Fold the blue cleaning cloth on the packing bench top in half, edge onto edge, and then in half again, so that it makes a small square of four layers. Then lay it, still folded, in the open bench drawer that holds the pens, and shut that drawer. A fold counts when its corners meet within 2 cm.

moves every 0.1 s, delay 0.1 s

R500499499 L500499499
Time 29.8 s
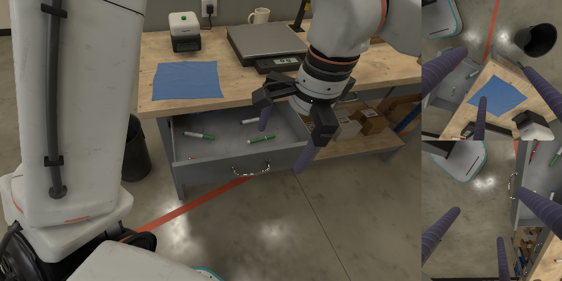C550 R540586316500600500417500555116e607518245 L425585381500600500417500555116e480497302

R493502508504502502500 L505499507503503502500
R483506522509506506500 L511499520508507504500
R478508531512508508500 L516500528511509506500
R476508534514509508497 L517501530511509507497e519508500
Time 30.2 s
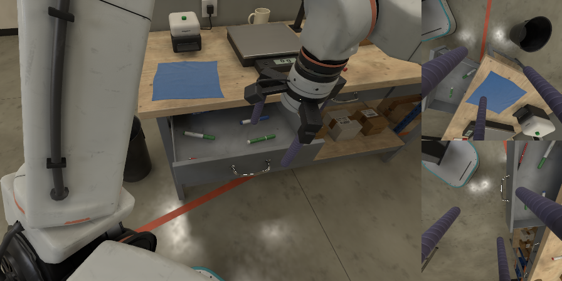C550 R533588325493599511422488561116e608522249 L429585389495599509422490562116e484498302

R476507534515509508500 L517501530511509507500e520509501
R475507534515509509500 L517501530512510506500e517508500
R475507534515509509500 L516501529512510506500
R476507534515509509500 L516501529512509506500
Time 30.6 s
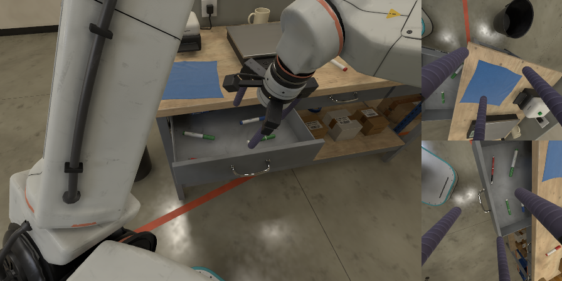C550 R522592340485593533433466566113e606527255 L436586402488596527434472569113e491501302

R476507534515508508500 L517502529512509507500
R477507534515509508497 L518502529512510507497
R477507534515509509500 L518502530512510506500e510508504
R477506533515509509500 L517502530512510506500
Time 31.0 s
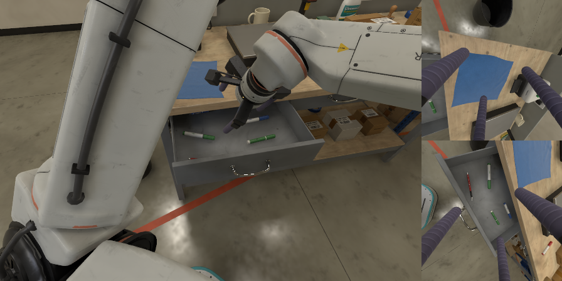C550 R512596356480582553448445565110e603532263 L444588416484588545448454572110e495504302

R476507535515509508500 L518503531512510506500
R473508538515508508500 L520504533512510506500
R472508540515508509500 L521506535512509506500e502508513
R473509540515509509500 L522507536512509506500
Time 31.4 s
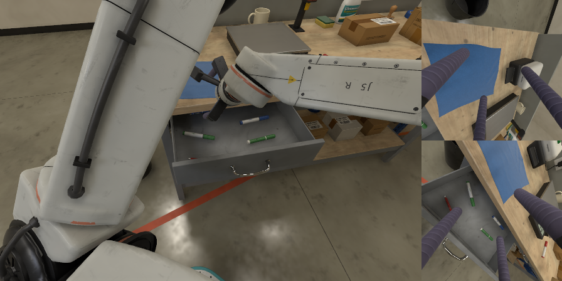C550 R500600373479567571464427558110e594538273 L452590432484577561464438569110e496506306

R474509539515509508500 L523508535512510507500
R472508539515509508500 L523508535512510507500
R473508538515509508500e469536525 L521510533512509506500
R476508536514508508500 L520511532511509505500
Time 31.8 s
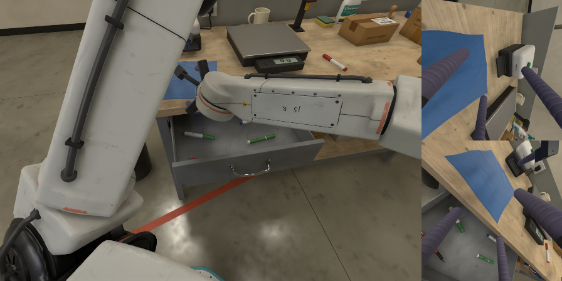C550 R488604390482548586481413545110e580550283 L462595448486564575480424562110e489507314

R477507534513508507500 L520510530511509505500
R478507533513508507500 L520509530511509505500
R479507530513507507500 L519508528510508505500e457513533
R488503518509505504500 L512504517506505503500e473512522
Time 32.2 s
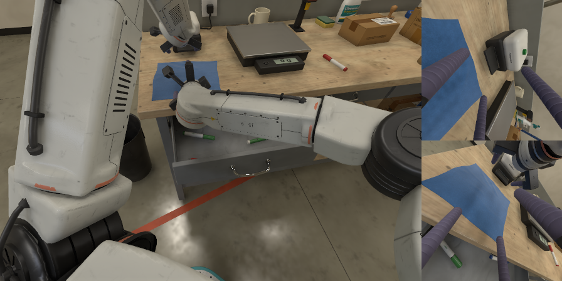C550 R479608405488531594495405530110e564564290 L471601461491552585495415552110e471510326

R497499505 L505499504e488506510
Le495503505
L501497497e498503504
Le499504505
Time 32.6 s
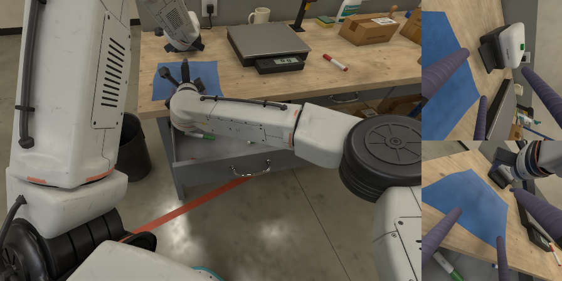C550 R478608407490528596497404527110e562566291 L472601463492550586496414550110e468510328

Le500504504
Le501503503
R500499498 L500498498501500500500e502503503
R501502500 L501501499e499505506
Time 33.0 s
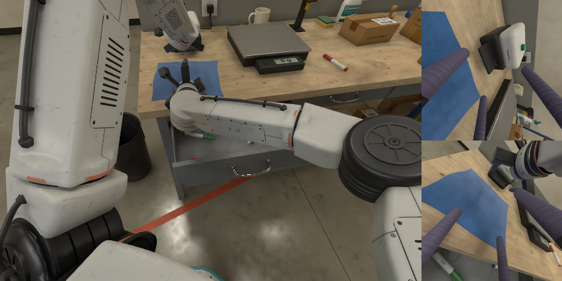C550 R478609407490528596497404527110e562566290 L472601463493550586496413550110e468510328

R500509506500500501500e496518502 L501507502e495509510
R498514510e496535503 L500512505500501500500e494512513
R499515510500500501500e497545502 L500513506e496513513
R500512508e497548500 L500511506e497513513
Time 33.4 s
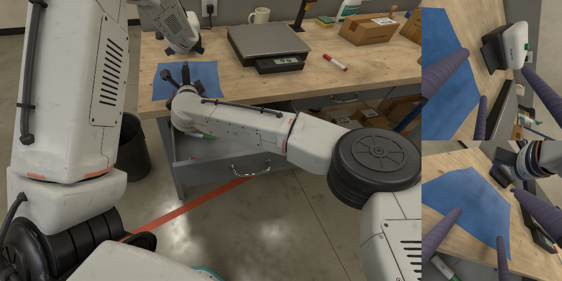C550 R477614411490528595498404528110e561578291 L472606465493550586496413550110e465513331

R501510505e497546497 L500512505
R501511502e495542496 L500513503
R501511500e495535495 L499512502
R500507499e496521496 L500506501
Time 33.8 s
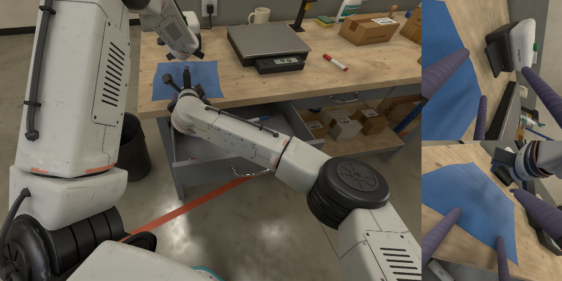C550 R477618413490527596497404527109e560595290 L471612468493550586496413550110e463518336

R501507499500501501500e496511498
hold
hold
R501510499498500501479 L500508501
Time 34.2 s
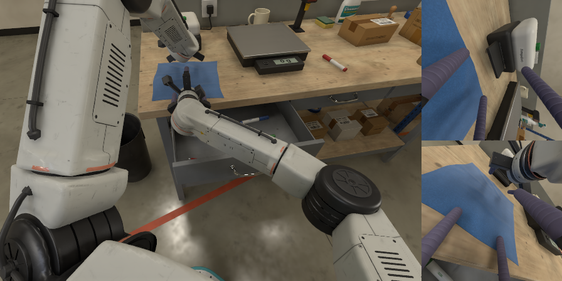C550 R477618413490526596497403526109e560597290 L472613468493550587496413550110e463519337

R501513498498500501460 L500516502
R501515498498501501460 L499519502
R501515498498501501468 L499516501
L500508499
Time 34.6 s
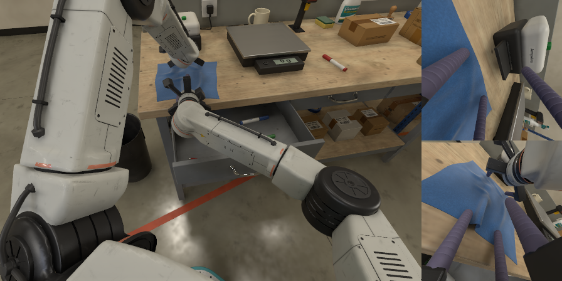C550 R477621413490526596498403526065e560598290 L471620469493549587496413549110e462523341

hold
hold
R500510497498500500479 L500506497499500500478
R500512497498500500460 L500508496499500500460
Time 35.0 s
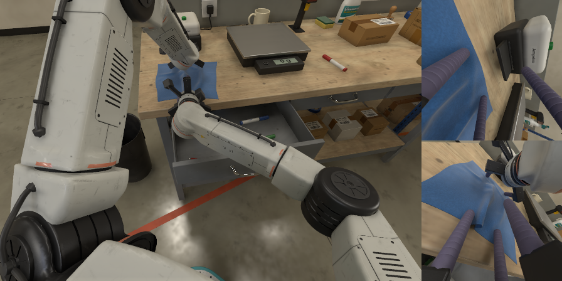C550 R477622413490526596497403526047e560599290 L471620469493549587496413549110e462523341

R501511498498500501475 L501511495499500500460
R501508498499500501476 L500513494499500500460
R501509497 L500511495499500500460
R501507498 L500509495499500500460
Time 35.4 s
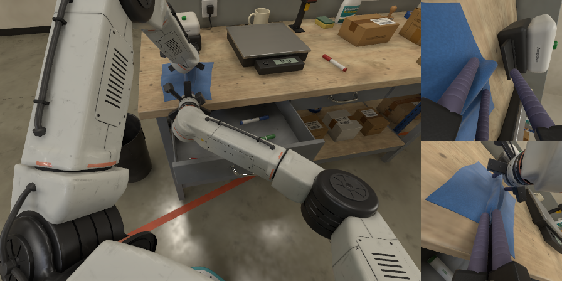C550 R477624412490526596498403526008e560600289 L472623468493549587496413549052e461524342

R501507498 L500508496499500500471
R501506498 L500505496500500500473
R501505498 L500505496
R501504498 L500504497
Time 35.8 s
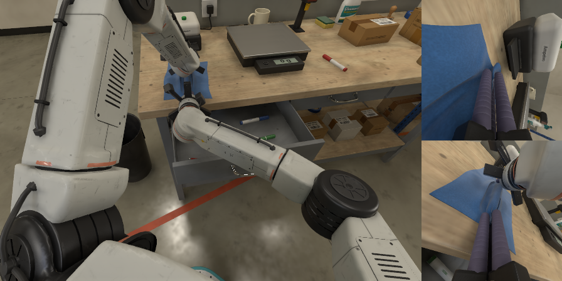C550 R477624412490526596498403525008e560600289 L472625466493549587496413549009e461525342

hold
L500504497
hold
hold
R501499498 L500499497
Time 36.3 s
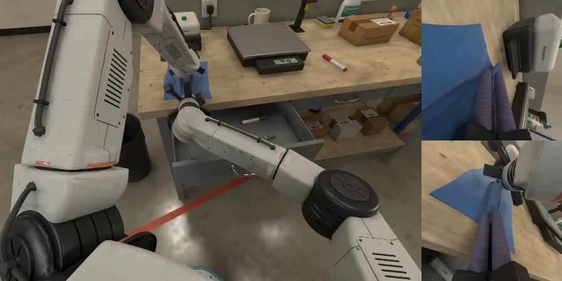C550 R477624412490526596498403526008e560600289 L472625466493548587496413548009e461525342

R501494498 L500493497e498497498
R501487498 L500485498e499494496
R500480498 L500479498e504492494
R500476497 L500475497
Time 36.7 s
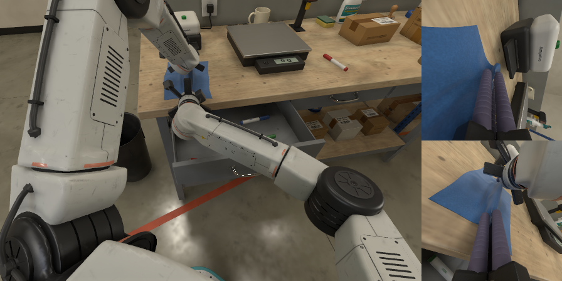C550 R477620411490527596498404527008e561597289 L472620465493550587496413549009e461521338

R500475497500499500500 L499474497
R499475497 L497474497500499500500
R498476497500499500500e500493501 L495476497500498500500
R498485497500499500500e498498501 L497485497
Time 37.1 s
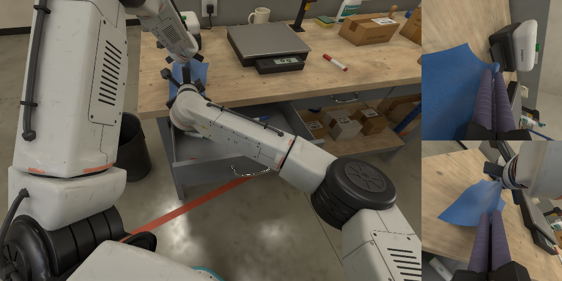C550 R477610411489528595498404528008e563591290 L470610465492550586495413549009e463515333

L499494498
hold
R500499499
hold
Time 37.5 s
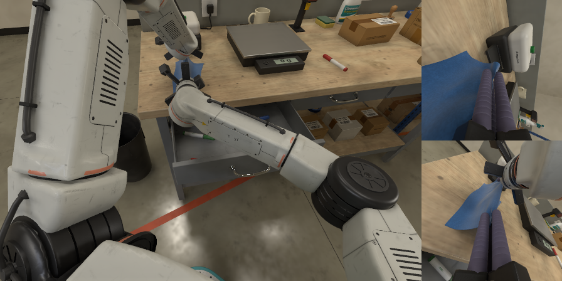C550 R477609410488528595498404527008e563591290 L470609464491550586495413549009e464515333

hold
R501498498
R501497497 L501497497
hold
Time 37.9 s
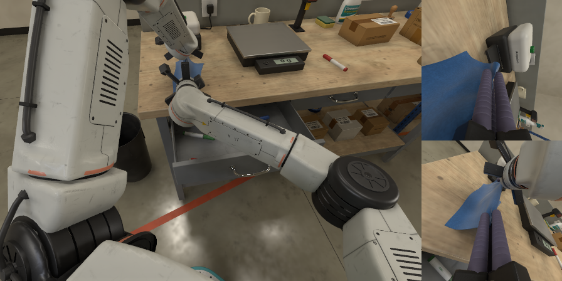C550 R477608410488527595498404527008e563591290 L470609464492550586495413549009e464514332

hold
hold
hold
R500497498 L499497498
R499489496500498500500 L496488496500498500500
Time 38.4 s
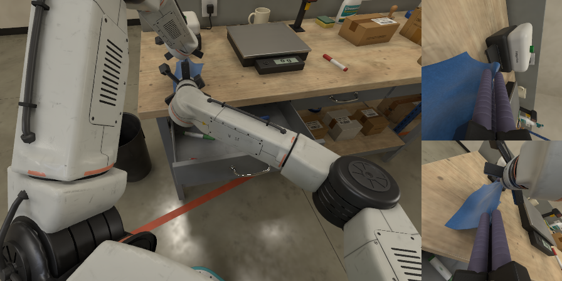C550 R477608410488527595498404527008e563590290 L470608464492550586495413549009e464514332

R497479495500497500500 L492478494500497500500
R497475493500496500500 L489474492500496500500
R496475493500496500500 L488475491500496500500e516493488
R495477494500495500500 L487477491500495500500e519495488
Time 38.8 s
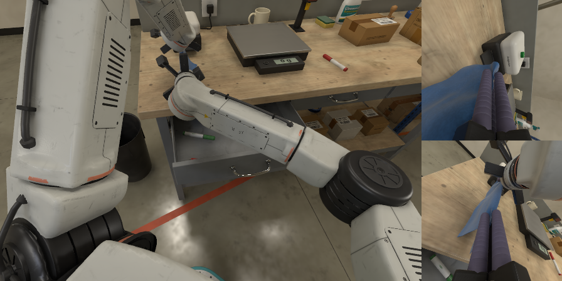C550 R475598408483528595496404527008e566585291 L466599462487550586493413549009e469509326

R494477493500495500500 L485479492500495500500e525497488
R495478492500495500500 L484479491499495501500e528499488
R496480492500495500500 L485480490500495501500e527501489
R497487495 L491487493500496500500e520504494
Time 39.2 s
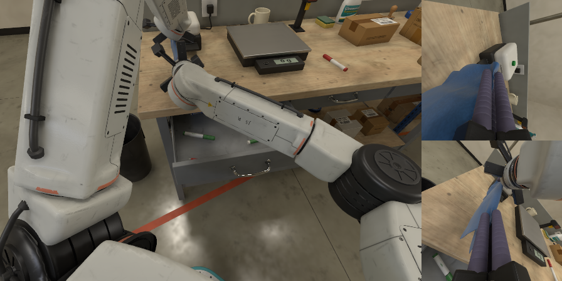C550 R473589405476528593494404527008e569581290 L459590458481550585489413549009e478506319

L497496496e511505500
Le507505503
Le503504503
Le502503503
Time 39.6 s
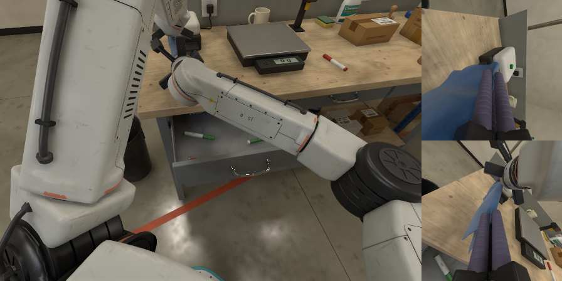C550 R472588405475528593494404527008e568581290 L458589458479550584488414549009e480507318

Le502503503
Le502503503
hold
hold
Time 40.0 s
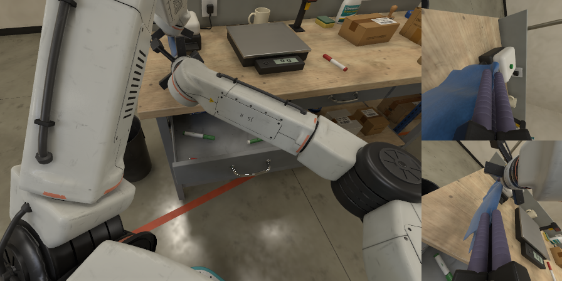C550 R472588405475528593494404527008e568581290 L458589458479550584488414549009e480507319

hold
R500498498
L500498498
hold
hold
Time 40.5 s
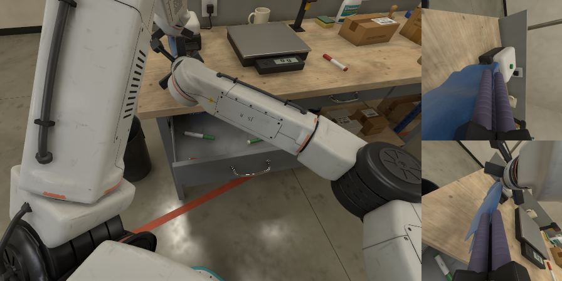C550 R472588405475528593494404527008e568581290 L458589458480550584488414549009e480507318

hold
hold
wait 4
Le503504503
Le507505503
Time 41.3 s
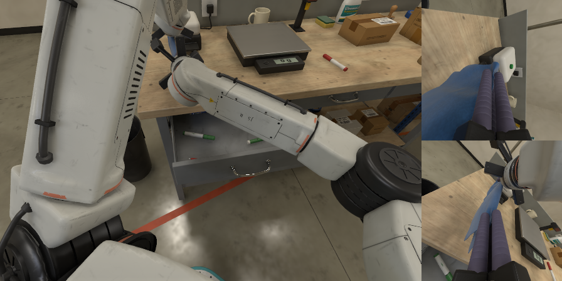C550 R472588405475528593494404527008e568581290 L458589458480550584488414549009e480507318

Le511506503
Le511507503
Le510507503
Le509506503
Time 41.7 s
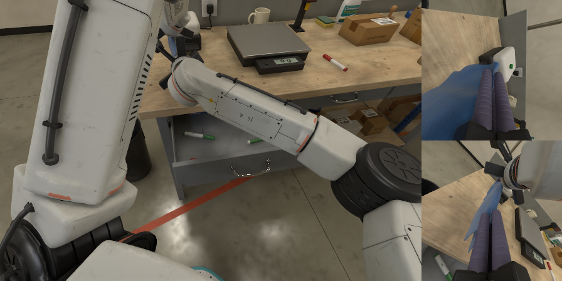C550 R472588405475528593494404527008e568581290 L458589458480550584488414549009e484508318

Le507506503
Le506506503
Le506506503
Le506505503
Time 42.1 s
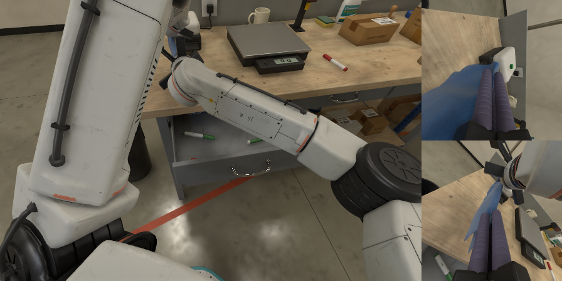C550 R472588405475528593494404527008e568581290 L458589458480550584488414549009e486509318

Le505505503
Le504504503
Le504504503
Le504505503
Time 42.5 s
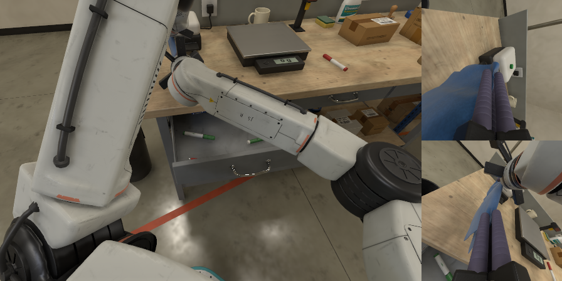C550 R472588405475528593494404527008e568581290 L458589458480550584488414549009e487509318

hold
Le503504504
hold
Le504504504
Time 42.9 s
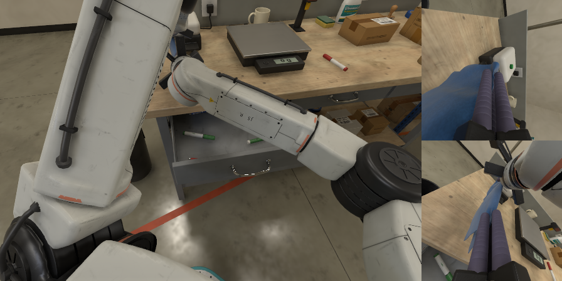C550 R472588405475528593494404527008e568581290 L458589458479550584488414549009e488510318

hold
hold
Le503505503
hold
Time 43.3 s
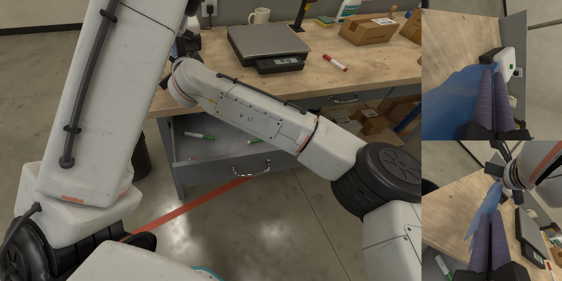C550 R472588405475528593494404527008e568581290 L458589458479550584488414549009e489510318

hold
hold
Le503504503
hold
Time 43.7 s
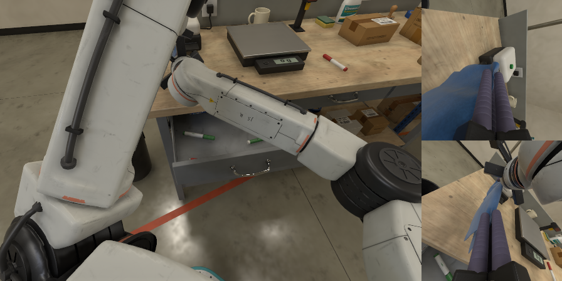C550 R472588405475528593494404527008e568581290 L458589458479550584488414549008e490511318

hold
Le503505503
hold
hold
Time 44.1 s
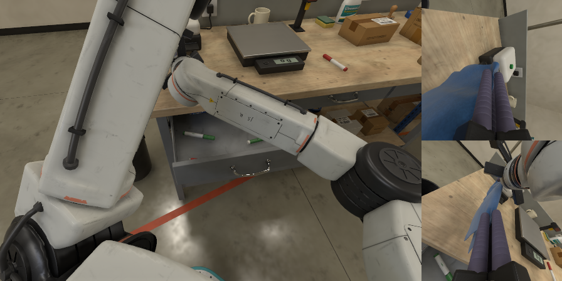C550 R472588405475528593494404527008e568581290 L458589458479550584488413549008e491511318

hold
Le504505504
L501499499
R509501501 L510501501
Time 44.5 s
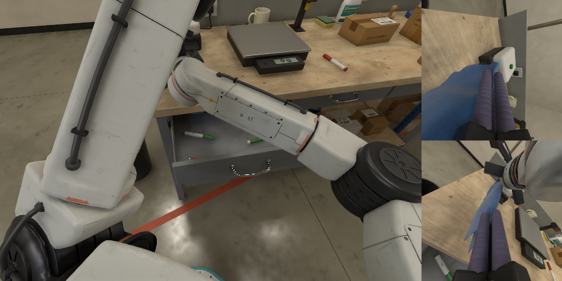C550 R472588405475528593494404527008e568581290 L458589458479550584488413549008e492512318

R521504504 L521504504
R531508506 L530507506
R535512507 L535511507
R535515508 L535514507
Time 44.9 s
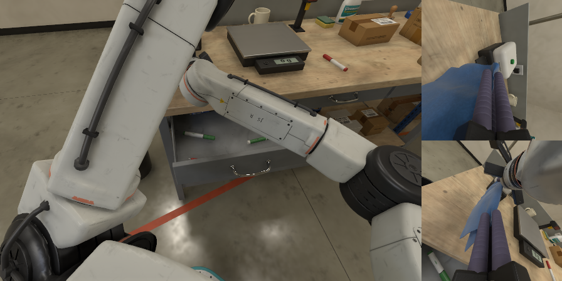C550 R482591408476528593494404527008e577583288 L468592461479550584488414549008e497517319

R534516508e518517493 L534516507
R533517507 L533517507501501500500
R533518507 L533518507
R533520507 L533520507
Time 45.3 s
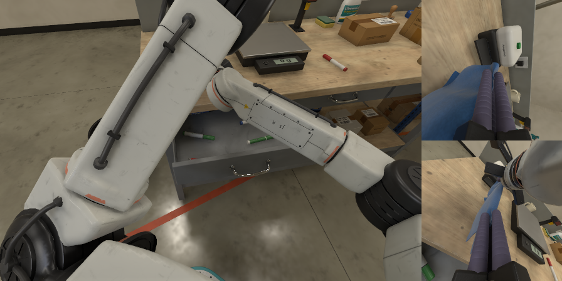C550 R497599412475528593494404527008e585590285 L483600464480550584489413549008e505526322

R532521507 L532521507
R531522506 L530521506
R529522506 L529521506
R527521506 L527520505
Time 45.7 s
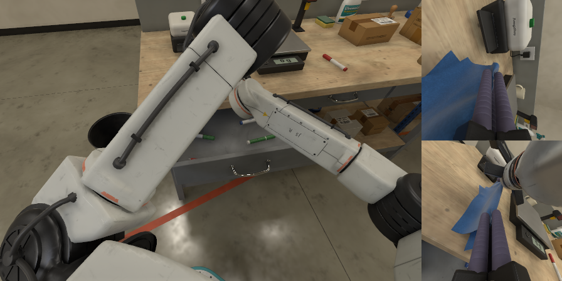C550 R511609416475528593494404527008e591595281 L497610468480550584489413549008e510537325

R525520505e506514494 L525520505
R523517504e505514494 L522517504
R520514504501500500517e504510495 L520513504500500500517e498518511
R515506503e503503498 L514506503e495511511
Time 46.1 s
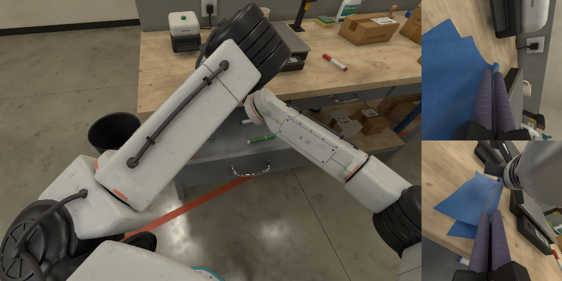C550 R521618419475528593494404527008e594600278 L507619471479550584489413549008e512546328

R508499501500500500537e501498500 L507498502500500499537
R504494501e500495501 L504494502
R504492500500500500505e500496501 L504492502501500500514
R505488491 L504484498
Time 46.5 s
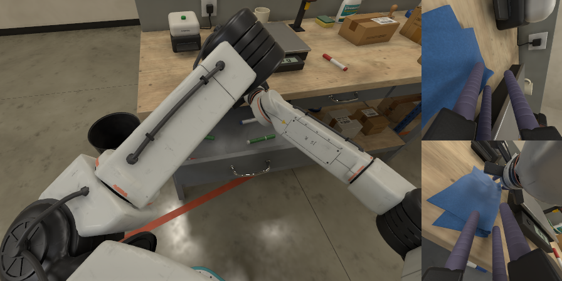C550 R525618420475528593494404527049e595599278 L511619473480550584488413548050e511546330

R507482479 L502471494500501500506
R509478471 L496463490
R509477469 L487466488500500500504
R508481472 L479473488
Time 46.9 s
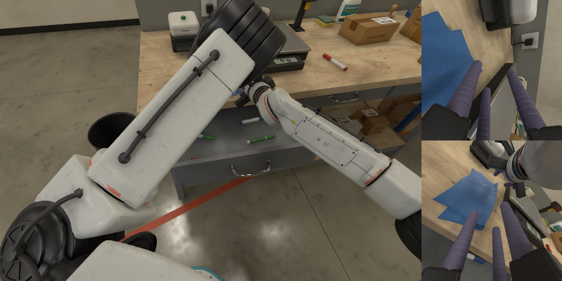C550 R528611411475527593494404527049e605595273 L510607471480550585488413548060e508535325

R508486475 L472480489
R506491483 L478487492
hold
L499499498
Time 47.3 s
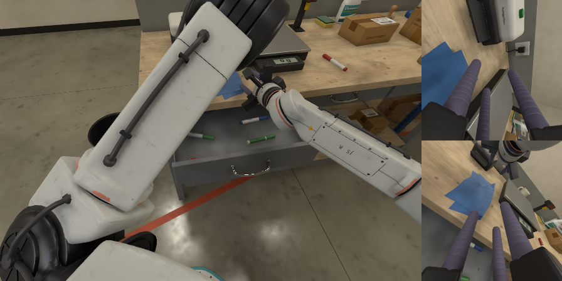C550 R531606403475527593494404527049e611593269 L501599467480550585488413548060e506528323

L500500499
hold
hold
hold
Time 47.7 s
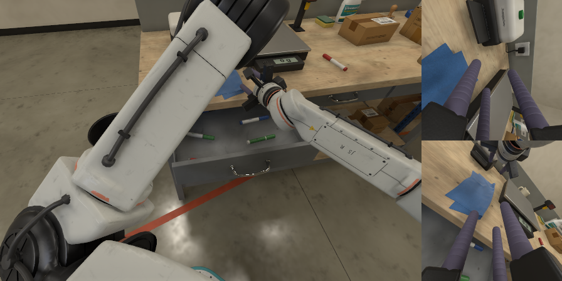C550 R531606403475528593494404527049e611593269 L501600467480550584488413548060e506528322

hold
L500498499
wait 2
R492500501500499495500 L496505502499505496500
R483502504501498489500e487489513 L493511506498511491500
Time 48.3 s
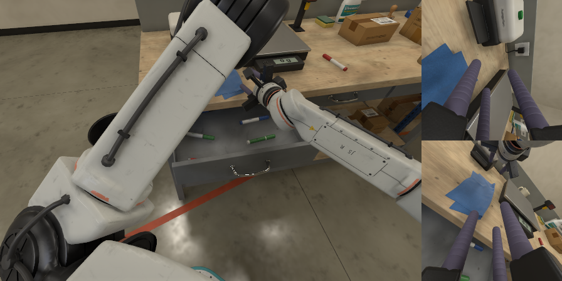C550 R531606403475528593493404527049e610591270 L501600467481550585488413549060e504527324

R479504506501498487500e484491514 L491513508498513489500
R482506506500498488500 L494513507498513489500
R486507505500498488500 L498513506498513489500
R489509504500498488500 L499513504498513490500
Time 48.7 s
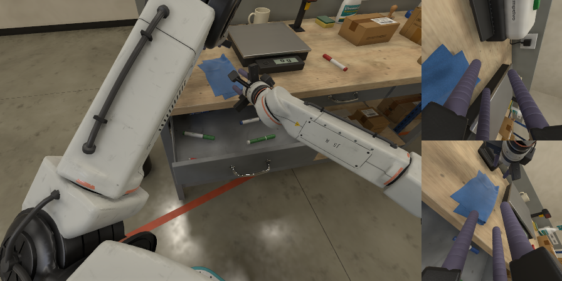C550 R523608406478531592474407525049e604586275 L498606471505554584484417554060e487523332

R490509505500498490500 L500513503498513491500e441504527
R491511505500498492500 L502514503498513492500e442511526
R493514505501499495500 L502516503499511495500e453516523
R496517505 L502518502500509498500
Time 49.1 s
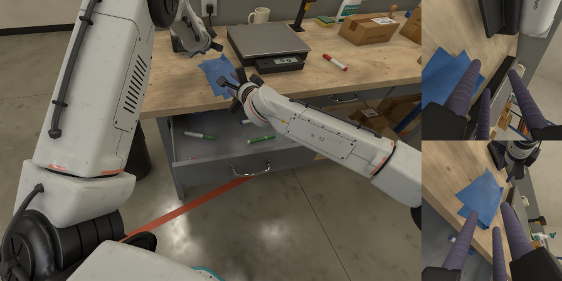C550 R519613409480534592460412524049e599585279 L498613474526555579485421560060e466525341

R499517502 L503517500500506499500
R500513499 L501513498
R501507498500500500500 L497506494
L493501491
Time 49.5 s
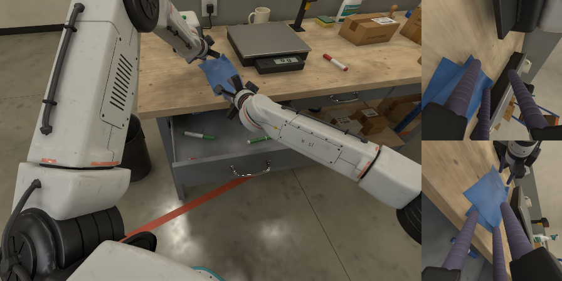C550 R518620410480534592460411524049e597588279 L498620474532555577488421561060e463529344

L491501490
R500502499 L491500491
L492500491
L491500492
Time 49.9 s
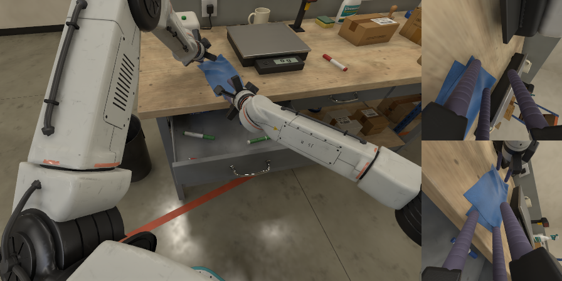C550 R518620410480534592460411524049e597589280 L495620471533554577488421560060e463526342

L494500494
hold
hold
L501489498500501500500
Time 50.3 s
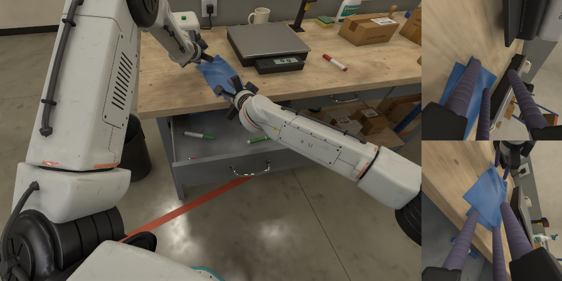C550 R518620410480534592460411524049e597589280 L493620470533554577488421560060e463525342

L501480497500504500505
L502479496501507501500
L502485495501509502500e467501502
L504489493501511503505e477502502
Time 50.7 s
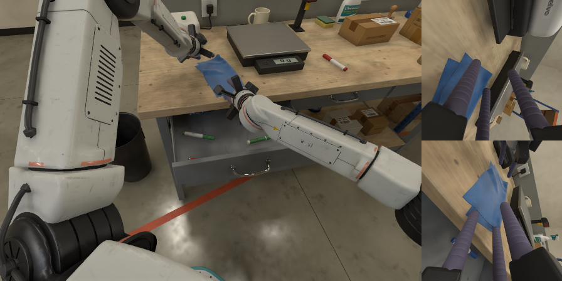C550 R518620410480534592460411524049e597589280 L493614469537554575494421560065e451523341

L507490488502514504500
L510491481502517504506
L512491477502518504500
L512493476501517505505
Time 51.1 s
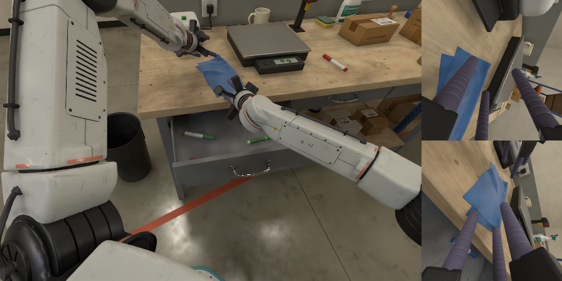C550 R518620410480534592460411524049e597589279 L496610463550555567512419558076e447520339

L513494476502517505500
L515495476502518505505
L514497477502518504500e501501501
L515498479502518504505e500503502
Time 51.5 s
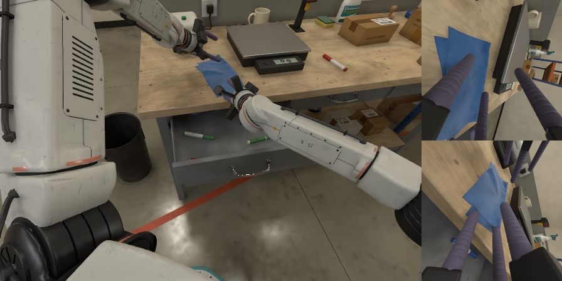C550 R518620410480534592460411524049e597589280 L502608453562558554532419549086e447518337

L516501478502517504500e501505504
L519503477503518503504
L520505477503518503500
L519508479503517503504
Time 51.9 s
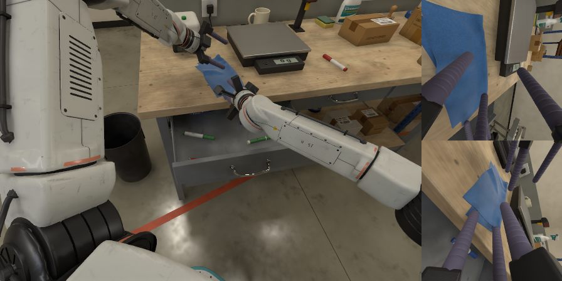C550 R518620410480534592460411524049e597589280 L510609444571559538548420535095e447519338

L519510480503518503500
L516512483502517502500
L511512489502513501500
R501503499 L507513493501509501500
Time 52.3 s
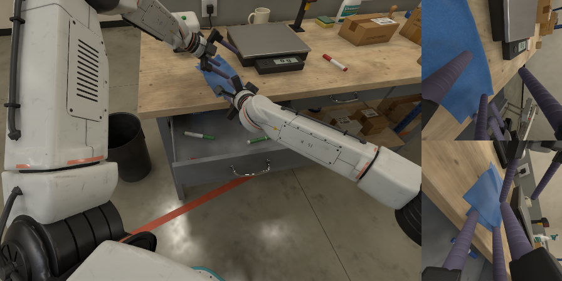C550 R518620410480534592460411524049e597589280 L517614436576561522559421518099e449523341

R501504499 L504513495501505501500
R500505499 L503511496500502500500
R496505500 L502507497500501500500
R491505500
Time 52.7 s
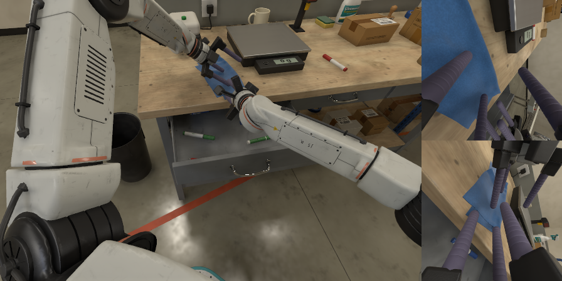C550 R518620411480533592460411523048e597589280 L519620435577562517560421513099e449527344

R488505500
R487505500
R488505500
R489505500e490506504
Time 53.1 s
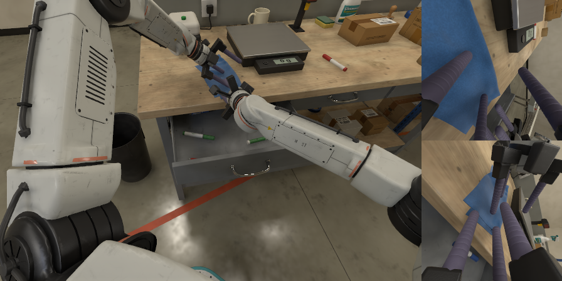C550 R513620411480533592460411523048e593589282 L519620435577562517560421513099e449527344

hold
R497505499
hold
hold
hold
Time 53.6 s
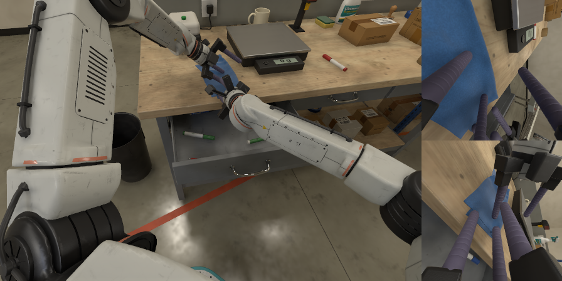C550 R511620412480533592460411523048e592590282 L519620435577562517560421513099e449526344

hold
L500500500
hold
L500500500
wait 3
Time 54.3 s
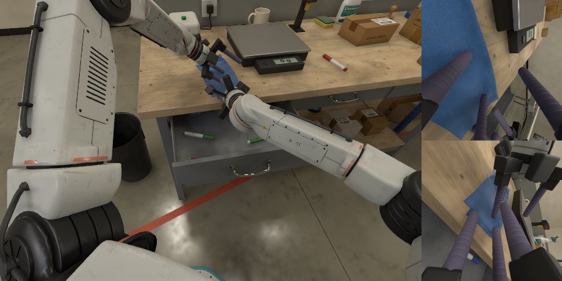C550 R511620412480533592460411523048e592590282 L519621435577562517560421513099e449527344

L500500499
R498506499 L500501499
R494506498 L500501499
R491506498
R488506498
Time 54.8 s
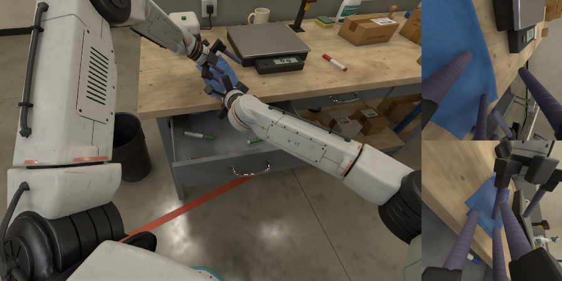C550 R509620412480533592460411523048e591590283 L519621435577562517560421513099e449527344

R488506498
R492506498
L501500499500500500500
hold
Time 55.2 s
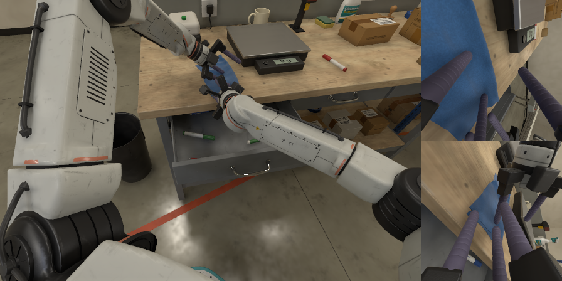C550 R507620411480533592460411523048e589590284 L519621435577562517560421513099e450527344

hold
hold
R498505499 L495484504500493500491e496491494
R498504499 L490470508500487500488
L490473508500484500500
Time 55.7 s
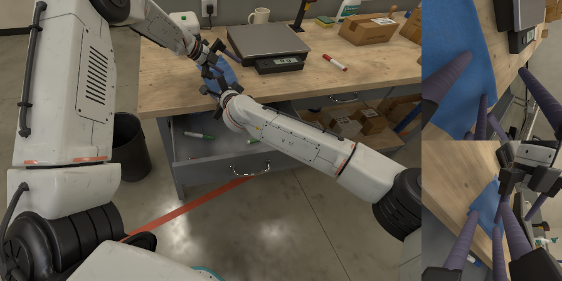C550 R506620411480533592460411523048e589590283 L517617436576562522559421517099e448522340

R499504498 L492486508500483500486
R500504498 L493492509500482501500
L491494510500482501500
L491493510500482501500
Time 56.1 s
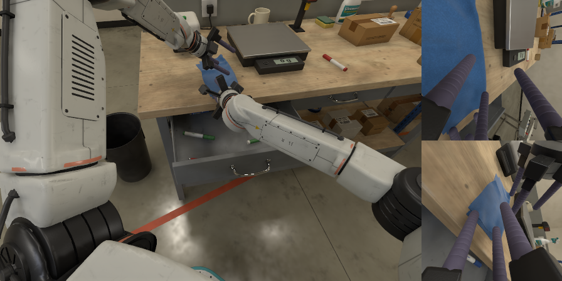C550 R506620411480533592460411523048e589590284 L514611441567562541553422533084e450515335

L490494511500482501495
L490493511500482501500
L489495512500482501497e511496495
L489495512500482500500
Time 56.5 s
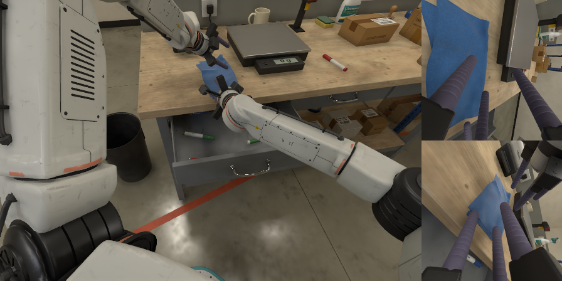C550 R506620411480533592460411523048e589590284 L509608446553563557543422546076e454511331

L488495511500481500497
L489495511500481501500
L490497511499482501497
L489499511499482501500
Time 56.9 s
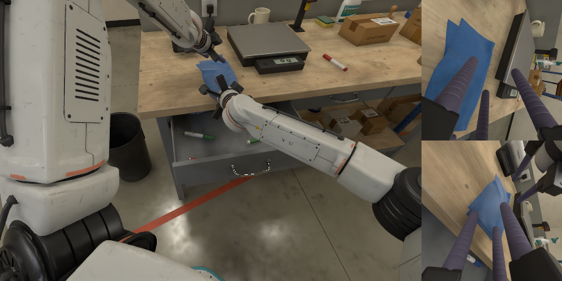C550 R506620411480533592460411523048e589590284 L504607452535564569528423557070e464510328

L490499510500482501500
L490500509500483501500e555513492
L491501508500484501495
L491501507501484501500
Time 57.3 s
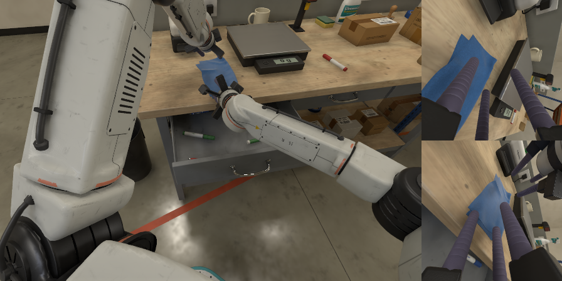C550 R506620411480533592460411523048e589590284 L499607457516565575513424563065e487514324

L492502507501484500500
L491502507500484500500
L491503507500484500500
L493503507501484501496
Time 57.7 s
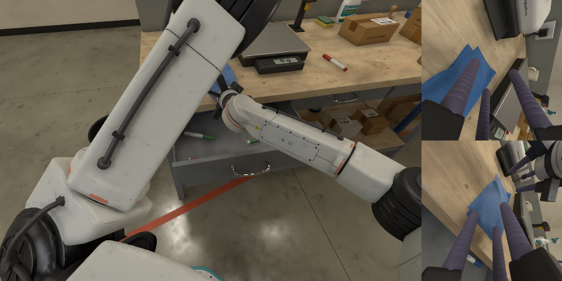C550 R506620411480533592460411523048e588590284 L495608460497565576497424565065e511532321

L492504507501484501500
L492505507500483500500
L490506507500482500500
L490508507501481500496
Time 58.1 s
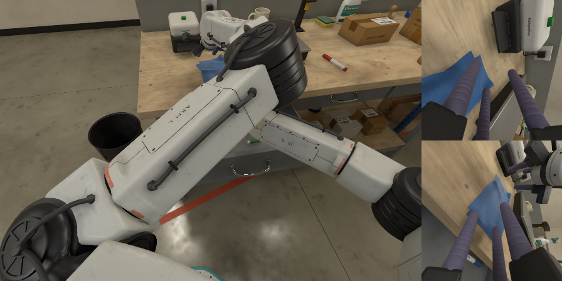C550 R506620411480533592460411523048e588590284 L491610464479565573481424562061e521554322

L491508507501482500500
L491509507500482501497
L491509507500482501500
L491510506501482500500e479524525
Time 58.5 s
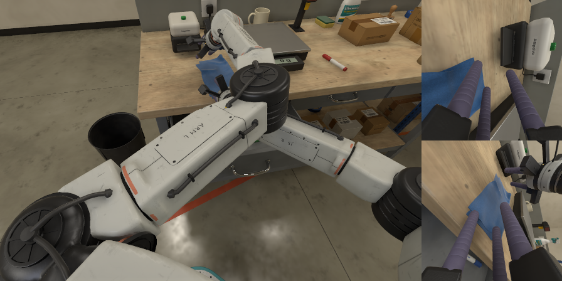C550 R506620411480533592460411523048e588590284 L487615468459565564466424555054e519571329

L494506503501488500500
hold
L500498499
hold
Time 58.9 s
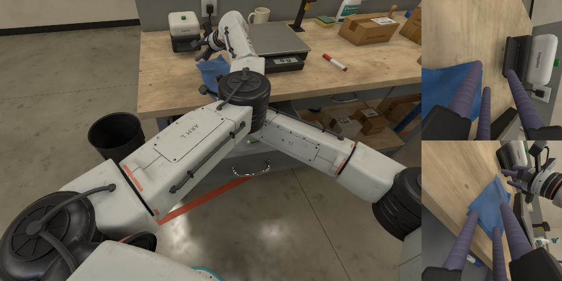C550 R506620411480533592460411523048e588590284 L485617469450564558458423549054e515574333

hold
hold
Le496495504
hold
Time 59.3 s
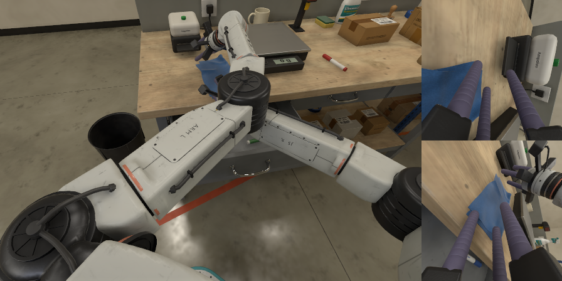C550 R506620411480533592460411523048e588590284 L485617469450564558458423549054e515572333

L500498499500500500496e495493503
L500506502500501500500e494501504
L500512506500502500500
L500518505500502500500
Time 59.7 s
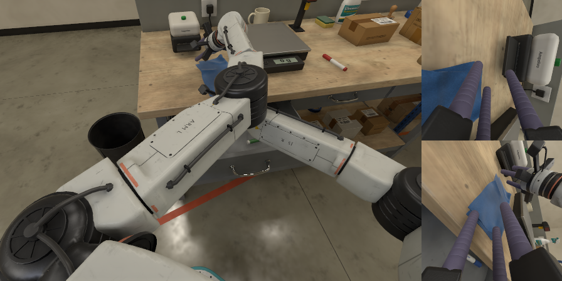C550 R506620411480533592460411523048e588590284 L485620471451564559459423550050e513572335

L500515502501501500491e495505504
L500510499500502500500e498501500
L501503498500505500493e502500498
L501504499500507500500e503500497
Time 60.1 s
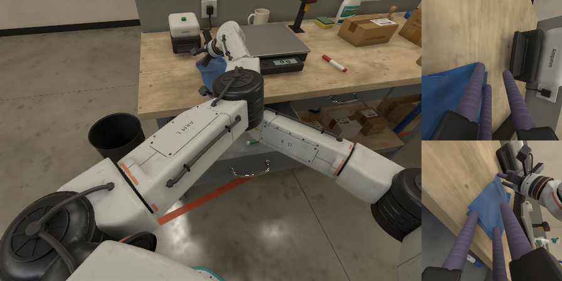C550 R506621411480533592460411523048e588590284 L485625472453564561462423551033e514573335

L501503499500508499492e504501497
L501504500499509500500
L501503500500510500500
L501503499500507500500
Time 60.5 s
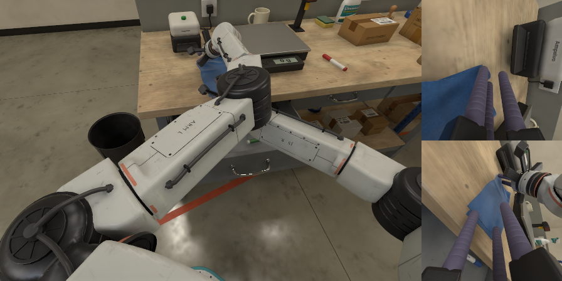C550 R506620411480533592460411523048e588590284 L486625472462564567469423555025e516569332

hold
hold
R498497496505500499487
R496490494511499498500
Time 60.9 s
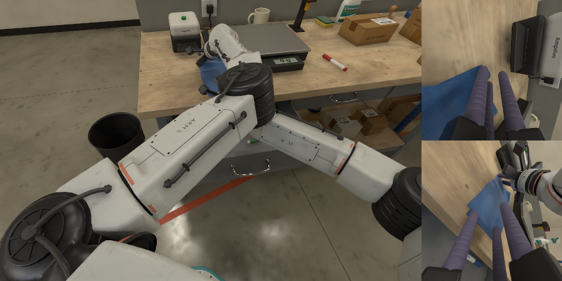C550 R506620411480531593460411521049e589591284 L486625472463563568470423556025e517568332

R494488501510498496500
R494493509507499495500
R495500510504499497500
R498507505
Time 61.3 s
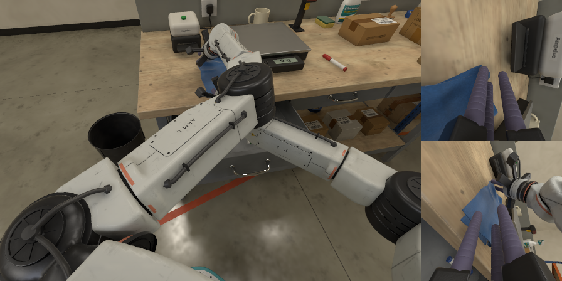C550 R503617413479521595455411510035e586594284 L486625472463563568470423556025e517568331

R501509501 L500503499
R501510499
R503506497
R506503494e506506496
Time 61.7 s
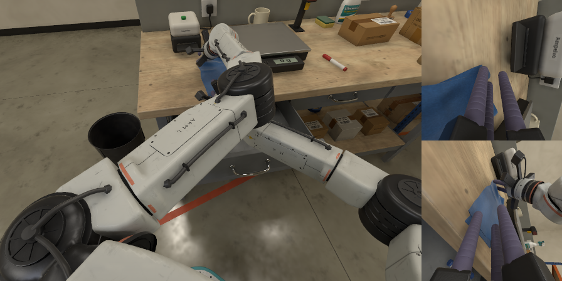C550 R503620414479520596455411509035e586596284 L486625472463563568470423556025e516568332

R507503493
R507503493
hold
R503503497
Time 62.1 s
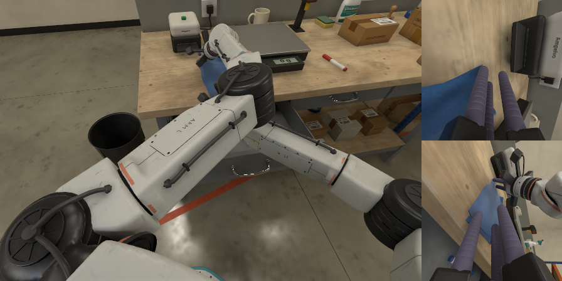C550 R505620412479520596455411509035e589597282 L486625472463563568470423556025e516568332

hold
hold
R502496494 L500489499
R504490491 L500476499499501499505
R505486489499500500500 L501471498500506499500
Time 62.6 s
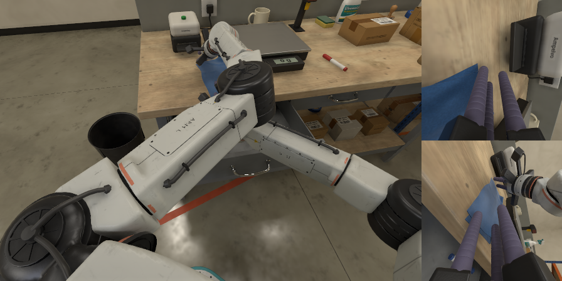C550 R506619409479521596455411509035e591595281 L486621472464564568470423557025e516565330

R505487489499501502500 L502475496501511500510
R506491490499501503500 L504481495501515500500e492462496
R507494491499501503500 L505485494501517500507e484453497
R508495492499501503500 L506487492502517500500e477451498
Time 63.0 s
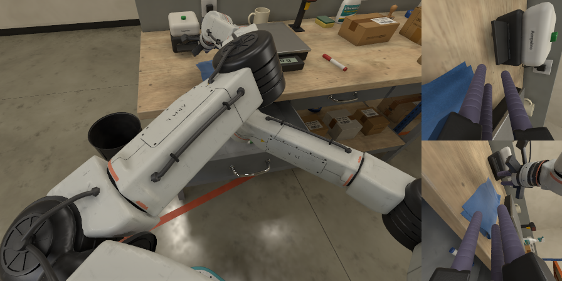C550 R509615406480522595458410512035e595593280 L487612471479563575483423561042e513547328

R508495492499501503500 L506489490501516500506e469451500
R508495491499501503500 L507489488501516500500e460452503
R509496490498500503500 L508489487501516500500e451455505
R509497491498500503500 L508491487501516500506e442461507
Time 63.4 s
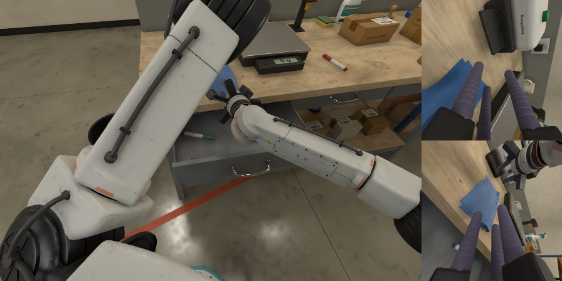C550 R513614402479523595463408514035e600593277 L491608466497561579498421561048e496524327

R510496492499501503500 L507492488500515499500
R509497492499501503500 L507493488500514500506
R509496492499501503500e509504493 L507494488501515500500
R509496492499501503500e508506493 L507496488501515500500
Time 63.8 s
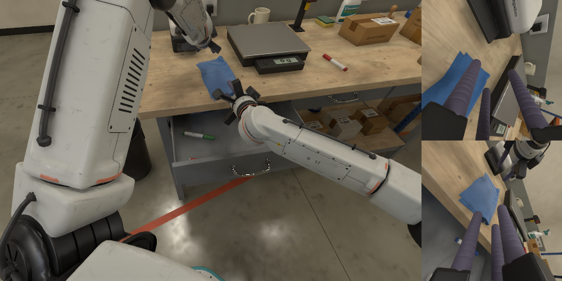C550 R517612399480524595467407516035e604593274 L494605462515561578512420559060e467512330

R509496492499501503500e508501494 L506496488501516499506
R509496493498501504500e507499495 L507497488500517499500
R509496493497501504500 L507498488500518499506
R510496493497501504500 L507498488501519499500
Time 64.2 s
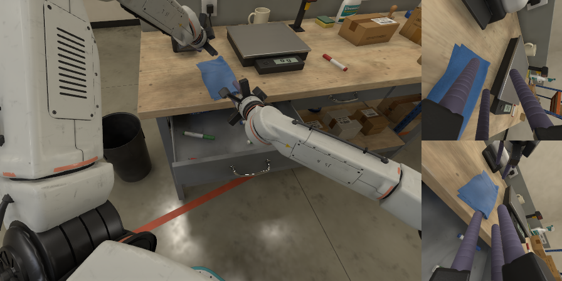C550 R521611396480526594473406520035e608593272 L498604457534560573526420554072e444513332

R509496494498501504500 L506499487501519498506
R509496494498502504500 L506499487500518498500e473514507
R510496494497502504500 L506499487500518499506e488510505
R511496494497501504500 L508498486501519499500e495508505
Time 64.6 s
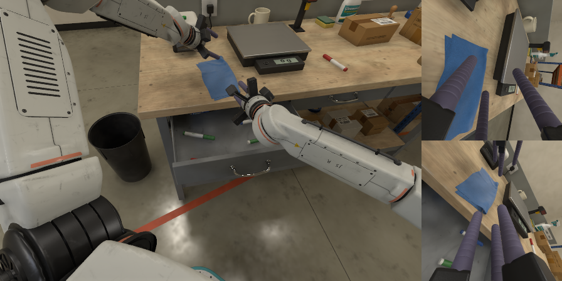C550 R525610394480528594479405524035e611591269 L501604452554558561538419544084e430518334

R511496494497501504500 L507499486501519499506e500507506
R510495494497501504500 L506499486501518499500e506506507
R510496495497502504500 L506499485501518498506e511506508
R511496495497502504500 L507499485501519499500e514506509
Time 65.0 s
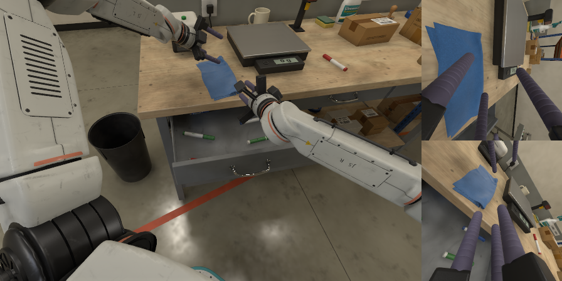C550 R530608392480532593486405529035e615590267 L504603446570556545547417530096e431519335

R510496495497501504500 L507498485501519499506e513509510
R511496495498501505500 L506498485500518499500e514510511
R510496495498501504500 L505499487500515499500e515509510
L503498492500508499500e511506507
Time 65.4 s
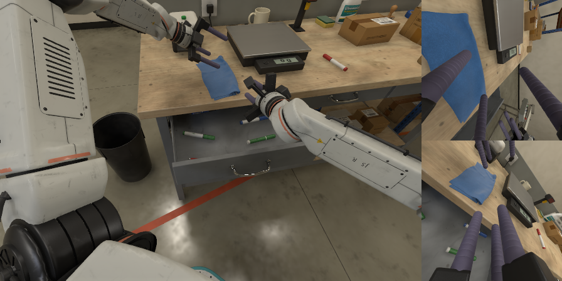C550 R534607391480534592492406533035e618589264 L506603440580555525552416516102e436522338

hold
L500499498500501500500
hold
hold
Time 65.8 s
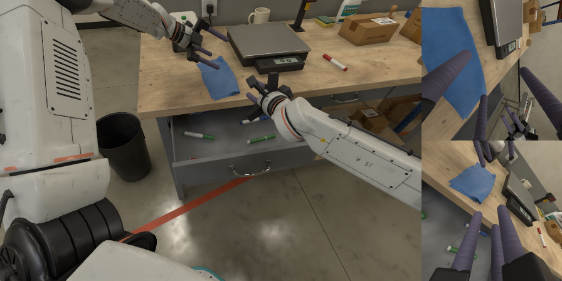C550 R534607391480534592493406533035e618589264 L507603440581555523552416515102e437522339

hold
L500498498
R501499499 L501497498
R501500499
hold
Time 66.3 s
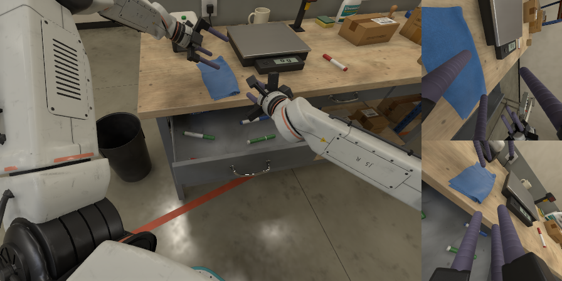C550 R534607391480534592493406533035e618589264 L507603440581555523552416515102e437522339

R500499499
hold
R499499499500500500505 L500499497
R485500506501498495500 L506505495
R467502515503496488511 L514513492500501501500
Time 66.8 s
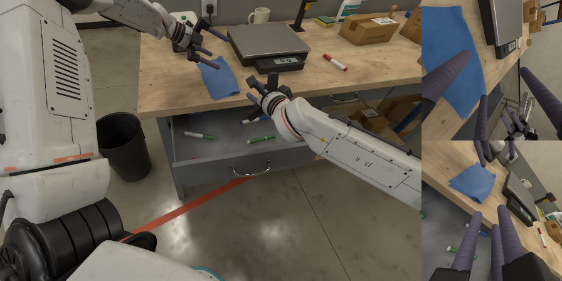C550 R532607393480534592489406533040e615588266 L508604439581555523553416515102e437522339

R459505520503495484500e466492530 L516519491500502502500
R462508521503494484504e466493527 L514519492500502502500
R467510519503495486500 L512517492
R472510517503496489500 L510515493500501501500
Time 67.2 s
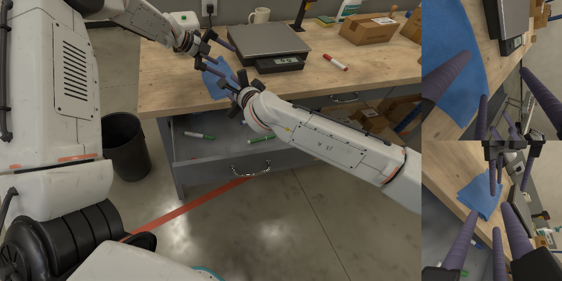C550 R515611402480535592466410527050e601584277 L514613436580557521555418514102e441524341

R479512515502497494500 L507513495
R486517512501499498500 L505511497
R493519506 L502510498
R498517501 L501510498
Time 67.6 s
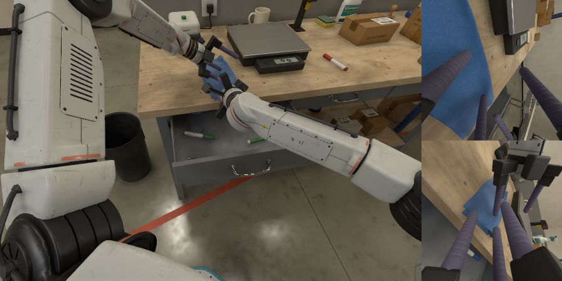C550 R508618408480534592460412524050e593586282 L516619435580557520555418514102e442527343

R498511498e496513500 L500506498
R496506497e495508501
R494506498e493504503
R493505498e493504503 L500499499499500500494
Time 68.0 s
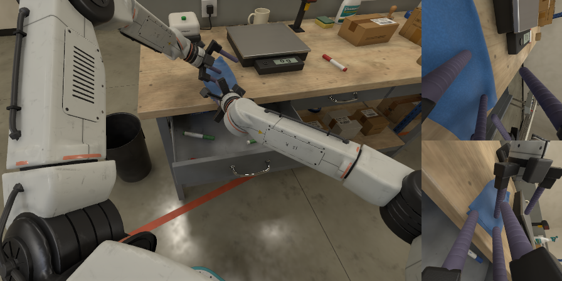C550 R507620408480533592460411523049e591590283 L516621436580557520555418514102e442528344

R495498497 L498489501500498500500
R497488496 L495477503500497500487e499490493
R499485496 L492477504498493499500e497491493
R500488497 L490487507496487497492
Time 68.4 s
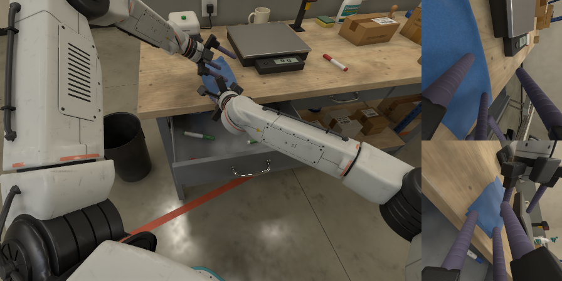C550 R505617407480534592460411524050e591587282 L514614437579557524554418519089e441524341

R501493500 L487495511495484496500
R502496502 L485498514494484496493
R501497503 L483499517494484496500
R501496503 L480498520494484496493
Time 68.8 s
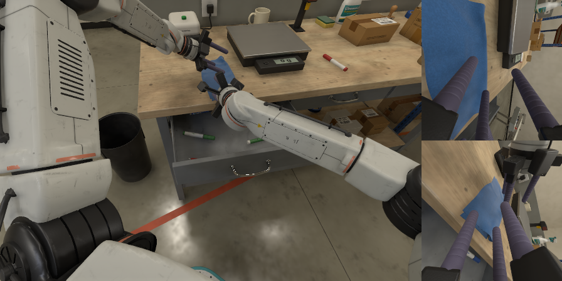C550 R506615408480534592460412524050e591585283 L508613443575555538542417538074e439523339

R501496505 L477498522494484496500
R501497506 L475498524494484496493e501508506
R501498508 L472499528494484495500
R502498509 L471498530494484495500
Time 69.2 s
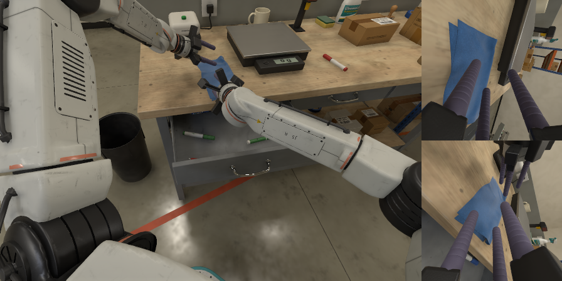C550 R506614411480534592460412524050e589585284 L496613455568554550524420554060e439524341

R501498506 L480498520496489498500
L493498506
L500497499501499500500
hold
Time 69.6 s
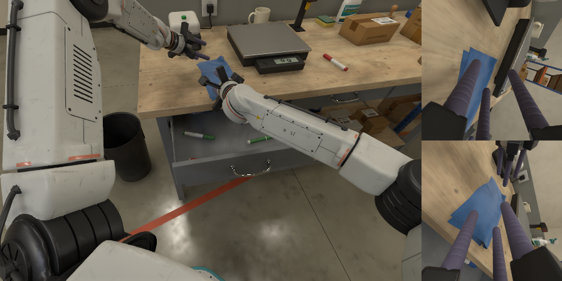C550 R506614413480534592460412524050e588585284 L491613460564555554517421559060e441525342

R499499499
R490504511 L501506501
R479510525 L503514504
R480514522 L502518504
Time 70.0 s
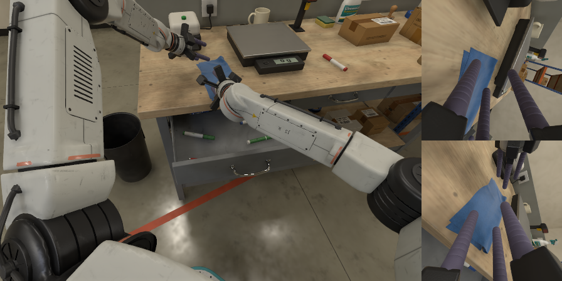C550 R502616419480534592460412524050e580586287 L491616462564554554517421559060e441528344

R491515509 L501516501
R501510498 L501508499
R504504495 L502501500
R503504496 L502502504
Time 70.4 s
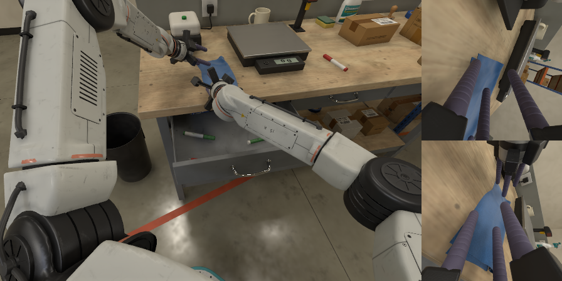C550 R500620421480533592460411523050e577589288 L492620463564554554517421559060e441531346

R502504497 L501502505
L500502503
R501504498
hold
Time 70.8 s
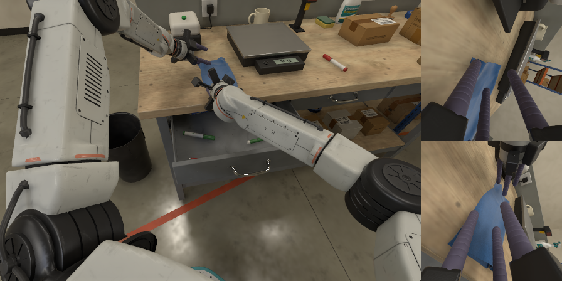C550 R500620421480533592461411523050e577589288 L492620465564554554517421559060e443533347

hold
R502493495e503497500 L499489499e501498499
R504483491e508491499 L498477499500501500506e502492496
R506479488499500501497 L500473496502505501500e502493497
R509481486499501504495 L502477492504509502513e500498499
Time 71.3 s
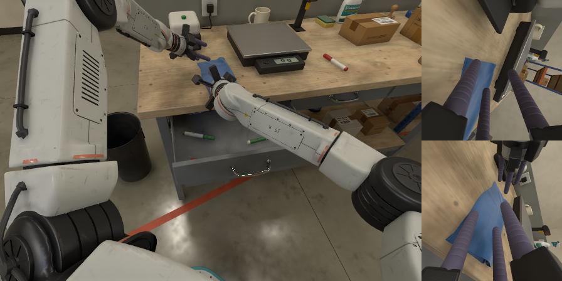C550 R502615418480534592461411524049e581586286 L492614464565554553519420557060e442529344

R512486484499502506500 L504482490505512503500e498503502
R516490484498503507500 L505486489506514503507
R520491482498503507500 L508489485506515503500
R522491480499503507495 L510490481506515503508
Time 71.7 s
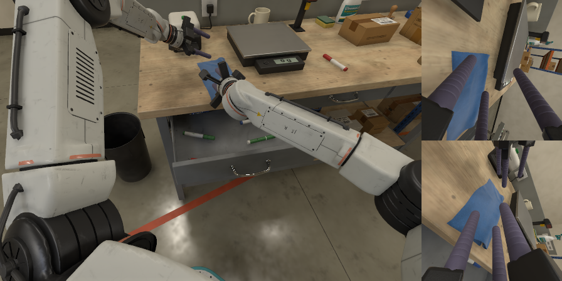C550 R508610411480534592471408528045e591585283 L494608459573553543534417545080e440528343

R526493477499503508500 L513490477506515503500
R529495475498503508497e530507482 L514492475506515503507
R532495474498503507500e531508479 L516494472506515503500
R535496473498502507500e533508475 L517495470506515503507
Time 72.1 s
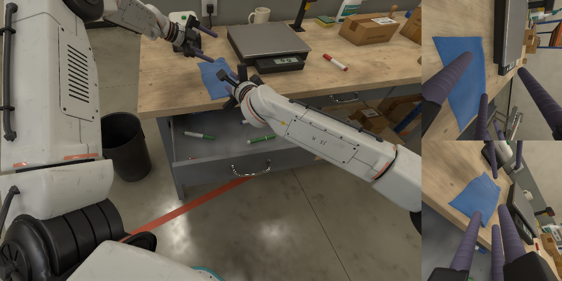C550 R521607401480534592483407531037e605587274 L500605449579553531546416528096e438525341

R537497472499502507500e533509472 L519496468506514503500
R535499474499502506500e529507473 L518498470505513503500
R522500483499502504500e517505483 L511498481502508501500e508499500
R507499494500501502497
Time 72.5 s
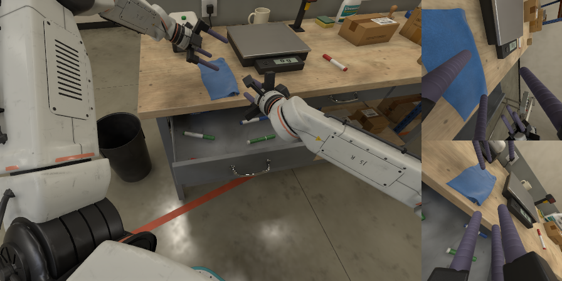C550 R534607391480534592493406533037e617590264 L507604439581554521553416513103e438522339

R499500500500500500500 L500500499500501500500
hold
hold
hold
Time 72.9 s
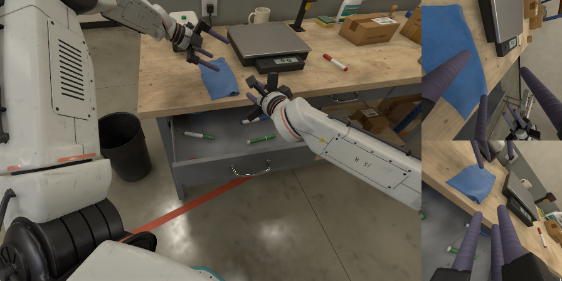C550 R534607391480534592493406533034e617590264 L507604438581554520553416513103e439522339

hold
hold
L505511499
L509523498
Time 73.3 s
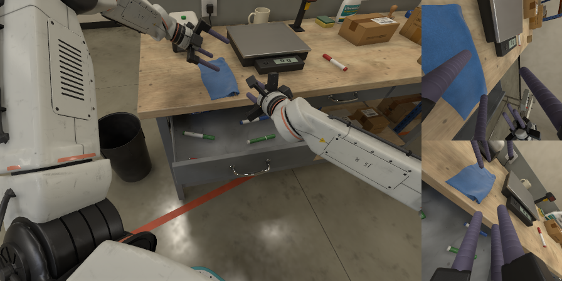C550 R534607391480534592493406533034e617590264 L508606438581554520553416513103e439523340

R501499499 L509527498500499500500
L506523499
L503517498
L502512498
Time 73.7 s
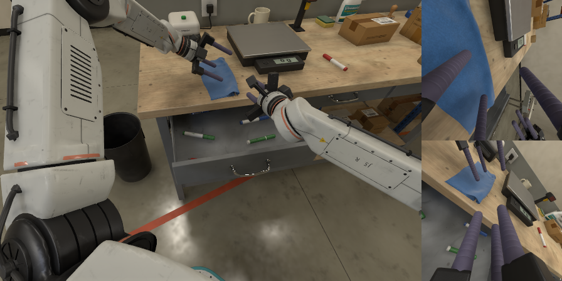C550 R534607391480534592493406533034e617590264 L511617438581554521553416513103e440528343

L501510499
L500510499500500500482e499511507
L499507498
L498506498500500501468
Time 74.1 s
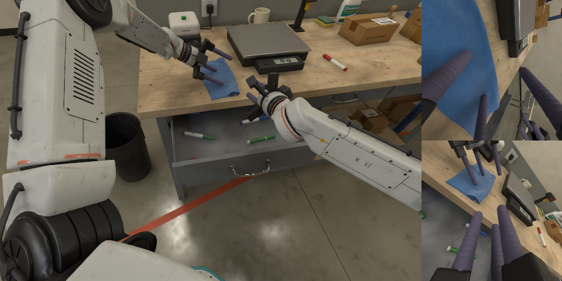C550 R534607391480534592493406533034e617590264 L511621438581554521553416513084e439531345

L498504499
L498503498500500500482
L497504498
L498503498
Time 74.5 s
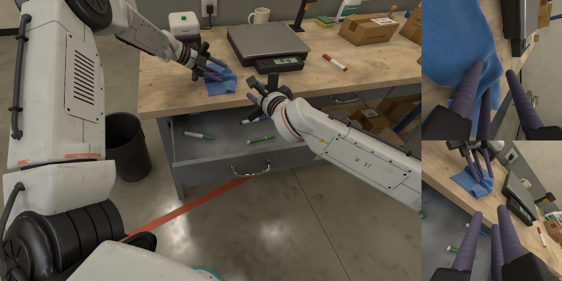C550 R534607391480534592493406533034e617590264 L510623438581554521553416514051e439532346

hold
hold
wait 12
L497504498500500501483
L496506498500500501467
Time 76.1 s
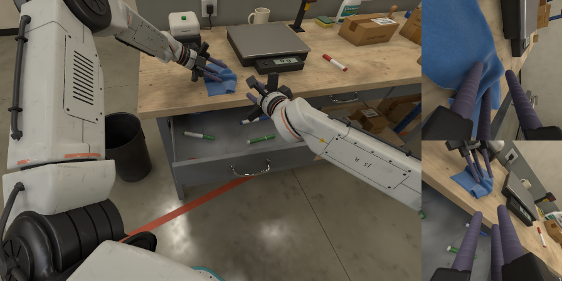C550 R534607391480534592493406533034e617590264 L510623438582554521552416513050e438532346

L496508498
L497508498500500501460
L498504498500500500482
L498503497
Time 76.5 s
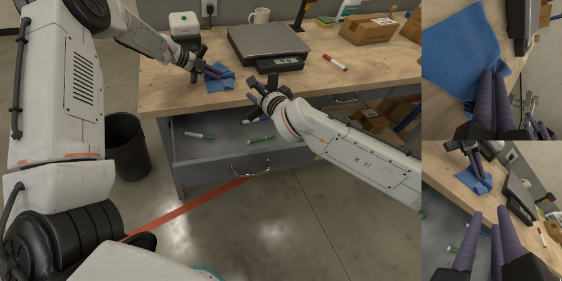C550 R534607391480534592493406533034e617590264 L508625438582554521552416513009e437533346

L499503498500500501500
L499503498
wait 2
L499498498
L499492498
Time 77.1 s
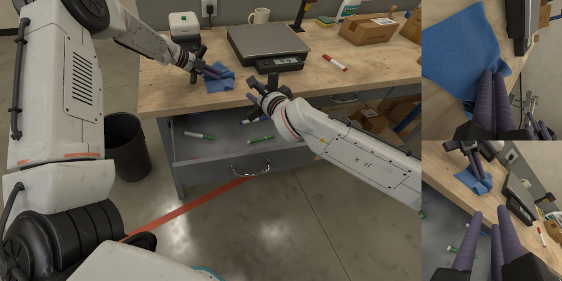C550 R534607391480534592493406533034e617590264 L508625438582554521552416513009e437533346

L500485498
L501480497
L500478498
L500478498
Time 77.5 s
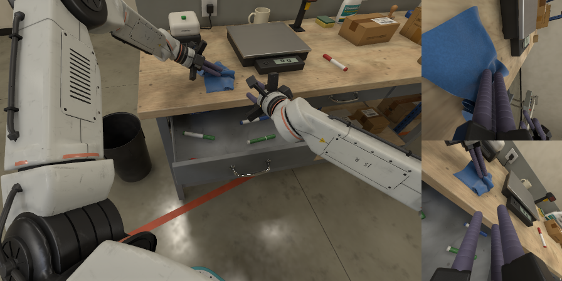C550 R534607391480534592493406533034e617590264 L508619437581554521553416513009e438528343

L501477499
L500479499e502495496
L500486499e500499499
hold
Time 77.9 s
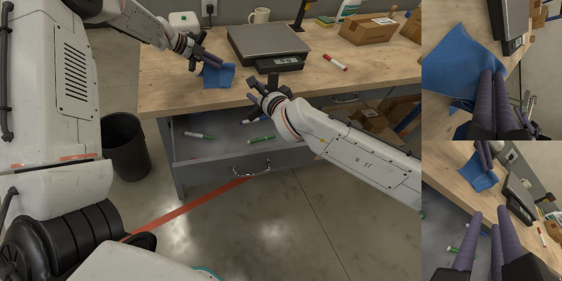C550 R534607391480534592493406533034e617590264 L508610438581555521553416513009e438524341

hold
hold
hold
hold
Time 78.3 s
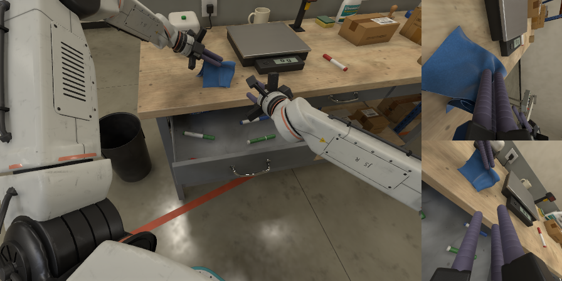C550 R534607391480534592493406533034e617590264 L508610438581554521553416513009e438524341

L500487500
L499477503
L499473505
L498475507
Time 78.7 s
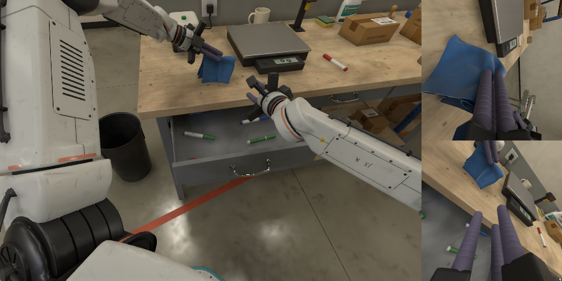C550 R534607391480534592493406533034e617590264 L508603439581554521553416513009e440522339

L497475512e516502503
L496476515e518505506
L496478518
L495481518e513514511
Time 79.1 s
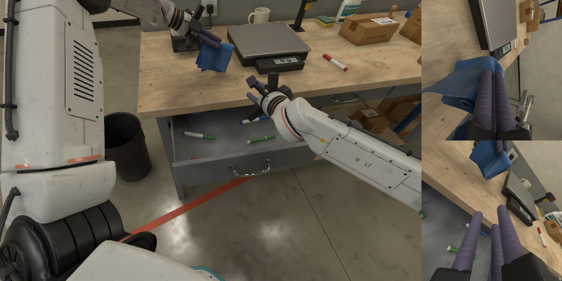C550 R534607391480534592493406533034e617590264 L506593446581555521553416513009e445523341

L497489510
L500495502
hold
hold
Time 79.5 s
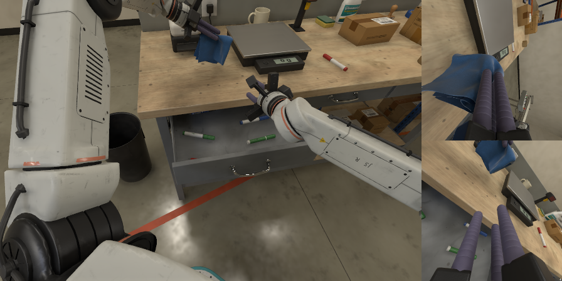C550 R534607391480534592493406533034e617590264 L505590449581554521553416513009e447524342

hold
hold
hold
hold
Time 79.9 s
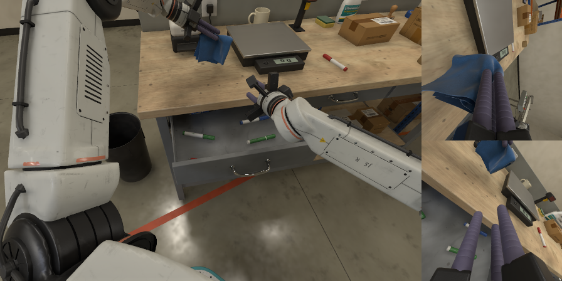C550 R534607391480534592493406533034e617590264 L505590450581554521553416513009e447524342

hold
hold
hold
hold
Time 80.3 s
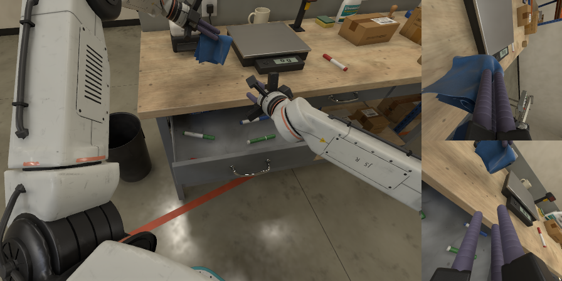C550 R534607391480534592493406533034e617590264 L505590450581554521553416513009e447524342

hold
hold
hold
hold
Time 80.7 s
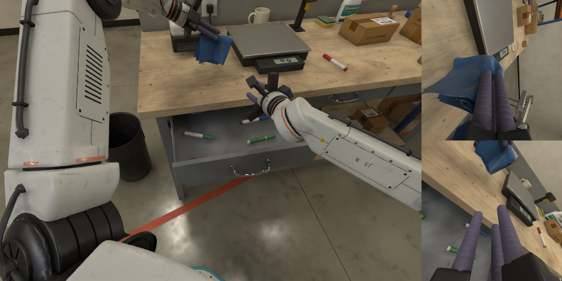C550 R534607391480534592493406533034e617590264 L505590450581554521553416513009e447524342

hold
hold
hold
hold
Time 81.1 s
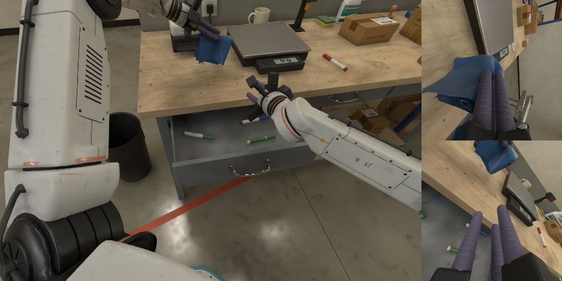C550 R534607391480534592493406533034e617590264 L505590450581554521553416513009e447524342

hold
hold
hold
L503508489
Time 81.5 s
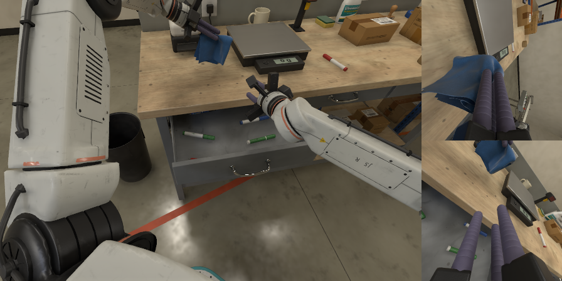C550 R534607391480534592493406533034e617590264 L505590450581554521553416513009e447524342

L505519480
L506521474
L507519471
L507519469
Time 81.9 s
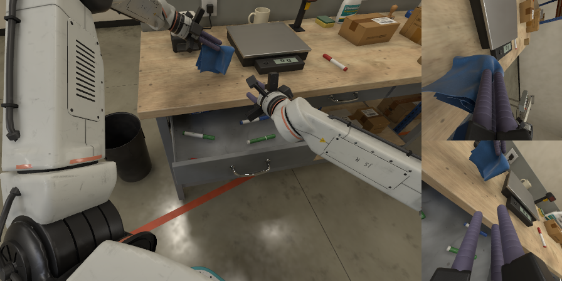C550 R534607391480534592493406533034e617590264 L507599440581554521552416513009e445519338

L507519469
L508519470
L508519471
L507519471
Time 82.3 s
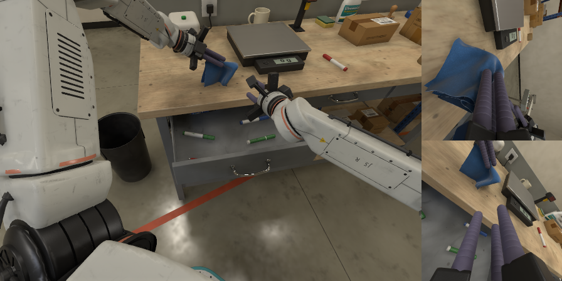C550 R534607391480534592493406533034e617590264 L511608427581554521553416513009e442516335

L507519471e491500499
L506518472e490502500
L506517474e492502501
L506515477
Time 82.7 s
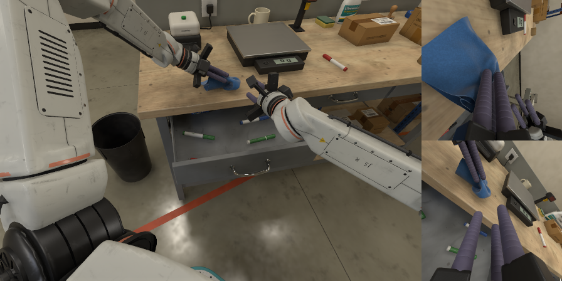C550 R534607391480534592493406533034e617590264 L514617415581554521553416513009e437515333

L505512481
L502506488
hold
hold
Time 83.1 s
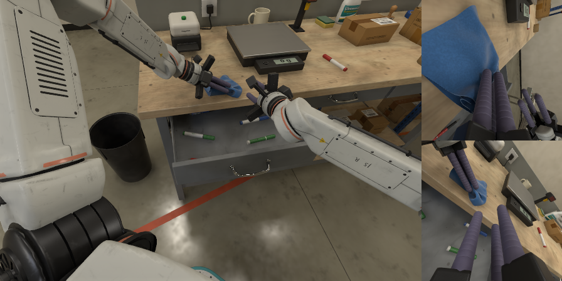C550 R534608391480534592493406533034e617590264 L515621410581554521553416513009e435516333

hold
hold
hold
L500499499508500502500
L500499499515500504500
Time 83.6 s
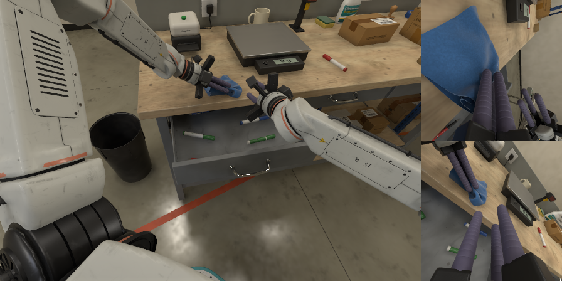C550 R534608391480534592493406533034e617590264 L515621411581554522553416512009e433516333

L500498499518500504500
L500498499517500504500
L500498499514500504500e464519501
L501498498512500503500e464523502
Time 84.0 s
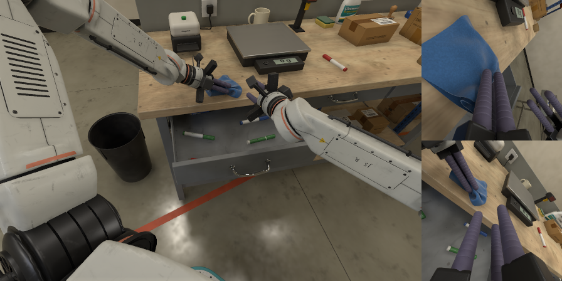C550 R534607391480534592493406533034e617590264 L515621411578552535558419491009e418521332

L500498498510499502500e469524502
L500497498509499502500e476521502
L501498497508500502500e488512502
L502498496508501502500
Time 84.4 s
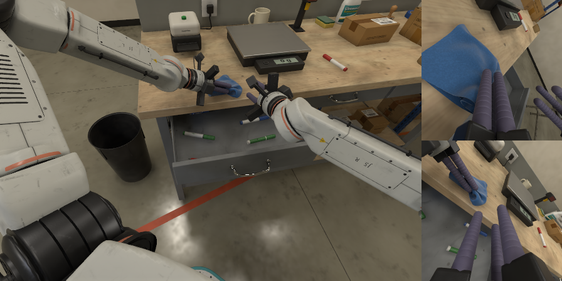C550 R535607391480534592493406533034e618590264 L515621410576549543561424480009e408529332

L501499496508500502500
L500499498508500502500
L501498497509500503500
L501498496513500503500
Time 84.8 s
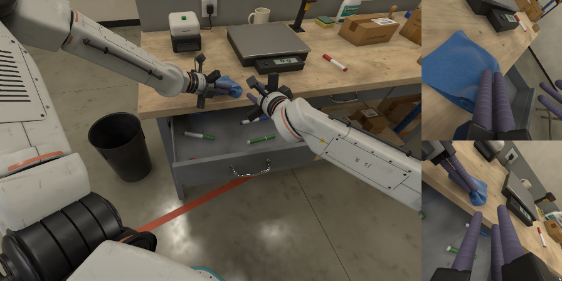C550 R535608391480534592493406533034e617590264 L515621410574546548564429470009e416521331

L501497495516499504500
L502497491514499503500e540483499
L502498491510500502500
hold
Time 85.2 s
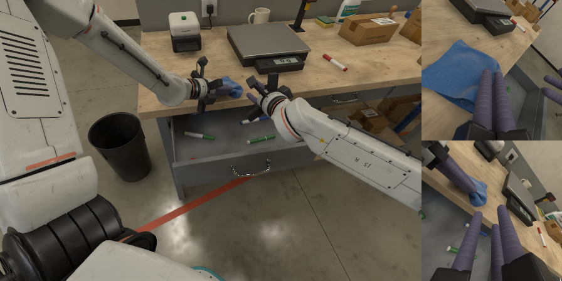C550 R534607391480534592493406533034e617590264 L516620407572539557567439457009e431513330

L500499498
L500499498500500500500
hold
hold
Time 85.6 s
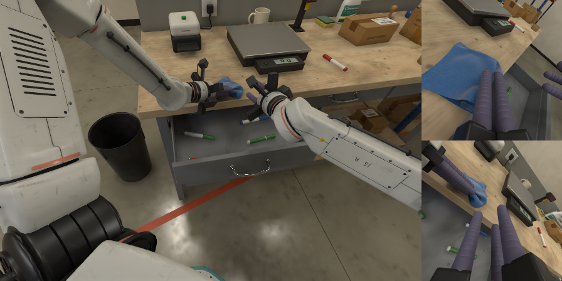C550 R534607391480534592493406533034e617590264 L516620407572538558567441456009e432513330

hold
R502498498 L500497500499500500500
R510496494 L499490504493499498500
R519494490499500500496 L498482507486499496500
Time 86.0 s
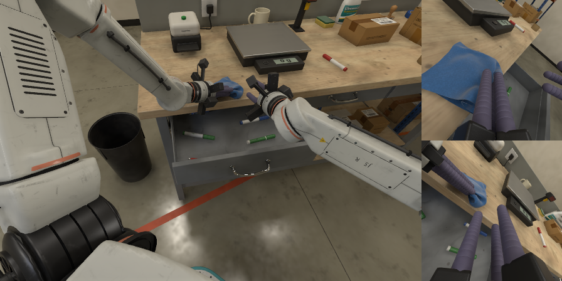C550 R535607391480534592493406533034e619589262 L516619407572539557567439457009e429513329

R521494488 L497480506484499496500
R518495489 L496482504485499497500
R515497490499500500497 L498486502488499497500e453531501
R512498492 L500490500491499498500e454539504
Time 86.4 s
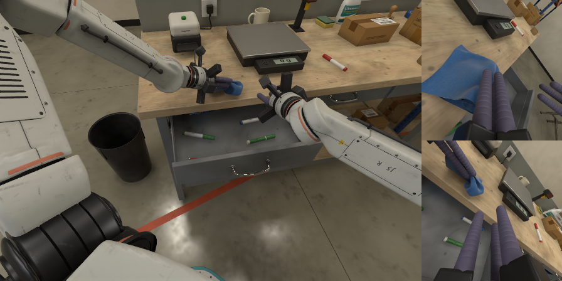C550 R544605387480535592493406534027e624587257 L515612410573547549564428474009e410521327

R510499493499500500500 L500490499494499499500e457545504
R509499492 L500489499495498499500e463547505
R509498491 L501489498495498499500e469548505
R508498492499500499500 L499490498495499499500e476547505
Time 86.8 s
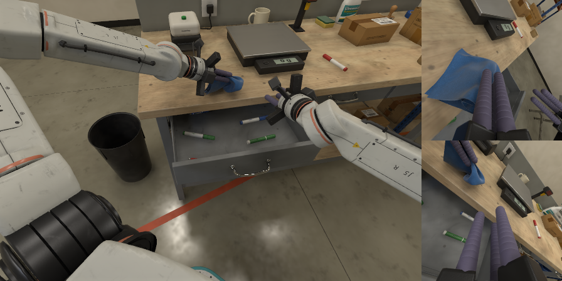C550 R548605383480536591493407536027e628586252 L515608411573550546563424483009e393540327

R513498489499500499497e507498489 L498485498492499498500e481542503
R519498481498500500500e513498480 L497477497487498497500e488532503
R524499476498500500495e516496474 L498476495484497496500e496520504
R524498474498499500500e515494473 L499480494483497496500e501509504
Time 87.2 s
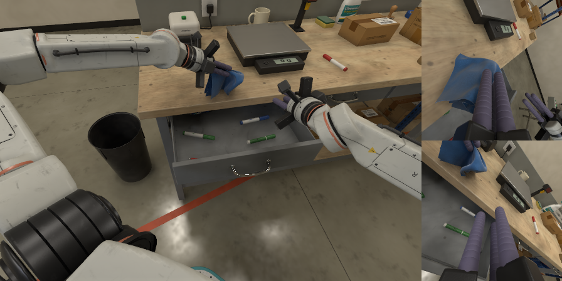C550 R555605377481539590492408538020e633584244 L514600410574554540560420497009e386555328

R523500473498499500500e515495471 L500488491485495498500e502500502
R524501471498500500500e514498468 L500495485489490500500
R522502470 L499498478493488501500
R518503471 L498499473495488502500e497489492
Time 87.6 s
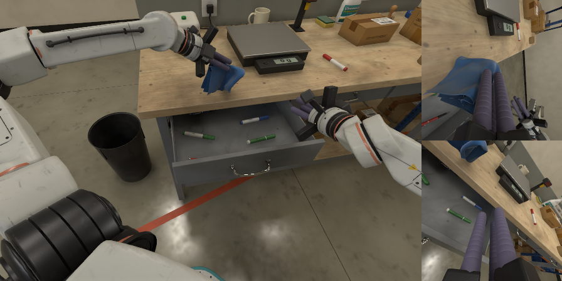C550 R566606365481541589492409540020e639583229 L513597406571559537556420520009e385553326

R515505474499500499500 L498500470495489503500e495504496
R512507478 L497501472494488502500e495512499
R510507480 L495501475494487502500e497511501
R508507482 L494503479495485502500e502502502
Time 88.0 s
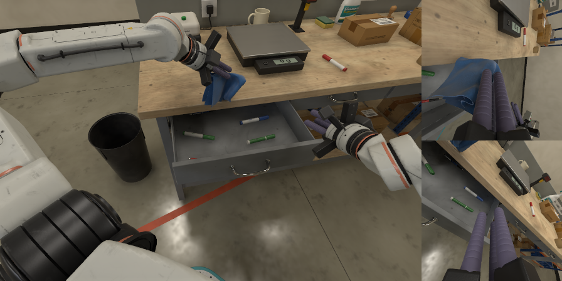C550 R572608355481542589491409541020e643584218 L512597394562564544553424536009e382558325

R505505486 L494505483496483503500e506490503
R504506489 L494508485496483503500e509484504
R503507489 L493510487496483503500e512482506
R502508490 L492512487496482503500e514480507
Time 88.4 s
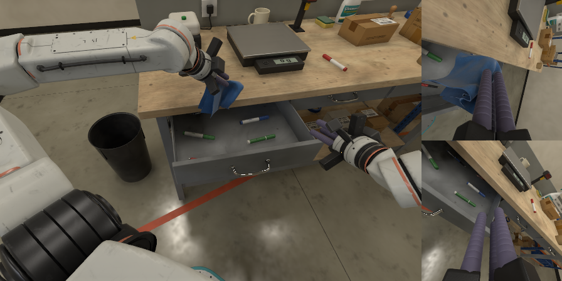C550 R574611350481542589491409541020e643585212 L509600387547570554545428553009e385554327

R502508491501500501500 L492514487496482502500e516480508
R501508491 L492514488497483502500e518482509
R500509492 L492515489496483503500e521479510
R499509494 L492514490496482503500e524475510
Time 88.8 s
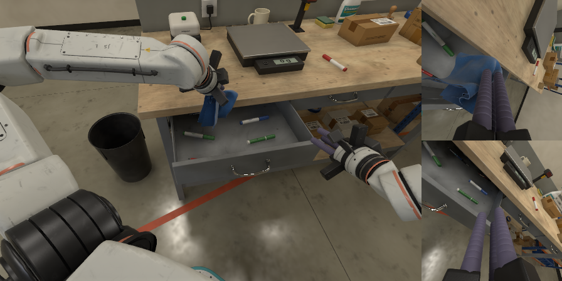C550 R575615346481541589492409540020e644588209 L506606383529574561531433567008e392547330

R498509495501500500500 L493512492497482502500
R498509496 L493511493497482501500
R498508497501500500500 L493511494497482500500
R498509497501500500500 L492511495497482500500
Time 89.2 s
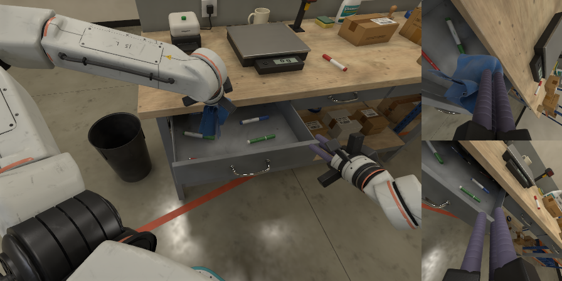C550 R574619344481540590492408539020e643591207 L503612379511577562513437576008e403534333

R498509497501500500500 L492511495497483500500e528479504
R498509497501500500500 L493511495498483500500e528482505
R497510498501500500500 L493511495498482500500e530483504
R497511498501500500500 L493510496497482500500e531484503
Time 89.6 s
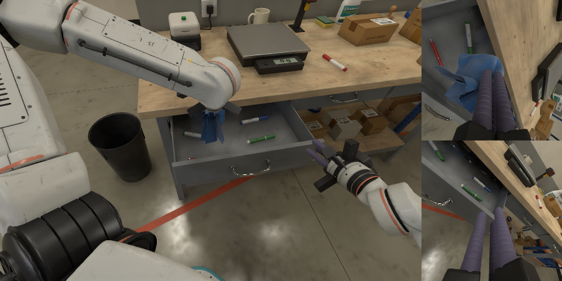C550 R573624344481539590492408538020e643594207 L499618378494580560491439579008e415526334

R498510498501500500500 L493510496497482500500e530486503
R497513498502500501500 L493512496498482500500e531488504
R495518497502500501500 L493516495499483500500e532491505
R494521497502500500500 L494517496500483500500e535490502
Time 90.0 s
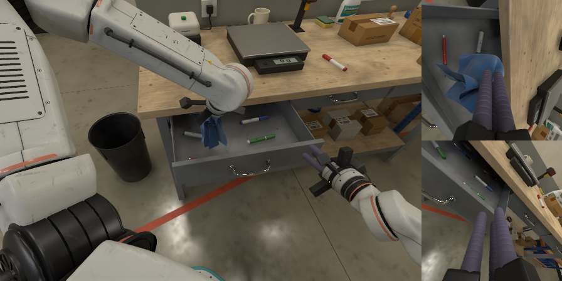C550 R572630343480537591492407536020e641600206 L496624376478581554469442576008e428520336

R493522498503500500500 L494517497500482500500e536491501
R495517498 L496511497500488500500e524496502
L498504498500495500500e510500502
R499500499 Le502501502
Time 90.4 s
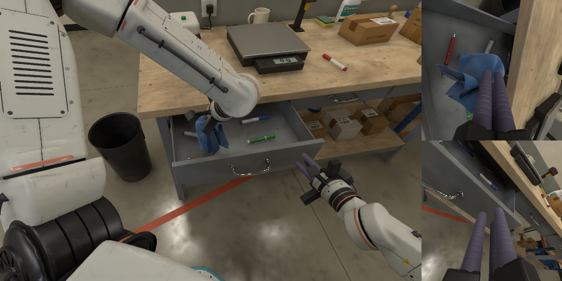C550 R569638342480534592493406534020e639606205 L494630375467581548455442567008e437517336

hold
hold
hold
R500499500 L500500500
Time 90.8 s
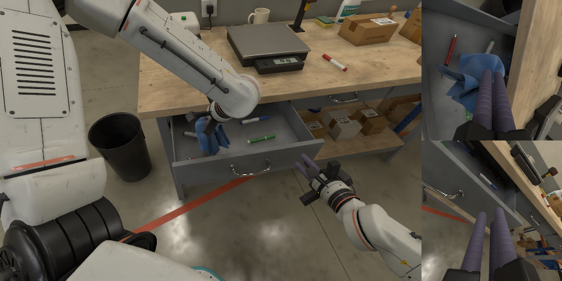C550 R570638342480534592493406534020e640606205 L494630375467581548454442567008e438517336

L499500500
R499499500 L498500500
hold
hold
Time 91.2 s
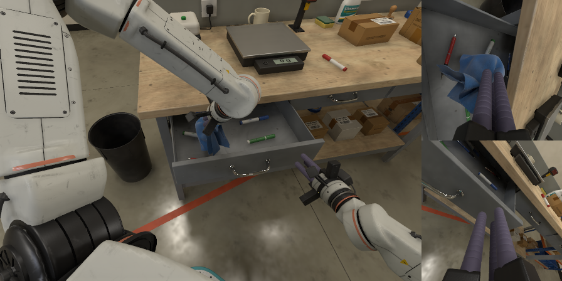C550 R570638343480534592493406534020e640606205 L494630376467581548454442567008e438518336

hold
hold
hold
hold
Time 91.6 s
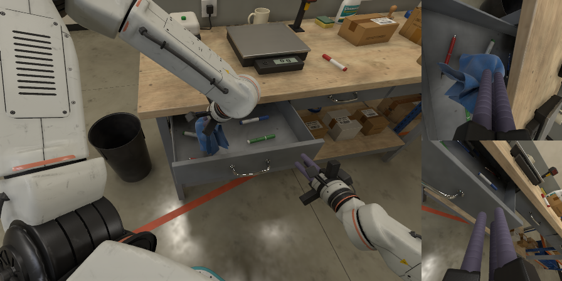C550 R570638343480534592493406534020e640606205 L494630376467581548454442567008e438518336

hold
hold
hold
hold
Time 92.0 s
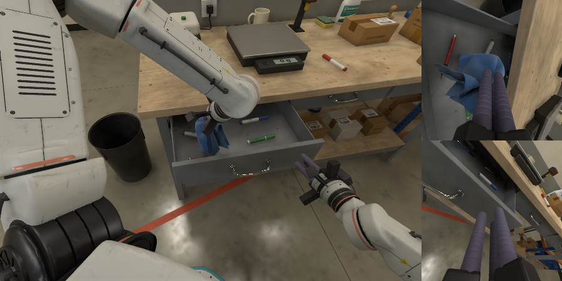C550 R570638343480534592493406534020e640606205 L494630376467581548454442567008e438518336

hold
hold
hold
hold
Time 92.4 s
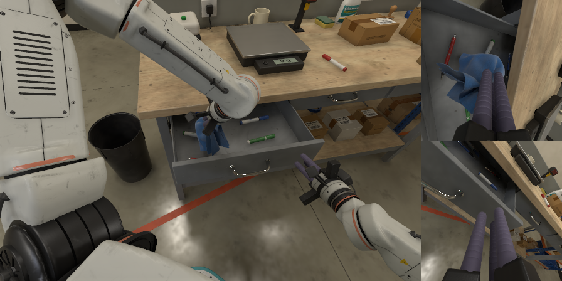C550 R570638343480534592493406534020e640606205 L494630376467581548454442567008e438518336

hold
hold
hold
L499499499499500501500
L498499499498502507500
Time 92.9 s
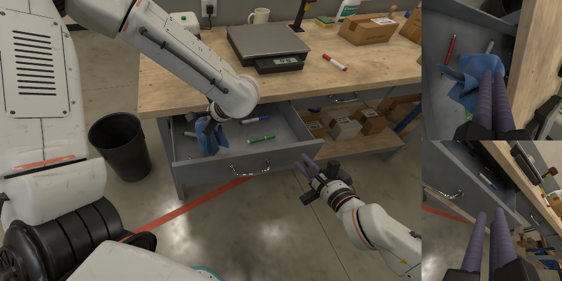C550 R570638343480534592493406534020e640606205 L494630376467581548454442567008e438518336

L496500500497504513500
L496500500496504516500
L495500500496504516500
L494500500496504516500
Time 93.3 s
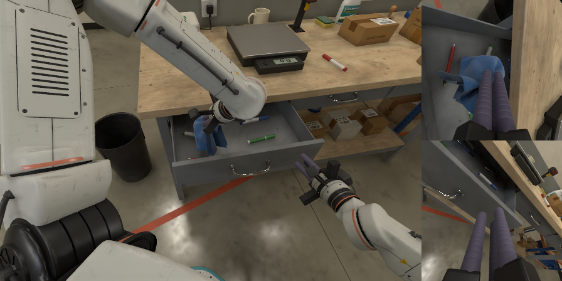C550 R570638343480534592493406534020e639606205 L493630376454576546470438573008e450516336

L494499500496504516500e530505503
L495499500496504516500
L495499501496504516500
L495499501496504516500
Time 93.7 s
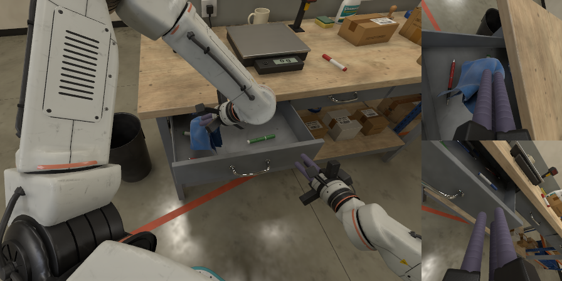C550 R570638343480534592493406534020e640606205 L490631376440566544490438578008e463518337

L496499500497504515500
L497499500498503509500
L498499499499501503500
hold
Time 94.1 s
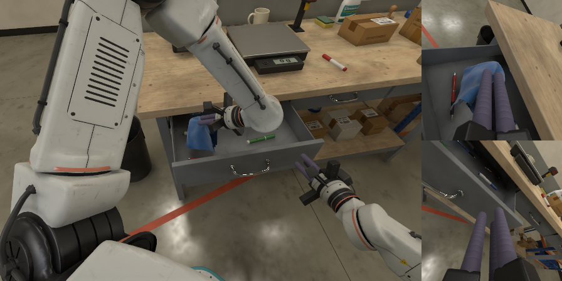C550 R569638343480534592493406534020e639606205 L489631377431557545505441581008e470519336

hold
hold
hold
hold
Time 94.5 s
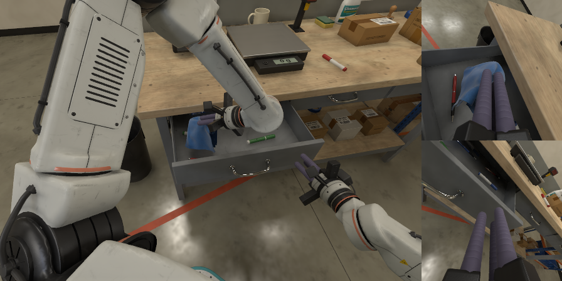C550 R570638343480534592493406534020e639606205 L489631377431557545505441581008e470519336

hold
hold
hold
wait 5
L503509501499500500500e505511507
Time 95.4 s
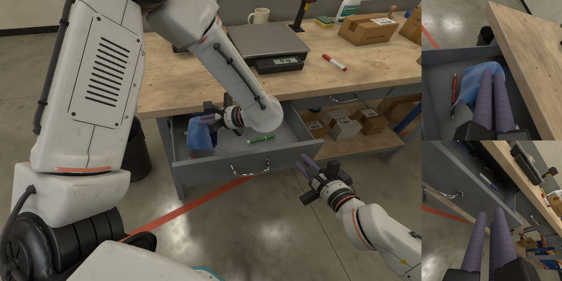C550 R570638343480534592493406534020e639606205 L489631377431557545504441581008e470519336

L506519503e510519511
L509522504498500500500e513520511
L512520504e513519510
L514519504498500499500
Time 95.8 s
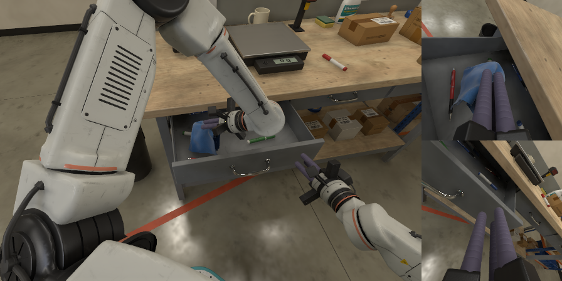C550 R570638343480534592493406534020e639606205 L493639378430558543504444582008e475527340

L516518504497499498500
L519516505497499497500
L521514506496498496500
L523512506496498496500
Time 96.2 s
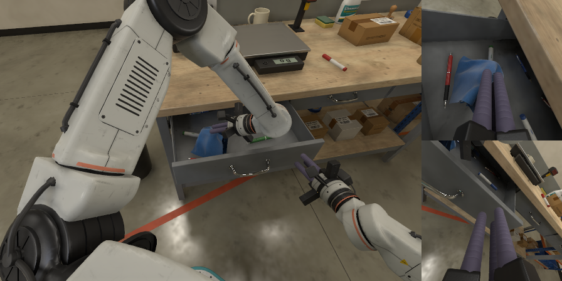C550 R570638343480534592493406534020e639606205 L502647381431562538500448585008e481534343

L524511506496499497500e509520507
L523512506497499497500
L521513506497498496500
L521513506497497495500
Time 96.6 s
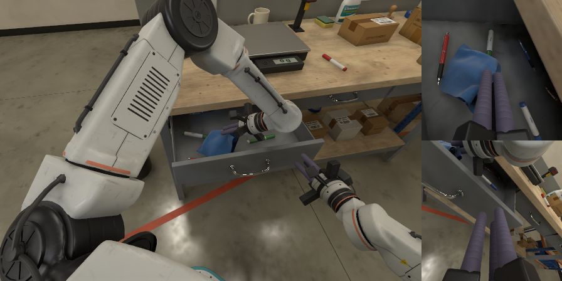C550 R570638343480534592493406534020e639606205 L512653384433567532495453588008e485542345

L520513506497497495500
L518512505497498496500
L515510504498498497500
L508506502
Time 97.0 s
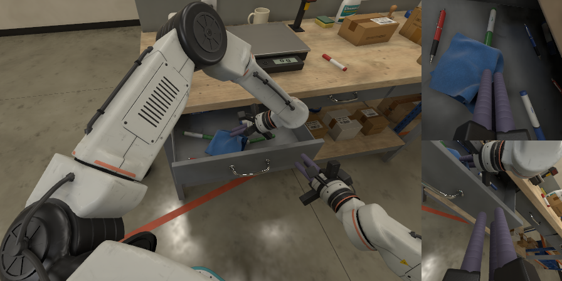C550 R569638343480534592493406534020e639606205 L521659386436572526489457590008e490549346

hold
hold
hold
hold
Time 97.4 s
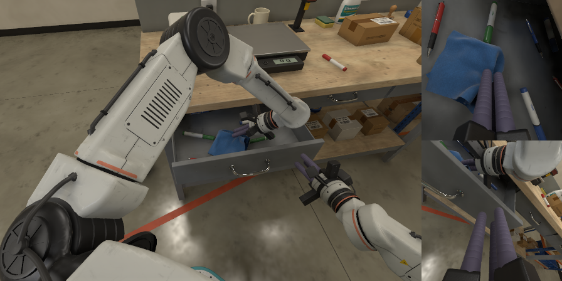C550 R570638343480534592493406534020e639606205 L521659386436572527489457590008e490550346

hold
L494489498504499501500e499495499
L487479496509499502500e499485495
L484475495511499503500e500479491
L482476495512498503500e503479489
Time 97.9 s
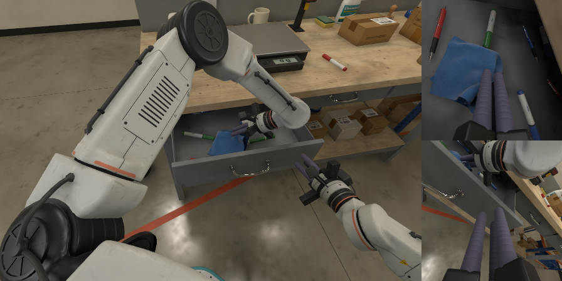C550 R569638343480534592493406534020e639606205 L518653385435568532489449585008e489543343

L481476494513498503500e503478488
L478476493515499503500e503477486
L476477493516500502500
L475477493516500502500
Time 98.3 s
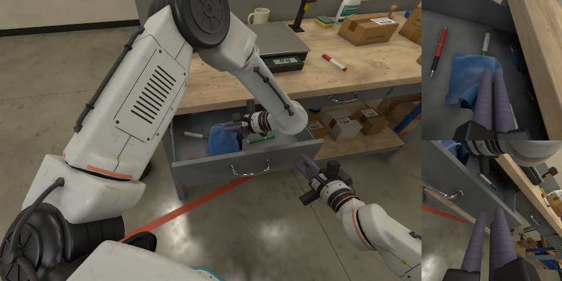C550 R570638343480534592493406534020e639606205 L509643383432558545490432572008e489531337

L476478493516500502500
L477479494516501501500e506483483
L478480494516502500500e506484483
L478480494516502500500e510486480
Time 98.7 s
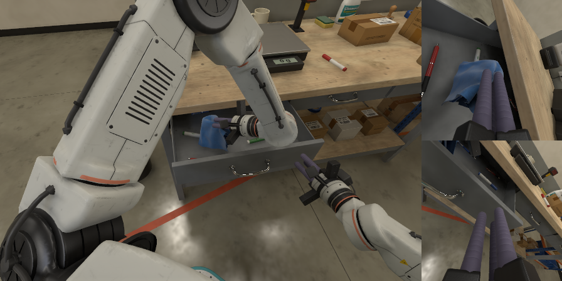C550 R570638343480534592493406533020e639606205 L499634380432544559492416554008e491522329

L478480494516503500500e513488479
L480481494515503500500e513491481
L488488496510501500500e510497489
hold
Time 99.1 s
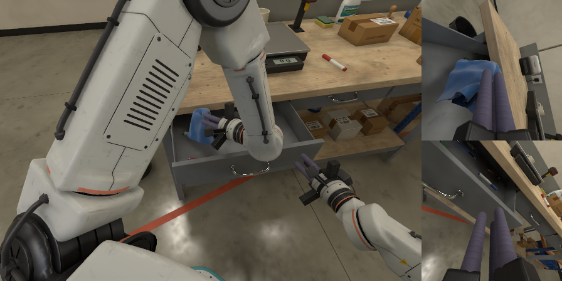C550 R570638343480534592493406533020e639607205 L491626378435529570493406533008e495517321

hold
hold
L499499499
hold
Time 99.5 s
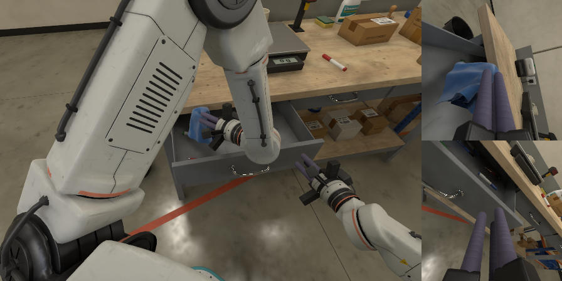C550 R570638343480534592493406534020e639606205 L490626378435528570493406532008e496517321

L498499499
L498500499
hold
hold
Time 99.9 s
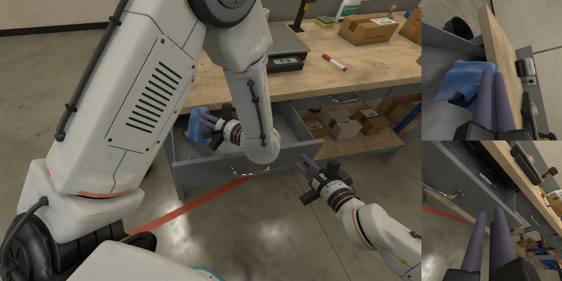C550 R570638343480534592493406534020e639606205 L490626378435528570493406532008e496517321

hold
hold
hold
hold
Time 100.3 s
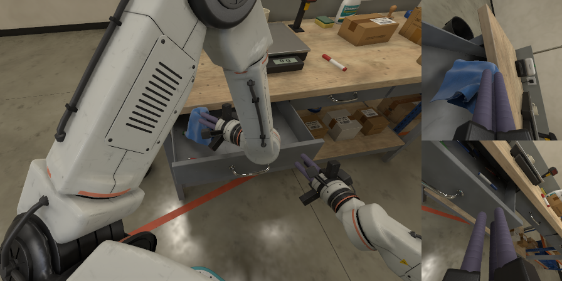C550 R570638343480534592493406534020e639606205 L490626378435528570493406532008e496517321

hold
hold
hold
hold
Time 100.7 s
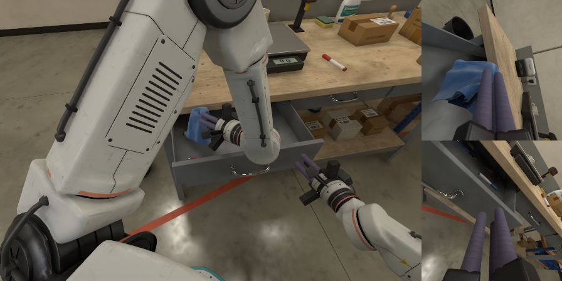C550 R570638343480534592493406534020e639606205 L490626378435528570493406532008e496517321

hold
hold
hold
hold
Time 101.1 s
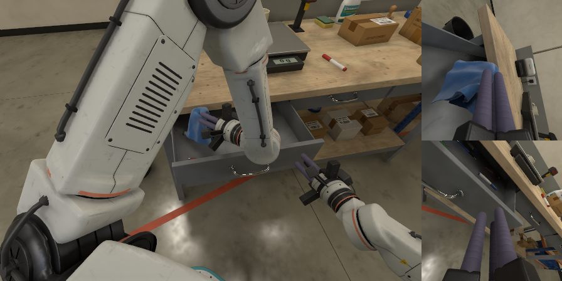C550 R570638343480534592493406534020e639606205 L490626378435528570493406532008e496517321

hold
L497510502494497504500
L496521505488494507500
L498525507486493507500e497524525
L502523507485493505500e494524525
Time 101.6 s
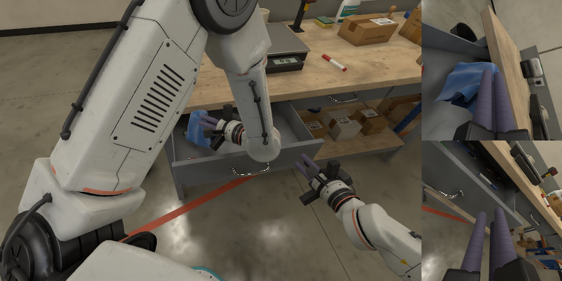C550 R570638343480534592493406534020e639606205 L490632379429531562498410543008e496524328

L507522506485494502500e494523523
L513521506485495500500e495523520
L518520506486496498500e496523518
L522518506487498497500e496521516
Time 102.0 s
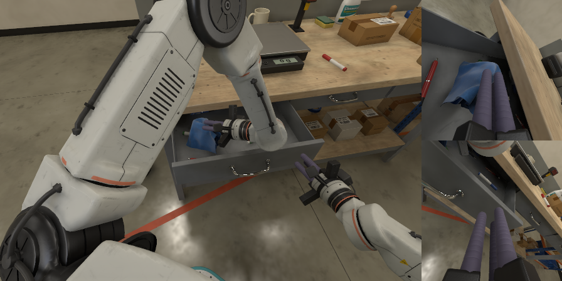C550 R570638343480534592493406534020e639606205 L494642382422542547496422562008e493533336

L524515506489499496500e498520513
L525515505490499495500
L526514504491500494500
L526513504492500494500
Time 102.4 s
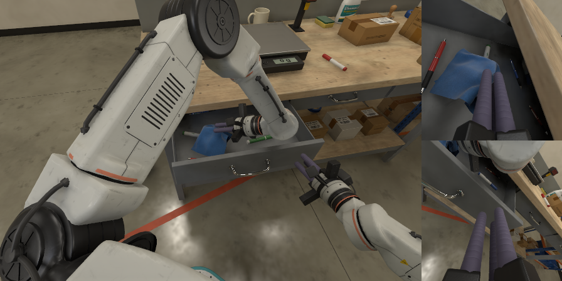C550 R569638343480534592493406534020e639606205 L505649385424554537490434575008e493541340

L525513504493500494500
L524513504493501494500e501520508
L522512504493501494500e499518508
L518510503494500494500e499515506
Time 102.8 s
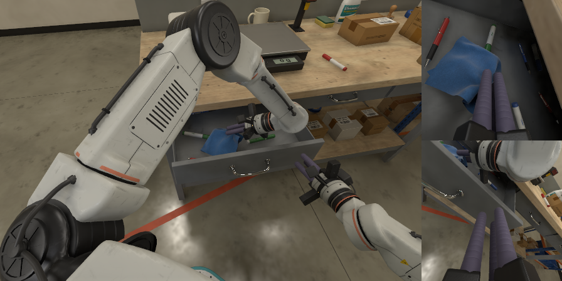C550 R569638343480534592493406534020e639606205 L517655387429564530485444582008e494548343

L510505501497500496500
L502501500
hold
hold
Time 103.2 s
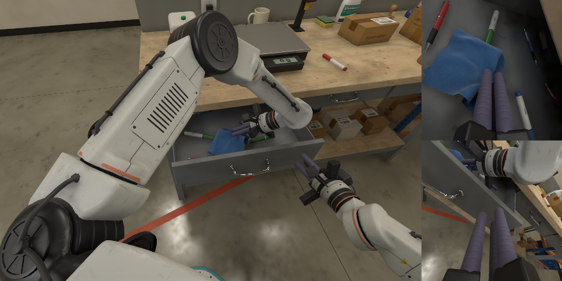C550 R569638343480534592493406534020e639606205 L521658387432568527482448584008e494550344

hold
hold
hold
L499499500
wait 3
L492490496503500499500
L485480493507501499500
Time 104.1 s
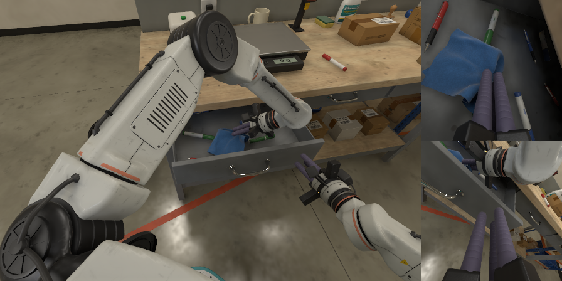C550 R569638343480534592493406534020e639606205 L520657387432568528482448583008e493548343

L482476491508501498500e487472495
L481477490508501499500e487475495
L479477490509501499500e487474493
L478477489510501498500e487472489
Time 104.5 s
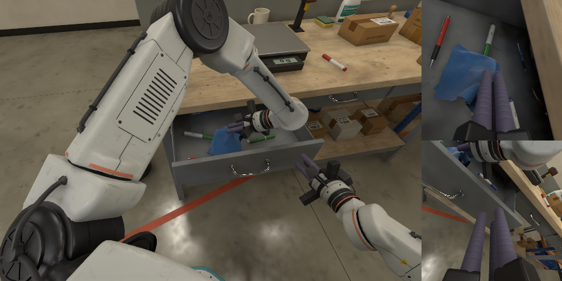C550 R570638343480534592493406533020e639606205 L513648384434565538483438577008e486534341

L477477487510502497500e487472487
L476477487510502498500e487473487
L476479488510502498500e487476488
L478483489508502497500
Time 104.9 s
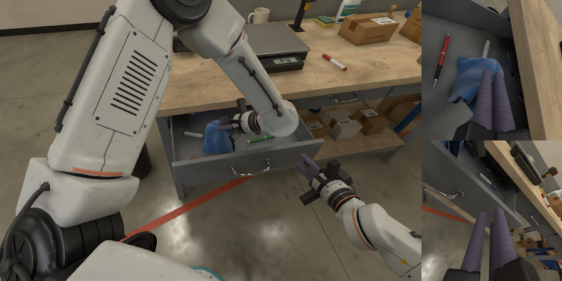C550 R570638343480534592493406533020e639606205 L503638379439561550482427566008e479521335

L479485490507502497500
L480485490507502497500
L480486490507502497500e485485491
L480488491506502497500
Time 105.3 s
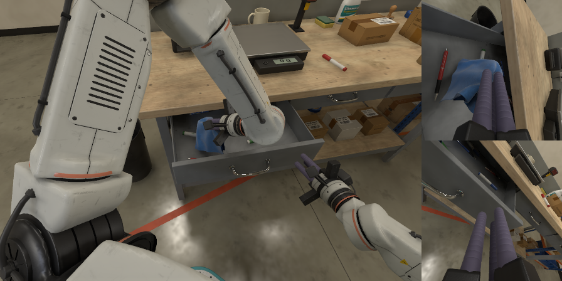C550 R570638343480534592493406533020e639606205 L494631374444558559481421558008e472513329

L487493495
L496497498501500500500
hold
hold
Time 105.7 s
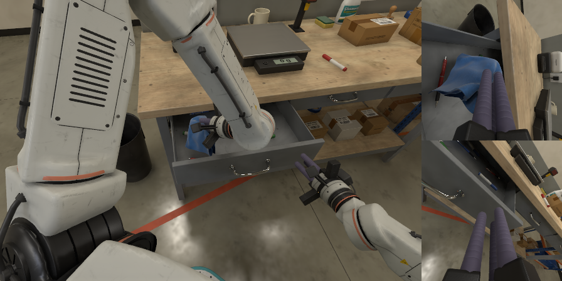C550 R570638343480534592493406534020e640606205 L490629372446556563480419555008e470511328

hold
hold
hold
hold
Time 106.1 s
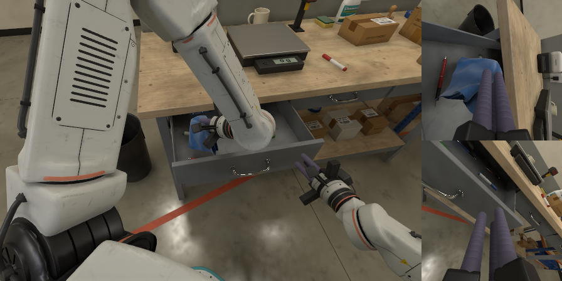C550 R570638343480534592493406534020e640606205 L490629372446556562480419555008e470510328

hold
hold
hold
hold
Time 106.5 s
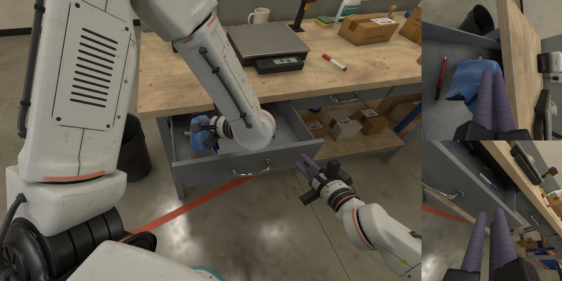C550 R570638343480534592493406534020e639606205 L490629372446556562480419555008e470510328

hold
hold
hold
hold
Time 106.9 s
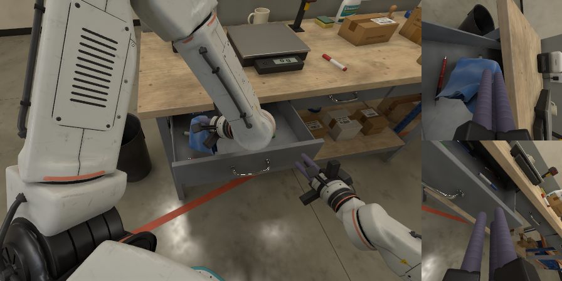C550 R570638343480534592493406534020e639606205 L490629372446556562480419555008e470511328

hold
hold
hold
hold
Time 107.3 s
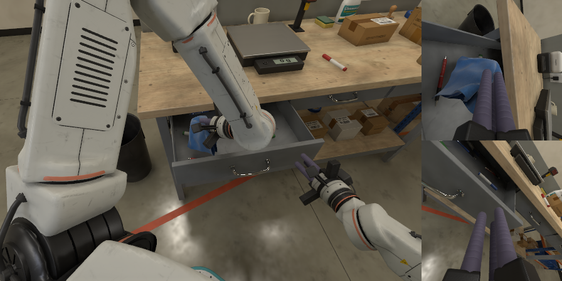C550 R570638343480534592493406534020e639606205 L490629372446556562480419555008e470511328

hold
hold
hold
hold
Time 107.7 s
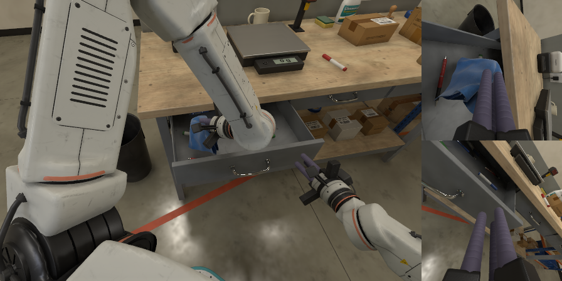C550 R570638343480534592493406534020e639606205 L490629372446556562480419555008e470511328

hold
hold
hold
hold
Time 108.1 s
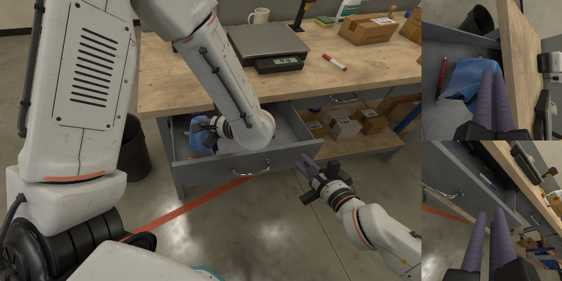C550 R570638343480534592493406534020e639606205 L490629372446556562480419555008e470510328

hold
hold
hold
hold
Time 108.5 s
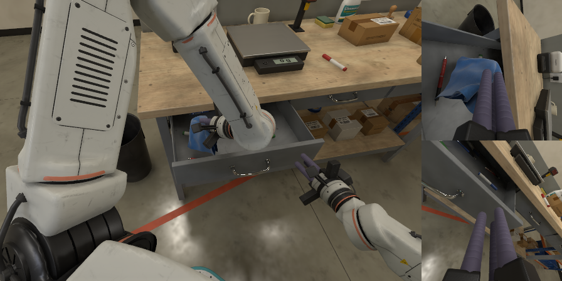C550 R570638343480534592493406534020e639606205 L490629372446556562480419555008e470510328

hold
hold
hold
hold
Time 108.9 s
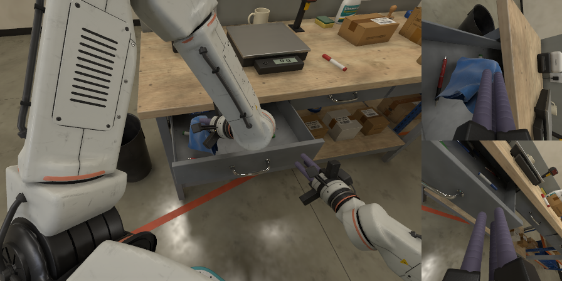C550 R570638343480534592493406534020e639606205 L490629372446556562480419555008e470510328

hold
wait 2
L501509501497501501500
L503518501494502503500
L507522503492503503500e505519518
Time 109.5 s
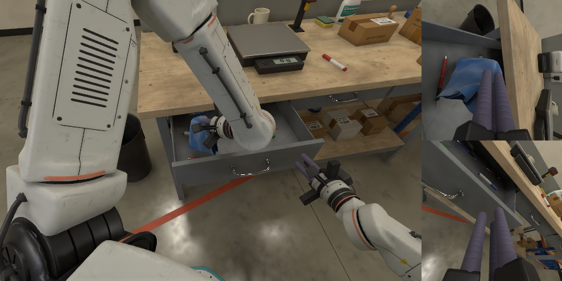C550 R570638343480534592493406533020e640606205 L491632373446557561482421558008e472513330

L511522504490503502500e501521520
L514521505488502502500e500522519
L518519506487503502500e500523518
L522518507487503501500e500523517
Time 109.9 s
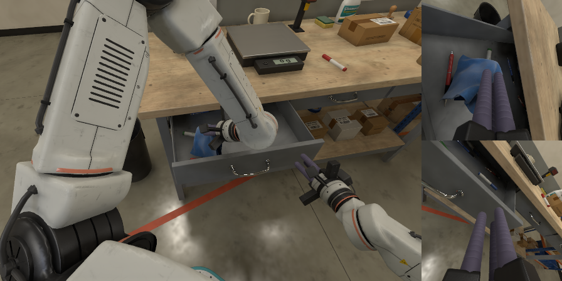C550 R570638343480534592493406534020e639606205 L496641375445564553487431571008e473523338

L523518508488503500500e502524516
L523517509488503499500e503524515
L524516509489503499500e504524514
L523514510492503500500e510524511
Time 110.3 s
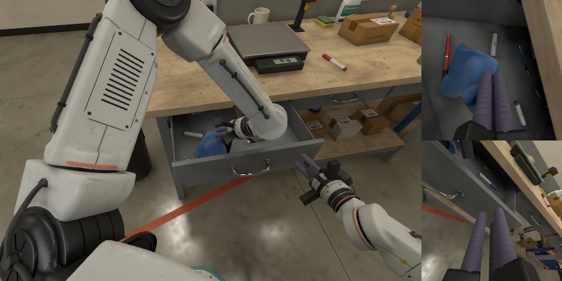C550 R570638343480534592493406534020e639606205 L507650379446573542491445583008e474533344

L522513512495503501500e515522507
L521511514497504502500e516522505
L518510515498503502500
L513508517501502502500
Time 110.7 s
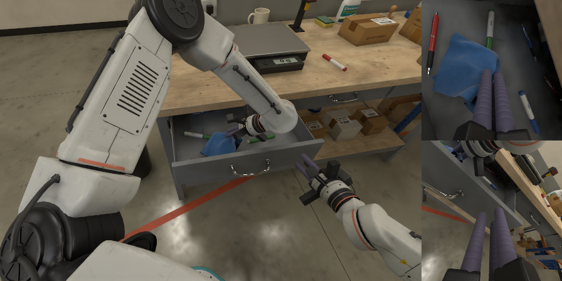C550 R570638343480534592493406534020e639606205 L517655385446575538496452588008e481541346

L509505517504501503500
L506504517505501503500
L504503517504501503500
L501502511
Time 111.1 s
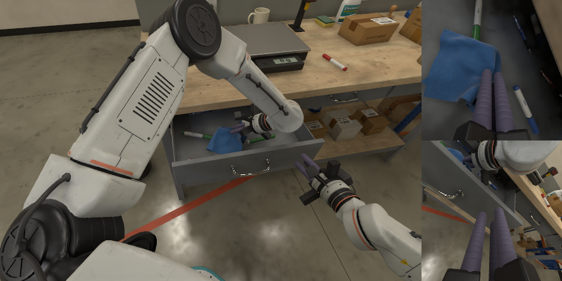C550 R569638343480534592493406534020e639606205 L520658392443570542500448586008e488547346

L500500503
hold
L499498499501500500500
Le500505502
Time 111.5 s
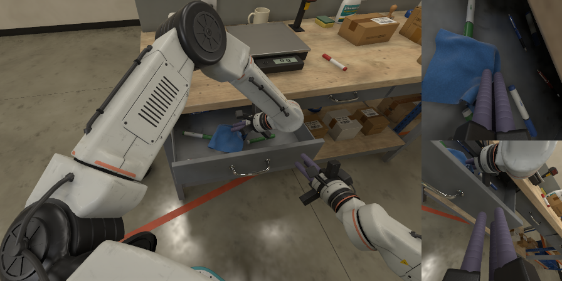C550 R570638343480534592493406534020e639606205 L521659394442569543501447585008e488547346

hold
L499500500
hold
L500499500500500500516
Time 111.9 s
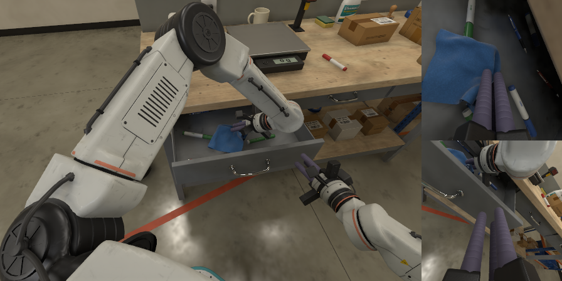C550 R570638343480534592493406534020e639606205 L521659394442569544501447585008e488548346

L501496502
L502493503500500500534
L503491505
L504491505
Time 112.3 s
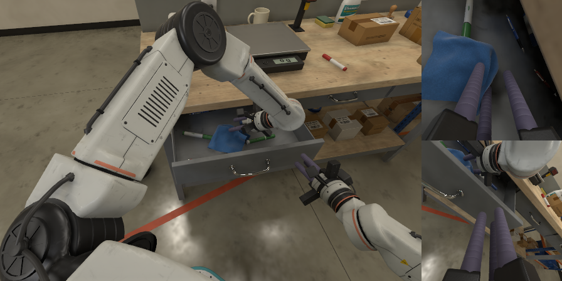C550 R570638343480534592493406534020e639606205 L522657396442569544501447585042e488547346

L508490503500500499500
L511488501
L511487499500500499500
L510486498499500498503
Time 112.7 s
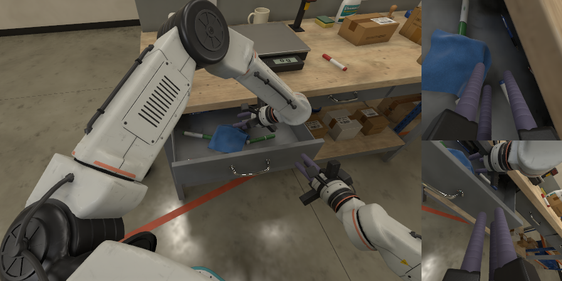C550 R569638343480534592493406534020e639606205 L527652397443570543500447585042e490546344

L509482496500499496500e495494500
L508478493500498494500e491488499
L505475491500498492500e488483498
L503475491500498492500
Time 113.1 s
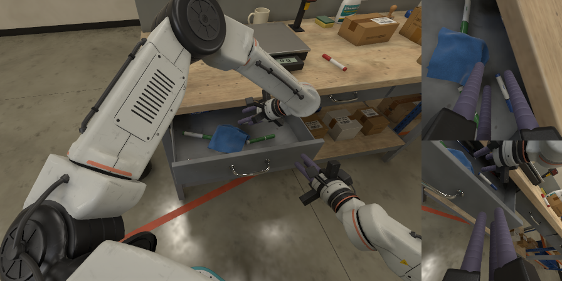C550 R569638343480534592493406534020e639606205 L531643394448574542494447585045e486539343

L500485494500498496500
L499495498500499499500
hold
hold
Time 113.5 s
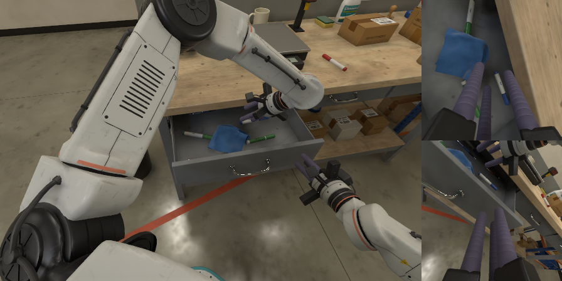C550 R570638343480534592493406534020e639606205 L531639393451576542490448585045e483536343

L480501491497502502500
L462502482494504504500e473492506
L455503480492505505500e468494508
L456506482492505505500e469496507
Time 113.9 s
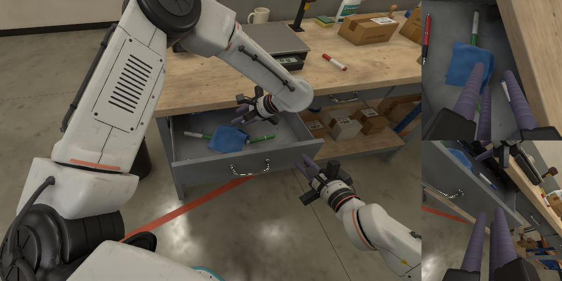C550 R570638343480534592493406533020e639606205 L518640387449577538497454589045e473533344

L458508484492505505500e472499506
L460510486493504505500e474501506
L463513489495503504500e477504506
L467517491496503503500e481507507
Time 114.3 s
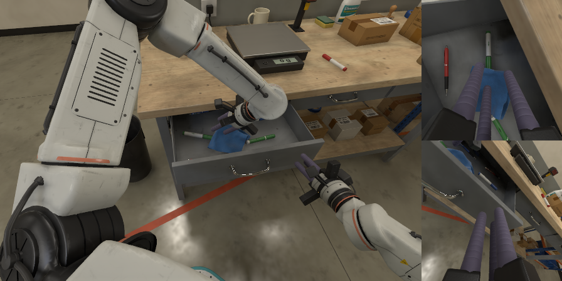C550 R570638343480534592493406534020e639606205 L501645381447577534506463593045e461532347

L472521492497502502500e486511508
L478523494497502502500e492514508
L486521496e500513506
L494516498e503511505
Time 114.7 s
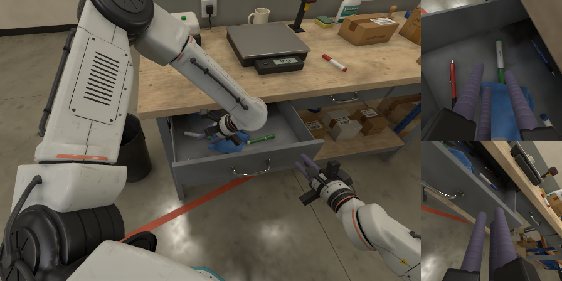C550 R570638343480534592493406534020e640606205 L492655379445577533510467594045e457537349

L498513499e504511505
L499512500e504510504
L499507499
hold
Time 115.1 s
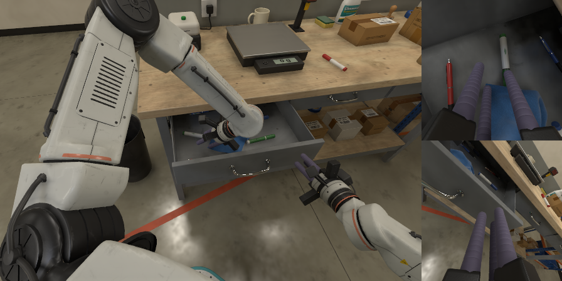C550 R570638343480534592493406534020e640606205 L491660379445577533510467594045e458540351

hold
L499502499
L499503500
L497502502
L494502505
L492503507
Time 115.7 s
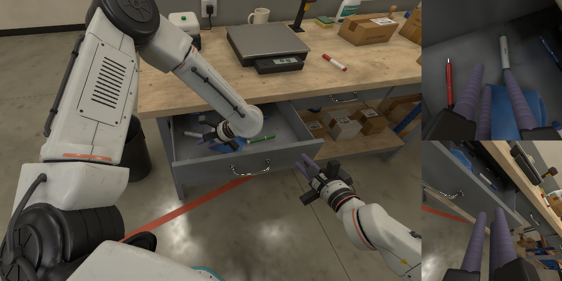C550 R570638343480534592493406533020e639606205 L491660379446577533510467594045e457540351

L492501507
L494494504
L498485501501499500500e495494498
L507474499504498498500e500487494
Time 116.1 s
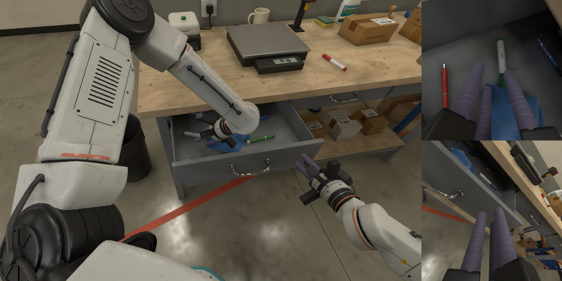C550 R570638343480534592493406534020e640606205 L489658381446577533510467594045e454538350

L517469498506496497500e509482491
L528471500507495497500e520485491
L537476502507495496500e527490492
R500500500 L541481506506495496500e531495493
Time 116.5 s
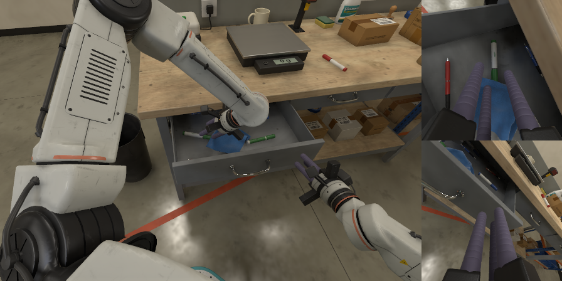C550 R570638343480534592493406533020e640606205 L498647382447577536503459591045e461532347

L543484510505496496500e533500494
L543488513505497497500e533506496
L543490516505497497500e534510497
L543493518505497497500e534514497
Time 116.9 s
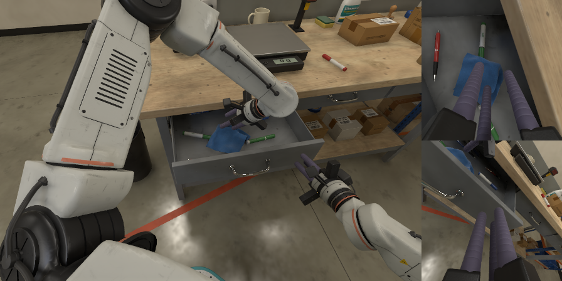C550 R570638343480534592493406534020e639606205 L517641387449576539495452587045e475533344

L540496517504498497500
L524499510502499497500
L506499503
L498499500
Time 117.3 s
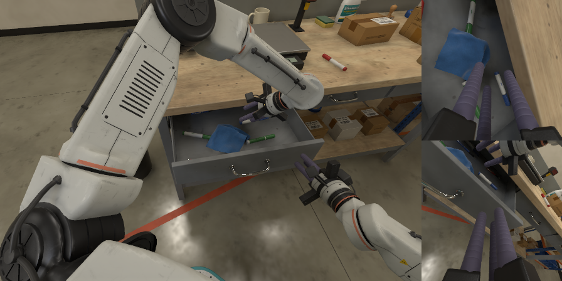C550 R569638343480534592493406534020e639606205 L531639393450576541490448585045e483536343

hold
L497501499501501500500
L486507495503507500500
L474512491504513500500
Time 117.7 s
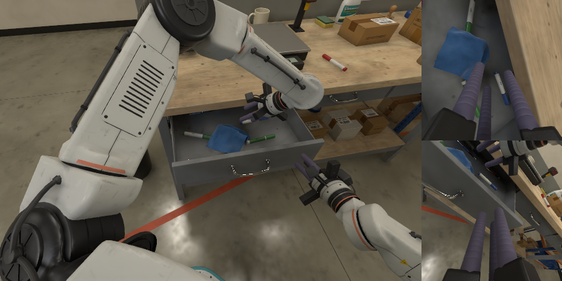C550 R569638343480534592493406534020e639606205 L530640392451576543492447584045e481535343

L468515493505516500500e469496508
L468517499505517500500e468501510
L471519505505516499500e469506511
L476519508504515499500
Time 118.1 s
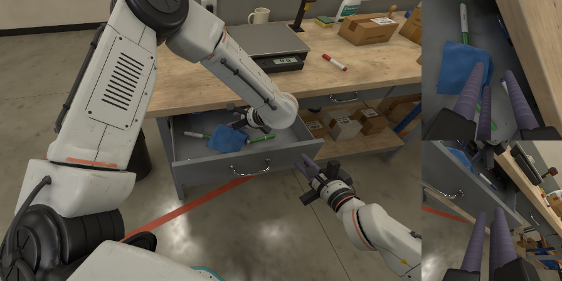C550 R570638343480534592493406533020e640606205 L517647391464572559512441580045e467534347

L485520506502510499500
L496518504
L502511505501501500500
L504503507
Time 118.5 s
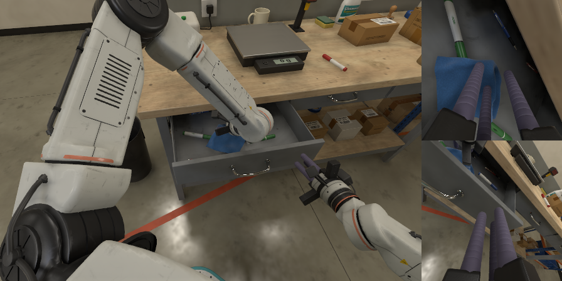C550 R570638343480534592493406534020e640606205 L512656394472571565521439576045e464538349

L504499508e501507503
L504499508
L503499509
L504499509
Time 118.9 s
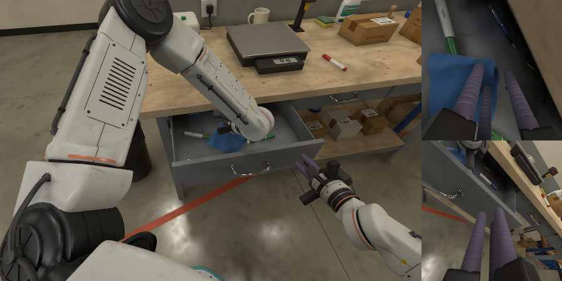C550 R570638343480534592493406534020e640606205 L514656398472571565521438576045e464540350

L503499506
hold
hold
hold
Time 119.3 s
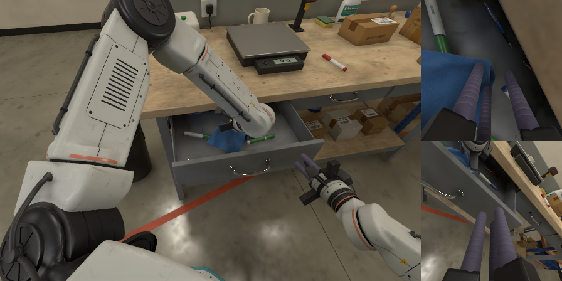C550 R570638343480534592493406534020e639606205 L515656400472571565521438576045e465540350

L499491495501495499500
L500485491503490497500
L502487490503487496500e513495495
L503493491503485495500e515499496
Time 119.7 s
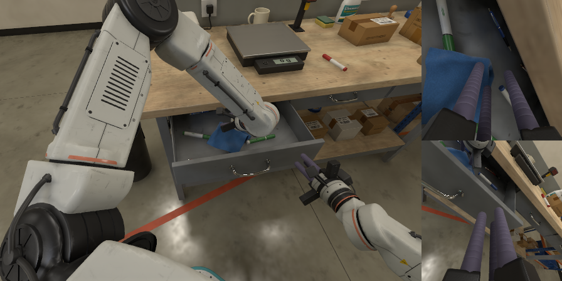C550 R570638343480534592493406533020e639606205 L516652397467570564509435576045e468537348

L505496492503484494500e519500496
L506496492503484494503e520500495
L506496491503484494500e519501495
L505496492503484494504e517501495
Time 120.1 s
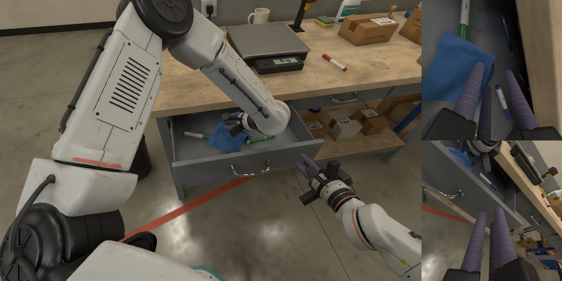C550 R570639343480534592493406534020e639606205 L518651394458570558484432572048e475536346

L503496494503484495500e516501495
L501497496503484495500e515503496
L501497498504484496500e515504496
L501496499504484496504
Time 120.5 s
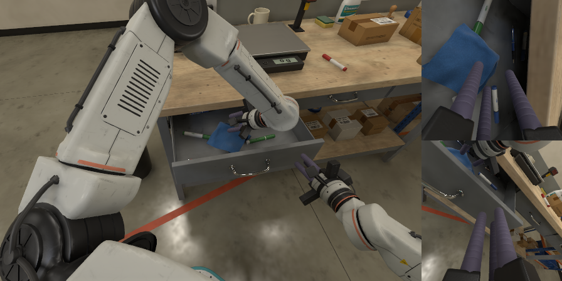C550 R570638343480534592493406534020e639606205 L520649392450571550463430561049e482536344

L501497500504484496500
L501497501505484497500
L502497502505484497500e514508498
L502497502504485496500
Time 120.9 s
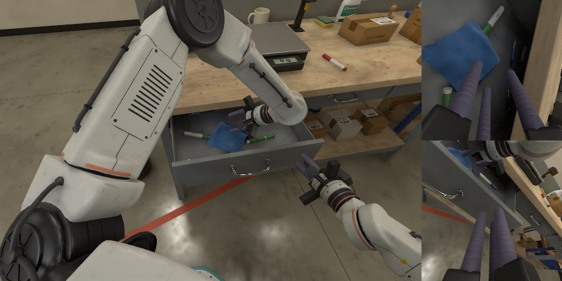C550 R569638343480534592493406534020e639606205 L521648392442570542445429544053e487538342

L500498501502491498500
L499498500501497500503
hold
hold
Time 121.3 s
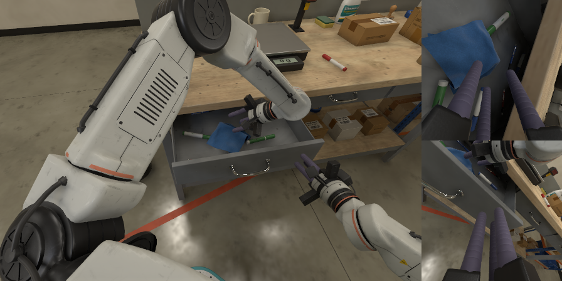C550 R569638343480534592493406534020e639606205 L521648393440570538441429538054e489538341

hold
hold
hold
L493505499500500499490
L487511499500500499486
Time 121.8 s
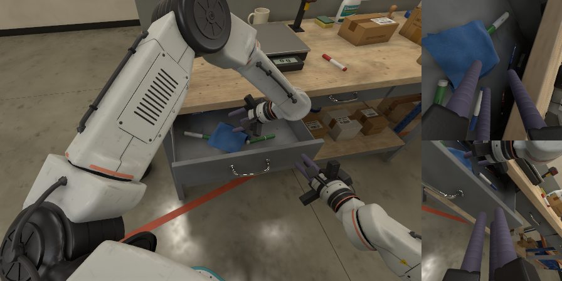C550 R569638343480534592493406534020e639606205 L520649393440570539441429538056e489538341

L489514500
L495514500
L498514499e504514505
L500512499500500500486e503513504
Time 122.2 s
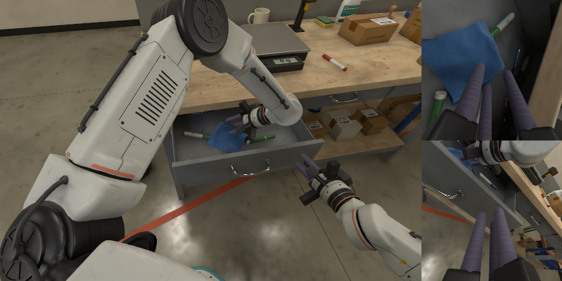C550 R570639343480534592493406534020e639606205 L517656393440571538440429538042e489542343

L501508500
L502503501500500500486
L503501501
L504502501500501500486
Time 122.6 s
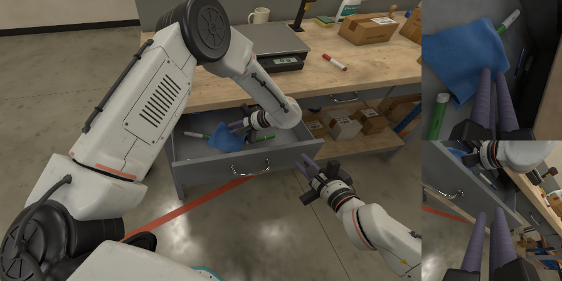C550 R569638343480534592493406534020e639606205 L518658393440571538441429538014e490544343

L504502502
L502501502
hold
L500498500
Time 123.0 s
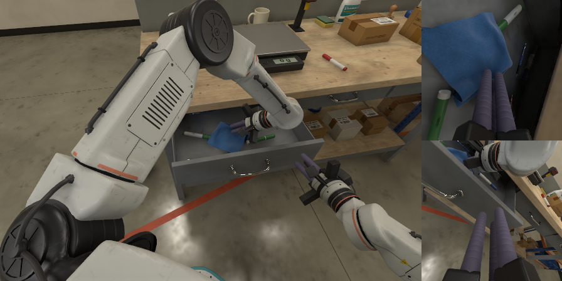C550 R569638343480534592493406534020e639606205 L520659394440570539441429539009e491545343

L500494500
L500489501
L500484501
L500482501e496494500
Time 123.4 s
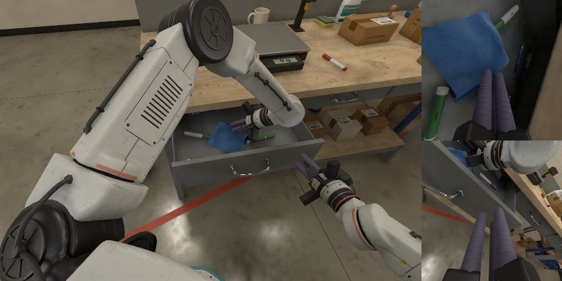C550 R569638343480534592493406534020e639606205 L520655394441571539441429538009e491542342

L500480501e495494500
L500481501
L500488501
L500495500
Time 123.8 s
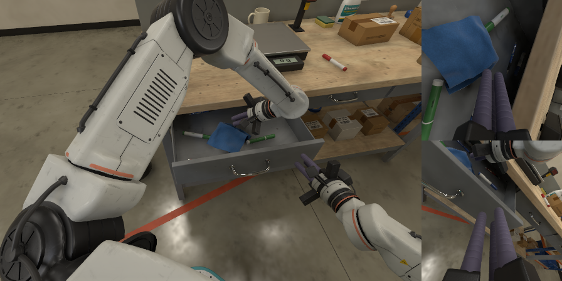C550 R570638343480534592493406534020e639606205 L521648395441571539441429539009e488539342

hold
hold
hold
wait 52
L497495498498507498509
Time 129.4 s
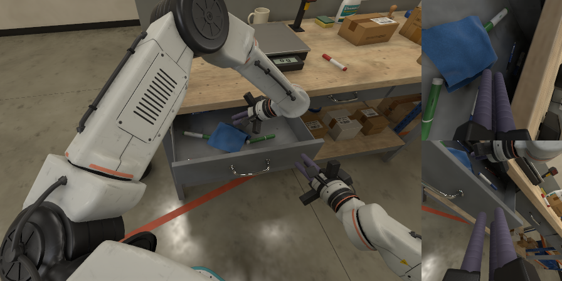C550 R569638343480534592493406534020e639606205 L521648395441571539441429538008e489539342

L495492495495514496510
L494491494494516495506e465487508
L495492494494516495503e463491508
L495493494495516495500e463493507
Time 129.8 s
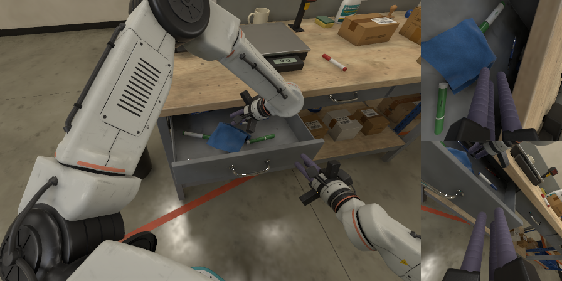C550 R570638343480534592493406533020e639606205 L519645393453576544446435554016e474532344

L495494494495516495515e462496507
L495495494494516495500e461499507
L495497493494516496507e461502506
L495497493495516496500e462505505
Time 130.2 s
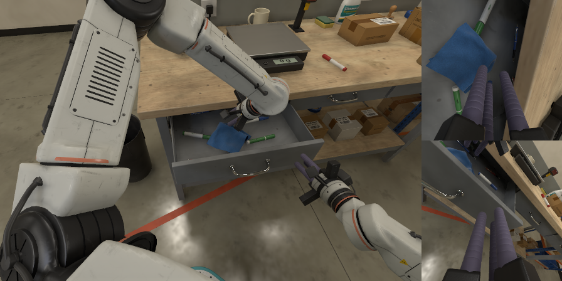C550 R570639343480534592493406534020e639606205 L518643391470583547458444572035e456531346

L494499493495516496508
L494500493495517498500
L493500492494517499507
L492501492494517499500
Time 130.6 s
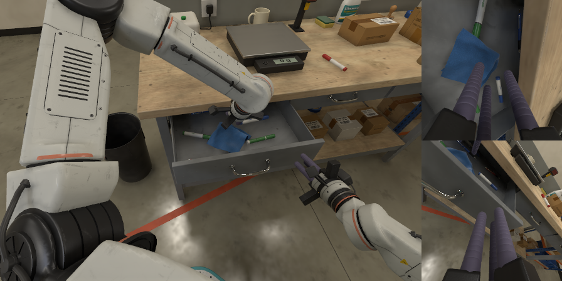C550 R570638343480534592493406534020e640606205 L515643388486588546476452585050e440533347

L491502492495517500508e466515502
L490502491495517500500
L491502492495517500507
L492502493495517499500
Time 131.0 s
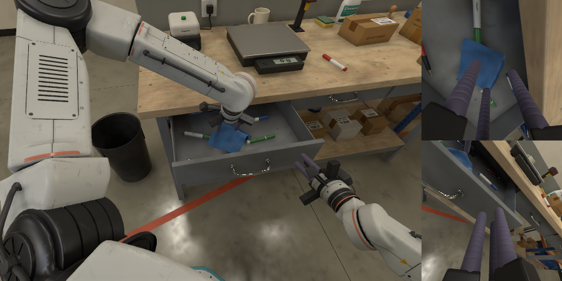C550 R570638343480534592493406534020e640606205 L512644384498591540500460591065e425539347

L493504493495517500505
L495506494495517500500
L496510495495516500500e482518500
L496519497496515501500e489520503
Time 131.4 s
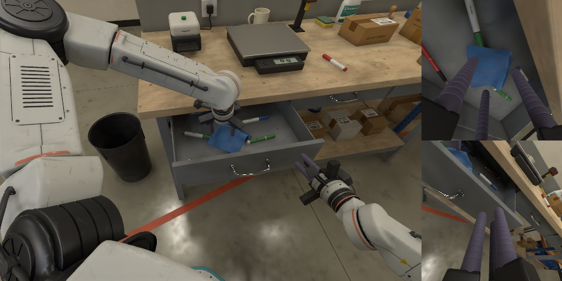C550 R570638343480534592493406534020e640606205 L509646382508594532524467591072e415546346

L497526498497514501500
L498518499498508501500
L499505499
hold
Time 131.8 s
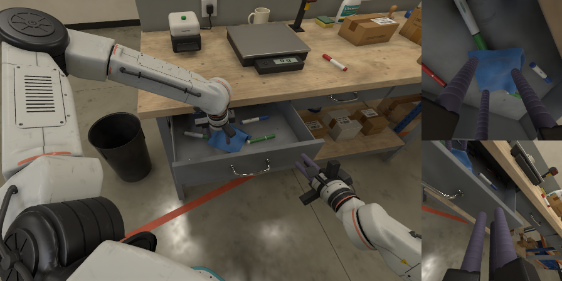C550 R570638343480534592493406534020e640606205 L508655382511596527539471588072e414551347

hold
hold
hold
L501499499
hold
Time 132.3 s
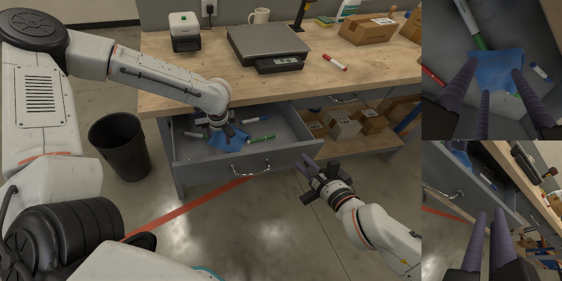C550 R570638343480534592493406534020e640606205 L508655381511596527538471588072e414551347

hold
hold
L500507499
L500515499
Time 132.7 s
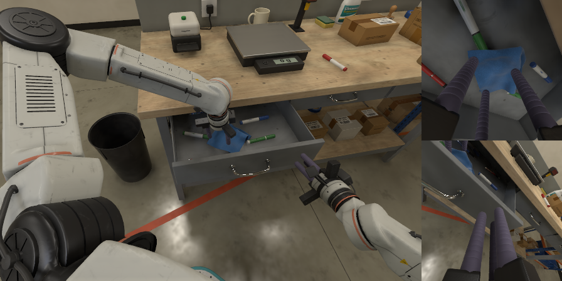C550 R570638343480534592493406534020e640606205 L509656382511596527538471588072e415551348

L500517499
L500515499
L499513499
L499510499500501499486
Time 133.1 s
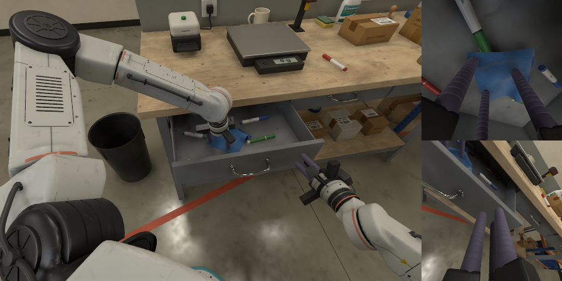C550 R570638343480534592493406534020e640606205 L508663381511596527538471588072e417553349

L499505498e501508502
L498504497500500500490
L498504497501500500490
L498504497501500501490
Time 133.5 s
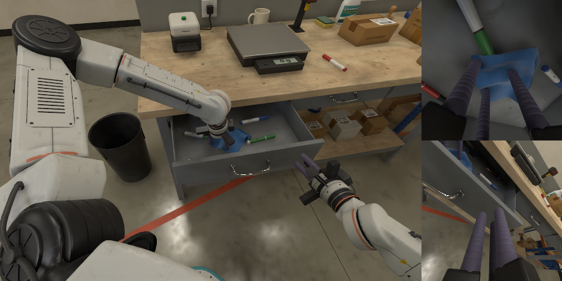C550 R570638343480534592493406534020e640606205 L509664381513595527539470587061e416555349

L497505496500500501490
L497506496500500501490
L497505497500500501490
L496506496500500501490
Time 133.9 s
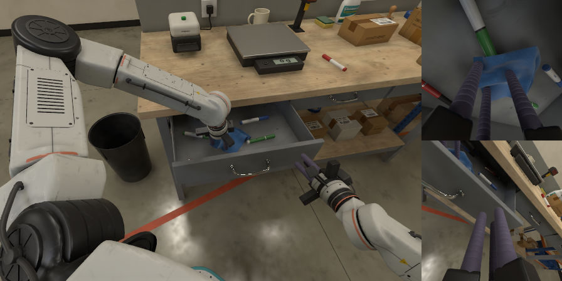C550 R570638343480534592493406534020e640606206 L508664380512595527539470587041e416555350

L497505497500500500490
L497506497500500501490
L497506498500500501490
L497506498499500501490
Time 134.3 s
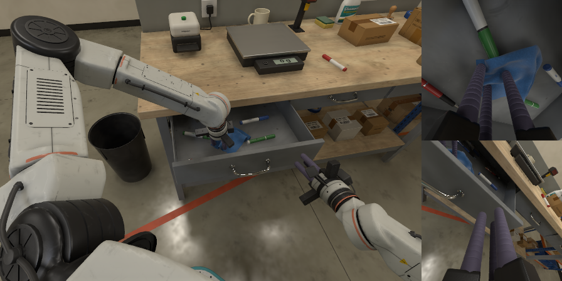C550 R570638343480534592493406533020e640606206 L508665380513595527539470587031e415555349

L497505499500500501490
L498505499500500501490
L498504499500500501490
L498504500500500501491
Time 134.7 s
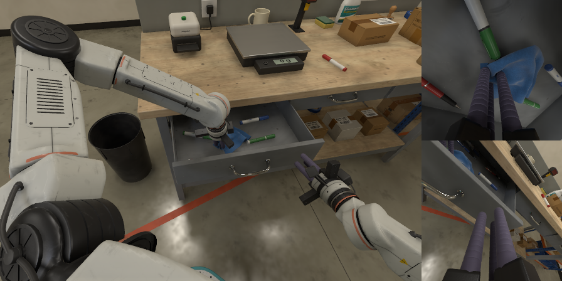C550 R570638343480534592493406534020e640606206 L508665379512595527539470587012e416555349

L498504500500500501494
L498504500500500501495
L498504500500500501495
hold
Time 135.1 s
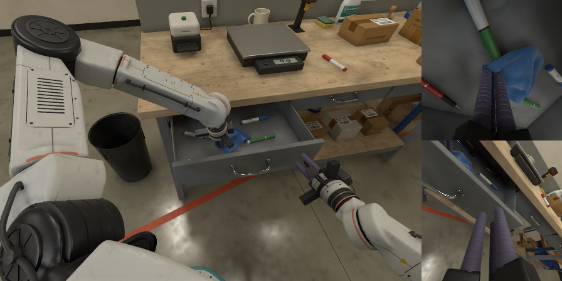C550 R570638343480534592493406533020e640606206 L508665380512596527539470587009e416555350

hold
L498499499
L498494499
L499488499
L500483499
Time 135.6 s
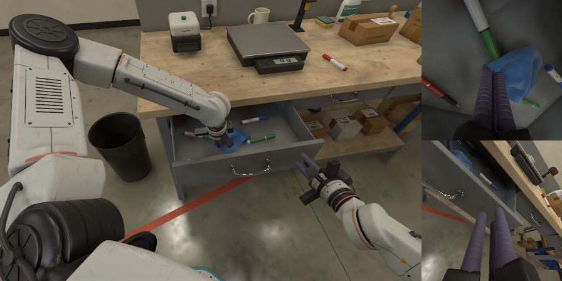C550 R570638343480534592493406534020e640606205 L507663379512596527539471587009e415553348

L500481499
L501480500e495496497
L501480501
L501481501
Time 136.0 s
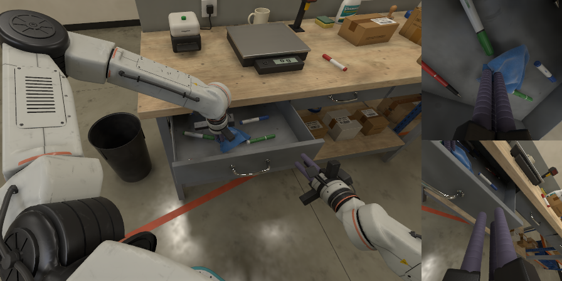C550 R570638343480534592493406534020e640606205 L508654380512596527539471587009e413551347

L501481501
L501482501
L500488501
hold
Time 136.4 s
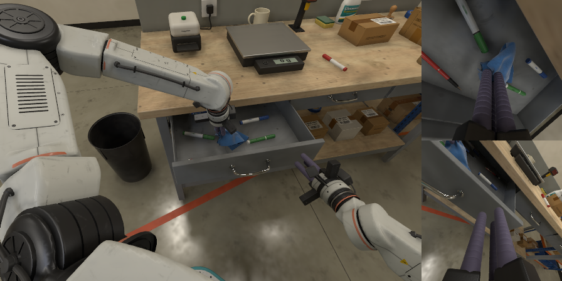C550 R570638343480534592493406534020e640606205 L508647380511596527539471587009e412549345

hold
hold
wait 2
L503488500500499500500
L507478500
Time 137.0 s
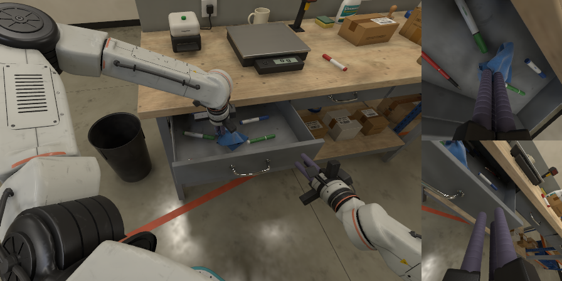C550 R570638343480534592493406534020e640606205 L509646381511596527539471588009e412548345

L508473500499498500500e506490499
L507473500
L507473499499498500500
L506473498
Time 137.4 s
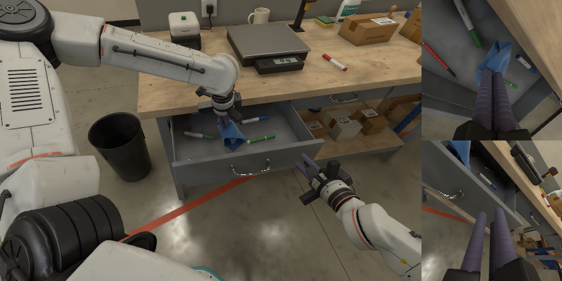C550 R570638343480534592493406534020e640606205 L512634381511596526536472589009e414543344

L505471497499498501500
L505470496499497501500e507487497
L506469496499497500500
L505469496500497500500
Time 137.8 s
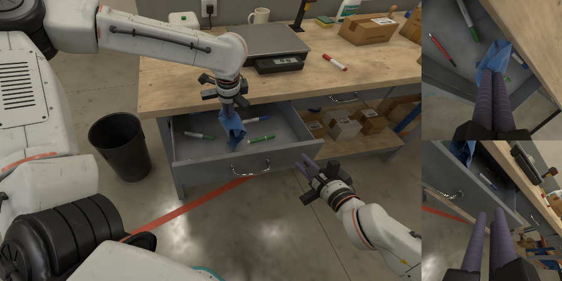C550 R570638343480534592493406534020e640606205 L514621380509596525533473591009e415537342

L504469496500497501500
L504470496499498501500
L503470496499498500500e505490496
L502471497500498500500
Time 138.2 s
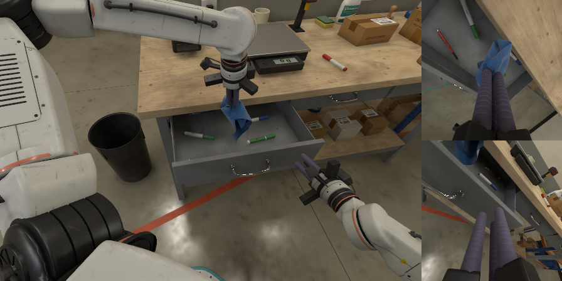C550 R570638343480534592493406534020e640606205 L516608379508597525530474592009e417530339

L501473497500498500500
L501473497
L501473497500498500500
L500475497
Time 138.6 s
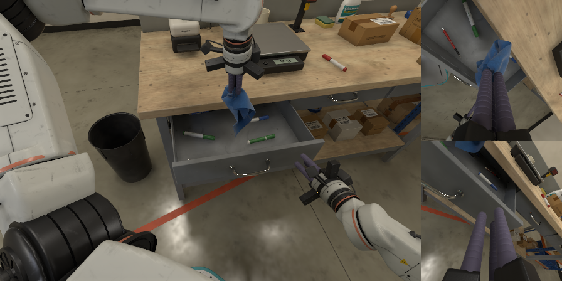C550 R570638343480534592493406534020e640606205 L517596378508596525527474593009e418525335

L500485498e503497499
L500494499
hold
hold
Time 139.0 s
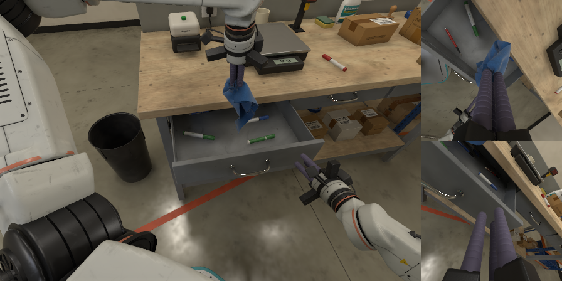C550 R570638343480534592493406534020e640606205 L517593377507597525527474593009e418524335

hold
hold
hold
hold
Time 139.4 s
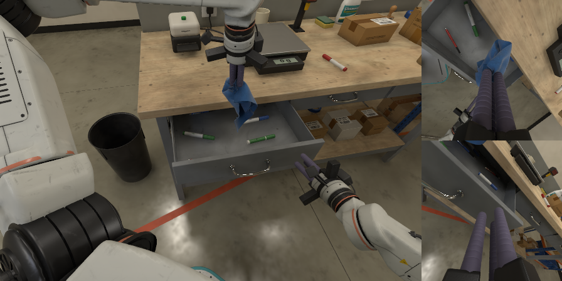C550 R570638343480534592493406534020e640606205 L517593378507597525527474593009e418524335

hold
hold
hold
hold
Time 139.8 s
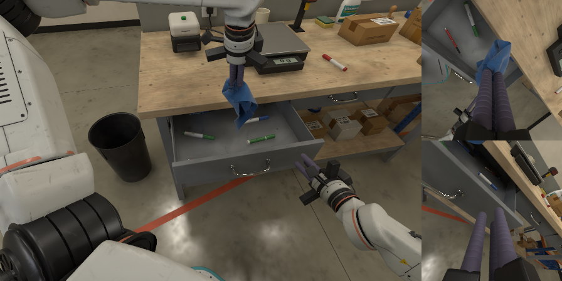C550 R570638343480534592493406534020e640606205 L517593378507597525527474593009e418524335

hold
hold
hold
hold
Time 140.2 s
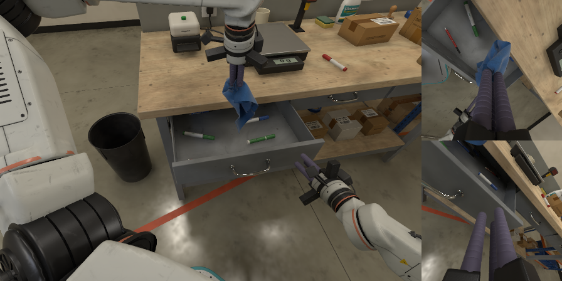C550 R570638343480534592493406534020e640606205 L517593378507597525527474593009e418524335

hold
hold
hold
hold
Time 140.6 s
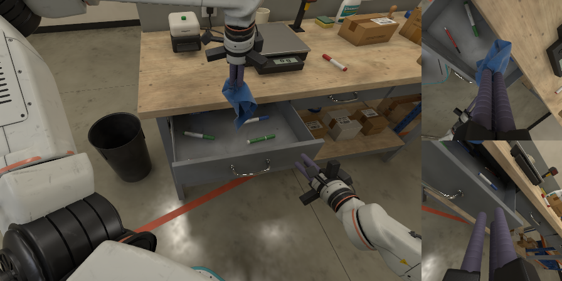C550 R570638343480534592493406534020e640606205 L517593378507597525527474593009e418524335

hold
hold
hold
hold
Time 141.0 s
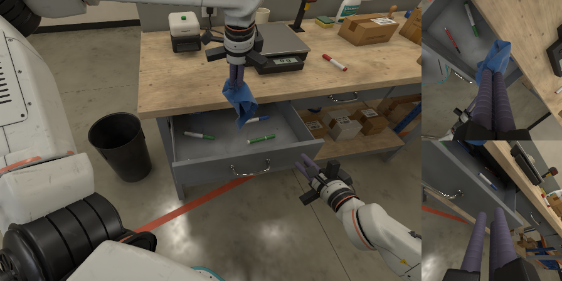C550 R570638343480534592493406534020e640606205 L517593378507597525527474593009e418524335

hold
hold
hold
hold
hold
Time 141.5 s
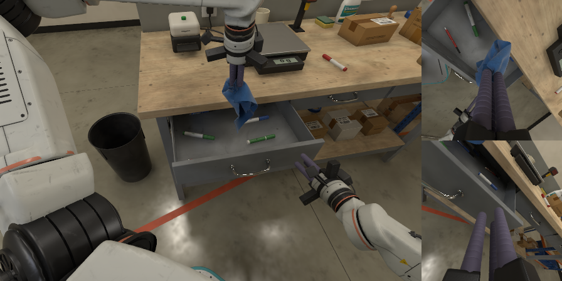C550 R570638343480534592493406534020e640606205 L517593378507597525527474593009e418524335

hold
L506511495
L513523492
L515528492499500500500
L513528494e516506511
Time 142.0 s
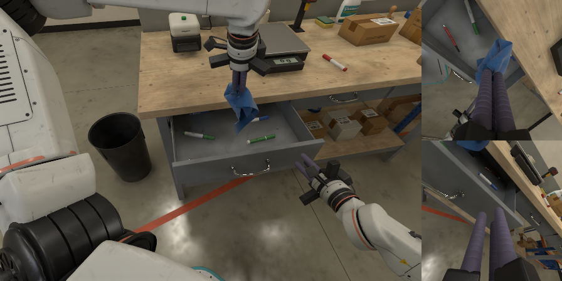C550 R570638343480534592493406534020e640606205 L521599376507597525527474593009e423524337

L509529497499500500500e514509512
L506529500e512510511
L505528502499500500500e511511510
L504525504e510511510
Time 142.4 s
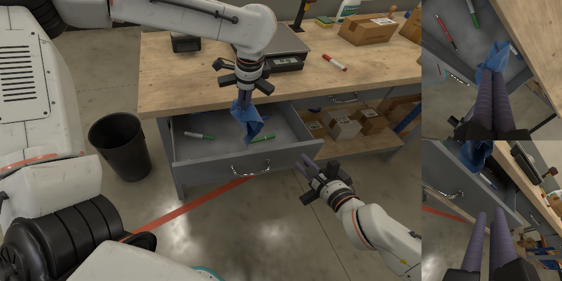C550 R570638343480534592493406534020e640606205 L525613375506597523527476593009e428528341

L504523506499500500500
L504522506
L502521507
L500520507500500500500
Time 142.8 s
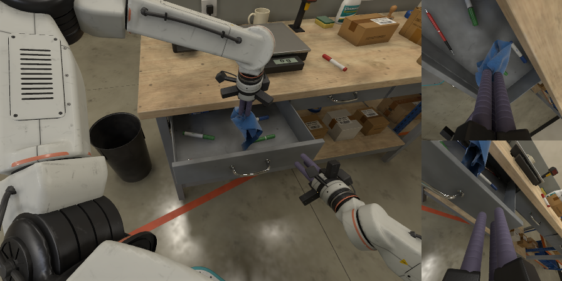C550 R570638343480534592493406534020e640606205 L527624378505598521527478594009e432532345

L499520507499500500500
L499519507e504514508
L499519506
L499519505
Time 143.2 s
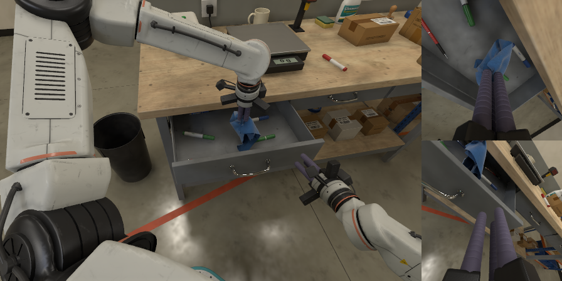C550 R570638343480534592493406534020e640606205 L527633382505598520527479594009e433536348

L500518504
L500517502
L500510501
hold
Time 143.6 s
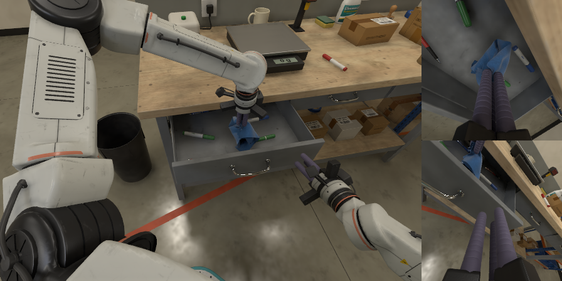C550 R570638343480534592493406534020e640606205 L527641383505598520527479594009e435539349

hold
hold
L499499499
hold
hold
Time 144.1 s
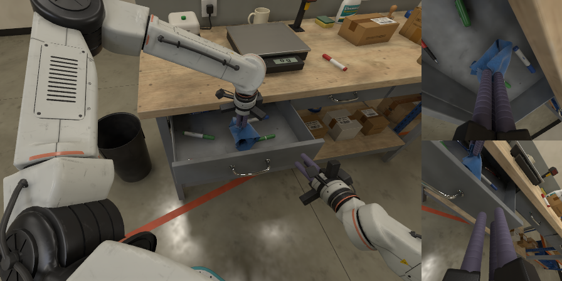C550 R570638343480534592493406534020e640606205 L527641383505598521527479594009e435539349

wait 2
R499489499 L498484496
R499479499 L496469492501500499500e490490493
R499474499499500500500 L496462491e488488492
R499475499 L496463492501500500500e492488492
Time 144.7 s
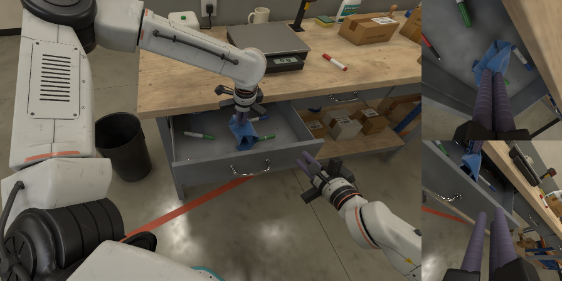C550 R569633343480535592493406534020e641602206 L526633381507597522527477594009e430535346

R500477501499500500500 L497463494e495487491
R500478501 L498464496501500500500e496487491
R499478501499500499500 L499463497502500500500e497487491
R499479501 L499463497e498488492
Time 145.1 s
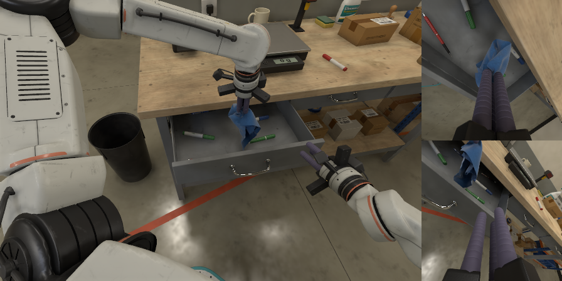C550 R570623343480536591493407535020e642595208 L525617380507597523527476593009e427529342

R499480501499499500500 L499462498501500500500e498488492
R498481502499499500500 L499461500501500500500e499488491
R497482504499499500500 L497461504502500500500e499489491
R494483505499498500500 L495460507e499490492
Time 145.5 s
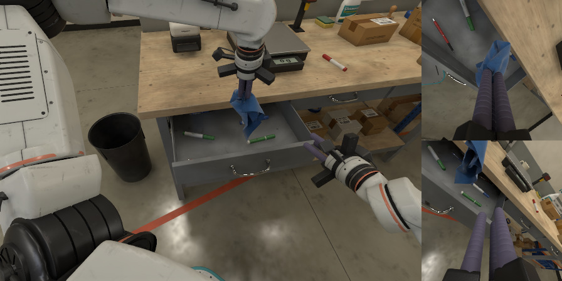C550 R569614344480538590492407537020e643589210 L524600380507596525527474593009e425524338

R492483507499498499500 L493461510e499492494
R490485508499498499500 L492462513501500500500e499493495
R489486511499498500500 L490465517e499495496
R487488514499497500500 L488468521501499500500e500497497
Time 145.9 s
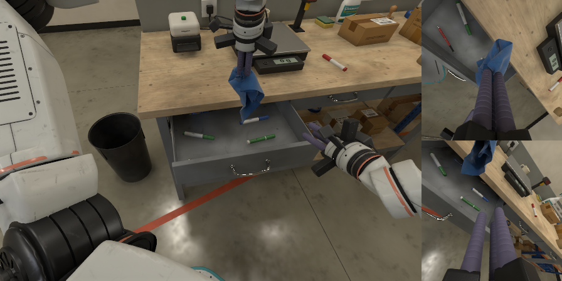C550 R566608348477539589490408538020e642584217 L521583385508596527527472592009e423521335

R483492519499497499500 L486478527502499500500e500502501
R480495524499496499500 L485487533
R480497527498496500500 L484495537
R481498528498497500500e489497533 L485499537
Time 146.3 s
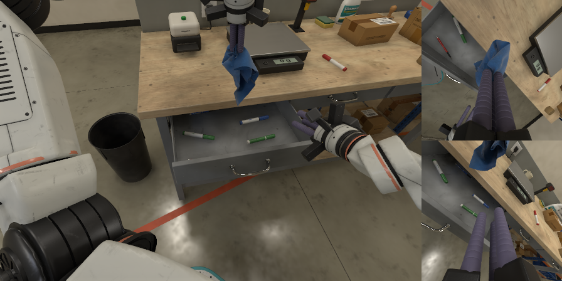C550 R558605358473541587487409539020e639581230 L515575398508596528526471592009e423523336

R479499529499497500500e486499535 L487499535
R478499530499496500500e484499535 L489498532
R478500531499496499500 L493500523e507508508
R477501530499496499500 L496504513
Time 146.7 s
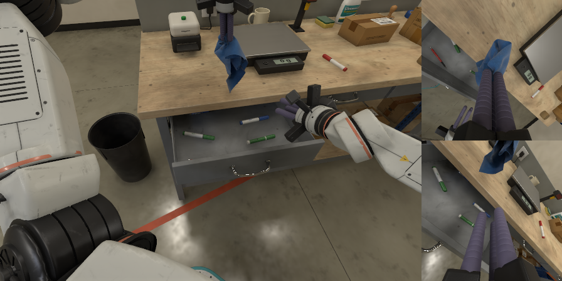C550 R549606372468544584485410541020e632581245 L510576413508596528526471592009e425527339

R476504528499496499500 L498510508
R477506527499496499500 L499513505
R477509526499497499500 L500518504
R478508526499497500500 L500520505
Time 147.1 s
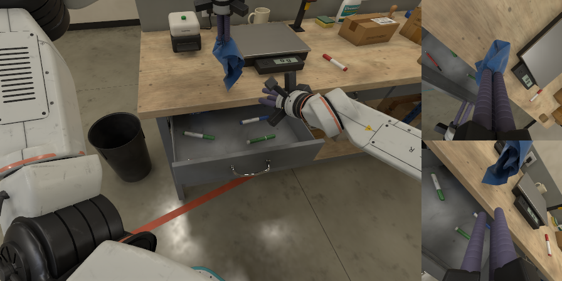C550 R538608385464547581481411542020e623578259 L509581417508596528526471592009e425529341

R479508525499497500500 L499520506
R480508524499498499500 L499519507
R480508523498499499500e473503525 L500520508
R481507522499498499500e474504522 L499520508
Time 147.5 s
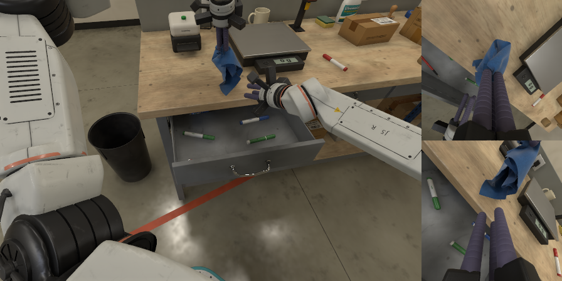C550 R528612397461549578478413544020e612578270 L509590421507596528526471592009e426532343

R489504513e483504514 L499512505
R498500503500500500500 L500502500
R501498497
hold
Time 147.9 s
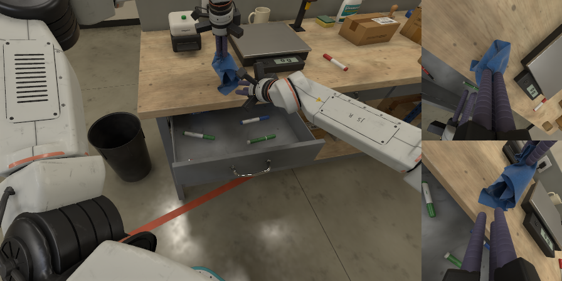C550 R524614402460550577477414545020e608578273 L509595423508596528526471592009e426533343

hold
hold
hold
hold
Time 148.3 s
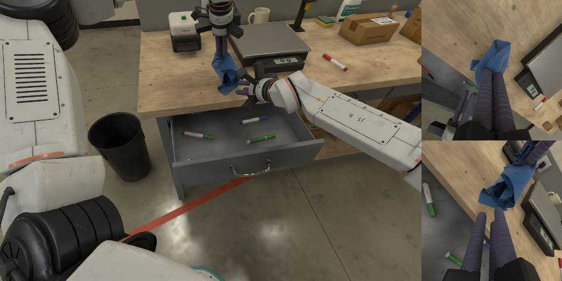C550 R524614402460550577477413545020e608578273 L508595423508596528526471592009e426534343

R492501507500500500494
R484504517500500500488
R480508520
R482511519501500500491
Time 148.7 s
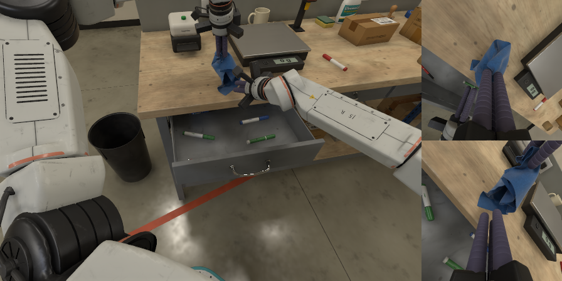C550 R519615407460550577477414545009e600579278 L508595423508596528526471592009e426534344

R484512516
R487513513
R491513509500501500500
R494511506
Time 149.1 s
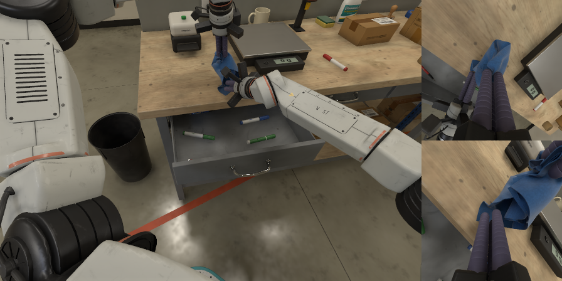C550 R513622414460550577477413544008e591583283 L509595423508596528526471592009e426533343

R496510504
R496509502
R498505500
hold
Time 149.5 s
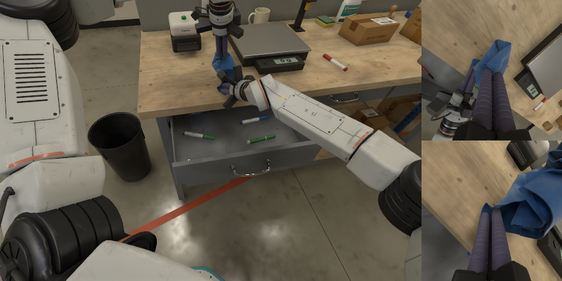C550 R511625417460549577477413544008e589585284 L509595423508596528526471592009e426534344

hold
hold
hold
L501499499
L501498499
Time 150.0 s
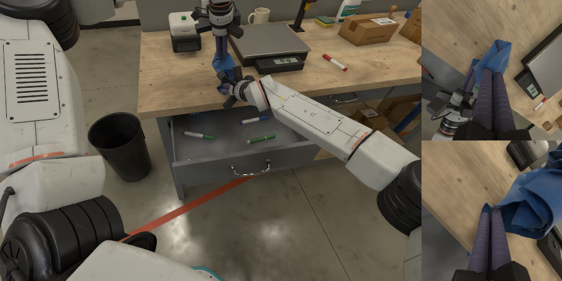C550 R511625417460549578477413544008e588585285 L509595423508596528526471592009e426534344

L500491499
L500482500e504498500
L501478500e505497500
Re496507501 L501478499
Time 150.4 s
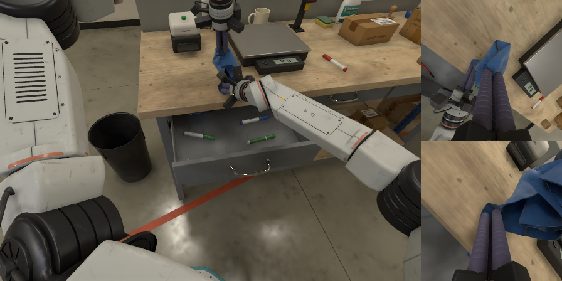C550 R511625417460549578477413544008e588585284 L509589424508596528526471592009e427533344

L501480499
L501484499
L500485500
L500485500
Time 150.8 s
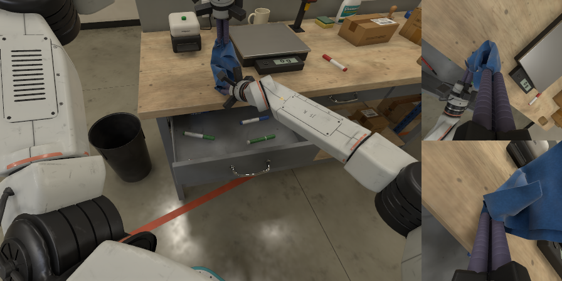C550 R511625417460549578478413544008e588586284 L509582424508596528526471592009e429530342

L500485500
L500486499
L501485499
L500485500
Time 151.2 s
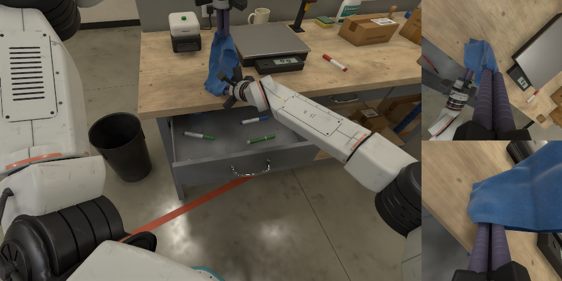C550 R511625417460549578478413544008e588586284 L509576424508596528526471592009e430527341

L500485500
L500486499
L500490499
L500495499
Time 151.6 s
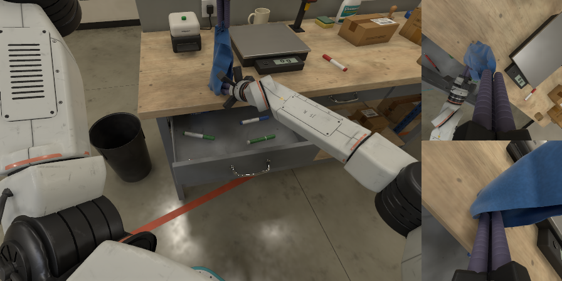C550 R511625417460549578477413544008e588586284 L509570424508596528526471592009e432526341

hold
hold
hold
hold
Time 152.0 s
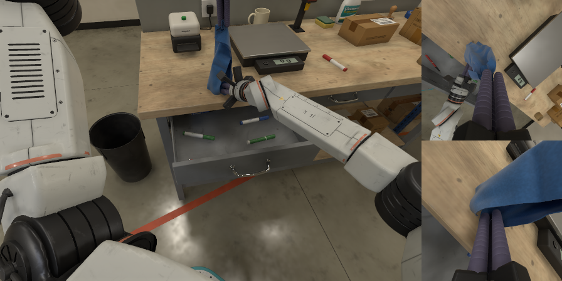C550 R511625417460549578477413544008e588586284 L509570424508596528526471592009e432526340

L501498498
hold
L501498499
hold
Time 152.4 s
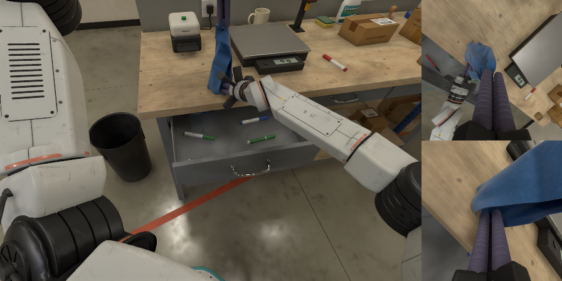C550 R511625417460549578477413544008e588586284 L509570424508596528526471592009e432525340

hold
hold
hold
hold
hold
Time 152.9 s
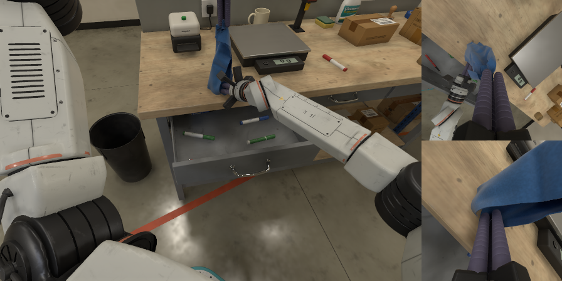C550 R511625417460549578477413544008e588586284 L509570424508596528526471592009e432525340

hold
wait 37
R502497495 L501496499500501500500
R506489491 L502492499500502500500e504504503
R514482487 L504485498501506500500
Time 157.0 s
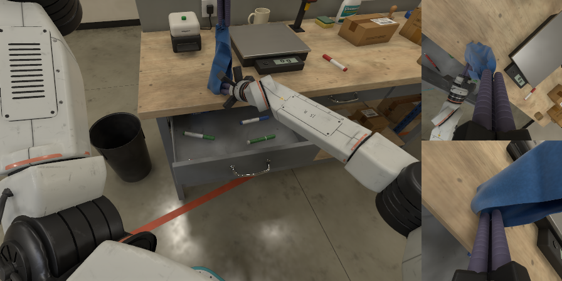C550 R512624416461550577477413544008e591584283 L509569424508596528527471592009e433526340

R521479483 L507480497501510500500
R526482481 L510477497501512499500
R529485481 L512478498501513500500
R528489482 L511483500501513500500
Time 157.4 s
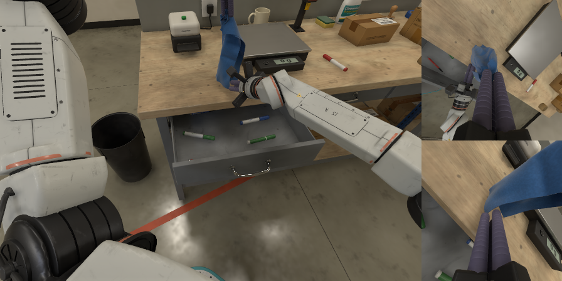C550 R521617409461550577477413544008e602580277 L513561424513595528540470586009e436525341

R525492484 L512488500501515499500
R522494486 L511491499501516499500
R520494488501499500500 L511494498501517499500
R520495488 L512494498501517499500
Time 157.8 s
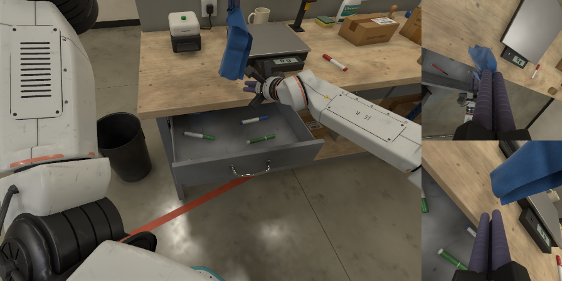C550 R532613403461550577477413544008e611578270 L518556424520595525559469574008e439526342

R520495489501500501500e513505489 L513495499501517499500
R520496490e513506488 L515495498501518499500
R521496490 L515496498501518499500
R521495490501500500500 L515496498501517499500
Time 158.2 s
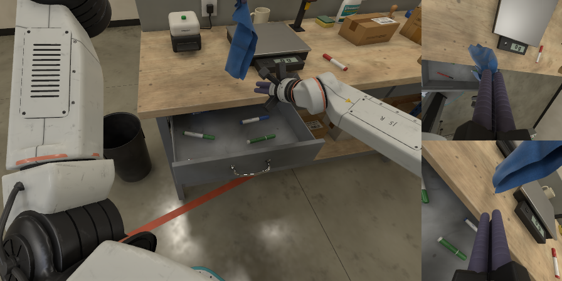C550 R541611399460548578478413543008e618577264 L524553424527594519577467555008e445528344

R521496489 L516497498501517500500
R521498490501500501500 L517497498501517500500
R520498491 L516498498500516499500
R512499494 L509499499500510499500e518506505
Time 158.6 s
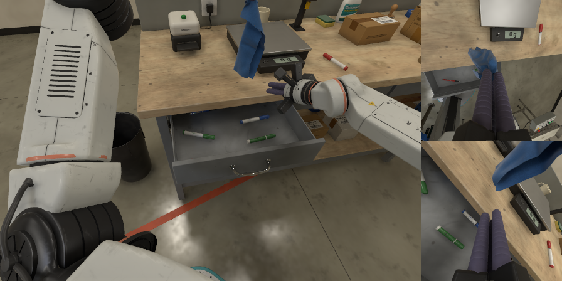C550 R551610395460547579479412542008e623578258 L531552425532594512588466533008e455530346

R504499497
L499499498
hold
hold
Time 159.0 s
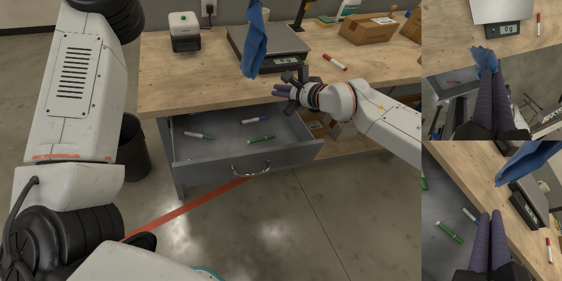C550 R553611394460547578479412542008e624578257 L532553425533594510590465528008e455531346

hold
L501499497
R500499497 L501499496
hold
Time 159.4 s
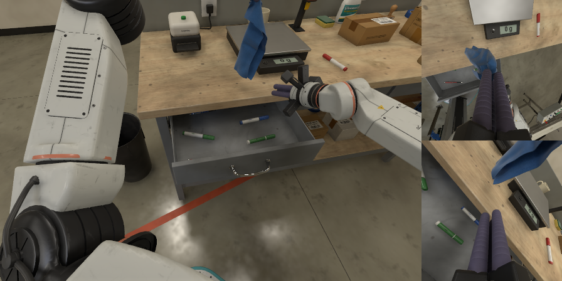C550 R553611395460547578479412542008e624578257 L532553424533594510590466528008e455531346

hold
hold
hold
hold
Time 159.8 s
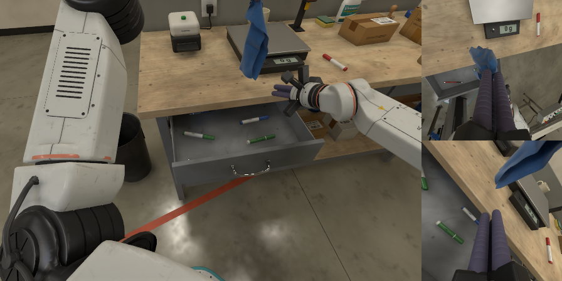C550 R553611394460547578479412542008e624578257 L533553424533594510590465528008e455531346

hold
hold
hold
hold
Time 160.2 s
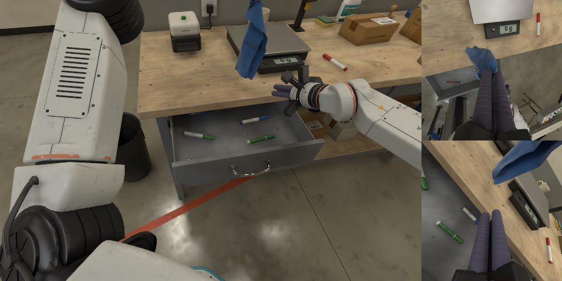C550 R553611394460547578479412542008e624578257 L533553424533594510590465528008e455531346

hold
hold
hold
hold
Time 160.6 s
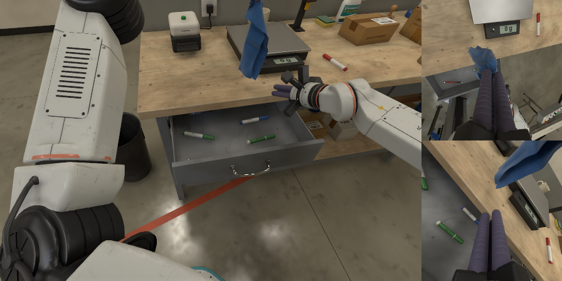C550 R553611394460547578479412542008e624578257 L533553424533594510590465528008e455531346

hold
hold
hold
hold
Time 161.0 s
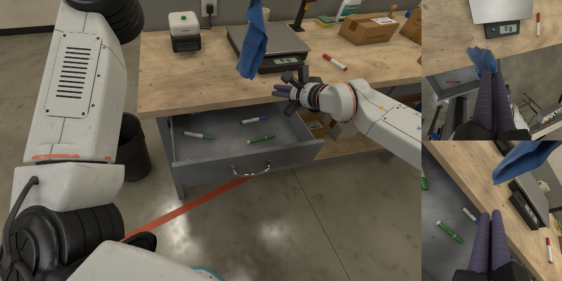C550 R553611394460547578479412542008e624578257 L533553424533594510590465528008e455531346

hold
hold
hold
hold
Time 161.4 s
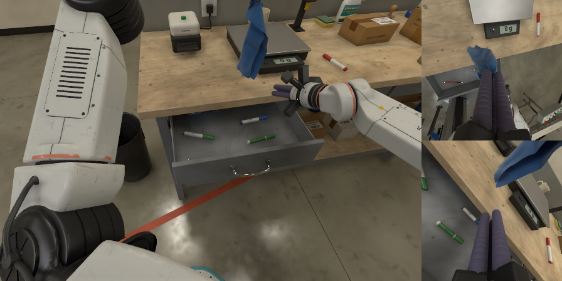C550 R553611394460547578479412542008e624578257 L533553424533594510590465528008e455531346

hold
hold
hold
hold
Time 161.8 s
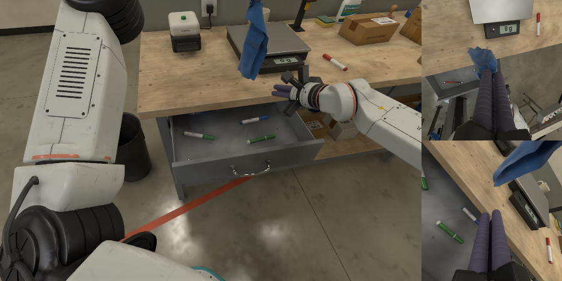C550 R553611394460547578479412542008e624578257 L533553424533594510590465528008e455531346

hold
hold
hold
hold
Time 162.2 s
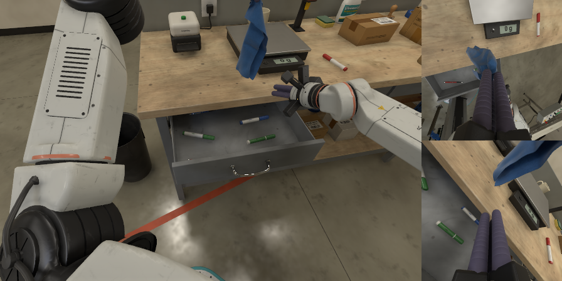C550 R553611394460547578479412542008e624578257 L533553424533594510590465528008e455531346

hold
hold
hold
hold
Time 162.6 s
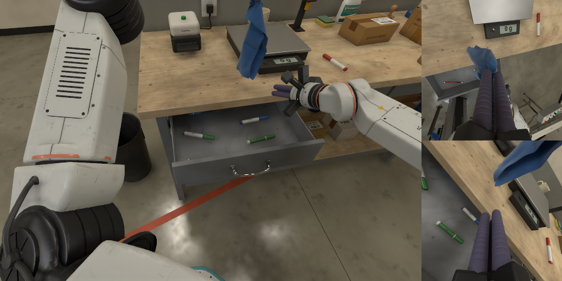C550 R553611394460547578479412542008e624578257 L533553424533594510590465528008e455531346

hold
hold
hold
hold
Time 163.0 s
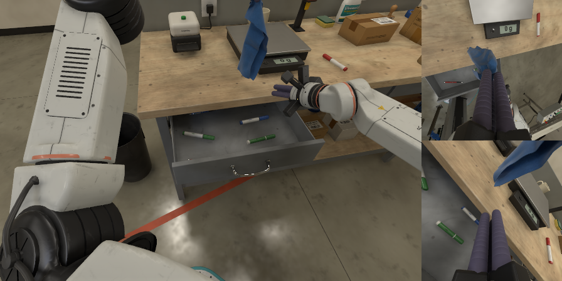C550 R553611394460547578479412542008e624578257 L533553424533594510590465528008e455531346

hold
hold
hold
hold
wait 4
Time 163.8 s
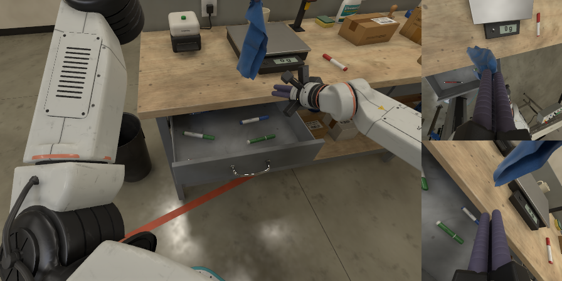C550 R553611394460547578479412542008e624578257 L533553424533594510590465528008e455531346

hold
hold
hold
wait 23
R493490504505503502500e496508504 Le506502501
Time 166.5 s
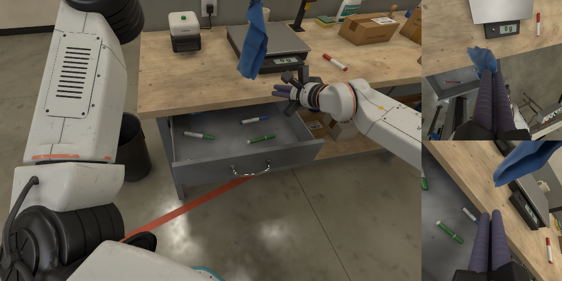C550 R553611394460547578479412542008e624578257 L533553424533594510590465528008e455531346

R487481510509506504500e493513508
R483480512511506504500e491512510
R483483511511506504500e491515509
R484486510510506504500e488526511
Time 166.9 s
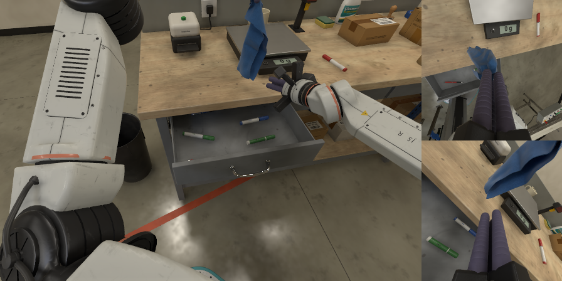C550 R546604400464533587487406531008e621583260 L533554424533594510590465528008e454531346

R486487513510506504500e484534512
R487488517509505503500e480533514
R488490519509504503500e477530515
R490492521509505503500e475528515
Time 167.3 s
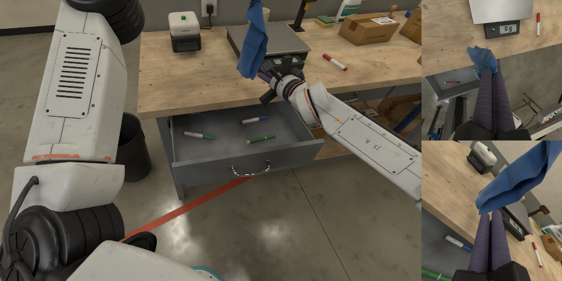C550 R540599407469520593494402519008e613596266 L533553424533594510590466528008e455531346

R494494516507504502500e479522512
R498497506e488514506
R500498500e496504502
R500499498e498501501
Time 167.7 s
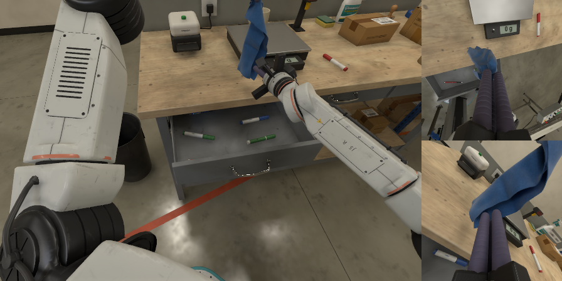C550 R538598412472514595496401513008e608601269 L533553424533594510590465528008e455531346

hold
hold
hold
hold
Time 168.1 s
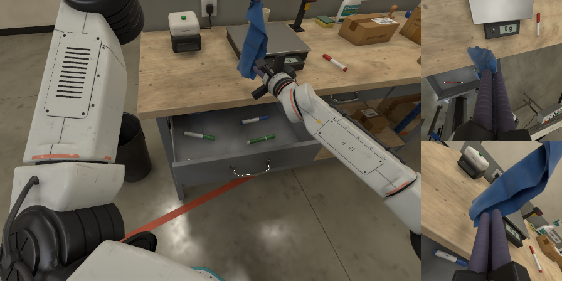C550 R538598412472514595496401513008e608602269 L533554424533594510590465528008e455531346

hold
hold
L500499498
hold
hold
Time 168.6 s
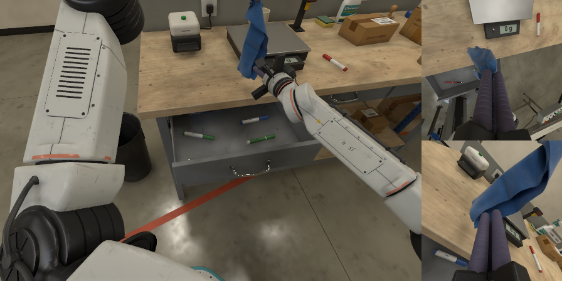C550 R538598412472514595496401513008e608602269 L533554424533594510590465528008e455531346

hold
hold
hold
hold
hold
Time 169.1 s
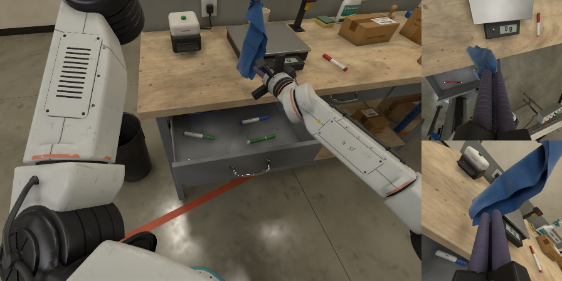C550 R538598412472514595496401513008e608602269 L533554424533594510590465528008e455531346

hold
hold
hold
hold
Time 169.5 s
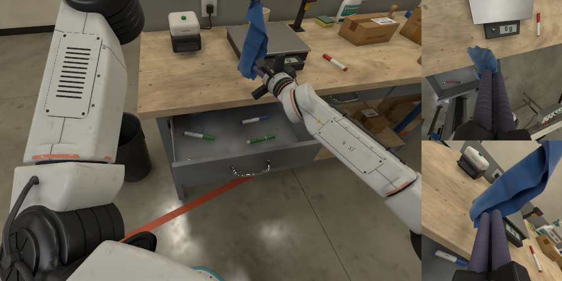C550 R538598412472514595496401513008e608602269 L533554424533594510590465528008e455531346

hold
hold
hold
hold
hold
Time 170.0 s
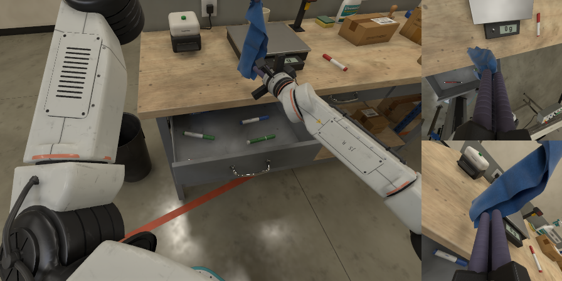C550 R538598412472514595496401513008e608602269 L533554424533594510590465528008e455531346

hold
hold
hold
hold
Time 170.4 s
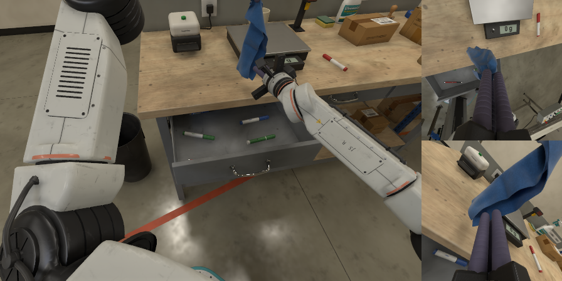C550 R538598412472514595496401513008e608602269 L533554424533594510590465528008e455531346

hold
hold
hold
R499499503
R499499508
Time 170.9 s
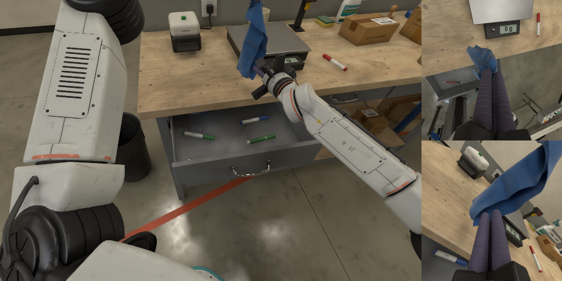C550 R538598412472514595496401513008e607602269 L533554424533594510590465528008e455531346

R498499510
R497499510
R497499510
R497499510
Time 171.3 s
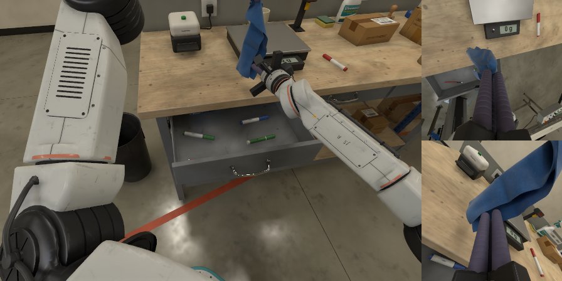C550 R537598417472514595496401513008e604600272 L533554424533594510590465528008e455531346

R496499510
R496500510
R495501510
R495502510500500500514
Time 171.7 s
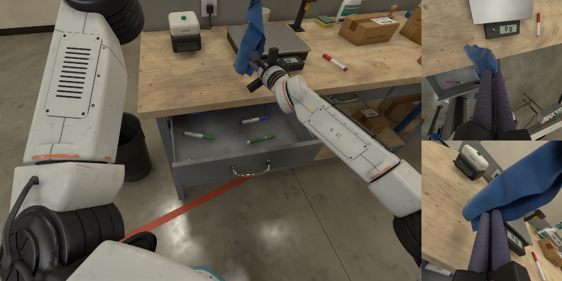C550 R535599423472514595496401513008e599598276 L533554424533594510590465528008e455531346

R494503508
R495505506500500500532
R495506505
R495506504500500500525
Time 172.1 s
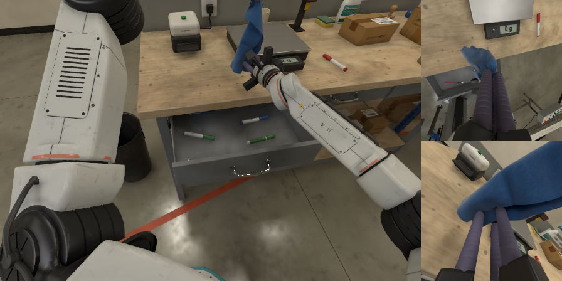C550 R533601427472514595496401514040e595598279 L533554424533594510590465528008e455531346

R495505503
R497502503500501500534
R498498503
R498494502501500500535
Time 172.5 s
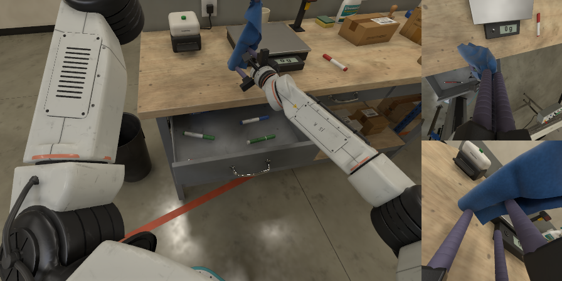C550 R531603429473514595496401514091e591599280 L533554424533594510590465528008e455531346

R498492502
R499492502500500500500
hold
hold
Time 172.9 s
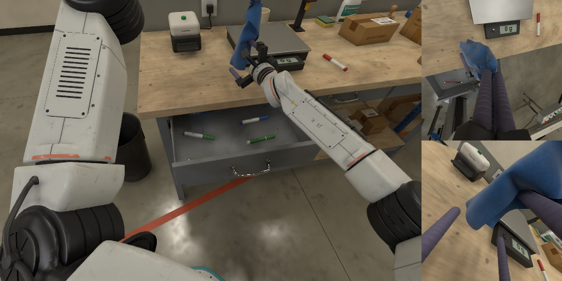C550 R530600431472514595496401513116e590596281 L533554424533594510590465528008e455531346

hold
R500498498
hold
hold
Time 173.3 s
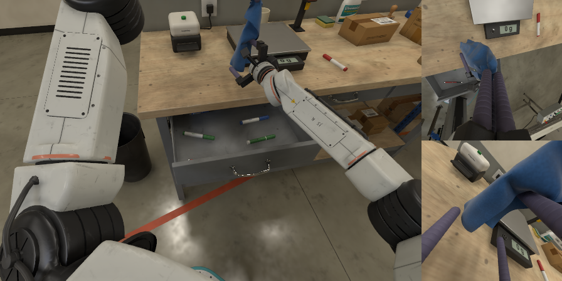C550 R530600431472514595496401513116e590596281 L533554424533594510590465528008e455531346

R499498498
hold
R499498498
hold
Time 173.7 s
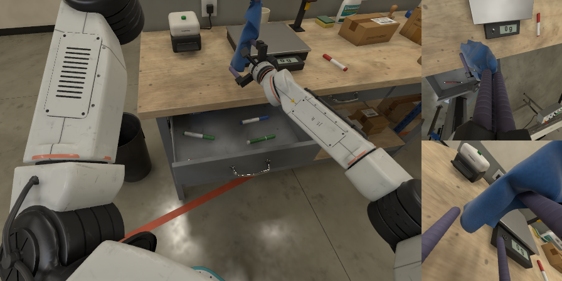C550 R530600431472514595496401513116e590596281 L533554424533594510590465528008e455531346

hold
hold
hold
hold
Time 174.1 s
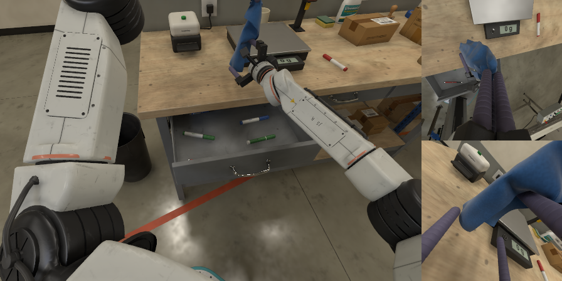C550 R530600431472514595496401513116e590596281 L533554424533594510590465528008e455531346

hold
hold
hold
hold
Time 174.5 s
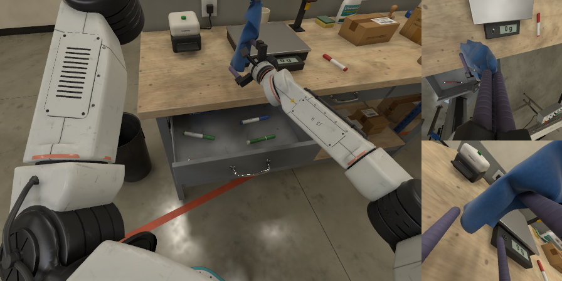C550 R530600431472514595496401513116e590596281 L533554424533594510590465528008e455531346

hold
hold
hold
hold
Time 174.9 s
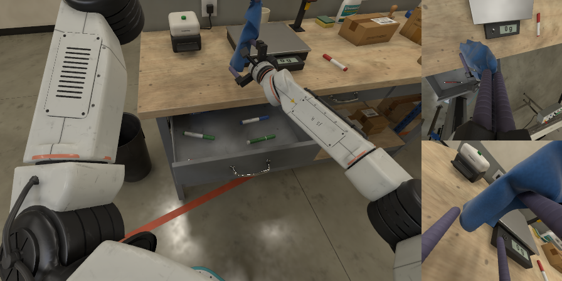C550 R530600431472514595496401513116e590596281 L533554424533594510590465528008e455531346

hold
hold
R503499489
R507499480e516510489
R511498477e519511487
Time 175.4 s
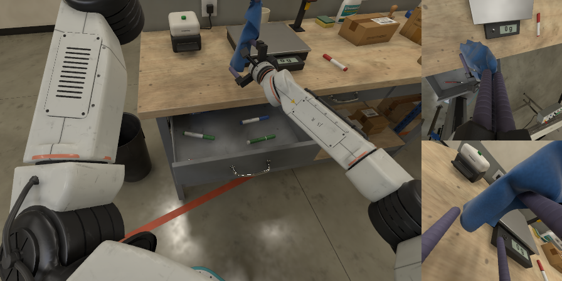C550 R531600428472514595496401513116e594598279 L533554424533594510590465528008e455531346

R511498478
R514497480
R517496481
R521495480
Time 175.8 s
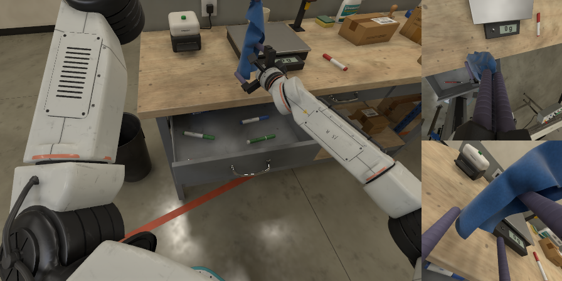C550 R536599419473514595496401513116e603600273 L533553424533594510590465528008e455531346

R525492480
R527490480
R525489481e521493483
R515493488
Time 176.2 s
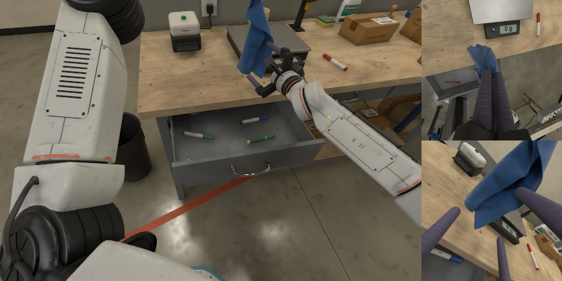C550 R547596411473514595496401513116e614598264 L533553424533594510590465528008e455531346

hold
hold
hold
hold
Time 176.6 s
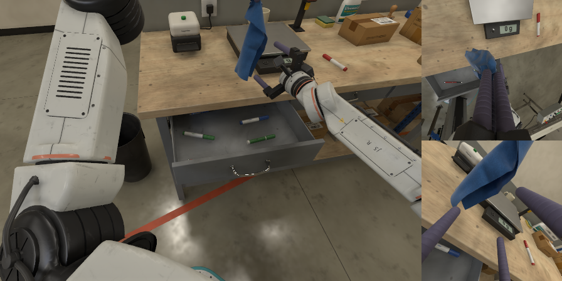C550 R549595410472514595496401513116e615597264 L533554424533594510590465528008e455531346

hold
R501499498
R501499499
hold
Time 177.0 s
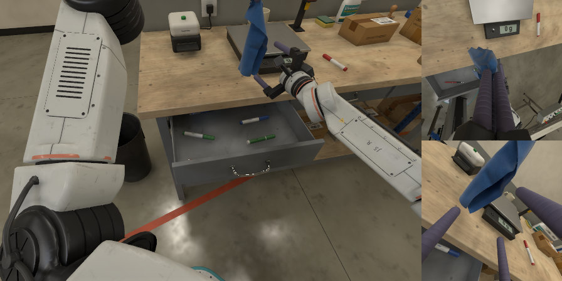C550 R550595410472514595496401513116e615597264 L533554424533594510590465528008e455531346

hold
hold
hold
hold
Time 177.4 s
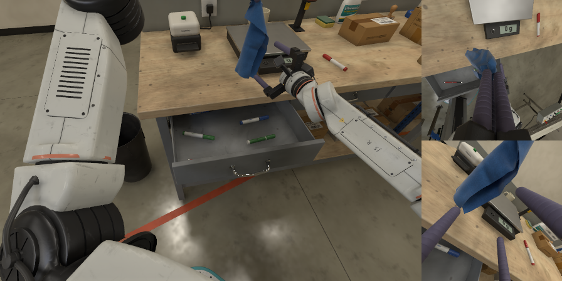C550 R550595410472514595496401513116e615597264 L533554424533594510590465528008e455531346

hold
hold
hold
hold
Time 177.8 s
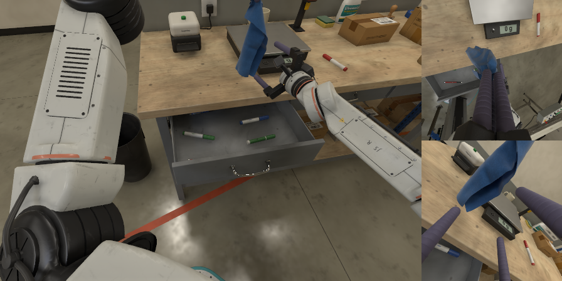C550 R550595410472514595496401513116e615597264 L533554424533594510590465528008e455531346

hold
hold
hold
hold
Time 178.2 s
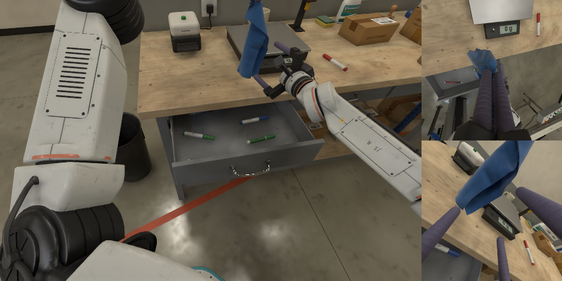C550 R550595410472514595496401513116e615597264 L533554424533594510590465528008e455531346

hold
hold
hold
hold
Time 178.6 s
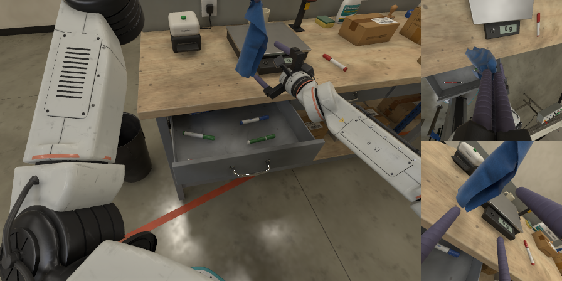C550 R550595410472514595496401513116e615597264 L533554424533594510590465528008e455531346

hold
hold
hold
hold
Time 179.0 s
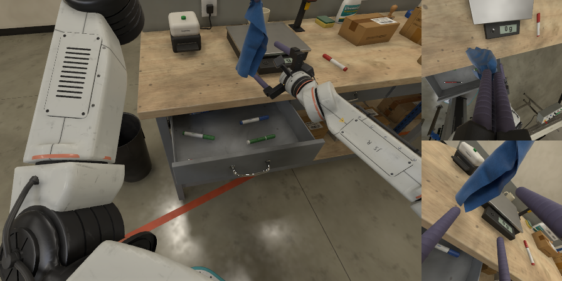C550 R550595410472514595496401513116e615597264 L533554424533594510590465528008e455531346

hold
hold
hold
hold
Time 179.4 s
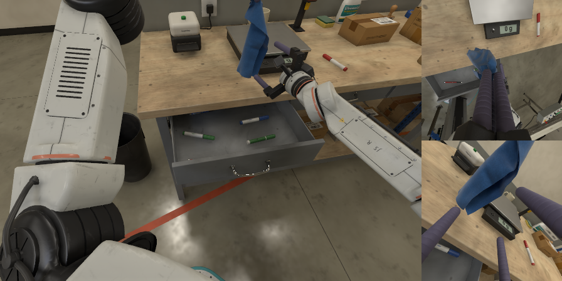C550 R550595410472514595496401513116e615597264 L533554424533594510590465528008e455531346

hold
hold
hold
hold
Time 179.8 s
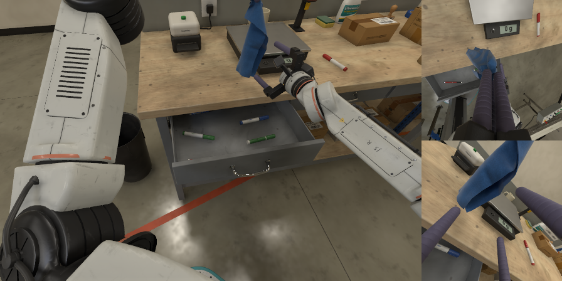C550 R550595410472514595496401513116e615597264 L533554424533594510590465528008e455531346

hold
hold
hold
hold
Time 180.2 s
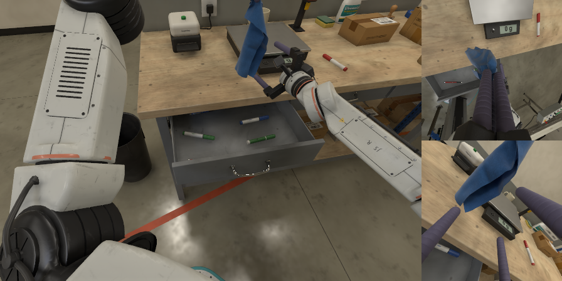C550 R550595410472514595496401513116e615597264 L533554424533594510590465528008e455531346

hold
hold
hold
hold
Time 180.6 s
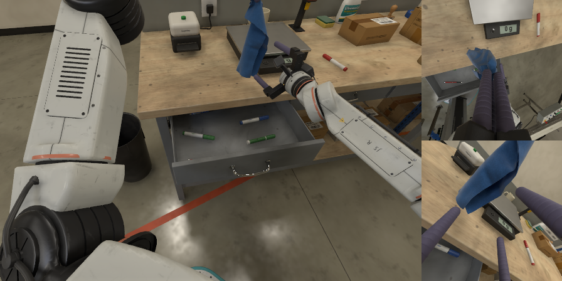C550 R550595410472514595496401513116e615597264 L533554424533594510590465528008e455531346

hold
hold
hold
hold
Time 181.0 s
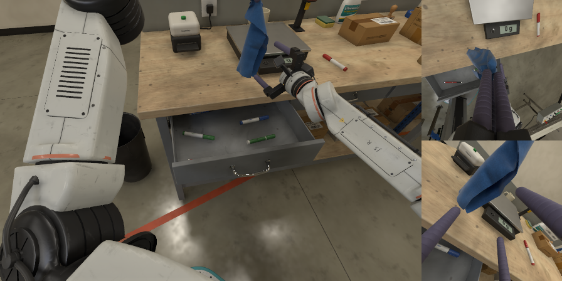C550 R550595410472514595496401513116e615597264 L533554424533594510590465528008e455531346

hold
hold
hold
hold
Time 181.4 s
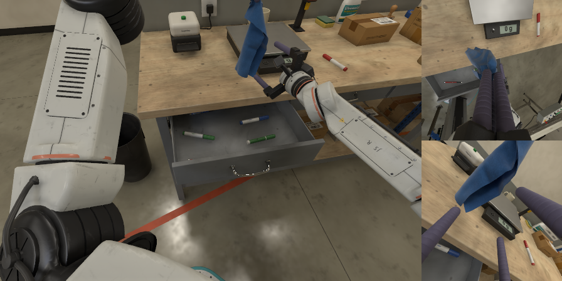C550 R550595410472514595496401513116e615597264 L533554424533594510590465528008e455531346

R497505495497499499477 L498509496
R494512493493498498460 L495519494500501500500
R492515492491498497460 L493522494500502500500
R491516491491497497460 L492520493
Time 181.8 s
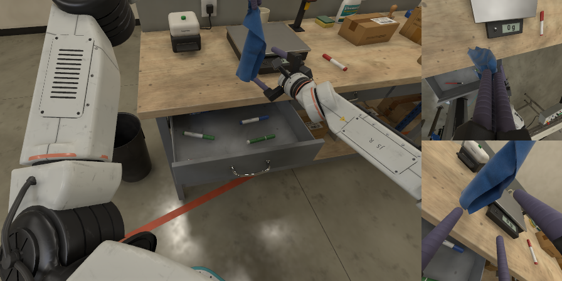C550 R548600408471523593493403522080e616591264 L531560423533594510590466526008e447533347

R490516490491497497470 L491518493500501500500
R489515491491497497465 L489515493500501500500
R487514492491497497500e494482508 L487514494500501500500
R488514493492497497489 L486513494500501500500
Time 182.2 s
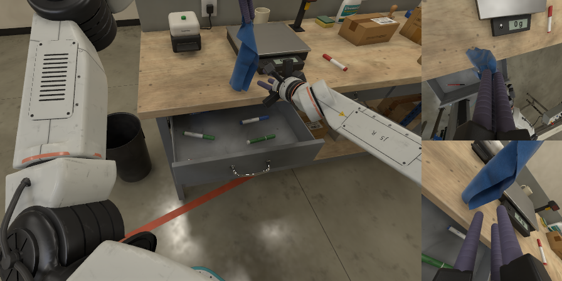C550 R543607405468536588488407534032e616583266 L526568421533594510590465525008e437536348

R488512494493497497500 L486512494
R489509495494497498490 L486511494500501500500e486511502
R489507495495497498500 L485511494e487511503
R491506497496497498490 L484512495499501500500
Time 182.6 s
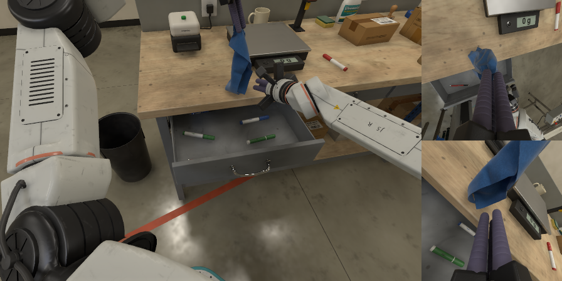C550 R538612403466545583483411541010e614577268 L520574419533594510591465524008e429540348

R491504498496498499500 L484511495
R491504498496498499500 L485509496500501500500
L491505497
hold
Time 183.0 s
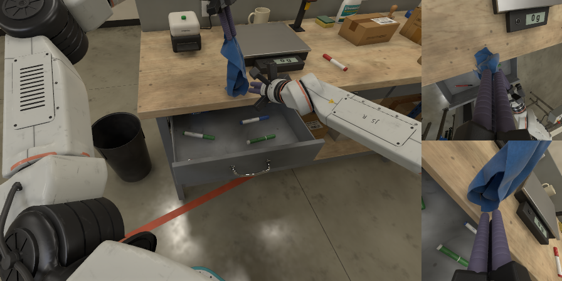C550 R535614403464549579480413545008e612575270 L514579418534594509591465523008e422543347

R501499498500500500500 L501499498500500501500
L501498498
hold
hold
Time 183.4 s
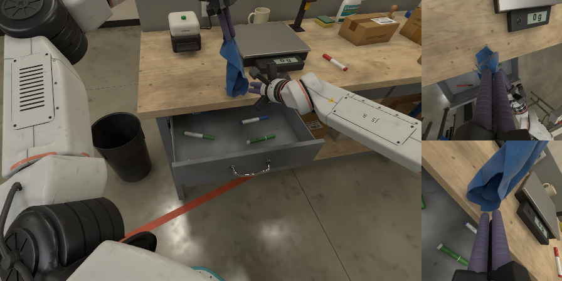C550 R534614403464550579480413545008e611575270 L514579418533594509591466523008e422543347

R499499499 L499498499
R499499499 L499498499
hold
hold
hold
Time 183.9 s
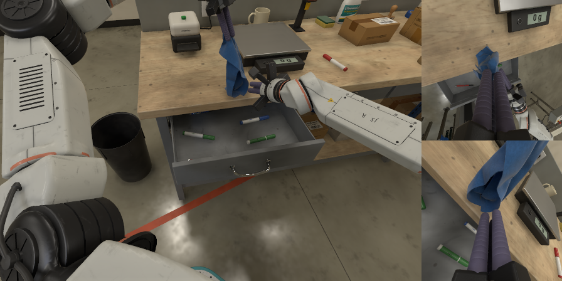C550 R534614403464550579480413545008e611575270 L513578418533594509591466523008e422543347

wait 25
R496499497 L493493498
R492499497 L485489498
R491499496 L481489497
R491499496 L481492497
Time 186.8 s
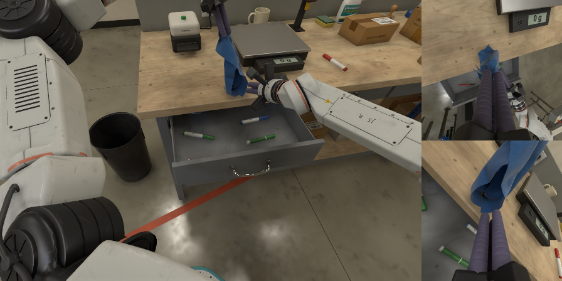C550 R531614403464550579480413545008e610575271 L508575418533594509591466523008e419543345

R492499497500499500500 L482496497
R492499497 L482498497
R493499498500499500500 L483500497
R493498498500498500500 L482500496
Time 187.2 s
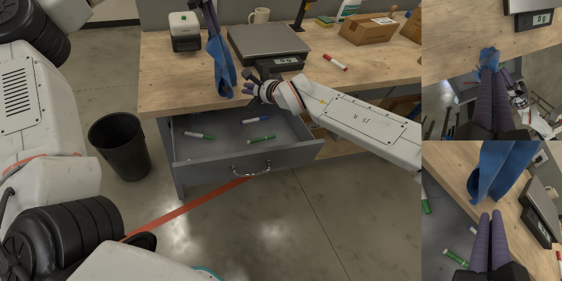C550 R528614402463550579479413545008e609575272 L500575417533594509591466523008e413544343

R493498497 L482501496
R494499497500499500500 L483502496
R496499498500499500500 L490501497
hold
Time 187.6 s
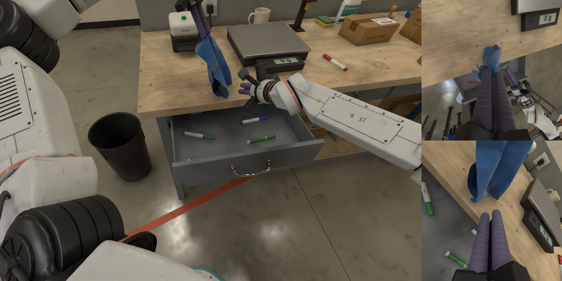C550 R526614402462550578478413545008e608574273 L493576417533594509591465523008e409546342

hold
hold
hold
hold
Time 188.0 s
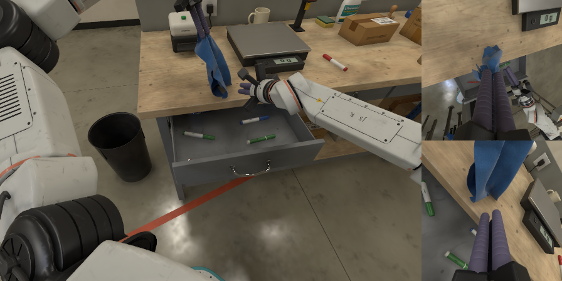C550 R525614402462550578478413545008e608574273 L493576416533594509591466523008e408546342

hold
hold
hold
hold
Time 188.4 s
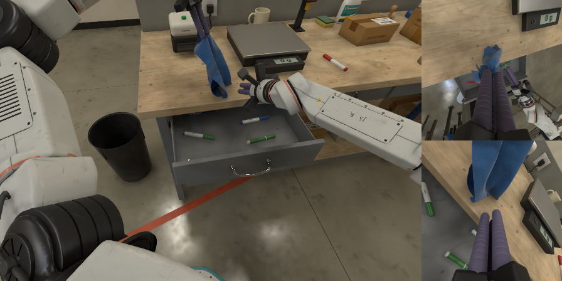C550 R525614402462550578478413545008e608574273 L493576416533594509591466523008e409546342

L500499498
hold
hold
hold
hold
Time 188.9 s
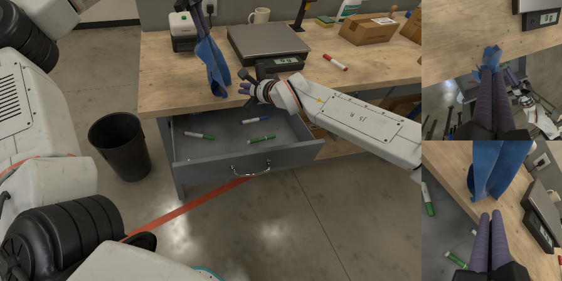C550 R526614402462550578478413545008e608574273 L493576416533594509591466523008e408546342

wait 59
R495500495500505500500e494497505
R489501493501510500500e492494505
R486501492502512500500e488497509
R485501493502515500500e485502511
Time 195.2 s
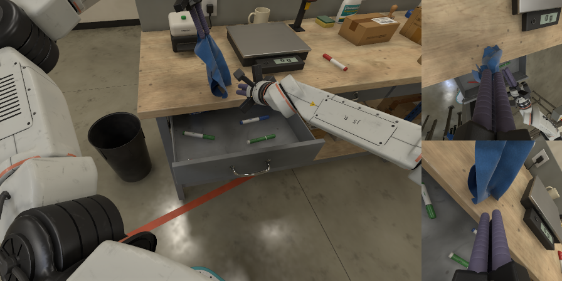C550 R522614400469549581482413546008e606572274 L493575416533594508591466523008e408545342

R483501494502517500500 Le502503503
R484503496503518500500
R485504499503518500500
R485504503502517500500
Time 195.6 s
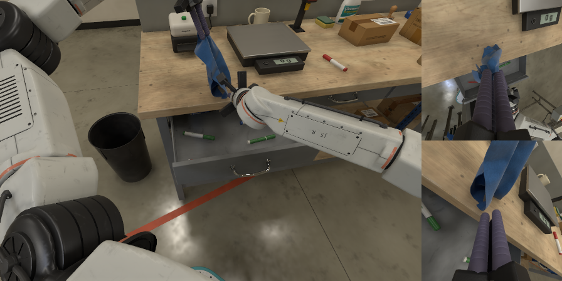C550 R516616399490546588495411546008e595573281 L493576416533594508591466523008e409547342

R484506506502516500500
R483508509502515500500e457507517
R484510510501513499500e458511514
R491508511501508499500
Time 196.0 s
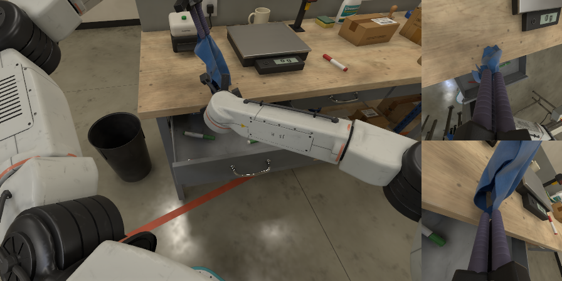C550 R508620402510544589506410544008e578575288 L493576416533594509591466523008e409547342

R497505512
R503504513500501500500
R505505512
R504507508
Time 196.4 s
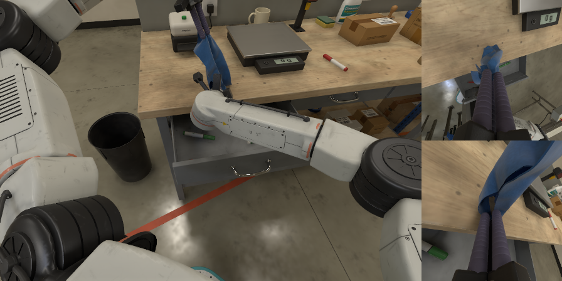C550 R508623409516544589507410543008e572578290 L494576416533594509591466523008e409547342

R502509504 L500498500
R502506501 L500496507
L500495515
L499496520
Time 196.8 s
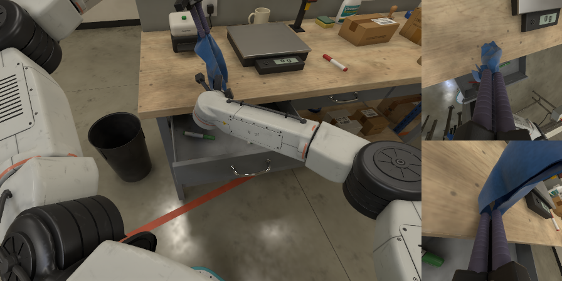C550 R508625411515543589507410542008e571580290 L493575419533594509591466523008e412546344

L499497521
L499497520
L499499519
L498501518501500499500
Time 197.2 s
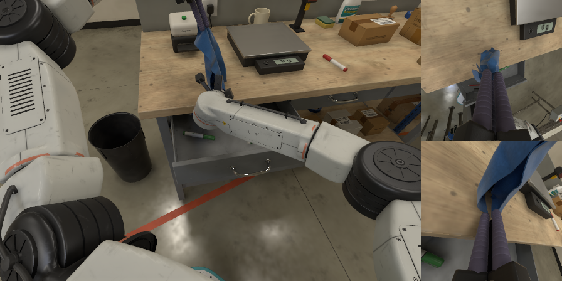C550 R508625411515543589507410542008e571580290 L493574429533594508591466523008e419544347

L499501517
L499503516501500499500
L499504515501500499500
L498505515501499498500
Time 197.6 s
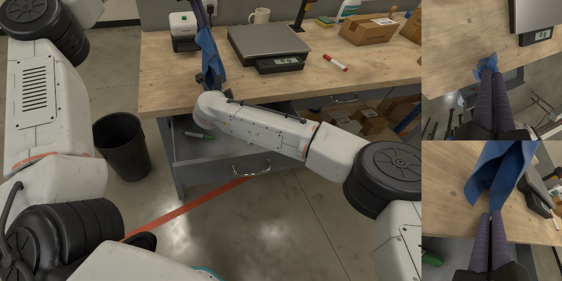C550 R508625411515543589507410542008e571579290 L492576436535593508591464522008e425545349

L498505513
L499503508501500499500
hold
hold
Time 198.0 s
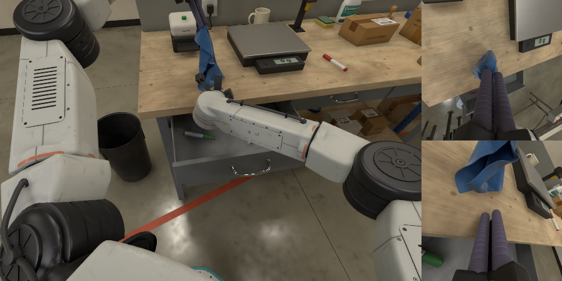C550 R508625411515543589507410542008e571579290 L491578441536593509590462523008e427546350

L500499498
hold
hold
hold
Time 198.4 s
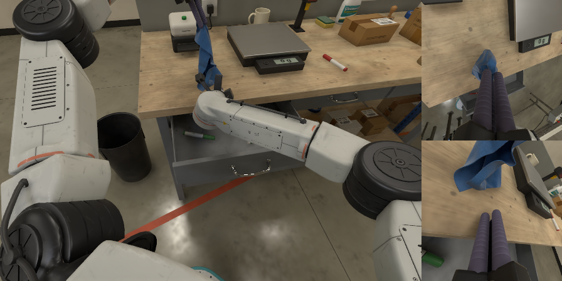C550 R508625411515543589507410542008e571579290 L491578441536593509590462523008e427546350

hold
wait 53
R503498497499498500500 L489503503502505503500
R503492494499496500500 L478506507504510506500
R503487492500495500500 L474508506504512507500
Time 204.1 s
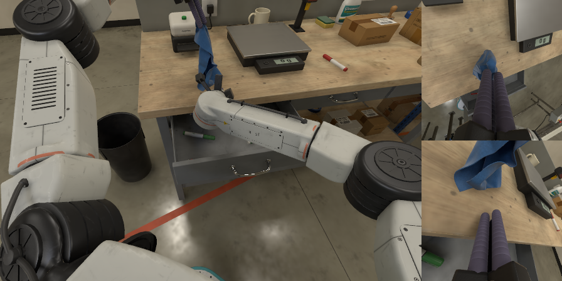C550 R509624410514544589506410544008e574578289 L488579442534594509592465517008e427546350

R504486491500495500500 L474508504504513507500
R506486491501494500500 L473510504505513507500
R507488492501493500500 L473513504505513506500
R508490492500492500500 L473516502505514506500
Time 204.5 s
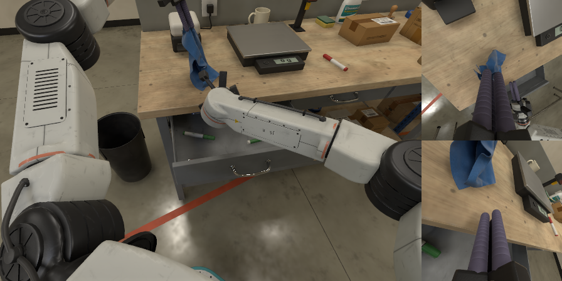C550 R511619407506543590502410543008e583576286 L476584445526596510596474496008e425549350

R510491492499491500500 L474518501505515505500
R511491492500491501500 L475519500505514504500e486516501
R511492491500491501500e524507489 L476520499504514504500
R511493492500491500500 L476522499504514505500
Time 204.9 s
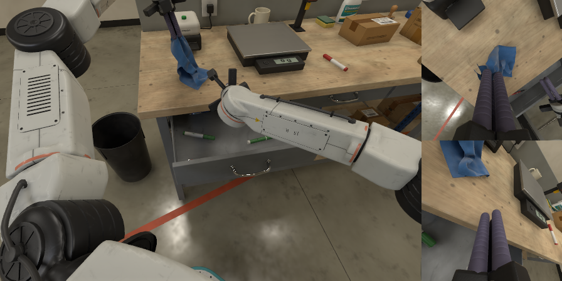C550 R515616404494544590497410544008e594576282 L464592446522597511595482473008e417554349

R510493493500490500500 L477521499504513504500
R509494494500489500500 L476520498504512503500
R509494495500489500500 L475520496505512503500
R509494496500489500500 L476521496505512503500
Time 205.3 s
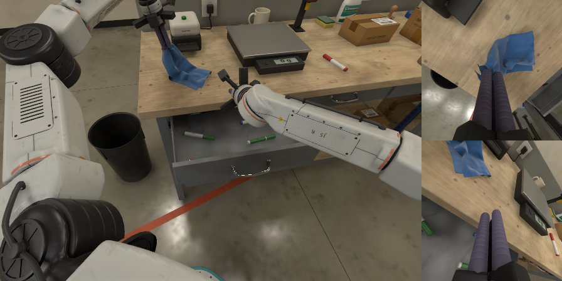C550 R519614401481544588490410543008e603576276 L453603446519597513588490454008e408560346

R508495496500488500500 L478522498504512503500
R507497497500489500500 L484523502503511503500
R506498499500491501500 L489523507503509503500
R504499499500493501500 L495521511504508503500
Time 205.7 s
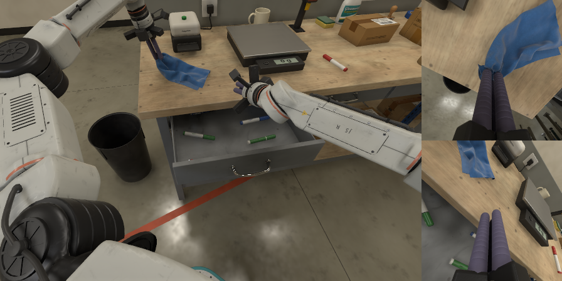C550 R522612400467544583483410541008e608574273 L445613447517597515579496438008e404564344

R503499499500494500500 L499518513504506502500
R502498499500496500500 L502511512502504501500e516511510
L502506509e516514509
R501499498500499500500 L503504507501501500500e513515507
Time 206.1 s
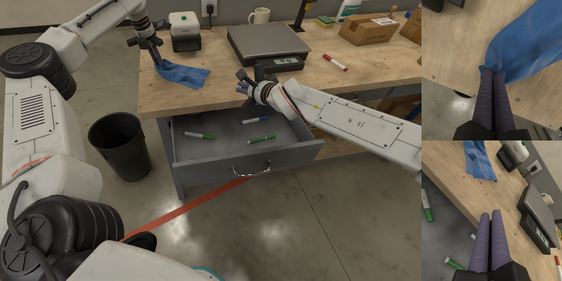C550 R523612401460544581481410539008e609572272 L444620453516597517573500432008e409568347

L503503506e513517508
L503502505e515515508
L503501505501500501500e514514506
L502501504e513512506
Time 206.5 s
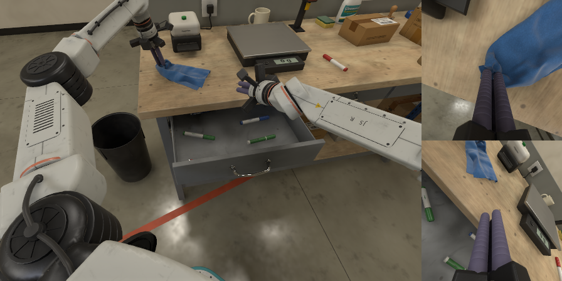C550 R524612401460544580480410539008e609571272 L446622456516597518573501431008e413574350

R500499498500499500500e498501502 L503501503e515513507
Re498502502 L504498504501501500500e519514508
L504499505e521515507
L502503503500500500500e520515506
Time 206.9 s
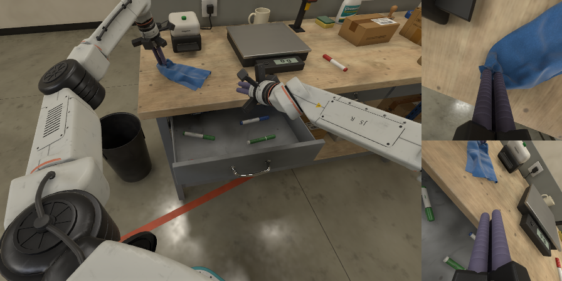C550 R524612401459544580480410539008e609572272 L447623459516597519572501431008e419581352

L500503500e514510505
hold
hold
hold
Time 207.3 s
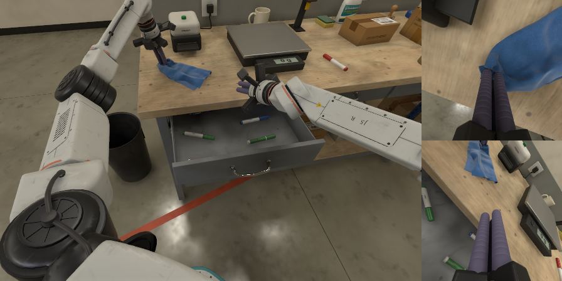C550 R524612401459544580480410539008e609571272 L447624460516597518572501431008e421583353

L501498498
R501499499
L501499498
L502498498
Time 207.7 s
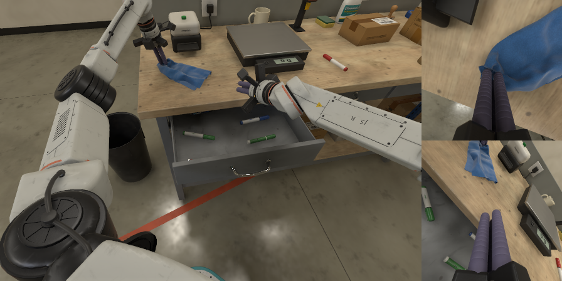C550 R524612401459544580480410539008e609571272 L447624460516597518572501431008e421583353

hold
hold
L500499497
hold
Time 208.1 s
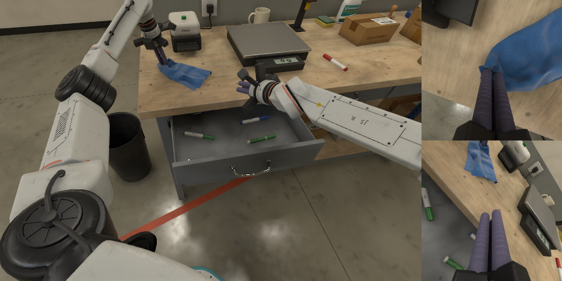C550 R524612401459544580480410539008e609571272 L447624460516597518572501431008e421583353

hold
hold
hold
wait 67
L502499497500500500514
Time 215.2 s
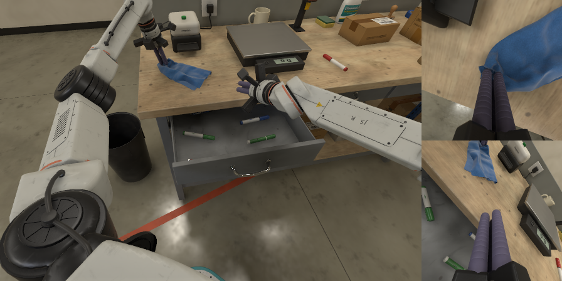C550 R524612401459544580480410539008e609571272 L447624460516597518572501431008e420583353

L503500495500500500537
L504500494
L504497494500499500526e498496499
L504487495500497500500e501491501
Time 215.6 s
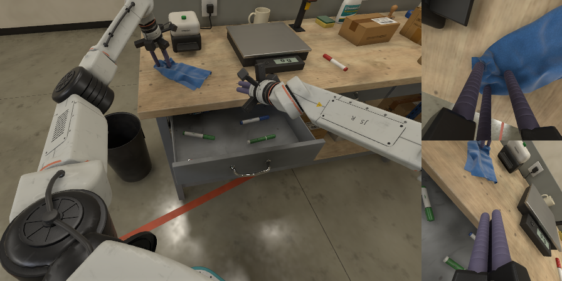C550 R524612401459544580480410539008e609571272 L449624458516597518572501431049e418583352

L502477495499493499500e505492501
L503475494499490498500
L503479494499489497500
L503485494499486496500
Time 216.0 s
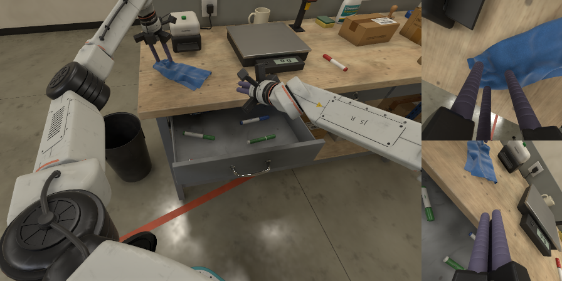C550 R524612401459544580480410539008e609572272 L450615457516597519581498442049e417580352

L504489494499483495497
L504491494499483494500
Re498501501 L504491493499483494500e493495497
L506491492499483495496
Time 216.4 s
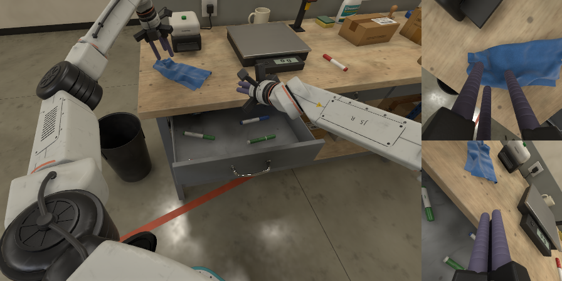C550 R524612401459544580480410539008e609571272 L452611455518596522593491465046e413578350

L506491492499483495495
L507491492499483494500
L506491491499482494500
L506492490499483494500
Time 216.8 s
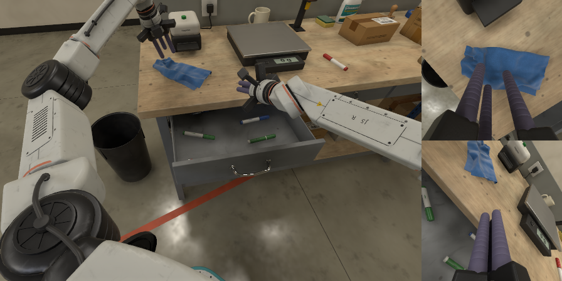C550 R524611401459544580480410539008e609571272 L454608452519595526598483492041e408577347

L507493490499483494496
L508493490499483495500
L508493491499483495500
L507494490499483494500
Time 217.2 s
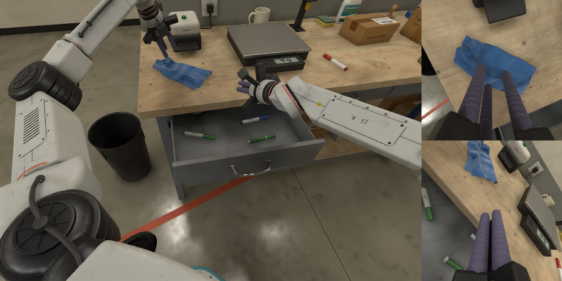C550 R524611401459544580480410539008e609571272 L458605448519593530595475518037e403576345

Re498502502 L507494490499483494496e496503498
L507495490499483495500
L507497490499483495500
L507496491499483494500
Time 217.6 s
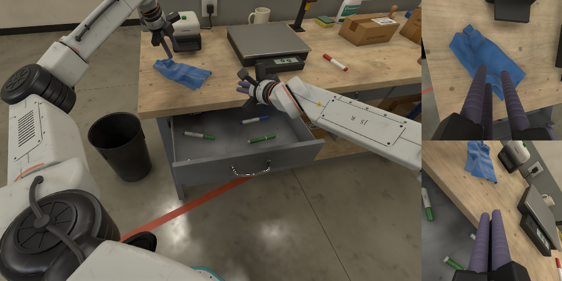C550 R524612401459544580480410539008e609572272 L461604445518592534584467543033e400577343

L506497491499483494497
L507498490501483495500
L507498489503483496500
L508498489505483496500
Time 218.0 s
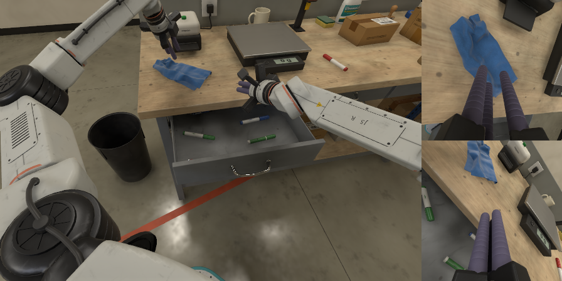C550 R524612401459544580480410539008e609572272 L464604441516590541567460562030e396576340

L508498489505483496500
L508499489504483496500
L508499489504483496496
L508500489505483496500
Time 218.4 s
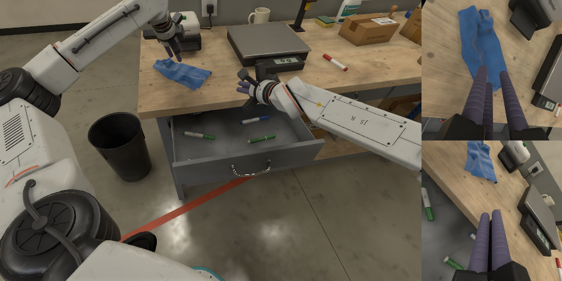C550 R524612401459544580480410539008e609572272 L467604437509586550546452574030e394576338

L507500489505483497495e502504503
L507500489504483497500
L508502488504483496500
L508502488505482496500
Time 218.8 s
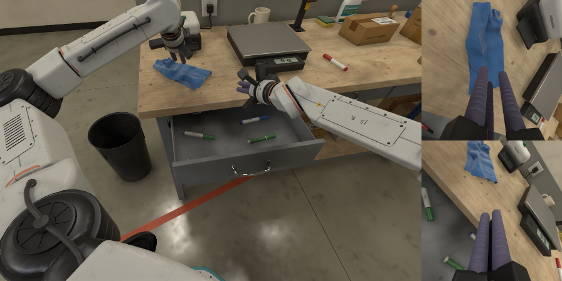C550 R524611401459544580480410539008e609572272 L470605432499582557523444580025e394577339

L508502488505482496500
L508503487504483496497
L508504487504483496500
L507505487505483497500
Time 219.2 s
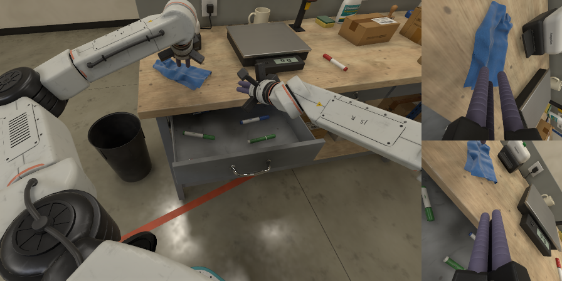C550 R524611401459544580480410539008e609572272 L474607427488578562497438578022e397577341

Re498501502 L507505487505483497500e514505510
L508507487504482496500
L507508488504483496500
L504503492503490498500
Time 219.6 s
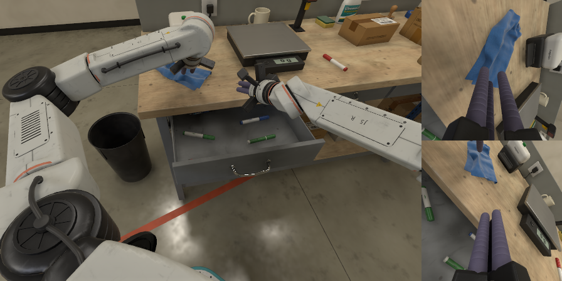C550 R524612401459544580480410539008e609572272 L477610422476574562474433570022e402578345

hold
hold
hold
hold
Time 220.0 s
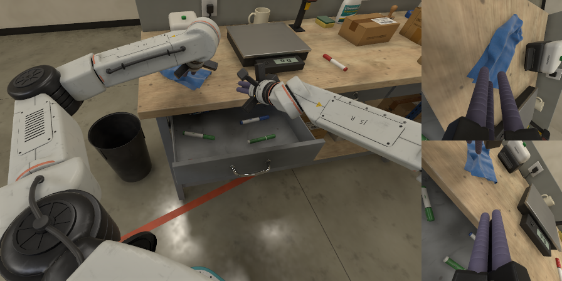C550 R524612401459544580480410539008e609572272 L477611422475574562472433569022e403578345

hold
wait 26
R509498496 L507507501500506500500
R518498494 L512517504500513500500
R522498493 L512520504501515500500
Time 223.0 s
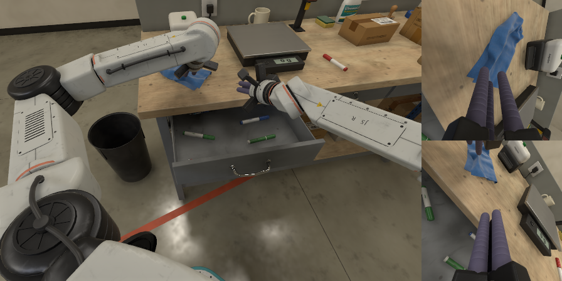C550 R527611400459544580480410539008e612571270 L479613423479574563477433571022e402579344

R521497494 L509520502501514500500
R521497494 L504518500500510500500
R521498493 L502515499500506500500
R521499493 L501512499
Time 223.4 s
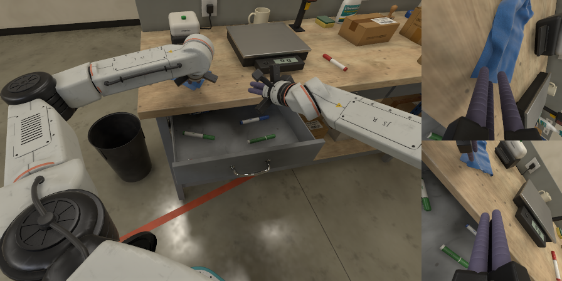C550 R536611398459544580480410539008e617569265 L482622424490574566489433573022e398581342

R521498494 L502510498500501500497
R521497494 L509506495500502500500e505506503
R520498494 L518503492500504500496e508508505
R512499496 L522503491500505500500e509505506
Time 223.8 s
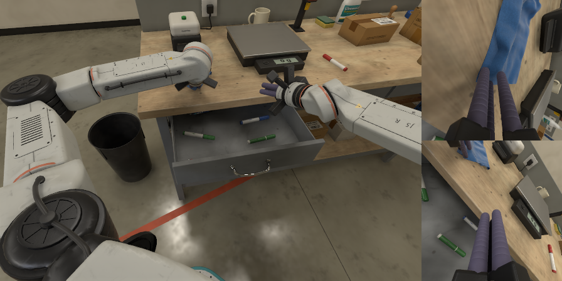C550 R545610396459544580480410539008e621567261 L484626424492574567492432573017e399583343

L523503491499505500500
L523503491499505499500
L522503492499505499493
L523503491499506500500
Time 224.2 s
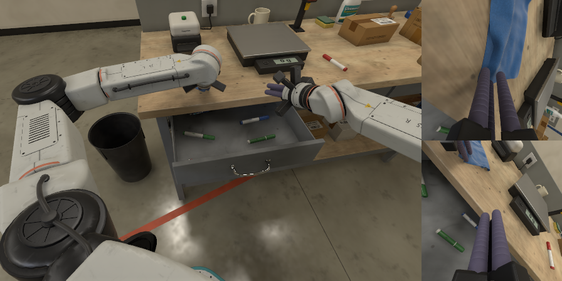C550 R547610396459544580480410539008e621567260 L494626420497574567497432574011e403583345

L523502491500507500500
L523503490500508500500
L523503490499508500490e510505505
L523503490499508500500e510506505
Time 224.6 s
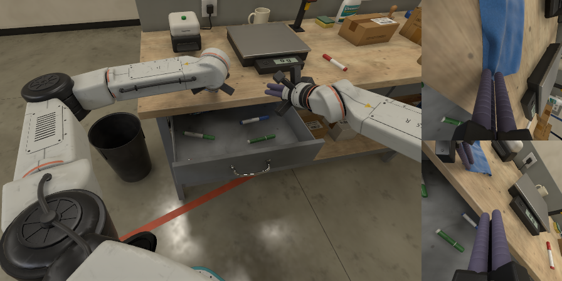C550 R547610396459544580480410539008e621567260 L503626417504573568505432573010e407584347

L522502491499508500500e508505504
L515493493
L505482497499501500509
L499471503501499499500
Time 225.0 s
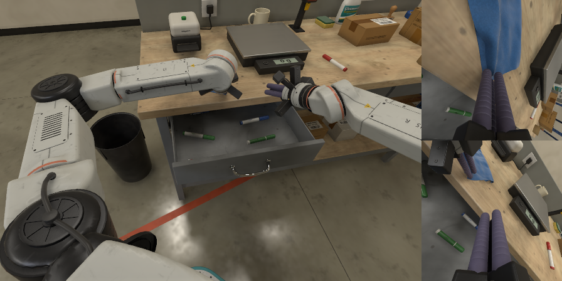C550 R547611396459544580480410539008e621567260 L510625415509574566511433573009e409584348

L495466508502498499510
L491466517502497500507
L487469525502496500506e506495503
L483475530502496500500e504498502
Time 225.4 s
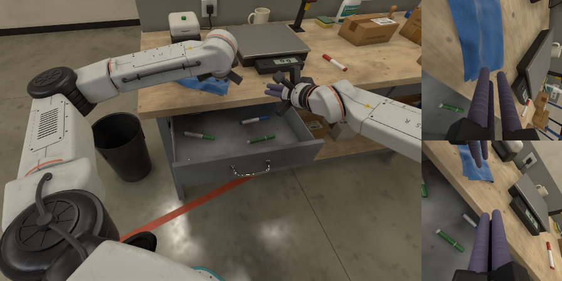C550 R547610396459544580480410539008e621567260 L507611421508573568508431572016e410580349

L480479531502496500516e502498501
R500499498 L474484528503496500500e496498498
L470490525503496500504e490499495
L467496523503495500500e489500494
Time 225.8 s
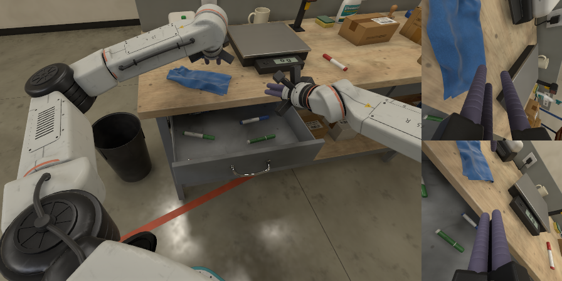C550 R547610396459544580480410539008e621566260 L497603434503571571504429571036e407579347

L467500521504495500504e490503494
L467503520504495500500
L470504518503496500500
L481502511
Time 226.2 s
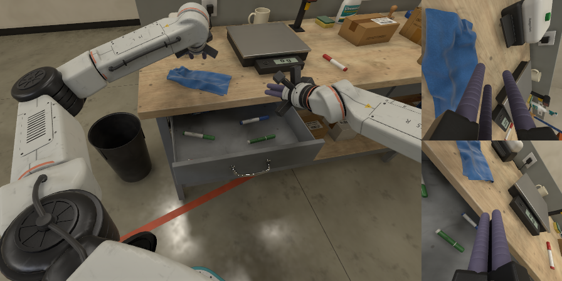C550 R547611396459544580480410539008e621567260 L482604444498567574498426567041e402579344

hold
hold
hold
hold
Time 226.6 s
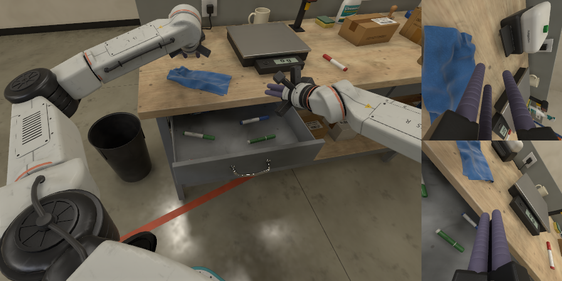C550 R547611396459544580480410539008e621567260 L479605446497567574498426567041e401579344

hold
L499498499
hold
hold
hold
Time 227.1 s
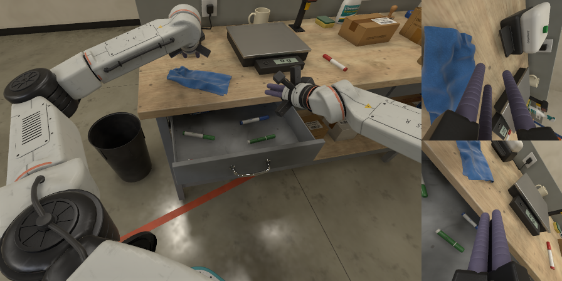C550 R547611396459544580480410539008e621567260 L479604446497567574498426567041e401579344

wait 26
L496509503500502500486
L493519507500505500472
L493524508499506500500
L495523506499507500469
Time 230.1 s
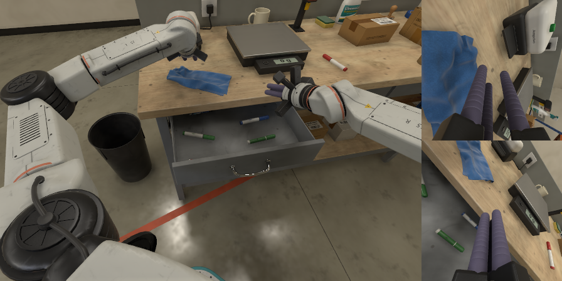C550 R547611396459544580480410539008e621567260 L477612449501568574502426567012e399580342

L497523503500506500500
L498522501500505499500
L500518499
L500513498500501500500e501508500
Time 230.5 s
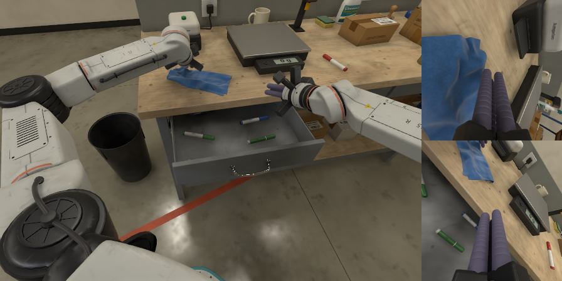C550 R547610396459544580480410539008e621567260 L476622451507568573506427568009e396582340

L500511498
L501511500500501500500
L506505506500502500500
L511502511500504500500
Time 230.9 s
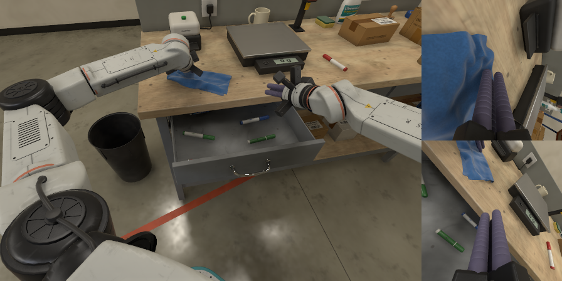C550 R547610396459544580480410539008e621567260 L477626452508568573508427567009e397584341

L514502515500505500500
L514502516500505500500
L514502515500504500500
L514502515500504500500
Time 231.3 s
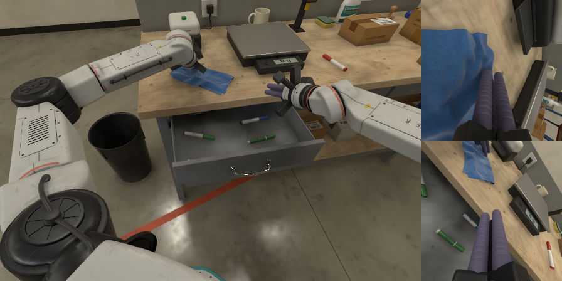C550 R547610396459544580480410539008e621567260 L482626459513568572512426567009e402584345

L514502515500505500500
L514502515500505500500
L514502515500505500500
L514502515500505500500e521507510
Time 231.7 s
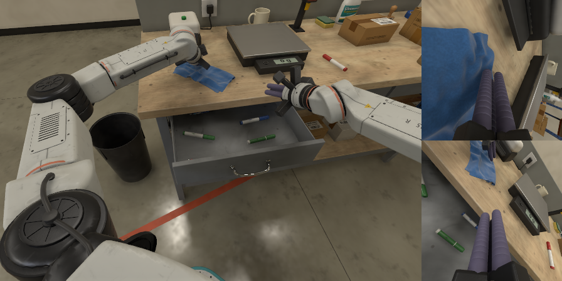C550 R547610396459544580480410539008e621567260 L488626466518568571517426566009e409585348

L514502515500505500500
L513500513500504500500
L509492507
L504481501500501500505
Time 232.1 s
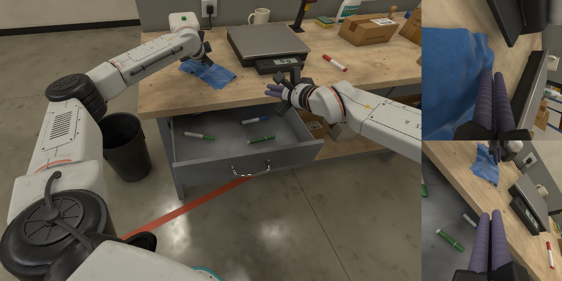C550 R547611396459544580480410539008e621567260 L492625472522568570521427565009e415586351

L501471496500499500500
L499467494500496500510
L499465491500493500504e505494502
L498464488500492501500
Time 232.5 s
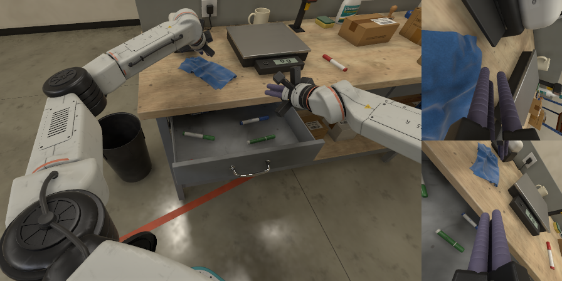C550 R547611396459544580480410539008e621567260 L492612470519568571517427566019e415582351

L497464486500491501500
L496466484500491500508
L497479488
L499492495500498500500
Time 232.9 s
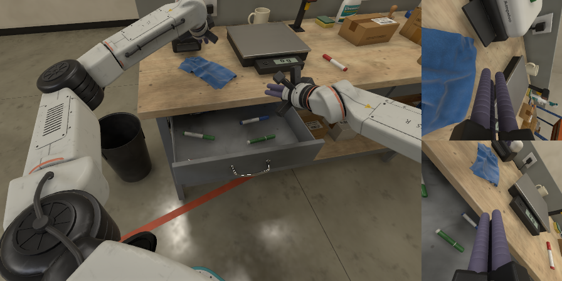C550 R547611396459544580480410539008e621567260 L491599464511568573510426567018e415578351

hold
hold
hold
hold
hold
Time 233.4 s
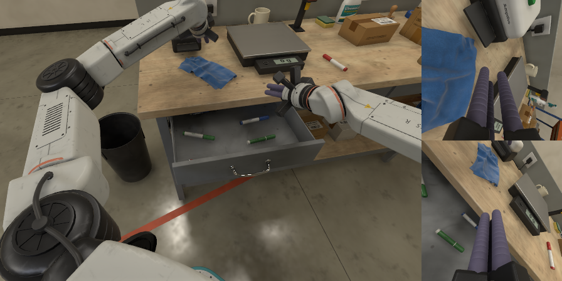C550 R547611396459544580480410539008e621567260 L491600464510568573509427567021e415578351

L500498499
hold
hold
hold
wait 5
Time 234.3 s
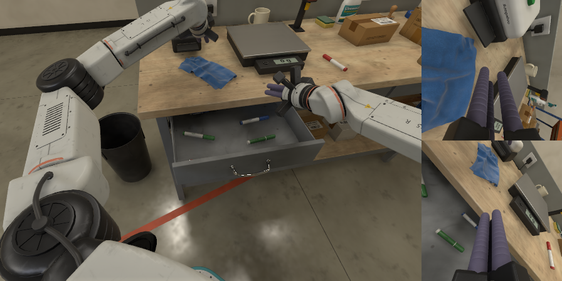C550 R547611396459544580480410539008e621567260 L491599465510568573509427567021e415578351

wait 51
R483498503499501503510 L489501497500497504503
R466496508497503505507 L477504495501494507505
R459497511495504506500 L472507495501492507500e495504498
R460497512495504506513 L472508495501492508500e497505499
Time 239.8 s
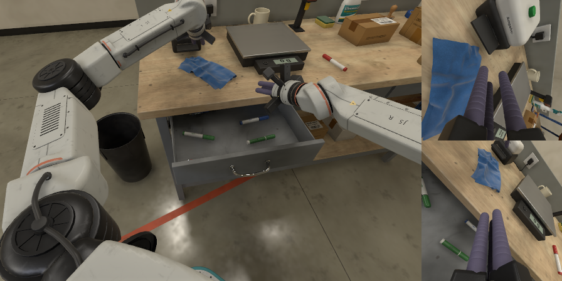C550 R535609399459545579487411544015e615567267 L483601463499568574510427567026e413577350

R462498514496505507500 L476508495501492509500
R464497515496505507515 L477508495501492508505
R465499516496504506500 L477510495501493508500
R466499518497503505500 L477511495501493507500
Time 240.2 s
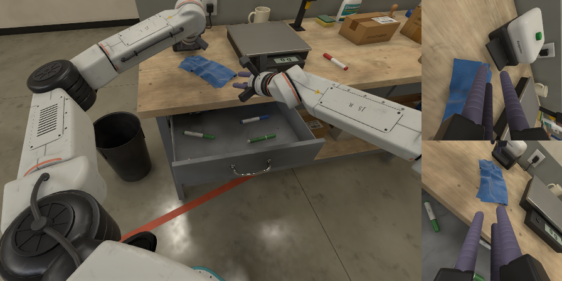C550 R519609407459547579499414551030e602569277 L472605462482565574512427567031e410578349

R469501518498502503500 L480510496501496504500
R473504517 L484511496
R475507516 L485511497
R476510516 L486512497
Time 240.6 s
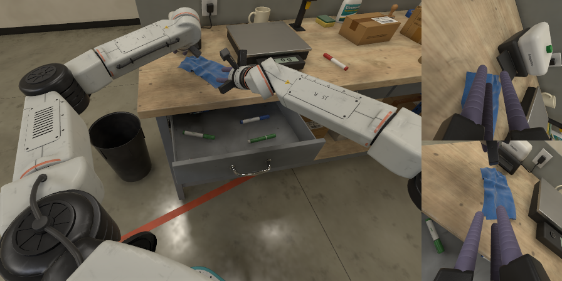C550 R506611415459548578502415553030e588571284 L464611461478564574512427567031e406579347

R477511517 L487513497
R479511516 L489512497
R488507508 L493506498
R497501501
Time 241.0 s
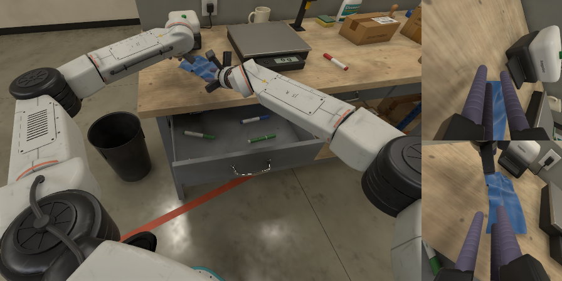C550 R497616422459548578502415553030e576575288 L459616460478564573512427567031e403579344

hold
hold
hold
hold
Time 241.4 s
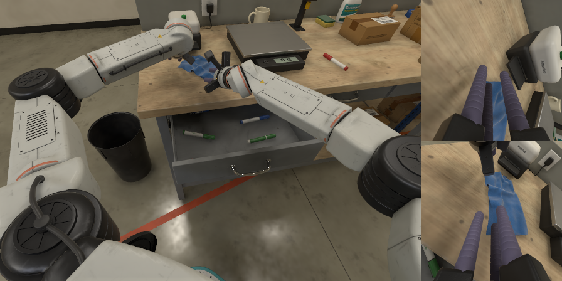C550 R497615422460547578502415552030e576575289 L459616460478564573512427567031e403579344

R498508500 L500508499
R498516501 L501516499
R498517500 L500517499e503509501
R500512498 L500512498
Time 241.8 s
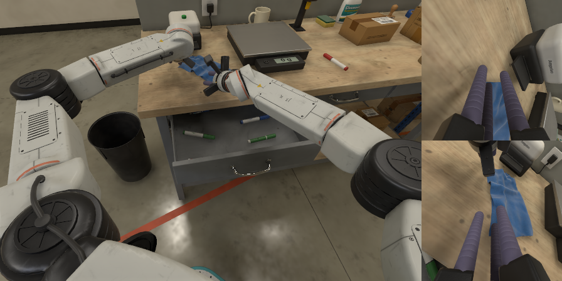C550 R497622423460547578502415552030e574579289 L459622460478564573512427567031e403582344

R503506495 L500506498
R506505493e506508497 L500503498
R508505492
R510505490
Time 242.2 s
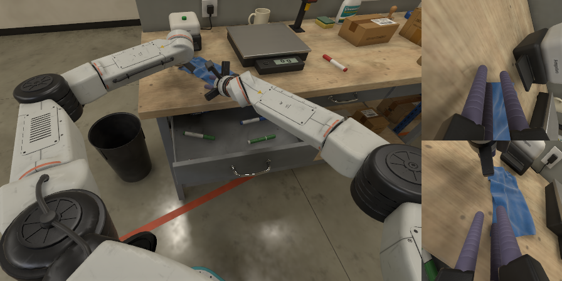C550 R498623422459546579502414551029e577581289 L459624461478564574511426567030e403583345

R511505490
R510505490
R510505490
R509505490
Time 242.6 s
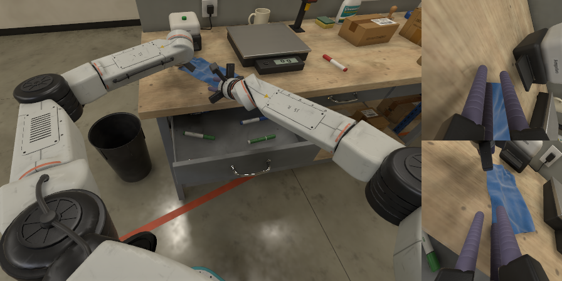C550 R502623418459546579502414551029e583580287 L459624461478564574511426567030e403583345

R507505493
hold
hold
hold
hold
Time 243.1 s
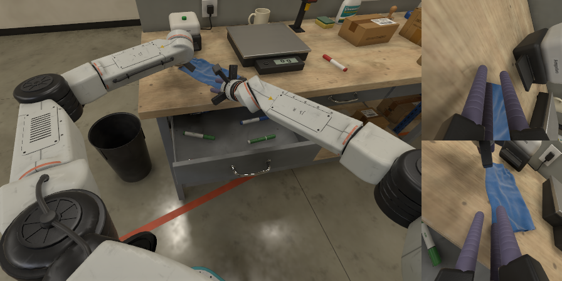C550 R503623417459546579502414551029e585580287 L459624461478564574511426567030e403583345

R502497498 L500495499
R502488497 L499486498
R502477492 L496475495
R503471483 L491469489
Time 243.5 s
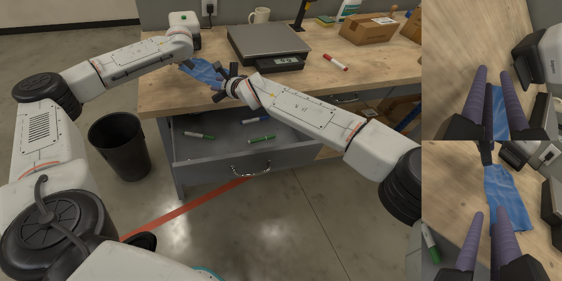C550 R504618415460547578502415552030e586576285 L459619459478564573512427567031e402581343

R504475473 L484471483
R506483468 L480479481
R504492479500500500500 L487489487
R502497493
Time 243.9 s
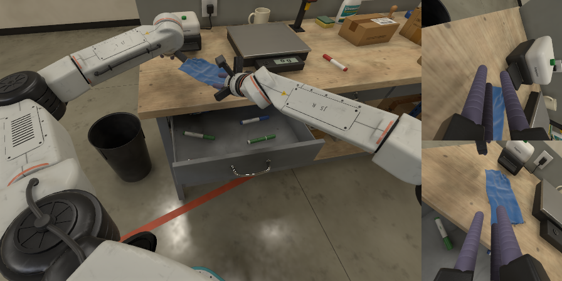C550 R506610406460547579502414552030e596570281 L452610454478564574512427567031e395578340

R500501499 L500500500
hold
R501499497 L503498496
R506498491 L521499487498503500500
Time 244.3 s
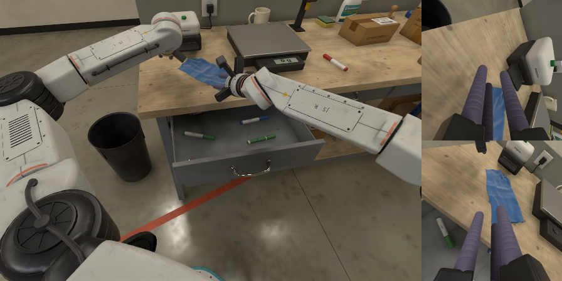C550 R506611405460547579502415552030e596570280 L452610453478564573512427567031e395578339

R511499486 L541501479495508499500e512502508
R513499484 L551504475494511499500e513504509
R513499484 L549509475493512499500e513503509
R510499487 L540514479492514499500e509503506
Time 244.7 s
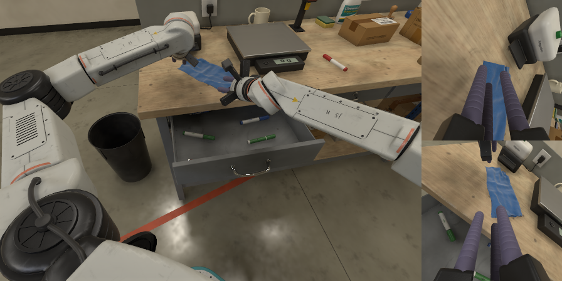C550 R511611399460547579502415552030e603570276 L472613444489571570521433571031e399579342

R506500491 L529517484492514499500
R502499495 L515519491494509499500
R501499497 L505519497497504499500
L501517498
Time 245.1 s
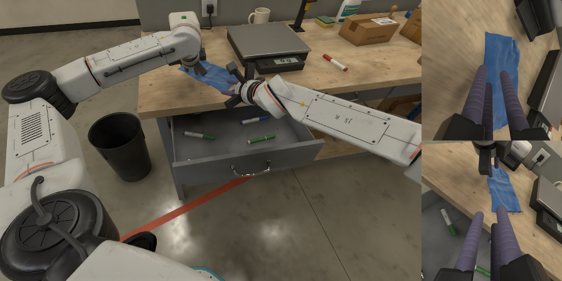C550 R513611397460547579502415552030e605570275 L480621440499577564531439573031e400580343

L502513496
L505506493
L507502490
L509502490
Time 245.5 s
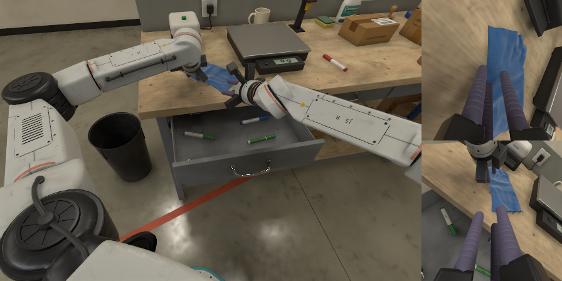C550 R513611397460547579502415552030e605570275 L482624438500576565530438573030e399581343

L509500490
L506492493
L499482496
L483472495502500500500
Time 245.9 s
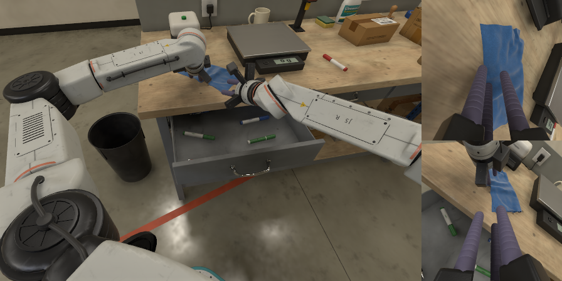C550 R513611397460547578502415552030e605570275 L484621435500577564531439573031e400580343

L467470492503500500500
L455478489502500500500
L454488489501500500500
L471495494
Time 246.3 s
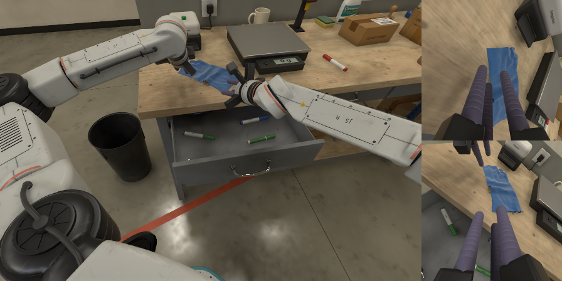C550 R513611397460547579502415552030e605570275 L466612432500574567531436571031e387577332

L491498498
hold
hold
R492499516500507500500 L506499520500506500500
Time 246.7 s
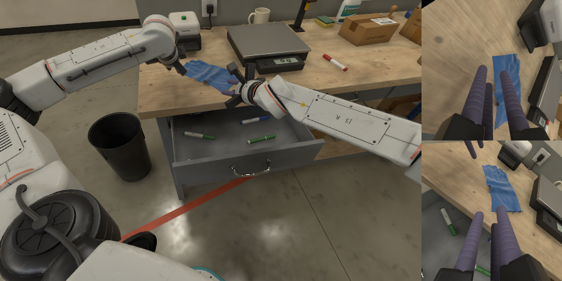C550 R513611397460547579502415552030e605570275 L464612431500574567531437571031e385577331

R484500533501514500500e461512525 L510500542500512500500e518504518
R481505538501517500500 L511505548499515500500e522506519
R485507534501518500500 L511507542499517501500e521505517
R491507524502519500500 L511505531500517501500e517504513
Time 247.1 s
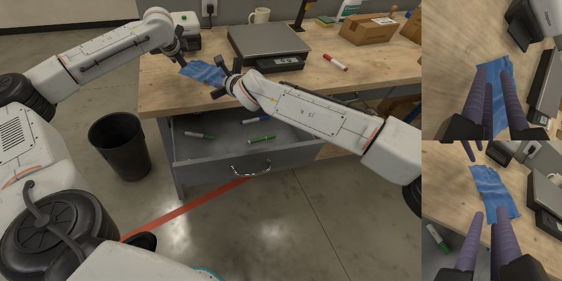C550 R507613412478547586514415550030e587574285 L469614450513576563546439564031e394578337

R495508514502519500500 L508506519500516500500e512504509
R498511506502513500500 L505510509500512499500e506506504
R500514501501507500500 L502514502500507500500
R502518499500504500500 L501517499
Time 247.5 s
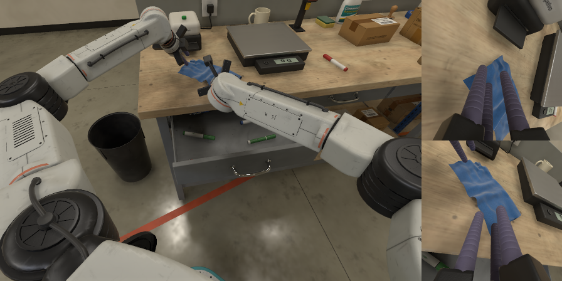C550 R506619417495546589523414545030e576577289 L471620456524577559557439556031e397580340

R500516499501501500500 L500516499501500500500
R499510498501497500500 L492511495501497499500
R499505497500494500500 L484503491500494499500
R499505497499493500500 L480502490500492500500
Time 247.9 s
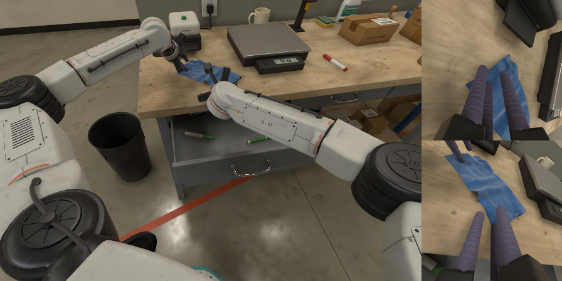C550 R505623418493544589521413545029e576580289 L467624455523576561554438557030e393580338

R499505497499493501500 L479502490500492501500
R499505497499493501500 L479502489499493501500
R499505497498493501500 L480502487499493501500
R500505498498492501500 L483502484500492501500
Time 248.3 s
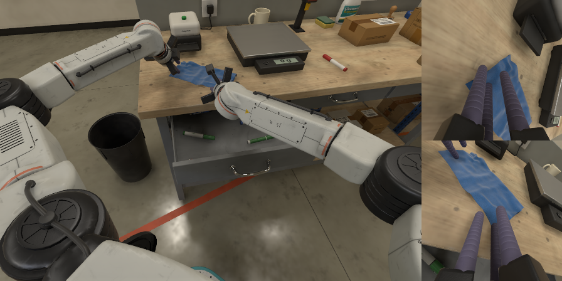C550 R505623417483544588517413547029e580580288 L459624450516576563547438563030e388579333

R500505497498492501500 L486502482500491501500
R501505497499492501500 L489503480499491501500
R503505497499492501500 L491503478499492501500
R505505497498492500500 L494503477499492501500
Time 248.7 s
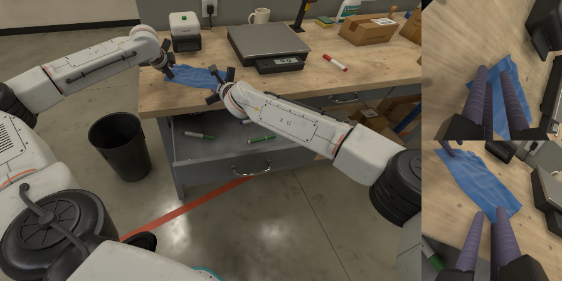C550 R505623417473544585511413548029e584580287 L454624442507576565538438568030e383578328

R507505498498492500500 L497503478499492501500
R507505499 L499502487499495501500
L500502495
hold
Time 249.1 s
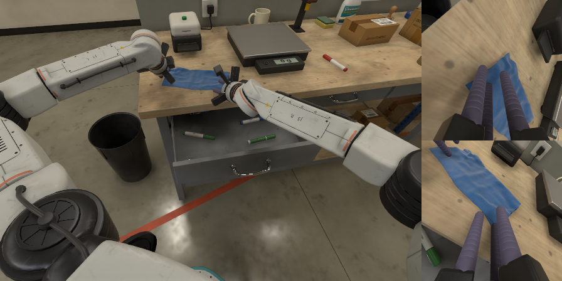C550 R506623416466545583507413549029e587579286 L453624437502576565533438571030e381578327

R502505499499500500500
hold
hold
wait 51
R505505498499497500500 L501503490499496500500
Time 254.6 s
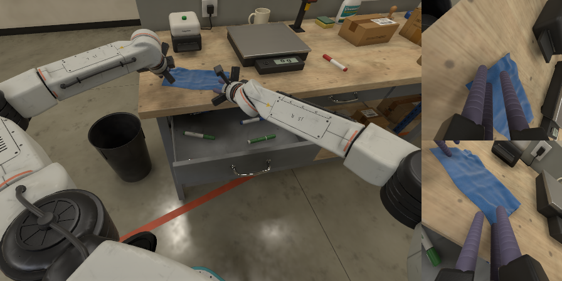C550 R506623416466544583507413549029e587579286 L453624437502576565533438571030e381578327

R508505498499494500500 L502503480499493500500
R511506497498493500500 L504502477500492501500
R512505498498493500500e505493498 L505503478499492501500e502500502
R513505498498493500500e505499498 L506503479499492501500e502501503
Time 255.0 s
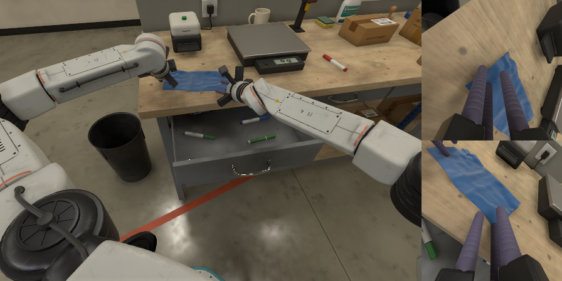C550 R510623416458545579502413550029e590576285 L454624428495576565525438574030e381578326

R512505498499493500500e506505498 L507503479499493501500
R512505498499494500500 L508503479499493500500
R512505498499494500500 L509503480499493500500
R513505498499494500500 L511503480499493501500
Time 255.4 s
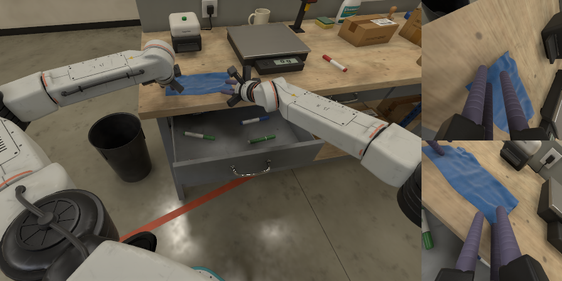C550 R514623416450545574496413550029e593580283 L457624420489576564516438576030e381578327

R514505497499493500500 L512503480499493501500
R514505498499494500500 L513503481499494501500
R513504498498495500500 L513503481498495501500
R512503498498495500500 L512501483498494500500e511505510
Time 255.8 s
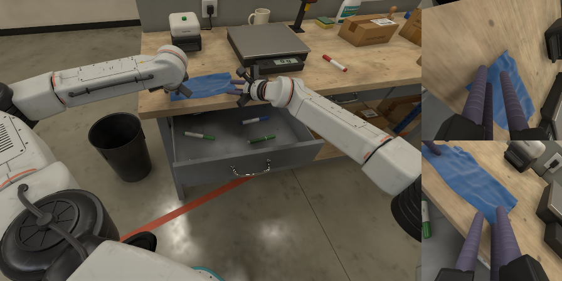C550 R519623415444545569492413549029e595587282 L462624412483576563510438578030e385578331

R511500498499495500500 L511499485499494500500e511505510
R508492498 L507492491e510503508
R504484498 L503484496
R499480497 L500481497501504501500
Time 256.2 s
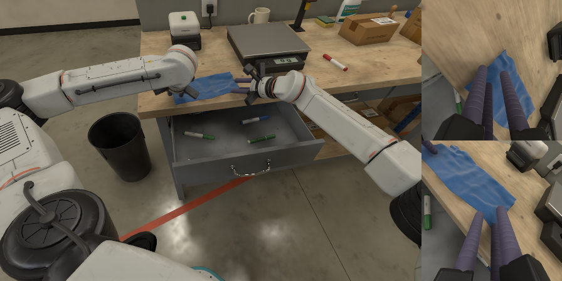C550 R522620415441546566490414550030e596587280 L465621408479577561506439579031e387579332

R498483496 L500482497503510501500
R499488494500502500500 L499487496504514500500
R500491491500503501500 L498490495505516500500
R499492489500503500500 L498491493505517500500
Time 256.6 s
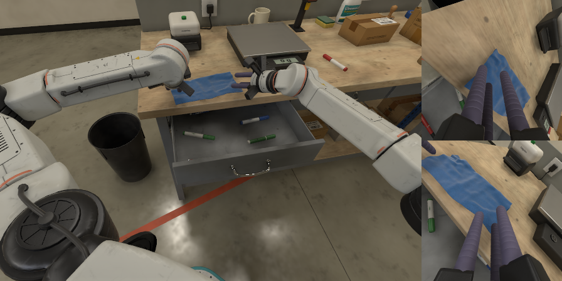C550 R521615413442545568491414550030e599583279 L465615407491573568521435573031e380577325

R499493488500502500500 L497491492505517500500
R498494487500502500500e508485496 L496491491505517500500
R498495487500502500500 L496492490505518499500
R497495488500502500500 L497494490505517499500
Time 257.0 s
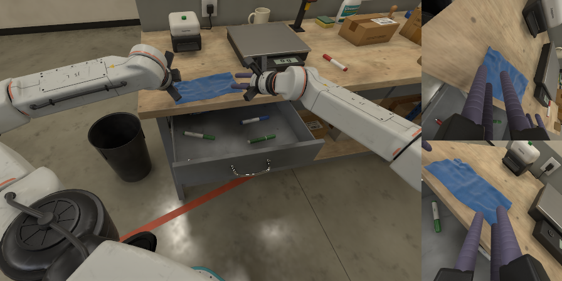C550 R521612408445546570493414550030e603576277 L463612403510568573539430560031e370575310

R498498489500503500500 L497496490505516498500
R498499490 L499498489502515494500
R497499490500502500500 L499499488500514489500
R497499490500502500500 L499500487499513486500
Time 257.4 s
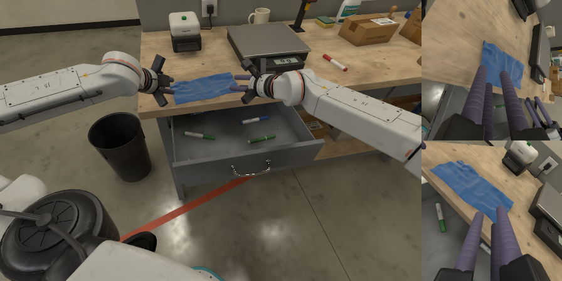C550 R520612404447546572495414551030e605570275 L463612399532563571544424547031e363574295

R497499490500502500500 L499500486498512486500e491497468
R498499491500502500500 L500501486498512487500
R498499492500502500500 L500501488498511487500
R498499493500502500500 L500502488498510488500e496513483
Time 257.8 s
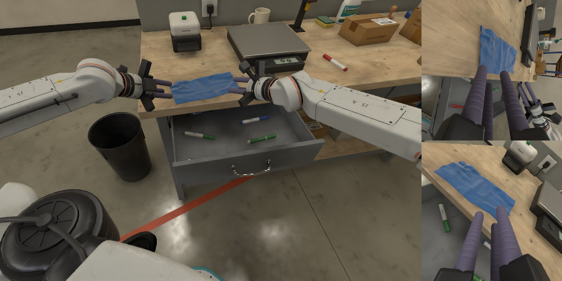C550 R519612401449545573497414551030e606564274 L462612394556556562536417542031e360573282

R497499493500502500500e498492500 L500503487499510489500e497524485
R497499493e498494500 L501504487499510489500e499530487
R496499493500502500500e500498500 L501505486499511488500e500530491
R498500494e500502500 L501505486499511489500e502530491
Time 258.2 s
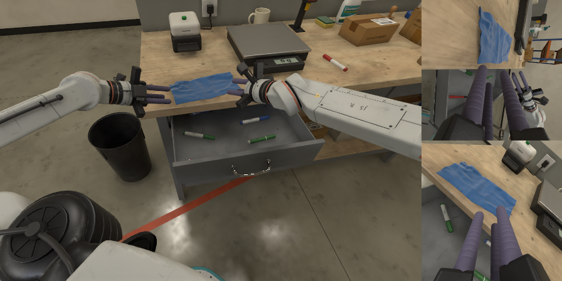C550 R517612399452546575498414551030e606562274 L462614389573545551527412539031e360585275

R498499495500501500500e500502501 L502502490500507493500e502520497
Re499501501 L502500496500503497500
hold
hold
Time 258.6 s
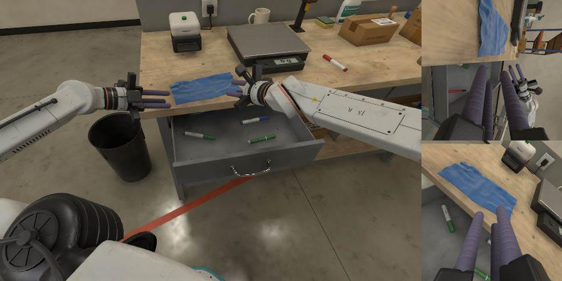C550 R517612398452546575499414551030e606562273 L463616387579540546524410538031e360590274

hold
hold
L505498508501505504511
L510497519503510507523
L512497524503512508500
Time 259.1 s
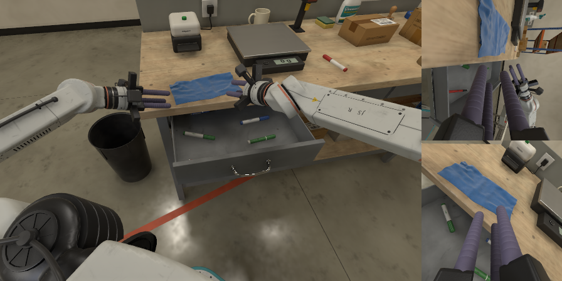C550 R517612398452546575498414551030e606562274 L464615390580543542529411535040e361589282

L512498523503513508512
L512497522504512508500
L511496522504512509512
L511496522503512509500
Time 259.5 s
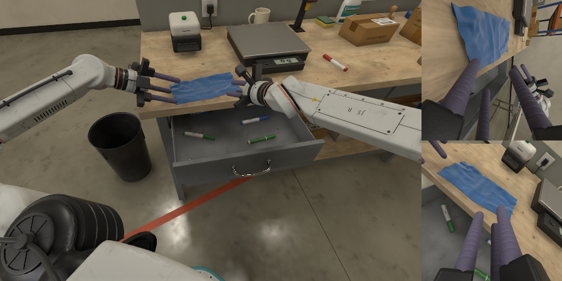C550 R517612398452546575498414551030e606562273 L469615400581551529546414523070e366586301

L510497521503511507500
L506498512502506504500
hold
L500498498501500501500
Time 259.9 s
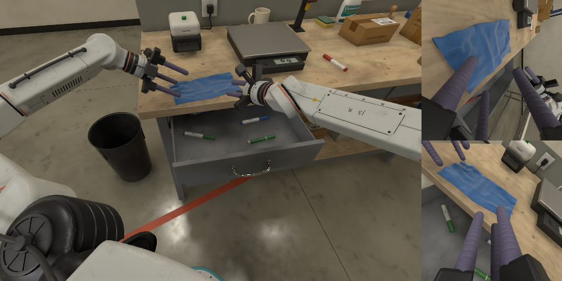C550 R517612398452546575499414551030e606562273 L472614407580557520555418514077e370582310

hold
L500500499
L499506499501499500500
L498512498502499500500
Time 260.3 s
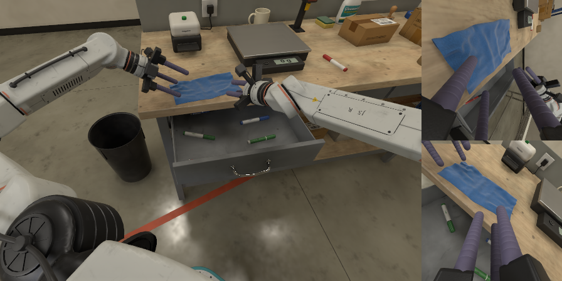C550 R517612398452546575498414551030e606562273 L472615408579558520556418514077e370583310

R500499498 L498513497
L498512498500499500500
L499510499
L500509500499500500493
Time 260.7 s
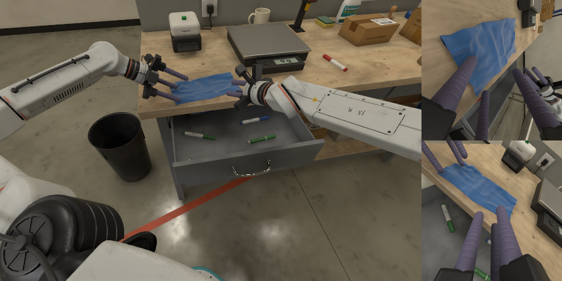C550 R517612398452546575498414551030e606562273 L472621407579557522556418514077e370583309

L500505501
L499503501500499500488
L499503502
L498502502500500501493
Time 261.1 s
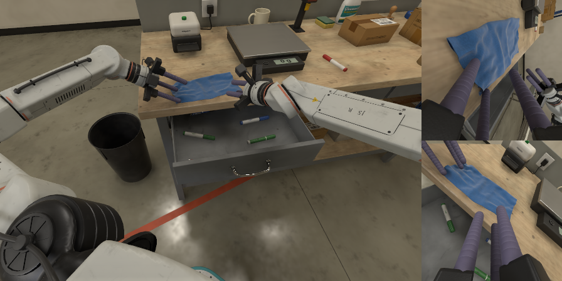C550 R517612398452546575498414551030e606562273 L471623408579557522555418515063e370583310

L498503502500500501500
L499502502501499500500
hold
hold
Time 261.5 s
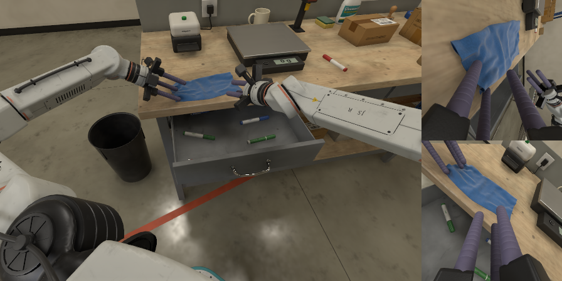C550 R517612398452546575498414551030e606562274 L470623410579557523555418515056e370583310

L500502500500500501500
hold
L500502499499500501497
L499500500493500499500
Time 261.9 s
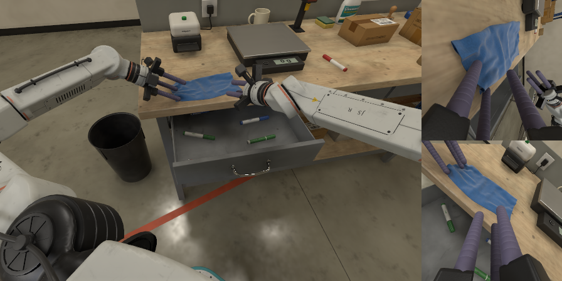C550 R517612398452546575498414551030e606562274 L470623410579557523555418515056e370583310

L499499501488500497491
L499499502488499497500
L499499502492499498492
L498501502495499499500
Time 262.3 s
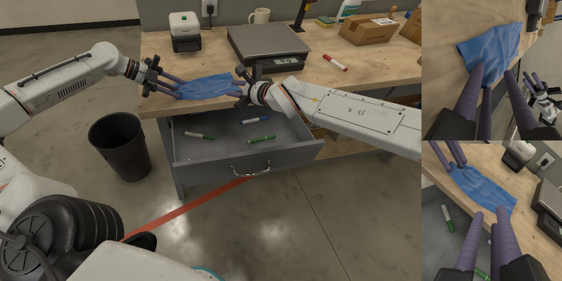C550 R517612398452546575498414551030e606562273 L470623411581557515552419528040e373582314

L498501502498499499500
hold
hold
hold
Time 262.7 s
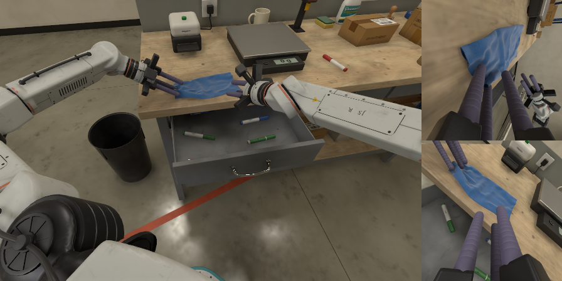C550 R517612398452546575498414551030e606562273 L469623412582556514550419530037e373582315

hold
hold
L500503499506499503500
L499504499512499504500
L499504498514500505500
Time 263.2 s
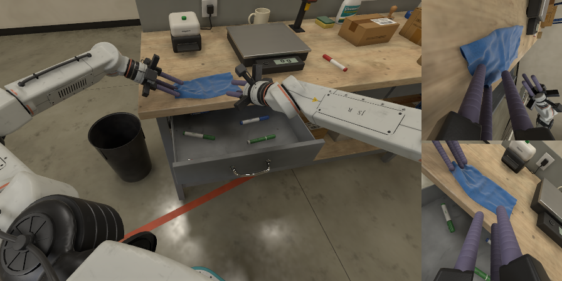C550 R517612398452546575498414551030e606562274 L469624412580557520552418523037e371582312

L500504498514500505500
L500503499509500503500
L500503499503500502497
hold
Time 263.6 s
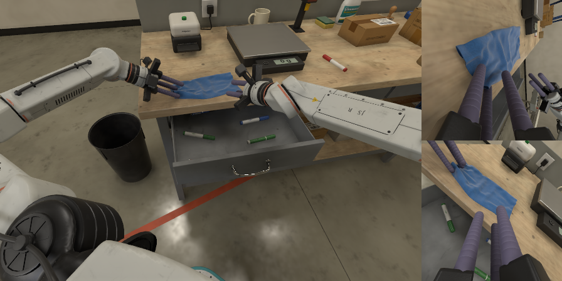C550 R517612398452546575498414551030e606562274 L469624412578557527556418512036e370584310

hold
hold
hold
L500501501500501501512
L501500504500501501522
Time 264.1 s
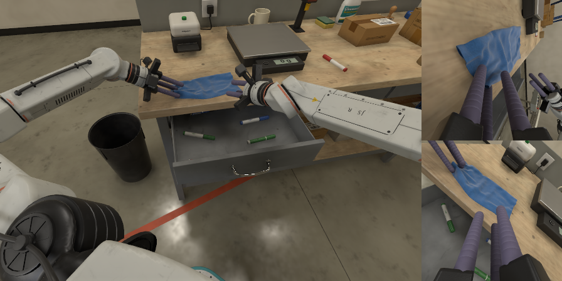C550 R517612398452546575498414551030e606562274 L469624412578557527556418513035e370583310

L501499505500501500500
L501502502500502501500
hold
hold
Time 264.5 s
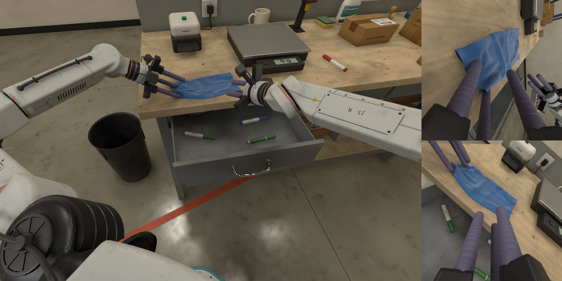C550 R517612398452546575498414551030e606562274 L469623414578557525556418512055e371583312

hold
L500501500494500499500
L499500501488500497500
L500497502486500496497
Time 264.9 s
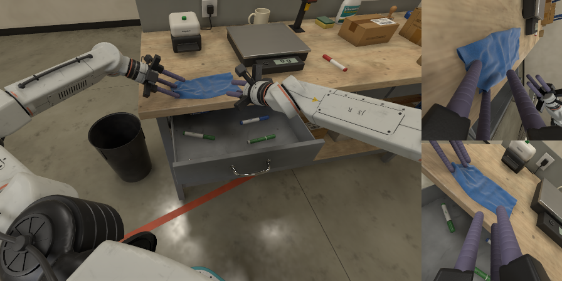C550 R517612398452546575498414551030e606562273 L469623414580557520554418520055e373582314

L500497501485500496500
L499498501485500496500
L500497500487500497500
L500499499492500498500
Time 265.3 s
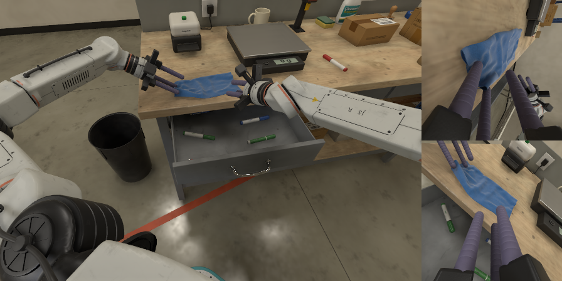C550 R517612398452546575498414551030e606562273 L469621415583555508549421537052e376580320

hold
hold
hold
L503500494505501502520
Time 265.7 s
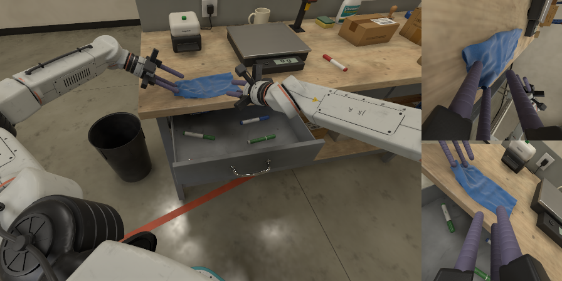C550 R517612398452546575498414551030e606562273 L469621416584554507548421538052e377579320

L505499489511502504537
L506497487512502504500
L505496488511501503537
L503496492508500503500
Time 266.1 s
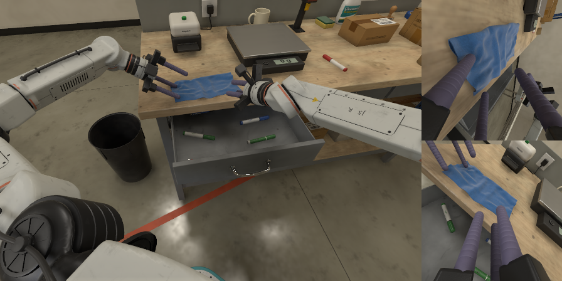C550 R517612398452545575498414551030e606562274 L471620412581557515553418523098e373582315

L503492495506500502473
L503488501505497501500
L502489508505494501460
L504494517504493501460
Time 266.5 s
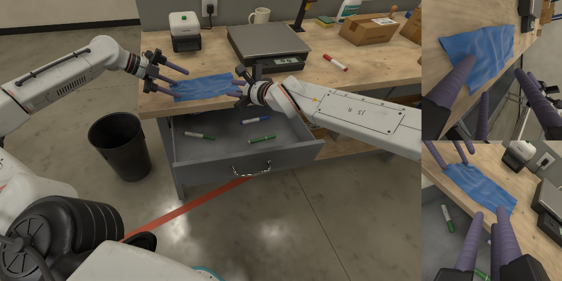C550 R517612398452546575498414551030e606562273 L472616412579557523554418519058e372582312

L504500522503493501484
L502502515
L501499504500498500500
L500498499
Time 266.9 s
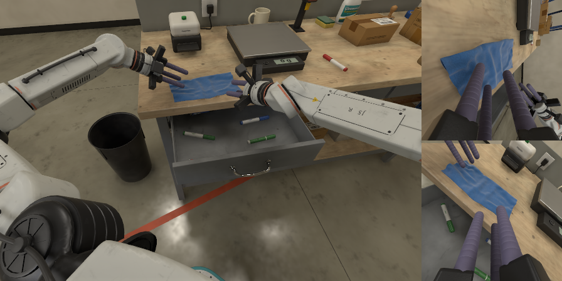C550 R517612398452546575498414551030e606562273 L473617419576557529553418521042e373581315

hold
L500500498
L500506499
L500512499
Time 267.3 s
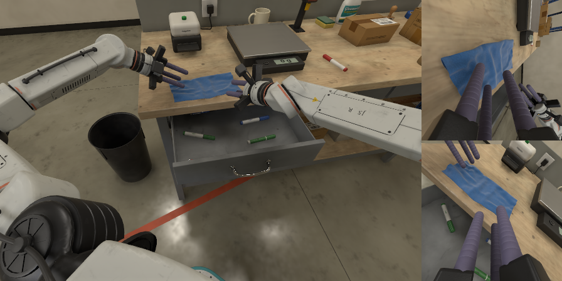C550 R517612398452546575498414551030e606562273 L473618419576557530553418521042e373581315

L500515499499500500500
L500514498499499499500
L503507491500497499500
L505501484500496500500
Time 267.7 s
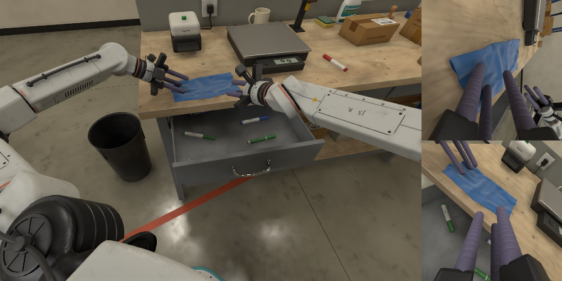C550 R517612398452546575498414551030e606562273 L473624418576557531552418523041e373582314

L506501481499496501500
L506501481499496500500
L507501481500496500500
L507501481500496500500
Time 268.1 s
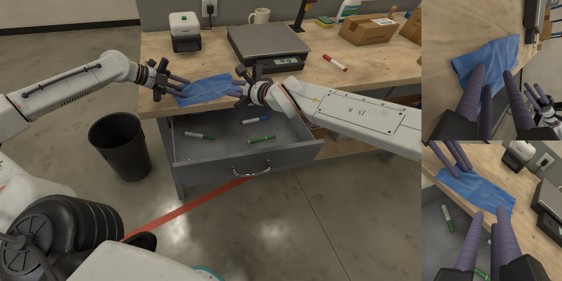C550 R517612398452546575498414551030e606562273 L476624411574557536551418526041e370583309

L509501481499496500500e496498493
L509501481499496500500e496496493
L509501481499496500500
L510501482499495500500
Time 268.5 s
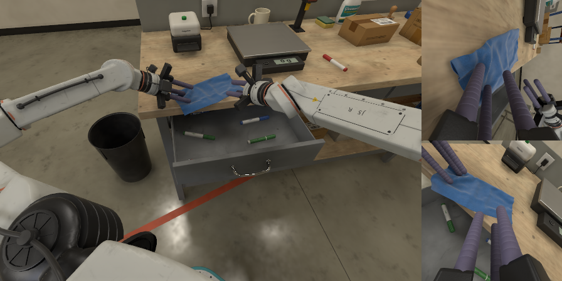C550 R517612398452546575498414551030e606562273 L479624404572557541549418529041e367583305

L510501482499495500500
L511501482499496500500
L511501482499496500500
L510501484499496500500
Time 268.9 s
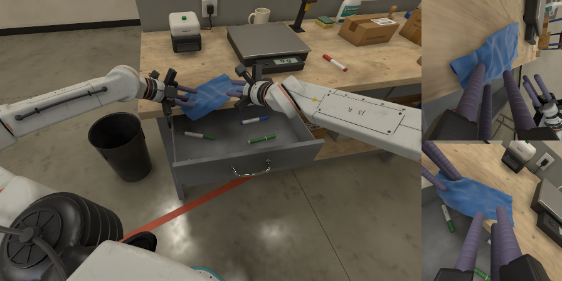C550 R517612398452546575498414551030e606562273 L484624397569557546546418533041e366582302

L507501490
L503501495
hold
L501501498
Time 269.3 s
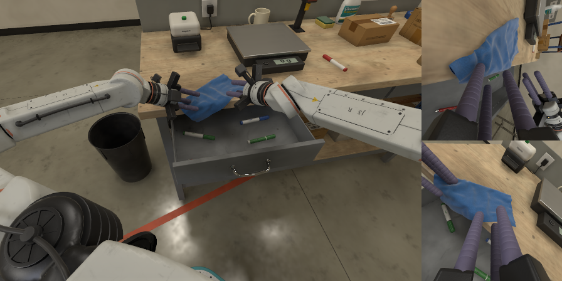C550 R517612398452546575498414551030e606562274 L485624395568557547546418534041e366582302

hold
hold
L501500499496495496500
L501499501493490492500
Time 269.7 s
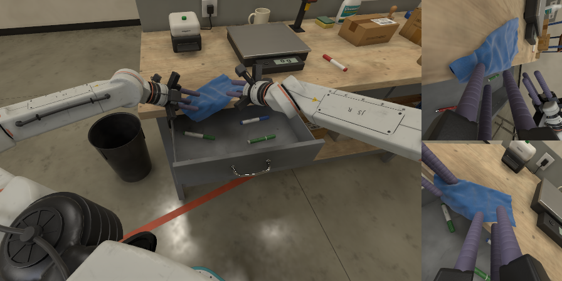C550 R517612398452546575498414551030e606562273 L485623395568556548542417537041e366582302

L501498501492488491500
L501498501492488491503
L501498502493488490500
L501498502494487490504
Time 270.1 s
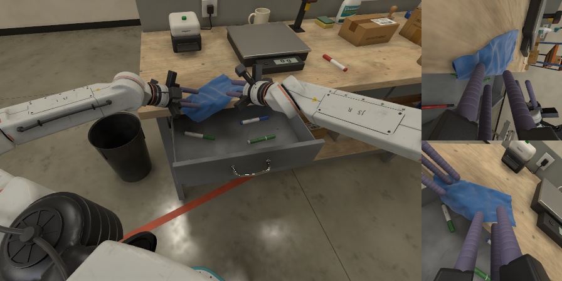C550 R517612398452546575498414551030e606562274 L485622396566552554523417551044e366583301

L500499502495487490500
L500499502495487490500
L500500502497486492500
L500500502499486494500e503512504
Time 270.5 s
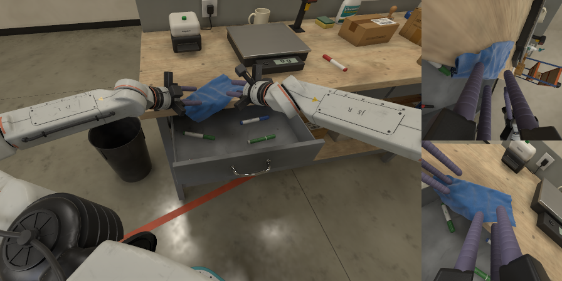C550 R517612398452546575498414551030e606562274 L485621398561546565500419558045e366585300

L501501502500485496503e504517507
L501501502501483498500
L500502502502483498500e510506518
L499502502503483498500
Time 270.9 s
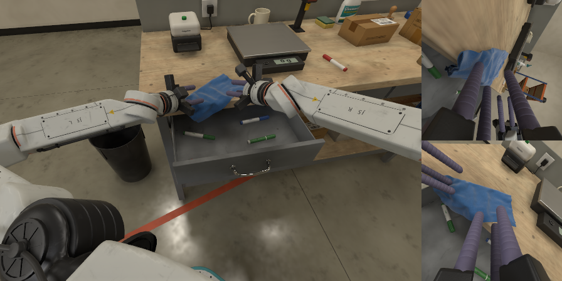C550 R517612398452546575498414551030e606562274 L485620399546542578484417554047e368591305

L499501501502488499500
hold
L500502499499499499500
hold
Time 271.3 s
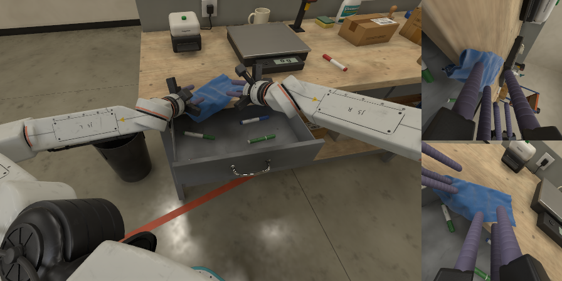C550 R517612398452546575498414551030e606562274 L484620400538540584477416550047e370590309

hold
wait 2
L500502503499497500500
L499502507499494500500
L498502509499493500500
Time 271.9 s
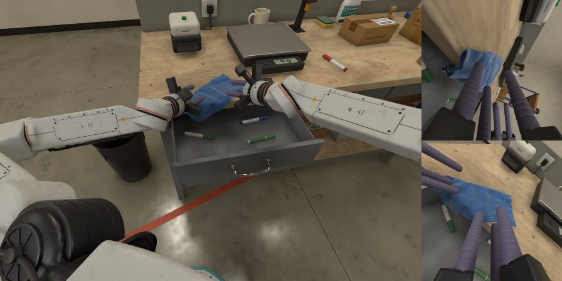C550 R517612398452546575498414551030e606562274 L484620401535540585476417550047e371588312

L497502509500493499500
L497502509500493499500
L497502509499493500500
hold
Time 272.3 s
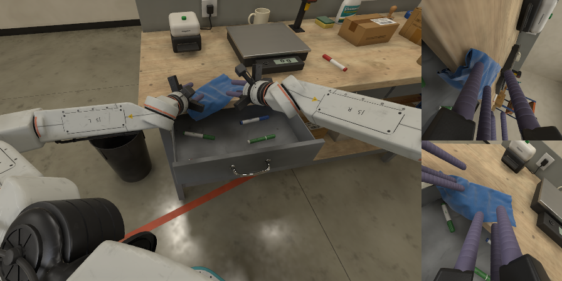C550 R517612398452546575498414551030e606562274 L483620405527540588471417547047e374584318

L499502502500498500500
hold
hold
hold
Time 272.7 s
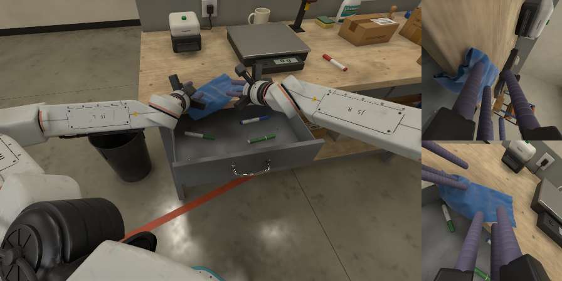C550 R517612398452546575498414551030e606562274 L483620406524540588469417546047e375584318

hold
hold
hold
L499502503499497500500
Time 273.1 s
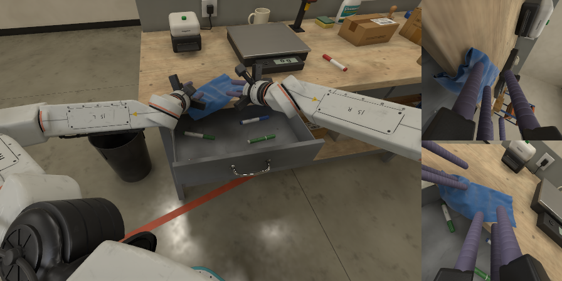C550 R517612398452546575498414551030e606562274 L483620406524540588469417546047e375584318

L498502507499494500500
L497502509500493500500
L497502509500493500500
L497502509500493500500
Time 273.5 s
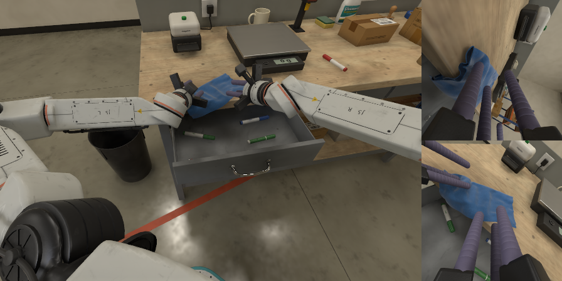C550 R517612398452546575498414551030e606562274 L482620409517540590466416543047e379579324

L497502509499493500500
hold
L499502501500498499500
hold
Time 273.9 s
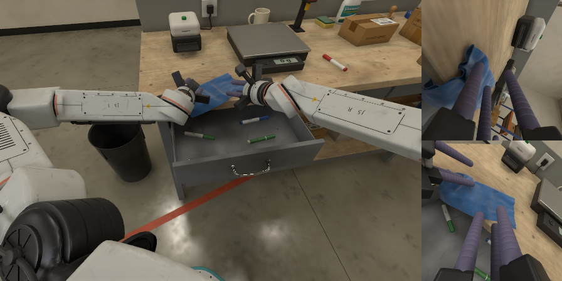C550 R517612398452546575498414551030e606562274 L481620411510540591463417541047e382576327

hold
L500502500
L500502501
L499502504499498500500
L498501508500496500500
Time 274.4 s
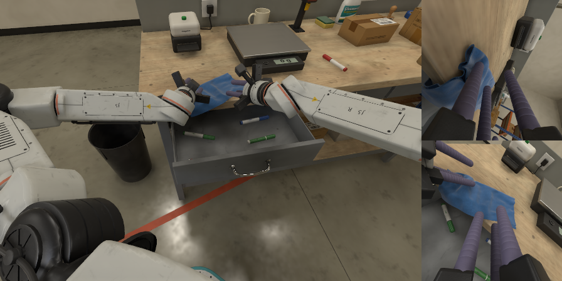C550 R517612398452546575498414551030e606562274 L481620412509540591462417540047e383576329

L497501509500495500500
L497501508500495500500
L497501508500495499500
L498501507500496499500
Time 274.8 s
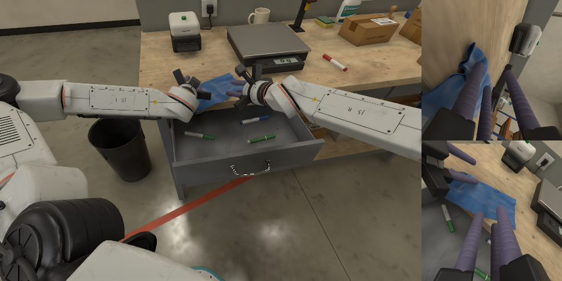C550 R517612398452546575498414551030e606562274 L480620416502540592459416537047e386573332

hold
hold
hold
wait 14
L499502503498507500500
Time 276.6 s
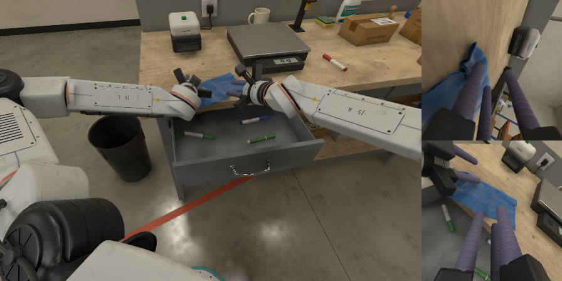C550 R517612398452546575498414551030e606562274 L480620417501540592459417536047e387572333

L499502505497515499500
L497502505498518498500
L497502504498518499500
L499502504498518499500
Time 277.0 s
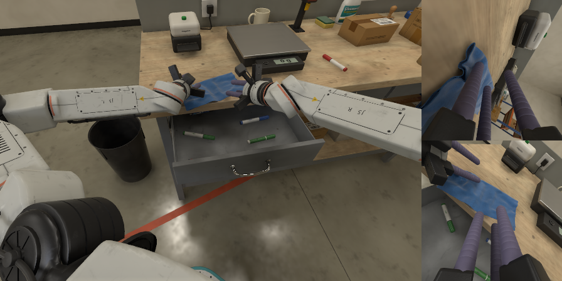C550 R517612398452546575498414551030e606562274 L479620419523543587468418548047e377581321

L499502504498519499500
L498502504498518499500
L497502504498516499500
L498502503498514500500
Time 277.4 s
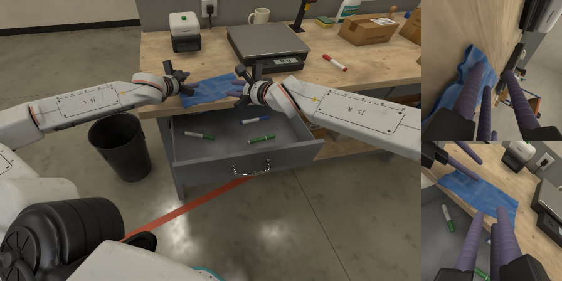C550 R517612398452546575498414551030e606562274 L479620421545545577482420557047e372587313

L498502503498513500500
L498502503498512500500
L497502503498512500500
L497501503498511500500
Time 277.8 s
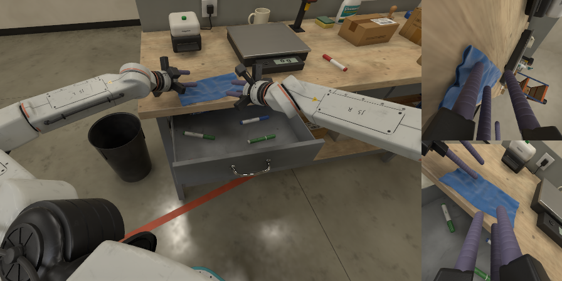C550 R517612398452546575498414551030e606562274 L478621422558547566493422562047e371587311

L497501503499510500500
L498501502499510500500
L498501501498510500500
L498502502498511501500
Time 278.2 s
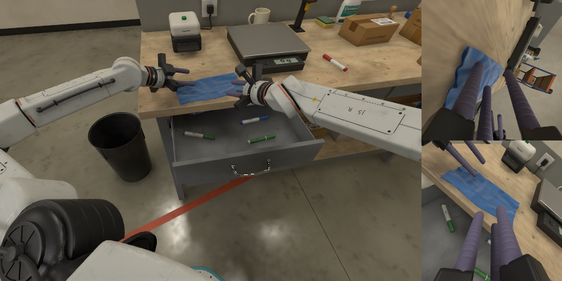C550 R517612398452546575498414551030e606562274 L477620424567548556502423564047e371586312

L498502502499512501500
L498502502499513501500e507499511
L497502503498514501500
L497498503499514502500
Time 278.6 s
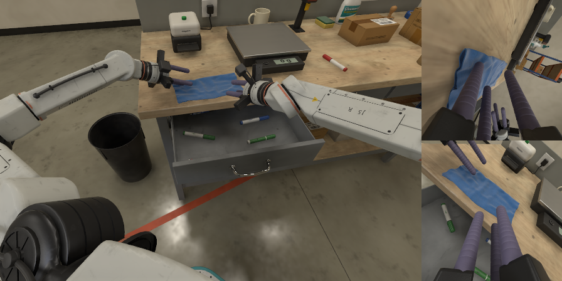C550 R517612398452546575498414551030e606562274 L476621425576550541515424563047e374585316

L498492501503510504500
L500485496507505506496
L500481488510501506500
L496484479511499504494
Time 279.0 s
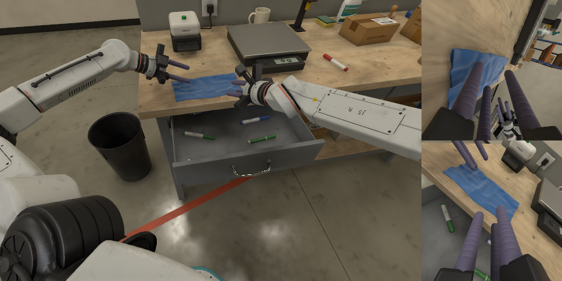C550 R517612398452546575498414551030e606562273 L475616423576552539527420554047e374586315

L489491468510498501500
L483496460507498499500
L480498455505499499500
L479499453505499499500
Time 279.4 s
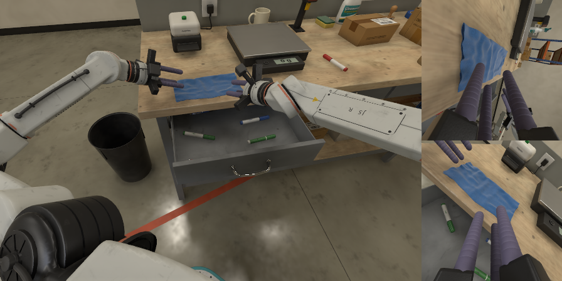C550 R517612398452546575498414551030e606562273 L469614408574547547526414545042e367599297

L478499453504499499500
L480499458503500499500
L489499475
hold
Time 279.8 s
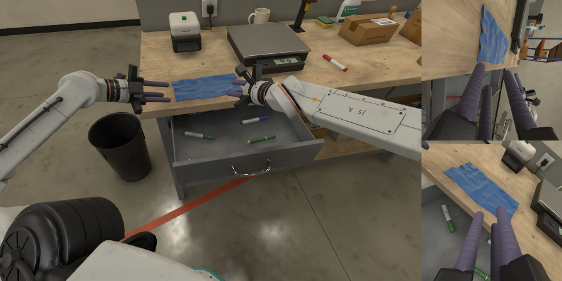C550 R517612398452546575498414551030e606562274 L461613392574544551524412541042e365609277

L501500499
hold
R502498498 L502497500500499500507
R509498500501499500500 L507494506500493502500
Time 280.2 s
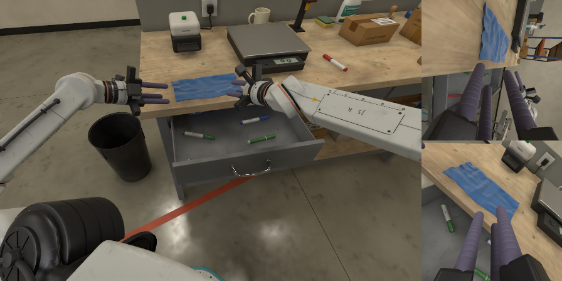C550 R517612398452546575498414551030e606562273 L461613392574544551524412541042e365608277

R517499502501498500500 L513491512500488503500e494473517
R520499503501498501500e506503496 L516490514501487503514
R519498503501498501500e507510497 L516491514501487503500
R517499502500498500500e507513497 L515491514501487503508
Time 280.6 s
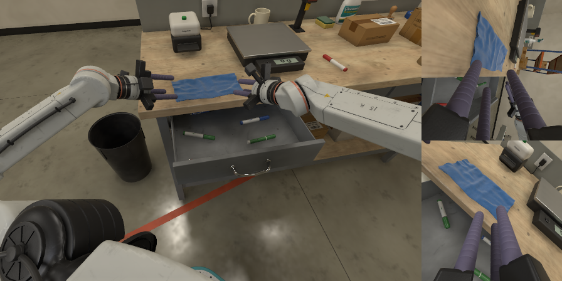C550 R525612400450544574498413550030e609562271 L467610398561547564520413545056e363598286

R517499502500498500500e507518497 L515492514501486504500e508495533
R517499503501497500500e508523497 L515493514501485504500e511498537
R518499504501497500497e507525497 L516493515501485503508e514492541
R518499503501497500500 L517496516500484503500e517486545
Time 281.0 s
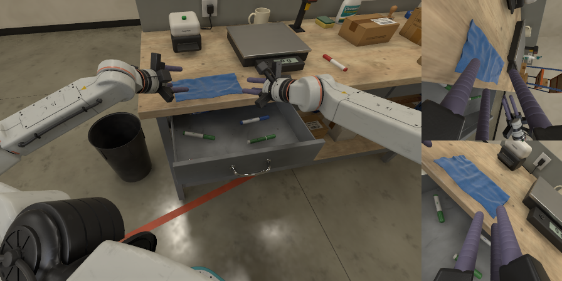C550 R532612402447544572496413550030e612570270 L474608405544549575515414548072e368595301

R519499503502497499491 L517497516500483503508e520476548
R517499503503497498500 L515497515500485503500e520466544
R514500502503496497500 L513499513499486502500
R513500502504496497493 L512500512499487502507
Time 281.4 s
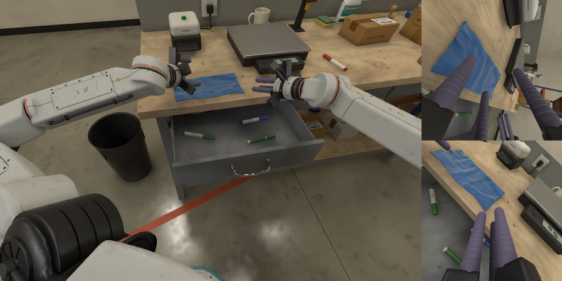C550 R540612404445543571490412546021e614578268 L480607413523551583507414551080e376582320

R513501502504497497500 L513501512499487502500
R514502503504497496500 L514501512499486502500
R514502503504496496495 L515502512499486502508e539466534
R514504503505496496500 L516502514499485502500e544476534
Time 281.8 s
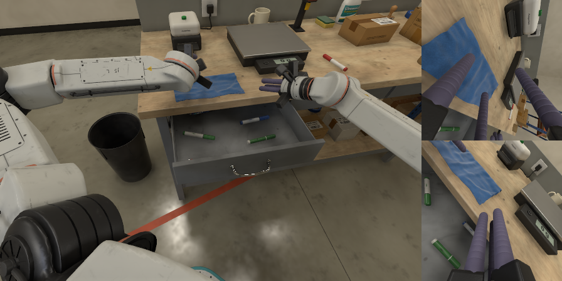C550 R546613406443542570483410540009e614584268 L486608419505552585498415553095e390565334

R514505503505496496491 L517505515499484502507e549482534
R515505504505496496500 L518505515499484502500e552486531
R514505504505496496500 L518507514498484502500e554487527
R509503501503497497500 L512504508499489501500
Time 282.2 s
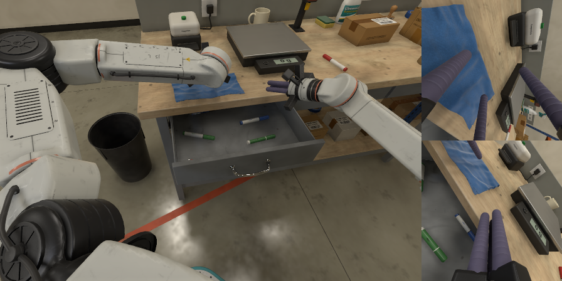C550 R552617408441541570475409532009e613590267 L493612426482554582488416553102e412558347

R503499499 L505499501
R499498498
hold
L500499499
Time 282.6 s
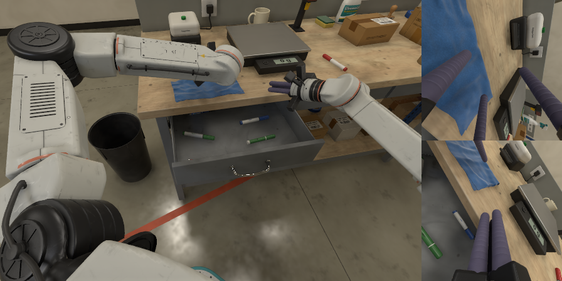C550 R553617408441541570473409531008e613590268 L495612427479554581486416553102e415557349

hold
hold
hold
hold
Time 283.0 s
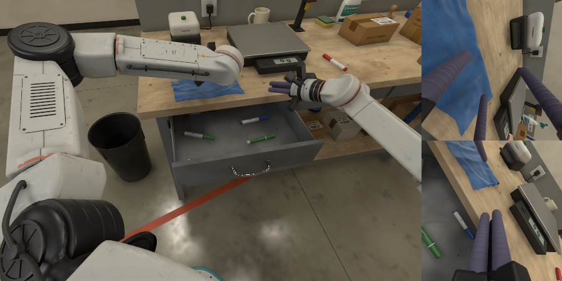C550 R553617408441541569474409531008e613590268 L495612427479554581486416553102e415558349

hold
hold
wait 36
L500500498
L500508498
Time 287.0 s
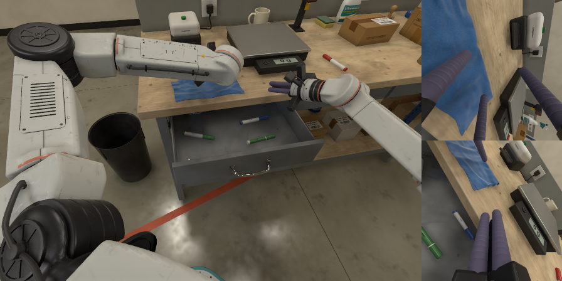C550 R553617408441541570474409531008e613590268 L495612427479554581486416553102e415558349

L500515499
L501515499
L500512499
L500510498
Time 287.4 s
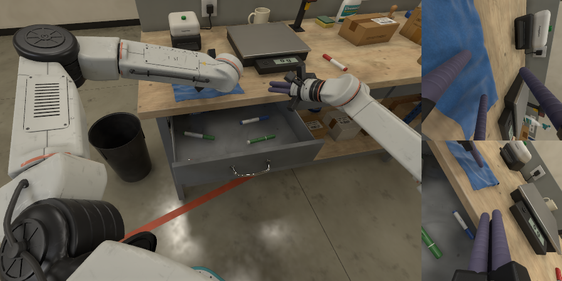C550 R553617408441541569474409531008e613590268 L495619427479554581486416553102e416559349

L500508498500500500483
L501506497
L501507497500500500470
L501506497
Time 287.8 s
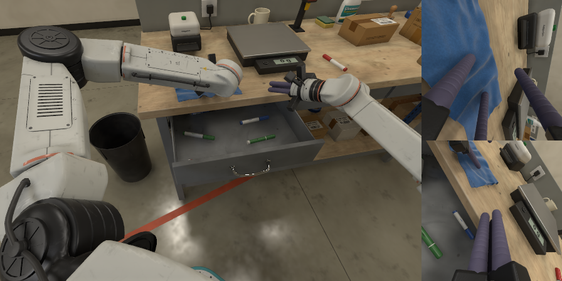C550 R553617408441541570474409531008e613590268 L495622427479554581487416552069e417560350

L500504496500500500482
L500506495
L501504497500500500482
L501505496
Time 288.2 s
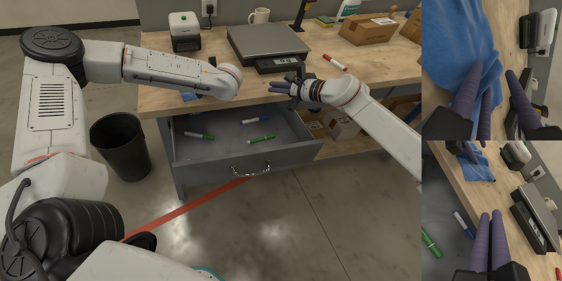C550 R553617408441541570474409531008e613590268 L495624425479554582487416552035e417560351

L500504496500500500483
L500505496
L501504497500500500483
L501505496
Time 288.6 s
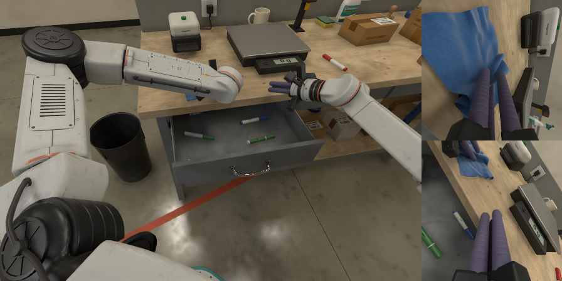C550 R553617408441541570474409531008e613590268 L495625425479553582487415552009e418560351

L500504497e503506502
hold
hold
hold
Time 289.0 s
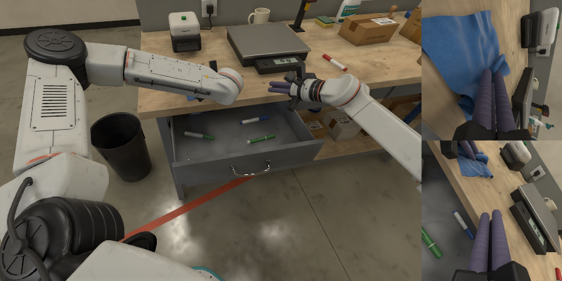C550 R553617408441541570474409531008e613590268 L495625424479553582487415551009e418561351

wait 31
L500498498
L500492497
L500483498
L500475498
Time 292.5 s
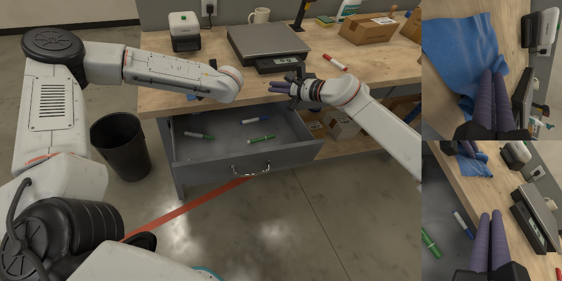C550 R553617408441541569474409531008e613590267 L495622424479554582487416552009e416560350

L500472498
L500470499
L502469499e502493499
L504469499e504494500
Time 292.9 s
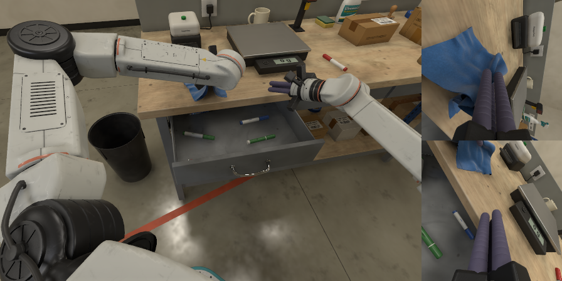C550 R553617408441541569474409531008e613590268 L496610424479554581487416552009e415556349

L508470501
L513471502
L518475503
L522479504
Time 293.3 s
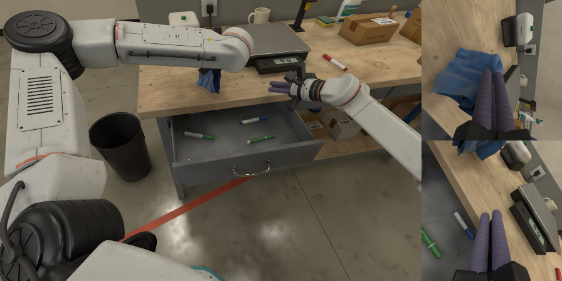C550 R553617408441541570474409531008e613590268 L501598425479554581487416552009e420551349

L524485504
L526489504
L526492505e528497506
L525494505e526500506
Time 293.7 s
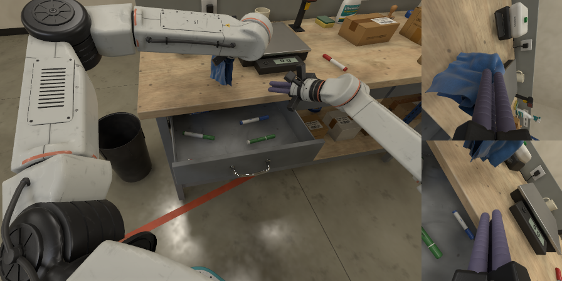C550 R553617408441541570474409531008e613590268 L512593428479554581487416552009e431547351

L516497502
hold
hold
hold
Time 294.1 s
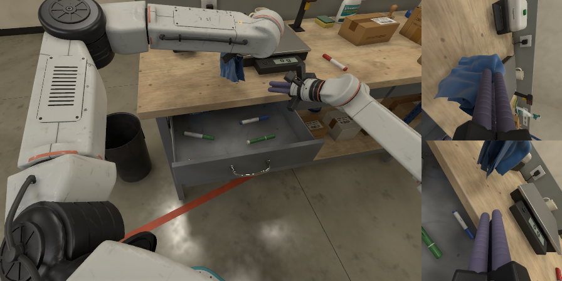C550 R552617408441541569474409531008e613590268 L516593429479554582487416552009e434547352

hold
hold
hold
hold
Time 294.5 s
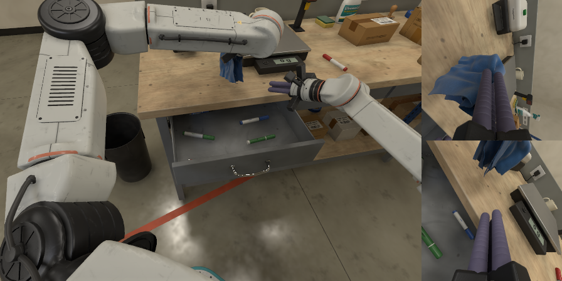C550 R553617408441541569474409531008e613590268 L516593429479554582487416552009e434547352

hold
hold
hold
hold
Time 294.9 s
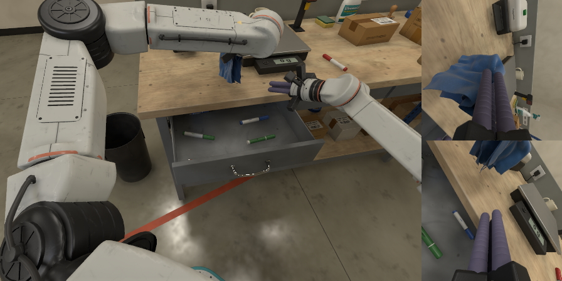C550 R553617408441541569474409531008e613590268 L516593429479554582487416552009e434547352

hold
hold
hold
hold
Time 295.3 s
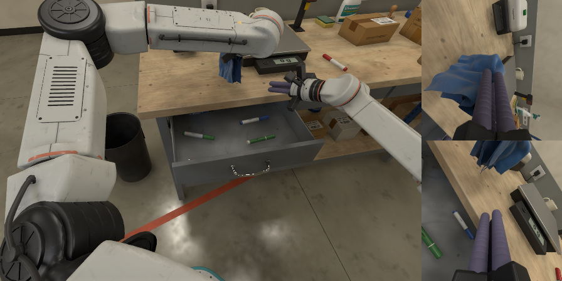C550 R553617408441541569474409531008e613590268 L516593429479554581487416552009e434547352

hold
hold
hold
hold
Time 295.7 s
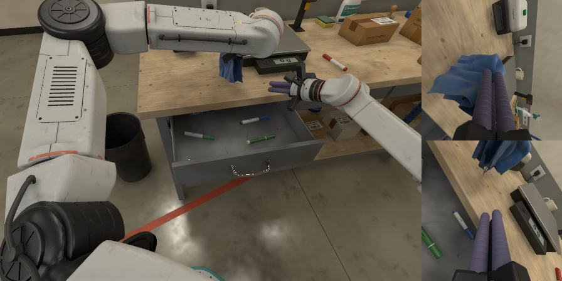C550 R553617408441541569474409531008e613590268 L516593429479554581487416552009e434547352

hold
hold
hold
hold
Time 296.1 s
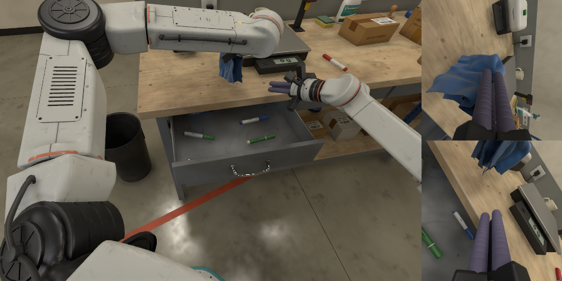C550 R553617408441541569474409531008e613590268 L516593429479554581487416552009e434547352

hold
hold
hold
hold
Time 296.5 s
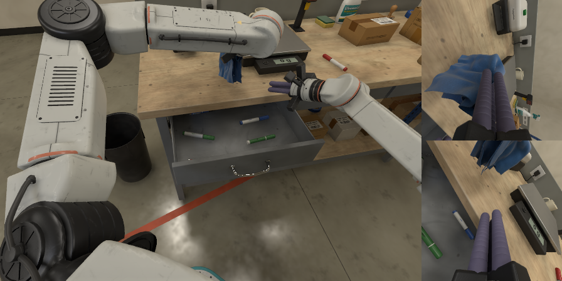C550 R553617408441541569474409531008e613590268 L516593429479554581487416552009e434547352

hold
hold
hold
hold
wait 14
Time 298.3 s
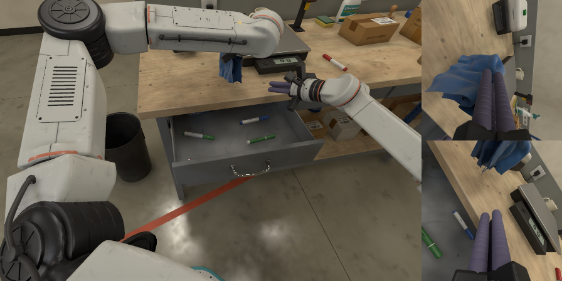C550 R553617408441541569474409531008e613590268 L516593429479554581487416552009e434547352

hold
hold
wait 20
L494505497
L487512495
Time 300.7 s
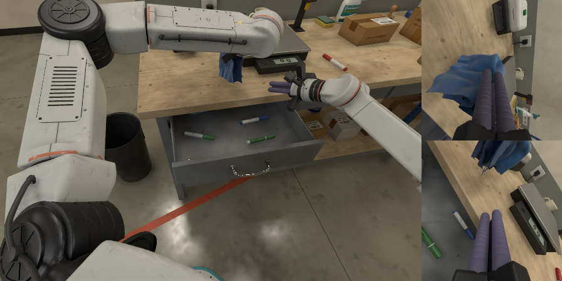C550 R552617408441541570474409531008e613590268 L515594429479554581487416552009e433547352

L483515494
L482515494
L481515494
L480514494
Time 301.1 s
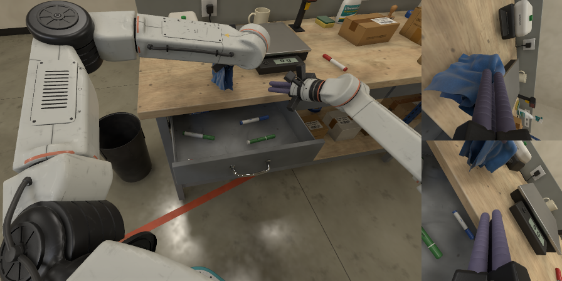C550 R553617408441541569474409531008e613590268 L507601427479554582487416552009e426550351

L480514493e483512498
L480513493
L479513493
L481511494
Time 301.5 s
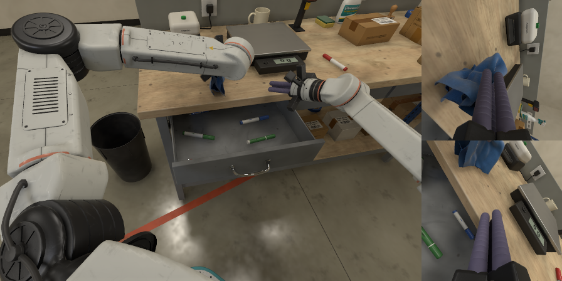C550 R553617408441541569474409531008e613590268 L498607424479554582487416552009e417555349

L488506496
hold
hold
L501499498
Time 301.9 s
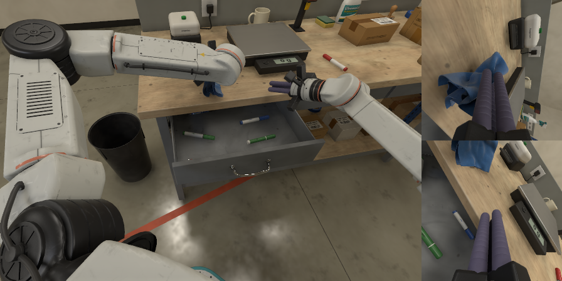C550 R553617408441541569474409531008e613590268 L495609424479554582487416552009e414556348

hold
hold
hold
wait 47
L497498498502500493500
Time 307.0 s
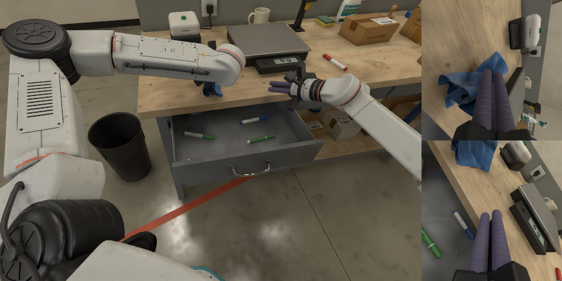C550 R553617408441541569474409531008e613590268 L495609424479554581487416552009e414556348

L494498497503500487500
L493498497504500484500
L494498497504500484500
L494499497504500485500
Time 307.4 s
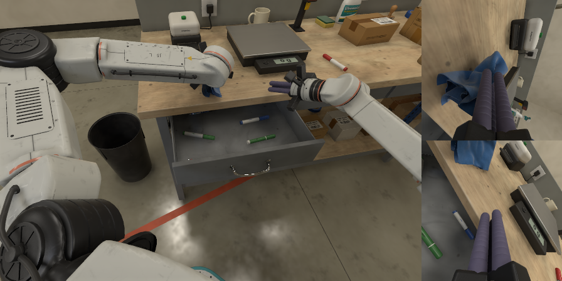C550 R553617408441541569474409531008e613590268 L492609423491553584468418548009e404561344

L494499497504501485500
L494499497504501485500
L494498497504500485500
L494498497504500485500
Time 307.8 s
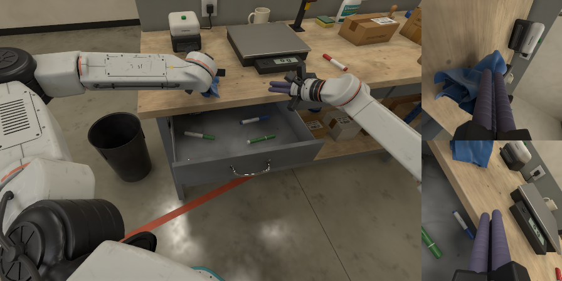C550 R553617408441541569474409531008e613590268 L489609422503549587450425543009e394567338

L494498497504500484500
L494499497505500484500
L494499497504500486500
L497499497503501492500
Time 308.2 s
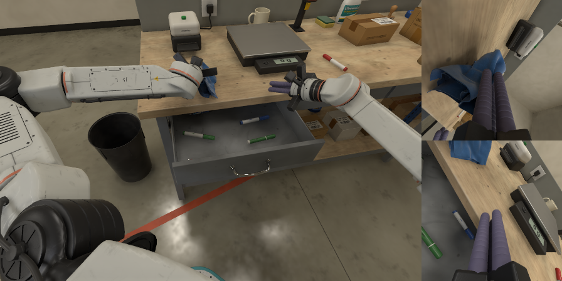C550 R553617408441541569474409531008e613590268 L487609421513541590433436539009e386573332

L499498498501501497500
hold
hold
L500499499
hold
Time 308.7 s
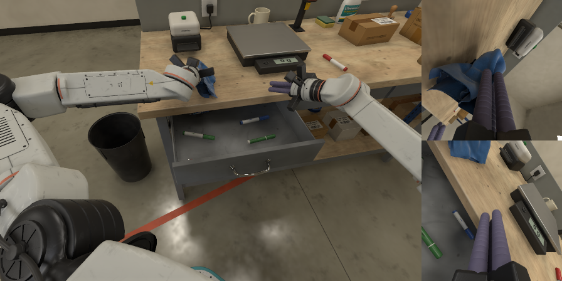C550 R553617408441541569474409531008e613590268 L486609421515540590432438539009e385574330

hold
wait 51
L504491501498500508500
L508484503497500516500
L510482502496499518500
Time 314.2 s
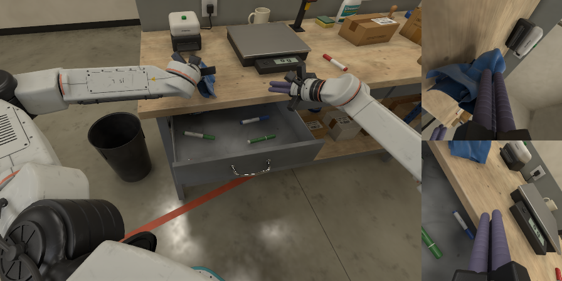C550 R553617408441541570474409531008e613590268 L488606423510544589440431541009e389570334

L509483500495499518500
L507483498496502517500e521486514
L506483495497505516500
L506485494498508516500
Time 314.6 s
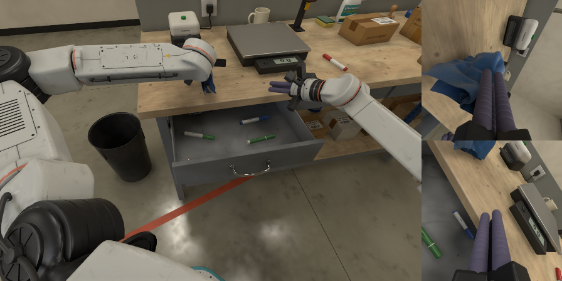C550 R553617408441541569474409531008e613590268 L491600422500551586461421547009e396563339

L507485493499510515500
L507487492498511514500
L508489492498512514500
L509492492499514510500
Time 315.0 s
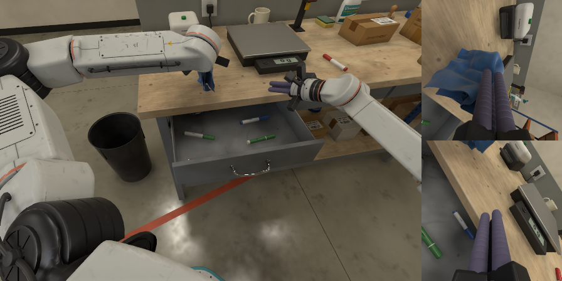C550 R553617408441541569474409531008e613590268 L494594420503554584488416553009e397561340

L510495490500516506500
L511497488501518504500
L511498487501518503500
L512497486501518502500
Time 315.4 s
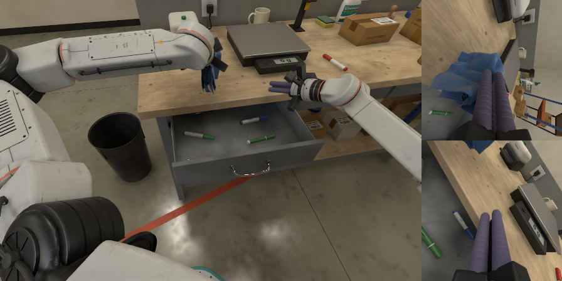C550 R553617408441541569474409531008e613590268 L499594415520554582509416554009e392564336

L512497485501519501500
L512498485501519501500
L511499485501519502500
L510499484500519502500
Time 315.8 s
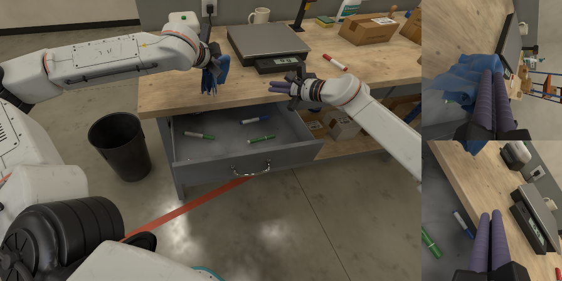C550 R553617408441541569474409531008e613590268 L504593409541554574526416547009e386569331

L509499484500519501500
L509499484500519500500
L508500484500519499500
L507501483500519500500
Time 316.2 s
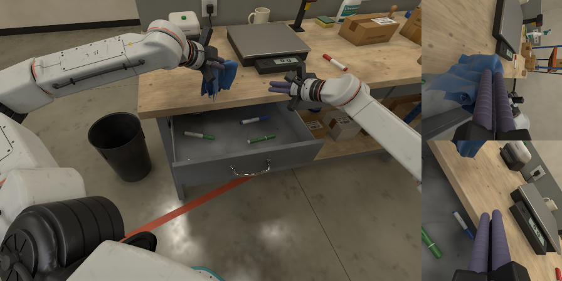C550 R553617408441541569474409531008e613590268 L508594403560554559539416538008e381574326

L507502483500519500500
L507503484500519500500
L505504485500519500500
L504508484500518500500
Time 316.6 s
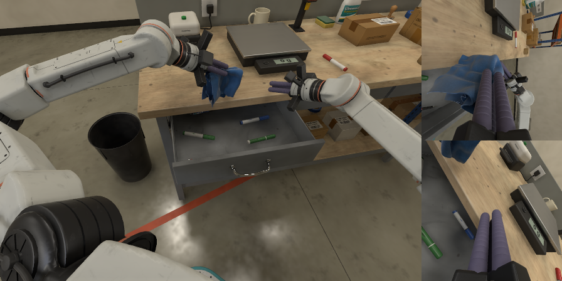C550 R553617408441541569474409531008e613590268 L511595396574554540548416526008e379576324

L505513483500517500500
L504517486500515500500
L502520489500512500500
L501520493500507500500
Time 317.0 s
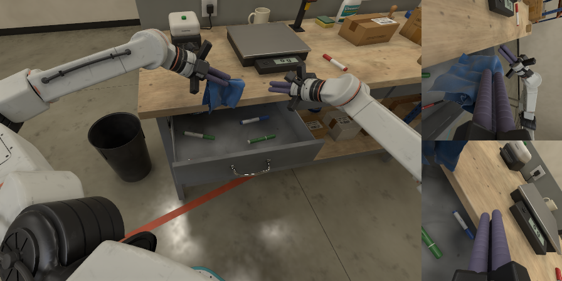C550 R553617408441541570474409531008e613590268 L512603391581554522552416515008e378577323

L500518496
L500517498
L500516498
L500509498
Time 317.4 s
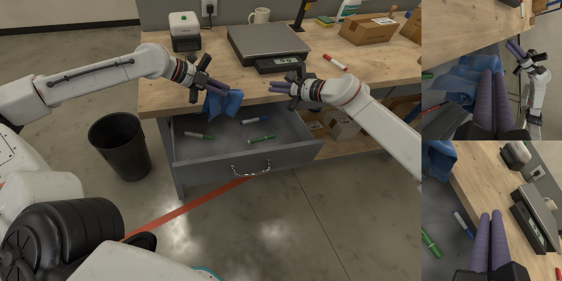C550 R553617408441541569474409531008e613590268 L512611390581554521553416514008e378578323

hold
hold
hold
hold
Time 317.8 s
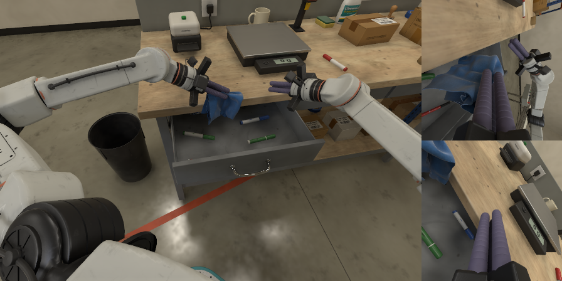C550 R553617408441541570474409531008e613590268 L512612390581554521553416514008e378578323

hold
hold
hold
hold
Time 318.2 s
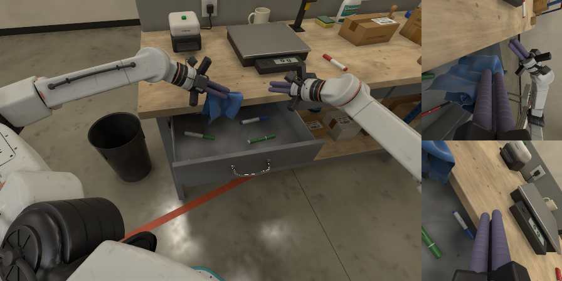C550 R553617408441541570474409531008e613590268 L512612390581554521553416514008e378578323

hold
hold
hold
hold
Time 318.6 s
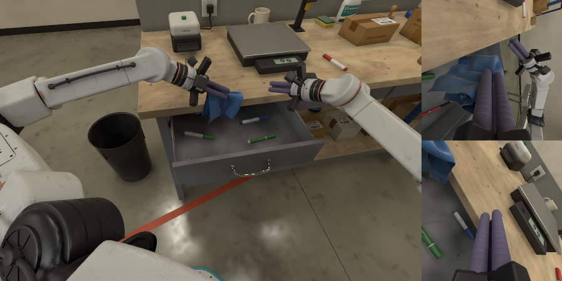C550 R553617408441541569474409531008e613590268 L512612390581554521553416514008e378578323

hold
hold
hold
hold
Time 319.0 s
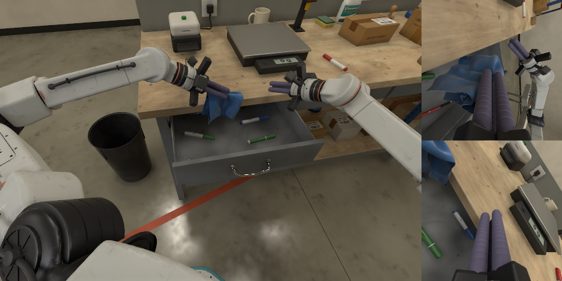C550 R553617408441541569474409531008e613590268 L512612390581554521553416514008e378578323

hold
hold
hold
hold
hold
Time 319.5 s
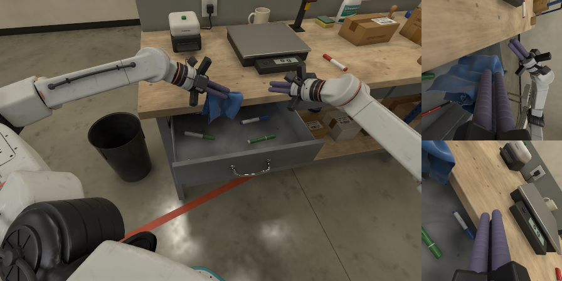C550 R553617408441541569474409531008e613590268 L512612390581554521553416514008e378578323

hold
hold
hold
hold
hold
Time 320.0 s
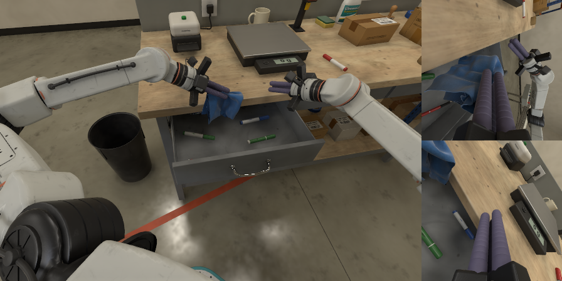C550 R553617408441541569474409531008e613590268 L512612390581554521553416514008e378578323

hold
hold
hold
hold
hold
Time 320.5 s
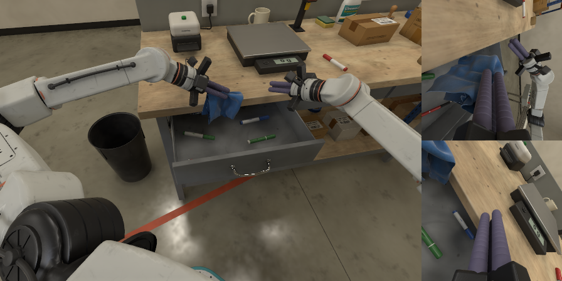C550 R553617408441541569474409531008e613590268 L512612390581554521553416514008e378578323

hold
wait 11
L499499504498500500500
L498499510495500499500
L498500512494501499500
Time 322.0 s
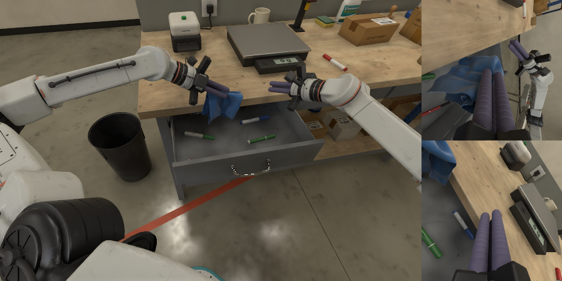C550 R553617408441541570474409531008e613590268 L512612393582555519552416517008e379577324

L498501511494500498500
L498501510494500498500
L498500510495500499500
L498500510494500499500
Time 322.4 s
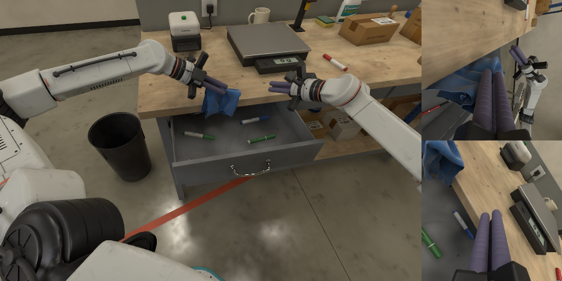C550 R553617408441541569474409531008e613590268 L511613398583554513550417524008e382575327

L498501509493500498500
L498501509493500498500
L498501509493500498500
L498502508493500498500
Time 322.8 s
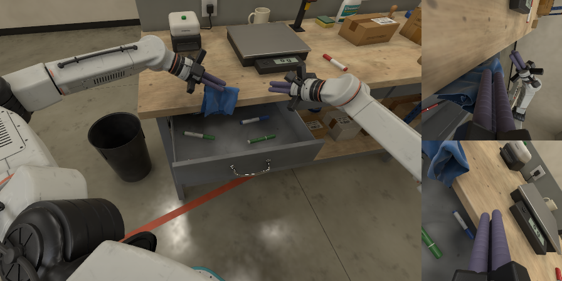C550 R553617408441541570474409531008e613590268 L510614403585553507548419533008e384573330

L498501507494499498500
L499500504
L500499500499500500500
hold
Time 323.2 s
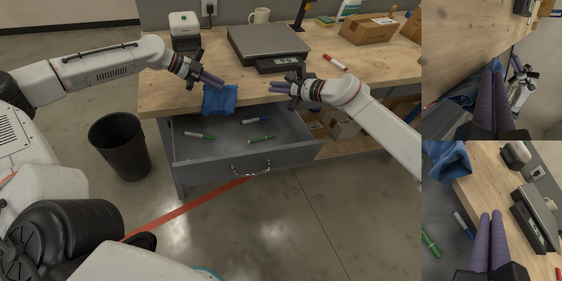C550 R553617408441541569474409531008e613590268 L509615405585552504546420538008e386572331

hold
hold
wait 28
R494499482501497500500
R486500466501494501500
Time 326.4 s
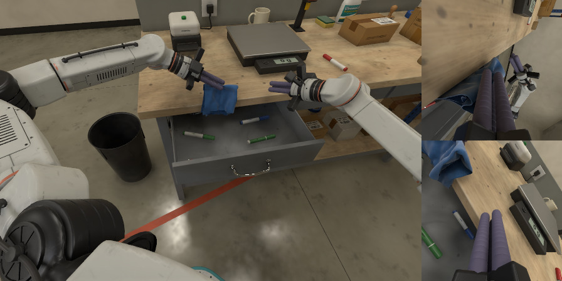C550 R552617405440541569473409530008e615590266 L509615405585552504546420538008e386572331

R482501462501492501500
R479502464501491501500
R478504470500492501500
R478506476500493501500
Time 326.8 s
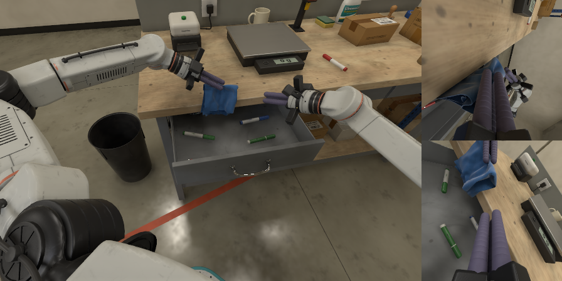C550 R543618391432539562471408526008e621594259 L509615405585552504546420538008e386572332

R476507481501493501500
R475508485501494501500
R474509488500495501500e493506506
R475508491500495500500
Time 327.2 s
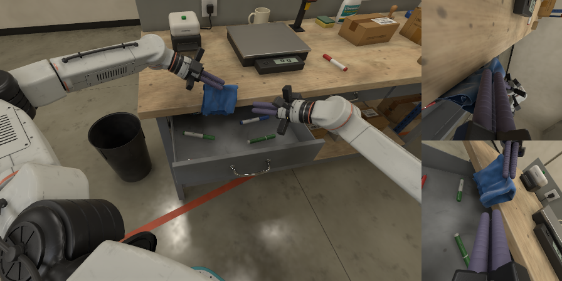C550 R532623384426538556470407523008e620598259 L509615405585552504546420538008e386572332

R485505495
R496502497
hold
hold
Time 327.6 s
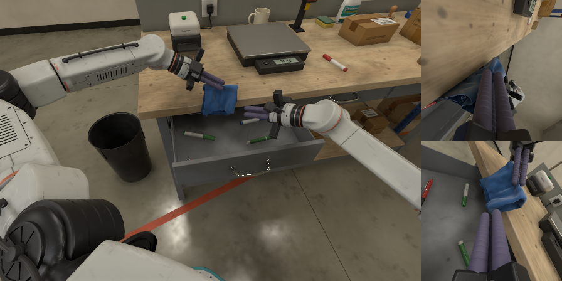C550 R528624383425538554469407522008e619599260 L509615405585552504546420538008e386572332

hold
hold
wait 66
L499499504496500499500
L498501508492500498500
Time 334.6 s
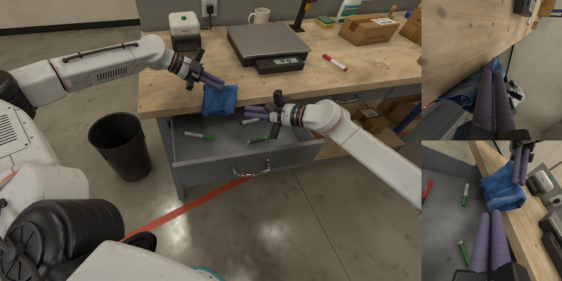C550 R529624383425538554469407522008e619599260 L509615406586551503546421540008e387572332

L498501510491500498500
L498501510491500498500
L498501510493500498500
L498501510496500499500
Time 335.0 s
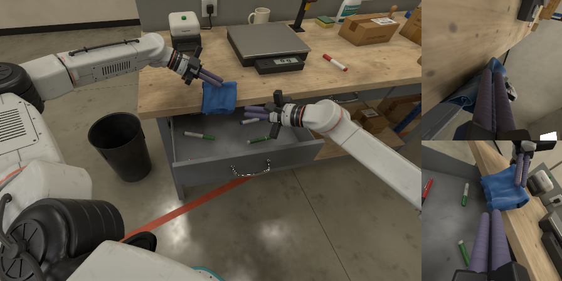C550 R528624383425538554469407522008e619599260 L508616411587548496543425550008e392570336

L497501511497500499500
L497500511e511502509
L498501511499500500500
L498501510499500500500
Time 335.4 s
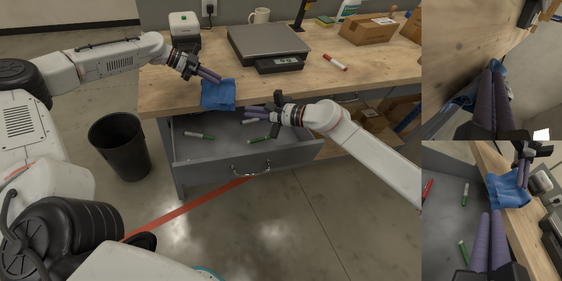C550 R529624383425538554469407522008e619598260 L507617417588547495543427553008e395570339

hold
L500499500
L500499498500499500500
hold
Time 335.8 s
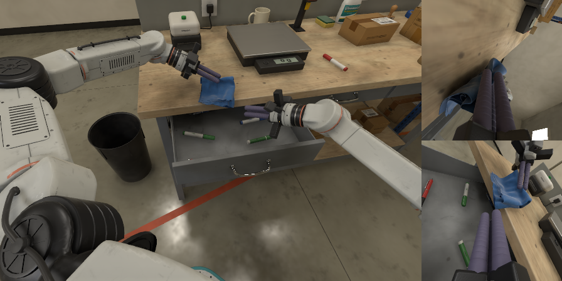C550 R528624383425538554469407522008e619598260 L506617418588547495543427554008e396570340

hold
hold
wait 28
L499499505502501501500
L498501510504501501500
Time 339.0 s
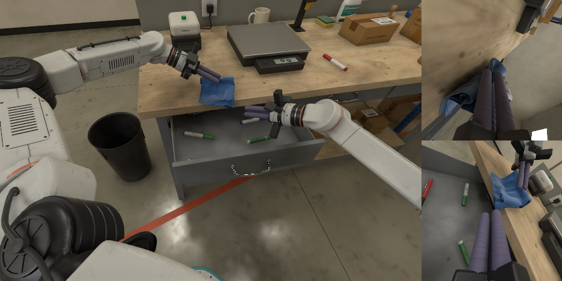C550 R529624383425538554469407522008e619598260 L506618418588547495543427553008e397570341

L498502512505500501500
L497503512506499502500
L497502511510499503500
L498502510513500503500
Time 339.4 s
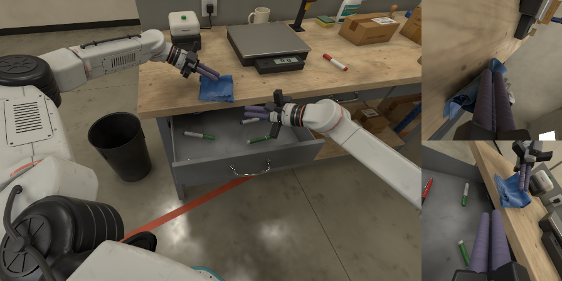C550 R529624383425538554469407522008e619598260 L505619424587550499545424547008e399570342

L497503510515500503500
L498504510514500503500
L499501506508499502500
L499499501503499501500
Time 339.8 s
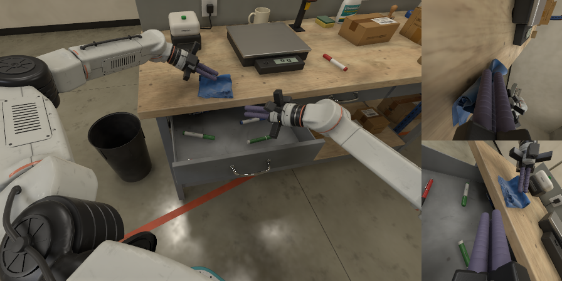C550 R529624383425538554469407522008e619598260 L504621429584553509548418531008e398570341

hold
hold
hold
hold
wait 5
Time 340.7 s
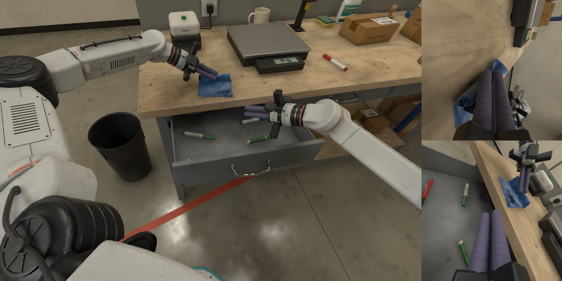C550 R529624383425538554469407522008e619598260 L504621429584553510548418530008e397570341

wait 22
L501498500500500500510
L501496501500500500526
L502495502
L502494503500500500537
L501493503501500501500
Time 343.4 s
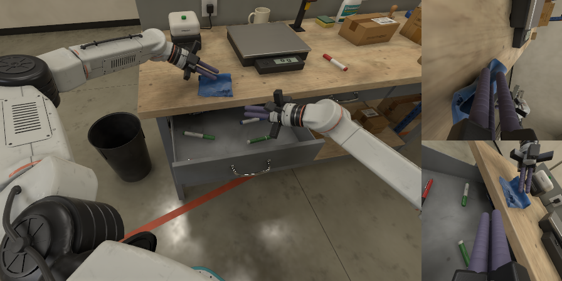C550 R529624383425538554469407522008e619598260 L504620431584553510548418530042e399569342

L501491502502500501500
L497485501504500501500
L493479500505500501504
L488478498506500501500
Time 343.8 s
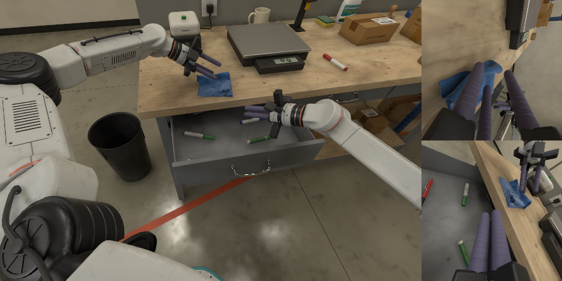C550 R528624383425538554469407522008e619598260 L503615432583554512549417527050e398568341

L484481495506500501496
L476486490506500502500
L468491485506500502493
L465494481505500501500
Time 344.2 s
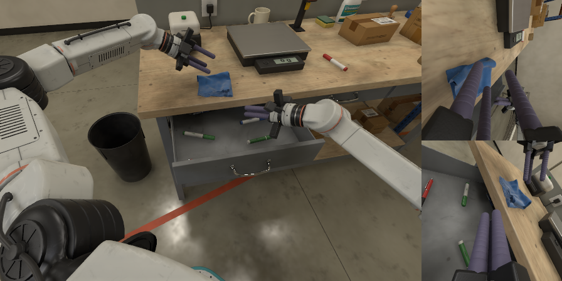C550 R528624383425538554469407522008e619598260 L494609430582555517552416519043e388570333

L467496477504501501495
L472498473
L476500470500500500496
L481505469498500499500
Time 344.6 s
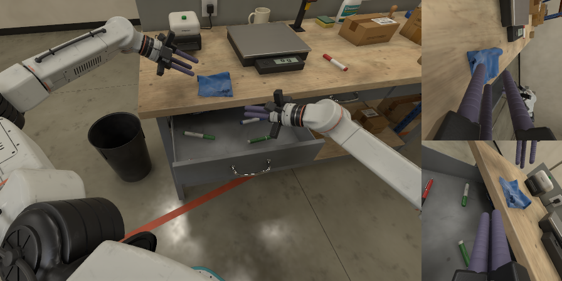C550 R529624383425538554469407522008e619598260 L481608420581554520552416515034e377580320

L485509468495501499496
L488513467494501499500e488511480
L491514469495501499500
L496509480
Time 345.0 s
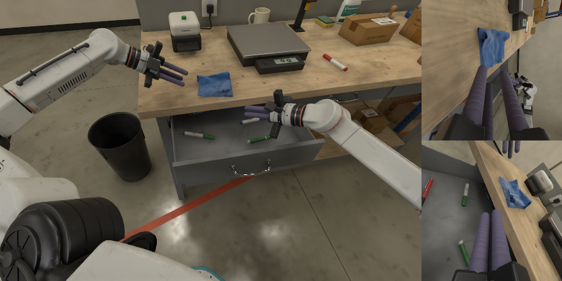C550 R529624383425538554469407522008e619599260 L474613406582554517551416520030e370587310

L500502493498501500500
hold
hold
hold
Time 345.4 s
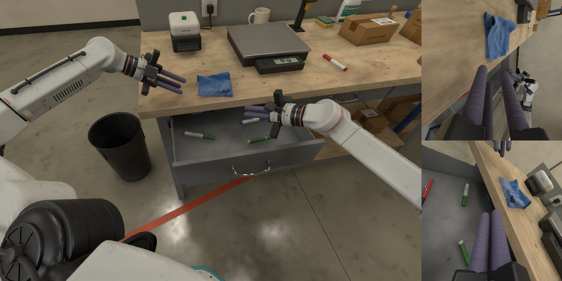C550 R529624383425538554469407522008e619599260 L474614403583554515551417522030e370587309

hold
L500498498
R501499499
hold
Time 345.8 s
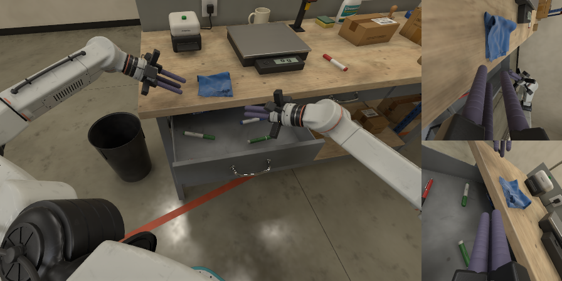C550 R529624384425538554469407522008e619598260 L473614403583554515551417522030e370587309

hold
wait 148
R499492506502503498507 L505497500507503502503
R497485515503506495510 L511496501513507504506
R495484518503508493503 L513496502515508504500
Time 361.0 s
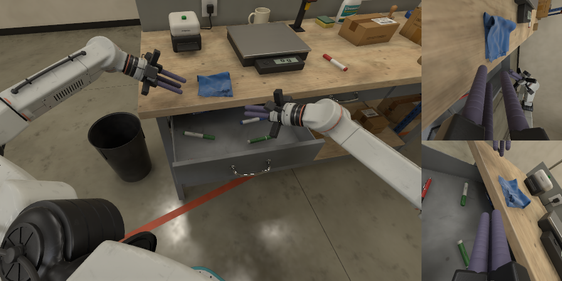C550 R528622386427538557468408521008e618594262 L475614404582555516553417514030e371586311

R495486518503508493506 L513497503516508504508
R496488518503508493500 L514498503516508505500
R496490518503508493509 L515498503515508505500
R495493519503507494500 L516498503513507504500
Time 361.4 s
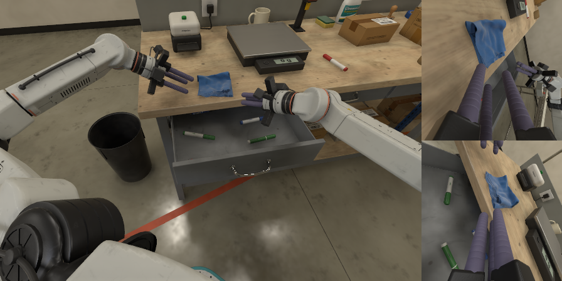C550 R526617395439543567461411522020e614580268 L481614406580557518559420487038e373584314

R492496521503505496500 L517499504511505503500
R489500525502503498500 L520501506506503502500
R488502527 L523504507502501500503
R489505524 L522507507
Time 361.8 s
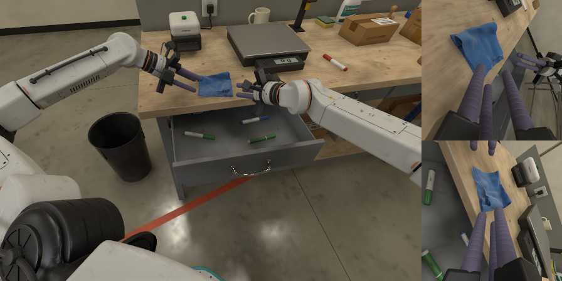C550 R522616406445544571458412521020e605578276 L490614408579558520561425473038e377580321

R491508518 L517509505
R494509509 L510509502
R498511502 L504509499
R500511499 L501509498
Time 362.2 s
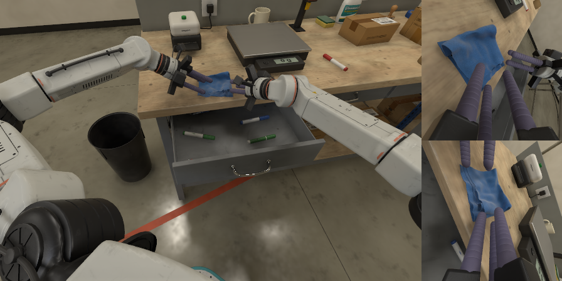C550 R519620412445544571458412521020e598583279 L496619411580557520561425473041e380578324

R500511499 L500508499
R500506499 L500504499
hold
hold
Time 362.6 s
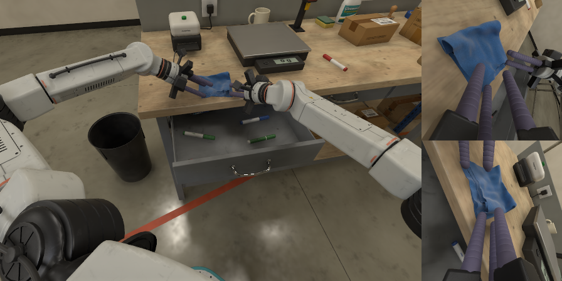C550 R518623413445543572458412521020e598585280 L496622411580557520560425473041e380578325

hold
L500501499
hold
L498501500
L495501501
L494501501500500501500
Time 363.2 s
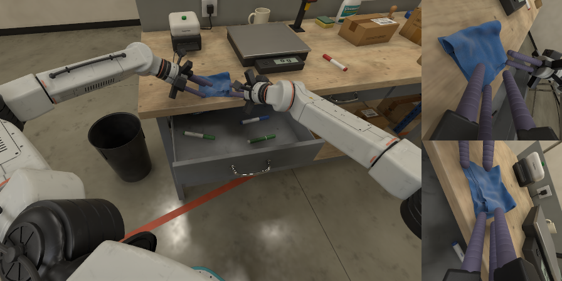C550 R518623413445543572458411521020e598586280 L495622411580557520560425473041e379578325

L494501501
L494501502
L494501502
hold
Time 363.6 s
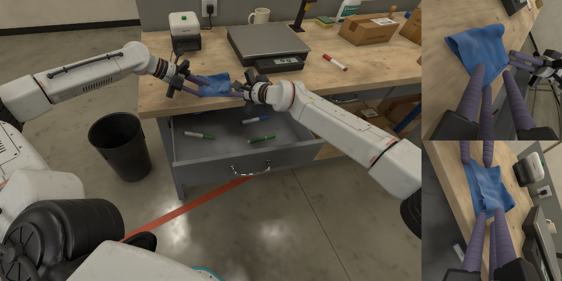C550 R518623413445543572458411521020e598586280 L492622412580557520560425473041e379578324

hold
hold
L499496499
L498490499500500501518
L499484501495499499500
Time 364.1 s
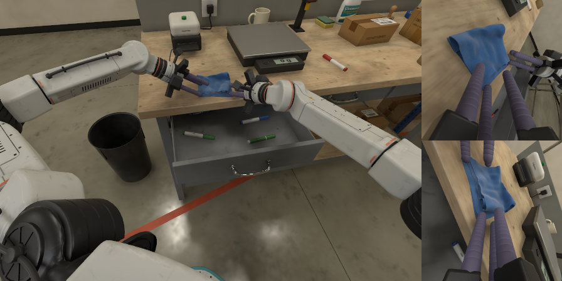C550 R518623413445543572458411521020e598586280 L492620412579558520561425474041e379578323

L499482504490498498540
L498483511486498498540
L498485517484497498540
L498488523484497498522
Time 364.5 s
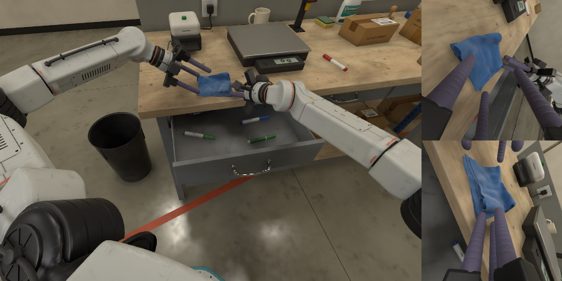C550 R519623413445543572458411521020e598585280 L491613417581558512559420492099e383574329

L498492525486498498500
L499495516492498499500
hold
R500504498
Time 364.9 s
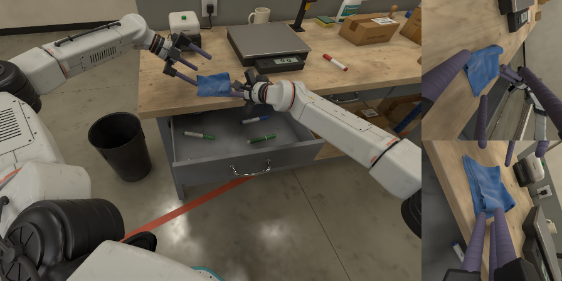C550 R518623413445543572459411521020e598585280 L490611425581558506558418504104e390569335

hold
L501500499500501500492
L505507499500502500500
L509514498500503500487
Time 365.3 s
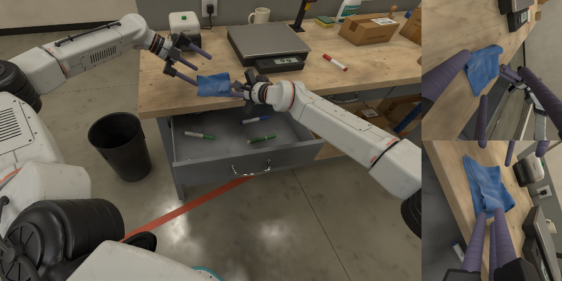C550 R518623413445543572458411521019e598585280 L491612425582558505557418503104e391569336

L508515497500503500500
L504511498
L501510498500501500500
R501503498 L500508498499501500497
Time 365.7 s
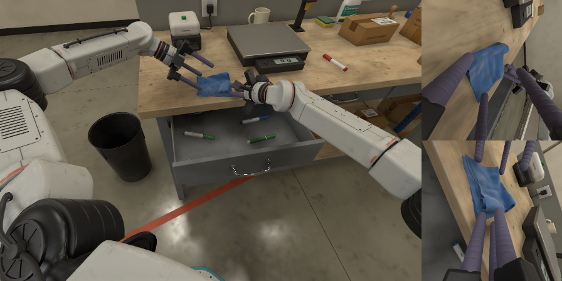C550 R518623413445543572458411521019e598585280 L493619424582558502557418501091e393570337

R501497498 L500508498
R501489499e497490503 L500508498
R498482502500500499500e493487505
R494480505e488492508
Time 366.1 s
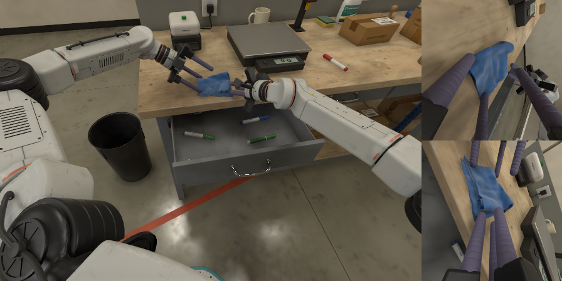C550 R518620414445543572458412521020e597582280 L493621424582557501557418502088e393570338

R490488509
R488497511
R493500508
hold
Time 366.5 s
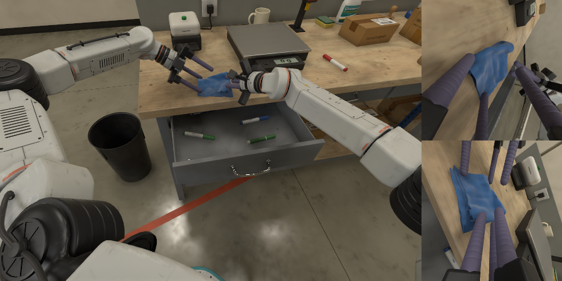C550 R514617418445544571457412521020e591582283 L493621424582557500557418503088e394570338

hold
hold
hold
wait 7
R499506498504497494500
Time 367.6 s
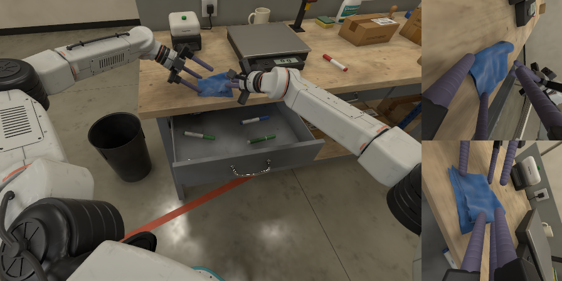C550 R514617418445544572457412521020e591582283 L493621424582557501557418503088e393570338

R498513498508494490500
R499513498506495493500
R501510498
R503505496
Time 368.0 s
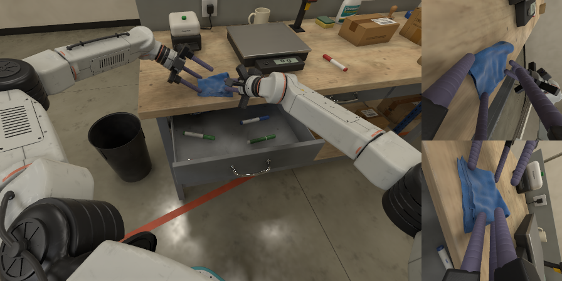C550 R514622418445544571448415512020e591586283 L493621424582557500557418503088e393570338

R504501494
R505501493
R506501492
R506501492
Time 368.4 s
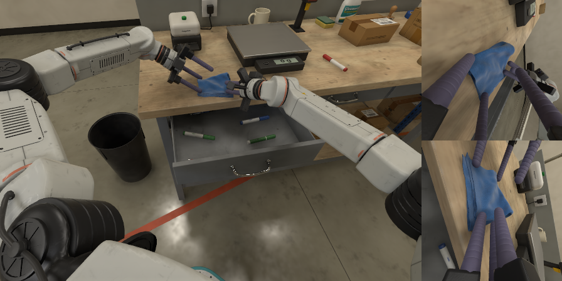C550 R515623416445543572448415511020e594585282 L493621424582557501557418503088e393570338

R506501493
R507501493
R507501493
R504501495
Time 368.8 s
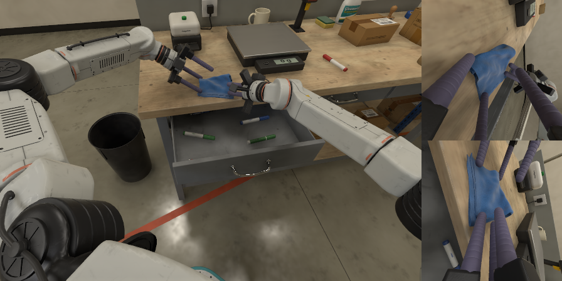C550 R518623414445543572448415511020e597585280 L493621424582557501557418503088e394570338

R502500497
hold
hold
R502496498 L500503498
R502491498
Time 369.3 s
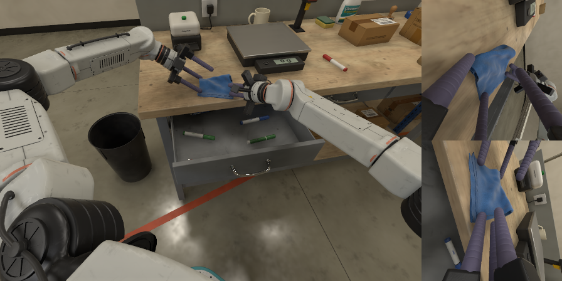C550 R518623413445543572448415512020e598584280 L493621424582557500557418503088e393570338

R504486497
R508484496
R515485495
R518488495
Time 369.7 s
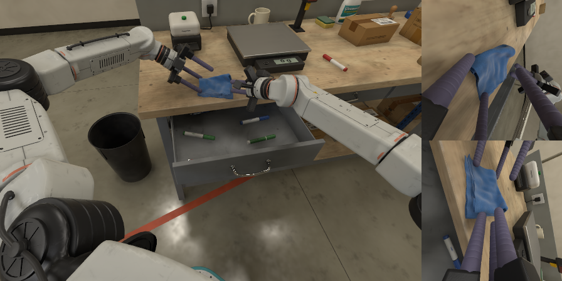C550 R521617412445544571448415512020e601581278 L493621424582557500557418503088e393570338

R512493496
R503497497
hold
hold
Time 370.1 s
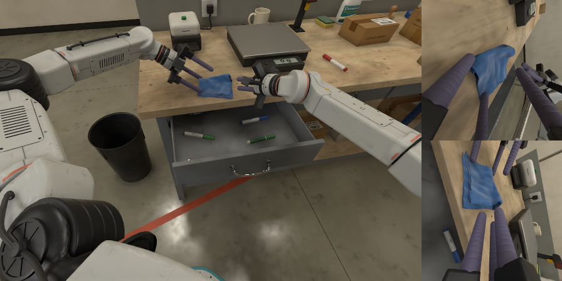C550 R525615411445544571448415512020e603581277 L493621424582557500557418503088e393570338

R491500501496505504497
R482501503492509509495
R480502503491510511500e483488510 Le502501502
R484503503491510511497e484489509
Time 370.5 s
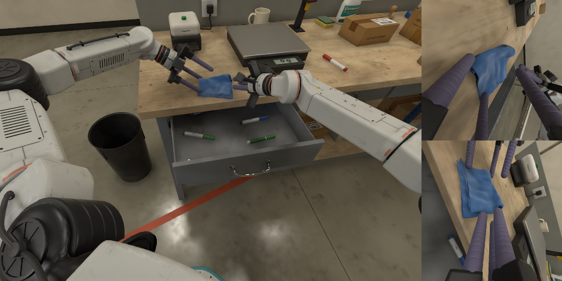C550 R519616413448545573459412525015e599577280 L493621424582557500557418503088e393570338

R487504502491510511500e485491508
R491505501492509510500e488494506
R495506500494507508500
R499509499496505505500
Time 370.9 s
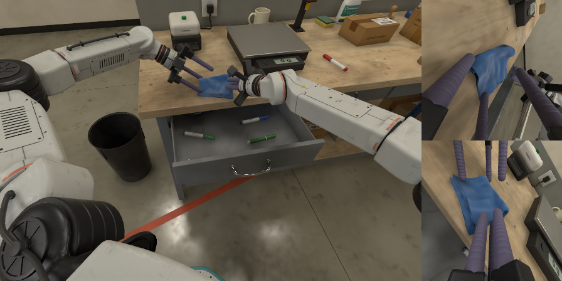C550 R515619414451546574477411540014e594573282 L493621424582557500557418503088e393570338

R500511498498502502500
R500511498
R500512498
R500511498
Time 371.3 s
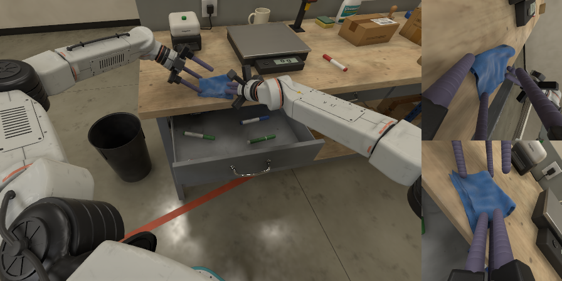C550 R515624414451547574479412542014e593575282 L493621424582557500557418503088e393570338

R500506498
hold
hold
R500504498499497499500
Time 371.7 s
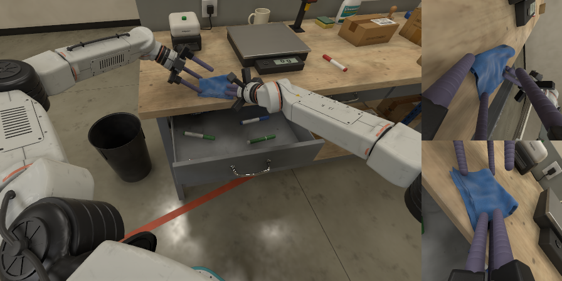C550 R515625414451546574480411542013e594576283 L493621424582557501557418503088e393570338

R500504498499493499500
R500504497499491500500
R500504496500491500504
R499503496500489499500e492528501
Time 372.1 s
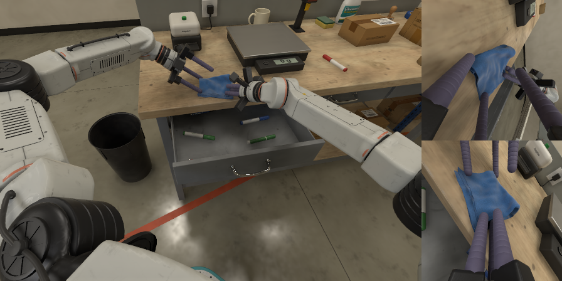C550 R515625414443546568475411539013e594585282 L493621424582557501557418503088e393570338

R499503496500487499500e486529504
R500503495500485499507e483522504
R500504494500485499500
R499504494499485499505
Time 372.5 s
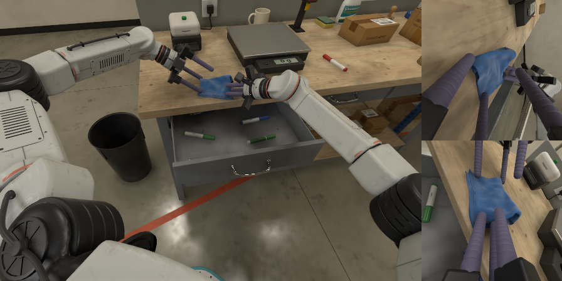C550 R514624413431546555467411532020e588594283 L493621424582557501557418503088e393570338

R500503494499486499500
R501504494500489499500
R501504496500494499500
R502504497
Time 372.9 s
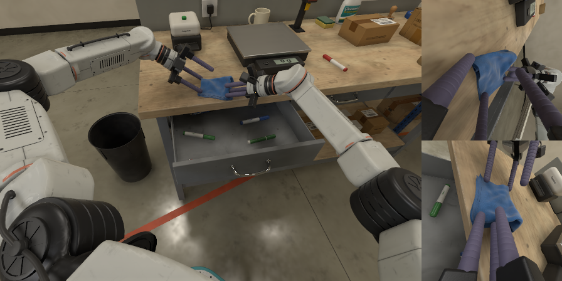C550 R513624411423546544462411527024e581593286 L494621424582557500557418503088e394570338

hold
hold
R502498498
R503492497
R505485497501501499500
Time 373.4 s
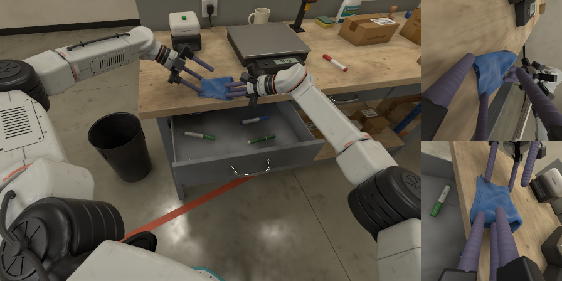C550 R514623411423547544462412527025e582592286 L494621424582557500557418503088e393570338

R507481495502502500496 L499502499
R515481490502503500500 L499497499
R525483486503504500496 L499491499502499501493
R531488483503504501500 L499484496503500504500
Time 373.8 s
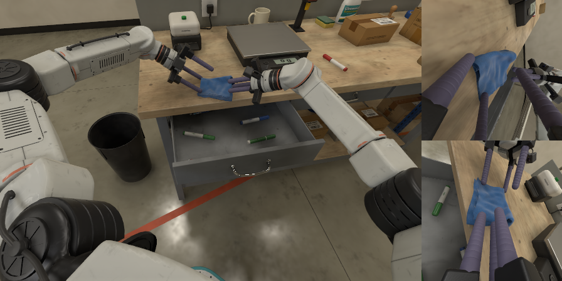C550 R519616408425546548462411526020e594591281 L493620423582557501557418503088e393570337

R533493480503502502500 L501480491502501507476
R535496478502498502500 L505482485501503511500
R536499477501495502500 L509488481500505515489
R536502476501493502500 L512494485501505517500
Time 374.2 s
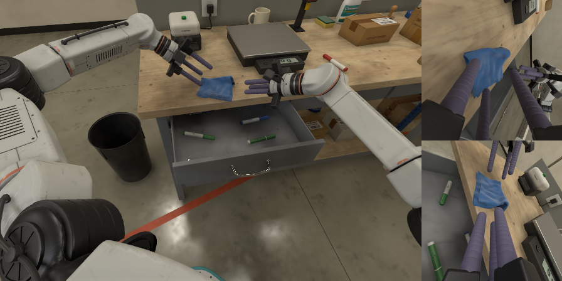C550 R534613400425543551465409524020e608594272 L494613419574567500567426499059e394566337

R534503478501493502500 L513500490501506517492
R521501486 L515503494501506517500
R506500494 L516503496501506515500
L511502497501504509500
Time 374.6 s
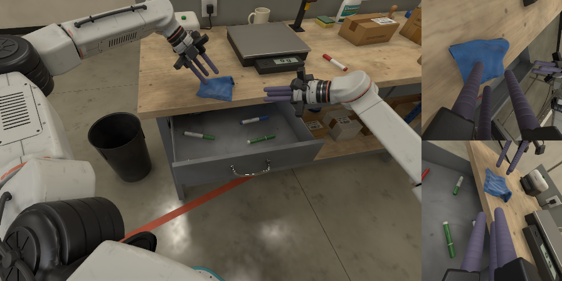C550 R545615393421540546465409520020e612596267 L500614416554584495583446492047e404557343

R499499499
hold
hold
hold
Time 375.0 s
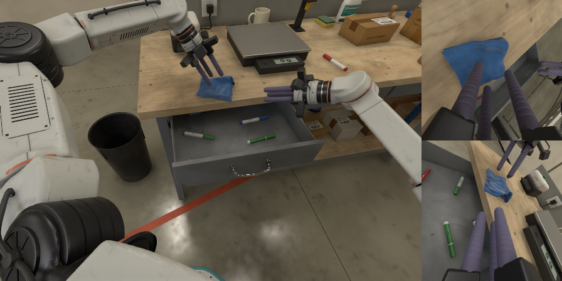C550 R545615393421541546465409520020e612596267 L502614416550587494586450490047e406556344

hold
R501499498
L501499498
hold
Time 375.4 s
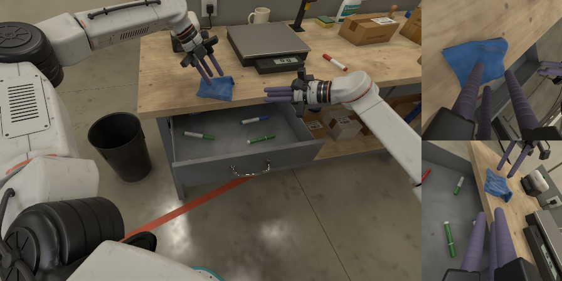C550 R545615393421541546465409520020e612596267 L502614415550587494586450490047e406556344

hold
hold
L511491507500501500474
L522484515500502500461
L528490517500502501500
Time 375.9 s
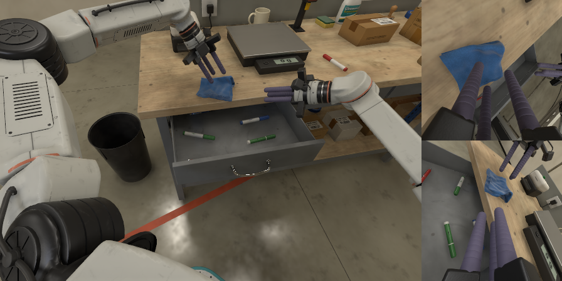C550 R545615393421541545465409520020e613596267 L507611419550586493586450488042e413553347

L526501516500501500460
L517510511501501500483
L508514505
L503515501
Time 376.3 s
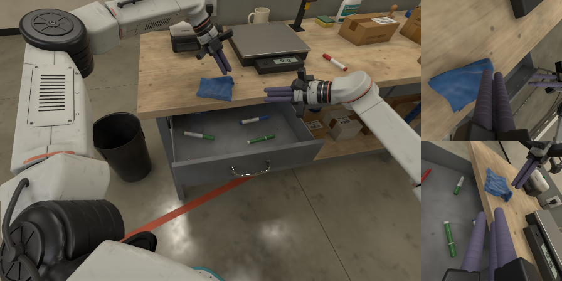C550 R545615393421541545465409520020e612596267 L515615424549587492586451487008e423553351

L501515500
L500514499
L500512499
L500510499
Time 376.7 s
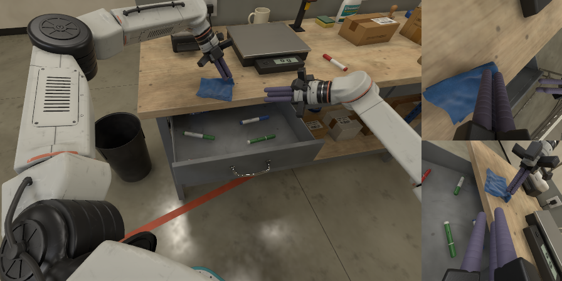C550 R545615393421541546465409520020e612596267 L515622425549587493586450487008e424555351

L500509498
L500509498
L500509499
L500505499
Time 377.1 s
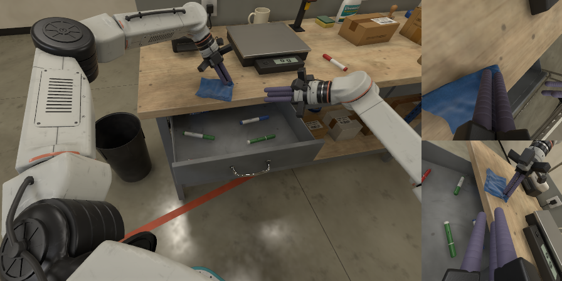C550 R545615393421541546465409520020e612596267 L515626425549587493586450487008e424557352

hold
hold
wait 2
L500502500
L501502503
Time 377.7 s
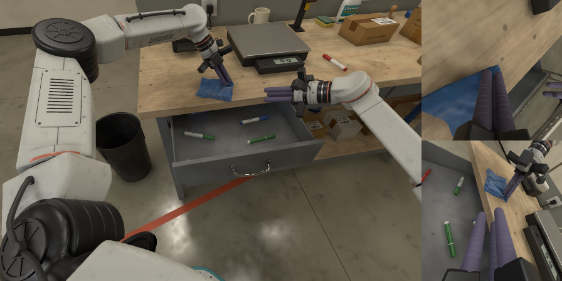C550 R545615393421541546465409520020e612596267 L515626426550587493586450487008e424557352

L501501504
L501501504
L501501504500500500500
L501500504
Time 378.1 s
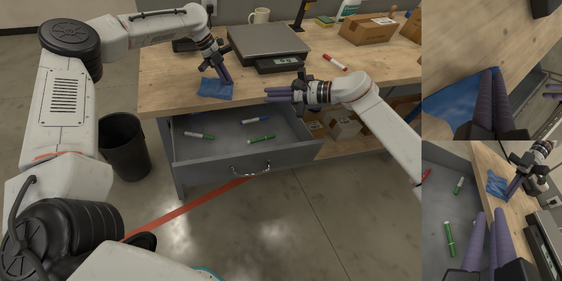C550 R545615393421541546465409520020e612596267 L516626428550586493585450487008e426557353

L500495502
L499488501
L498480501
L497475502
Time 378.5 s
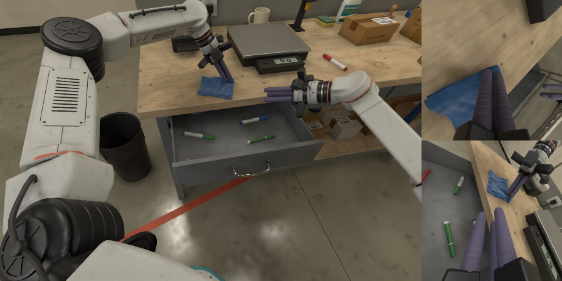C550 R545615393421541545465409520020e612596267 L515622429550587493586450487008e427556352

L494473504
L492473505
L494483503
L498493500
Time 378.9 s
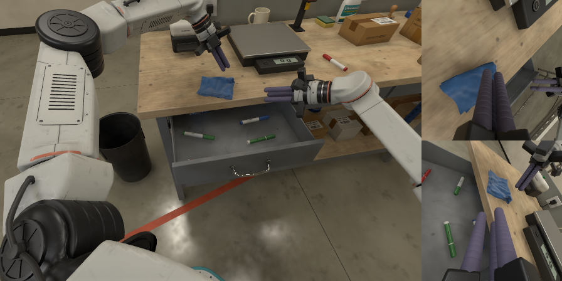C550 R545615393421541546465409520020e612596267 L512612432550587493586450487008e428553352

hold
hold
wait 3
L499499498
hold
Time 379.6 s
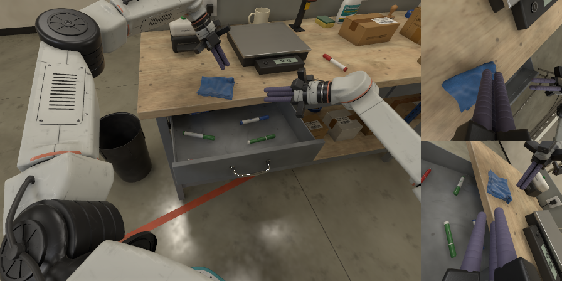C550 R545615393421541545465409520020e612596267 L512612432549587493586450487008e428553352

hold
hold
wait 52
R489498505503504496500 L494497491504502495510
R478497511507508492500 L487496483509503490500
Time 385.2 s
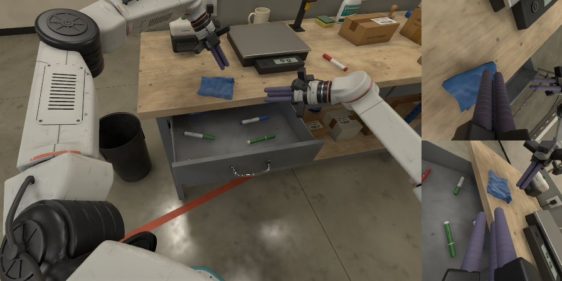C550 R543615394423541548463409520020e611596267 L511612430552585494584448484008e423553351

R471495513509509491500e496490506 L482495480511503488500
R472496514509510491500e494486509 L484495480511504488512
R475498516508511491500e491484511 L488496481510504488500
R476499516508510491500 L490497481510504488503
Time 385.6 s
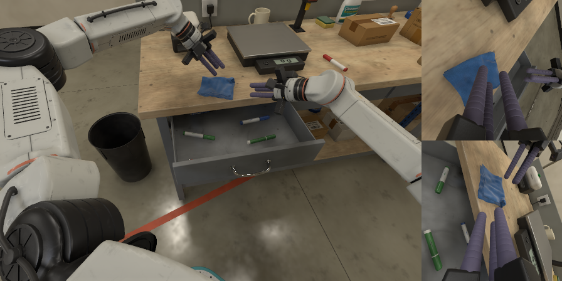C550 R532614402437544563453413515020e611590270 L505611422566575505572438471028e401561342

R475498516507507493500 L490498481508503490500
R474499515505505495500 L488501480505502494500
R474502515 L488507481502502497500
R475505514 L490514482500501499500
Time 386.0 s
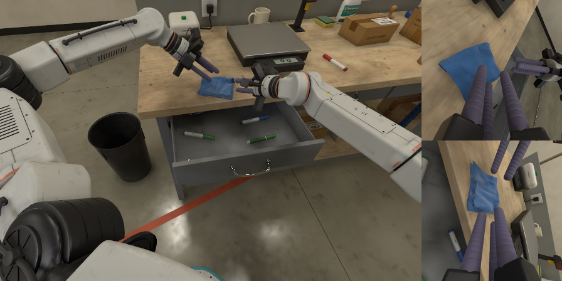C550 R520614409445544571448416512020e602584277 L500612415574567509565433462031e389568334

R482508510 L493518487
R490509505501501500500 L496518492
R496509501 L499515496
R499509499 L500512498
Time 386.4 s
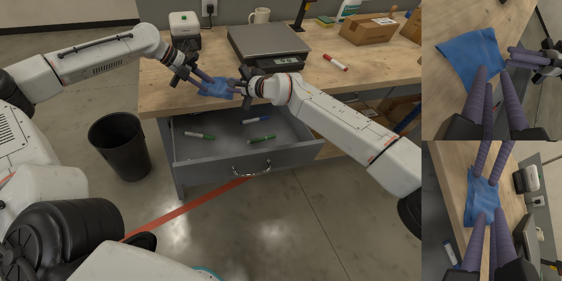C550 R515619412446544572448416512020e597586280 L498620411574567508564433463031e386572331

R500509499 L500510498
R500509499 L500510499
R499506498 L500506499
hold
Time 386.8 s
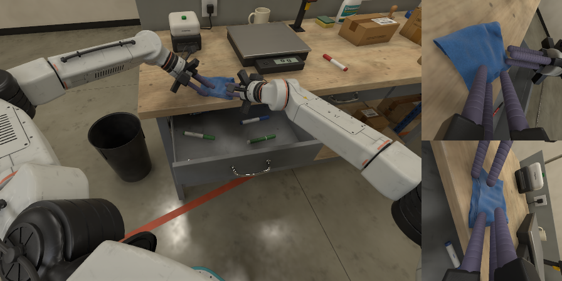C550 R515622413446543572448415512020e596589280 L498623411574567508564433463030e386572332

hold
R500501499
hold
hold
R502501498
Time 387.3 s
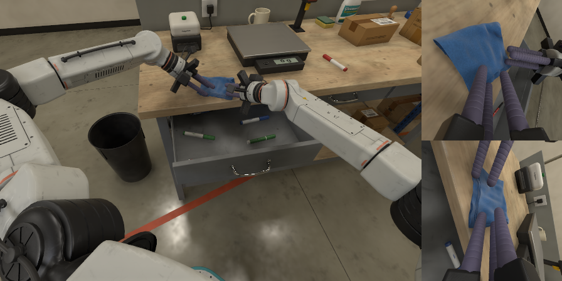C550 R515622413446543572448415512020e596589281 L498623412574567508564433463030e387572332

R504501498
R506501498
R507501497
R507501497
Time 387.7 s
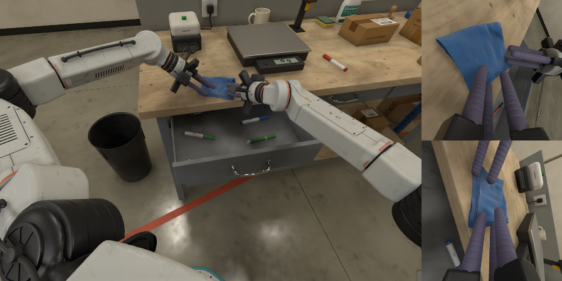C550 R516622413445543572448415512020e597589280 L498623412574567508564433463030e387572332

R506501498
hold
R503501499
hold
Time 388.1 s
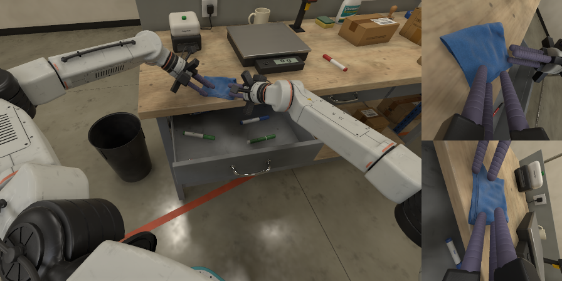C550 R518622412445543572448415512020e598590279 L498623412574567508564433463030e387572332

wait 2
R504501499
R505501499
R505501499
R505501499
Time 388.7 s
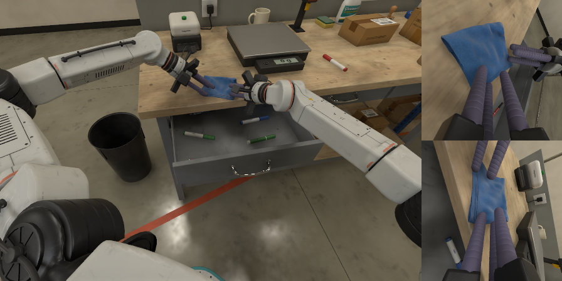C550 R518622413445543572448415512020e598590279 L498623412574567508564433463030e387572332

hold
hold
L500497498
L500492498
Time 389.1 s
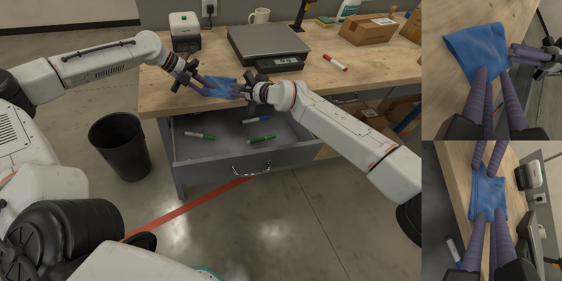C550 R519622413445543572448415512020e599590279 L498623411574567508564433463030e387572332

L500488498500499501500
L500486498498498501503
L500486501493496502500
L500486504489493503504
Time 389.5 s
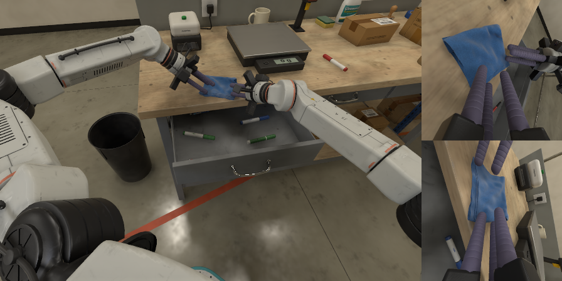C550 R519622412445543572448415512020e599590279 L498619411573568508566433466034e387570332

R501501498 L500488508487491503500
L500489511487491503503
L499490515487491504500e521488516
L499491516487492504500
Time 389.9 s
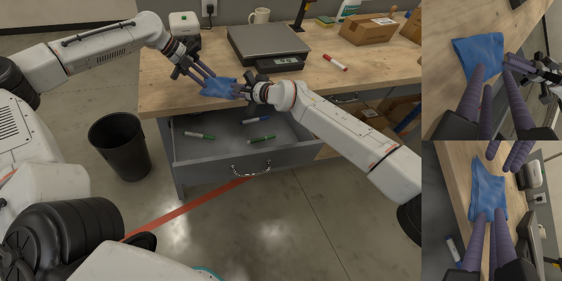C550 R519622412445543572448415512020e599590279 L497614416569572503572432489041e393565337

L500495510492495502500
hold
hold
hold
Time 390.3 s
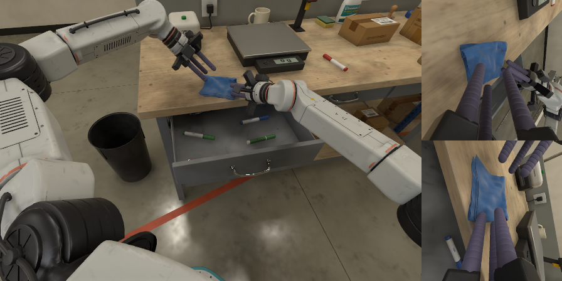C550 R519622412445543572448415512020e599590278 L497612420567574500574433500041e397563339

R500499498
R500497499
R498496499
R496495498
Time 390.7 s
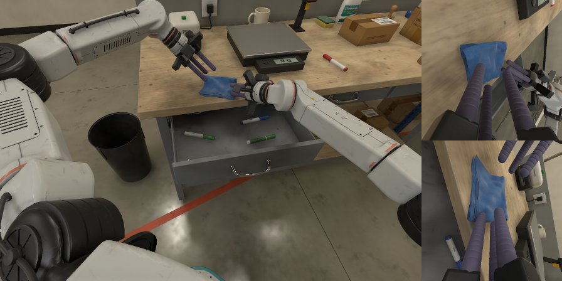C550 R519622412446544572448415512020e598589279 L497612420567574500574433500041e397563339

R496494498
R497492498
R500487497
R505482495499500501500
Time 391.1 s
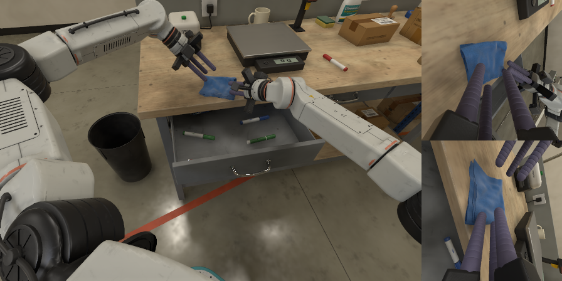C550 R518620412446544572448416512020e598587279 L497612420567574500574433500041e397563339

R513484491495499505500
R519490485491498510500
R526494481489498513500
R530495478489497513500
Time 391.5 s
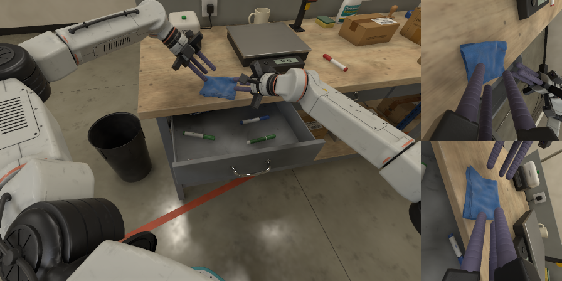C550 R524614408440545567456412520020e605588275 L497612420567574500574433500041e397563339

R532497476492494510500
R533499475495490507500
R534502475498488505500
R532503476501488503500
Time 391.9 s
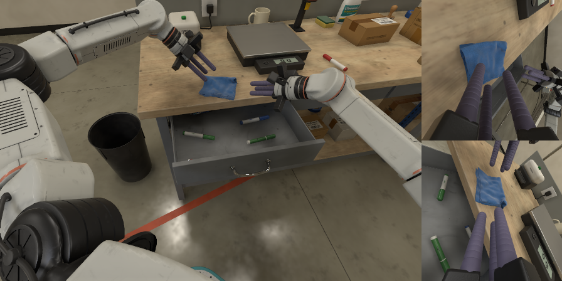C550 R538614398428543555466410526020e612595268 L497612420567574500574433500041e396563339

R520501484501492502500
hold
hold
R499500499500499499500
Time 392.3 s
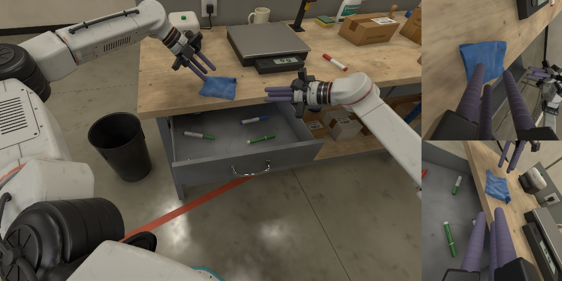C550 R545614393422540548466408522020e614596266 L497612420567574500574433500041e396563339

hold
hold
L514500496500503502500
L527502494501507504504
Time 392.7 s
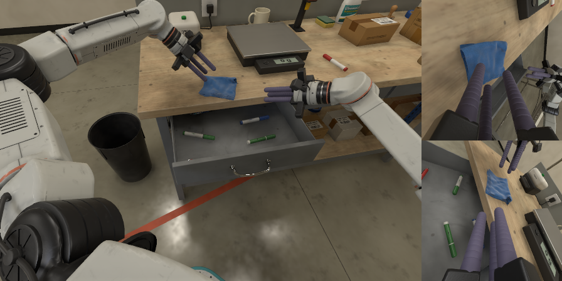C550 R545615393422541548465409521020e614596266 L498612420567574500574433500041e398562340

L532507493501509506500
L528511494501510507505
L516513495501508505500
L506513497500505503500
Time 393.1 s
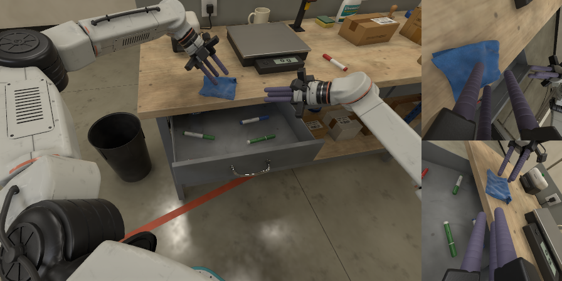C550 R545615393422541548465409521020e613596266 L510617417559580492579440488046e410558346

R499498498 L500513498
L500512498
L499512498
L500511499
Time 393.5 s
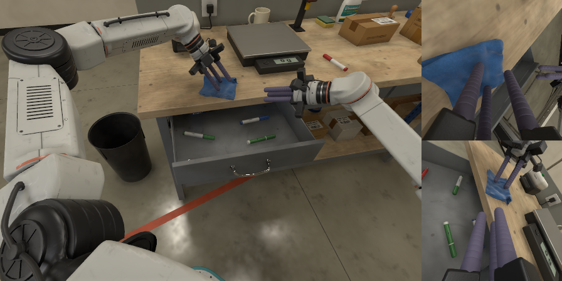C550 R545615393422541548465409521020e613596266 L511623417558581490580441486046e411560348

L500506499
hold
hold
L499504497500500500491
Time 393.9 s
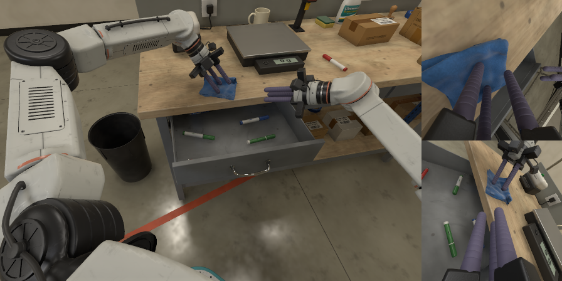C550 R545615394422541548465409521020e613596266 L511625418558581490580441486045e411560348

L498505495500500500482
L496505494
L496506493500500501475
L497504494
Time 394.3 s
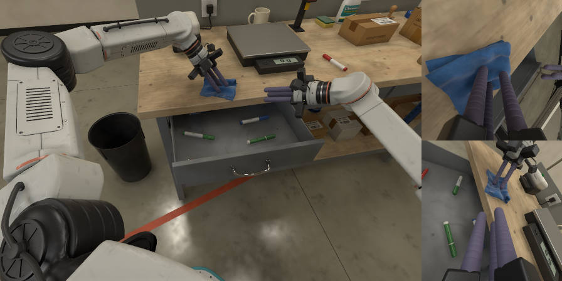C550 R545615394422541548465409521020e613596266 L509625416558581490580441486019e409561347

L498503495
hold
L499503497
L499503497
hold
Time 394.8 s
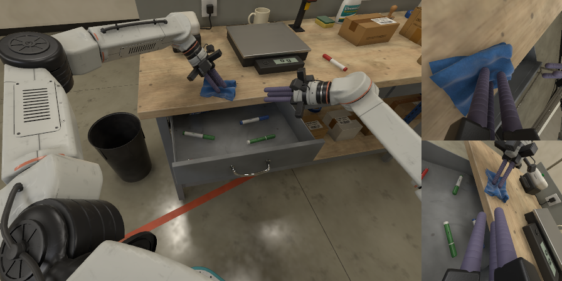C550 R545615394422541548465409521020e613596266 L509625415558581490579441486019e408561346

L499503497500500501494
L498504496
L498504496500500500491
L498503496500500500494
L499503497500500501495
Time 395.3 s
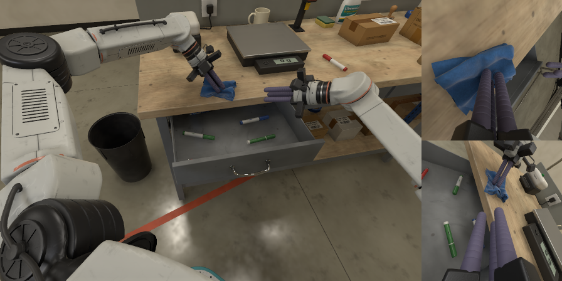C550 R545615394422541548465409521020e613596266 L508626415559580490579441486010e407561346

L499503497500501501495
L499502497500501501495
hold
hold
L500499498
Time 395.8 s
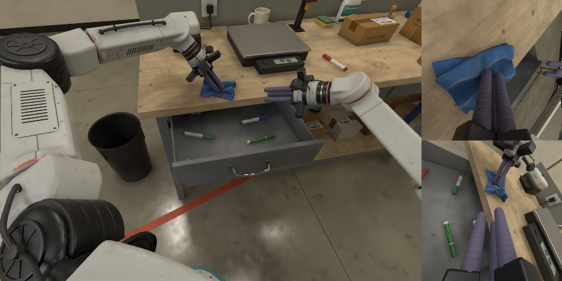C550 R545615394422541548465409521020e613596266 L508626414558581490579441486009e407561346

L500494498
L500490498
L500486498
L500483498
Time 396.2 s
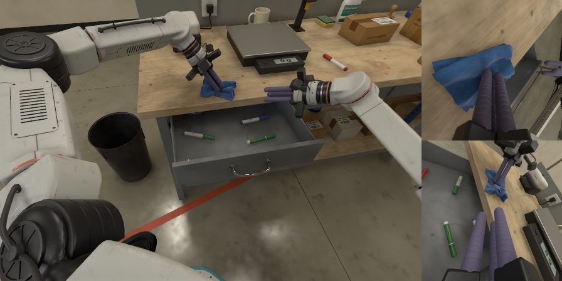C550 R545615393422541548465409521020e613596266 L508623414558581490580441486009e407560345

L501481499
L501481500
L501481501
L501488500
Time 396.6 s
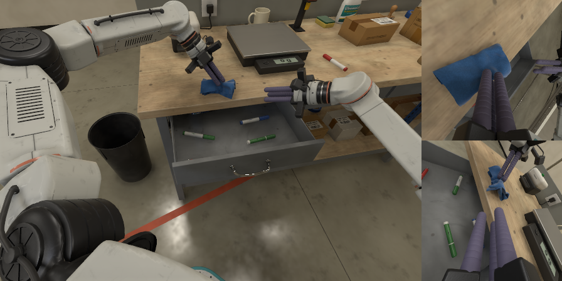C550 R545615393422541548465409521020e613596266 L508616414558581490580441486009e408557345

L500496499
hold
hold
hold
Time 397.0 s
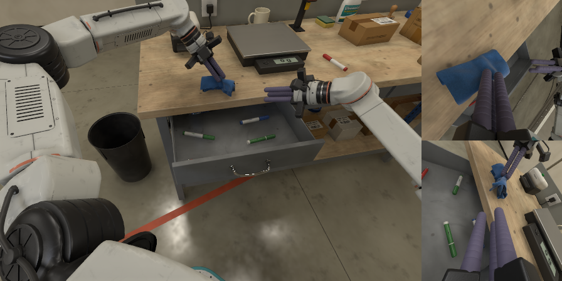C550 R545615393422541548465409521020e613596266 L508614415558581490580441486009e408557345

hold
hold
hold
hold
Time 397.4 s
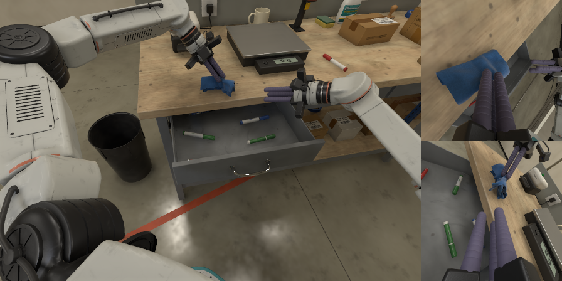C550 R545615393422541548465409521020e613596266 L508614415558581490580441486009e408557345

hold
hold
hold
hold
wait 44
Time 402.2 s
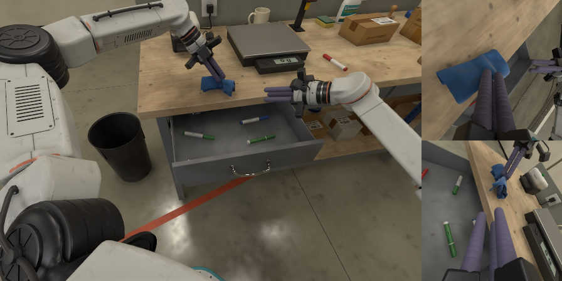C550 R545615393422541548465409521020e613596266 L508614415558581490580441486009e408557345

hold
hold
R514502491493500499500 L501486496500496500500e498500499
R526506484486499497500 L502474494500492500500
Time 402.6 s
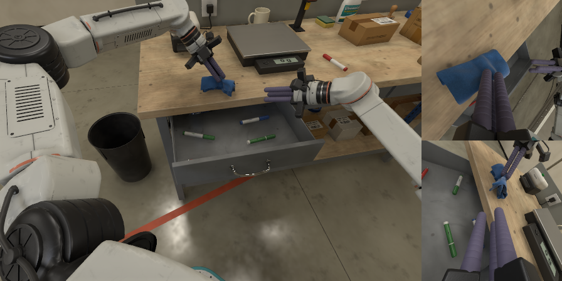C550 R547616392423543546465410525020e614595265 L508612414558581491580441488009e407557344

R529508481483498496500 L503475490500489500500
R525512481482497495500 L503483488500486500500
R521516482483497494500 L503491488500484500500
R515517483485496493500 L504495487500483500500
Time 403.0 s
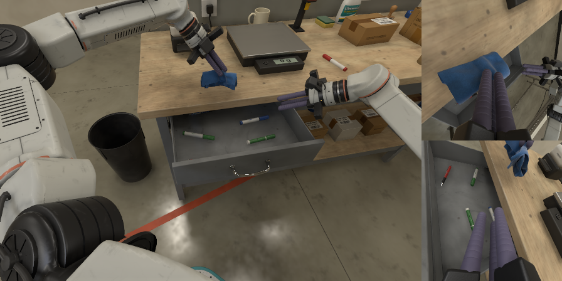C550 R559621385425559531457422546020e615586267 L510605410559581504581441505009e400556340

R509511489491497495500 L504496484500483500500
R503502495 L505496482500483500500
L506497481500483500500
L506497480500483500500
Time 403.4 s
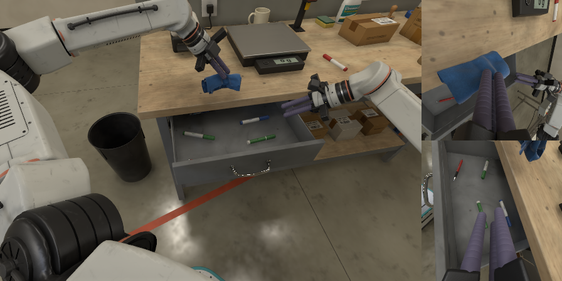C550 R561624382427564524453428550020e613584268 L512604404556581519577441526009e395555336

L505498481500482500500
L505498482500482500500
L505499482500483500500e503493500
L505500483500483501500e507490502
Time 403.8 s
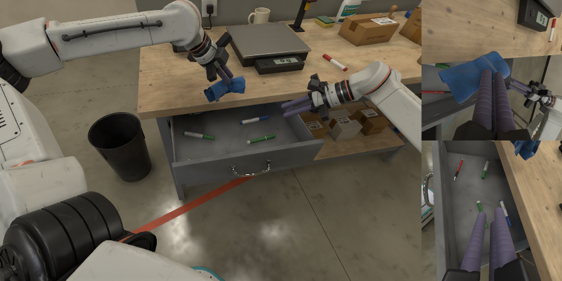C550 R561624382427564524453428551020e613584269 L514603396549581533567441545009e393553334

L506501483500482501500
L506502482500482500500
L506503482500482500500
R500499498 L505505482500482500500
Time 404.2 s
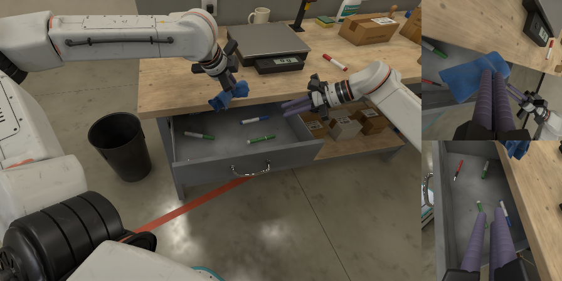C550 R561624382427564524453428551020e613584269 L517605389538581545552441562009e398546335

L504505484500482500500
L504506486500482500500
L503508489500482500500
L502512491500483500500e530480506
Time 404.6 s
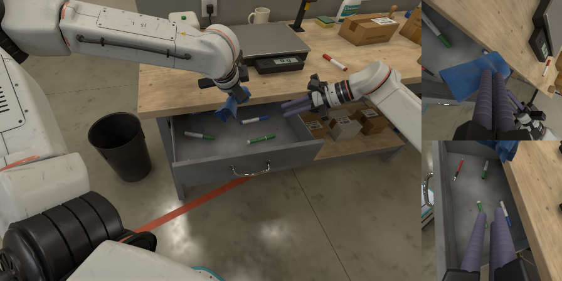C550 R561624382427564524453428551020e613584269 L518608383524581554534441573009e408534336

L502522493499484500500e533486509
L502532494500484500500e536489511
L501535496500486500500
L500535497500490500500
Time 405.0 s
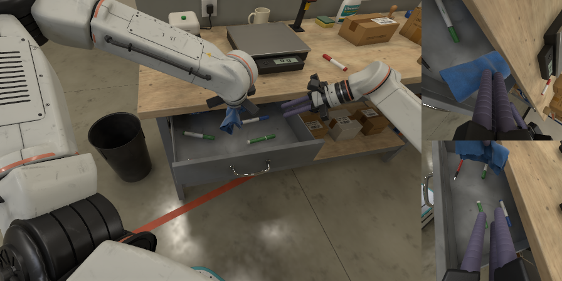C550 R561624382427564524453428551020e613584269 L519621381510581558516441579009e422529340

L500532498500494499500
L500531500e515513513
L500530502e512516513
L501528503e512516512
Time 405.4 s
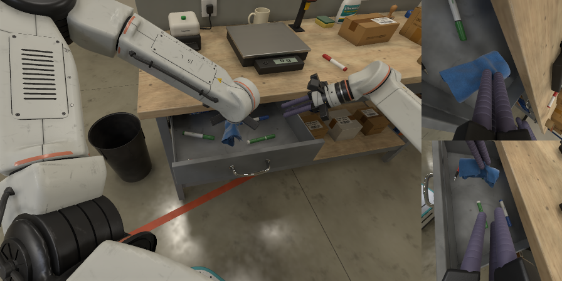C550 R561624382427564524453428551020e613584269 L519636382508581558511441580009e430533344

L501516501
hold
hold
L500498498
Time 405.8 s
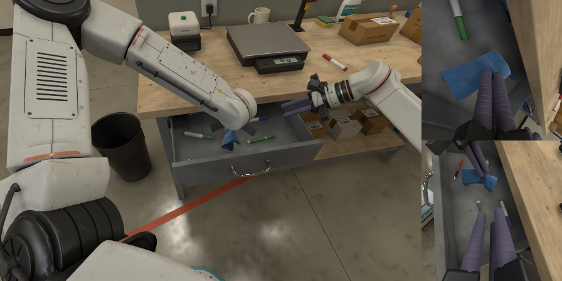C550 R561624382427564524453428551020e613584269 L519640382508581558511441580009e431535346

hold
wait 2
L500499500
hold
hold
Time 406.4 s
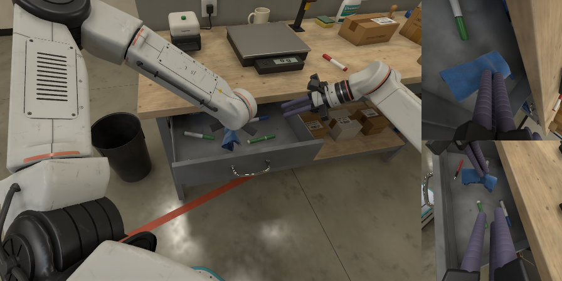C550 R561624382427564524453428551020e613584269 L519641383508581558511441580009e431535346

hold
hold
hold
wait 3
L493502506
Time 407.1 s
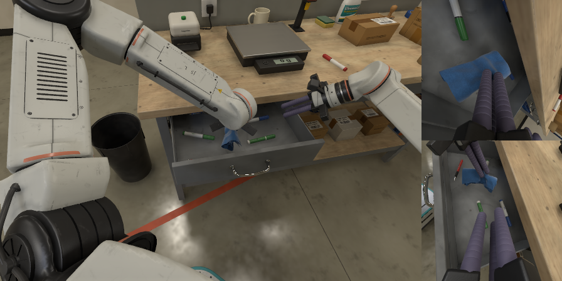C550 R561624382427564524453428551020e613584269 L519641383508581558511441580008e431535346

L487506513
L488511515
L494515513
L503516507
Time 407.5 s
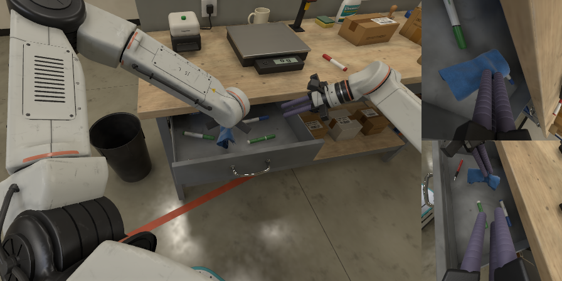C550 R561624382427564524453428551020e613584269 L515645388508581558511441580008e428539347

L510513502
L514509499500500498500e513509507
L515505499500500495500
L514503498500500494500
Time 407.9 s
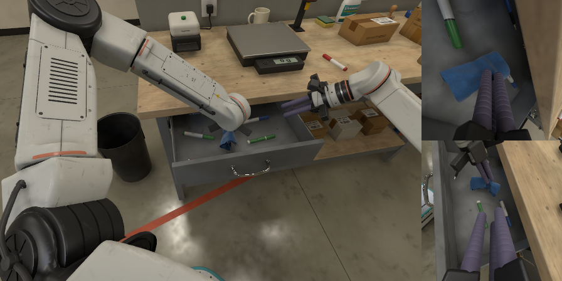C550 R561624382427564524453428551020e613584269 L519650390509581558510441580008e432542350

L515502497499501494500
L515501497499501493500
L515501497499500492500
L514502497499500492500
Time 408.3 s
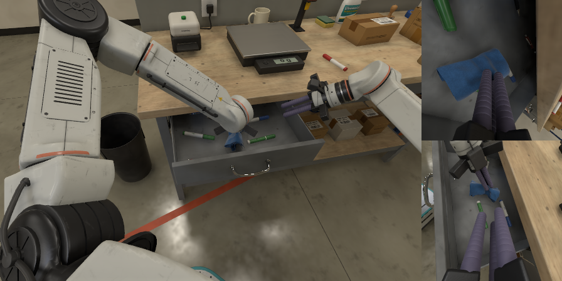C550 R561624382427564524453428551020e613584268 L526652389518580557504442581008e433545351

L513501497499500492500
L508500497
hold
hold
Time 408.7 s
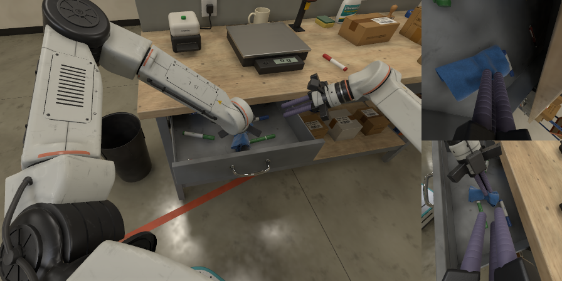C550 R561624382427564524453428551020e613584268 L530653389524579556499442582008e433547351

hold
hold
hold
hold
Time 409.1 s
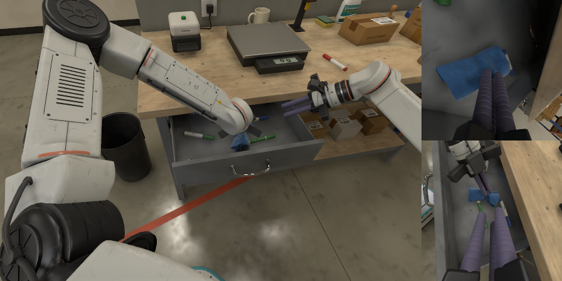C550 R561624382427564524453428551020e613584268 L530653389524579556499442582008e433547352

hold
hold
hold
L500502499
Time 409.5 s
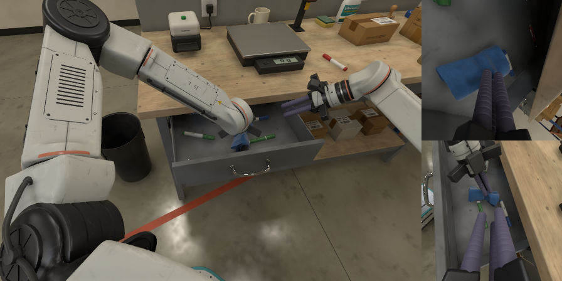C550 R561624382427564524453428551020e613584268 L530653389524579556499442582008e433547352

L500505499
L497506499
L494505499
L491505499
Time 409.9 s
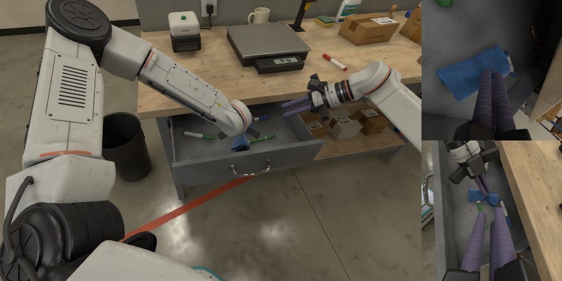C550 R561624382427564524453428551020e613584268 L529655389524579556499442582008e432548352

L491505500500500501500
hold
L499500499
L500499499501500501500
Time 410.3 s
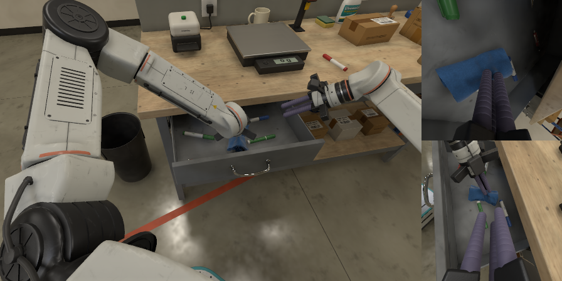C550 R561624382427564524453428551020e613584268 L526657389524579556500442582008e431549352

hold
L500499499500500500500
hold
hold
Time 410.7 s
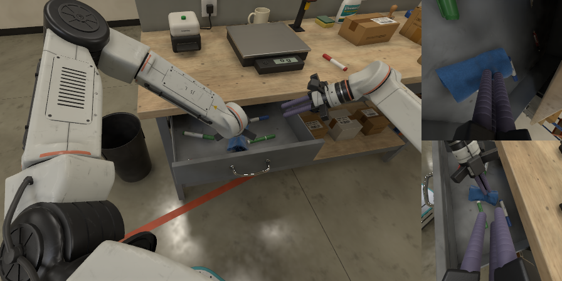C550 R561624382427564524453428551020e613584268 L526657389523579556500442582008e431549352

hold
L502491498500500501500
L502484498500500502500e504492498
L499480498501500505500e504489497
L494479499502500507500
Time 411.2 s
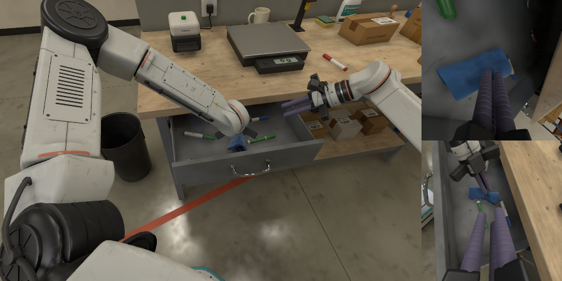C550 R561624382427564524453428551020e613584268 L526653389522580556501442582008e431546351

L488481499501500508500
L482485499501500509500
L477490499501499508500
L474493500501499506500
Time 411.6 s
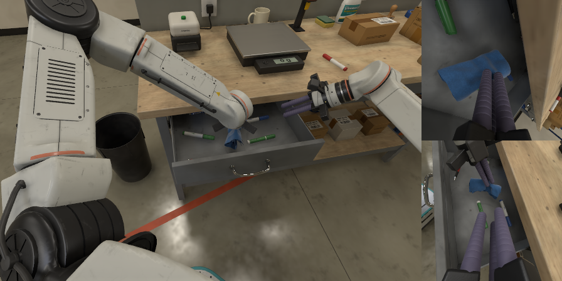C550 R561624382427564524453428551020e613584269 L520646389512581558509441580008e430539348

L474496501
L476499501501500502500e479506497
L477501501e480509497
L480503501e482509497
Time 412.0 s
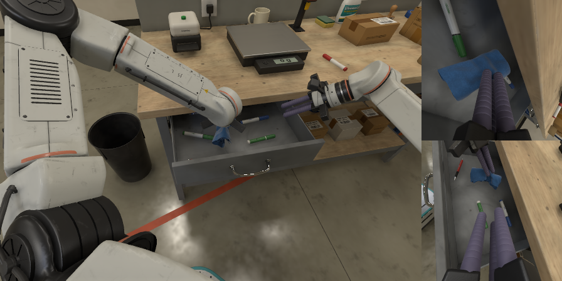C550 R561624382427564524453428551020e613584269 L509645390509581559511441580008e420542345

L490507500
L501510498
L508510497500500499500
L511507497499500496500
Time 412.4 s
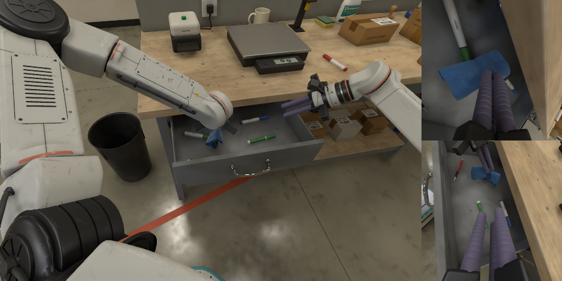C550 R561624382427564524453428551020e613584269 L506649390508581559511441580008e420544346

L512504497499500494500
L512502498499500494500
L512502497499500493500
L513501497499500492500
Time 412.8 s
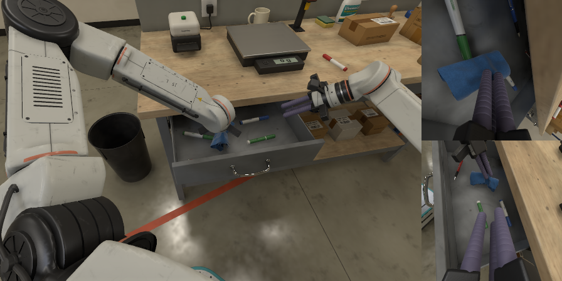C550 R561624382427564524453428551020e613584269 L512652389515581557506442581008e420546347

L512501497499500492500
L511501497499501492500
L507500498500501495500
L502499498
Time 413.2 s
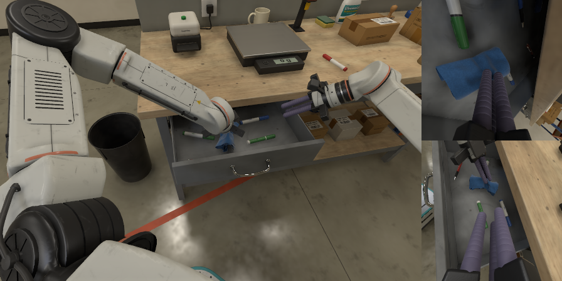C550 R561624382427564524453428551020e613584268 L516653389524579556500442582008e418549348

hold
hold
hold
hold
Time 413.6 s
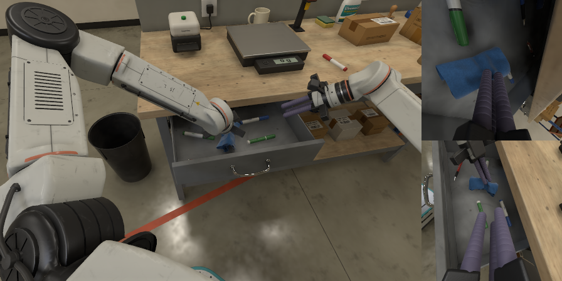C550 R561624382427564524453428551020e613584268 L517653389524579556499442582008e418549348

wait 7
L500502499
L499505499
L496506499
L494505500
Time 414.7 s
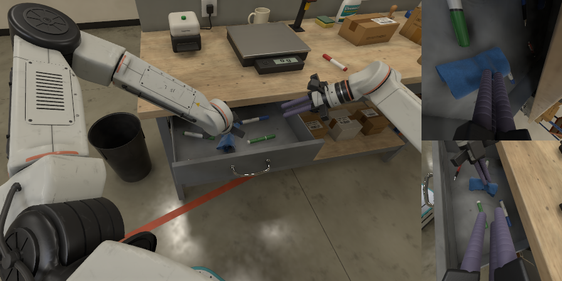C550 R561624382427564524453428551020e613584269 L516654389524579556499442582008e418550348

L492506500
L493506500500500502500
L497505499501500503500
L502504498501500504500
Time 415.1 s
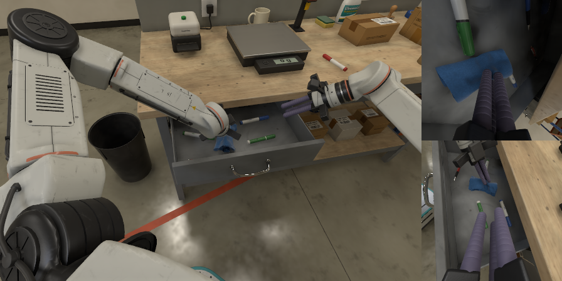C550 R561624382427564524453428551020e613584268 L513657389523579556500442582008e418552348

L507502499501500506500e524496507
L511501500501500507500
L513501499501499507500
L513500498501500506500
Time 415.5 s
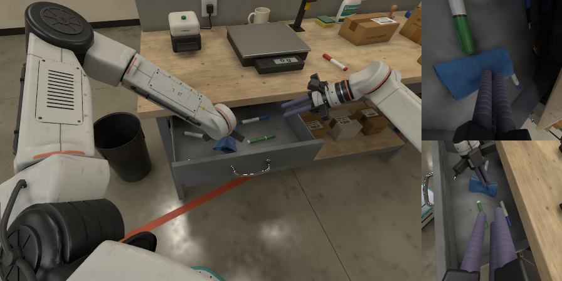C550 R561624382427564524453428551020e613584268 L517659389516580557505441581008e429548351

L508499499501500504500
hold
hold
hold
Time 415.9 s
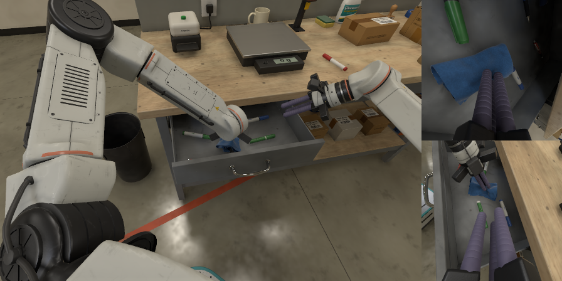C550 R561624382427564524453428551020e613584268 L519659389512581558508441580008e434547352

hold
hold
L505498499500500502500
L510498499500500504500
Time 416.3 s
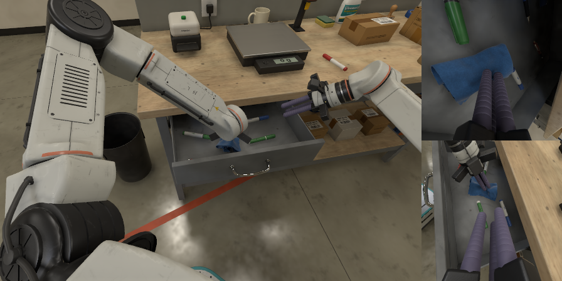C550 R561624382427564524453428551020e613584268 L520659389511581558509441580008e436546352

L512499500501500504500
L511500499
L510500499500500501500
L509500499
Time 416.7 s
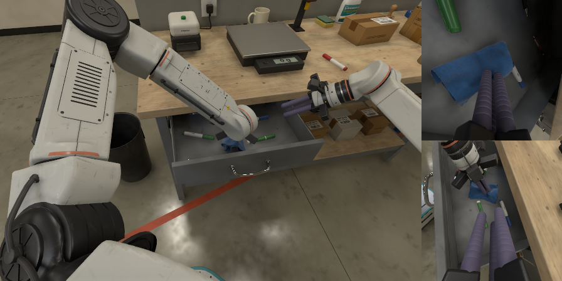C550 R561624382427564524453428551020e613584268 L525659390508581558511441580008e443545352

L506499499
L502499499
hold
hold
hold
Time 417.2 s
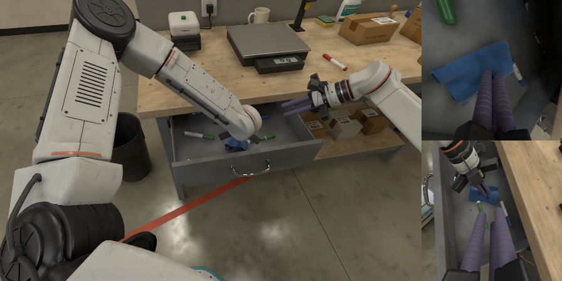C550 R561624382427564524453428551020e613584268 L526660390508581558511441580008e445545353

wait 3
L500499499
L499502499
L499506499
L499508499
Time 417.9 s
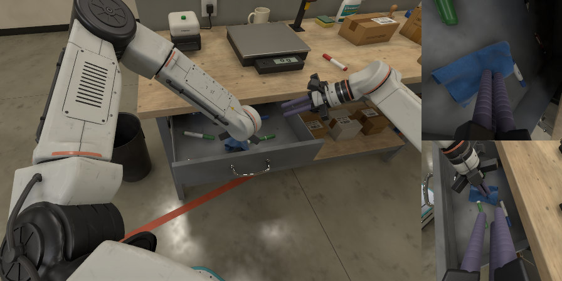C550 R561624382427564524453428551020e613584269 L526661390508581558511441580008e446546353

L499507499
L499506499e502508503
L499505499e501508503
L499503499
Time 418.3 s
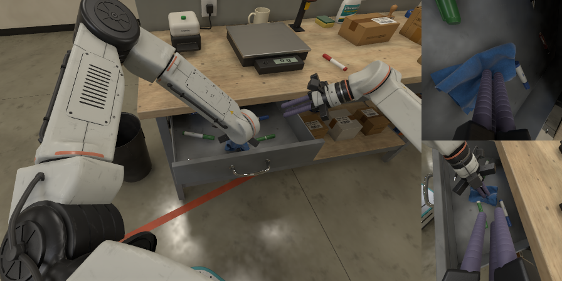C550 R561624382427564524453428550020e613584269 L526664390508581559511441580008e446548354

L499503499
R500500499499500500500
R500499499
hold
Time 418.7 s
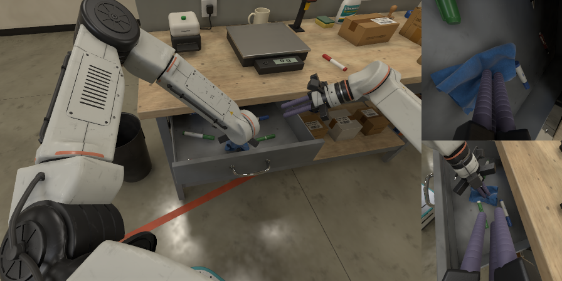C550 R561624383427564523453428551020e612584269 L526664390508581559511441580008e446548354

L499503499500500500510
L497502500
L495502501499500500519
L494502502
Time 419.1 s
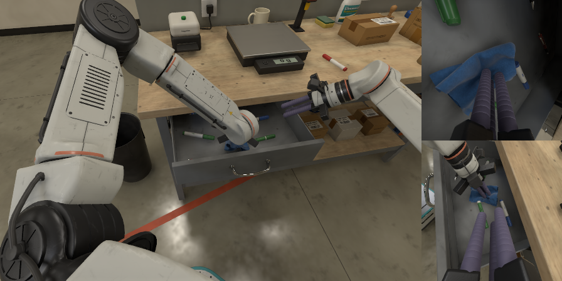C550 R561624383427564523453428551020e612584269 L525663391509580559511440579027e445548354

L493503501499499501510
L493502502
L493503502500500500511
L492502503500500500500
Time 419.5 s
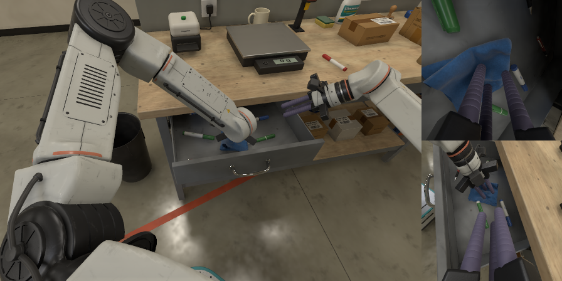C550 R561624383427564523453428551020e612584269 L523663392508580559511440579047e442548354

L492503502
hold
hold
hold
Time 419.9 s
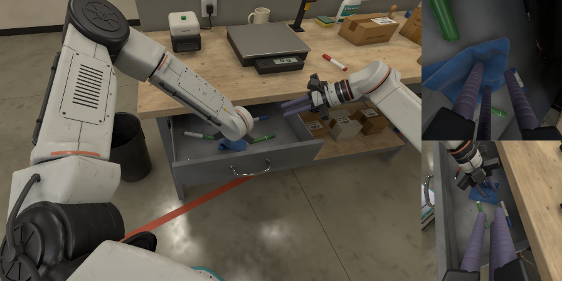C550 R561624383427564523453428551020e612584269 L522663393508580559511441580047e441548353

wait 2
L498498499
L498492499499500500497
L500485498
L502480496500499500486e499492497
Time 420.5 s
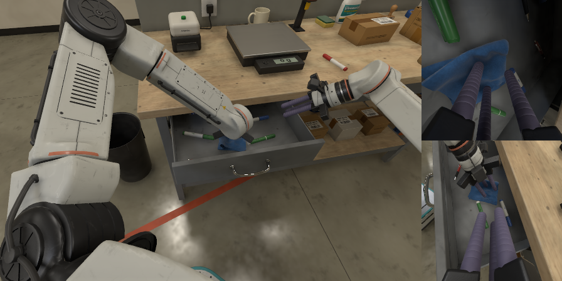C550 R561624382427564523453428551020e612584269 L521659392508581558511441580045e439545352

L506477493499498501500e503490497
L509476491498497501486
L513476488496495501500
L514478488495494501500
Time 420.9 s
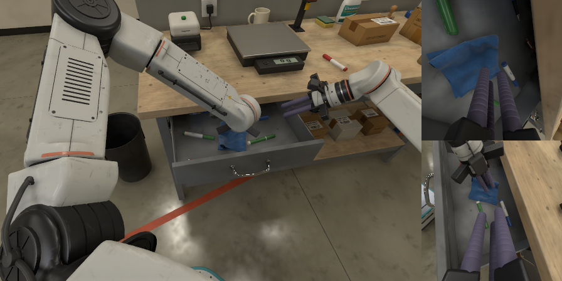C550 R561624382427564523453428551020e613584269 L525650389505583556507444583020e442539350

L510486492497496500500
L503495497499498500500
hold
hold
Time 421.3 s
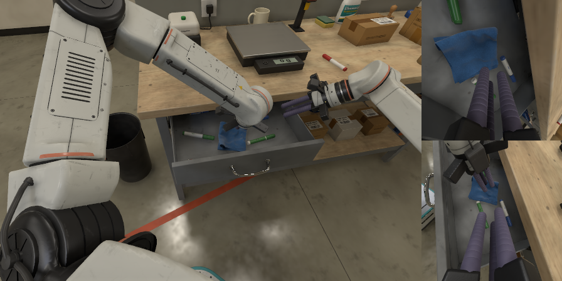C550 R561624382427564523453428551020e612584269 L527647387503585553504447585020e444537349

hold
hold
R503494491503504501500 L500493498
R506489484505508501500 L500488498
R509487480506510501500 L500485497
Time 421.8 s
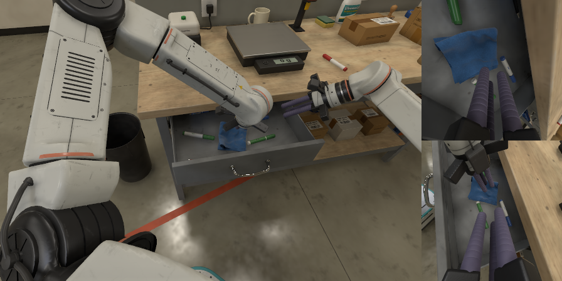C550 R562623380428563528455427551020e620585262 L527645387503585553504447585020e444535348

R508488478506510502500 L499484496e495497498
R508489477507511502500 L498483496e493498498
R508490476507512502500e526505458 L497481496e494494496
R507492473507513502500 L497480495
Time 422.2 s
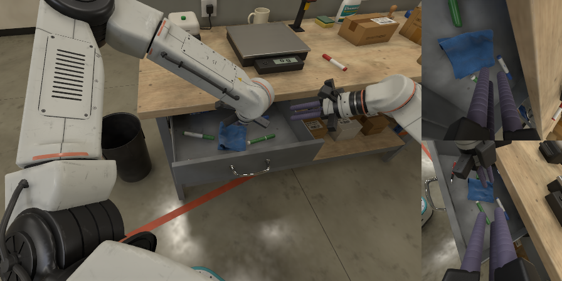C550 R565618371433558546465421550020e632587244 L527638386503585553504447584020e440533346

R507495473508514501500 L496480494
R506499474507514500500 L495481494500499500500
R505501476506514499500 L494482495
R504502479505513499500 L494485496500499500500
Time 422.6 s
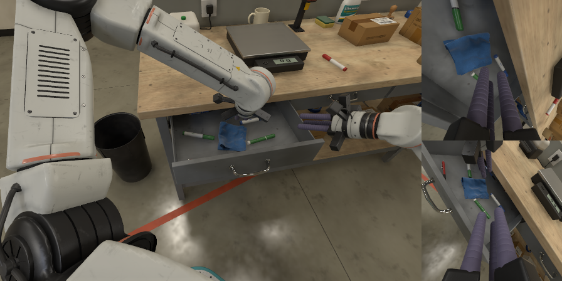C550 R568617360445552565476415548020e640586225 L525630384503585553503447584020e436528344

R503503480504511499500 L493487496500498500500
R503504481504510499500 L493488496e495498497
R502505484503510499500e504496483 L493488496500499501500e494499498
R501505486503509499500e502497488 L493489496
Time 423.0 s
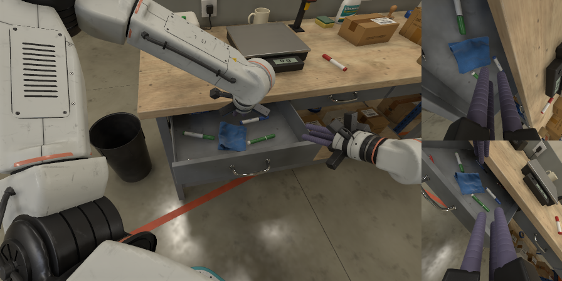C550 R570619352458548577483412545020e643584215 L522624383502585553502447585020e432526342

R501504486503508499500e501506488 L493490497500499500500
R500505487503509499500e501514488 L492490496
R501505489504510499500 L492490495500499500500
R500505490504510499500 L492490496
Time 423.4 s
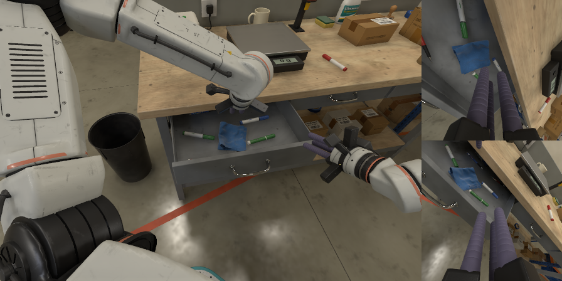C550 R571621346469544584488410543020e643589210 L519620381501585553501447585020e428525340

R499510490504509499500 L488487495500498500500
R495520490505506499500 L478481491500496500500
R491530490506504500500 L470478487500496501500
R489538493505502501500 L467479486500496501500e470499485
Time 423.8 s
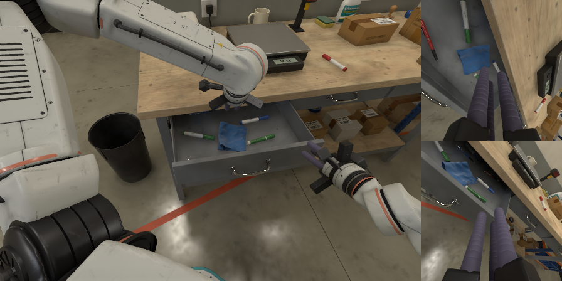C550 R569628342479539590491408538020e641601206 L512613378499585553498447585020e419523334

R489541498505500501500 L467483487500495501500e470503487
R491540504504500500500 L470488489500495501500e474505489
R491536509503500500500 L474491491500495501500e476512495
R491533513503500501500 L477494492500496501500e478519500
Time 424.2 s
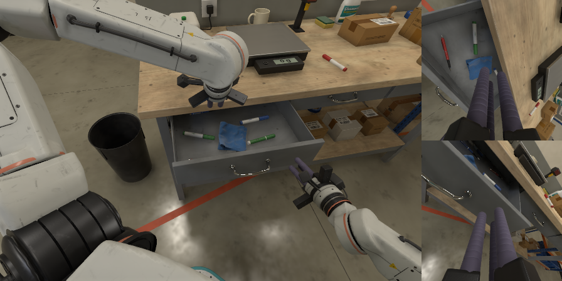C550 R565646343480533592493406532020e636616206 L499607373496584553492447584020e406527330

R492527512 L481496494500497501500e483518501
R496513506 L490498496
R499502501
hold
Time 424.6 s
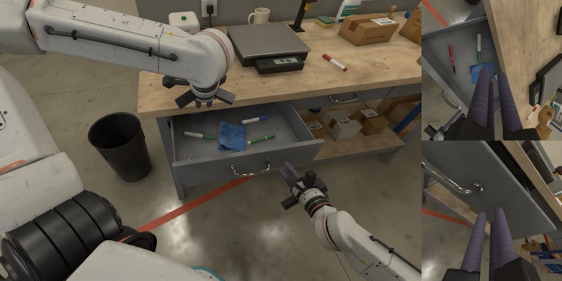C550 R563655347479531593494405530020e633623208 L493605371494585553490447584020e401532329

L500499499500499500500
hold
hold
hold
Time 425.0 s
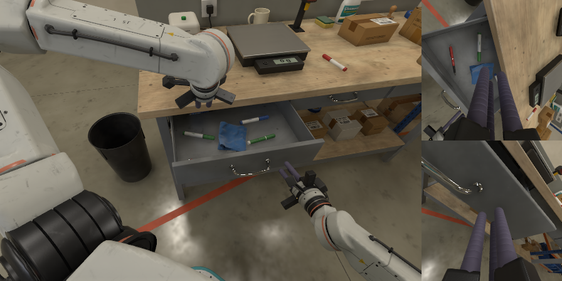C550 R563655347479531593494405530020e632623208 L492605371493585553489447584020e401532329

hold
L499498498
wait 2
R499499500
hold
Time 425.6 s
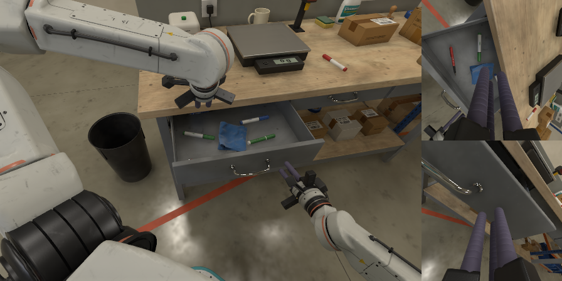C550 R563655347479531593494405530020e632623209 L492605371493585553489447584020e400532329

hold
R499499502501500500500 L500499499
R498499506
R498499509501500500500
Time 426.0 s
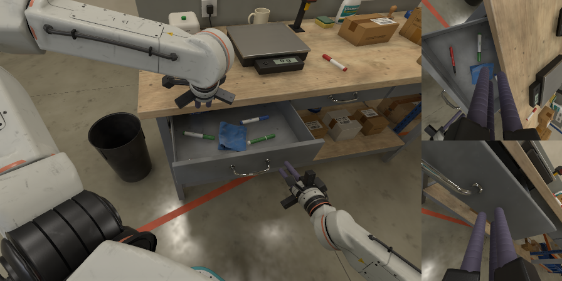C550 R562655348479531593494405530020e632624210 L492605371493585553489447584020e400532329

R498499511
R498498512501500500500
R497498512502500500500
R497500514
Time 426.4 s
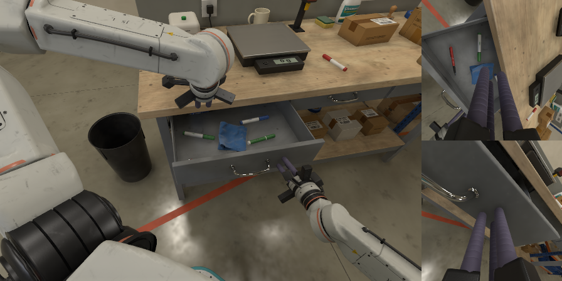C550 R561655353479529593494404528020e630625214 L492605371493585553489447584020e400532329

R496499516501501501500
R496499518502500501500
R495499520502500500500e490510515
R495499522502500500500
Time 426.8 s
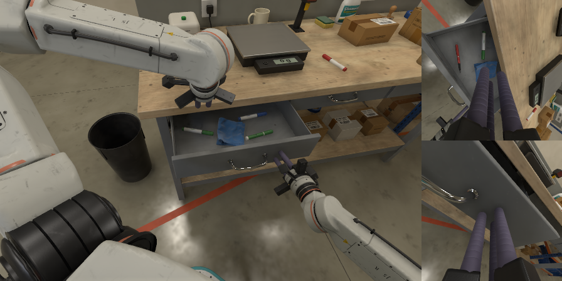C550 R560655361479526594494404526020e626629221 L492605371493585553489447584020e400532329

R494499524502500500500
R494499527503500501500
R493499529503500501500
R493499530503500500500
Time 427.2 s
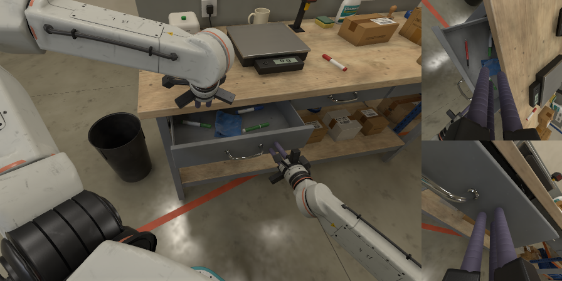C550 R557655373479523595495403522020e621632230 L492605371493585553489447584020e400532329

R493499531503500500500
R492499531503500501500
R492499532503501501500
R493499531
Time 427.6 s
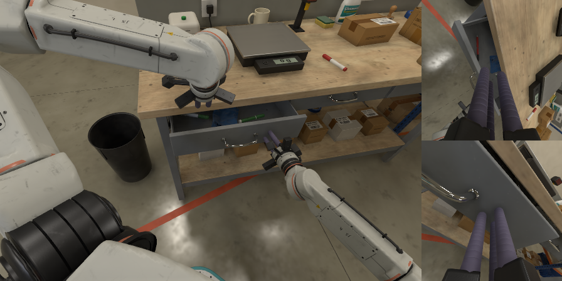C550 R554655387479518596496402518020e612635241 L492605371493585553489447584020e400532329

R493499530
R494498529 L500499499
R494498528
R494499526
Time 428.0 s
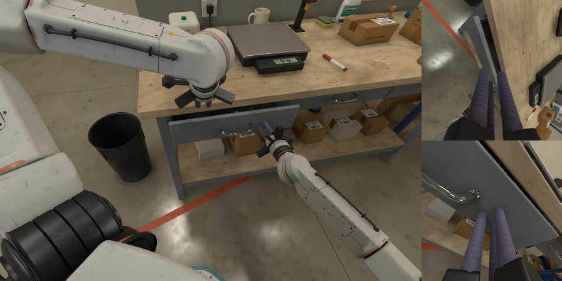C550 R551655401479517596497402517020e605633252 L492605371493585553489447584020e400532329

R494499524
R495499521
R496498518
R497498516
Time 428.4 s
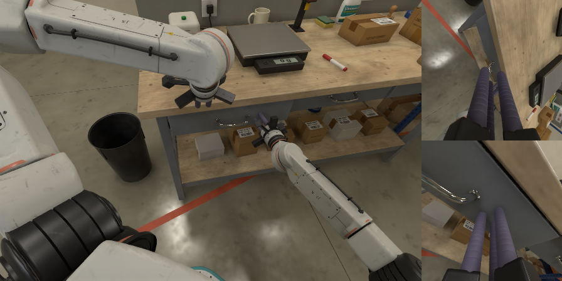C550 R548655411479517596497402517020e598631260 L492605371493585553489447584020e401532329

R497498515
R497498514
R497499512
R498499509
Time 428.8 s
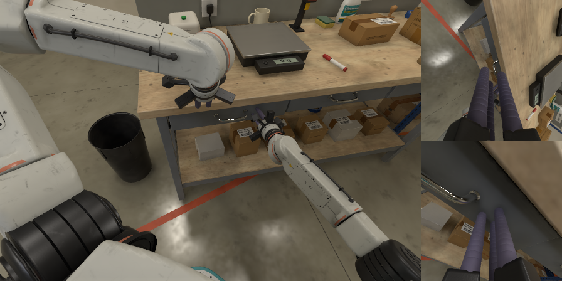C550 R547655418479517596496402517020e592629266 L492605371493585553489447584020e401531329

R499498507
R500498505
R499499504
hold
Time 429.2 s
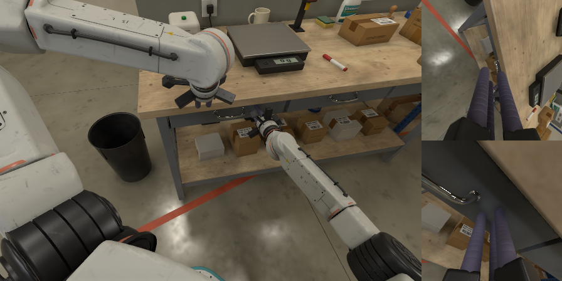C550 R546655421479517596496402517020e589628268 L492605371493584553489446584020e401531329

R500499504500500500500
hold
L500499499
hold
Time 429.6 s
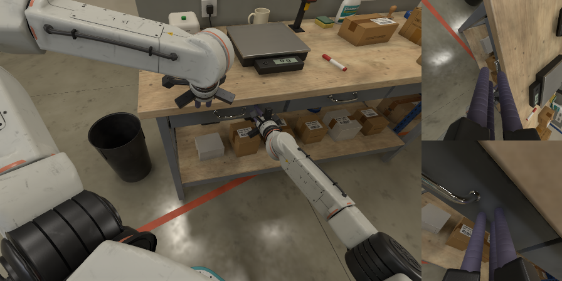C550 R546655422479517596496401516020e589629268 L492605371493585553489447584020e401532329

hold
R503497487
R507495471499500500500e529502479
R510496458498500500500e536503471
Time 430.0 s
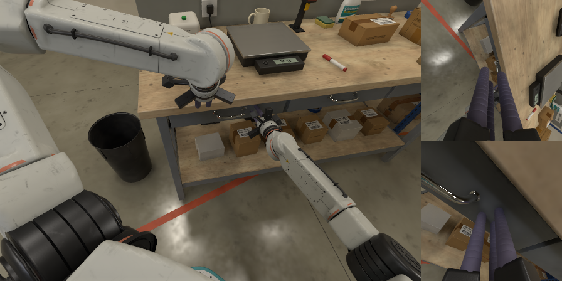C550 R547654417479517596496402517020e596629262 L492605371493585553489447584020e401531328

R510494451e538502466
R510495447498500499500e537501464 L500498498
R511495447
R508495458499499500500
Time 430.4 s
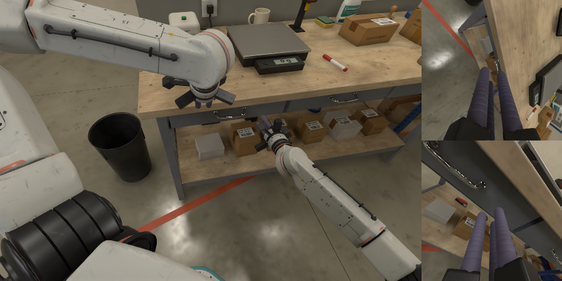C550 R552652397480520596496402520020e612630247 L492605371493585553489447584020e400532329

R504498479
R500500494 L500499499
L500500499
hold
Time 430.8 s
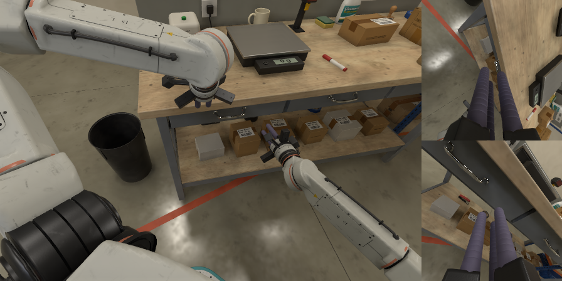C550 R553652389479521596496402520020e615630243 L492605371493585553489447584020e400532329

R501498498
hold
hold
hold
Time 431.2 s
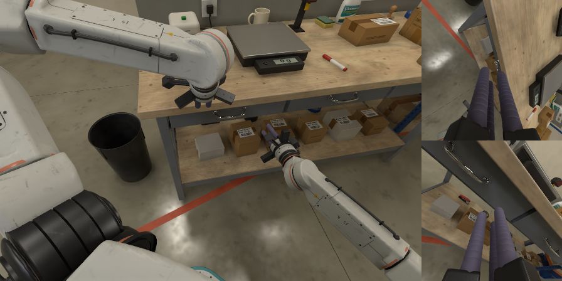C550 R554652389479521596496402520020e615630243 L492605371493585553489447584020e400532329

hold
hold
hold
hold
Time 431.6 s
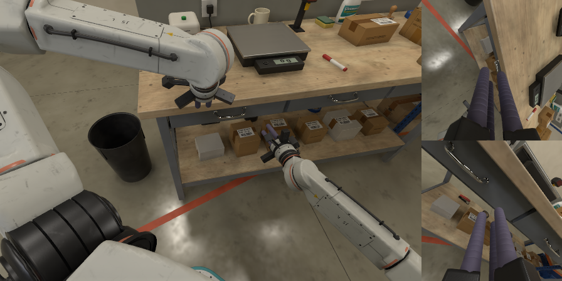C550 R554652389479521596496402520020e615630243 L492605371493585553489447584020e400532329

hold
hold
hold
hold
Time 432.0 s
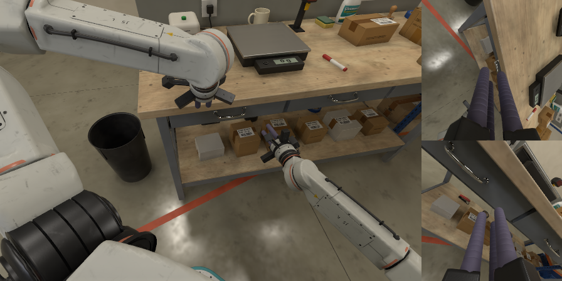C550 R554652389479521596496402520020e615630243 L492605371493585553489447584020e400532329

done
